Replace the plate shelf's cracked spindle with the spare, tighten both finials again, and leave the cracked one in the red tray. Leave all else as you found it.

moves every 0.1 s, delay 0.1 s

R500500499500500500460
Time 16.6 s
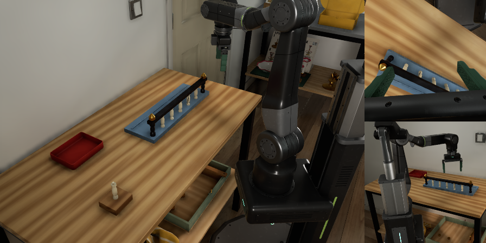C534 R545645570500600500507500400110e582567488

R500500500500501500500
R500500500500503500500
R499500502500506500500
R497501505500509500500
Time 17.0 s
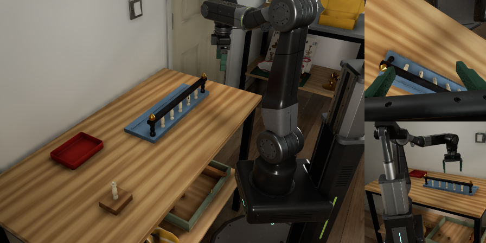C534 R545646570500600500504500400095e582567488

R496502507500512500500
R496503508500516500500
R496503509500518500500
R496503509501518500500
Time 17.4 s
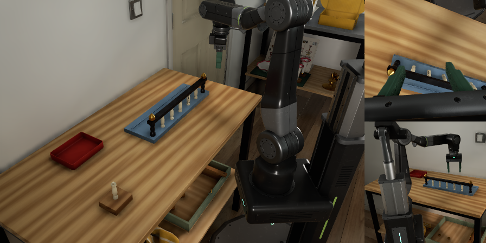C534 R543647574500600499483500401070e580567491

R496503509501518500500
R496503508500519500500
R496503509500519500500
R496503509500518500500
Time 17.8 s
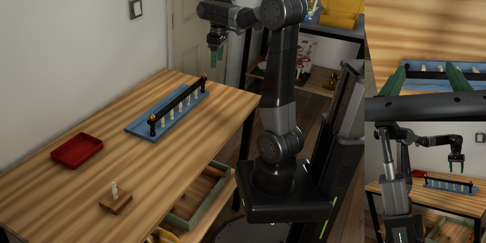C534 R541648578500600500456500410070e577568495

R495503509500518500500
R495503509500518500500
R496503509500518500500
R496503510500519500500
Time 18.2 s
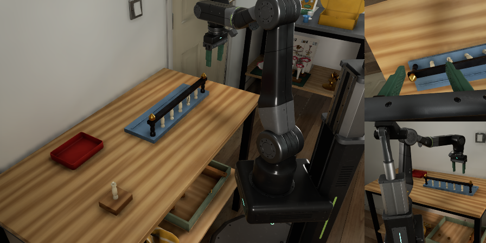C534 R539650583500600500434500425070e574569499

R496503509501519500500
R496503509501518500500
R496503509500518500500
R496503509500518500500
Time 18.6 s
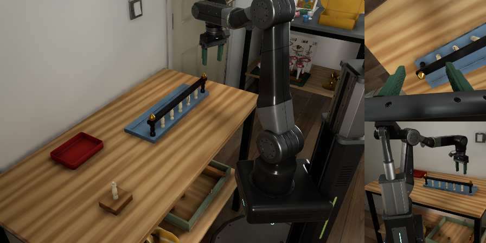C534 R537651587500600500415500447070e572571503

R496502508500516500500
R497501506500514500500
R498501504500510500500
R498501502501506501500
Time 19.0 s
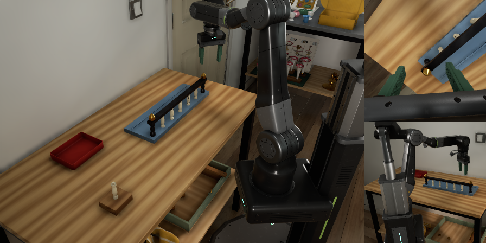C534 R535653590501600499405500468070e570572507

R499501501501503501500
R500500499500501500500
hold
R500499499
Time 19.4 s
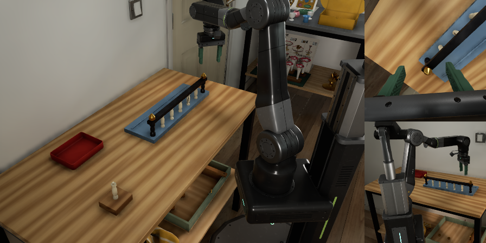C534 R535653591500600500404500472070e569572508

hold
hold
hold
R501499498
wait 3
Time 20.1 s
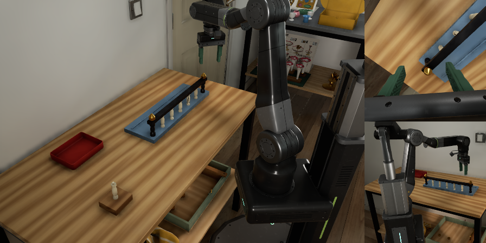C534 R535653591500600500404500471070e569572508

R499500499500502500490
R499500500500504500500
R499501501500507500500
R500501502500510500500
R499502502501514500500
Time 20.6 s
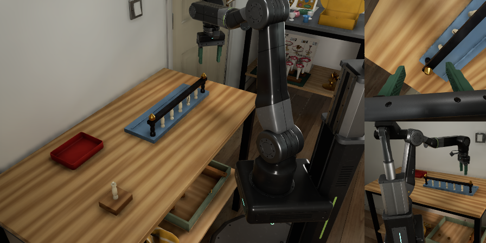C534 R535653591500600500403500477070e569572508

R498502503501517500500
R498503504500518500500
R498503505500518500500
R498503504500519500500
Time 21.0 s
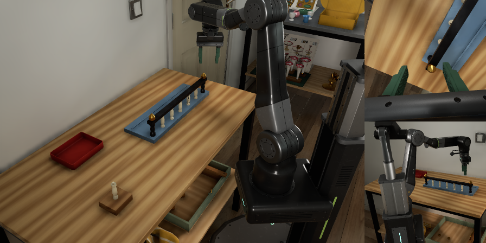C534 R534654593500600500400500501060e568573510

R498502503500519500500
R498503503500518500500
R498503504500518500500
R498503504500518500500
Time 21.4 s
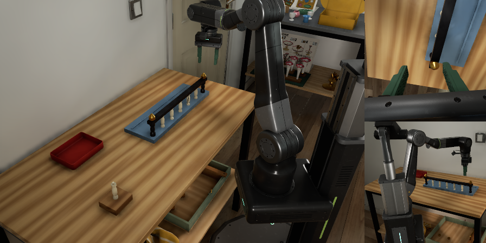C534 R533656595500600500404500529060e567574512

R498503503501519500500
R498503503501519500500
R499503503500518500500
R499503504500518500500
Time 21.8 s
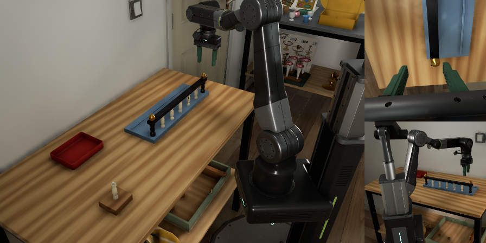C534 R532657597500600500416500554060e566575514

R498503504500518501500
R497503503500518501500
R498503503500518500500
R498502503500515500500
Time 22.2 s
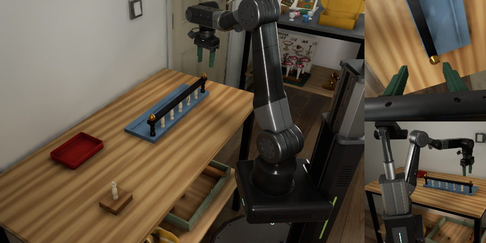C534 R531659599500600500434500575060e565576516

R499502502500512500500
R500501501501508500500
R500500500501505500500
hold
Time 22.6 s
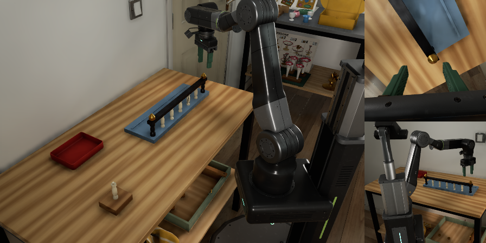C534 R530660600500600500449500586060e564577517

hold
R500500499500502500495
R501500500500504500500
R501500500500507500500
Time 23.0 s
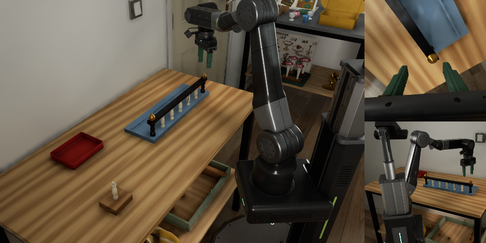C534 R530660600500600500452500588060e564577517

R500501500500510500505
R500501500500513500500
R500502500500516500500
R500502501500517500500
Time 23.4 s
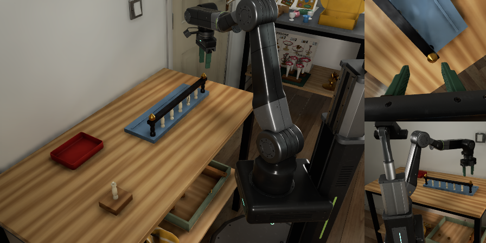C534 R530661600500600500465500594055e563577518

R500502501500518500500
R501501501500518500500
R501501500500518500500
R500501500500518500500
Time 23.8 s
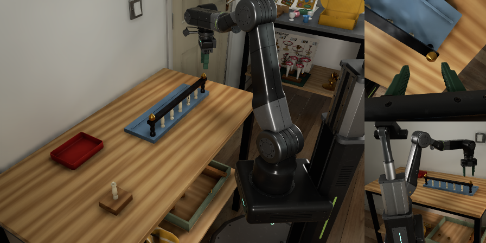C534 R530662601500600500491500600055e563578519

R500502501500518500500
R500502501501517500500
R500502500501517500500
R500501500500518500500
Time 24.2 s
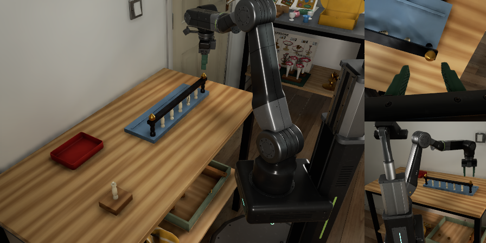C534 R530663602500600500518500598055e563578519

R501502501500518500500
R501502502500518500500
R500501501500518500500
R500501500500517500500
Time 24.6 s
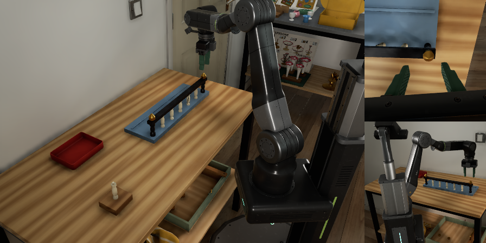C534 R530664603500600500544500590055e562579520

R500502500500516500500
R501502500500515500500
R501501500500512500500
R501500499500508500500
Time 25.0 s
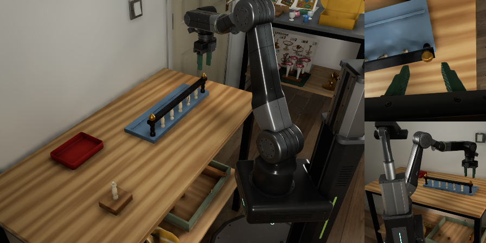C534 R530665603500600500565500576055e562579521

R500500499500505500500
hold
hold
hold
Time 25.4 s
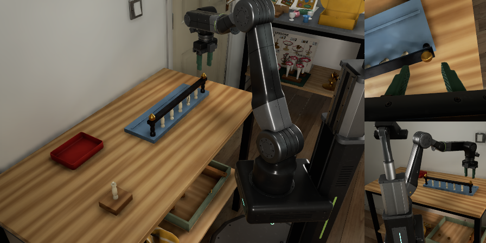C534 R530665603500600499571500570055e562579521

R501505500501500500490
R501510501
R500515501
R500518501
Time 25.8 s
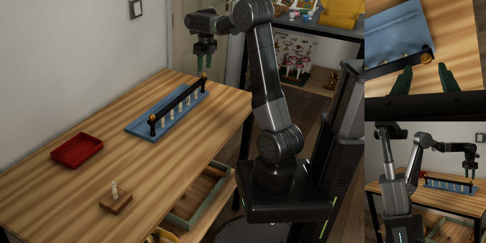C534 R530668604500600500571500570045e562579522

R499519501
R500518501
R500516501
R501512501
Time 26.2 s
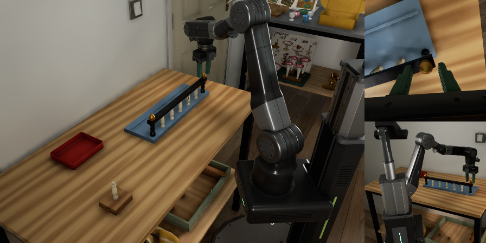C534 R530677605500600500571500570045e560581524

R501506500
R501502499
R500500499
hold
R500499499500500500460
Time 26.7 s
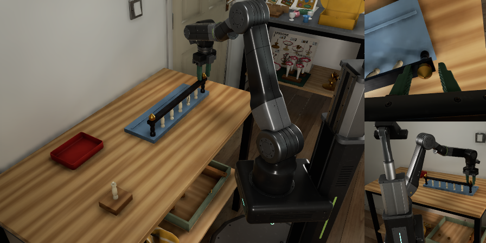C534 R530679605500600500571500570045e559582526

R500499499500500500460
R500499498500500500460
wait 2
R501499499500500500472
hold
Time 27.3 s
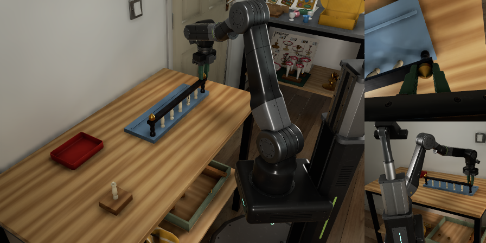C534 R530679605500600500571500570024e559582526

hold
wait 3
R500499499500497500500
R500499499500495500500
R500499499500493500500
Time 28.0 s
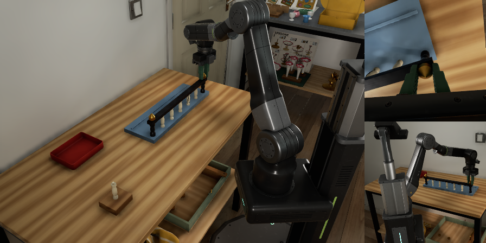C534 R530679605500600500569500572023e559582526

R501499499500490500500
R501499499500488500500
R501499499500487500500
R501499499500488500500
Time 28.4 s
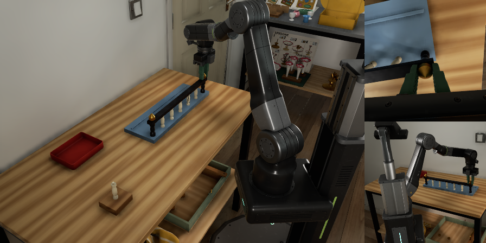C534 R530679605500600500558500582023e559582526

R501499499500490500500
R501499499500494500500
hold
hold
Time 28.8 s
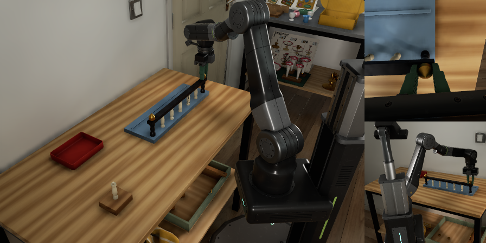C534 R530679605500600500547500588023e559582526

R501499499500496500500
R501499499500491500500
R501499499500484500500
R501499499500476500500
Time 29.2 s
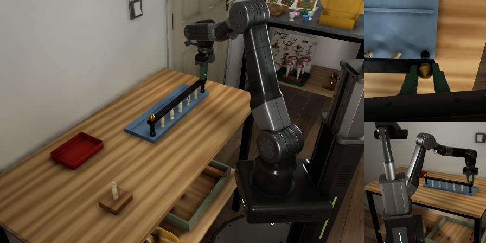C534 R530679605500600500539500592023e559582526

R500499499500467500500
R500499499500460500500
R500499499500455500500
R500499499500453500500
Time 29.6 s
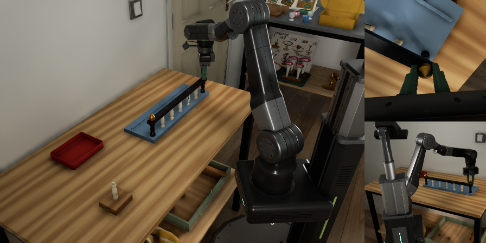C534 R530679605500600500487500599023e559582526

R501499498500452500500
R501499498500452500500
R501499498500452500500
R500499498500452500500
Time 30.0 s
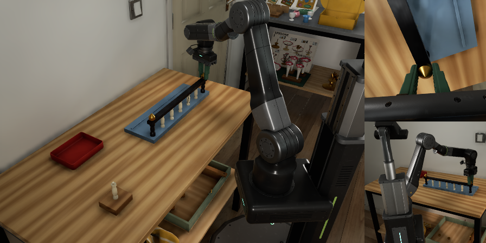C534 R530679605500600500425500566023e560582525

R500499498500453500500
R500498498500453500500
R500498498500452500500
R500498498500452500500
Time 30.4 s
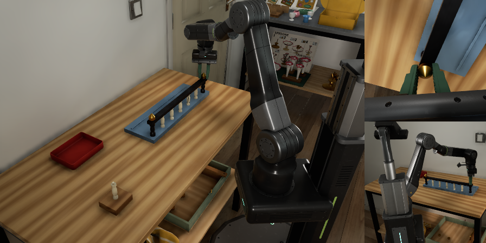C534 R530679605500600500400500501023e560582525

R500498498500452500500
R500498499500452500500
R500498499500452500500
R500498499500452500500
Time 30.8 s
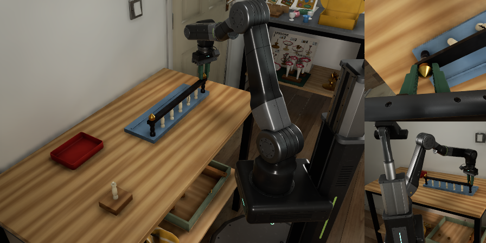C534 R530679605500600500424500435023e560582525

R500499499500452500500
R500499499500452500500
R500499499500452500500
R500498499500452500500
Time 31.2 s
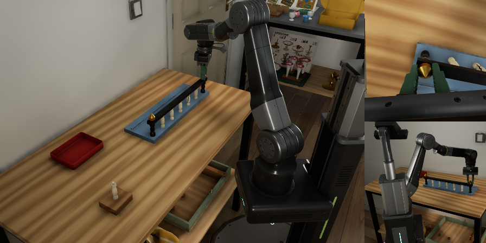C534 R530679605500600500486500401023e560582526

R500498499500452500500
R500499499500452500500
R500499499500452500500
R500499499500452500500
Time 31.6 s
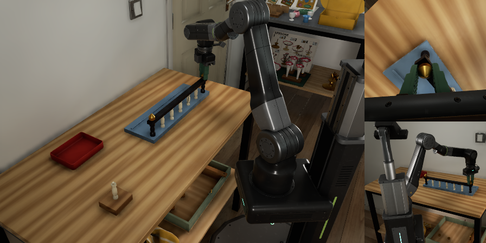C534 R530679605500600500555500416023e559582526

R500499499500452500500
R500499499500453500500
R500499499500454500500
R500499499500457500500
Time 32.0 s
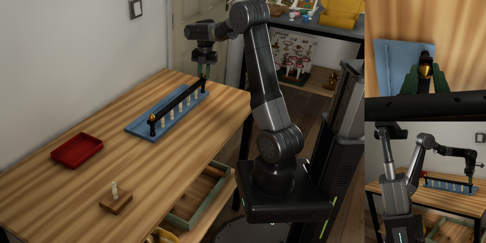C534 R530679605500600500596500472023e559582525

R500498499500464500500
R500498499500471500500
R500498499500480500500
R500498500500488500500
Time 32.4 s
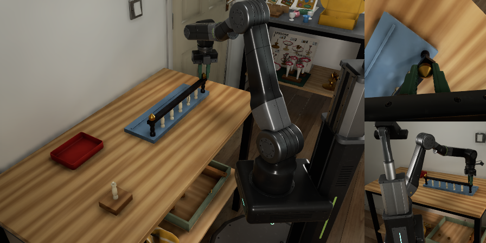C534 R530679605500600500598500522023e560582525

R500498500500494500500
hold
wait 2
R501497498
hold
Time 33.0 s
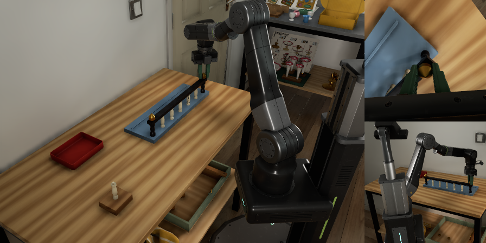C534 R530679605500600500595500530023e559582526

R500496498
hold
R500497499
hold
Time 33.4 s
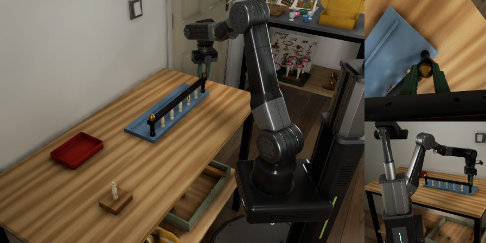C534 R530679605500600500596500530023e560582525

hold
R501498499
R501499499
hold
R500499499500500500514
R500499499
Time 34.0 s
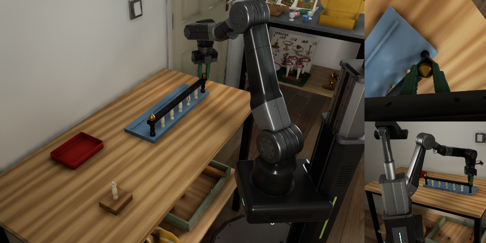C534 R530679605500600500596500529023e560582525

hold
hold
hold
hold
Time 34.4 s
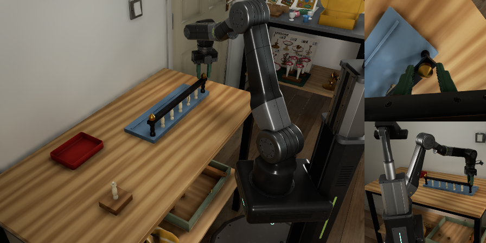C534 R530679605500600500596500530037e559582525

R500500499500501500500
R500500499500505500500
R500499499500512500500
R501499499500523500500
R501499499500534500500
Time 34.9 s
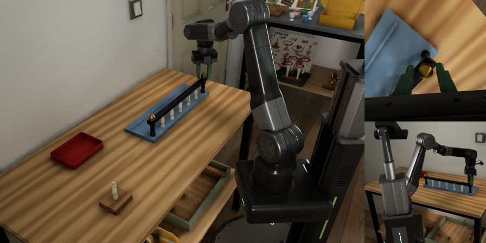C534 R530679605500600500598500521037e559582526

R500500499500543500500
R500500499500548500500
R500499499501551500500
R500499499501552500500
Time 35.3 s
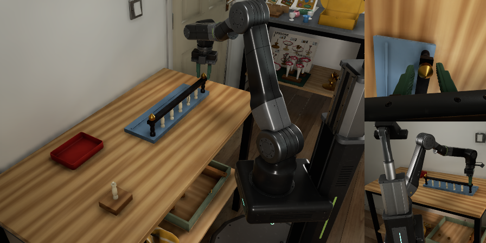C534 R530679605500600500592500462037e559582526

R500499499500552500500
R500499499500551500500
R501499499500551500500
R501499499500552500500
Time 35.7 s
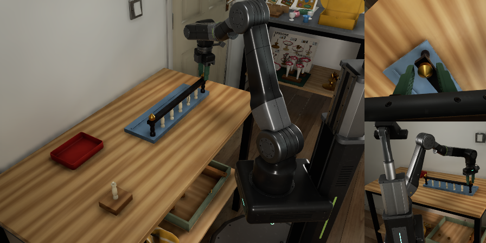C534 R530679605500600500539500408037e559582525

R500500499500552500500
R500500499500551500500
R500499499500551500500
R501499499500552500500
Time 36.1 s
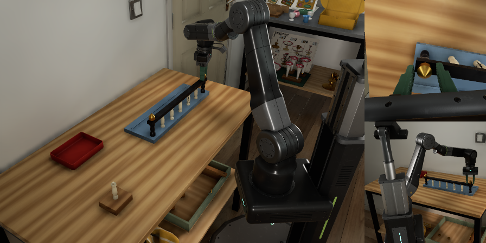C534 R530679605500600500464500407037e559582525

R501499499500552500500
R500500500500552500500
R500500500500552500500
R501500499500551500500
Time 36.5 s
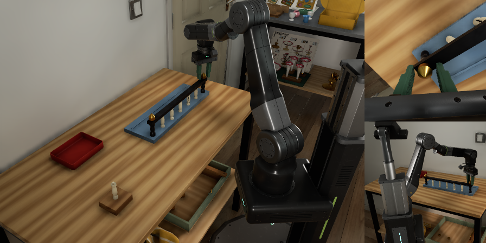C534 R530679605500600500409500459037e559582526

R501499499500551500500
R500499499501552500500
R500499499501552500500
R500499498500551500500
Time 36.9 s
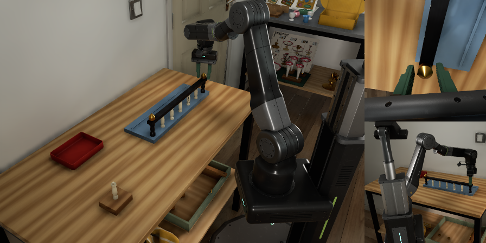C534 R530679605500600500406500535037e559582526

R501499499500551500500
R501499499500552500500
R501499499500552500500
R500499500501552500500
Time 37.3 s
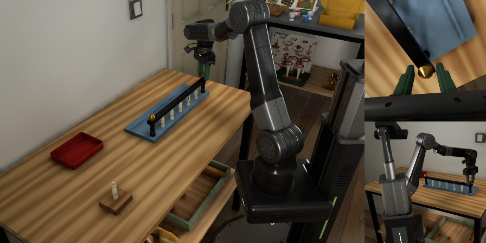C534 R530679604500600500457501590037e559582526

R500500500501551500500
R500499499500550500500
R500499499500546501500
R500499499500539500500
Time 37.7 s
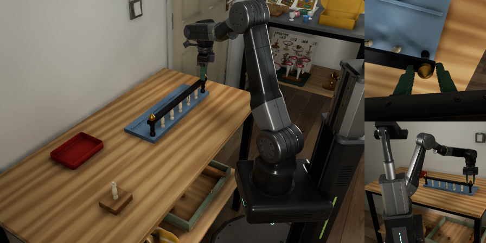C534 R530679605500600500532500595037e559582526

R501500499500528500500
R500500499500517500500
R500499499501508500500
hold
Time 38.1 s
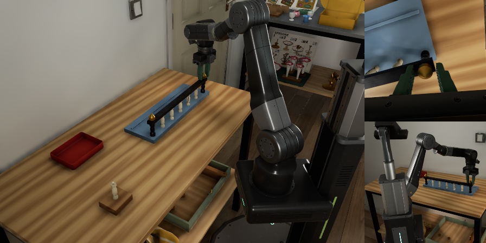C534 R530679605500600499570500572037e559582526

R501499499500500500500
hold
R500500499500500500463
R500499499
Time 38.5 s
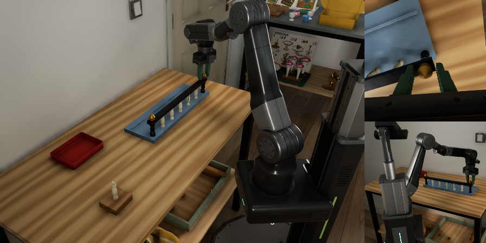C534 R530679605500600500571500570037e560582526

hold
hold
hold
hold
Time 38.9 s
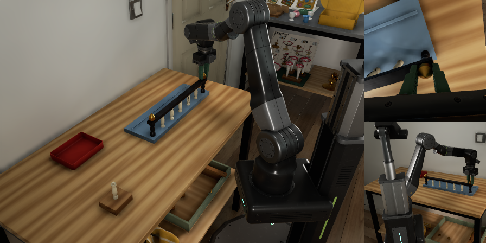C534 R530679605500600500571500570024e560582526

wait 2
R500500499500499500500
R500500499500495500500
R500500499500490500500
R500500499500480500500
R501500499500470500500
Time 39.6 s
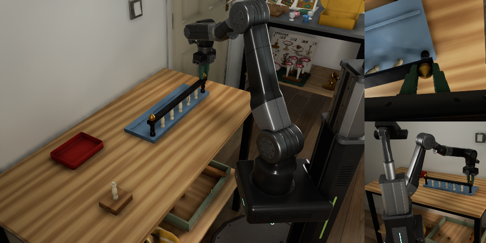C534 R530679605500600500566500575023e559582526

R500500499500461500500
R500500499500454500500
R500500499500452500500
R500500499500452500500
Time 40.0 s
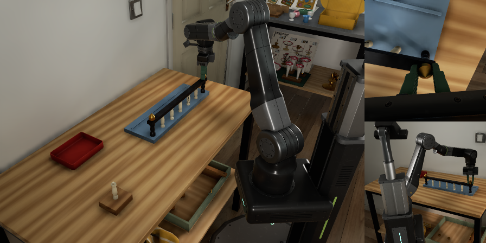C534 R530679605500600500516500599023e559582526

R500500499500451500500
R500500500500451500500
R500500500500451500500
R500500500500451500500
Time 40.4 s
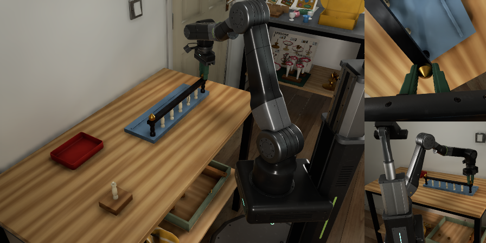C534 R530679605500600500446500584023e559582526

R500500500500451500500
R500500500500451500500
R500500499500451500500
R500500499500452500500
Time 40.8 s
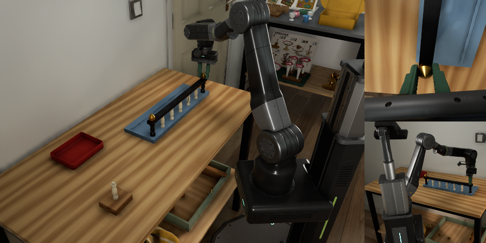C534 R530679605500600500403500526023e560582526

R500500499500452500500
R500500499500451500500
R500499499500451500500
R500499500500451500500
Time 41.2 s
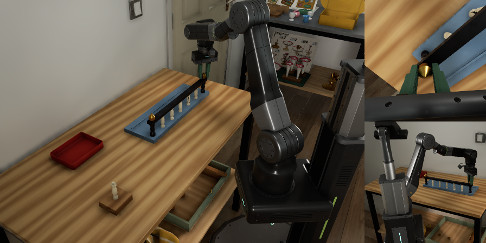C534 R530679605500600500411500455023e560582525

R500500500500451500500
R500500500500451500500
R500500500500451500500
R500500499500452500500
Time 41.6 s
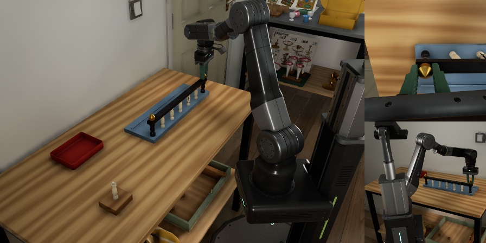C534 R530679605500600500464500407023e560582526

R500500499500452500500
R500500499500451500500
R500500499500451500500
R500499499500451500500
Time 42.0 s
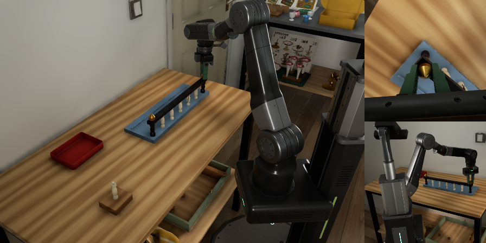C534 R530679605500600500535500406023e560582526

R500499499500451500500
R500499499500451500500
R500499499500451500500
R500499499500453500500
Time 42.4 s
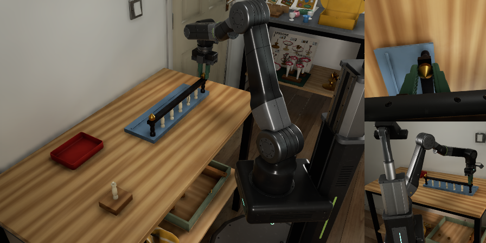C534 R530679605500600500589500454023e560582525

R500499499500458500500
R500499499500465500500
R500499499500475500500
R500499499500485500500
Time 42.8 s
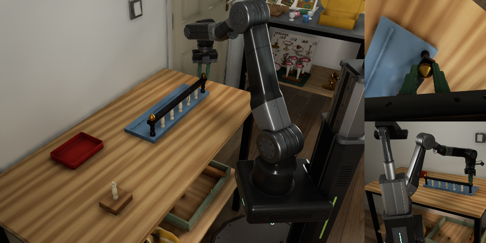C534 R530679605500600500599500515023e560582525

R500499499500493500500
R500498499
hold
hold
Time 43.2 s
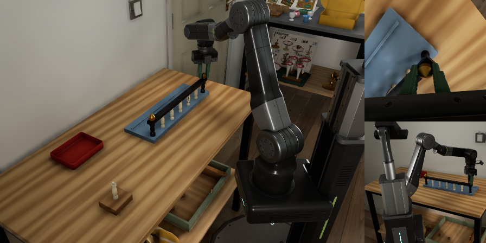C534 R530679605500600500596500529023e560582525

hold
R500499499500500500515
hold
R500499499500505500500
R500500499500512500500
R500500499500523500500
R501500499500534500500
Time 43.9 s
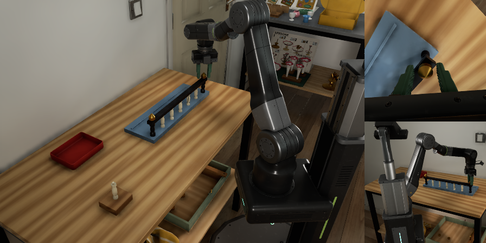C534 R530679605500600500599500517038e560582525

R501499499500543500500
R501499499500548500500
R500499499500551500500
R500499499500552500500
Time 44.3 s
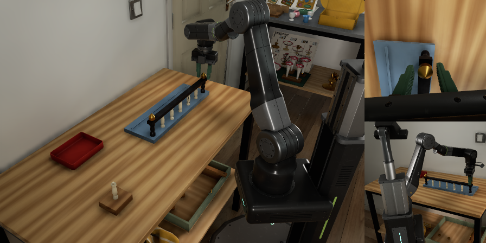C534 R530679605500600500588500453038e560582525

R501500499500552500500
R501500499500551500500
R500499499500551500500
R500499499500552500500
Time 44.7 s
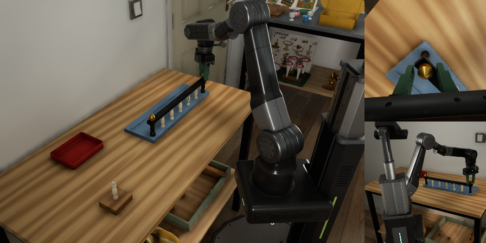C534 R530679605500600500530500405038e560582525

R500499499500552500500
R501499499500552500500
R500499499500551500500
R500500499500551500500
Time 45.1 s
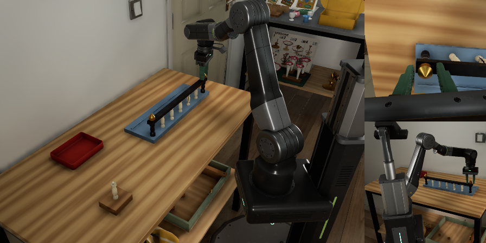C534 R530679605500600500454500411038e560582525

R500500499500552500500
R500499499500552500500
R500499499500551500500
R501499499500551500500
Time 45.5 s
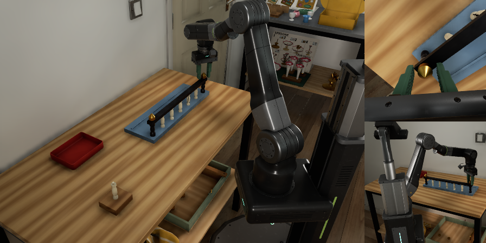C534 R530679605500600500405500468038e560582525

R501500499500552500500
R500500499500552500500
R500499499500552500500
R500499500500551500500
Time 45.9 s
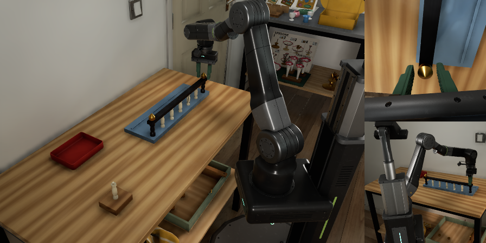C534 R530679605500600500410500544038e559582526

R501499500500551500500
R501499499500552500500
R500499499501552500500
R500499499501552500500
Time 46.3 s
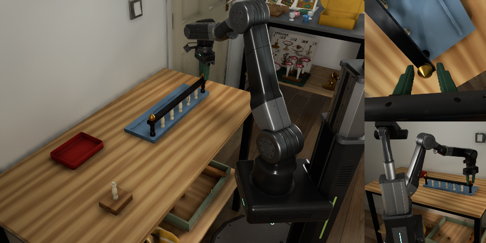C534 R530679605500600499466501594038e560582526

R500499499500551500500
R500499499500550500500
R500500499500546500500
R500500498500539500500
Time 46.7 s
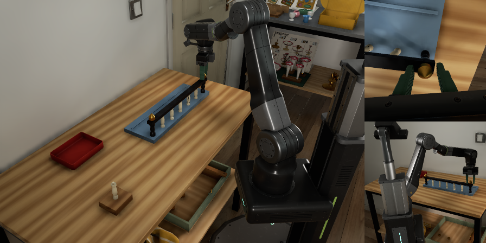C534 R530679605500600500540500592038e559582526

R500500499500528500500
R500499499501517500500
R500499499501508500500
hold
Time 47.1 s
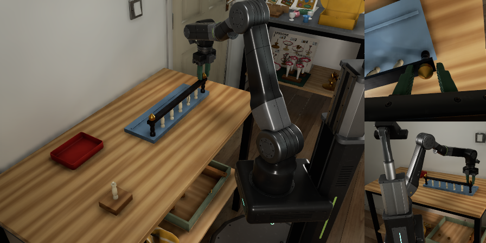C534 R530679605500600500571500571038e559582525

hold
R501500499500500500461
hold
hold
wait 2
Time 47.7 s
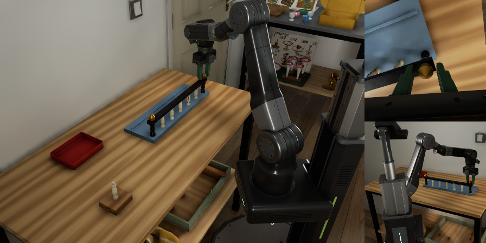C534 R530679605500600500571500570028e560582525

R500499499
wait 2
R500499499500499500500
R500499499500495500500
R500499500500489500500
R500499500500480500500
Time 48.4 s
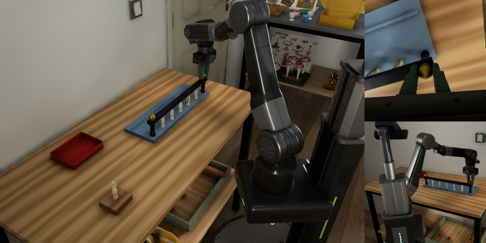C534 R530679605500600500569500572024e560582525

R500499500500470500500
R500498499500461500500
R500498499500454500500
R500498499500451500500
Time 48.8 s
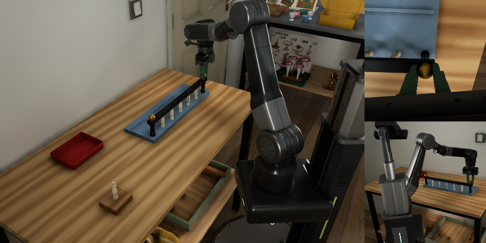C534 R530679605500600500533500594024e560582525

R500498499500451500500
R500498499500452500500
R500498499500452500500
R500498499500451500500
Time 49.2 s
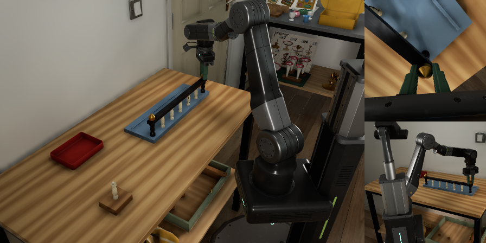C534 R530679605500600500462500593024e560582525

R500498499500451500500
R500498499500451500500
R500498499500451500500
R500498499500451500500
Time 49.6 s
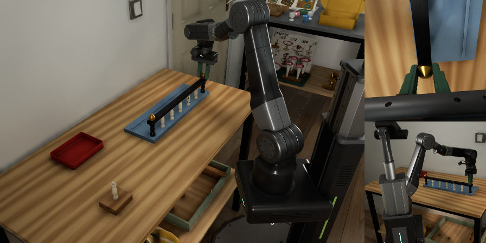C534 R530679605500600500410500543024e560582525

R500498499500451500500
R500498499500451500500
R500498499500452500500
R500498499500452500500
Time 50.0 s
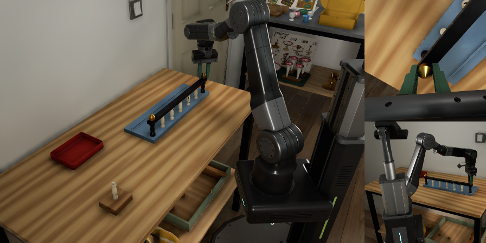C534 R530679605500600500404500472024e560582525

R500498498500451500500
R501498499500451500500
R501498499500451500500
R501497499500451500500
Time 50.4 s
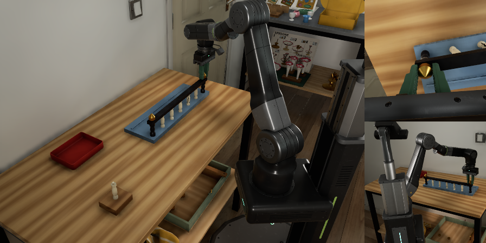C534 R530679605500600500447500415024e560582525

R500497499500451500500
R500497499500451500500
R500498499500451500500
R501498499500452500500
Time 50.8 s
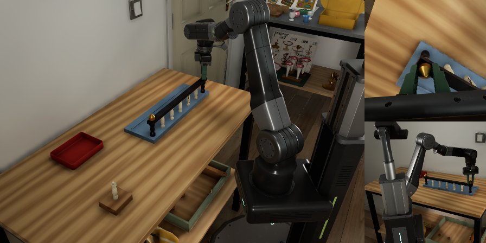C534 R530679605500600500518500402024e560582525

R501497499500452500500
R501497499500451500500
R501497499500451500500
R500497499500451500500
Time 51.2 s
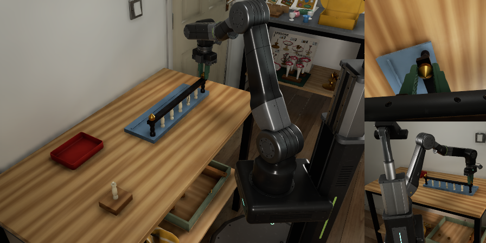C534 R530679605500600500579500439024e560582525

R500497499500452500500
R500497499500458500500
R501497499500465500500
R501497499500475500500
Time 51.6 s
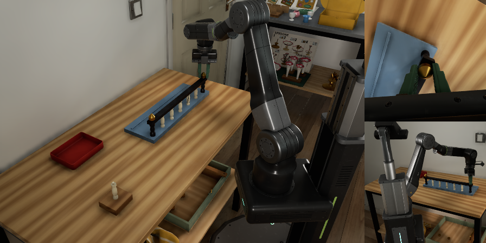C534 R530678605500600500600500503024e560582525

R501498500500485500500
R501498500500493500500
hold
hold
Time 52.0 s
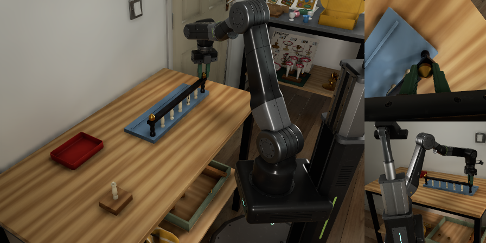C534 R530679605500600500596500529024e560582525

R501498499500500500515
R501499499500501500514
R501499499500505500500
R500499499500512500500
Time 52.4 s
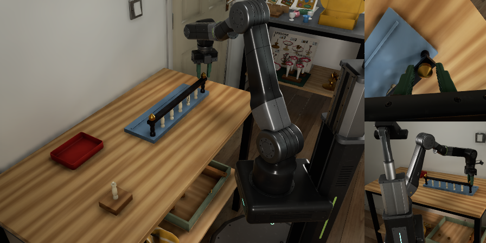C534 R530678605500600500596500528039e560582525

R500500499500523500500
R500500499500533500500
R501500498500543500500
R501499498500549500500
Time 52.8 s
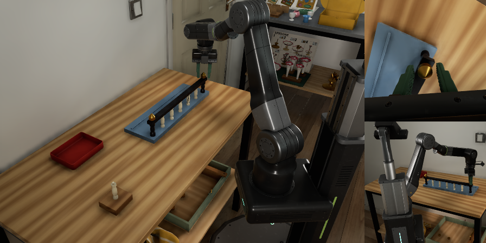C534 R530678605500600500599500489038e560582525

R500499499500551500500
R500499499500551500500
R500500499500552500500
R501500499500552500500
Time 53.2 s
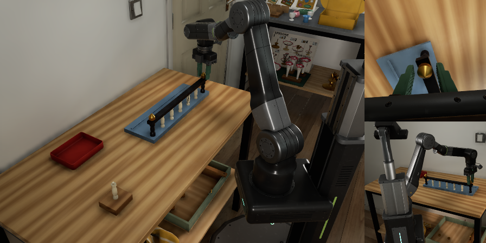C534 R530678605500600500564500423038e560582525

R501500499500551500500
R500499499500551500500
R500499499500552500500
R500499499500552500500
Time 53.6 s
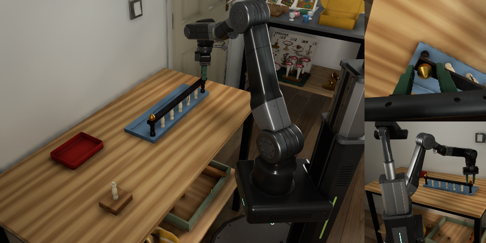C534 R530679605500600500492500400038e560582525

R500499499500552500500
R500499499500551500500
R501499499500551500500
R501500499500552500500
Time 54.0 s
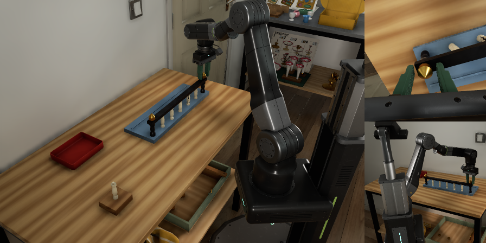C534 R530678605500600500425500434038e560582525

R501500499500552500500
R501499499500552500500
R501499499500551500500
R500499499500551500500
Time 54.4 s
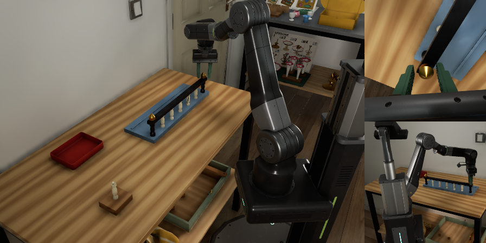C534 R531679605500600500400500507038e560582525

R500500499500552500500
R500500499500552500500
R500499499500552500500
R500499499500551500500
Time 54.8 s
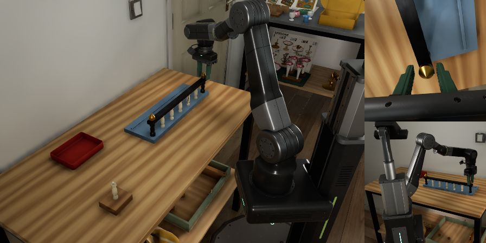C534 R530679605500600500433500575038e560582525

R500499499501551500500
R500499499501552500500
R500499499500552500500
R500499499500551500500
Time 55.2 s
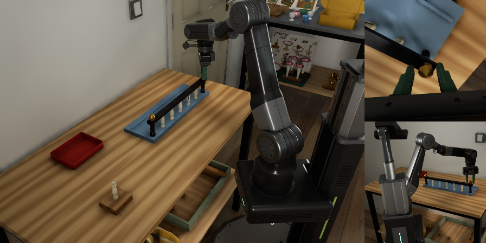C534 R530679604500600500505500600038e560582525

R500499500500546500500
R500499500500539500500
R501500499500527500500
R500500499500517500500
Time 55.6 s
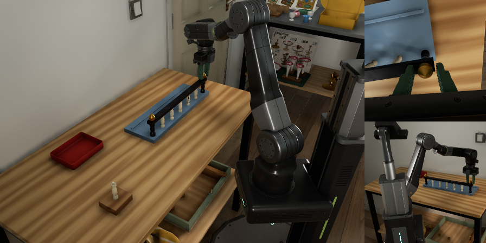C534 R530679605500600500563500577038e560582526

R500499499500508500500
hold
hold
R501499499501500500462
hold
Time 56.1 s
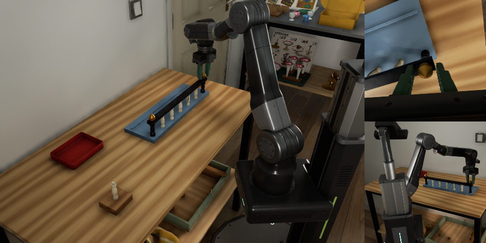C534 R530679605500600499571500570038e560582526

hold
hold
hold
hold
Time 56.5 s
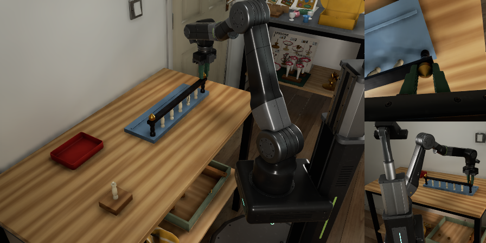C534 R530678605500600500571500570023e560582525

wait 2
R500500499500499500500
R500500499500495500500
R500500499500489500500
R500500499500480500500
R500499499500470500500
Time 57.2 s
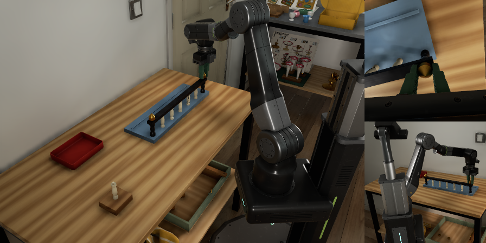C534 R530678605500600500565500576023e560582525

R500499499500461500500
R500499499500455500500
R500499499500452500500
R500499499500451500500
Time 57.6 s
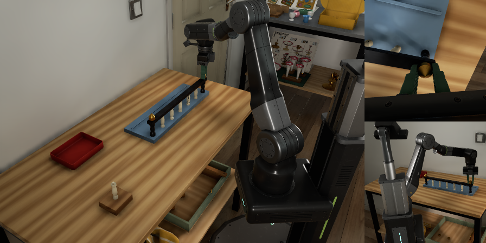C534 R530678605500600500516500599023e560582525

R500499499500451500500
R500499498500451500500
R500499498500451500500
R500499498500451500500
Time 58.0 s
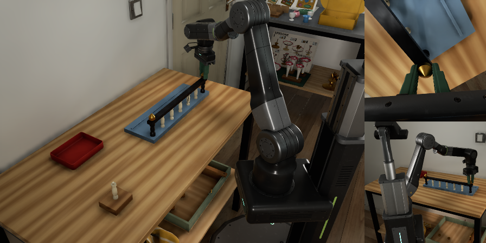C534 R530678605500600500446500584023e560582525

R500499498500452500500
R500499498500452500500
R500499498500451500500
R500498498500451500500
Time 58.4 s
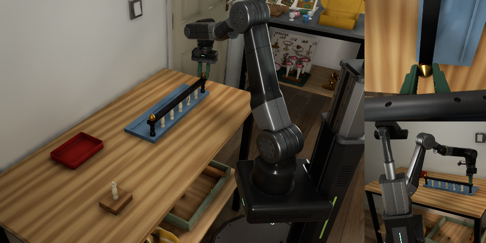C534 R530678605500600500404500527023e560582525

R501498498500451500500
R500498498500451500500
R500498498500451500500
R500498498500451500500
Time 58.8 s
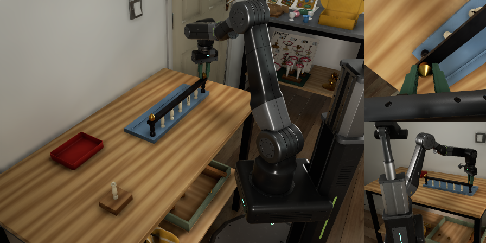C534 R530678605500600500411500455023e560582525

R501498499500451500500
R501498499500452500500
R501498499500452500500
R500498499500451500500
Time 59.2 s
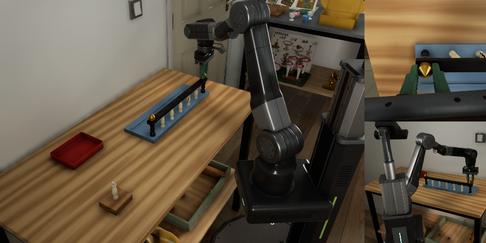C534 R530678605500600500464500407023e560582525

R500498499500451500500
R500498500500451500500
R501498500500451500500
R501498500500451500500
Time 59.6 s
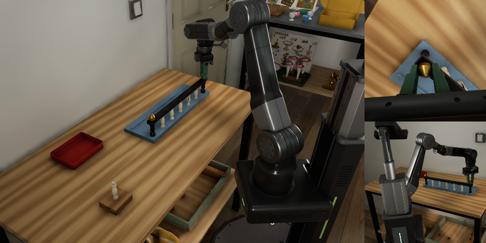C534 R530678605500600500535500406023e560582525

R501498500500451500500
R501498500500452500500
R501497500500452500500
R501497500501452500500
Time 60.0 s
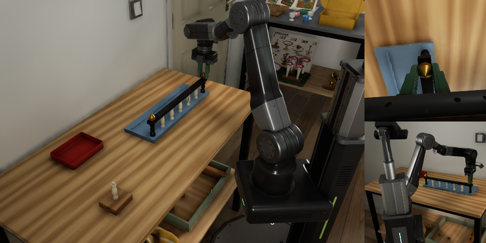C534 R530678605500600500589500454023e560582525

R501497500501457500500
R501497499500465500500
R501497499500475500500
R501497499500485500500
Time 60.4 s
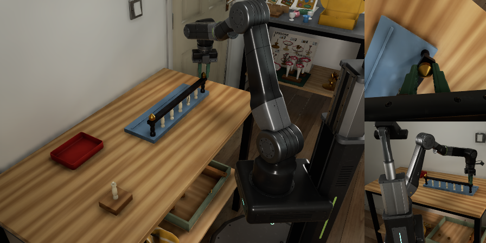C534 R530678605500600500599500515023e560582525

R501497499500493500500
hold
hold
R501499499500500500515
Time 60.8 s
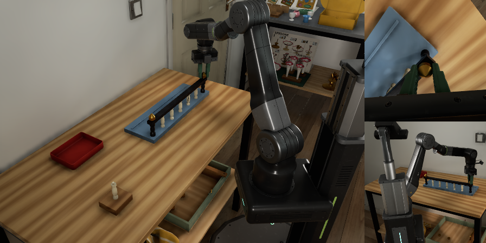C534 R530678605500600500596500529023e560582525

R501500499500501500500
R501500499500505500500
R501500499500512500500
R501500499500523500500
R500499499500534500500
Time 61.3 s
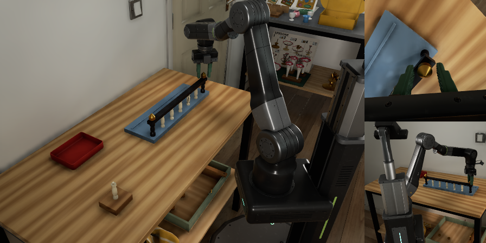C534 R530678605500600500599500517038e560582525

R500499499500543500500
R500499500500548500500
R500500500500551500500
R500500499501552500500
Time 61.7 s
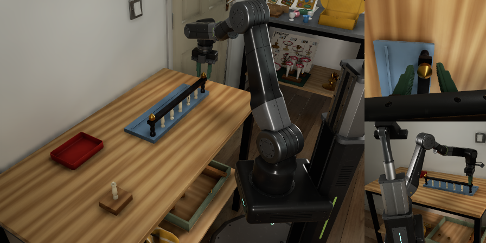C534 R530678605500600500588500453038e560582525

R500500498501552500500
R500499498500551500500
R500499499500551500500
R500500500500552500500
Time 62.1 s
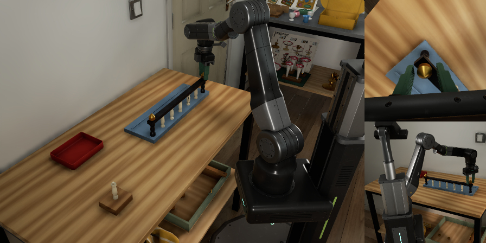C534 R530678605500600500530500405038e560582525

R500500499500552500500
R500499499500551500500
R500499499500551500500
R501499499500552500500
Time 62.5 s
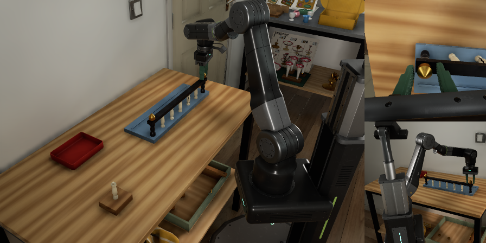C534 R530678605500600500455500411038e560582525

R501499499500552500500
R500499499500552500500
R500500499500551500500
R500500499500551500500
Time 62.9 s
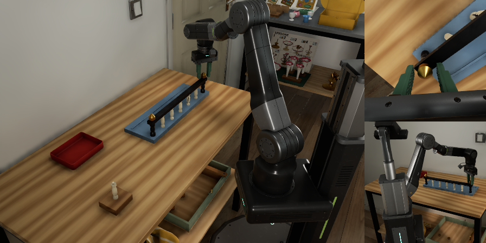C534 R530678605500600500405500468038e559582525

R500499499500552500500
R500499499500552500500
R501499500501552500500
R501499500501551500500
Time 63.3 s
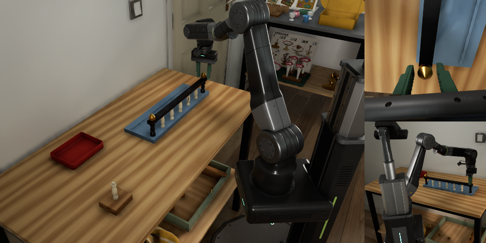C534 R530678605501600500410501544038e559582526

R500499499500551501500
R500499499500552501500
R501499499500552500500
R501499499500551500500
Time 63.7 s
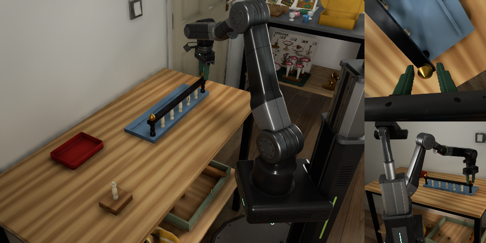C534 R530678605500600500466500594038e560582525

R501499499500551500500
R500499499500551500500
R500500498500546500500
R500500498500539500500
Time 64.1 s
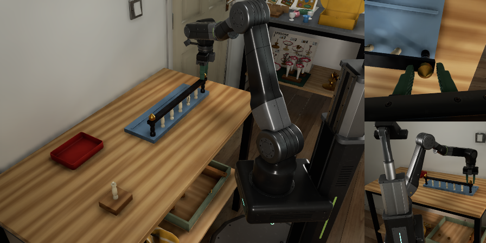C534 R530678605500600500540501591038e560582525

R500499499500528500500
R500499499500517500500
R501500499500508499500
hold
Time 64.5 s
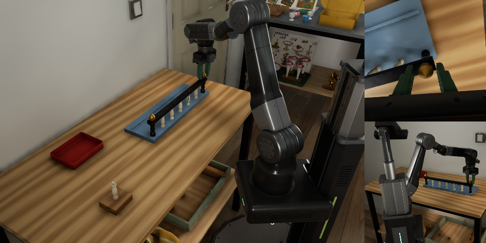C534 R530678605500600499571501571038e560582525

R500499499501500500500
hold
hold
R500500499500500500462
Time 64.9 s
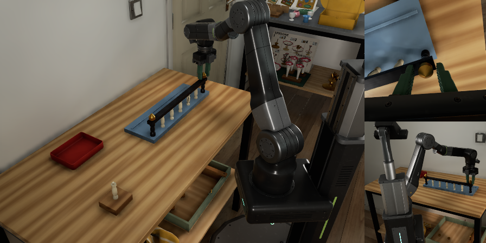C534 R530678605500600500571500570038e560582525

hold
hold
R501499499
hold
hold
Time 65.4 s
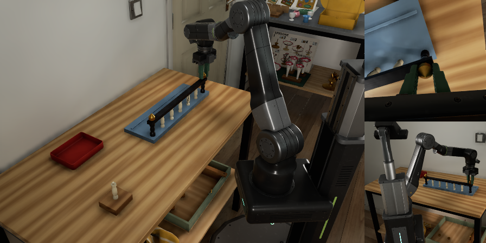C534 R530679605500600500571500570024e560582525

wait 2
R500499499500499500500
R500499499500495500500
R500499499500489500500
R500499499500480500500
R501499499500470500500
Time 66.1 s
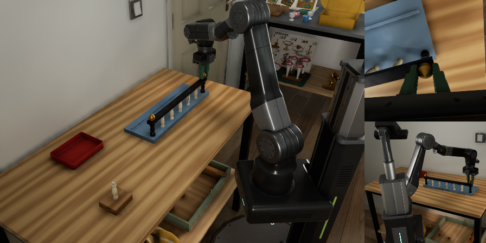C534 R530679605500600500565500576024e560582525

R501499499500461500500
R500498499500455500500
R500498499500452500500
R500498499500451500500
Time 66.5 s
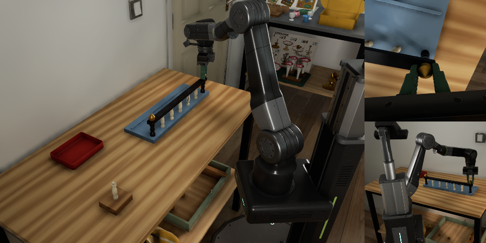C534 R530679605500600500516500599024e560582525

R500498499500451500500
R500498499500451500500
R500498499500451500500
R501498499500451500500
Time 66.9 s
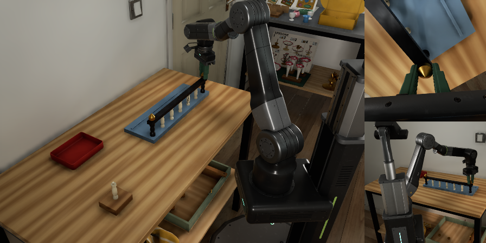C534 R530679605500600500446500584024e560582525

R501498499500452500500
R500497499500452500500
R500497499500451500500
R501498498500451500500
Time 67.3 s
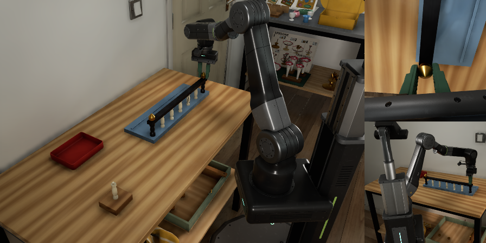C534 R530678605500600500404500526024e560582525

R501499499500451500500
R500499499500451500500
R500499498500451499500
R500499498500452500500
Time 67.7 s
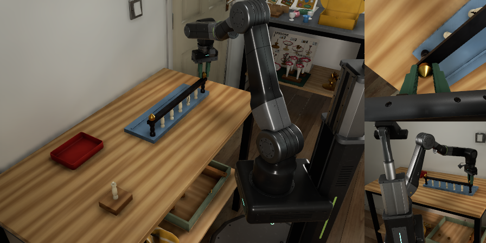C534 R530678605500600500411499455024e560582525

R500500498500452500500
R500499499500451500500
R500499499500451500500
R500499499500451500500
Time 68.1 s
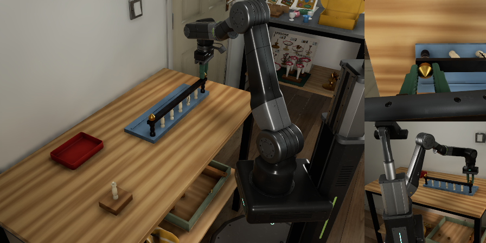C534 R530678605500600500464500407024e560582525

R501499499500451500500
R501499500500452500500
R501499500501452500500
R500499499501451500500
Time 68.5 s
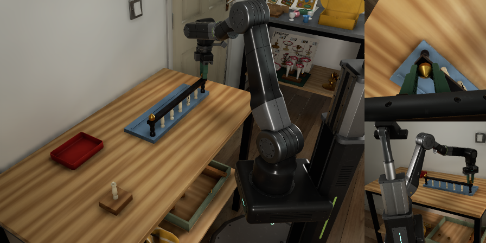C534 R530678605500600499535499406024e560582525

R501499499500451500500
R501499499500451500500
R500498499500452500500
R500498499500453500500
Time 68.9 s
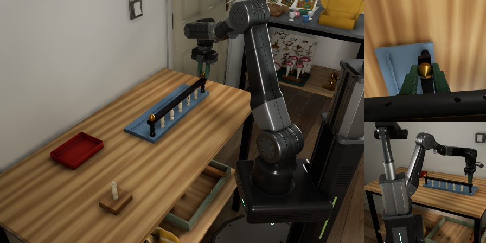C534 R530678605500600500589500454024e560582525

R500499499500457500500
R501499499500464500500
R501499499500475500500
R500499499500485501500
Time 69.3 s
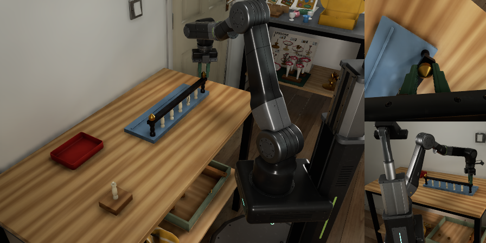C534 R530678605500600500599500516024e560582525

R500499499500493501500
hold
hold
R500496499
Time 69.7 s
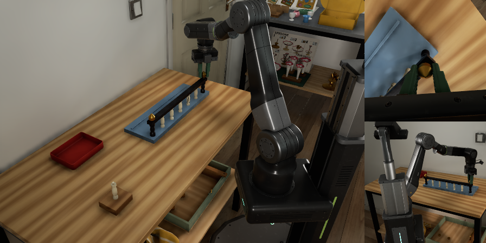C534 R530678605500600500595500530024e560582525

R500493499
R500491499
R501490499
R501489499
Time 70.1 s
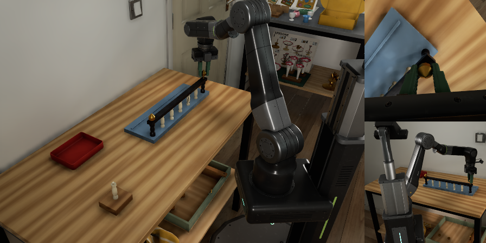C534 R530675605500600500596500529024e560581524

R501489499
R500490499
R500492499
hold
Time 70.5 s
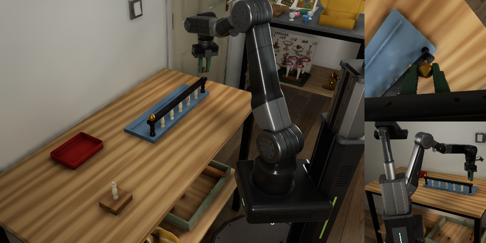C534 R530671605500600500596500529024e561580523

hold
hold
R502499499500502500500
R503499499500505500500
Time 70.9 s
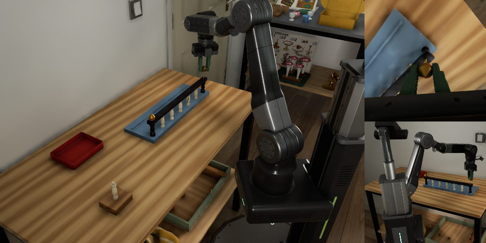C534 R530670605500600500596500529024e561580523

R505498500500509500500
R508498500500513500500
R511499500500516500500
R513499501500517500500
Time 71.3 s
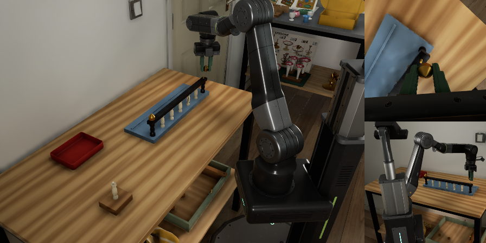C534 R533670605500600500599500514024e562580523

R516499501500518499500
R519499500500518499500
R519499499501518500500
R519499499501518500500
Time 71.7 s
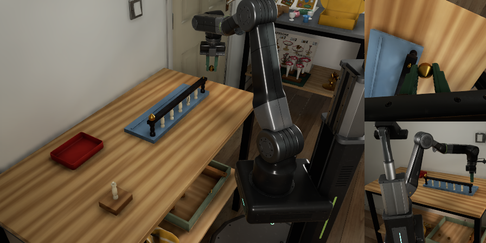C534 R540670606500600500599500487024e565579523

R519499500500518500500
R519500500500518500500
R519501500500518500500
R518502500500518500500
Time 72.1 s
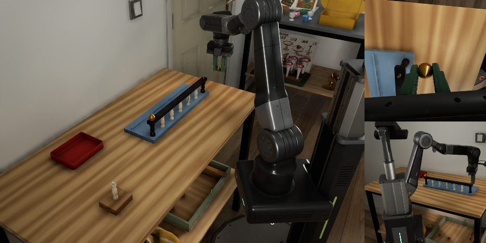C534 R548670606500600500592500460024e568578522

R518505500500518500500
R517508500500518499500
R515510499500518499500
R513512499500517500500
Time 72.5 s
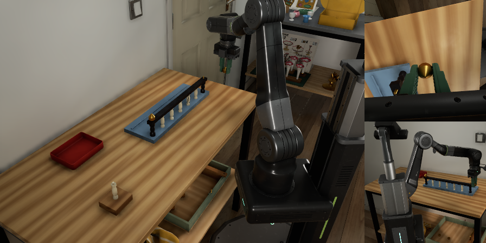C534 R555672607500600500580500440024e571578523

R510514499500517500500
R508516499500518500500
R505516500501518500500
R503517499500518500500
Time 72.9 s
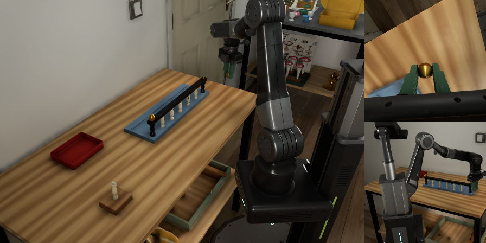C534 R560680607500600500558500418024e572579525

R501518499500518500500
R501519500500518500500
R501518499500518500500
R500518499500517500500
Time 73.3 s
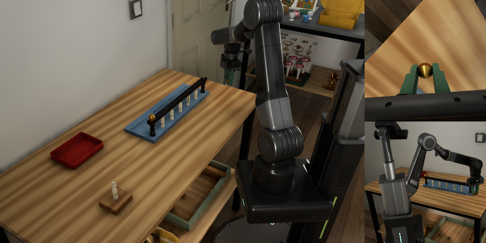C534 R560688607500600500534500406024e571581528

R499518499501516500500
R499517499500515500500
R500515499500511500500
R500513499500506500500
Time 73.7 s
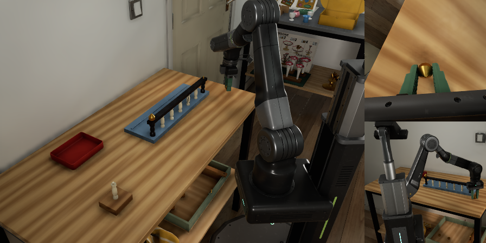C534 R560696607500600500511500401024e570583532

R500510499501503500500
R500508499
R500505499500500500500
R500503499
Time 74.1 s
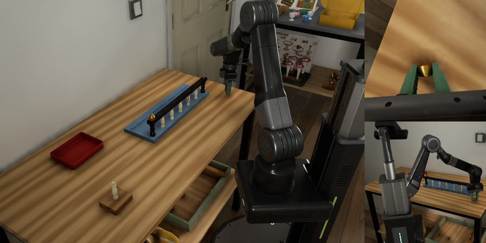C534 R560700607500600500507500400024e569584534

R500502500
R500502499
R500502499
R501502499
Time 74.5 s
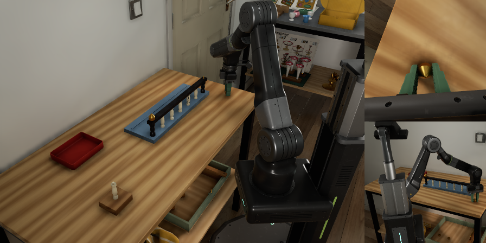C534 R560702607500600500507500400024e569585535

hold
hold
hold
R500499499500500500521
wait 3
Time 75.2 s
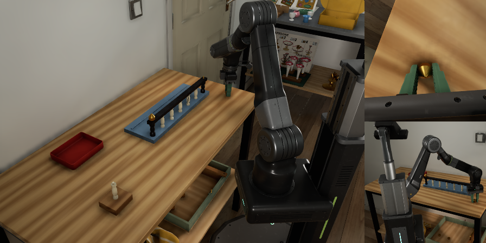C534 R561702607500600500507500400024e569585535

hold
hold
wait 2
R499497499
R499492499
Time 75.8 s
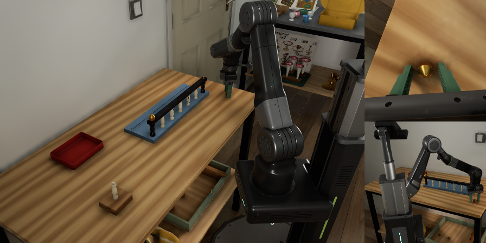C534 R561702607500600500507500400045e569585535

R499486499
R500482500
R501482500
R501484499
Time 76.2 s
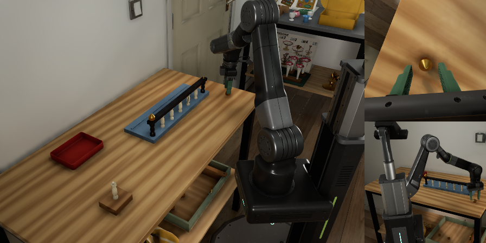C534 R560696608500600500507500400045e569584533

R500488498
hold
hold
hold
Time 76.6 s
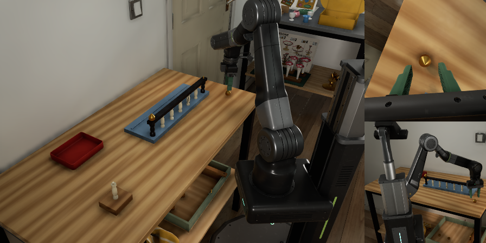C534 R560692607500600500507500400045e570582530

hold
R500497500500500500510
R500495500
R500490499
R500486498
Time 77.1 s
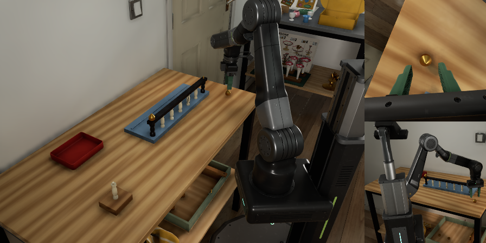C534 R560691607500600500507500400045e570582530

R500481498500502500500
R498477498500505500500
R496473495500509500500
R494470492500512500500
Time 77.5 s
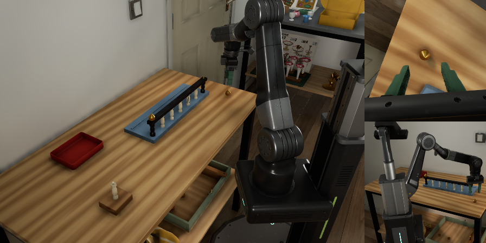C534 R560682607500600500502500400055e572580527

R490471488500515500500
R486473484500517500500
R482478480500518500500
R479483477500518500500
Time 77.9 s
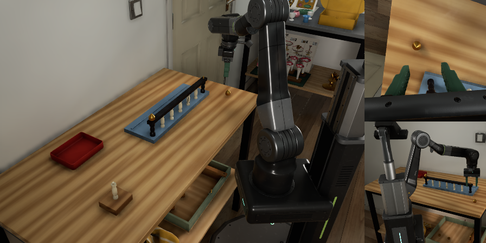C534 R556672602500600500482500402055e572576519

R478488475500518500500
R477493474500517500500
R477496474500517500500
R477497474499518500500
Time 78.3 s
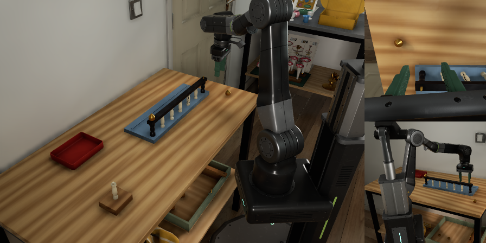C534 R546666590500600501454501411055e572572509

R477497474499518500500
R477497474500518501500
R477498474500518501500
R476497474500518500500
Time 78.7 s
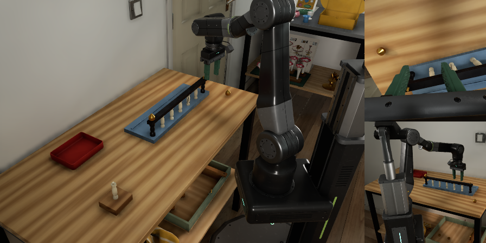C534 R536665579500600500431500427055e572570502

R475497474500517500500
R476496474500517500500
R477496474500518501500
R477496473500518501500
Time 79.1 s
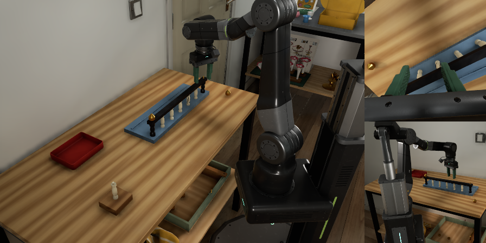C534 R527664569501600500416501445055e571569496

R477496472499518500500
R476495472499518500500
R476496473500518501500
R477496474500517501500
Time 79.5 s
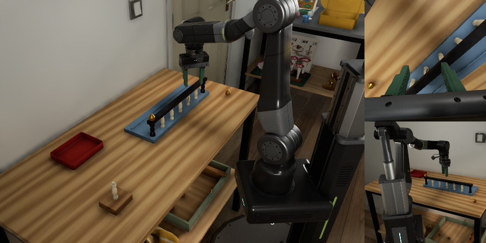C534 R516662556500600500404500473055e571568492

R478497474500517500500
R478497475500518500500
R481497478500518500500
R484497481499518501500
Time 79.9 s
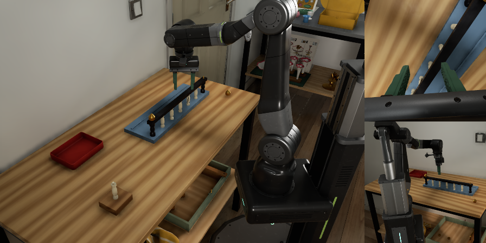C534 R506661545501600501400501500055e571568488

R487498485499516501500
R490499488500514500500
R493499492500510500500
R496499495500506501500
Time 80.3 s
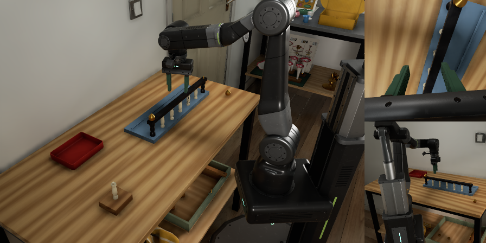C534 R501661539501600500403501522055e569568487

R498499498
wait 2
R501500499
R501500499500500500495
R500500499500502500500
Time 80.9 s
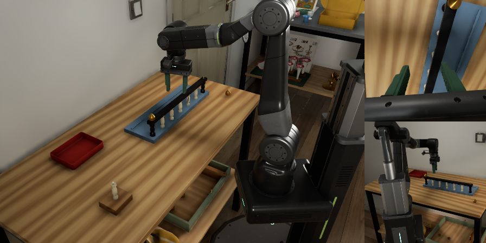C534 R500660538500600500403500526055e569568487

R498500498500503500500
R496500496500506500505
R495501495500509500500
R494502493500513500500
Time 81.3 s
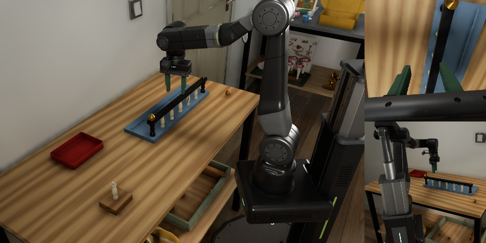C534 R499661537500600500405500531050e569568487

R492503492500516500500
R491503491500517500500
R490503490500517500500
R490503490500517500500
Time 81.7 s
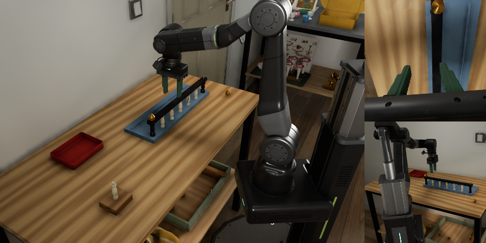C534 R496662534500600500414500551050e567569487

R490502490500518500500
R491502490500518500500
R491503490500518500500
R490503491500517501500
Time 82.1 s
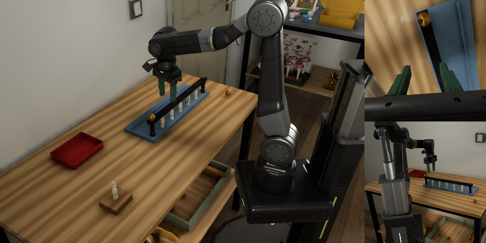C534 R491663530501600500431500572050e564569486

R490502491500517501500
R491502491500518500500
R490502491500518500500
R490503491500518500500
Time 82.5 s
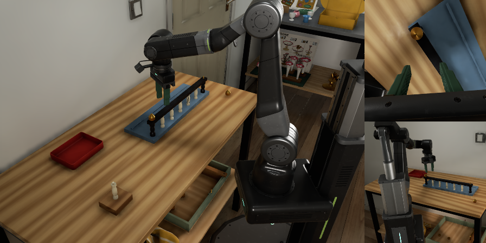C534 R487665526500600500452500588050e562570486

R491503491500518500500
R491503490500517500500
R490502490500517501500
R490502491500517501500
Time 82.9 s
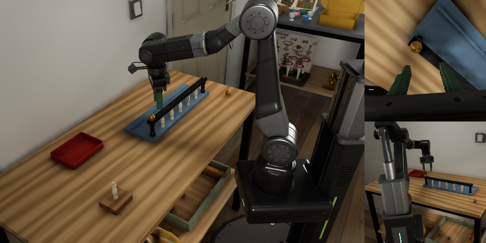C534 R482666522501600500477500597050e559571485

R491503491500516500500
R493503493500514500500
R495502494500511500500
R497500496500507500500
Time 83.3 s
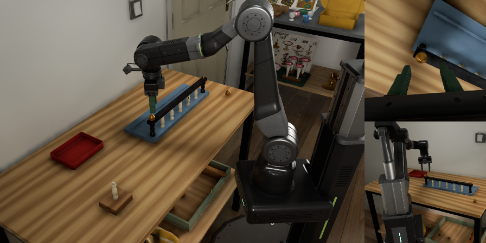C534 R478668519500600500501500600050e556572485

R499500498500504500500
hold
hold
hold
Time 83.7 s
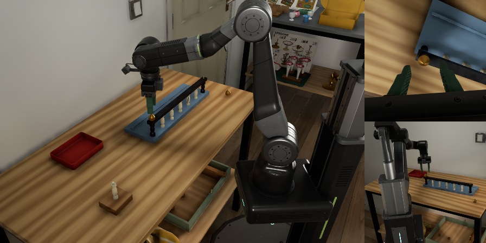C534 R477668518500600500509500600050e555572484

R500505498500499500490
R499512498500497500500
R499518498500495500500
R500520498500495501500
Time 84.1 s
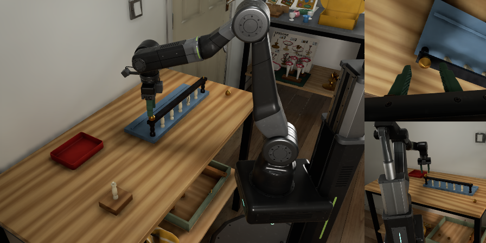C534 R477671517500600500506500600040e554572485

R501518498500495501500
R501514499500496500500
R500508499
hold
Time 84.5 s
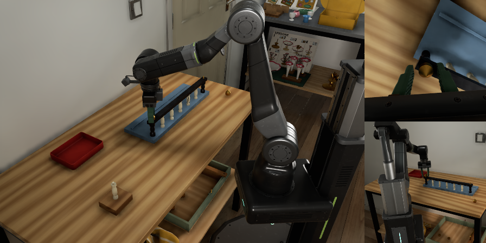C534 R477679517500600500499500600040e550573485

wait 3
R501499500
hold
hold
R502499501500500500460
hold
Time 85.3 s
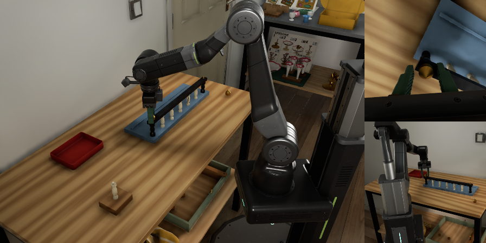C534 R476679517500600500499500600040e550574485

hold
R501500500
R501500500500498500500
R501500500500495500500
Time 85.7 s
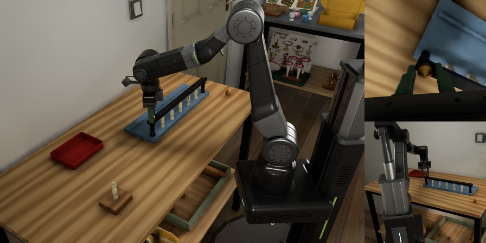C534 R477679517500600500499500600024e550574485

R501500500500492500500
R501500500501490500500
R501500500500488500500
R501500500500487500500
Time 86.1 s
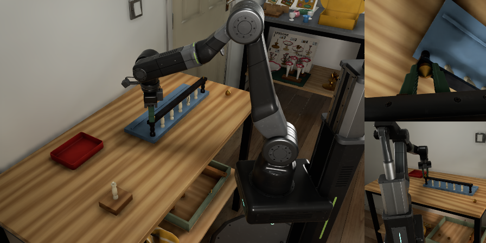C534 R477679517500600500489500599023e550574485

R501500500500488500500
R501500500500490500500
R501500500500494500500
hold
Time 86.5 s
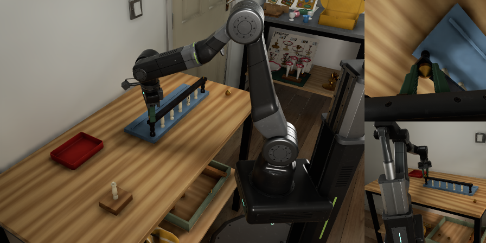C534 R477679517500600500471500596023e550574485

hold
R501500500500495500500
R501500500500488500500
R501500500500478500500
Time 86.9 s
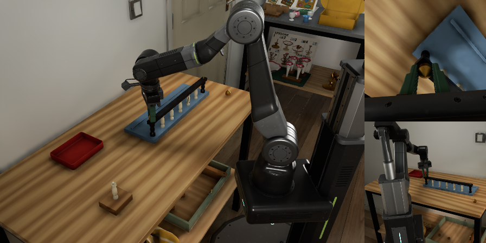C534 R477679517500600500467500594023e550574485

R501500500500468500500
R501500500500460500500
R501500500500454500500
R501500500500451500500
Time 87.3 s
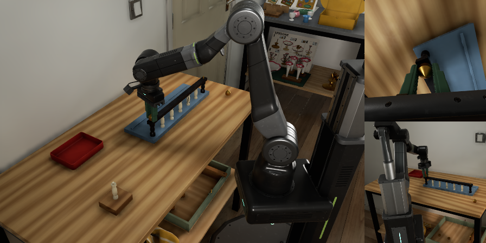C534 R477679517500600500429500571023e550574485

R501500500500451500500
R501500500500451500500
R501500500500451500500
R501500500500451500500
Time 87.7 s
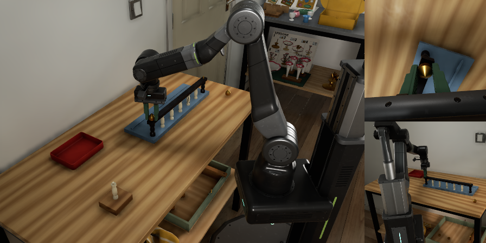C534 R477679517500600500400500505023e550574485

R501500500500451500500
R501500500500451500500
R501500500500451500500
R501500500500451500500
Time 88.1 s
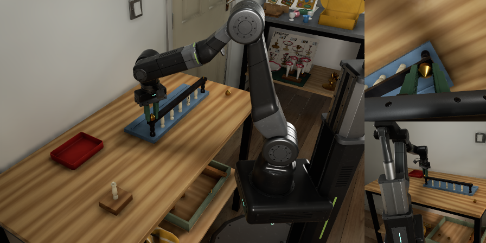C534 R477679517500600500423500437023e550574485

R501500500500451500500
R501500500500451500500
R501500500500451500500
R501500500500451500500
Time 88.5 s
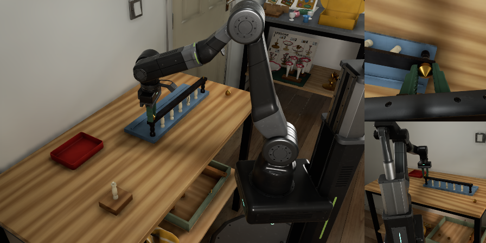C534 R477679517500600500485500401023e550573485

R500500500500451500500
R500500501500451500500
R500500501500451500500
R501500500500451500500
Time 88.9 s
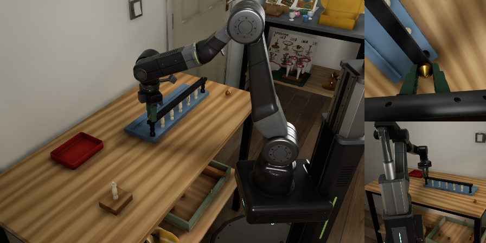C534 R477679517500600500555500417023e550573485

R501500500500452500500
R501500500500451500500
R501500500500451500500
R501500500500451500500
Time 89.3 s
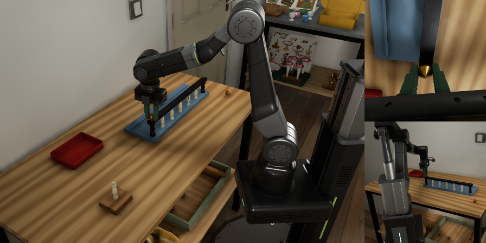C534 R477679517500600500597500475023e550573485

R501500500500451500500
R501500500500451500500
R501500500500452500500
R501500500501457500500
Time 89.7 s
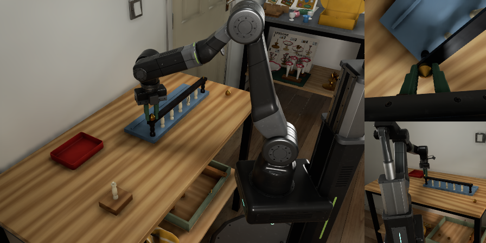C534 R477679517500600500589500546023e550574485

R501500500501463500500
R501500500500473500500
R501500500500484500500
R501500500500492500500
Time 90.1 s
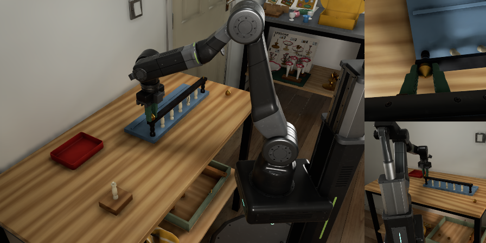C534 R477679517500600500551500586023e550573485

hold
hold
R501500500500500500515
hold
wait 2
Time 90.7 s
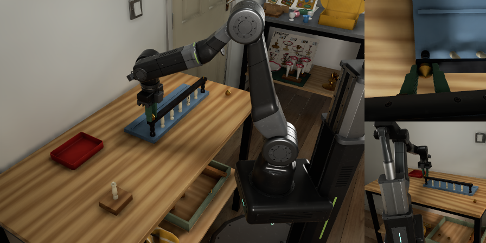C534 R477679517500600500545500589023e550573485

hold
hold
R501500499500501500500
R501500500500506500500
R501499500500512500500
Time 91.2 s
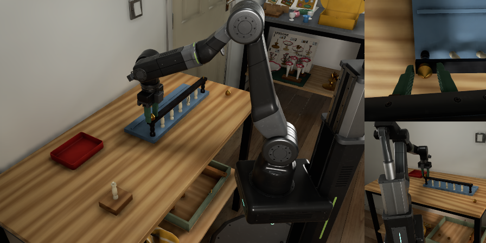C534 R477679517500600500546500589038e550574485

R501499500500523500500
R501499499500534500500
R501499499500543500500
R501499499500548500500
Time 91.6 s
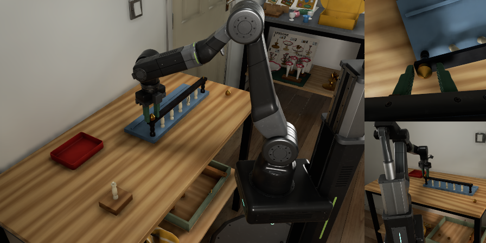C534 R477679517500600500572500569038e550574485

R500500500500551500500
R500500500501551500500
R501499500501551500500
R501499499500552500500
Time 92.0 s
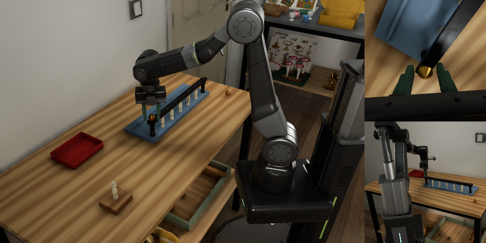C534 R476679517500600500600500502038e550574485

R501499500500552500500
R501500500500552500500
R501500499500552500500
R501499499500551500500
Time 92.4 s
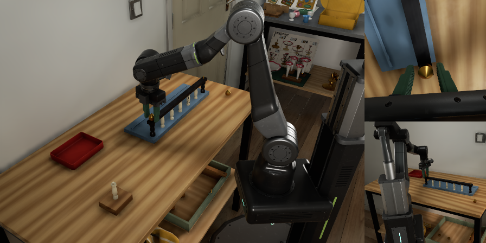C534 R477679518500600500573500431038e550574485

R501499500500551500500
R501499500500552500500
R501500499500552500500
R501499499500551500500
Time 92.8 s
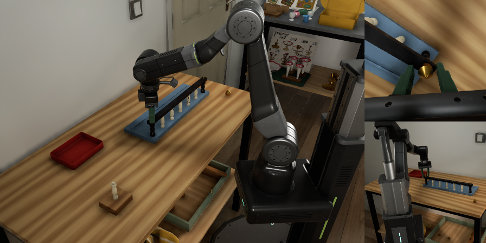C534 R477679518500600500504500400038e550574485

R501499500500551500500
R501499500500552501500
R501500499500552500500
R501499499500552500500
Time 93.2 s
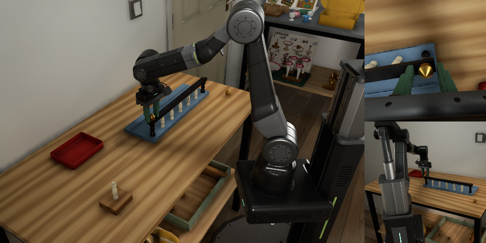C534 R477679518500600500433500426038e550574485

R500499500500551500500
R501499500500551500500
R501500499500552500500
R501500499500552500500
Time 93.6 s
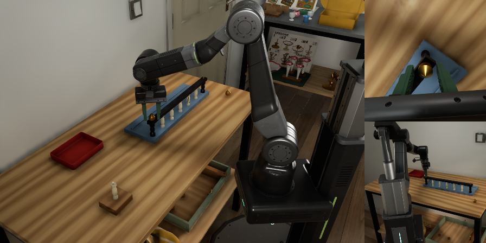C534 R477679517500600500400500494038e550574485

R501499500500551500500
R501499500500551500500
R500499499501552500500
R500499499501551500500
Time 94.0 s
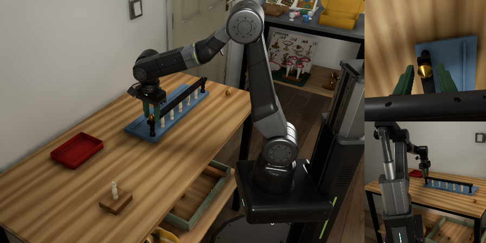C534 R477679517500600499424501565038e550574485

R500499500500546501500
R501499500500539501500
R501500500500528500500
R501500499500517500500
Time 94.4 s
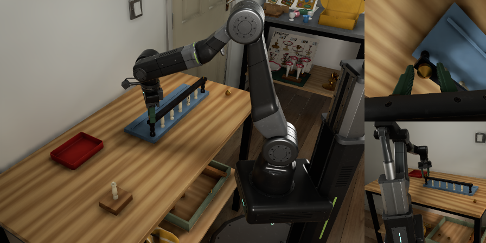C534 R477679517500600500483500599038e550574485

R501500500500508500500
R501499500
hold
hold
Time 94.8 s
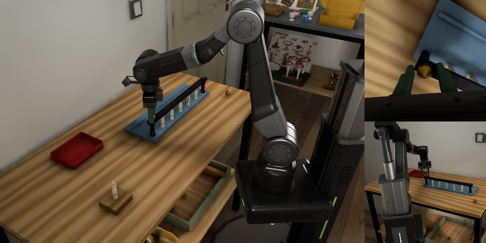C534 R477679517500600500499500600038e550574485

R501499499500500500461
hold
hold
hold
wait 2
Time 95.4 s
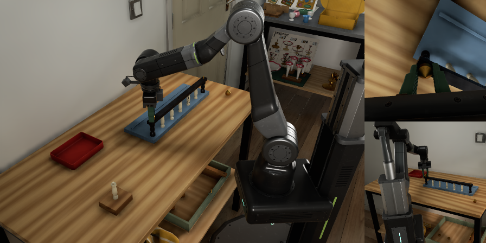C534 R477679517500600500499500600024e550574485

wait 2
R501500500500497500500
R501500500500493500500
R501500499500485500500
R501500499500475500500
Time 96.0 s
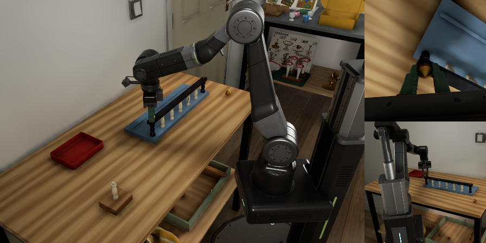C534 R477679517500600500494500600023e550574485

R501500499500465500500
R501500500500457500500
R501500500500453500500
R501500500500452500500
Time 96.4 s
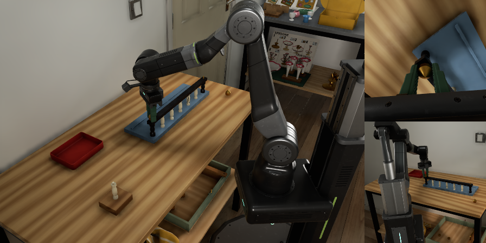C534 R477679517500600500447500585023e550574485

R501500500500451500500
R501500500500451500500
R501500500500451500500
R501500500500451500500
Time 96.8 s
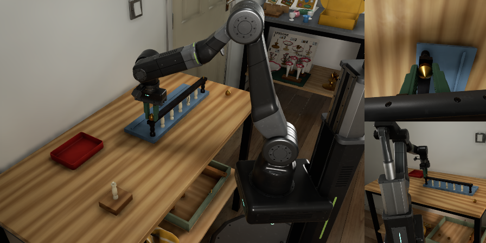C534 R477679517500600500404500528023e550574485

R501500500500451500500
R501500500500451500500
R501500500500452500500
R501499500500452500500
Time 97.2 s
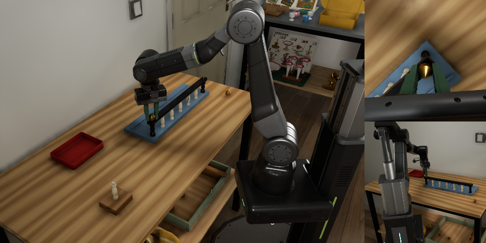C534 R477679517500600500410500457023e550574485

R501499500500451500500
R501499500500451500500
R501499500500451500500
R501499500500451500500
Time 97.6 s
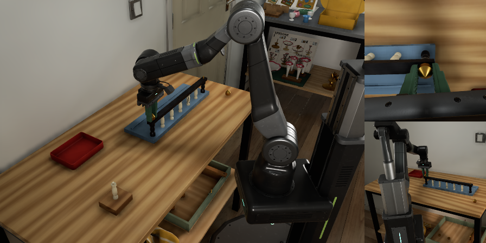C534 R477679517500600500462500408023e550573485

R501499500500451500500
R501499500500451500500
R501499499500452500500
R501499499500452500500
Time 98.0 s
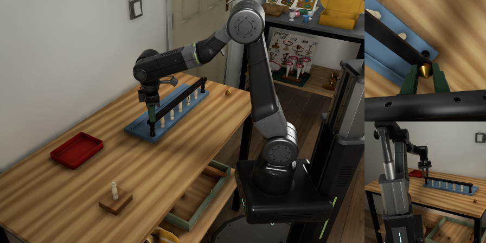C534 R477679517500600500533500406023e550573485

R501499499500451500500
R501499499500451500500
R501499499500451500500
R500500499500451500500
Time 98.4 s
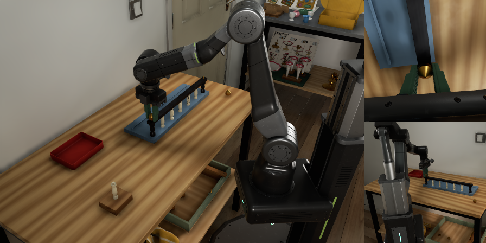C534 R477679517500600500588500452023e551573485

R500500499500451500500
R500500499500451500500
R500500500500451500500
R500500500500452500500
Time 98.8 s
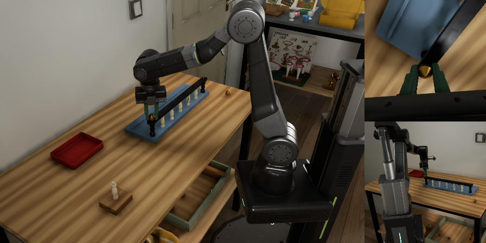C534 R477679517500600500597500523023e550573485

R500500500500455500500
R500500500500461500500
R501500500500470500500
R501500500500480500500
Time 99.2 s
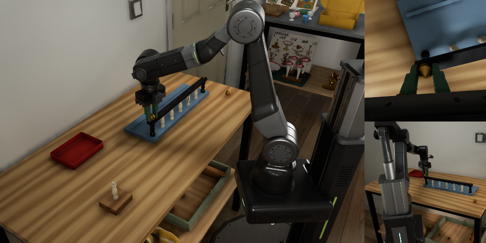C534 R477679517500600500562500578023e550574485

R501500500500489500500
hold
R501500500500499500500
hold
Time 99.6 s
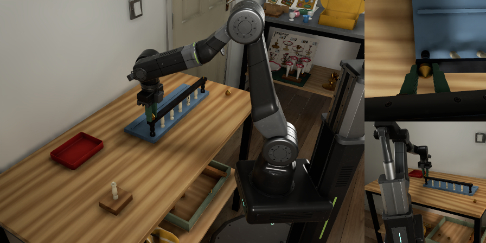C534 R477679517500600500546500589023e550574485

hold
R501500500500500500514
hold
hold
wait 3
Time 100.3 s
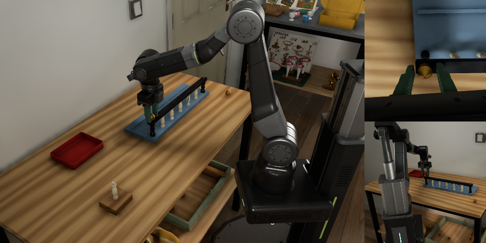C534 R477679517500600500545500589037e550574485

R500499499501503500500
R500499499501508500500
R501499499500517500500
R502499500500528500500
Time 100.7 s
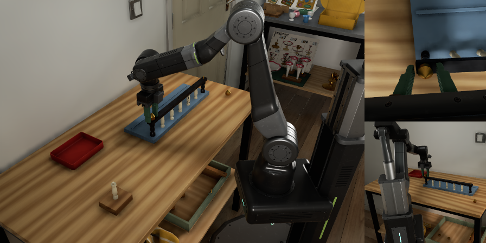C534 R476679517500600500550500586037e550574485

R501499500500539500500
R501500500500546500500
R501500500500550500500
R501499499500552500500
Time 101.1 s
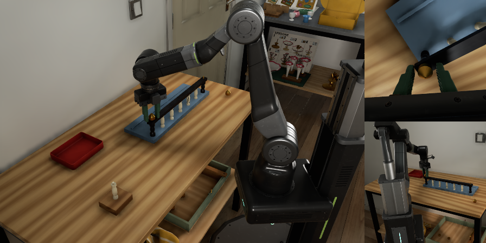C534 R477679517500600500588500548037e550574485

R501499499500552500500
R500499499500551500500
R500499500500551500500
R501499500500552500500
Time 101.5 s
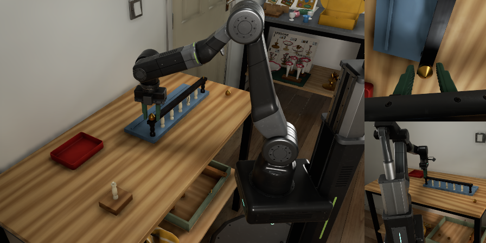C534 R477679517500600500596500473037e550574485

R501499500500552500500
R501499500501551500500
R501500500500551500500
R501500499500552500500
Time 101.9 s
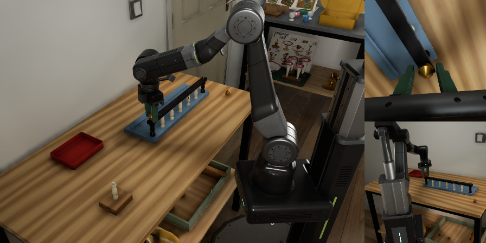C534 R477679518500600500550500413037e550574485

R501500499500552500500
R501499499500552500500
R501499500500552500500
R501499501500551500500
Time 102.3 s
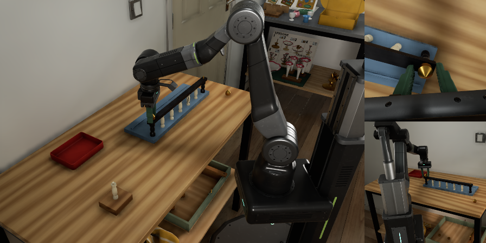C534 R477679517500600500475500403037e550574485

R501500500500551500500
R501500499500552500500
R501500499500552500500
R501499499500551500500
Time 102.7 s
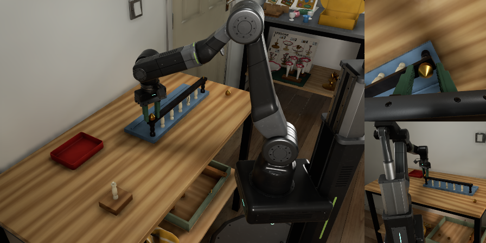C534 R477679518500600500414500449037e550574485

R501499500500551500500
R501499500500552500500
R501499500500552500500
R500499499501551500500
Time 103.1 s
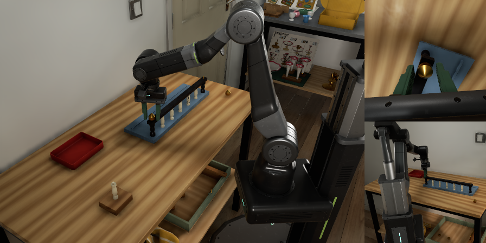C534 R477679517500600500403501523037e550574485

R500499499501551500500
R501499499500552501500
R501499500500549501500
R501499499500543500500
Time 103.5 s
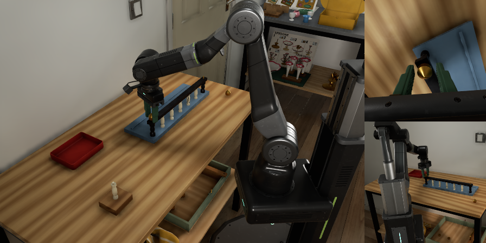C534 R477679517500600500447500585037e550574485

R501500499500533500500
R501500499500522500500
R501499500500512500500
R500499500500505500500
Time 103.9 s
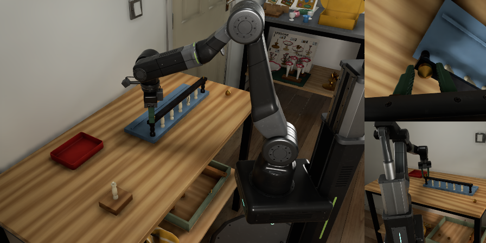C534 R477679517500600500495500600037e550574485

hold
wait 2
R501499499500500500462
hold
hold
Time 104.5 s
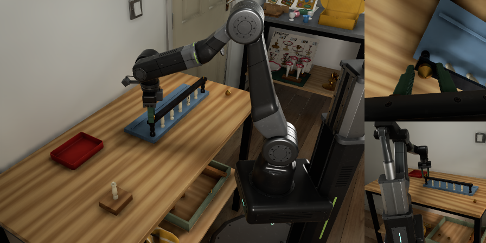C534 R477679517500600500499500600037e550574485

hold
hold
hold
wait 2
R501500500500497500500
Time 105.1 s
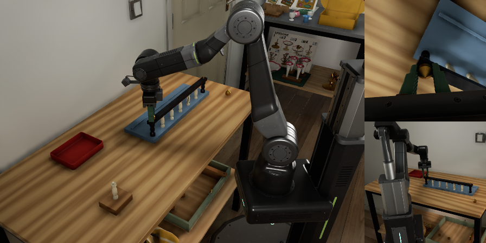C534 R477679517500600500499500600024e550574485

R501500500500493500500
R501499500500485500500
R501499500500475500500
R501499500500465500500
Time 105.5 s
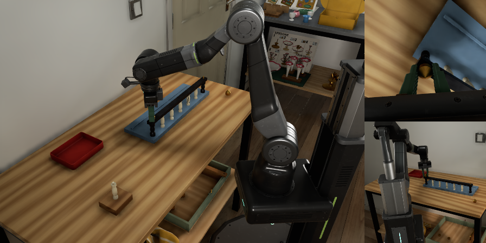C534 R477679517500600500482500598024e550574485

R501500500500457500500
R501500500500453500500
R501499500500452500500
R501499500500451500500
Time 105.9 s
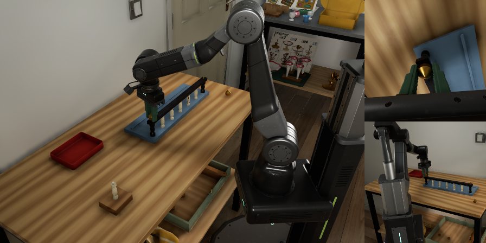C534 R477679517500600500427500568024e550574485

R501499500500451500500
R501499501500451500500
R501499501500451500500
R500499501500451500500
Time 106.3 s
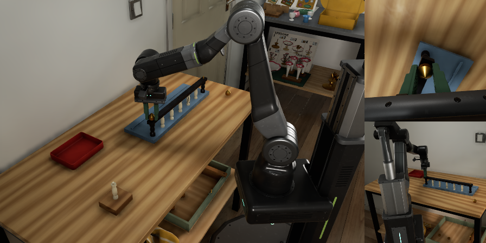C534 R477679517500600500400500501024e550574485

R500499501500452500500
R500499501500452500500
R501499500500451500500
R501499500500451500500
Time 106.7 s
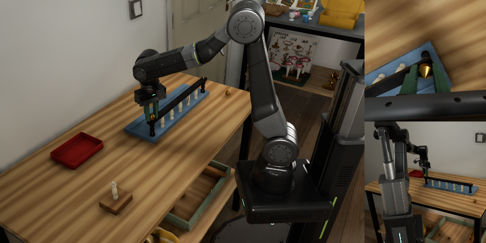C534 R477679517500600500425500434024e550574485

R500500500500451500500
R500500500500451500500
R500500500500451500500
R500500500500451500500
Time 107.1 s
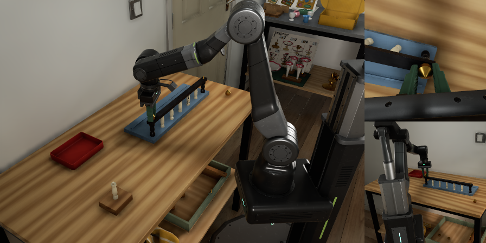C534 R477679517500600500488500401024e550574485

R500500500500451500500
R501500500500452500500
R501500500500452500500
R501500499500451500500
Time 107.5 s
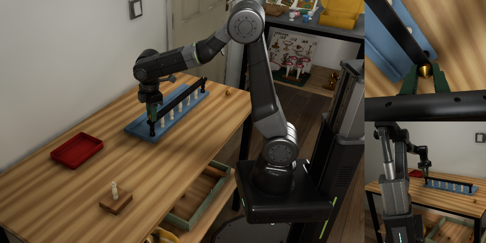C534 R477679518500600500557500418024e550573485

R501499499500451500500
R501499499500451500500
R501499499500451500500
R501499499500451500500
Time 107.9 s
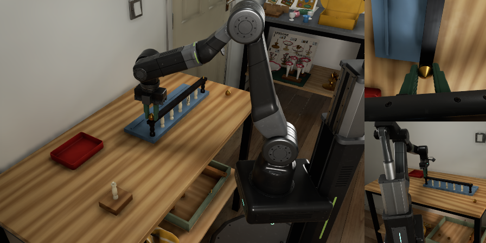C534 R476679518500600500597500478024e550573485

R501499499500451500500
R501500499500452500500
R501500499500452500500
R501500499500455500500
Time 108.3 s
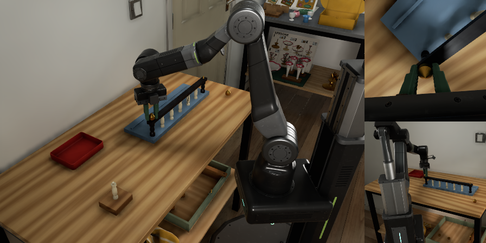C534 R476679517500600500588500548024e550573485

R501500499500460500500
R502500499500469500500
R502500500500480500500
R502500500500490500500
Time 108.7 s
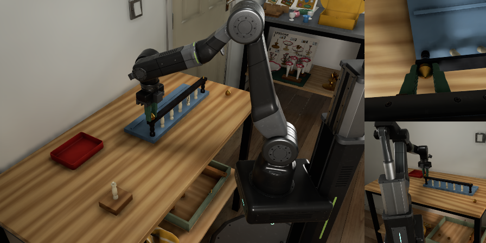C534 R476678517500600500551500586024e550573485

R502500500500496500500
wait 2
R502500500500501500514
hold
R502500499
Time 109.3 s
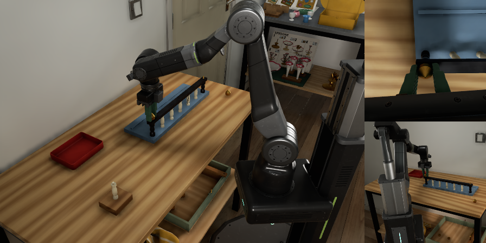C534 R476678517500600500545500589024e550574485

hold
hold
hold
hold
R500499500500505500500
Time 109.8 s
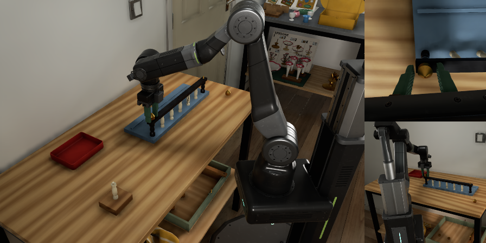C534 R477679517500600500546500589038e550573485

R500499500500512500500
R501500500500523500500
R501500500501534500500
R501499500501543500500
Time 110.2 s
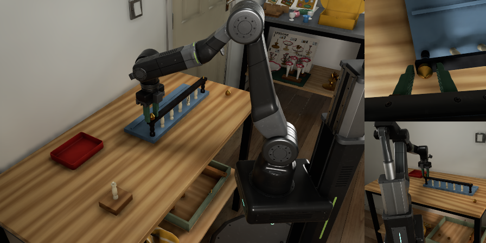C534 R476679517500600499562500579038e550574485

R501499499500548500500
R501499499500551500500
R501499499500552500500
R501499500500552500500
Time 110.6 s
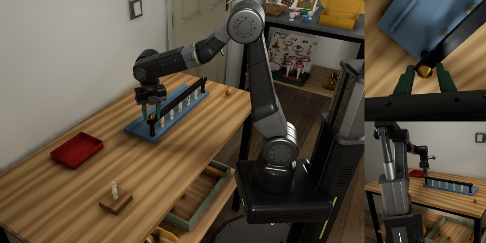C534 R476679517500600500598500521038e550574485

R501499500500551500500
R501499500500551500500
R501499499500552500500
R501500499500552500500
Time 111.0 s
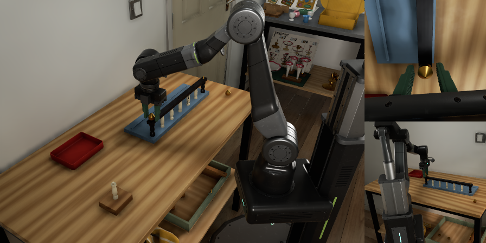C534 R477679518500600500585500447038e550574485

R501500499500551500500
R501500500500551500500
R501499500500552500500
R501499500500552500500
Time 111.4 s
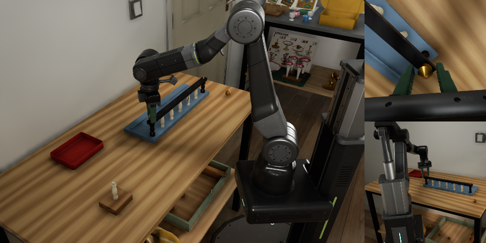C534 R477679518500600500523500403038e550574485

R501499500500552500500
R501500499500552500500
R501500499500551500500
R500499499500551500500
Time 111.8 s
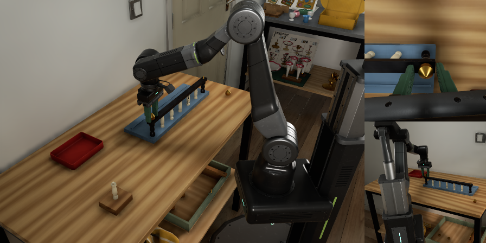C534 R477679518500600500448500415038e550574485

R500499500500552500500
R501499500500552500500
R501499500500551500500
R501499499500551500500
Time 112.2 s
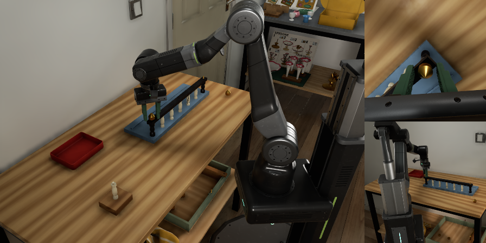C534 R477679517500600500403500475038e550574485

R501500499500552500500
R501500499501552500500
R501499500501552500500
R501499500500551501500
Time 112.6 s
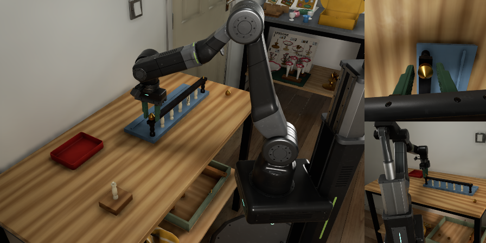C534 R477679517501600500413500550038e550574485

R501499500500550501500
R501499499500546500500
R500499499500539500500
R500500500500528500500
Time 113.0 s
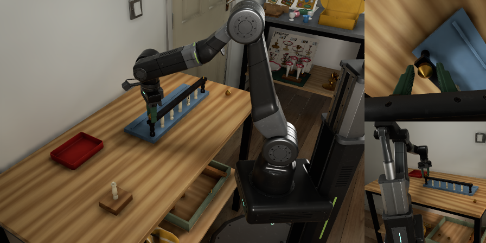C534 R477679517500600500470500595038e550573485

R501500500500517500500
R501499499500508500500
R501499499
hold
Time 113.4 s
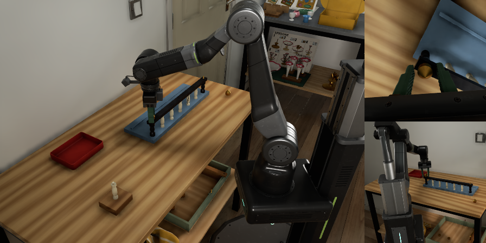C534 R477679517500600500499500600038e550574485

hold
R501499500500500500462
hold
hold
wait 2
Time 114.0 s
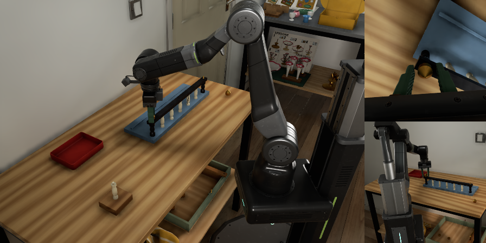C534 R477679517500600500499500600027e550574485

hold
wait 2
R501500500500497500500
R501500500500493500500
R501500500500485500500
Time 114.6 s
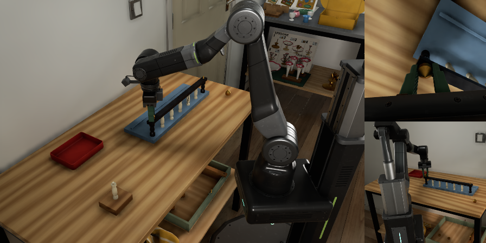C534 R477679517500600500497500600023e550574485

R501500500500475500500
R501499499500465500500
R501499499500457500500
R501499499500453500500
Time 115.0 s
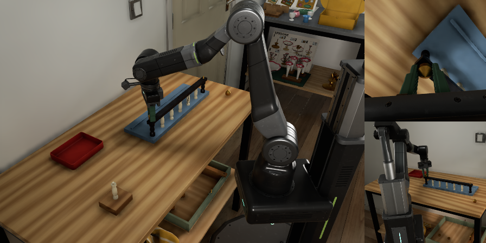C534 R477679517500600500470500595023e550574485

R501499499500452500500
R501499499500451500500
R501499499500451500500
R501500499500451500500
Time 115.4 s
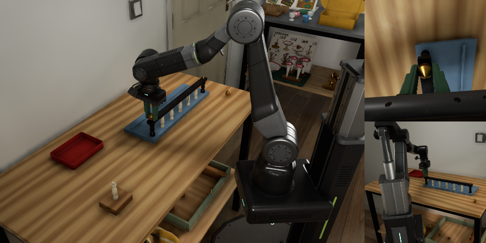C534 R477679517500600500411500545023e550574485

R501500499500451500500
R501499499500451500500
R501499499500452500500
R501499499499452500500
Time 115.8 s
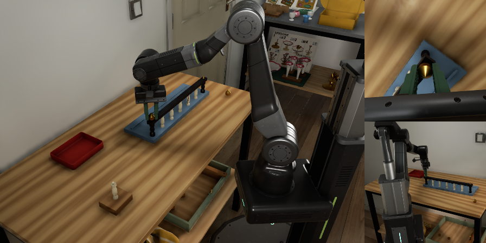C534 R477678517500600500403500474023e550573485

R501499499499451500500
R502499500500451500500
R502499500500451500500
R502499500500451500500
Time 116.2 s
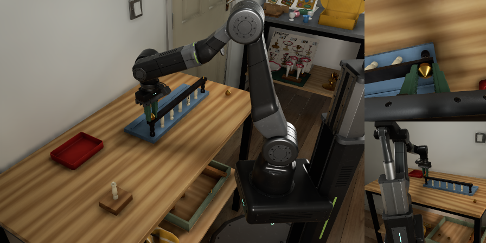C534 R477678517500600500445500416023e550574485

R502499500500451500500
R501500500500452500500
R501500500500452500500
R501500500500451500500
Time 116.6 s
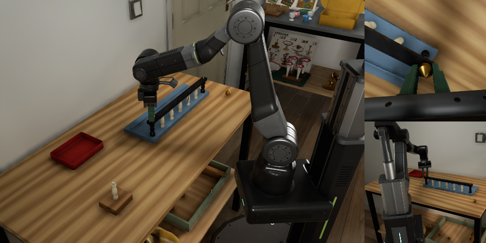C534 R477678517500600500515500401023e550573485

R501500500500451500500
R501500500500451500500
R501500500500451500500
R501500500500451500500
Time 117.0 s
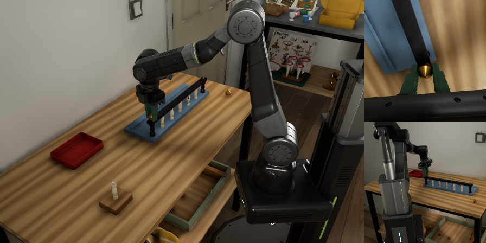C534 R476678517500600500578500437023e550573485

R501500500500451500500
R501500500500452500500
R501500500500452500500
R501500500500451500500
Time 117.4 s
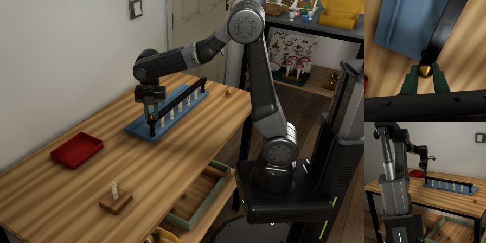C534 R476678517500600500600500505023e550573485

R501500500500451500500
R501500500500455500500
R501500500500461500500
R501499500500470500500
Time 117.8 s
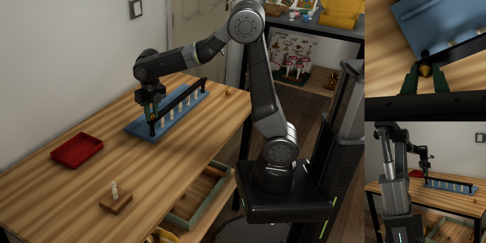C534 R476678517500600500573500569023e550573485

R501499500500480500500
R500500500500489500500
hold
R500500500500499500500
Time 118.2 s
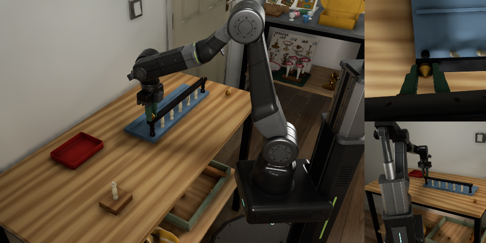C534 R477678517500600500546500589023e550573485

hold
hold
R500500500500500500515
hold
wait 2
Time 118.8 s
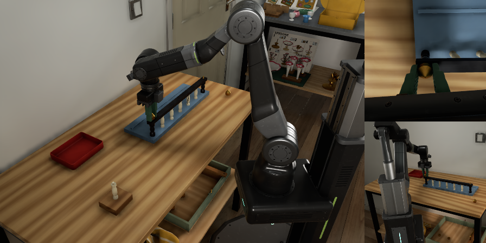C534 R477678517500600500545500589024e550574485

hold
hold
R502499499500503500500
R502499499500508500500
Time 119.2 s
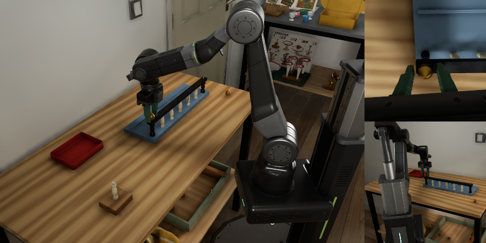C534 R476679517500600500546500589038e550574485

R501499500501517500500
R501499500501528500500
R501499500500539500500
R501499500500547500500
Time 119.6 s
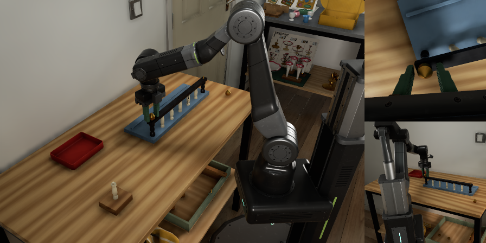C534 R477678517500600500572500570038e550573485

R501500500500550500500
R501500499500551500500
R501499499500552500500
R501499499500552500500
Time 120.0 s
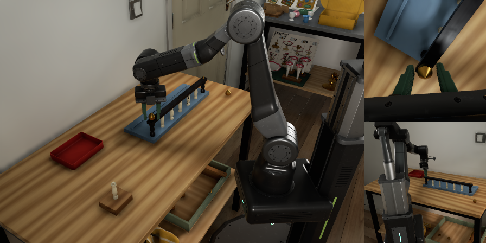C534 R477678517500600500600500502038e550574485

R501499500500551500500
R501499500500551500500
R501499500500552500500
R500500499500552500500
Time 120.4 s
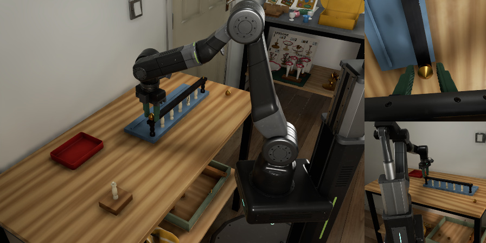C534 R477678518500600500573500431038e550573485

R500500499500551500500
R501499499500551500500
R501499500500552500500
R501499500500552500500
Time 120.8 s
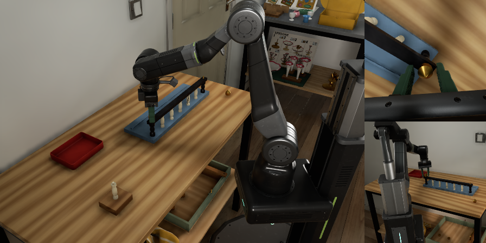C534 R477678517500600500504500400038e550573485

R501500499500552500500
R501500499500551500500
R501500499500551500500
R501499500500552500500
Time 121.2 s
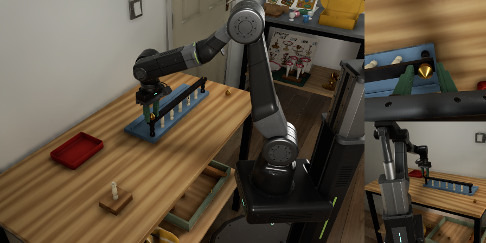C534 R477678517500600500433500426038e550573485

R501499500500552500500
R501499500500552500500
R501500500500551500500
R501499500500551500500
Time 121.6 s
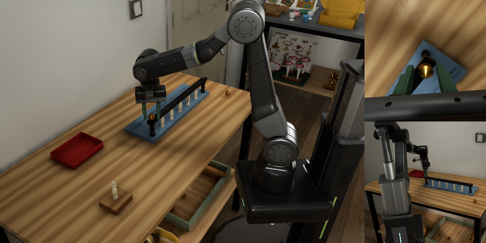C534 R477678517500600500400500494038e550573485

R501499500500552500500
R501499500500552500500
R501499499500551500500
R501499499500551500500
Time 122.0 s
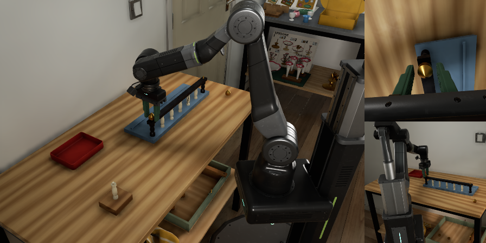C534 R477678517500600500425500566038e550574485

R501499499500549500500
R501500500501543500500
R500500500501534500500
R500499499500522500500
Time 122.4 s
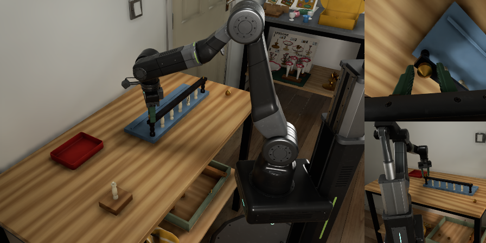C534 R477678517500600500483500599038e550573485

R501499500500512500500
R501499500
hold
hold
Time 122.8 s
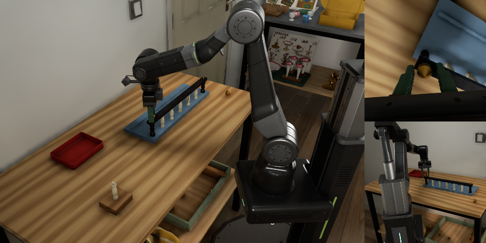C534 R477678517501600500499500600038e550574485

hold
R501499500500500501462
hold
hold
R501500499
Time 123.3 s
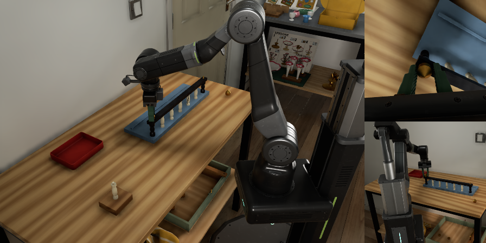C534 R477678517500600500499500600024e551573485

hold
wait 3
R501500500500498500500
R501500500500493500500
R501500500500485500500
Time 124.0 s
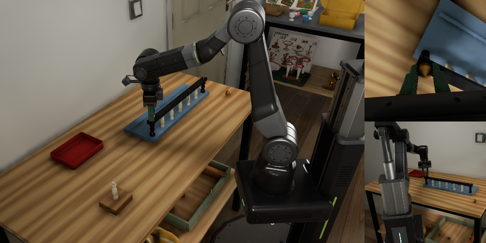C534 R477678517500600500496500600024e551573485

R501500500500475500500
R501500500500465500500
R501500500500457500500
R501500500500453500500
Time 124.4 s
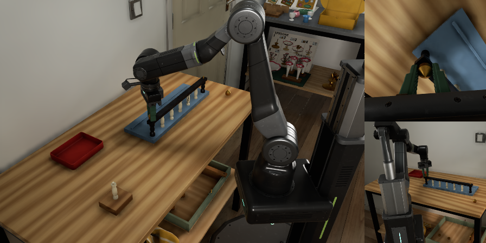C534 R477678517500600500455500589024e551573485

R501500500500452500500
R501500499500451500500
R501500499500451500500
R501500499500451500500
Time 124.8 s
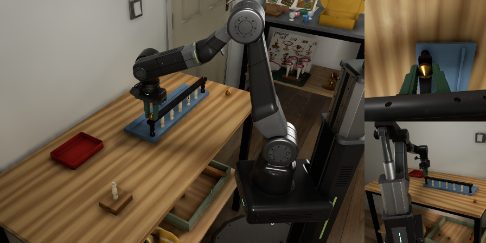C534 R477678517500600500407500537024e550573485

R501499500500451500500
R501499500500451500500
R501499500500452500500
R501499499500452500500
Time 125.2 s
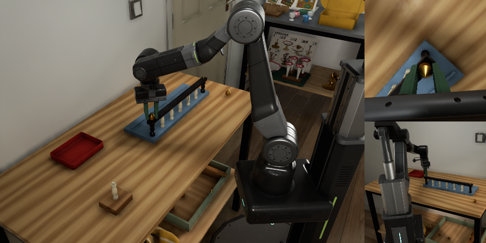C534 R477678517500600500406500465024e550573485

R501499499500451500500
R501499499500451500500
R501499500500451500500
R501499500500451500500
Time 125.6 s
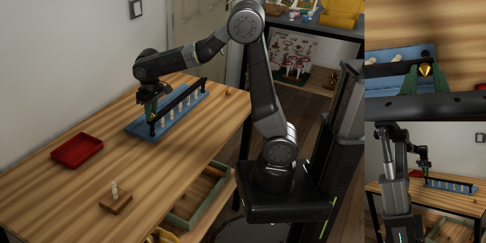C534 R477678518500600500453500412024e550573485

R501498500500451500500
R501498499500452500500
R501499499500452501500
R501499500500451501500
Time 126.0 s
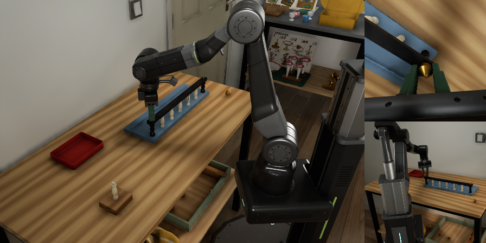C534 R477678518500600500524500403024e550573485

R501499500500451500500
R501499500500451500500
R501499500500451500500
R501499499501451500500
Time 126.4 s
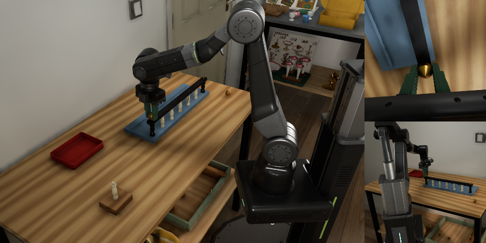C534 R476678518500600499583500444024e550573485

R501499499501452500500
R501499499500452500500
R501499500499451500500
R501499500500451501500
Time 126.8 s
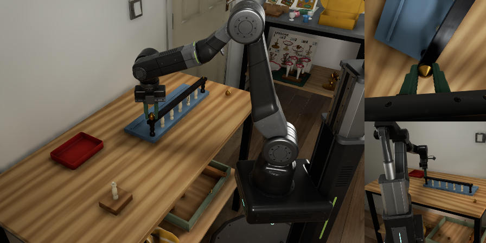C534 R476678517500600500600499505024e551573485

R501499500500452501500
R501498499500455500500
R501499499500461500500
R501499499500470500500
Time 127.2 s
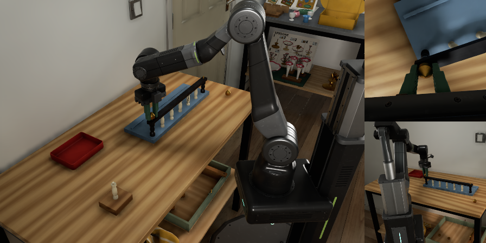C534 R477677517500600500567500574024e551573485

R501499500500480500500
R501499500500489500500
hold
R501499500500499500500
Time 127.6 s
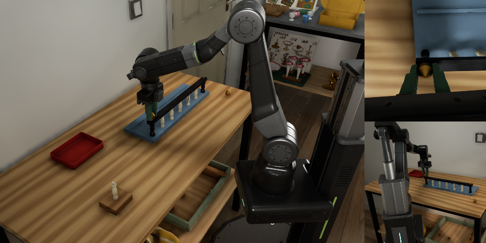C534 R477678517500600500546500589024e551573485

hold
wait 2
R500498499
R500497499
R501496499
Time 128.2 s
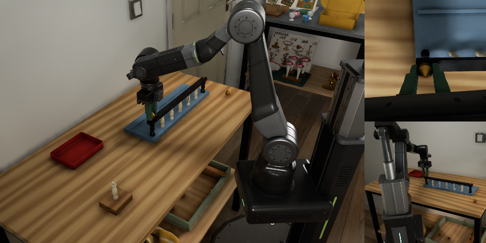C534 R476677517500600500545500589024e551573485

hold
hold
hold
R501496500
R501493500
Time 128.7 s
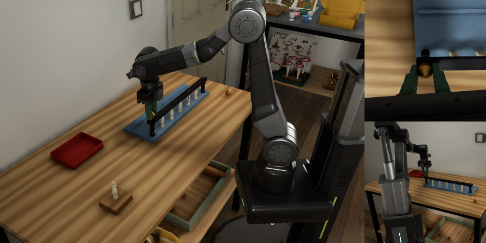C534 R477677517500600500545500589024e551573485

R501492500
R501492500
R501492499
R501493498
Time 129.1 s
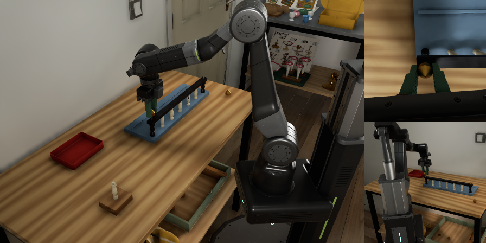C534 R477674517500600500545500589024e552573485

R503491495500503500500
R505489490500507500500
R508489482500512500500
R511491477500515500500
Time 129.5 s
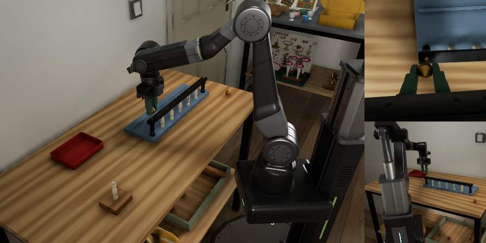C534 R477670515500600500550500587024e555572484

R512494474500516500500
R512497472500516500500
R511501472500517500500
R511503474500517500500
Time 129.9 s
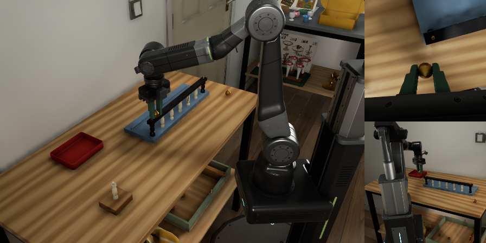C534 R482668504500600500569500573024e562569480

R511508476499516500500
R510512477499516500500
R509518481500517500500
R507522485500517500500
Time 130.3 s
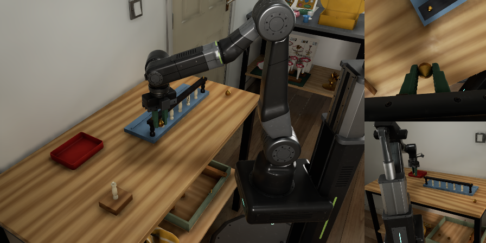C534 R487671494500600500585500553024e566568477

R505525490500516500500
R502527494500516500500
R501528497500517500500
R501528500500516500500
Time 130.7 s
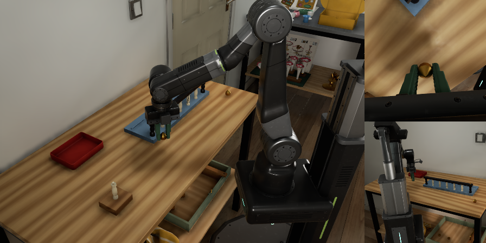C534 R489682489500600500595500530024e563569476

R501527500500513501500
R501526500500509501500
R500523500
R500519501500501500500
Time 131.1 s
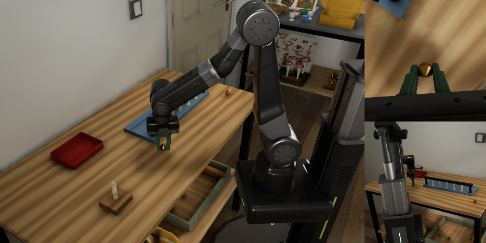C534 R489694489500600500599500511024e555572476

R500513500
R501507500
R501504500
R501503500
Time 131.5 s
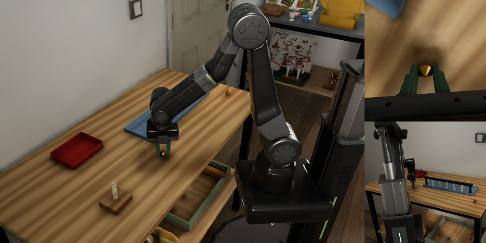C534 R489701489500600500600500510024e550573475

R501503500
R501503500
hold
hold
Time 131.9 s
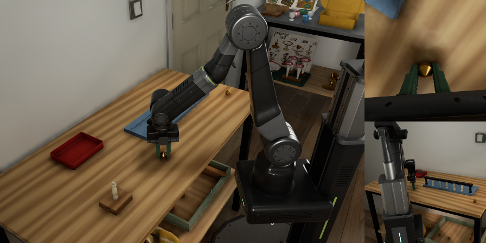C534 R489702489500600500599500510024e548574475

R501500500500500500521
hold
hold
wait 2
R500500500
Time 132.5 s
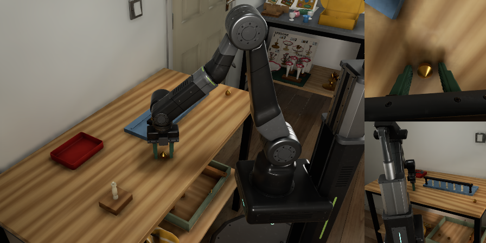C534 R489703489500600500599500510045e548574475

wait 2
R501498500
R501490500
R501482499
R501479499
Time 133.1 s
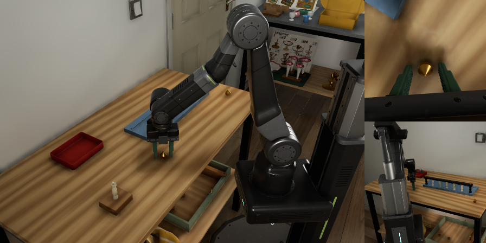C534 R489700489500600500599500510045e549574475

R501481499
R501489500
R501496500
hold
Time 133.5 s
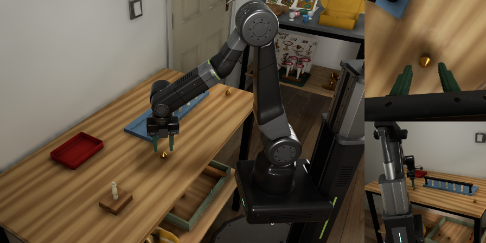C534 R489694489500600500599500510045e555571476

hold
R500496500500502500500
R500491500500504500500
R501483500500507500500
R501474500500509500500
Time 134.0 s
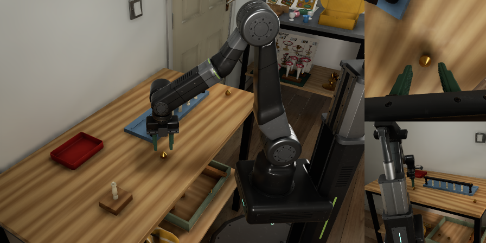C534 R489692489500600500600500507045e556571476

R501465503500509500500
R503460508500509500500
R505462518500510500500
R506469528500510500500
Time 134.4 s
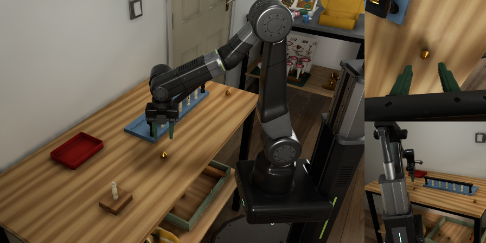C534 R489678491500600500600500494045e566569476

R508481537500509500500
R509490542500509500500
R510495545500510500500
R510498545501510499500
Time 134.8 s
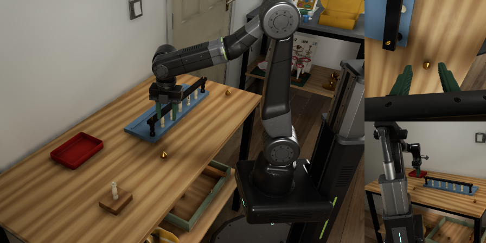C534 R492669506500600499598500479045e570568479

R510499544501510499500
R509500544501510500500
R510500544501509500500
R512500544500509500500
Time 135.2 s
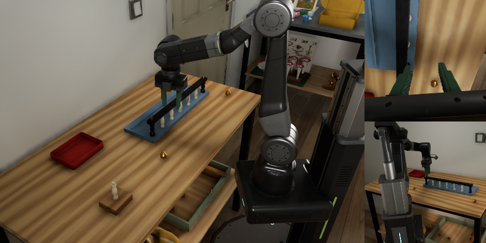C534 R496668525500600500594500465045e568568484

R512500544500510500500
R513501543501509500500
R512503542501507500500
R511504541501505500500
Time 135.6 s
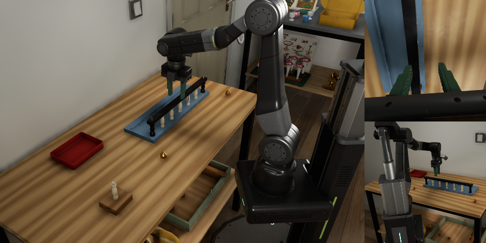C534 R500668545500600499588500452045e564570491

R508508534
R505511525
R502511513
R501508504
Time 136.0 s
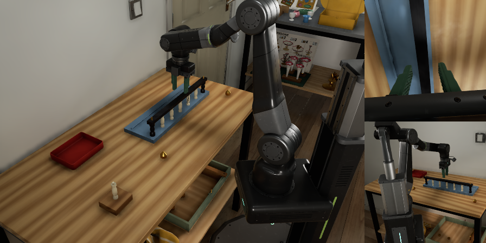C534 R503672560500600500585500448045e560572499

R500504499
hold
hold
R501499499
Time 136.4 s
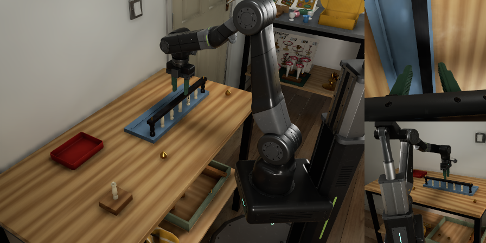C534 R503674561500600500586500448045e558573500

R501500499500500500495
R501504499
R501509499
R501512499
R500514500
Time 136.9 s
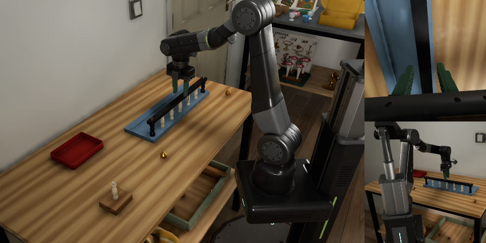C534 R503677561500600500586500448040e558573500

R500513500
R500510500
R501505499
hold
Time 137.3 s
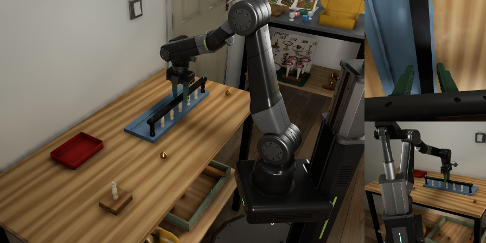C534 R503682562500600500586500448040e555574502

hold
R500499499500500500460
hold
hold
hold
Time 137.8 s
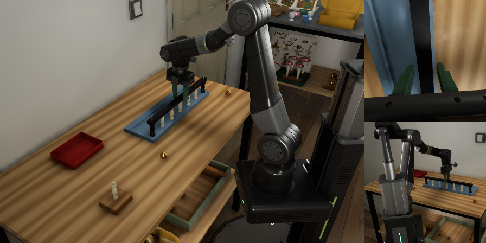C534 R503682562500600500586500448040e555575502

hold
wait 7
R501498499
R501497499
R500496499
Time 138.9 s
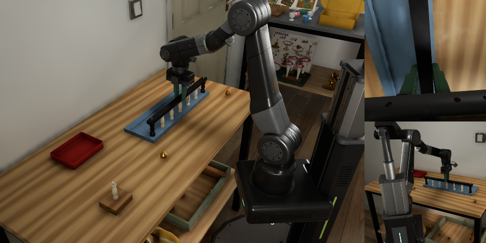C534 R503682562500600500586500448024e555575502

R500496499
R500496499
R501496499
R501496499
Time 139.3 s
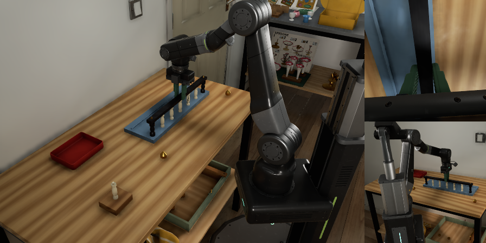C534 R503681562500600500586500448024e556574502

R501496499
hold
hold
hold
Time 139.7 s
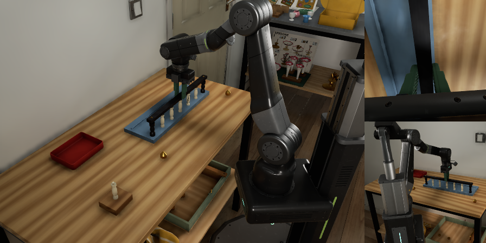C534 R503680561500600500586500448024e556574502

R500495499
R500492499
R500491499
R501491499
R501491499
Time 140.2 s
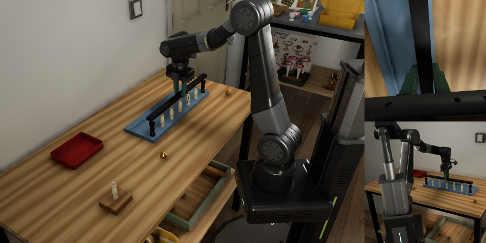C534 R503678561500600500586500448024e557574501

R501491499
R501491499
R503491498
R508489494
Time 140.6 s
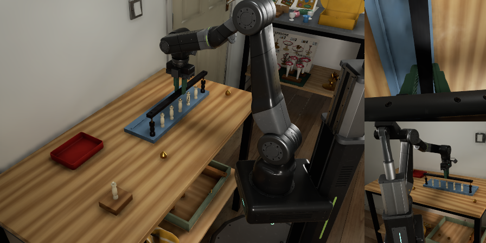C534 R503674561500600500586500448024e558573500

R515487489
R522489485
R527494482
R529498481
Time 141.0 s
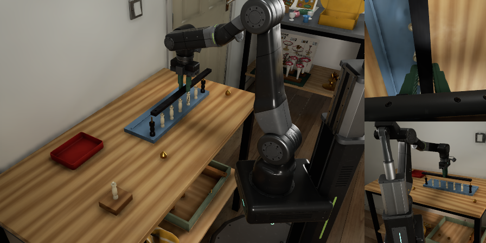C534 R509670558500600500586500448024e565570495

R528501481
R526506482
R523512484
R517520489
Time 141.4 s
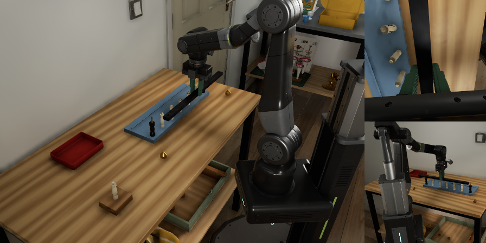C534 R521671550500600500586500448024e574568489

R511526493
R506531496
R503532497
R501532498
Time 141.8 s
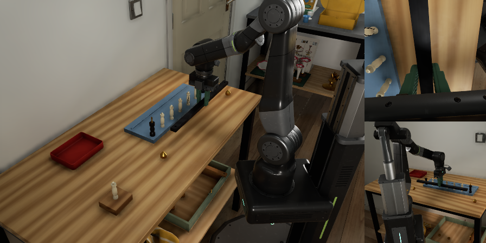C534 R527681547500600500586500448024e574568489

R501531499
R500528499
R500524499
R500516499
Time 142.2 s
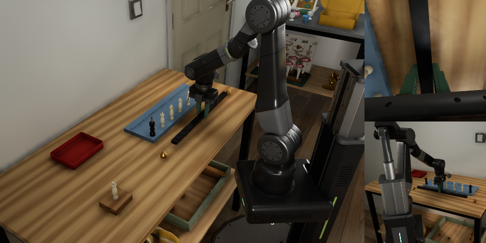C534 R527695547500600500586500448024e566570495

R500510499
R500505500
R500503500
R501502500
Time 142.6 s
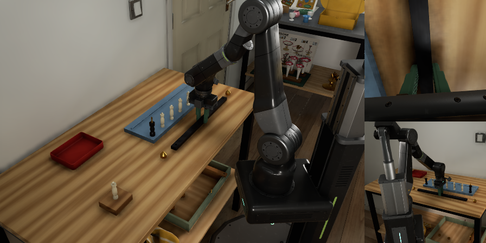C534 R527701547500600500586500448024e562572498

R501502499
R500502499
R500502499
hold
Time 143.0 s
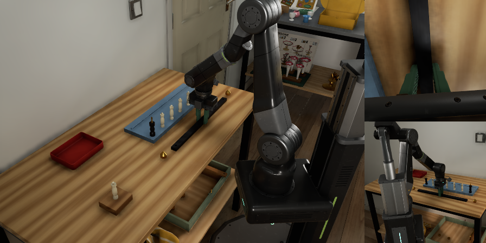C534 R527702547500600500586500448024e561572499

hold
R500501500500500500516
hold
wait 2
R501500499
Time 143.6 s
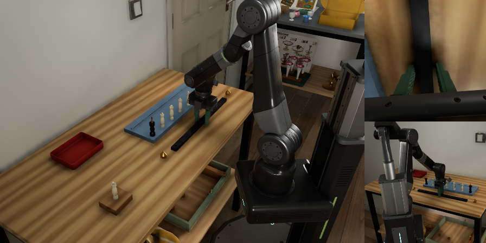C534 R527702547500600500586500448040e561572499

hold
hold
hold
R500495500
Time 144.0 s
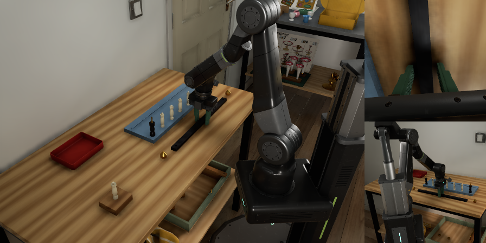C534 R527703547500600500586500448040e561572499

R500486500
R500480500
R501479499
R501484499
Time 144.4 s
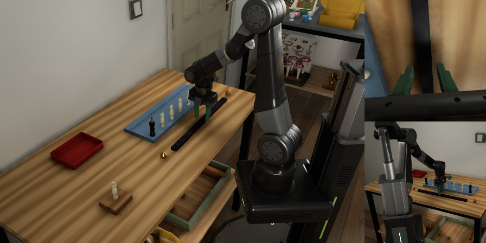C534 R527697547500600500586500448040e564571497

hold
R500498499
hold
hold
hold
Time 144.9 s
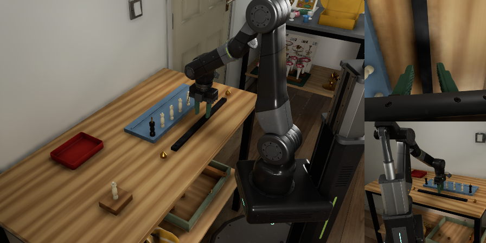C534 R527694547500600500586500448040e567570495

hold
hold
R500500499
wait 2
R500497499500500500503
R500493499500500500503
R500485499500500500503
R500478499500500500503
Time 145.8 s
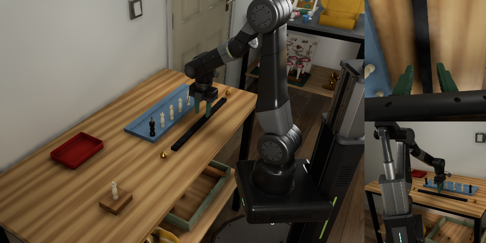C534 R527692547500600500586500448040e568569494

R500471499499498501503
R499466499497495502495
R497465502495491503500
R494466507492488504500
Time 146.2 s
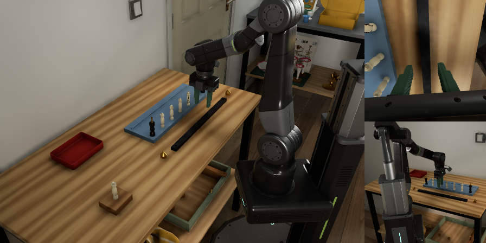C534 R526679547498600497588500453042e574568489

R490473516491486504500
R488481523491485504500
R487490528490486503500
R486496531490486502500
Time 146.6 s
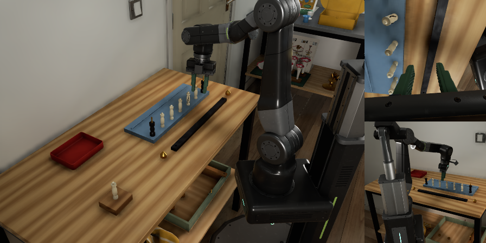C534 R522668554495598483596500472038e572568494

R486500532491486502500
R486500531491486502500
R486499531490486501500
R486499531490486501500
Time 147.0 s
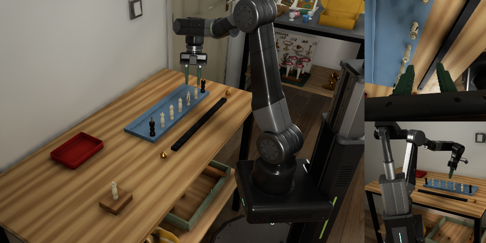C534 R515668568498595468600500493038e561575510

R487502530491486500500
R489506528491486500500
R491515522490486499500
R494522514490486498500
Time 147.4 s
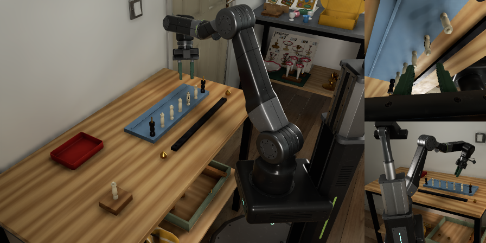C534 R509669581507589454599500515038e549587527

R497524504491486498500
R501520497492487498500
R503514495493490498500
R503509496495493499500
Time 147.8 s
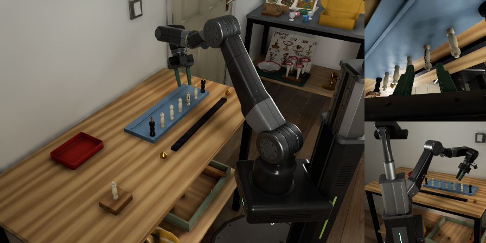C534 R508679583520581446594500534038e540599537

R502504498498496499500
hold
hold
hold
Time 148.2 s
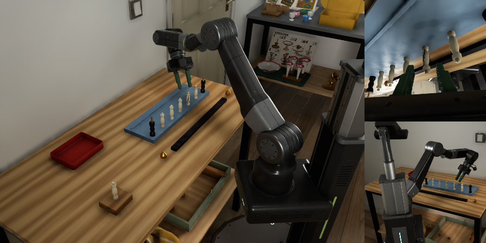C534 R509681583524579444592500539038e538602539

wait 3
R502499498
hold
R501499499
hold
R501500499500500500503
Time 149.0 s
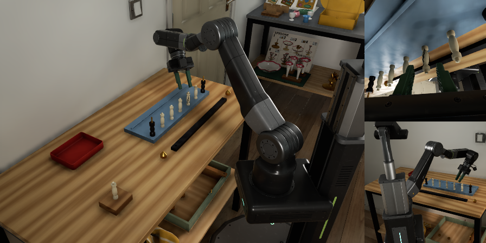C534 R509681582524579444592500539038e538602539

R502504496
R504508493
R505512490
R505515489500500501495
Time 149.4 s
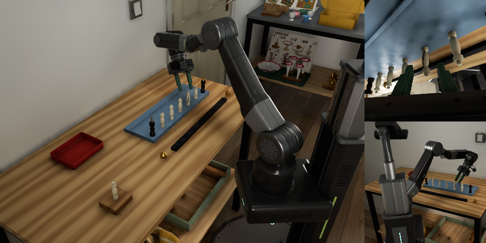C534 R510683581524579444592500539041e538601538

R505516488
R505516488
R505514489501500500505
R505510491
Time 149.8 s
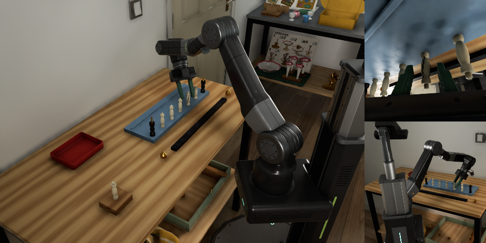C534 R512691576523579444592500539037e538600537

R503505495
R501501498500500500500
R501500499
hold
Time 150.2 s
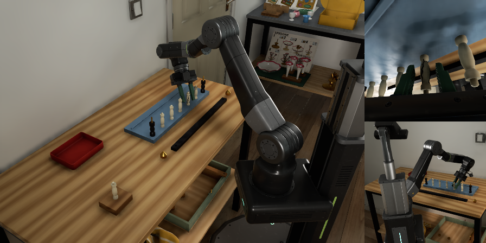C534 R513693574523580444592500539036e538599536

hold
hold
R501499499500500500494
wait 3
R500499499500500500494
hold
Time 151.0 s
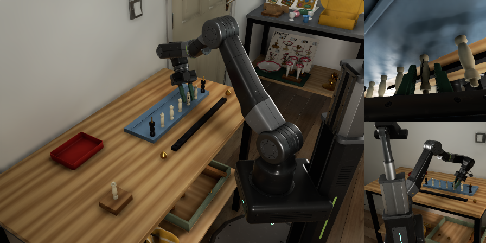C534 R513693574524580444592500539026e538599536

R501499499500500500494
hold
R501499500500500500494
hold
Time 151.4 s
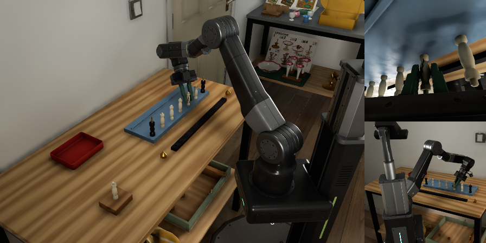C534 R513693574524579444592500539015e538599536

R501500499500500500495
hold
R500499499500500500495
R500499499500500500504
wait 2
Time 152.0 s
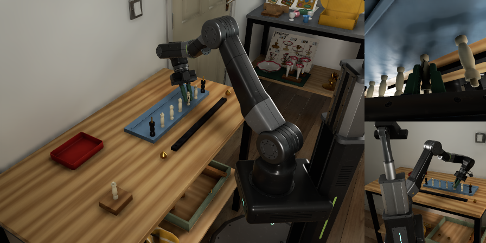C534 R513693574524579444592500539015e538600537

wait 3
R501497500
R501495500
R501494499
R501494499
R501493499
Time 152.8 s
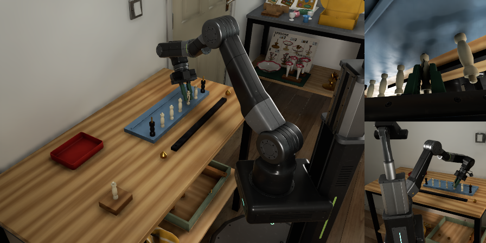C534 R513691574524579444592500539015e539599536

R501493499
R500493499
R500494500
R501495499
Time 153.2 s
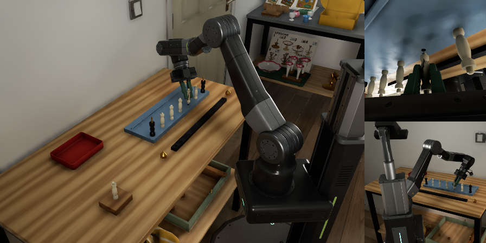C534 R513689574524579444592500539015e539598536

hold
hold
hold
R500497500502501501500
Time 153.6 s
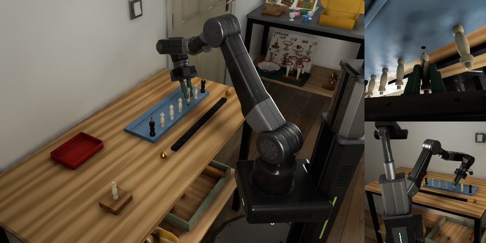C534 R513688574524579444592500539015e540598535

R500493500503501501500
R500488500505501502500
R499484501507501503500
R497478500509502504500
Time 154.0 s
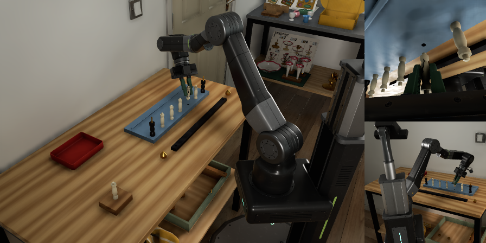C534 R512684575521583448593500537015e541595533

R494473499510503504500
R489469495511503503500
R482468491511502503500
R474474483511502504500
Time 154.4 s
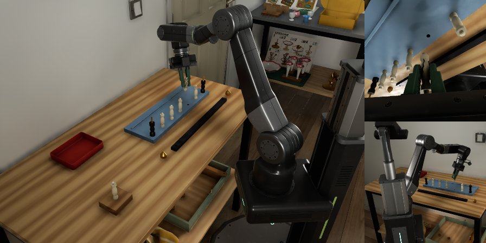C534 R508673574514591461594500534015e546587525

R467483477511503504500
R463493473511503504500
R463499471511503504500
R463502471511503503500
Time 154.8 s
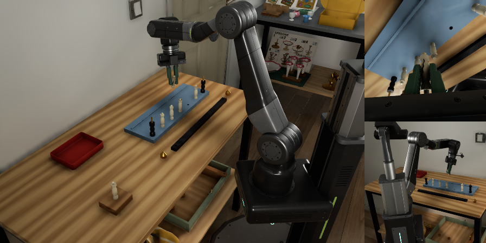C534 R494667564508597476595500530015e547581512

R463503471511502503500
R463504472511502503500
R464503472511503504500
R464501472511503504500
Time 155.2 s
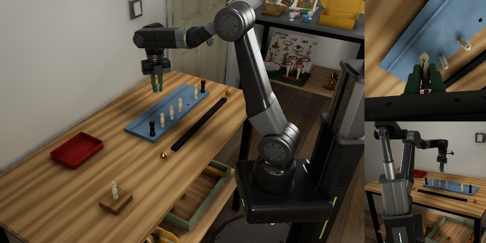C534 R478669551503600492596499527015e545579502

R464500471512503503500
R463501472512502503500
R463502473511502503500
R463502473511503503500
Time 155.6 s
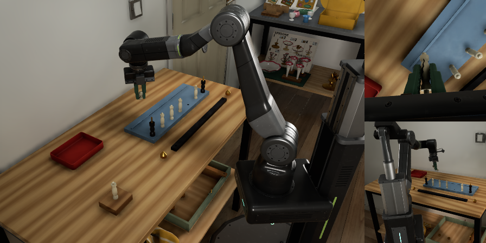C534 R462669539498600509597500523015e541579493

R463502473511503502500
R463501473511502502500
R464500473511502502500
R464499473512503503500
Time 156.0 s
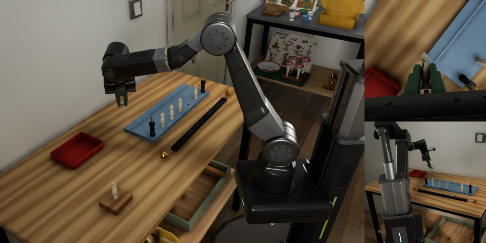C534 R445670527496597526598499519015e532583486

R463500472512503503500
R463501472511502502500
R463501473511502501500
R464503473512503501500
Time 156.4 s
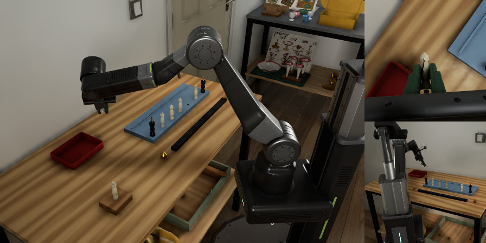C534 R429671515494591542599500515015e522590477

R465506473512503502500
R467511474510502502500
R470517476508502501500
R476525480506501501500
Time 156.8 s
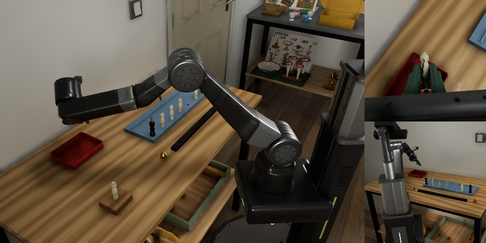C534 R414674503494583556599500511015e509603468

R483531486504500501500
R491532492
R495530496
R499524499500500500500
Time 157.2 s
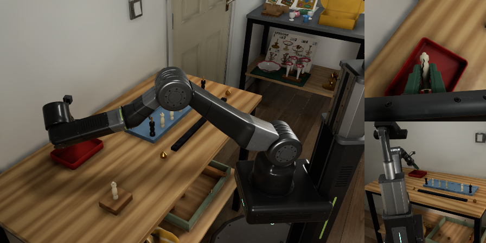C534 R408688497494580560600500510015e500615463

R501519500
R501512500
R501507500
hold
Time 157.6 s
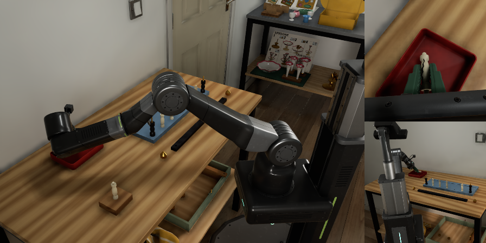C534 R407695497494580560600500510015e498618462

hold
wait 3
R501499501
hold
hold
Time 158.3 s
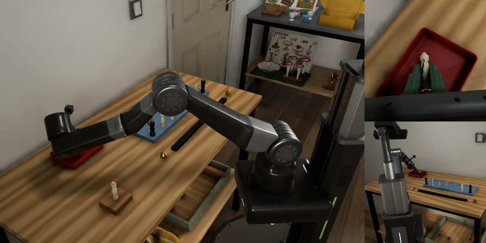C534 R407696497494580560600500510015e497619462

hold
R501501500
R501503500
R501505500
R501505500
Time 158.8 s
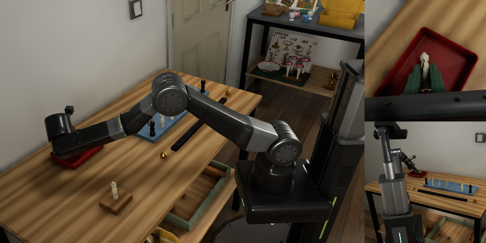C534 R407697497494580560600500510015e497619462

R501505500
R501505500
R501504500
R501503500
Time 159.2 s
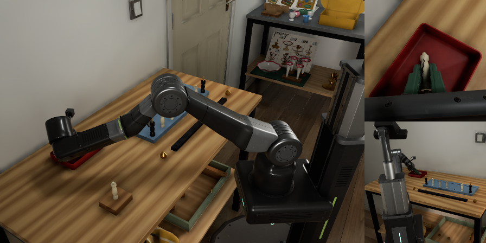C534 R407699497494580560600500510015e497620462

R501502500
hold
hold
R501499500500500500514
R501499500500500500507
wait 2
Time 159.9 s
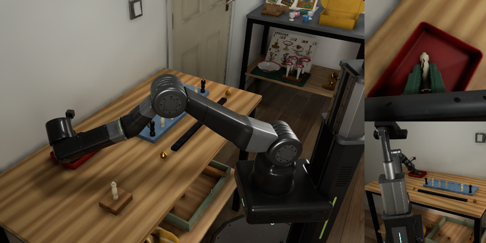C534 R407700497494579560600500510015e496621462

hold
hold
R501499500500500500510
hold
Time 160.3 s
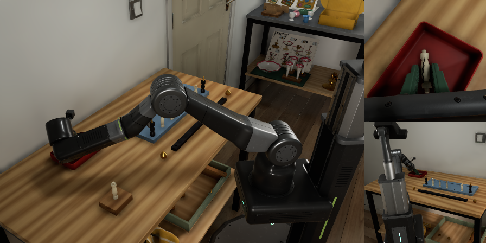C534 R407700497494580560600500510022e497621462

hold
hold
R501497500499500500500
R501492498498501500500
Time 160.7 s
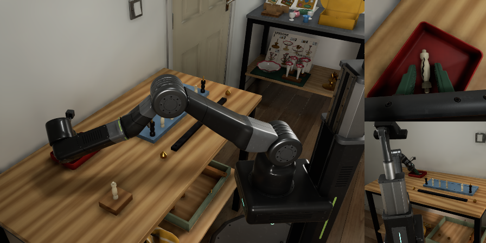C534 R407700497494579560600500510032e496621462

R501485496497501500500
R501481495496502500500
R502478494496502500500
R502479494496502500500
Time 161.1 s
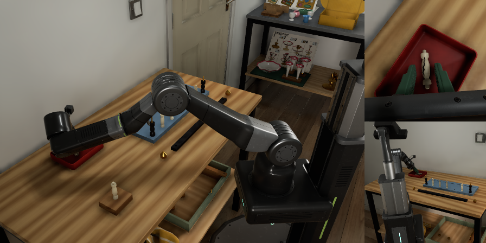C534 R408695495496582557600500508032e498619462

R502480494497502500500
R501484496497502500500
R501489497
hold
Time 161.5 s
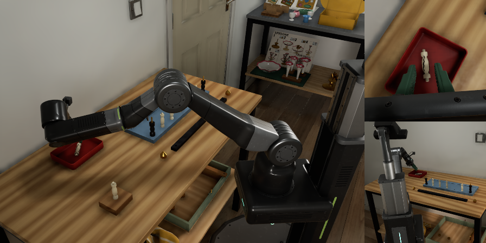C534 R408687493497585553600500505032e499616462

hold
hold
R502496498498502500508
R504491495496504500500
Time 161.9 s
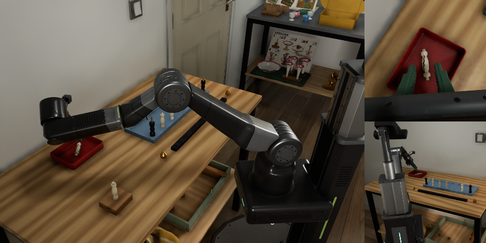C534 R408686493498585553600500505032e499616462

R507484490493507500500
R510479485491509501500
R514473479491510501500
R518470474491510501500
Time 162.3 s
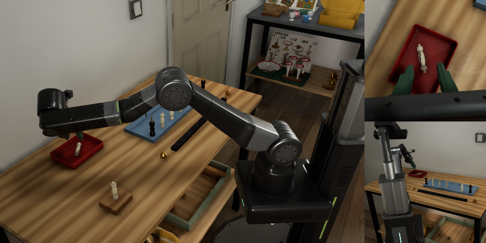C534 R410680489502590544600500495040e501614463

R521474470491510501500
R524480468491510501500
R526487466491510502500
R527492465491510502500
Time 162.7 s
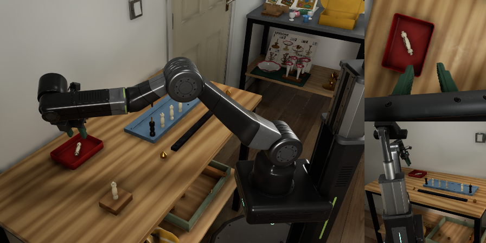C534 R419669476506595531598500480040e508605460

R528496466491510503500
R528499466491510503500
R528498465491510503500
R528498464491510503500
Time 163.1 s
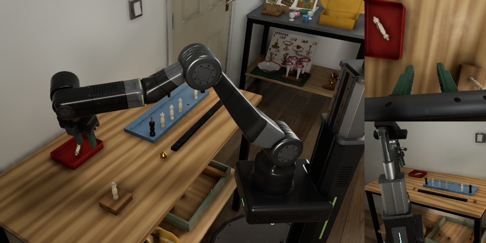C534 R431668462506598518594501466040e519594458

R529497465491510504500
R530498465491509504500
R529501466493507504500
R526505469496505503500
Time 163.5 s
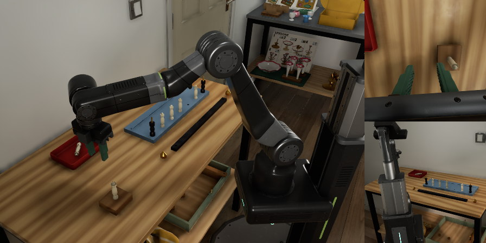C534 R444667446502600504588500452040e532585457

R521511475498503501500
R516516482
R509515492
R504510498
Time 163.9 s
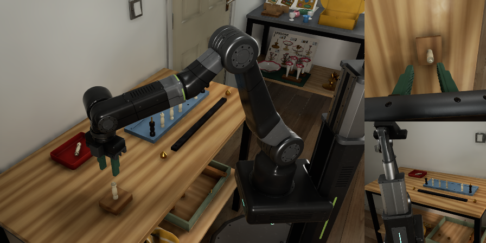C534 R453672435500600501585500448040e538581454

R501505501
hold
hold
hold
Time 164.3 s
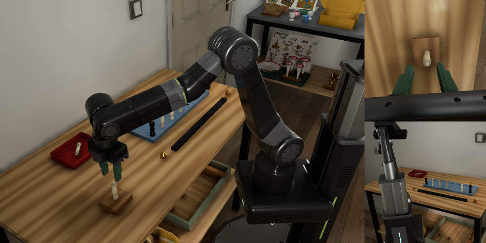C534 R454675435500600500585500448040e538582454

R502505500500500500494
R502511499
R502517499
R501521500
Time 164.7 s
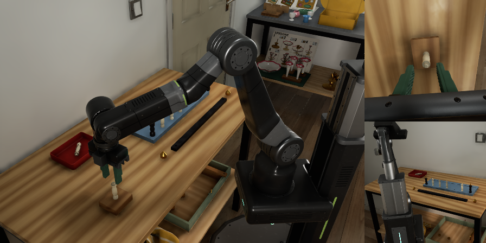C534 R454678434500600500585500448034e537582454

R501522500
R501521500
R501518500
R501515500
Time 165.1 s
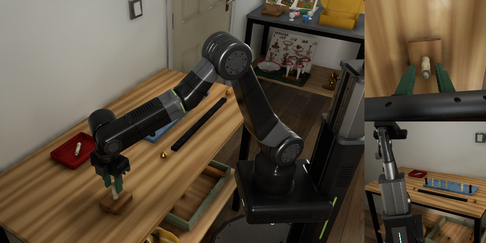C534 R454688434500600500585500448034e534584452

R501508500
hold
hold
R501499501499500500492
hold
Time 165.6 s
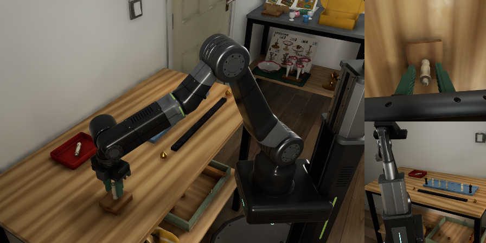C534 R454691434500600500585500448034e533586451

hold
R500499500500500500492
hold
R501499500500500500492
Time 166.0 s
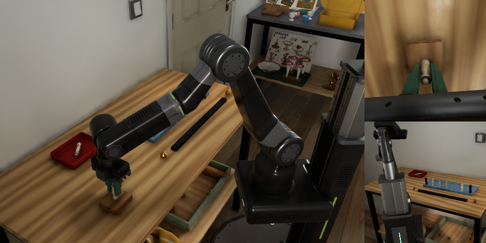C534 R454691434500600500585500448018e533586451

hold
hold
hold
R501499501500500500494
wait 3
R501498501
R501495501
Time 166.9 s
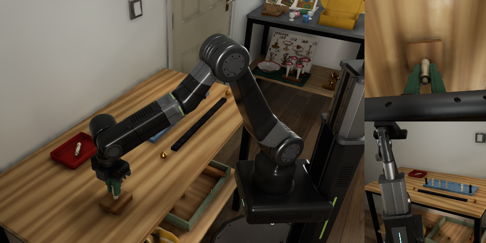C534 R454691434500600500585499448015e533586451

R501493501
R501492501
R501491501
R501491501
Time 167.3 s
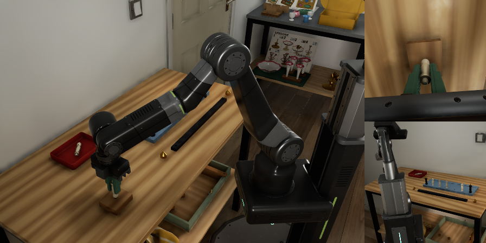C534 R454689434500600500585500448015e533585452

R501493500
R501495500
hold
hold
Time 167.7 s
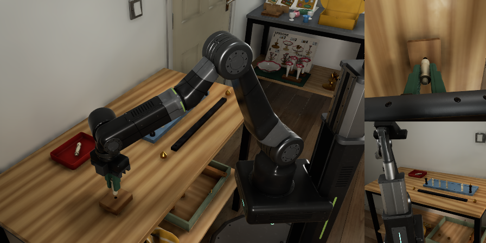C534 R454686434500600500585500448015e535584452

hold
R500497501
R500493501
R501488501
R502484500
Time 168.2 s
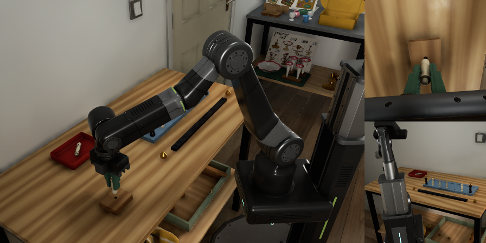C534 R454684434501600500585499448015e535584452

R501478501
R500472502
R502467506
R506465511
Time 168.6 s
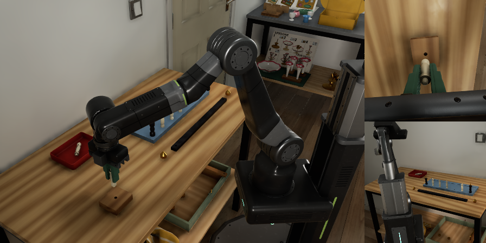C534 R454675434500600500585500448015e538582454

R511469523
R516477534
R520487541
R521495544
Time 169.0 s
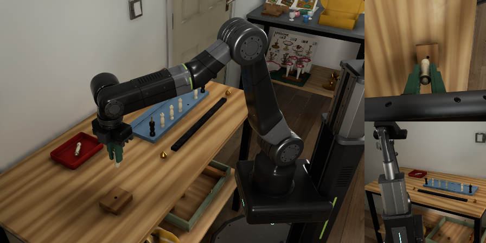C534 R458663443500600500585500448015e545577460

R521499546
R521499546
R522498546
R521499546
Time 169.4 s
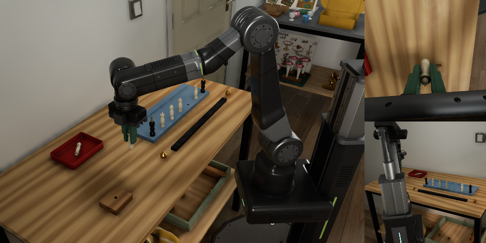C534 R466662463500600499585499448015e554572468

R520500546
R520500546
R521500547
R521500547
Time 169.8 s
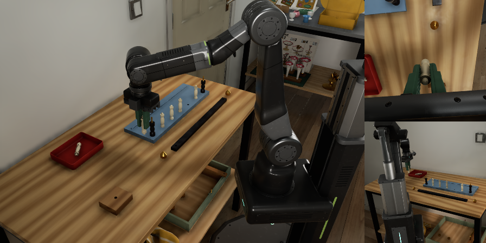C534 R474662483500600499585499448015e561570475

R520499546
R521499545
R520499544
R520498544
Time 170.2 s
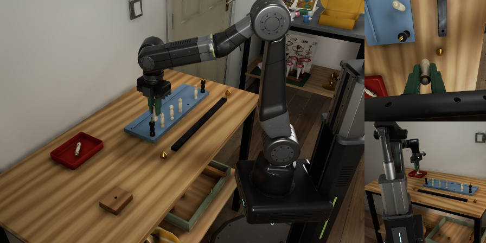C534 R483662504500600499585499448015e565569479

R520499545501500500500
R520500546
R520501546
R520501545
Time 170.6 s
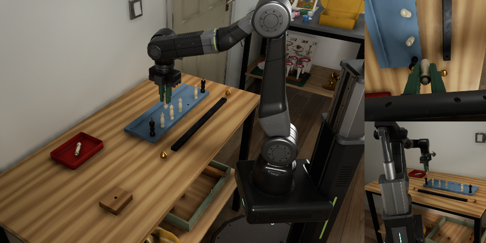C534 R491662524500600499585500448015e567568484

R520500545
R520499545
R520499544
R520501544
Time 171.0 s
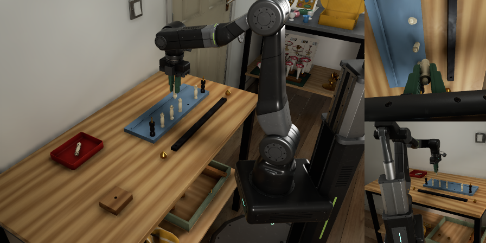C534 R499662544500600499585500448015e566569490

R519502545
R519504544
R519510541
R517519536
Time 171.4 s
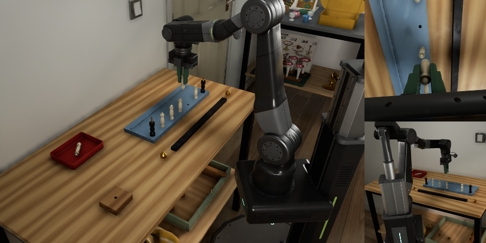C534 R507663564500600499585500448015e563571498

R511528526
R506533514
R503531505
R502527501
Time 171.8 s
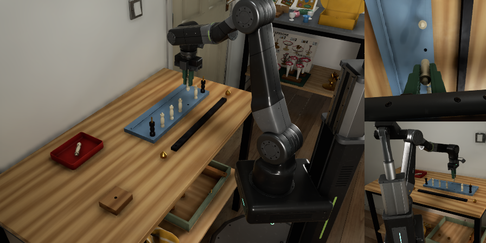C534 R511674576500600499586499448015e559575507

R501522499
R500517499
R500511499
R501506498
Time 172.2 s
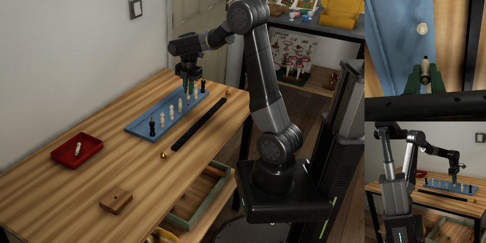C534 R512685576500600500585500448015e555577510

R501502499
hold
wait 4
R500500498
hold
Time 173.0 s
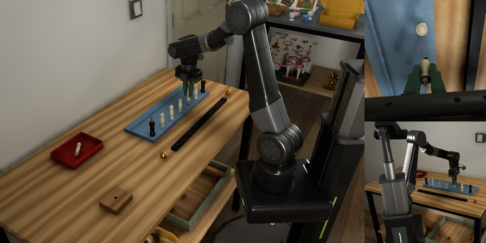C534 R512686576500600500585500448015e555577511

hold
hold
R500500498
R500501498
R501503498
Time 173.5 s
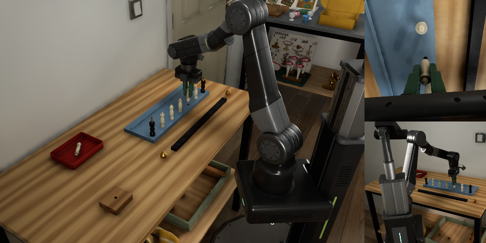C534 R512687576500600500585500448015e555577511

R501504499
R501504499
R500504499
R501504499
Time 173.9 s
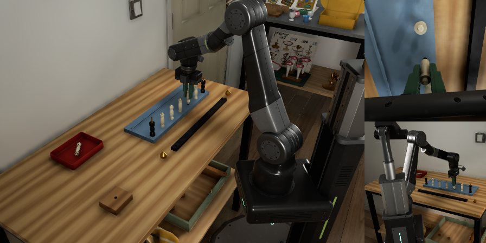C534 R512689576500600500585500448015e554578511

R501504499
R501503499
R501502499
hold
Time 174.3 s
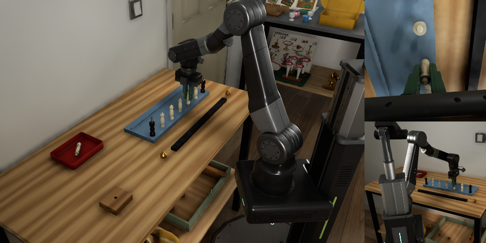C534 R512690575500600500585500448015e554578512

hold
R500500499
R500501499
R500502499
R500502499
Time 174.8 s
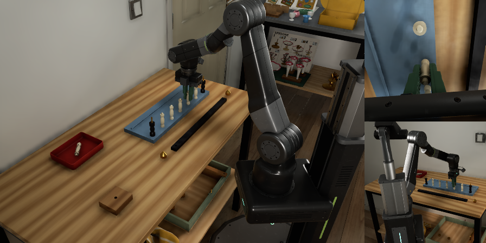C534 R512691575500600500585500448015e553578512

R500502499
R501502499
R501502499
R500501499
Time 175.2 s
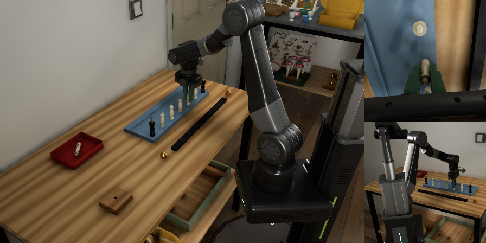C534 R512692575500600500585500448015e553579512

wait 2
R500500499500500500515
R500500499500500500525
hold
R500499499
hold
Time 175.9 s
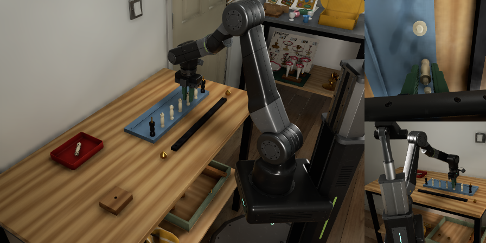C534 R512692575501600500585500448032e553579513

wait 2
R501498499
R501492499
R500485499
R500479499
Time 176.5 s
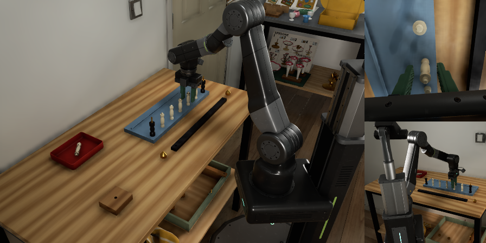C534 R512691575501600500585499448040e553578512

R500477500
R501479500
R501482500
R501489499
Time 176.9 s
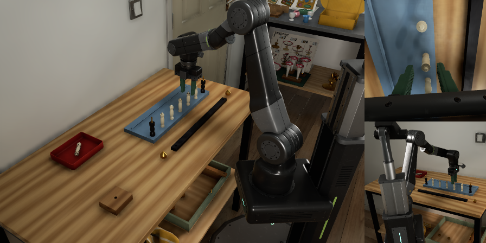C534 R512682576500600500585500448040e556576509

hold
hold
R500495499
R501490497
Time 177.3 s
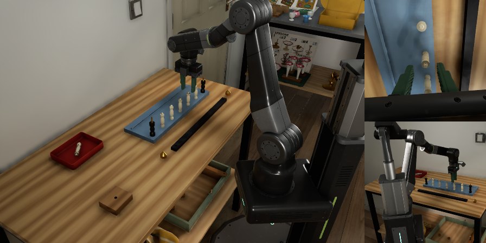C534 R512679576500600500585500448040e557576508

R505486489
R509484480
R514489473
R516497469
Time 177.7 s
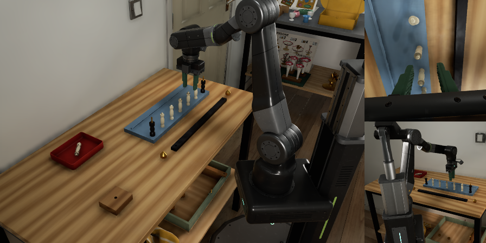C534 R514674570500600500585500448040e561573504

R517502466
R516504465
R516509466
R515515469
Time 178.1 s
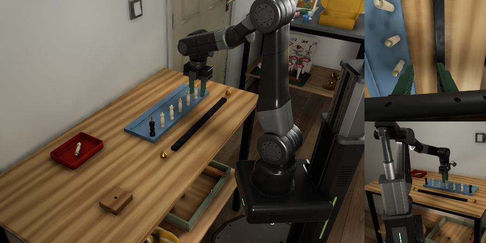C534 R522675556500600500585500448040e570569494

R513523477
R509531485
R505535492
R502535496
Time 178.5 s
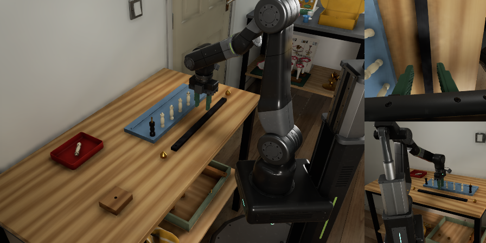C534 R527686547500600500585500448040e572568491

R500533498
R500529499
R500521499
R500512499
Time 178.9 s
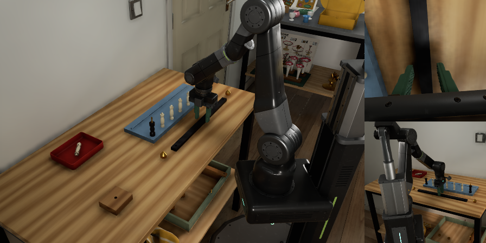C534 R527700547501600500585499448040e564571497

R500505499
hold
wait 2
R500500500500500500460
hold
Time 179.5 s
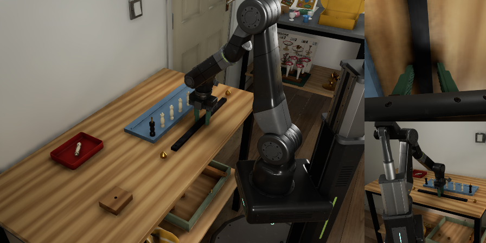C534 R527702547500600500585500448040e561572499

hold
hold
hold
hold
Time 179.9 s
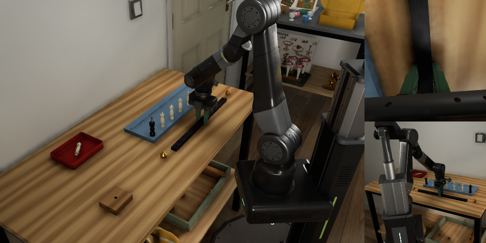C534 R527702547500600500585500448023e561572499

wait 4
R500498500
R499495500
R500492499
R500492499
R500492500
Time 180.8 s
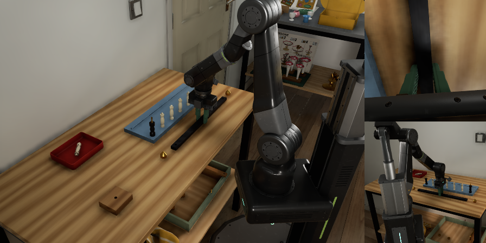C534 R527701547501600500585499448024e562572498

R500492500
R500488499
R501481499
R501475499
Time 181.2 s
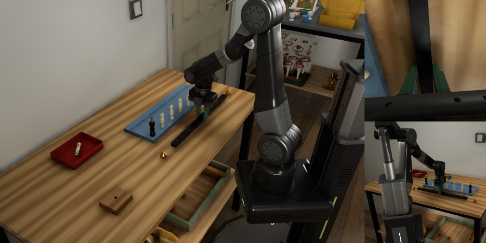C534 R526697547500600500585500448024e564571496

R501471499
R501468499
R501468498
R497469501
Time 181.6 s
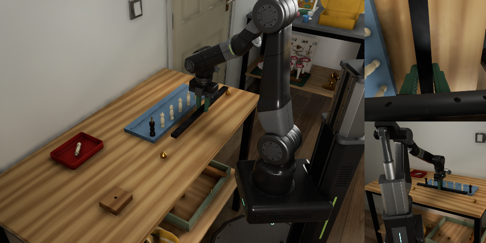C534 R527685547500600500585500448024e572568491

R492470504
R485473509
R479480512
R476488515
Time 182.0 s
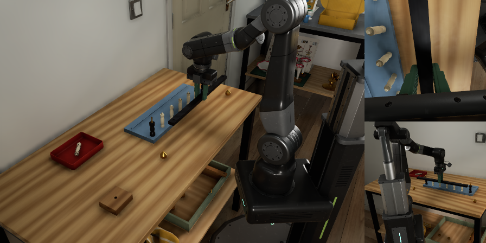C534 R523672549500600500585500448024e575567488

R474494516
R474500516
R474504516
R477507515
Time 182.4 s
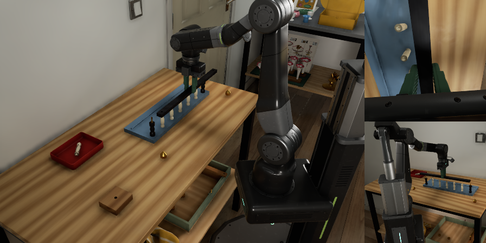C534 R512669555501600500585499448024e567569494

R482511512
R489511508
R495509503
R499505500
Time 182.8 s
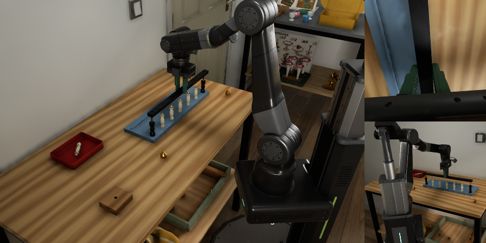C534 R504674561501600500585499448024e559573500

R500502499
hold
hold
hold
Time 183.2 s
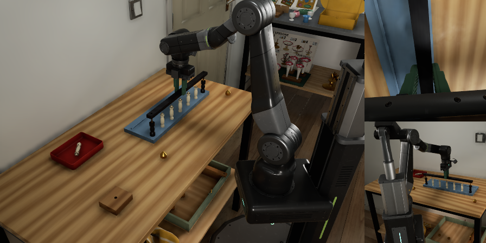C534 R503675561500600500585500448024e558573500

hold
R501500499
R500501499
R500502499
R500503499
R501504499
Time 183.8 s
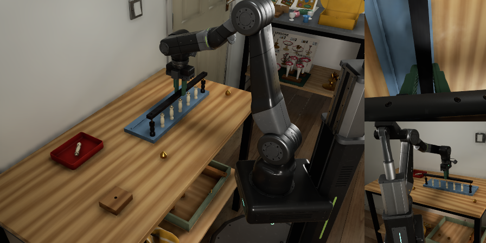C534 R503676561500600500585499448024e558573500

R501503499
R501503499
R501503499
R501503499
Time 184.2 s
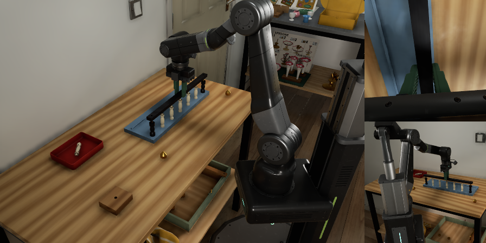C534 R503678561500600500585499448024e557574501

R501503499
R500503499
R500502500
hold
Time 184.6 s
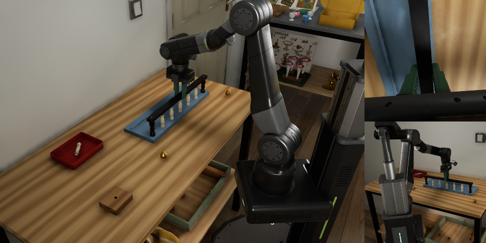C534 R503680561501600500585499448024e556574501

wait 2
R501500499
R501501499
R500502499
R500502499
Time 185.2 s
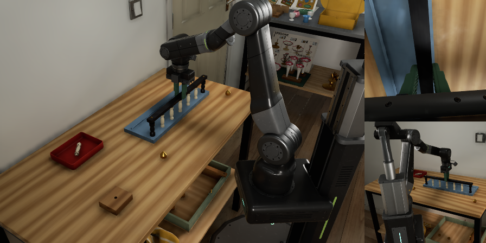C534 R503680561500600500585500448024e556574502

R500502499
R501502499
R501502499
R500502498
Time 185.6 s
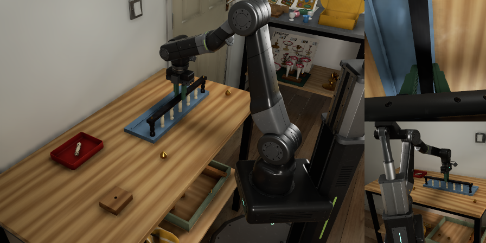C534 R503682561500600500585500448024e555574502

R500502498
hold
R500501499
R500500499
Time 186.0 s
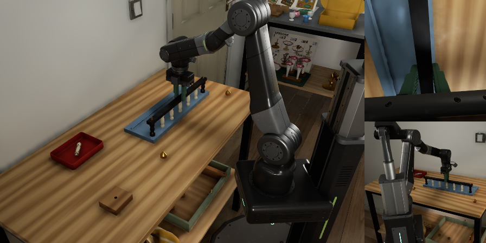C534 R503683561500600500585500448024e555575502

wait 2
R501500499500500501515
R501499499500500501520
hold
R500497499
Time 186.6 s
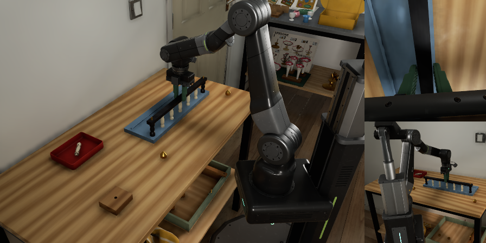C534 R503683561500600500585500448038e555575502

R500491499
R501485499
R502483499
R502484500
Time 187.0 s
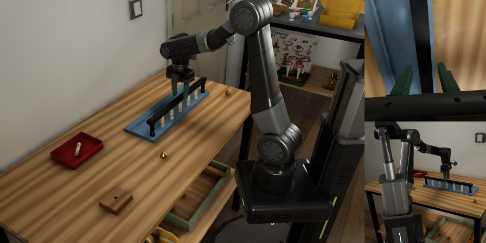C534 R503679561500600500585500448044e557574501

R501490500
hold
hold
hold
R501495499500499500500
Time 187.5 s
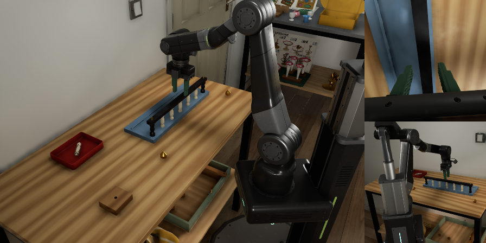C534 R503675561500600500585500448044e558573500

R502490499500497500500
R508485503500494500500
R516483508500492500500
R527486513500491500500
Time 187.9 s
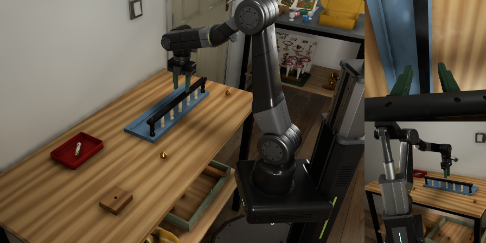C534 R505671563500600500589500454044e560572500

R536492517501490500500
R540497519501490500500
R541499519500491500500
R541500520500491499500
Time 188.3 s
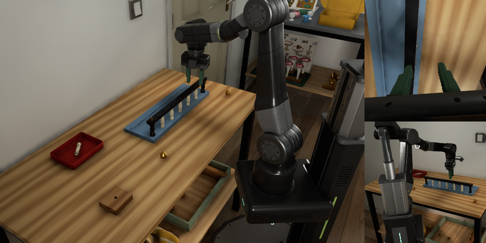C534 R520668571499600500594501467044e566571500

R541499520500491499500
R542499520500491500500
R542499521501491500500
R540500523501491499500
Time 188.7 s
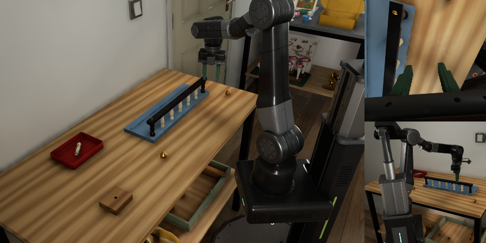C534 R538668580499600499598501480044e571571503

R537501524500491499500
R533506527500491500500
R528511529501491500500
R522517530501491499500
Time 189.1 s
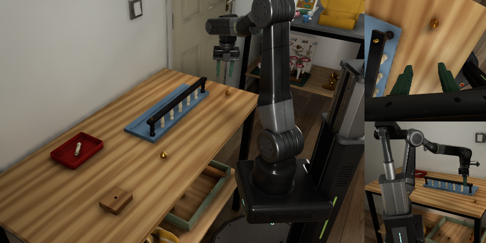C534 R553670592499600500600501494044e574572509

R517522531500491499500
R511529527500493500500
R507535520501495500500
R504534510
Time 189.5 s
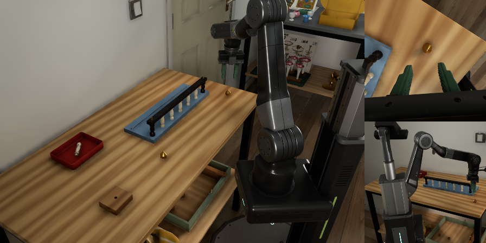C534 R560681605500600499600500506044e572578523

R501529503
R500519501
R500512500
R500505499
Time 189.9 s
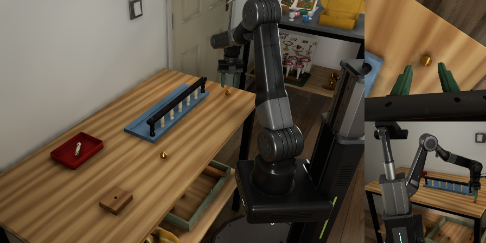C534 R560692607500600500600500507044e570582530

hold
hold
R500505499500500500492
R500511499
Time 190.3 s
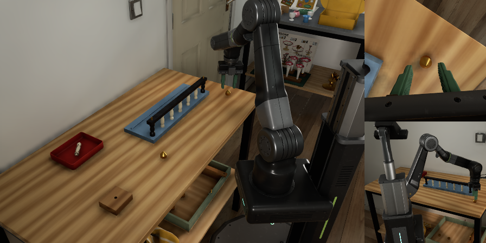C534 R560693607500600500600500507044e570582531

R501515499
R501515499
R500514499
R500512499
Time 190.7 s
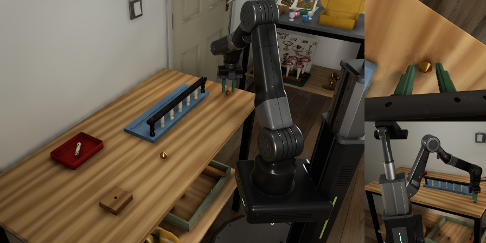C534 R561700607500600500600500507036e569584534

R500507499
R500501499
hold
hold
R500499499500500500464
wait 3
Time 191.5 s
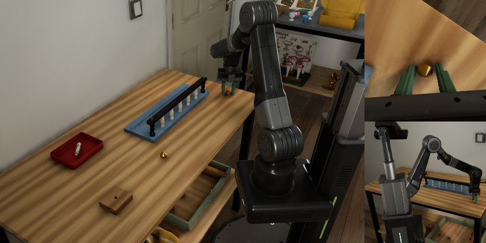C534 R561702607500600500600500507036e569585535

hold
hold
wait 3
R500496500
R500491500
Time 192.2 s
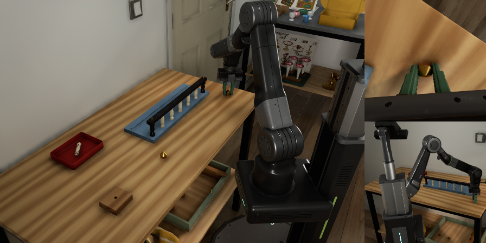C534 R561702607500600500600500507024e569585535

R500482499
R500474498
R500468499
R499464499
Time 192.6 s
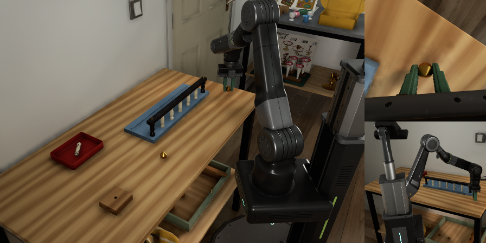C534 R561695607500600500600500507024e570583532

R499464500500499500500
R499464500500497500500
R496465499500496500500
R491466498500496500500
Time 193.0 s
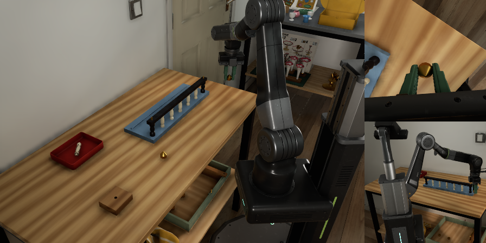C534 R560680607500600500600500509024e572579525

R482471498500495500500
R474478499500495500500
R468488498499495500500
R465494497499495500500
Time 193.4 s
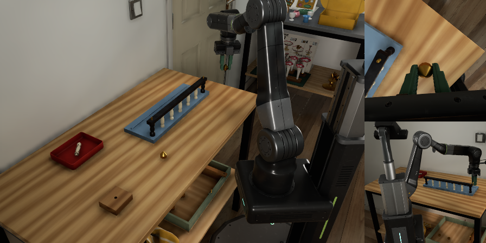C534 R553668607500600500599500516024e571577521

R463498497500495500500
R464500498501495500500
R468504498500495501500
R474507498500496501500
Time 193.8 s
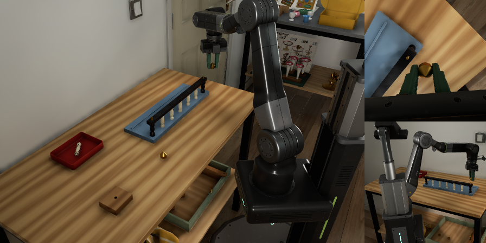C534 R538667606501600500597499523024e565579522

R484508498500496500500
R493507498500497500500
hold
hold
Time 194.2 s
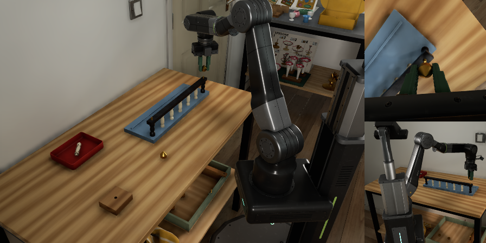C534 R530670605500600500596500529024e561580523

hold
R501504499
R501508499
R501511499
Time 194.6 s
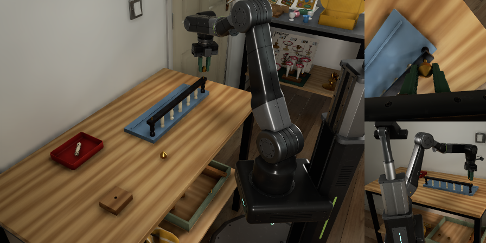C534 R530671605500600500596500529024e561581523

R501510499
R501507499
R500503498
R500502498
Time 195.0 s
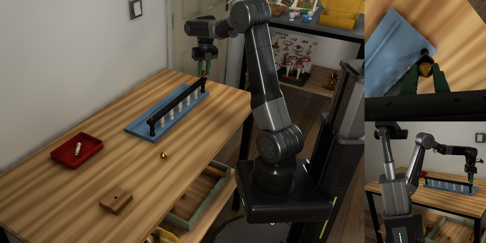C534 R530675605500600500596500529024e560581525

R500503499
R501504500
R501503499
R501502499
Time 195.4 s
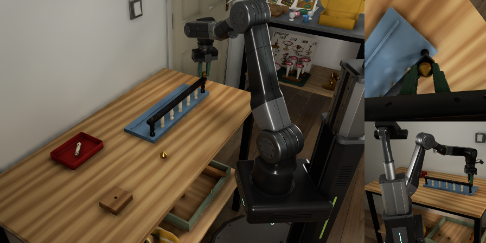C534 R530677605500600499596500529024e560582525

R500502499
R500502500
hold
hold
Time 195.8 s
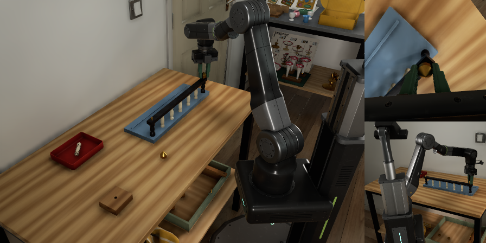C534 R530678605500600499596500529024e560582525

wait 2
R500501499501504500500
R500501499501510500500
R500501499500521500500
R500501499500531500500
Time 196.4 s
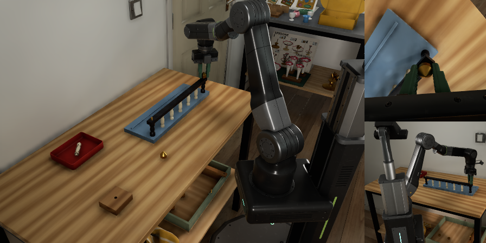C534 R530678605500600500597500525024e560582525

R500501500500540500500
R501501500500546500500
R501501500500548500500
R501501500500549500500
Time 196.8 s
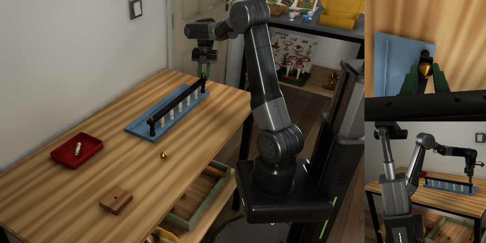C534 R530678605500600500595500467024e560582525

R500501499500550500500
R501501499500550500500
R501501499500549500500
R501501499500549500500
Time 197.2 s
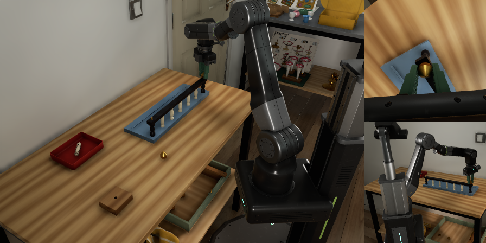C534 R530678605500600500549500413024e560582525

R501501499500550500500
R501501498500550500500
R501501498500549500500
R501501498500549500500
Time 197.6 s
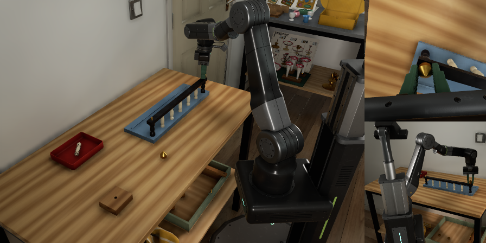C534 R530678605500600500478500403024e560582525

R501501498500550500500
R501501498500550500500
R501501498499549500500
R501501498499549500500
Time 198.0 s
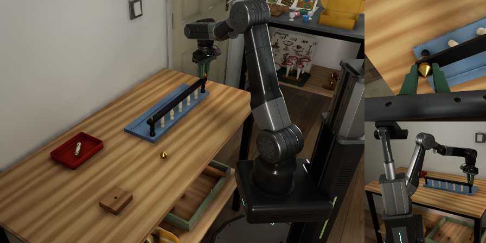C534 R530678605500600501418500442024e560582525

R501501498500550500500
R501501498500550500500
R501501498499549500500
R500501498500549500500
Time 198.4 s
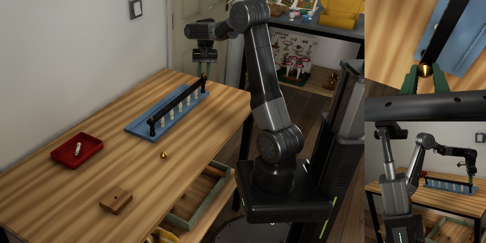C534 R530678605500600500401500512024e560582525

R500501498500550500500
R500501498500550500500
R500501498500549500500
R500501498500549501500
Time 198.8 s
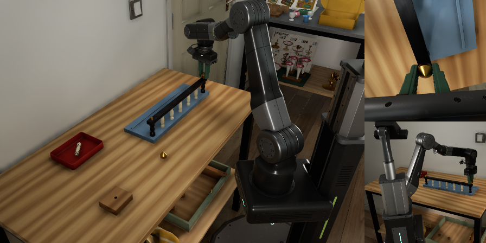C534 R530678605500600500434500575023e560582525

R500501498500550501500
R500501498500550500500
R500501498500549500500
R500501499500548500500
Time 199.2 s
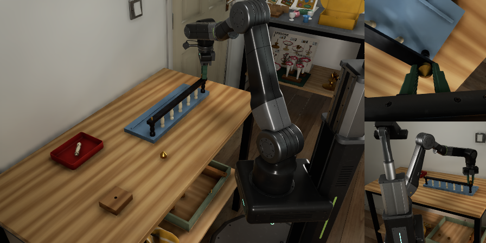C534 R530678605500600500501500600023e560582525

R500501499500543500500
R500501499500536500500
R500501499500526500500
R500501499500516500500
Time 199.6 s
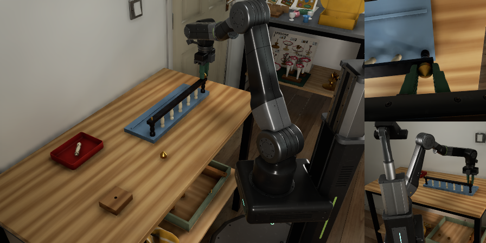C534 R530678605500600500560500580023e560582525

R500501499500508500500
hold
hold
R500501499500500500514
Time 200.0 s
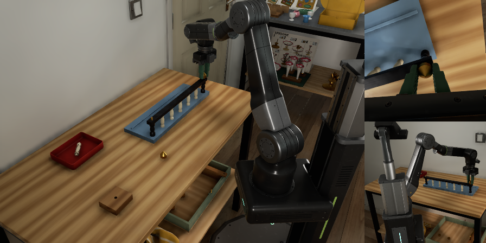C534 R530678605500600500571500570023e560582525

R500501499500499500500
R500501499500495500500
R500500499500489500500
R500499499500477500500
R500499499500466500500
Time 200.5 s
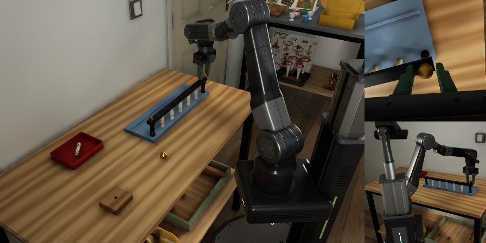C534 R530679605500600500565500576037e560582525

R500499499500457500500
R500499499500452500500
R500499499500449500500
R500499499500448500500
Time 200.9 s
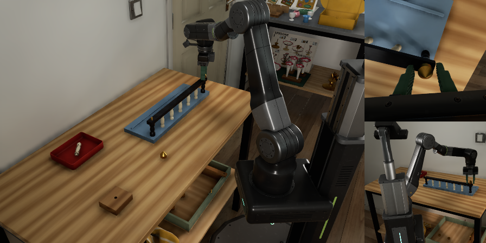C534 R530679605500600500510500600037e560582525

R501499499500448500500
R501499499500449500500
R501500499500449500500
R500500499500448500500
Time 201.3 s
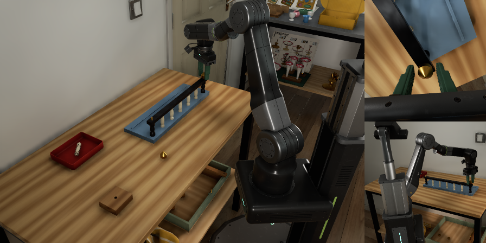C534 R530678605500600500437500578037e560582525

R500499499500448500500
R500499499500449500500
R501499499500449500500
R501500499500448500500
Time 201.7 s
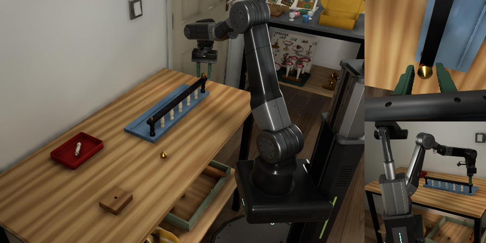C534 R530678605500600500401500512037e560582525

R500500499500448500500
R500500500500449500500
R500499500500449500500
R500499499500448500500
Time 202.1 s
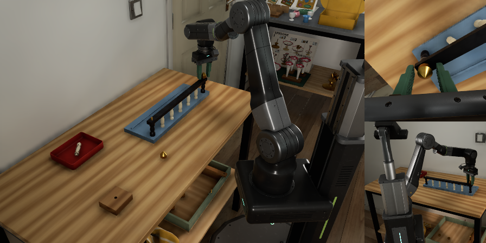C534 R530679605500600500421500439037e560582525

R500499498500448500500
R501500499500448500500
R501500499500448500500
R501499499500449500500
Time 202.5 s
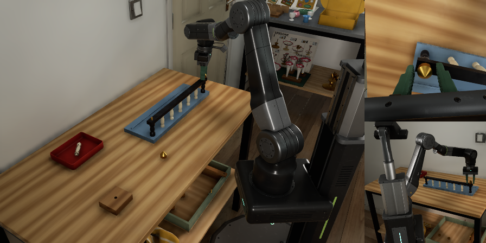C534 R530679605500600500486500401037e560582525

R500499499501449500500
R500499499501448500500
R500499499500448500500
R501499499500449500500
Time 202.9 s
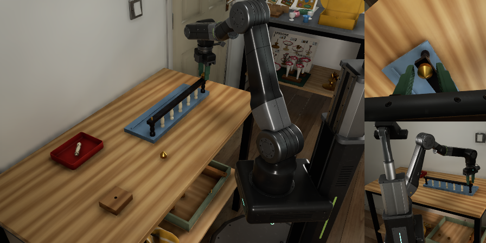C534 R530679605500600500560500420037e560582525

R501499499500449500500
R500499499500449500500
R500500499500454500500
R500500499500461500500
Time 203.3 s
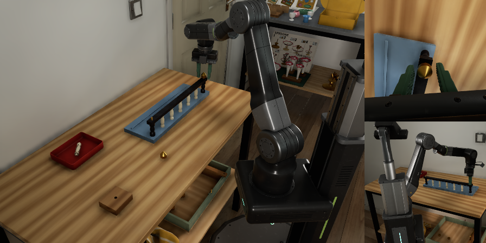C534 R530678605500600500599500484037e560582525

R500499499500472500500
R500499499500483500500
R500500499500492500500
hold
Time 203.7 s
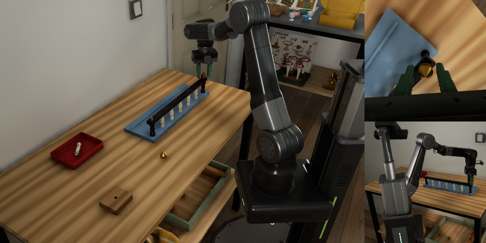C534 R530679605500600500596500527037e560582525

hold
hold
R501499499501500501462
hold
R501499499500500500500
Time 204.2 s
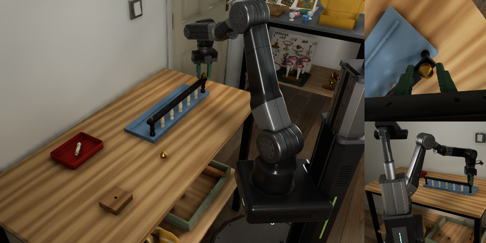C534 R530679605500600500596500530037e560582525

hold
hold
hold
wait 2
R500499500500503500500
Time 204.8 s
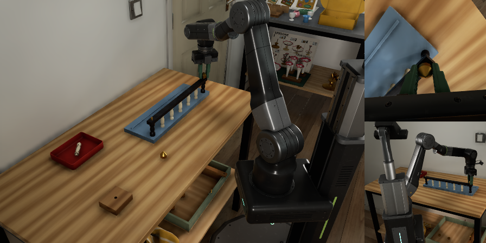C534 R530679605500600500596500530023e560582525

R500499499500507500500
R500499500500515500500
R500499500500525500500
R500499500501535500500
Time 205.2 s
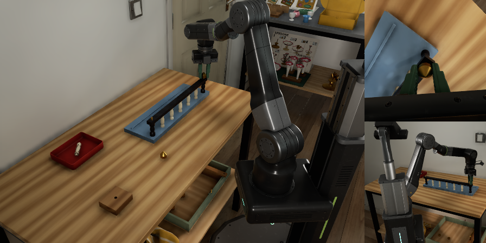C534 R530679605500600500598500518023e560582525

R500499500501543500500
R501499500500548500500
R501499500500549500500
R501499499500549500500
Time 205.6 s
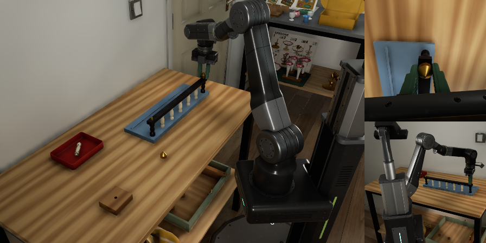C534 R530679605500600500587500451023e560582525

R501499499500549500500
R501499499500549499500
R501499499500549499500
R501499499500549500500
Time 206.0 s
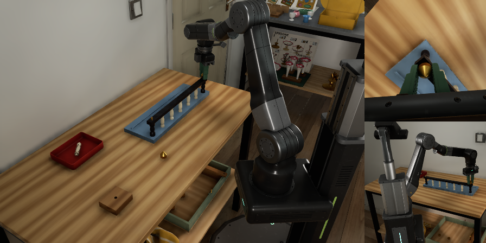C534 R530679605500600500532500405023e560582525

R501499499500549500500
R501499499500549500500
R501499499500548500500
R501499498500548500500
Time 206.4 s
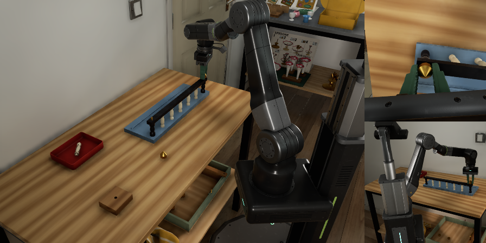C534 R530679605500600500460500408023e560582525

R501499498500549500500
R501499498500549500500
R500499498500549500500
R500499498500549500500
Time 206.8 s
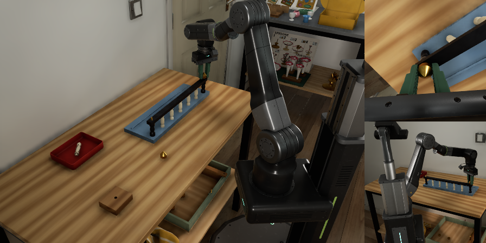C534 R531679605500600500409500458023e560582525

R500500499500549500500
R500500499500549500500
R499500498500549500500
R499500498500548500500
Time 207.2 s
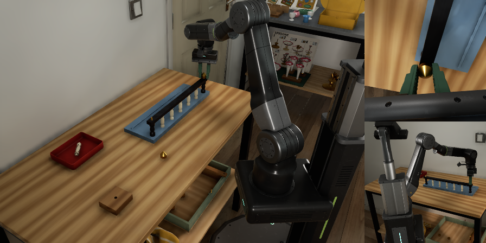C534 R531679605500600500405500530023e560582525

R499500498500548500500
R499500498500549500500
R499500499500549500500
R499500499500549500500
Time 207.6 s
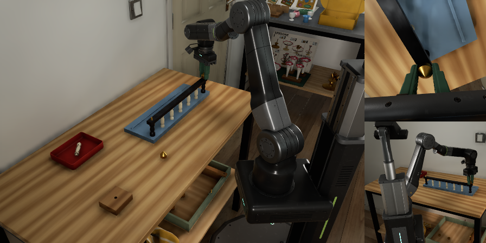C534 R531679604500600500449500586023e560582525

R499499499500549500500
R499499499500548500500
R499499499500548500500
R499499499500545500500
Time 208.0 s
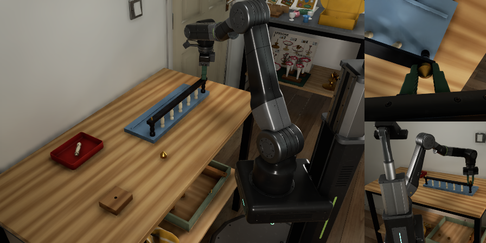C534 R530679604500600500519500598023e560582525

R499499500501540500500
R499499500501531500500
R499499500500520500500
R499499500500510501500
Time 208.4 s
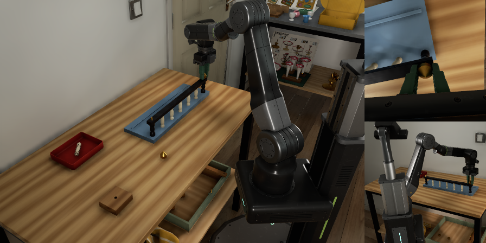C534 R530679604500600500567500574023e560582525

R499499500501504501500
hold
hold
R499499500500499500515
hold
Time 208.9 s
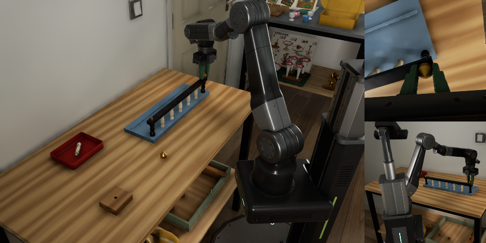C534 R530679605500600500571500570023e560582525

hold
hold
hold
R501499499500495500500
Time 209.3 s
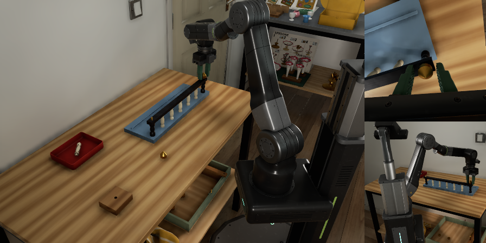C534 R530679605500600500571500570038e560582526

R501499499500488500500
R501499499500477500500
R500500499500466500500
R500500499500457500500
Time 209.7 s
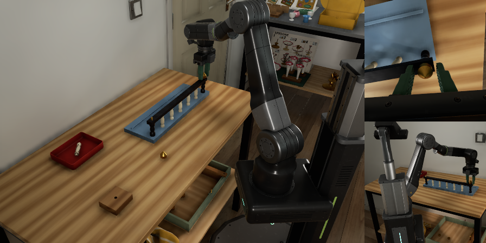C534 R530679605500600500557500582038e560582526

R500499499500452500500
R501499499500449500500
R500499499500448500500
R500499499500448501500
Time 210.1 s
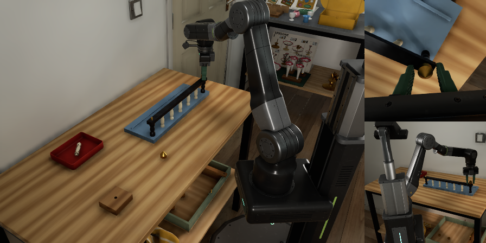C534 R530679605500600500490500600038e559582526

R500499499500449501500
R501499499500449500500
R501499498500448500500
R500499499500448500500
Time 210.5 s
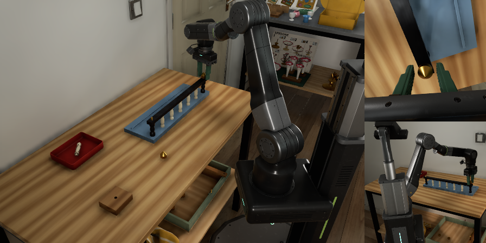C534 R530679605500600500424500565038e560582525

R500499499500449500500
R500500499500449500500
R500500499500448500500
R500499499500448500500
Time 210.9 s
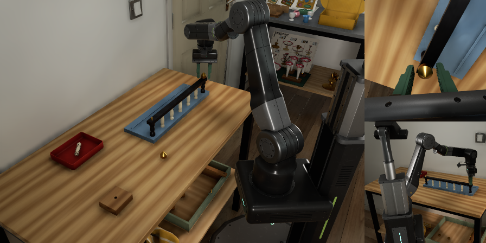C534 R530679605500600500400500493038e560582525

R500499499500448500500
R501499499500448500500
R501500499500449500500
R501499499500449500500
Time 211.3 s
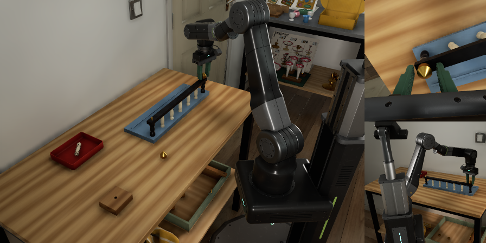C534 R530679605500600500434500425038e560582525

R500499499500448500500
R500499499501448500500
R500499499500449500500
R501499499500449500500
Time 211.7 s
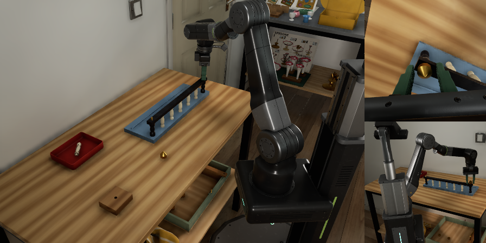C534 R530679605500600500506500400038e560582525

R501500500500448501500
R501500499500448500500
R500500499500449500500
R500499499500449500500
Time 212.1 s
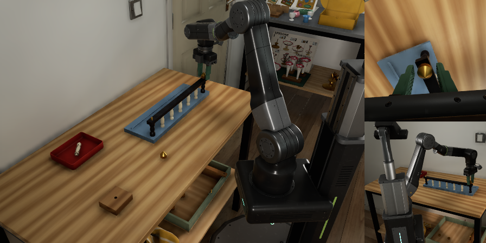C534 R530679605500600500574500433038e560582525

R500499500500449500500
R500499499500454500500
R500500499500461500500
R500499499500472501500
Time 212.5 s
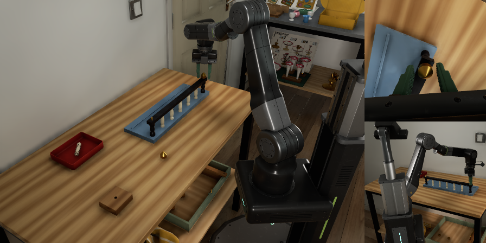C534 R530679605500600500600500500038e559582526

R500499499500483501500
R501499499500492500500
hold
hold
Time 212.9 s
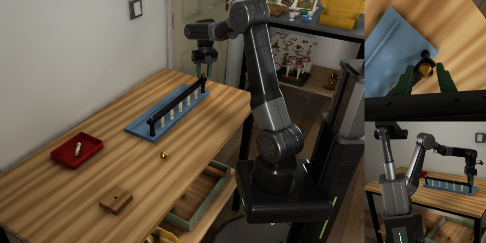C534 R530679605500600500596500529038e560582526

R500499499501500500462
hold
hold
hold
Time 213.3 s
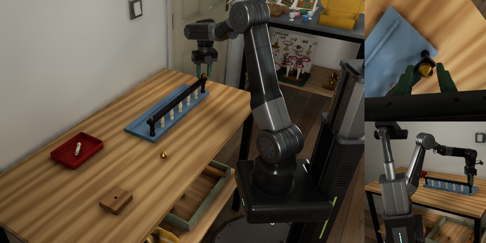C534 R530679605500600500595500530038e560582525

hold
hold
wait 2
R500500499500501500500
R500500499500505500500
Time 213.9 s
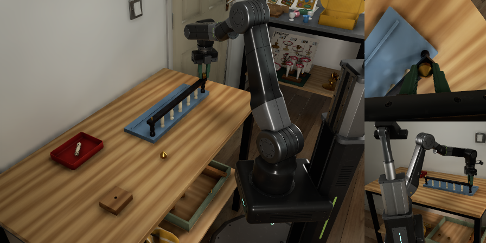C534 R530679605500600500596500530024e560582525

R500500499500511500500
R500500499500520500500
R500500499500530500500
R501500499500539500500
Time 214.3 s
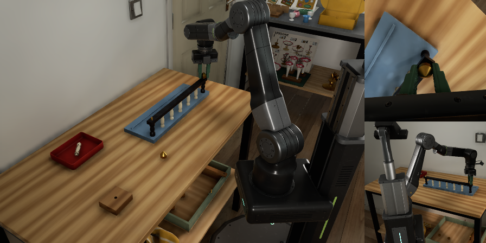C534 R530679605500600500599500513024e560582525

R501500499500545500500
R501500499500548500500
R501500499500549500500
R501500499500549500500
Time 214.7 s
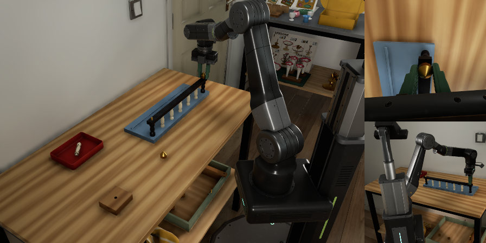C534 R530679605500600500587500451024e560582525

R501500499500549500500
R501500499500549500500
R501500499500549500500
R501500499500549500500
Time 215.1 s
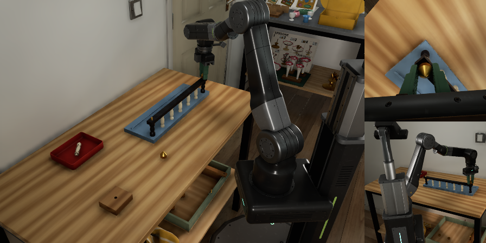C534 R530679605500600500532500405024e559582525

R501500499500549500500
R501500499500549500500
R501500499500548500500
R501500499500548500500
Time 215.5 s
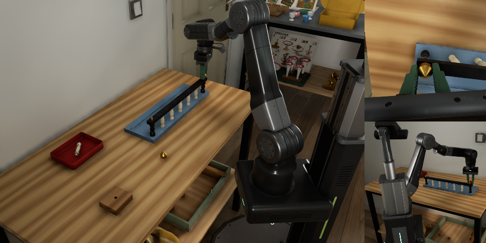C534 R530679605500600500460500408024e559582526

R501500499500549500500
R501500499500549500500
R501500498500549500500
R501500498500549500500
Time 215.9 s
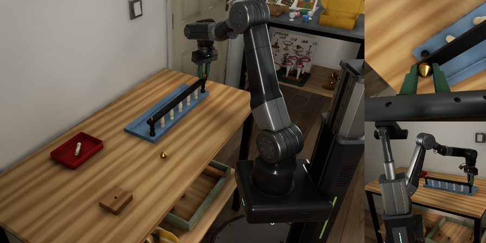C534 R530679605500600500409500458024e560582526

R501500498500549500500
R501500498500549500500
R501500498500549500500
R500500498500548500500
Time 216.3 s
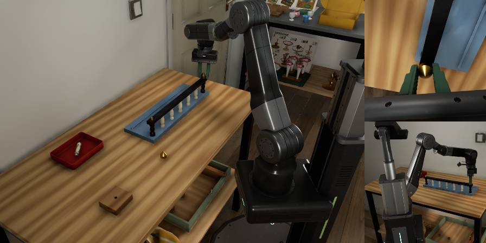C534 R530679605500600500405500530024e560582525

R500500498500548500500
R500500498500549500500
R500500498500549500500
R500500498500549500500
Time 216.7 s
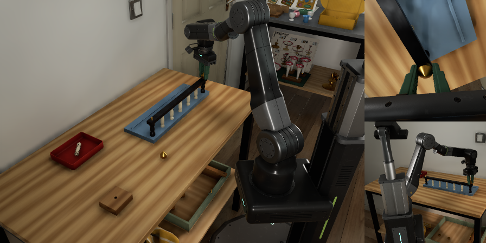C534 R530679605500600500449500586024e560582525

R500500499500549500500
R500500499500548500500
R500500499500547500500
R499500499500543500500
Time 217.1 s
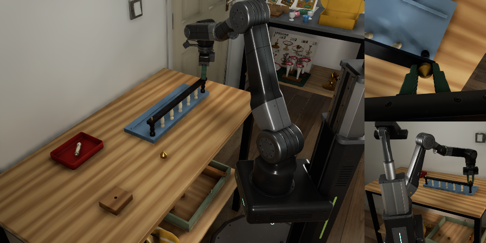C534 R530679605500600500520500598024e560582525

R500500499500536500500
R500500499500525500500
R500500499500515500500
R500500499500507500500
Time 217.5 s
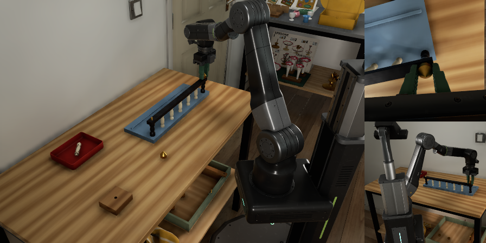C534 R530679605500600500567500575024e560582525

hold
hold
R500500499500500500515
R500500499500500500514
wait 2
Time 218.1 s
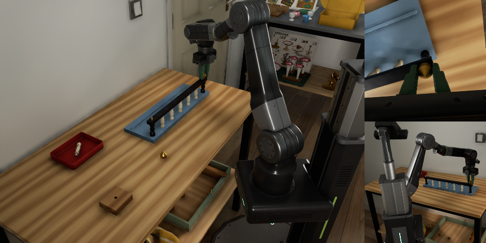C534 R530679605500600500571500570024e560582525

hold
hold
R501499499500499500500
R501499499500495500500
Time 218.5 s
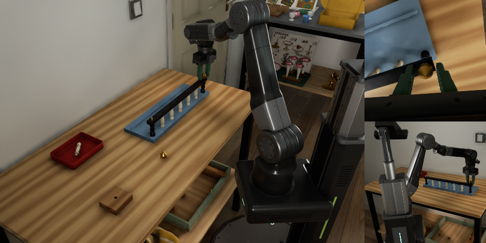C534 R530679605500600500571500570038e560582525

R500499499500488500500
R500499499500477500500
R500499499500466500500
R501499499500457500500
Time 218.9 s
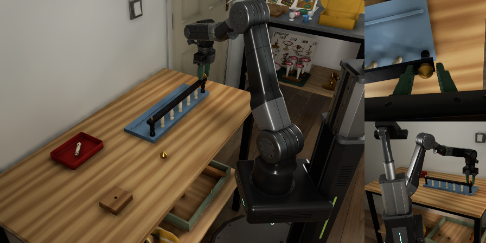C534 R530679605500600500556500583038e560582525

R501499499500452500500
R500499499500449500500
R500500500500448500500
R500500500500448500500
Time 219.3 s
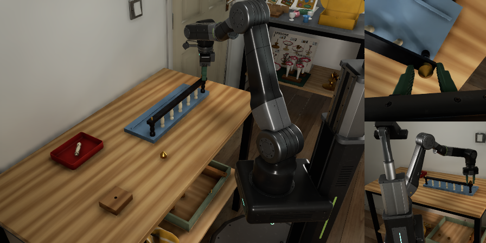C534 R530679604500600500490500600038e560582525

R501500499500449500500
R500499499500449500500
R500499499500448500500
R500499499500448500500
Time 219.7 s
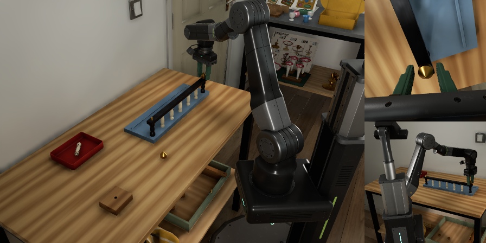C534 R530679605500600500424500565038e560582525

R501499499500449500500
R501499499500449500500
R501499499500448500500
R500499499500448500500
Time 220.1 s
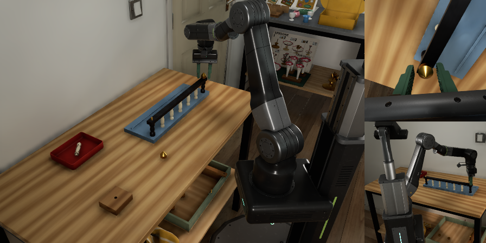C534 R530679605500600500400500493038e560582525

R500499499500449500500
R500500499500449500500
R500500499500448500500
R501499499500448500500
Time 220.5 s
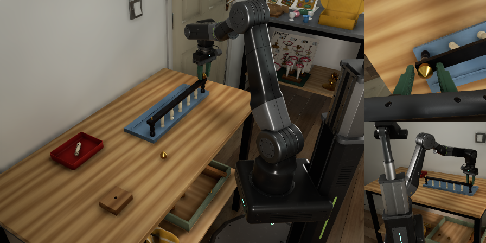C534 R530679605500600500434500425038e560582525

R501499499500448500500
R500499499500449500500
R500500499501449500500
R500500499501448500500
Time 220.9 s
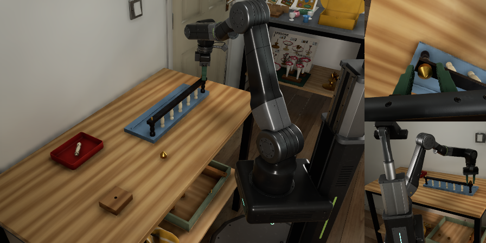C534 R530679605500600499505499400038e560582526

R500499499500448500500
R500499499500448500500
R501500499500449500500
R501500499500449500500
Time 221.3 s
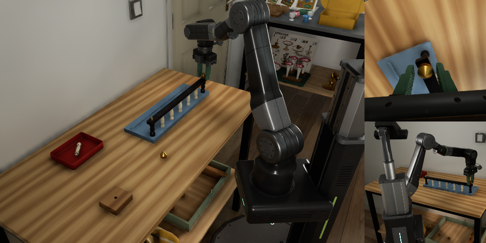C534 R530679605500600500574500433038e560582526

R500499499500449500500
R500499499500454500500
R500499499500461500500
R500499500500472500500
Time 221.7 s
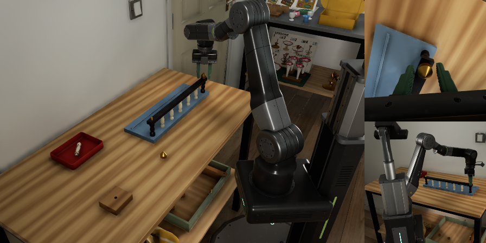C534 R530679605500600500600500500038e559582526

R501499500500483501500
R501499499500492501500
hold
hold
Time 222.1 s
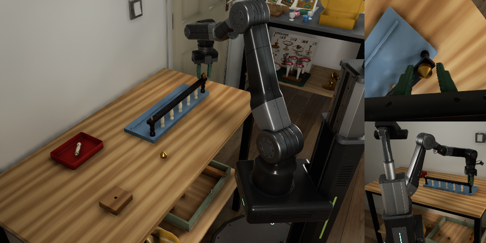C534 R530679605500600499596500529038e560582526

hold
R500500499501500500462
hold
hold
hold
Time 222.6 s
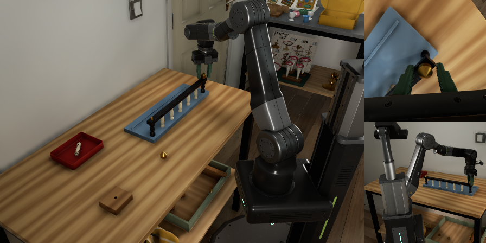C534 R530679605500600500595500530038e560582525

hold
hold
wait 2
R501499500500503500500
R501499500500507500500
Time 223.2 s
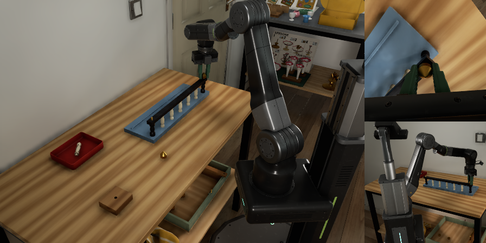C534 R530679605500600500596500530023e560582525

R501499500500515500500
R501499499500526500500
R501499499500536500500
R501499499500543500500
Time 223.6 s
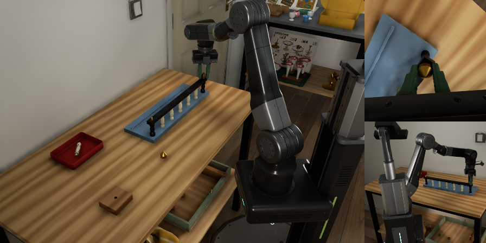C534 R530679605500600500600500507023e560582525

R501499499500547500500
R501499499500548500500
R501499499500549500500
R501499499500549500500
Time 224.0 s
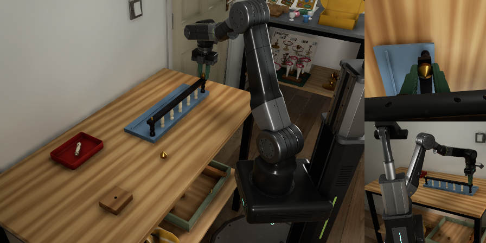C534 R530679605500600500582500443023e560582525

R501500499500549500500
R501500499500549500500
R501500499500549500500
R501500499500549500500
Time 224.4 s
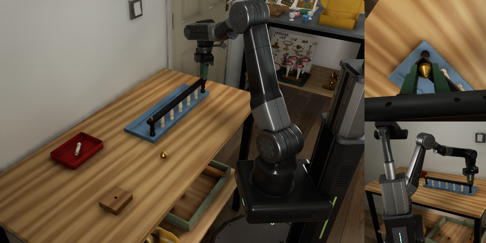C534 R530679605500600500523500403023e559582525

R501500499500549500500
R501500499500549500500
R501500498500549500500
R501500498500549500500
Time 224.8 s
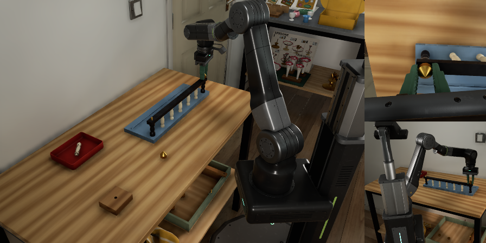C534 R530679605500600500452500412023e559582526

R501500498500549500500
R501500498500549500500
R501500498500548500500
R501499498500548500500
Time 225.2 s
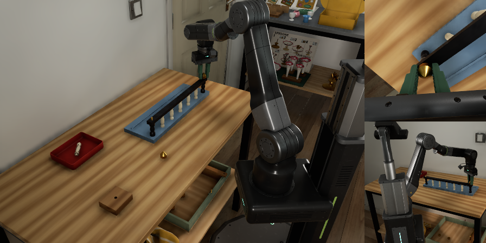C534 R530679605500600500405500467023e560582526

R500499498500549500500
R500499498500549500500
R500499498500549500500
R500499498500549500500
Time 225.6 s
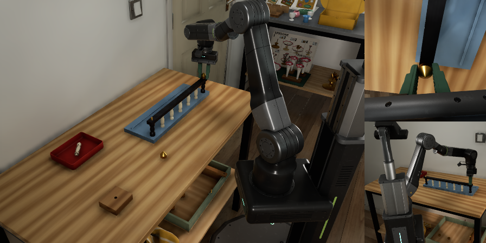C534 R530679605500600500408500539023e560582526

R500499498500549500500
R500499498500549500500
R499499498500548500500
R499499498500548500500
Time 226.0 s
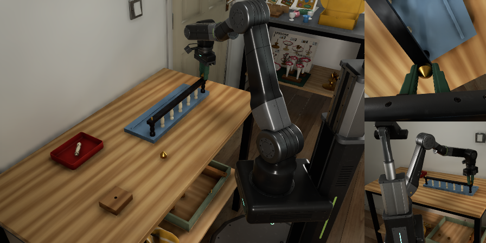C534 R530679605500600500458500591023e560582525

R499499499500549500500
R499499499500549500500
R499499499500545500500
R499499499500539500500
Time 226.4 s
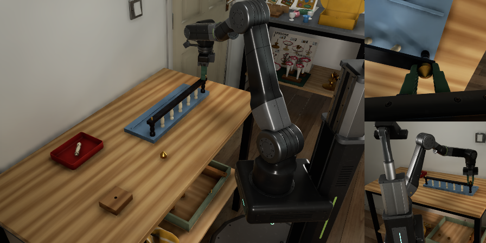C534 R530679605500600500529500596023e560582526

R499499499500530500500
R499500499500520500500
R499500499500511500500
hold
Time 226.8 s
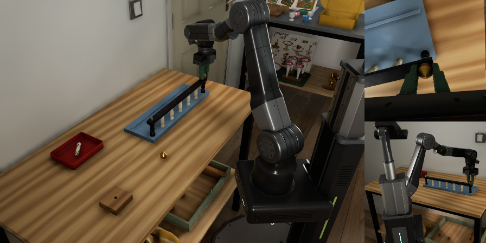C534 R530679605500600500568500573023e559582526

hold
R499500499500500500515
hold
hold
hold
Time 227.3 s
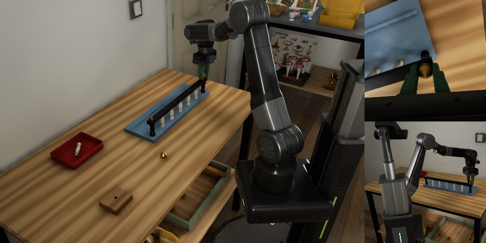C534 R530679605500600500572500570023e559582526

R500499499
hold
R501499499500498500500
R500500499500489500500
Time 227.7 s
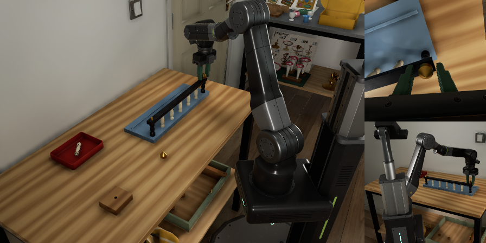C534 R530679605500600500571500570038e559582526

R500500500500478500500
R501499499500465500500
R501499499500454500500
R500499499500448501500
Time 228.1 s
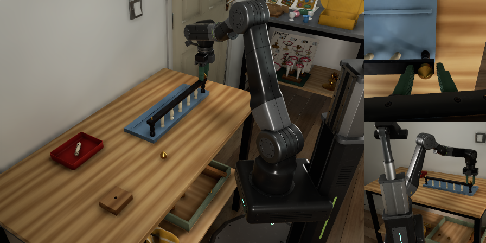C534 R530679605500600500538500593038e559582526

R500499499500447501500
R501499499500447500500
R501499499500447500500
R500499499500447500500
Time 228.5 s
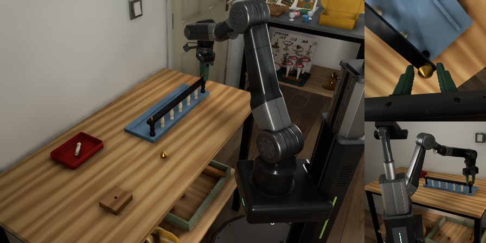C534 R530679605500600500460500592038e560582526

R500499499500448500500
R500499499500448500500
R500499499500447500500
R500499499500447500500
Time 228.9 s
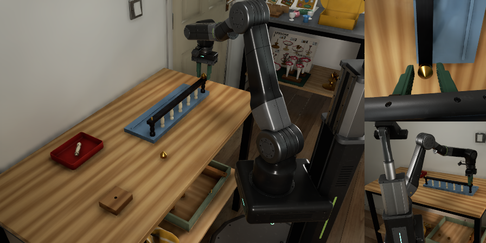C534 R530679605500600500407500537038e560582526

R500499499500447500500
R500499499500447500500
R501500499500449500500
R501500499500459500500
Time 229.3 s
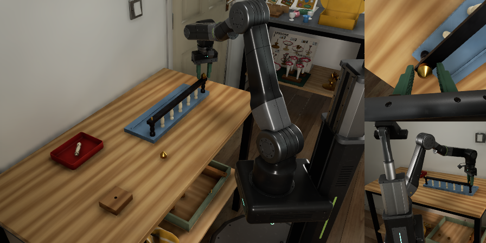C534 R530679605500600500409500459038e559582525

R501499500500472500500
R500499500500485500500
hold
hold
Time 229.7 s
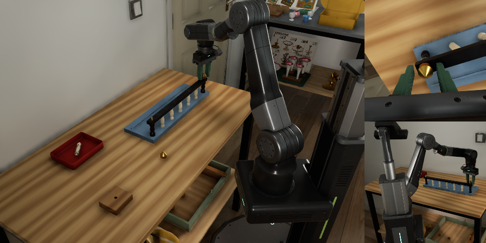C534 R530679605500600500429500429038e559582526

hold
R501499499500500500494
hold
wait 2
R500500499501500500494
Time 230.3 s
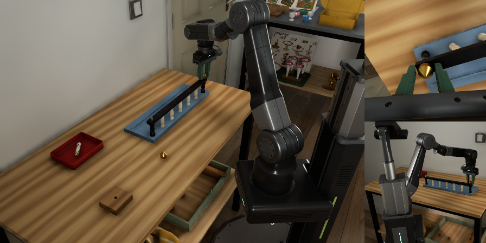C534 R530679605500600500429500429032e559582526

hold
R500499499500500500494
R500499499
R500499499500500500494
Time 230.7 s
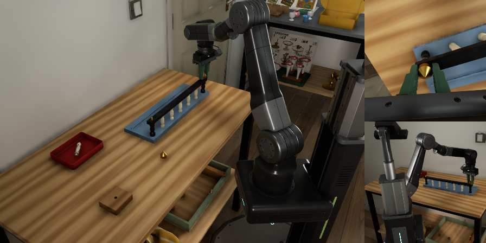C534 R530679605500600500429500429024e559582526

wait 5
R500499499500505500500
R500499499500512500500
R500499499500520500500
R500499499500529500500
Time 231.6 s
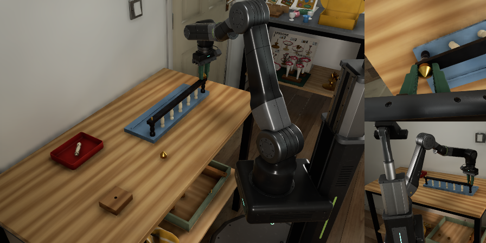C534 R530679605500600500423500436023e559582526

R500499499500535500500
R500499499500537500500
R500499499500537500500
R500499499500536500500
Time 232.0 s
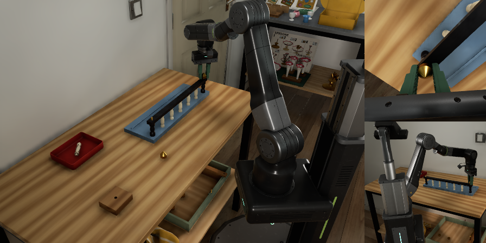C534 R530679605500600500402500479023e559582526

R500499499500532500500
R500499499500525500500
R500499499501516500500
R500499499501507500500
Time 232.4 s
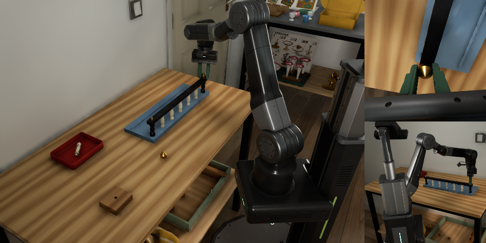C534 R530679605500600500403500526023e559582526

hold
hold
R500499499500505500500
R500499499500511500500
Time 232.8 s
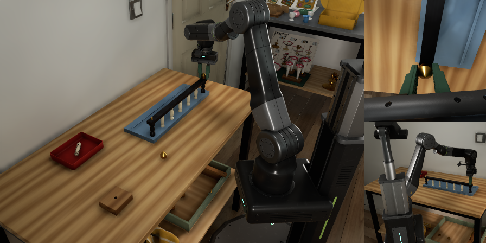C534 R530679605500600500405500532023e559582525

R500499499500513500500
R501499499500512500500
R501499499500508500500
hold
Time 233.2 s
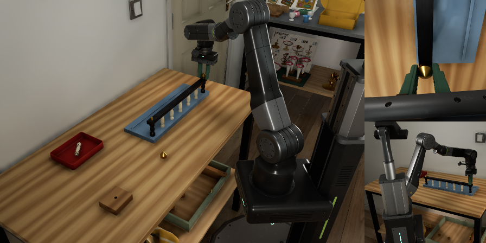C534 R530679605500600500412500547023e559582526

hold
R500499499500505500500
R500499499500511500500
R500499499500513500500
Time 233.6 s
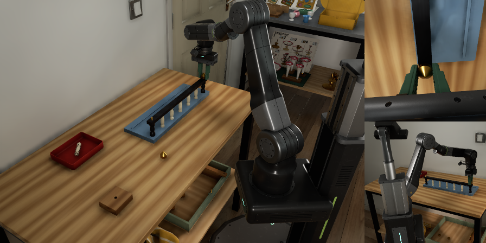C534 R530679605500600500415500552023e559582526

R500499499500512500500
R500499499500508500500
hold
hold
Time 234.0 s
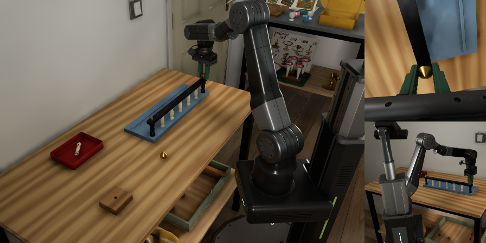C534 R530679605500600500425500566023e559582526

R500499499500506500500
R500499499500511500500
R500499499500513500500
R501499499500512500500
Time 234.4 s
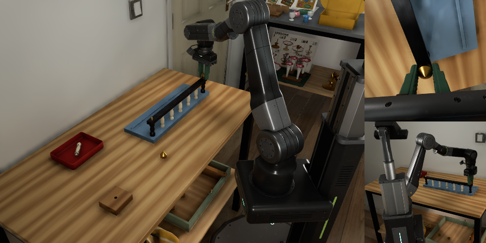C534 R530679605500600500430500572023e559582526

R501499499500508500500
hold
hold
R500499499500505500500
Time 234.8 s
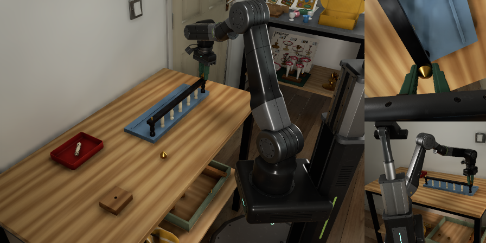C534 R530679605500600500440500580023e559582526

R500499499500511500500
R500499499500513500500
R500499499500512500500
R500499499500508500500
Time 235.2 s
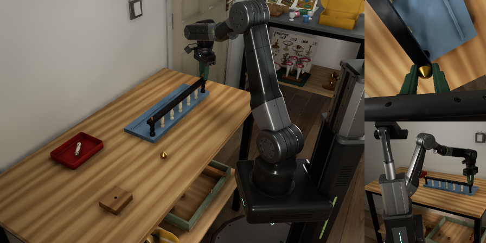C534 R530679605500600500450500587023e559582526

hold
hold
R500499499500506500500
R500499499500511500500
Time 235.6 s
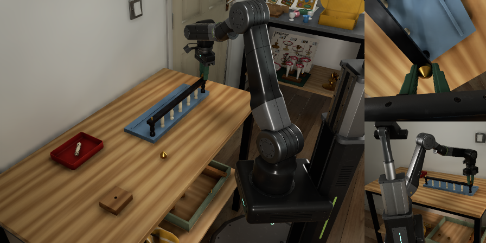C534 R530679605500600500456500590023e559582526

R500499499500513500500
R500499499500513500500
R500499499500508500500
hold
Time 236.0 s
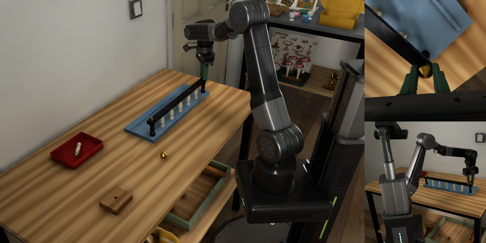C534 R530679605500600500473500596023e559582526

hold
R500499499500506500500
R500499499500512500500
R500499499500514500500
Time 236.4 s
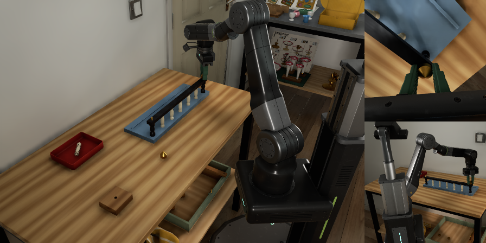C534 R530679605500600500478500598023e559582526

R500499499500513500500
R500499499500508500500
hold
hold
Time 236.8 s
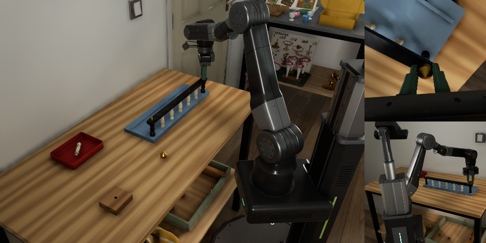C534 R530679605500600499494501600024e559582526

R500499499501501500490
hold
R501499499500503500500
R501499499500505500500
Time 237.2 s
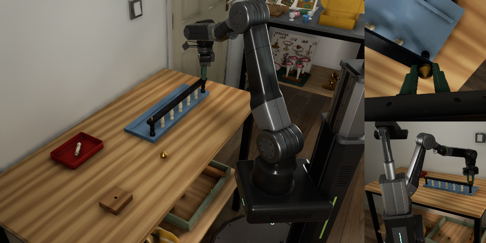C534 R530679605500600500495500600024e559582526

R501499499500507500500
R501499499500509500500
R501499499500508500500
R501499499500507500500
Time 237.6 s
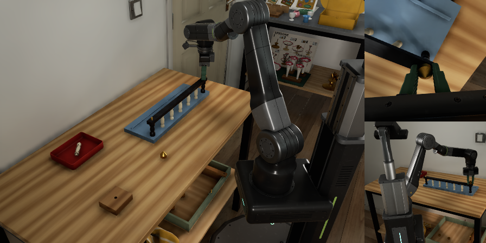C534 R530679605500600500505500600023e559582526

hold
hold
R500499499500504500500
R501499498500507500500
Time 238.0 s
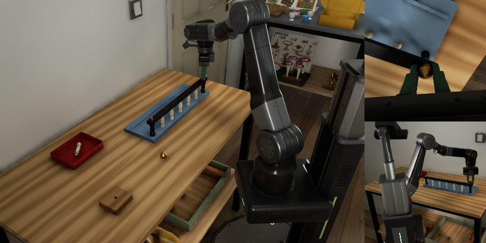C534 R530679605500600500509500600024e559582526

R501499498500508500500
R501499499500507500500
R500499499500505500500
hold
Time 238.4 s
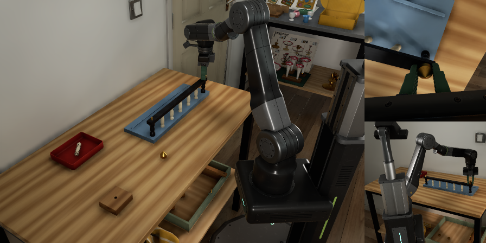C534 R530679605500600500518500598024e559582526

hold
R500499499500501500518
hold
hold
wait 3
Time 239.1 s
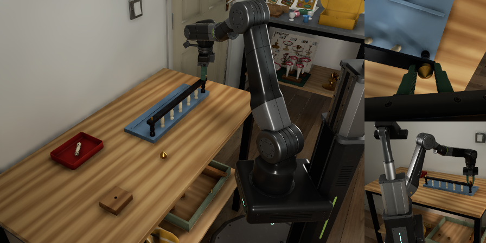C534 R530679605500600500519500598041e559582526

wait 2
R501498499
R501491499
R500484499
R500480499
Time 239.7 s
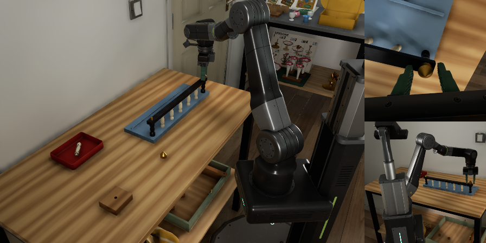C534 R530678604500600499520500598042e560582525

R500480499
R500487500
R500495500
hold
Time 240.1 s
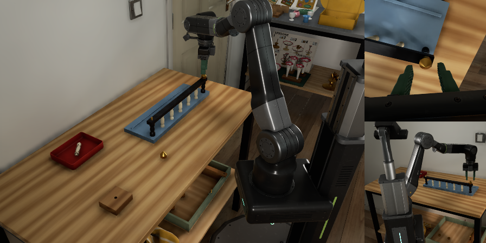C534 R530671605500600500520500598042e561580523

hold
R500498499500499500505
R500496499500497500500
R500493498501494500500
R500491497501491500500
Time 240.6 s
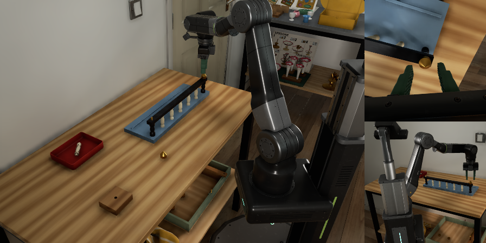C534 R530670605500600499518500598042e561580523

R499489493500488500497
R496488489500485500500
R494489483500483500500
R492492479500482500507
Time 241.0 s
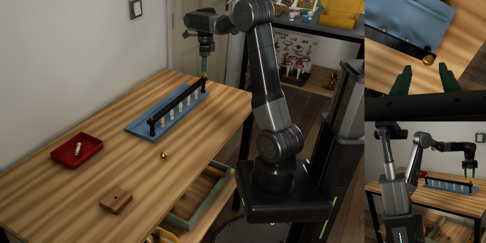C534 R529666602500600500500500600047e562579520

R491494475500482501500
R490497472499482500500
R489498470500482500500
R488500469500482500500
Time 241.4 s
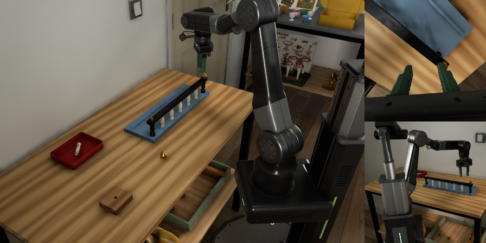C534 R526663592500600500473500596044e563575513

R489500467500482500500
R488500467500482500500
R489500467499482500500
R489500468499482500500
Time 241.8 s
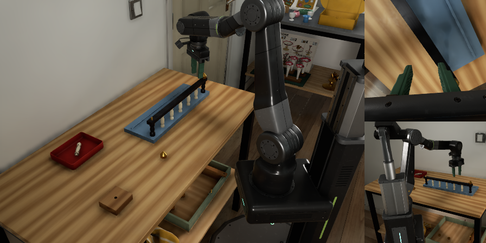C534 R521664578500600501448500586044e565572504

R489500468500482500500
R489500467500482500500
R489499467500482501500
R488499467499482501500
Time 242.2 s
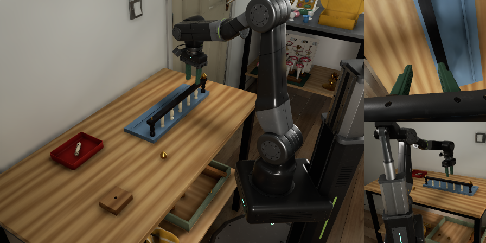C534 R516664564501600500427500568044e568570496

R488500467499482500500
R488501468500482500500
R488501468500482500500
R489502468500482500500
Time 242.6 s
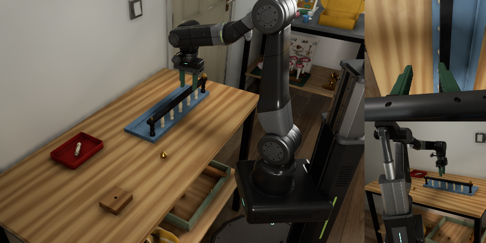C534 R511664550500600500411500546044e571568490

R490501468500482500500
R490499468499482500500
R489500468499482500500
R488501468500482500500
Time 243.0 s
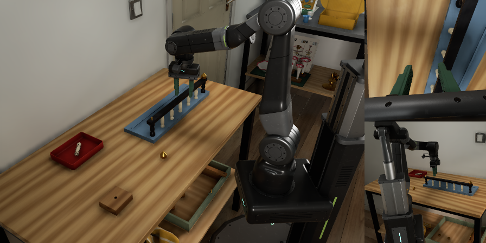C534 R507665537500600500402500520044e573567485

R488500467500482501500
R488500468499482501500
R489500468499482500500
R489500468500482500500
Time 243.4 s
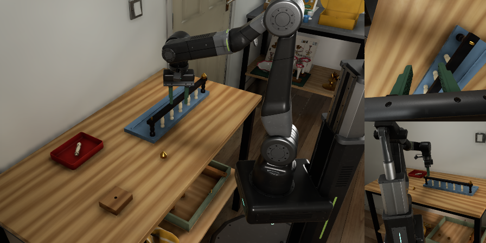C534 R502665523500600500400500493044e575567482

R488500467500482500500
R488500468499481500500
R489500469499481500500
R489502470500482500500
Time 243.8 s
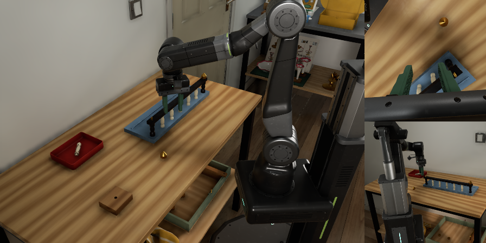C534 R497665509500600500406500465044e575567479

R489506470500482500500
R489512472499482500500
R491519477499482500500
R492526482499482501500
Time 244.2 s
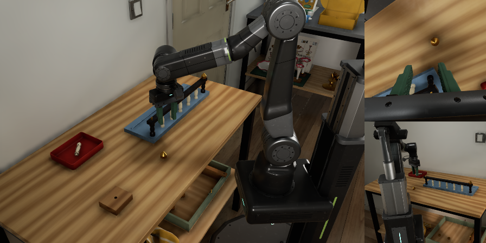C534 R492668496501600500419501441044e572567477

R495529487500482501500
R497529493500482500500
R498527496500483500500
R499524498500485500500
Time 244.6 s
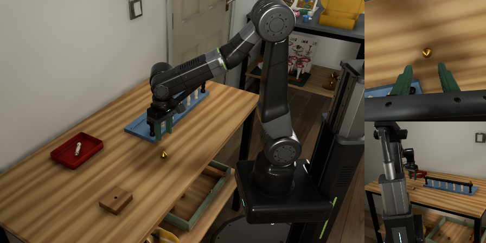C534 R490680490500600500438501421044e564569476

R500520499500487500500
R500517500499490501500
R501514500499493501500
R501510500500496500500
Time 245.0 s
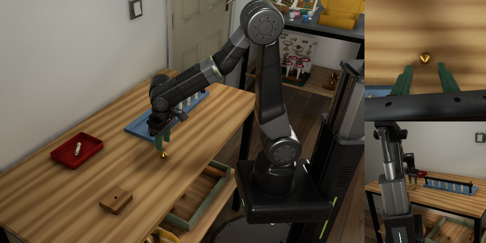C534 R489689490500600500455500411044e558571476

hold
hold
hold
R501500500
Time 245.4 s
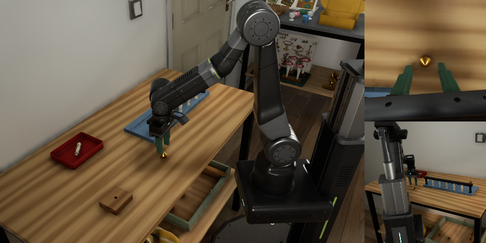C534 R489692490500600500458500409044e556571476

hold
R501501500
R501502500
hold
hold
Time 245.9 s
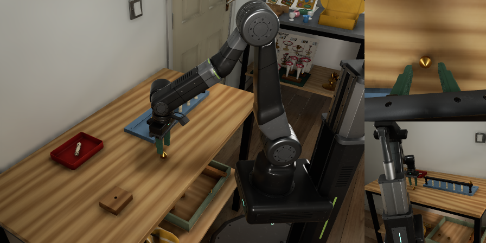C534 R489693490500600500458500409044e556571476

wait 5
R500505500500499500492
R500511500
R500515500500500500500
R501516500
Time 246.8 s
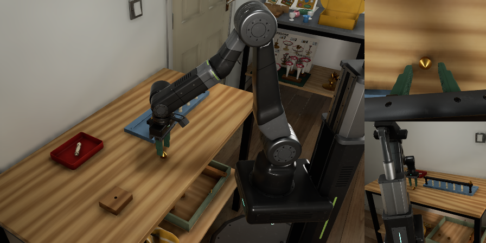C534 R489695490500600500459500409040e554572476

R501515500
R500512500
R501507500
hold
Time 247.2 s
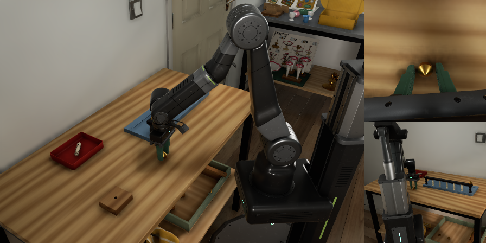C534 R489702490500600500459500409036e549574475

hold
R501499500500500500464
hold
hold
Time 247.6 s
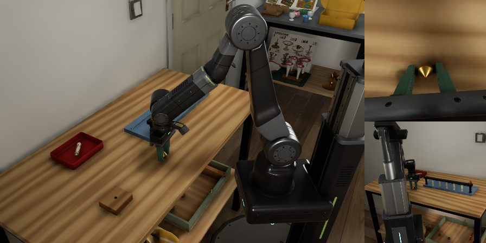C534 R489702490500600500459500409034e548574475

hold
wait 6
R500496499
R500491499
R501482500
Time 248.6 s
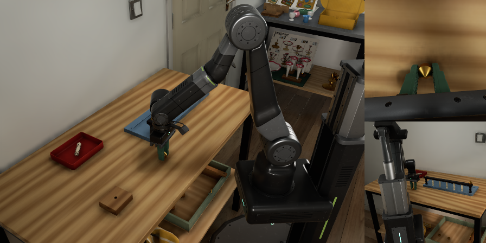C534 R489702490500600500459500409023e549574475

R501474500
R501468499500497500500
R500464499500493500500
R500463500500489500500
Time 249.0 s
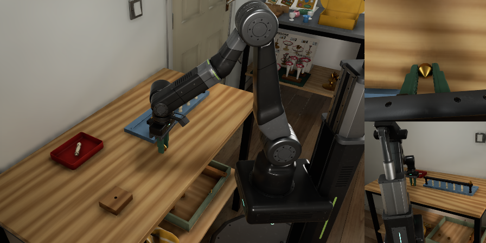C534 R489692489500600500460500408023e556571476

R501464502500487500500
R499465505500486500500
R497466509500485500500
R494471516500485500500
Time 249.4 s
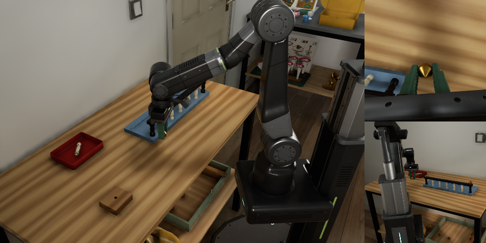C534 R489676490500600500478500402023e566568476

R492477524500485500500
R489485530500485500500
R487492532501485500500
R486499533501485500500
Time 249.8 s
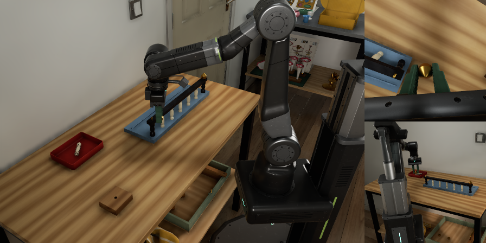C534 R485666500500600499501499400023e566568478

R487502533500485500500
R488505529500486500500
R490507524501486500500
R494507514501488501500
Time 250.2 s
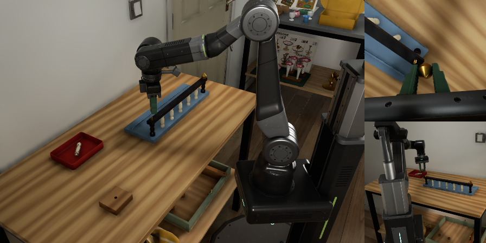C534 R479667513500600499523499403023e558571483

R498506506500491501500
R500503501
hold
hold
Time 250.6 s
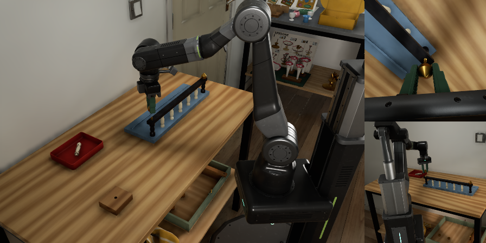C534 R477669518500600500536500407023e554572484

hold
R501503500
R501507500
R501508500
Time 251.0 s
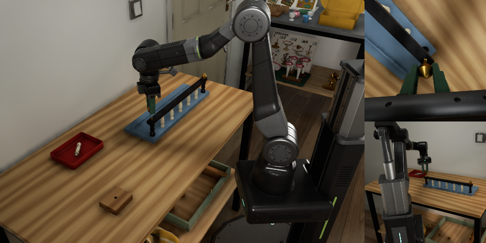C534 R477671518500600500536500407023e554572484

R501508500
R501507500
R501507499
R501505499
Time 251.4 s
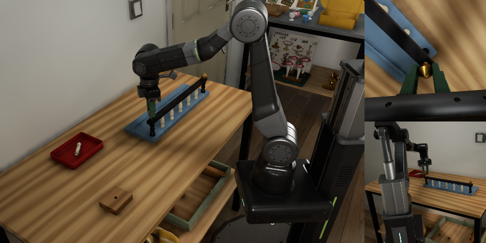C534 R477674518500600500536500407023e552573485

R501503499
R501503500
R501504500
R501504500
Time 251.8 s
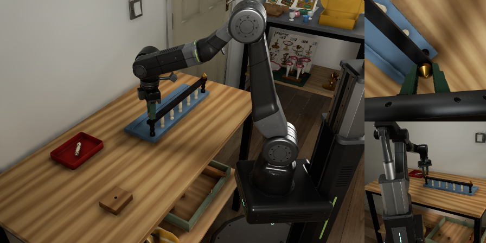C534 R477676518500600500536500407023e551573485

R500503500
R500503500
R501502500
R501501500
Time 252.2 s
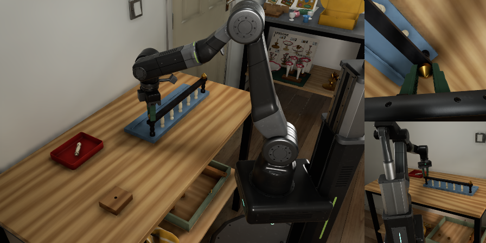C534 R477678518500600500536500407023e550574485

hold
hold
R501500500500506500500
R501500500500514500500
R501500500501527500500
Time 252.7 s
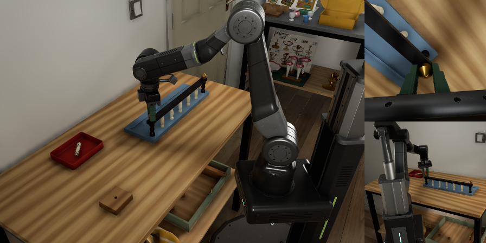C534 R477678518500600500530500404023e550573485

R501501499500538500500
R500501499500545500500
R501501499500548500500
R501501499500549500500
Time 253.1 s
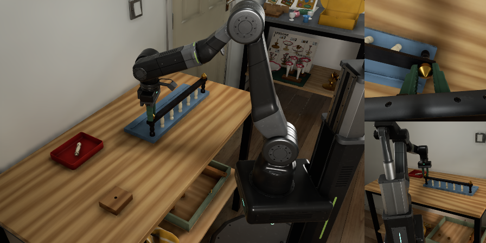C534 R477678518500600500472500404023e550573485

R501501499500550500500
R501501499500550500500
R501501500500550500500
R501501500500550500500
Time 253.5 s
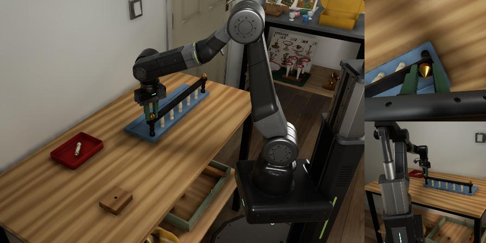C534 R477678517500600500415500448023e550573485

R501501500500550500500
R501501500500550500500
R501501500500550500500
R501501500500550500500
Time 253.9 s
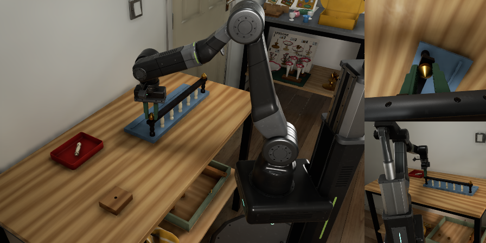C534 R477678517500600500402500520023e550574485

R501501500500550500500
R501501500500550500500
R501501500500550500500
R501501500500547500500
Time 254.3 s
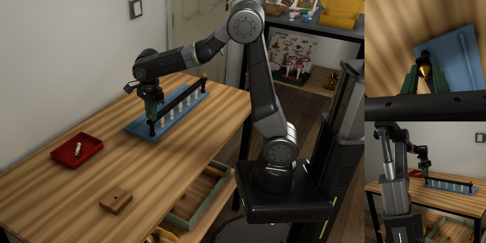C534 R477678517500600500442500581023e550574485

R501502500500543500500
R501501500500532500500
R501501500500520500500
R501501500500510500500
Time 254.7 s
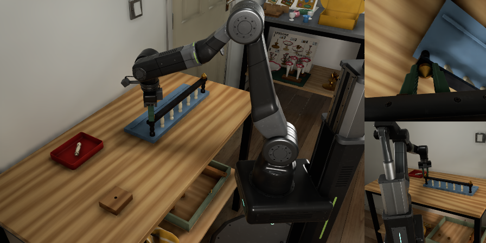C534 R476678517500600500494500600023e550574485

hold
hold
R501501500500500500515
R501501500500499500500
R501501500500494500500
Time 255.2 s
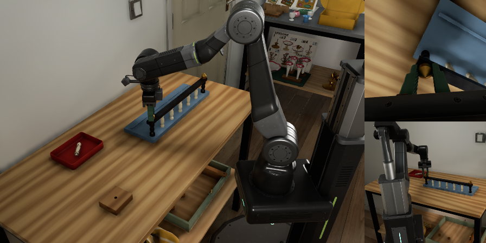C534 R476678517500600500500500600023e550574485

R501500500500487500500
R501499499500477500500
R501498499500466500500
R501499499500457500500
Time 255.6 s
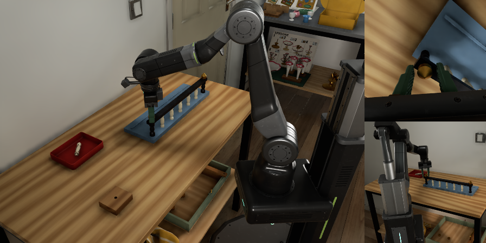C534 R476679517500600500480500598038e550574485

R501499499500452501500
R501500500500449501500
R501499500500448500500
R501499500500448500500
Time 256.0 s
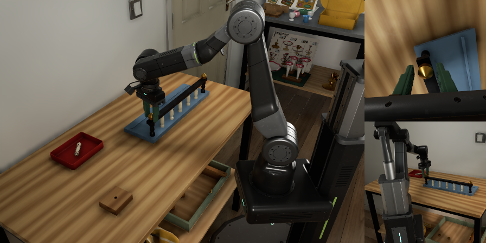C534 R477679517500600500422500563038e550573485

R501499499500448500500
R501500500500449500500
R501500500500449500500
R501499500500448500500
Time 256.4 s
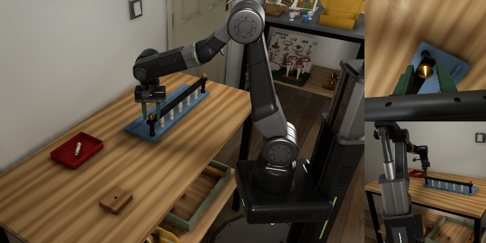C534 R477679517500600500401500490038e550574485

R501499499500448500500
R500499499500449500500
R500500499500449500500
R501500500500448500500
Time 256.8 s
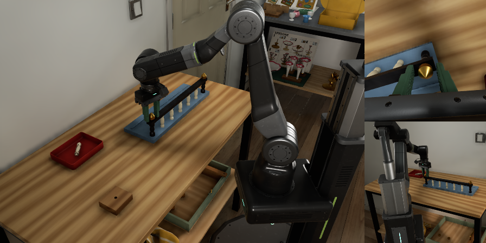C534 R477678518500600500436500423038e550574485

R501499500500448500500
R501499499500448500500
R501499499500449500500
R501499499500449500500
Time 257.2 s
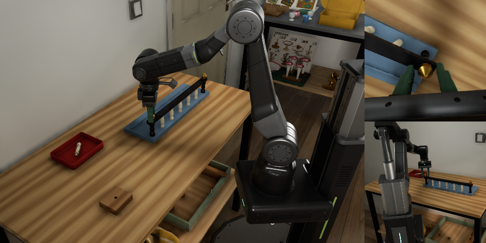C534 R477679518500600500508500400038e550574485

R501499500500448501500
R501499500500448501500
R501499500500449500500
R500499500501449500500
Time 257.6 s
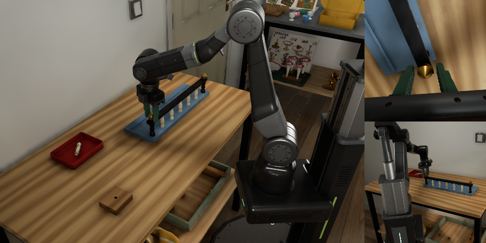C534 R476678518500600499576500435038e550574485

R500500500501448500500
R501499499500448500500
R501499499500448500500
R501499500500449500500
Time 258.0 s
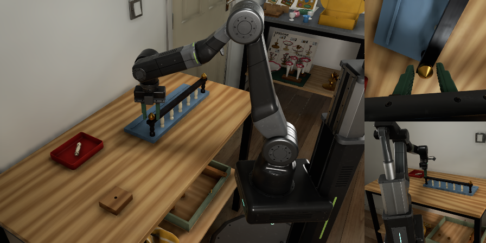C534 R476678517500600500600500506038e550574485

R502500500500450500500
R501500500500454500500
R501499499500461500500
R501499499500472500500
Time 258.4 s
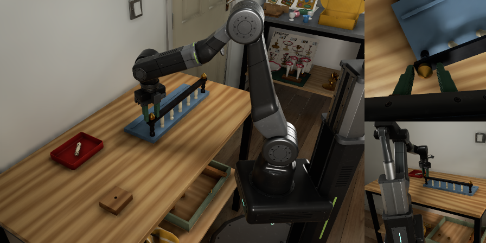C534 R476678517500600500570500572038e550574485

R501500500500483500500
R501500500500492501500
hold
R501499499500500500500
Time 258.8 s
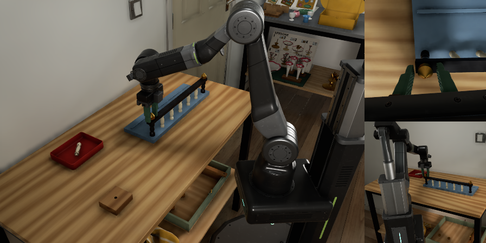C534 R476679517500600500546500589038e550574485

hold
hold
R501499500500500500462
hold
hold
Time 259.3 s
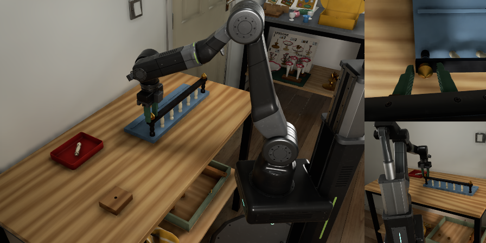C534 R476678517500600500545500589038e550574485

hold
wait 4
R501499500500501500500
R501499500500505500500
R501499500500511500500
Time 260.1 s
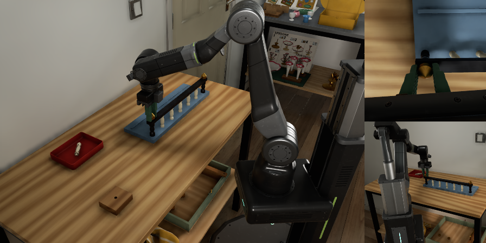C534 R476679517500600500546500589024e550574485

R501499500500520500500
R501499500500530500500
R501499500500539500500
R501499500500545500500
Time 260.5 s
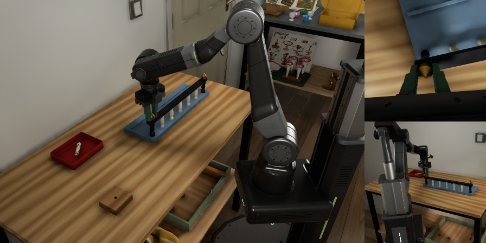C534 R476679517500600500570500572024e550574485

R501499500500548500500
R501499500500549500500
R501499500500549500500
R501499500500549500500
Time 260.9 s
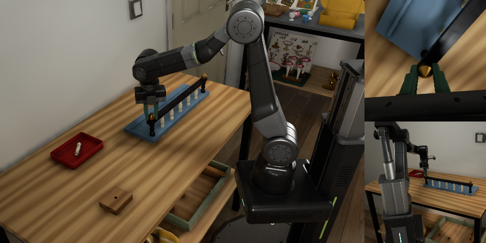C534 R476679517500600500600500510024e550574485

R501499500500549500500
R502499500500548500500
R502500500500548500500
R502500500500549500500
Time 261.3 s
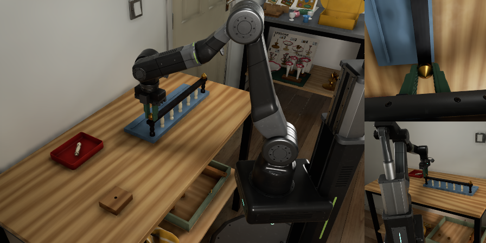C534 R476679518500600500581500441024e550574485

R501500500500549500500
R501500500500549500500
R501500500500549500500
R501500500500549500500
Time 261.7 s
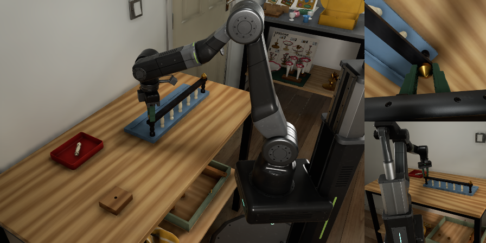C534 R476679518500600500520500402024e550574485

R501500500500549500500
R501500500500549500500
R501500499500548500500
R502500499500548500500
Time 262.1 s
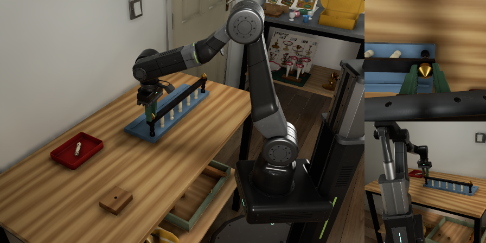C534 R477679518500600500449500414024e550574485

R501500499500549500500
R501500499500549499500
R501500499500549500500
R501500499500549500500
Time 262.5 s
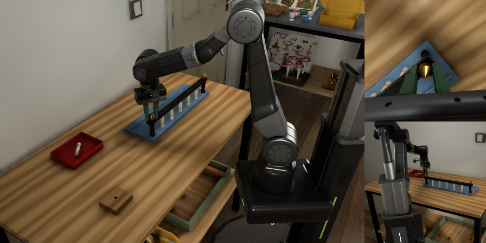C534 R477679518500600500405500469024e550574485

R501500499500549500500
R501500499500549500500
R501500499500548500500
R501500499500548500500
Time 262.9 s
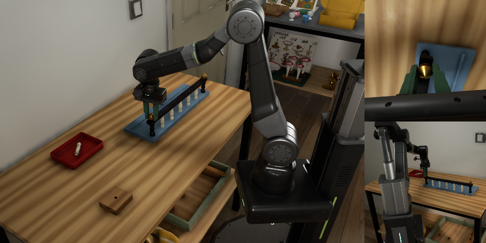C534 R477679517500600500409500541024e550574485

R501500499500549500500
R501500499500548500500
R501500499500542500500
R501500499500535500500
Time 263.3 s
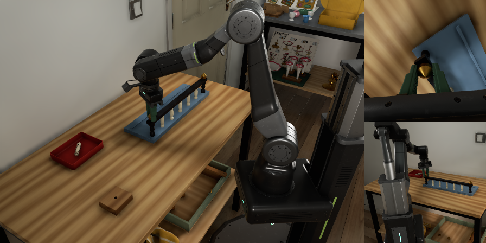C534 R477679517500600500459500591024e550574485

R501500499500525500500
R501500499500516500500
hold
R501500499500502500500
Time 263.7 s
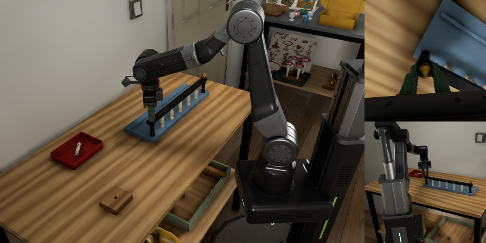C534 R477679517500600500497500600024e550574485

hold
hold
R501500499500500500514
hold
R500499500
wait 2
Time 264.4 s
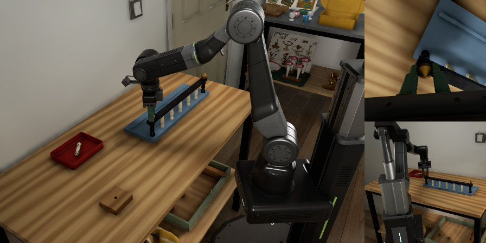C534 R477679517500600500499500600024e550574485

hold
R501499499500497500500
R501500499500492500500
R501500499500483500500
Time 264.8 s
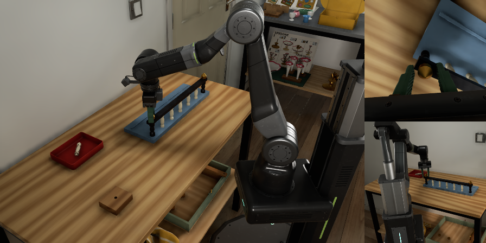C534 R476679517500600500497500600038e550574485

R501499499500472500500
R501499499500461500500
R501499500500454500500
R501499500500450500500
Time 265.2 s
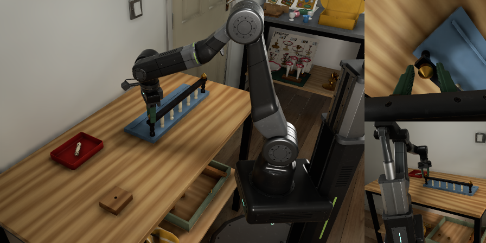C534 R477679517500600500459500591038e550574485

R501499500500449500500
R501499500500448500500
R501499500499448500500
R501500500499449500500
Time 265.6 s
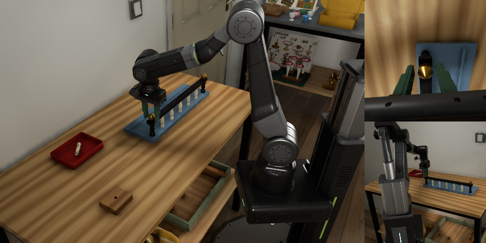C534 R477679517500600500407500537038e550574485

R501500500500449500500
R501499500500448500500
R501499499500448500500
R501499499500448500500
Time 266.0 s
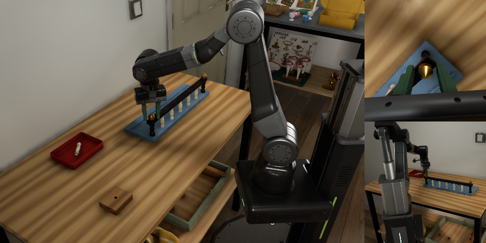C534 R477679518500600500408500462038e550574485

R501499499500448500500
R500499500500449500500
R500500500500449500500
R501500500500448500500
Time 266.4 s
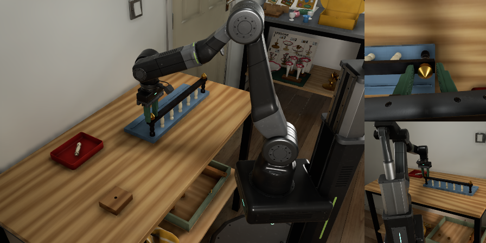C534 R477679518500600500461500408038e550574485

R501499500500448500500
R501499500500449500500
R501500500500449500500
R501500499500448500500
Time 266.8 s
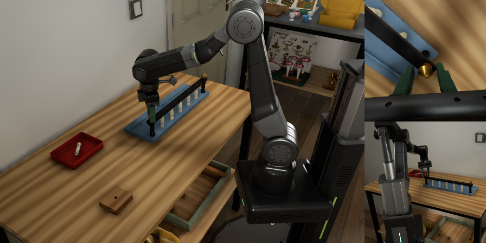C534 R476679518500600500536500407038e550574485

R501499499500448500500
R501499499500448500500
R501499500500449501500
R501499500500449501500
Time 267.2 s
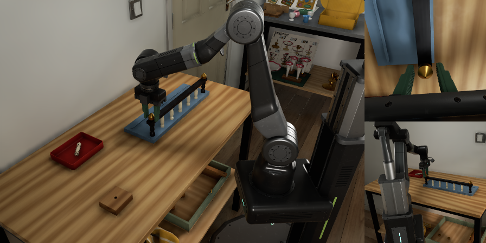C534 R476679518500600500591500459038e550574485

R501499500500448500500
R501500500500448500500
R501500499500449500500
R501499499500452500500
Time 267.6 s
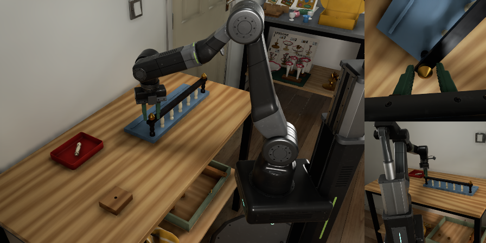C534 R476679518500600500594500535038e550574485

R501499499500457500500
R501499500500466500500
R501499500500478500500
R501499499500488500500
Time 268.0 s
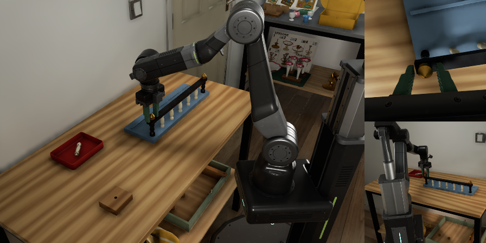C534 R476679517500600500555500583038e550574485

hold
hold
hold
R500499500500500501462
hold
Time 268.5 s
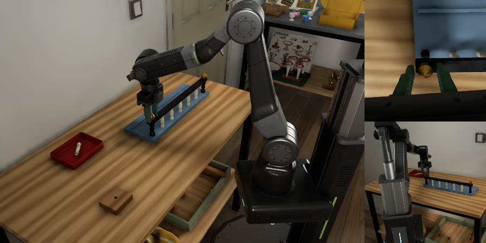C534 R477679517500600500546500589038e550574485

R501499500500500500500
hold
hold
hold
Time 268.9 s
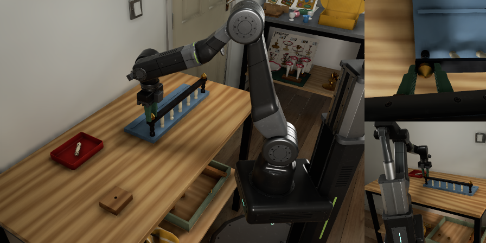C534 R476678517500600500546500589024e550574485

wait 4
R501500499500502500500
R501500499500507500500
R501500499500516500500
R500500500500525500500
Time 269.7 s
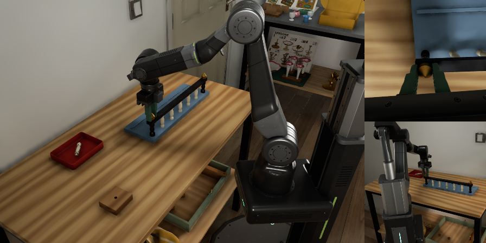C534 R476678517500600500550500587023e550574485

R500500500500535500500
R500500500500543500500
R501500500500547500500
R501500500500548500500
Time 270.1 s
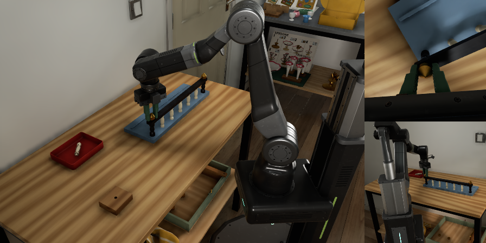C534 R476678517500600500585500552023e550574485

R501500500500549500500
R501500500500549500500
R500500500500549500500
R500500500500549500500
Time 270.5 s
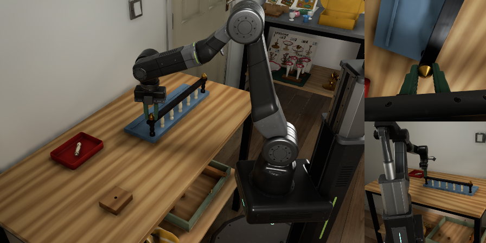C534 R476679517500600500598500482023e550574485

R501500500500548500500
R501500500500548500500
R501500500500549500500
R501501500500549500500
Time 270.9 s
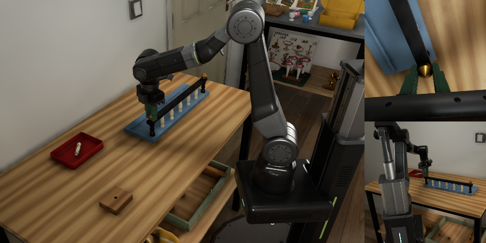C534 R476679518500600500562500421023e550574485

R501501500500549500500
R501500500500549500500
R501500500500549500500
R501500500500549500500
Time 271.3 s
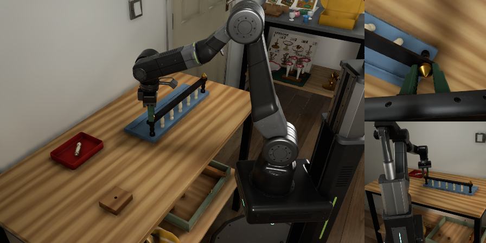C534 R477679518500600500493500400023e550574485

R501501500500549500500
R501501500500548500500
R501501500500548500500
R501501500500549500500
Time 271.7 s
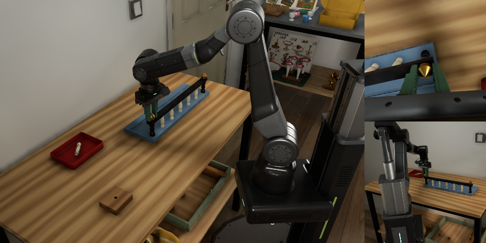C534 R477679518500600500428500430023e550574485

R501501500500549500500
R501501500500549500500
R501501500500549500500
R501501500500549500500
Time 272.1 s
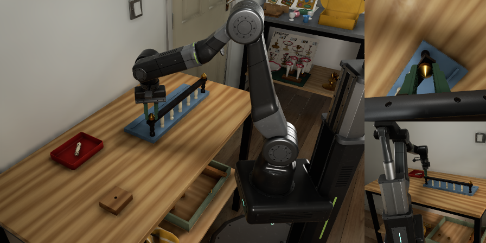C534 R477679517500600500400500496023e550574485

R501501500500549500500
R501501500500549500500
R501501500500548500500
R501501500500548500500
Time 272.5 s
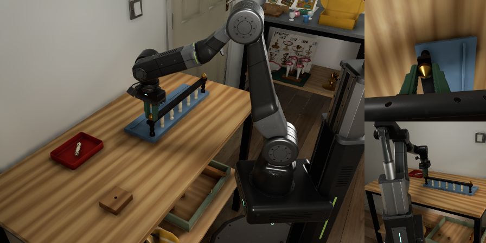C534 R477679517500600500423500564023e550574485

R501501500500546500500
R501501500500540500500
R501501500500530500500
R501501500500520500500
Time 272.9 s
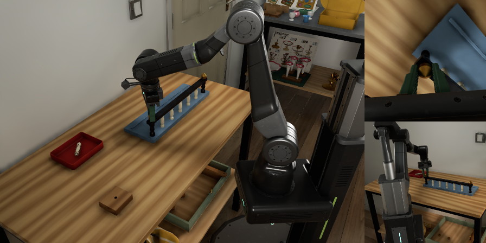C534 R477679517500600500480500598023e550574485

R501501500500511500500
hold
hold
R501501500500500500515
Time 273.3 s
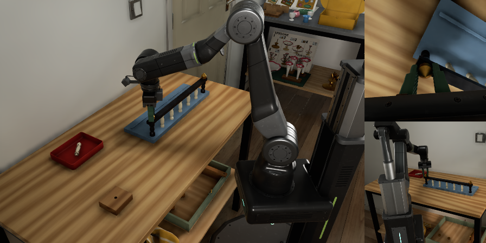C534 R477679517500600500499500600023e550574485

hold
R501500500
hold
R500499500500498500500
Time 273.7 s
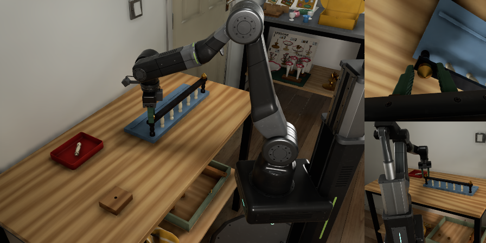C534 R477679517500600500500500600038e550574485

R500499499500494500500
R501499499500488500500
R501499499500477501500
R501499500500467501500
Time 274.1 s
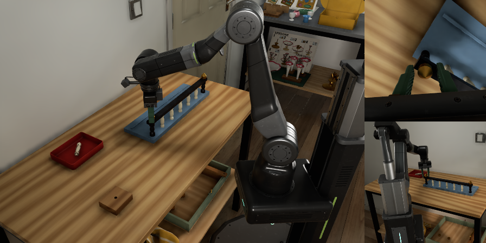C534 R476679517500600500486500599038e550574485

R501499500500458500500
R501500500500451500500
R500500499500448500500
R501500499500448500500
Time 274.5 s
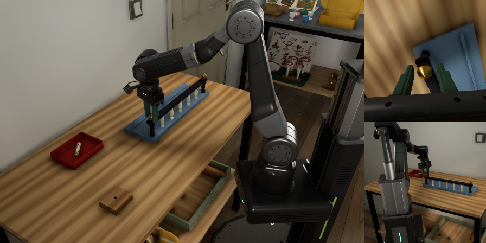C534 R477679517500600500428500570038e550574485

R501499499500449500500
R501499500500449500500
R501499500500448500500
R501500500500448500500
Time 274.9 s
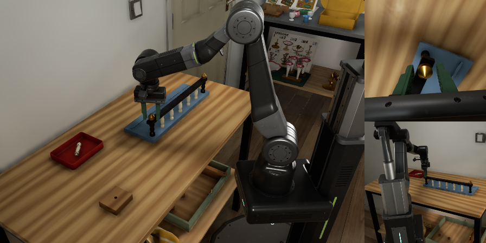C534 R477679517500600500400500500038e550574485

R501500500500449500500
R501500500500449500500
R501499499500448500500
R501499499500448500500
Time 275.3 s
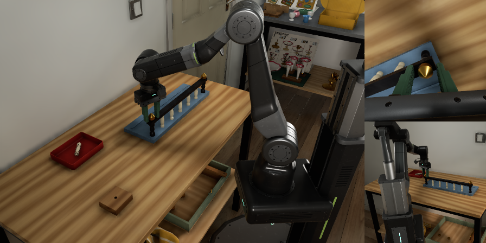C534 R477679518500600500429500430038e550574485

R501499499500448500500
R501499500500449500500
R501499500500449500500
R501499500500448500500
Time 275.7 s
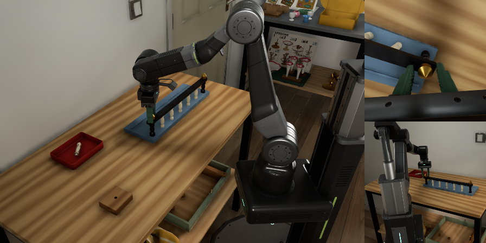C534 R477679518500600500498500400038e550574485

R501499499500448500500
R501499499500449500500
R500499500500449500500
R500499500500448500500
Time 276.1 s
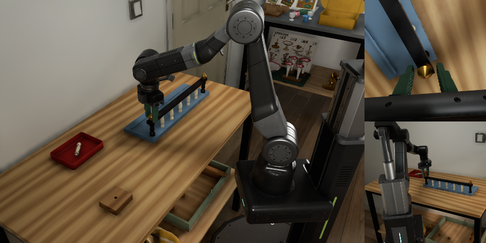C534 R476679518500600500569500427038e550574485

R501500500500448500500
R501500499500448500500
R501500499500449500500
R501500499500449500500
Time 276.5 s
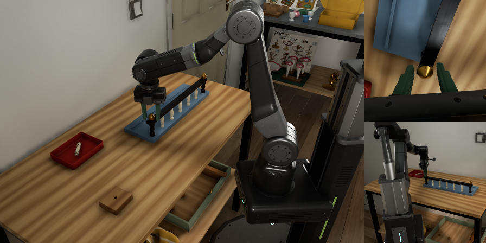C534 R476679518500600500600500497038e550574485

R501500500500448501500
R501499500500449501500
R501499500500454500500
R500499499500461500500
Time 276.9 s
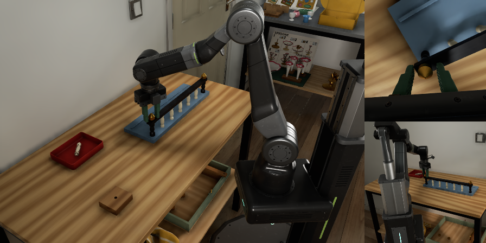C534 R476679517500600500575500566038e550574485

R500499499500472500500
R500499499500483500500
R501499500500492500500
hold
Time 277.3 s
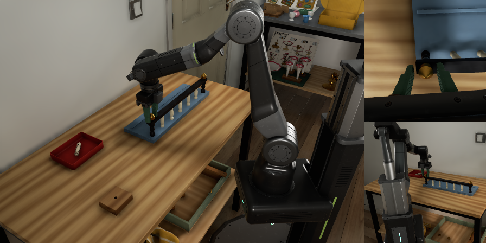C534 R476679517500600500546500589038e550574485

hold
hold
R501500499500500500461
hold
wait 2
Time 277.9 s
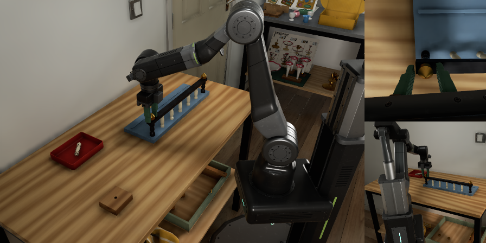C534 R476679517500600500545500589026e550574485

hold
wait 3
R500499500500503500500
R500499500500508500500
R501499500500516500500
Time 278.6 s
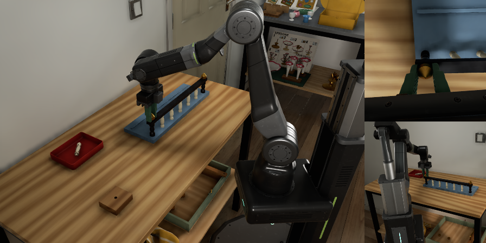C534 R476679517500600500548500588023e550574485

R501499500500525501500
R501500500500535500500
R501500500500543500500
R501499500500547500500
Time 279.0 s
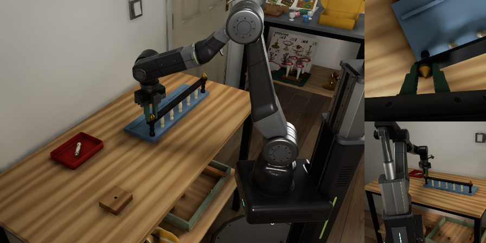C534 R476679517500600500580500560023e550574485

R501499500500548500500
R501499500500548500500
R501499500500549500500
R501499499500549500500
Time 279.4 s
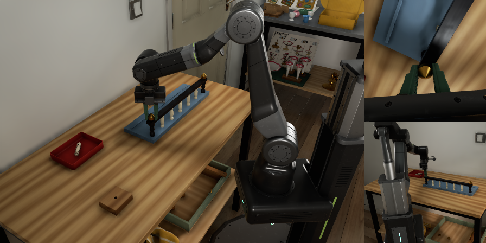C534 R476679517500600500600500492023e550574485

R501499499500549500500
R501499500500549500500
R501499500500549500500
R501499500500548500500
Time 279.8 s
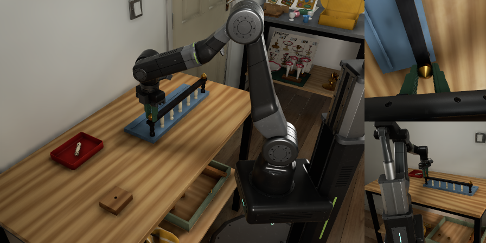C534 R476679518500600500575500434023e550574485

R501499500500548500500
R501499499500549500500
R501499499500549500500
R501499499500549500500
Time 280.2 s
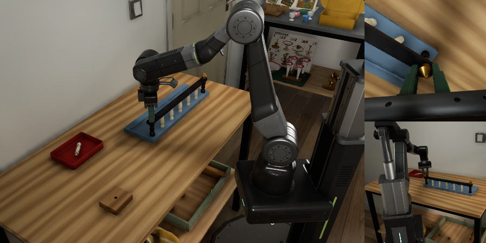C534 R477679518500600500502500400023e550574485

R502499500500549500500
R502499500500549500500
R502499500500549500500
R501499500500549500500
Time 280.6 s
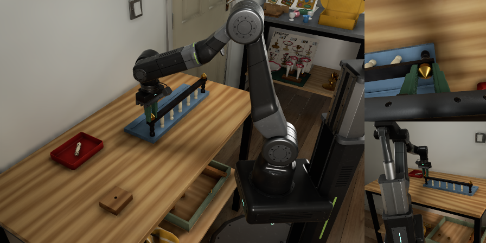C534 R477679517500600500435500424023e550574485

R501499500500548500500
R501499500500548500500
R502499500500549500500
R502499500500549500500
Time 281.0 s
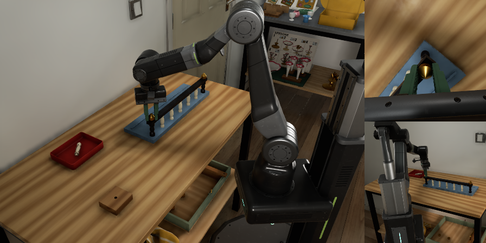C534 R477679517500600500401500487023e550574485

R501499500500549500500
R501499500500549500500
R501499500500549500500
R501499500500549500500
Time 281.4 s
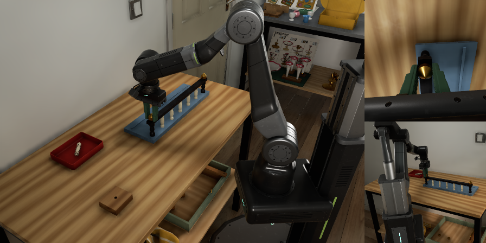C534 R477679517500600500418500557023e550574485

R501500500500548500500
R501499500500545500500
R501499500500540500500
R501499500500530500500
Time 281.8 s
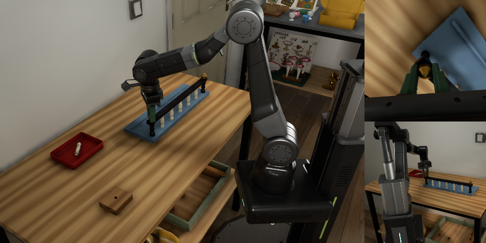C534 R476679517500600500473500596023e550574485

R501499500500520500500
R501499500500511500500
hold
hold
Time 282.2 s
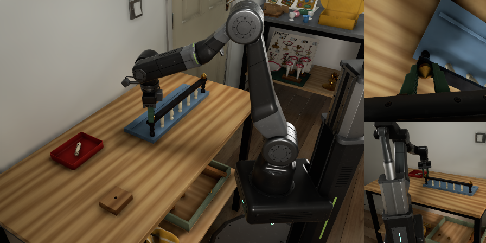C534 R476679517500600500499500600023e550574485

R501499500500500500515
hold
hold
hold
R501499500500499500500
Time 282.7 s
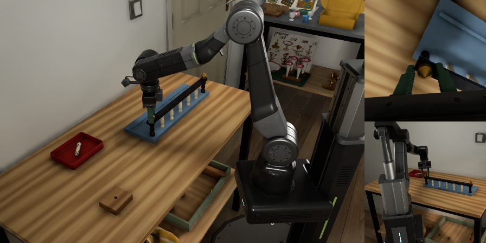C534 R476679517500600500499500600038e550574485

R501499500500495500500
R501500500500488500500
R501500499500477500500
R501499499500467500500
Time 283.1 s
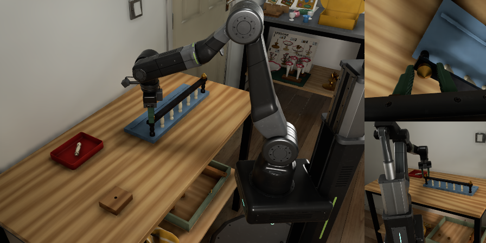C534 R476679517500600500490500600038e550574485

R501499499500457500500
R501499500500451500500
R501499500499449500500
R501499500499449500500
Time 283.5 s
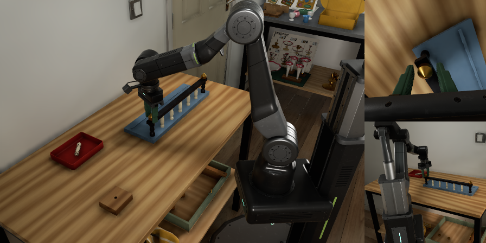C534 R477679517500600500435500576038e550574485

R501500499500448500500
R501500499500448501500
R501499499500449500500
R501499500500449500500
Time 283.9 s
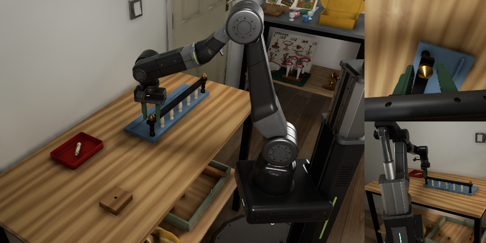C534 R477679517500600500400500509038e550574485

R500499499500448500500
R501499499500448500500
R501499499500448500500
R501500500500449500500
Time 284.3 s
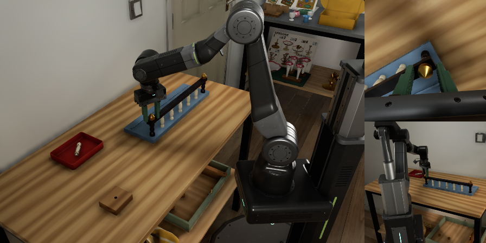C534 R477679517500600500422500437038e550574485

R501500500500449500500
R501499500500448500500
R501499500500448500500
R501499500500449500500
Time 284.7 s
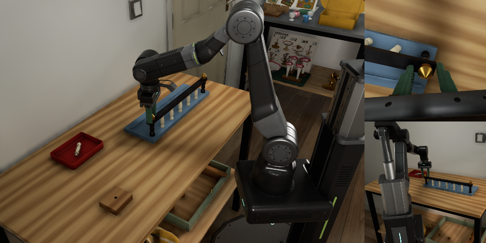C534 R477679518500600500489500401038e550574485

R501500500500449500500
R501499499500448500500
R501499499500448500500
R501499500500448501500
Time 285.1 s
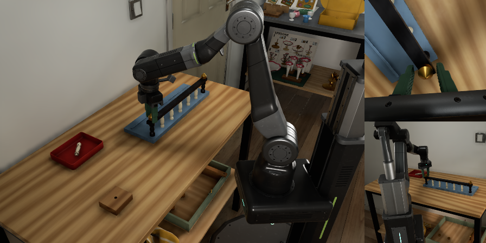C534 R477679518500600500561500421038e550574485

R500500500500449501500
R500499500500449500500
R500499499500448500500
R501499499500448500500
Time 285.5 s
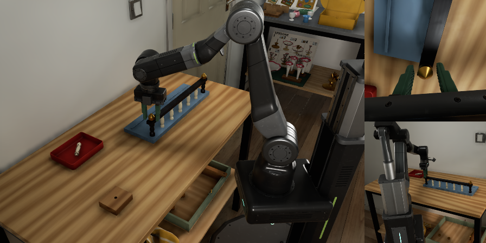C534 R476679518500600500599500486038e550574485

R501499500500448500500
R501499500500449501500
R501500500500454501500
R501499499500461500500
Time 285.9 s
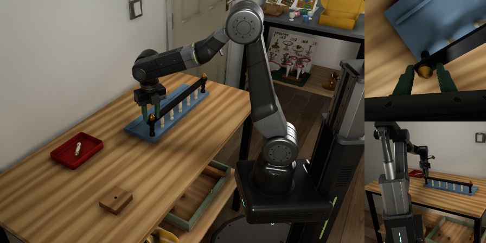C534 R476679517500600500580500560038e550574485

R501499499500473500500
R501499500500483500500
R501499500500492500500
hold
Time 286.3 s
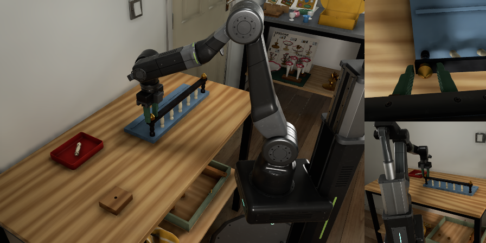C534 R476679517500600500547500588038e550574485

hold
R501499499500500500462
hold
hold
hold
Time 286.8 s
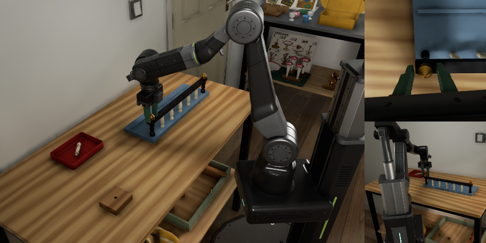C534 R476679517501600500545500589035e550574485

hold
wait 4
R501500500500503501500
R501500500500508501500
R501500500500514500500
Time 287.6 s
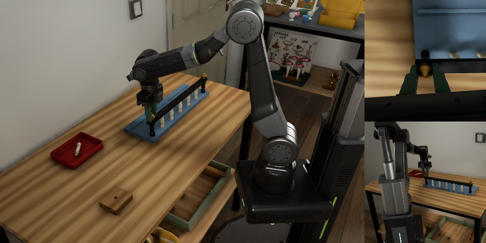C534 R476679517500600500547500588024e550574485

R501499500500520500500
R501500500500528500500
R501500500500535500500
R501500500500541500500
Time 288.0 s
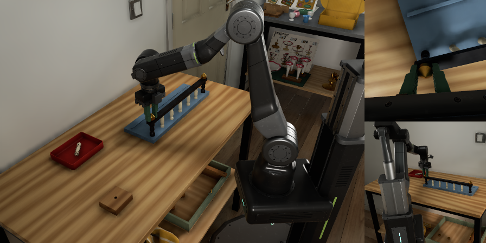C534 R476679517500600500571500571024e550574485

R501500500500545500500
R501500500500547500500
R501500500500548500500
R501500500500548500500
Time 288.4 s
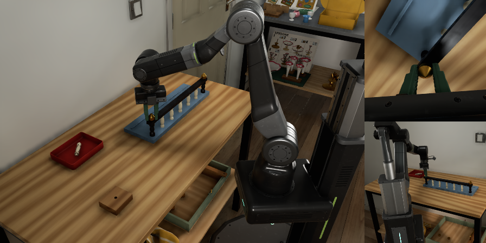C534 R476679517500600500599500513024e550574485

R501500500500548500500
R501500500500548500500
R501500500500548500500
R501500500500548500500
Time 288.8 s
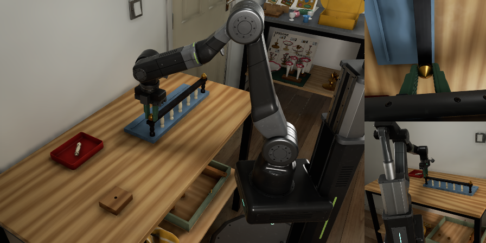C534 R476679518500600500583500444024e550574485

R501501500500548500500
R501501500500548500500
R501501500500548500500
R501501500500548500500
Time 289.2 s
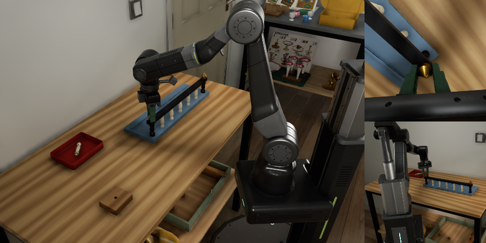C534 R476679518500600500525500403024e550574485

R501501500500548500500
R501500500500547500500
R501500500500547500500
R501500500500548500500
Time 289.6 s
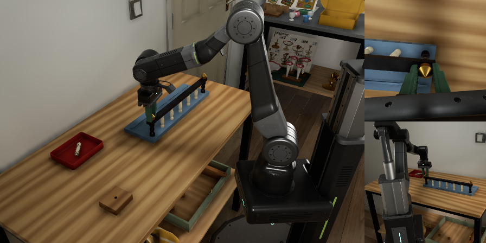C534 R477679518500600500456500410024e550574485

R501501500500548500500
R501501500500548500500
R501501500500547500500
R501501500500543500500
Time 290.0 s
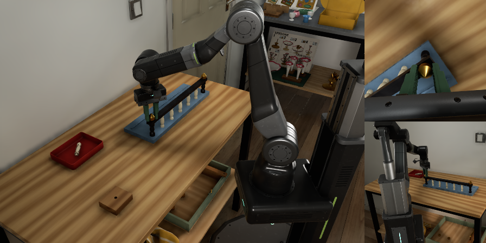C534 R477679517500600500408500462024e550574485

R501501500500539500500
R501501500500532500500
R501501500500525500500
R501501501500517500500
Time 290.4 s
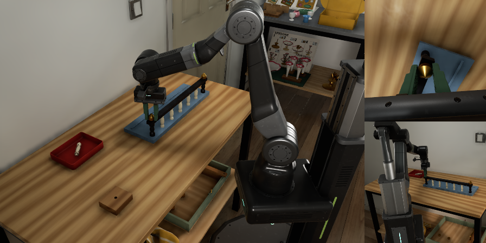C534 R477679517500600500402500518024e550574485

R501501501500510500500
R501501500500505500500
hold
hold
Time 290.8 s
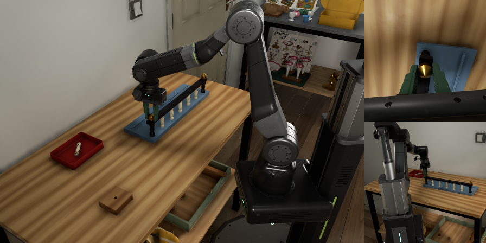C534 R477679517500600500406500535024e550574485

R501501500500505500500
R501501500500510500500
R501501499500514500500
R501500499500516500500
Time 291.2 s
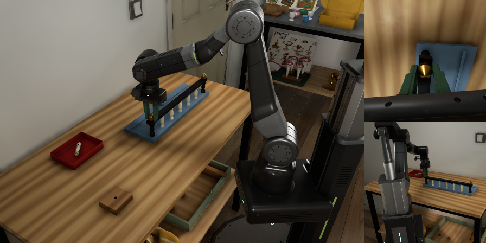C534 R477679517500600500409501542024e550574485

R501500499500514500500
R501500500500512500500
hold
R501500499500503500500
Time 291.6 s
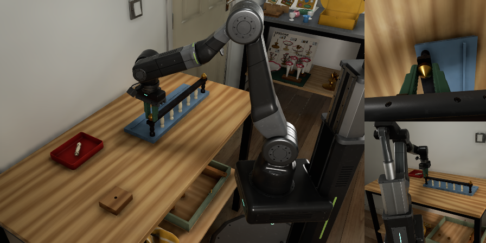C534 R477679517500600500420500559023e550574485

hold
hold
R501500499500503500500
R501500499500505500500
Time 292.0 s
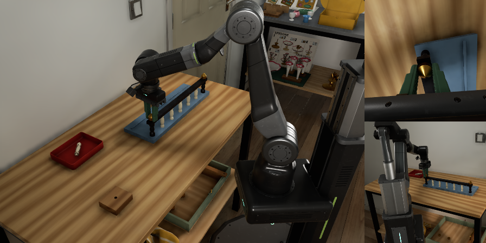C534 R477679517500600500421500561023e550574485

R501500500500507500500
R501500500500508500500
R501500500500507501500
R501500499500506501500
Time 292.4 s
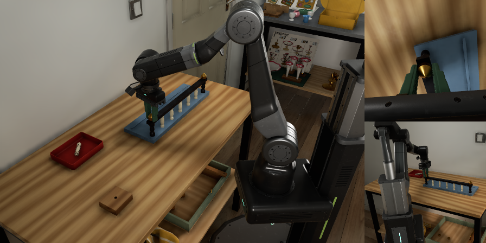C534 R477679517501600500426501568023e550574485

R501500499500504500500
hold
hold
R501500500500501500522
hold
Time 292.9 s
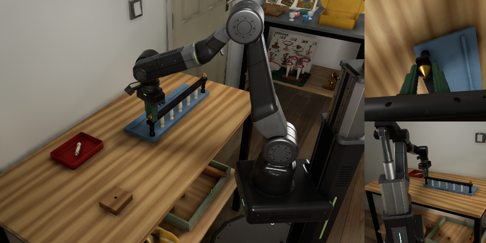C534 R477679517500600500430500571023e550574485

hold
hold
hold
hold
hold
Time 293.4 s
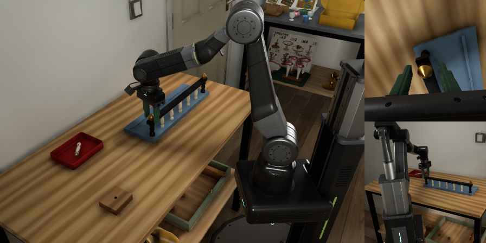C534 R477679517500600500430500572045e550574485

hold
R501496499
R501491499
R500483500
R500474500
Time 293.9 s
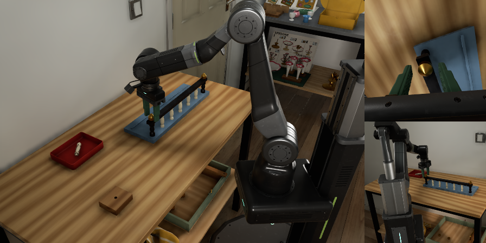C534 R477677517500600500430500572045e551573485

R502467498
R504465495
R507467492500500500525
R512470488
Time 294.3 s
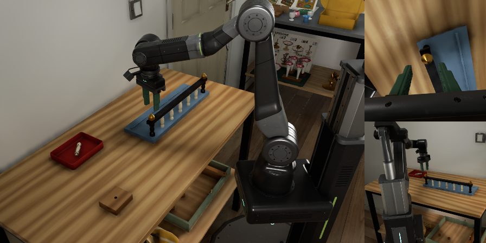C534 R478663516500600500430500572045e556571484

R517473483
R520476480
R521478480
R521480481
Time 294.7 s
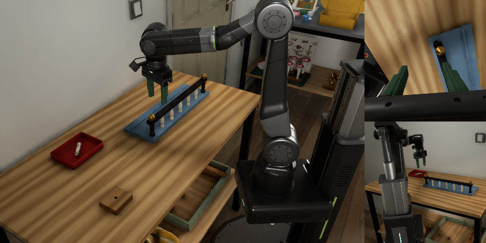C534 R485652509500600500430500572069e568568481

R518484484
R514489488
R508493493
R503497497
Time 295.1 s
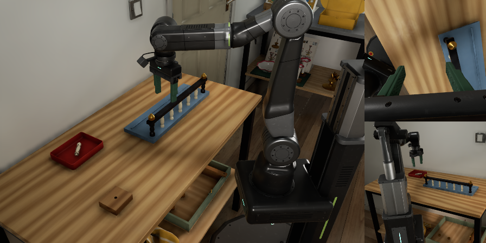C534 R492646503500600500430500572070e578566478

hold
hold
hold
hold
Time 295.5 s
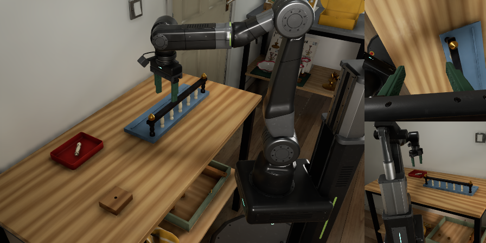C534 R492646503500600500430500572070e579566478

hold
hold
hold
hold
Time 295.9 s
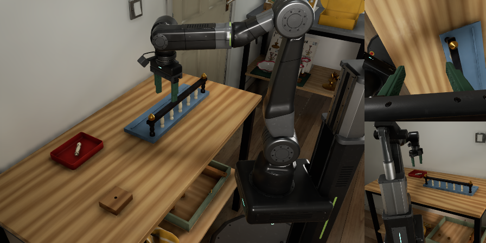C534 R492646503500600500430500572070e579566478

hold
hold
hold
hold
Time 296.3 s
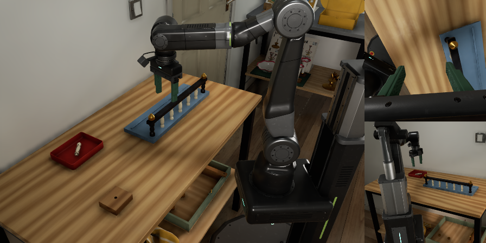C534 R492646503500600500430500572070e579566478

done
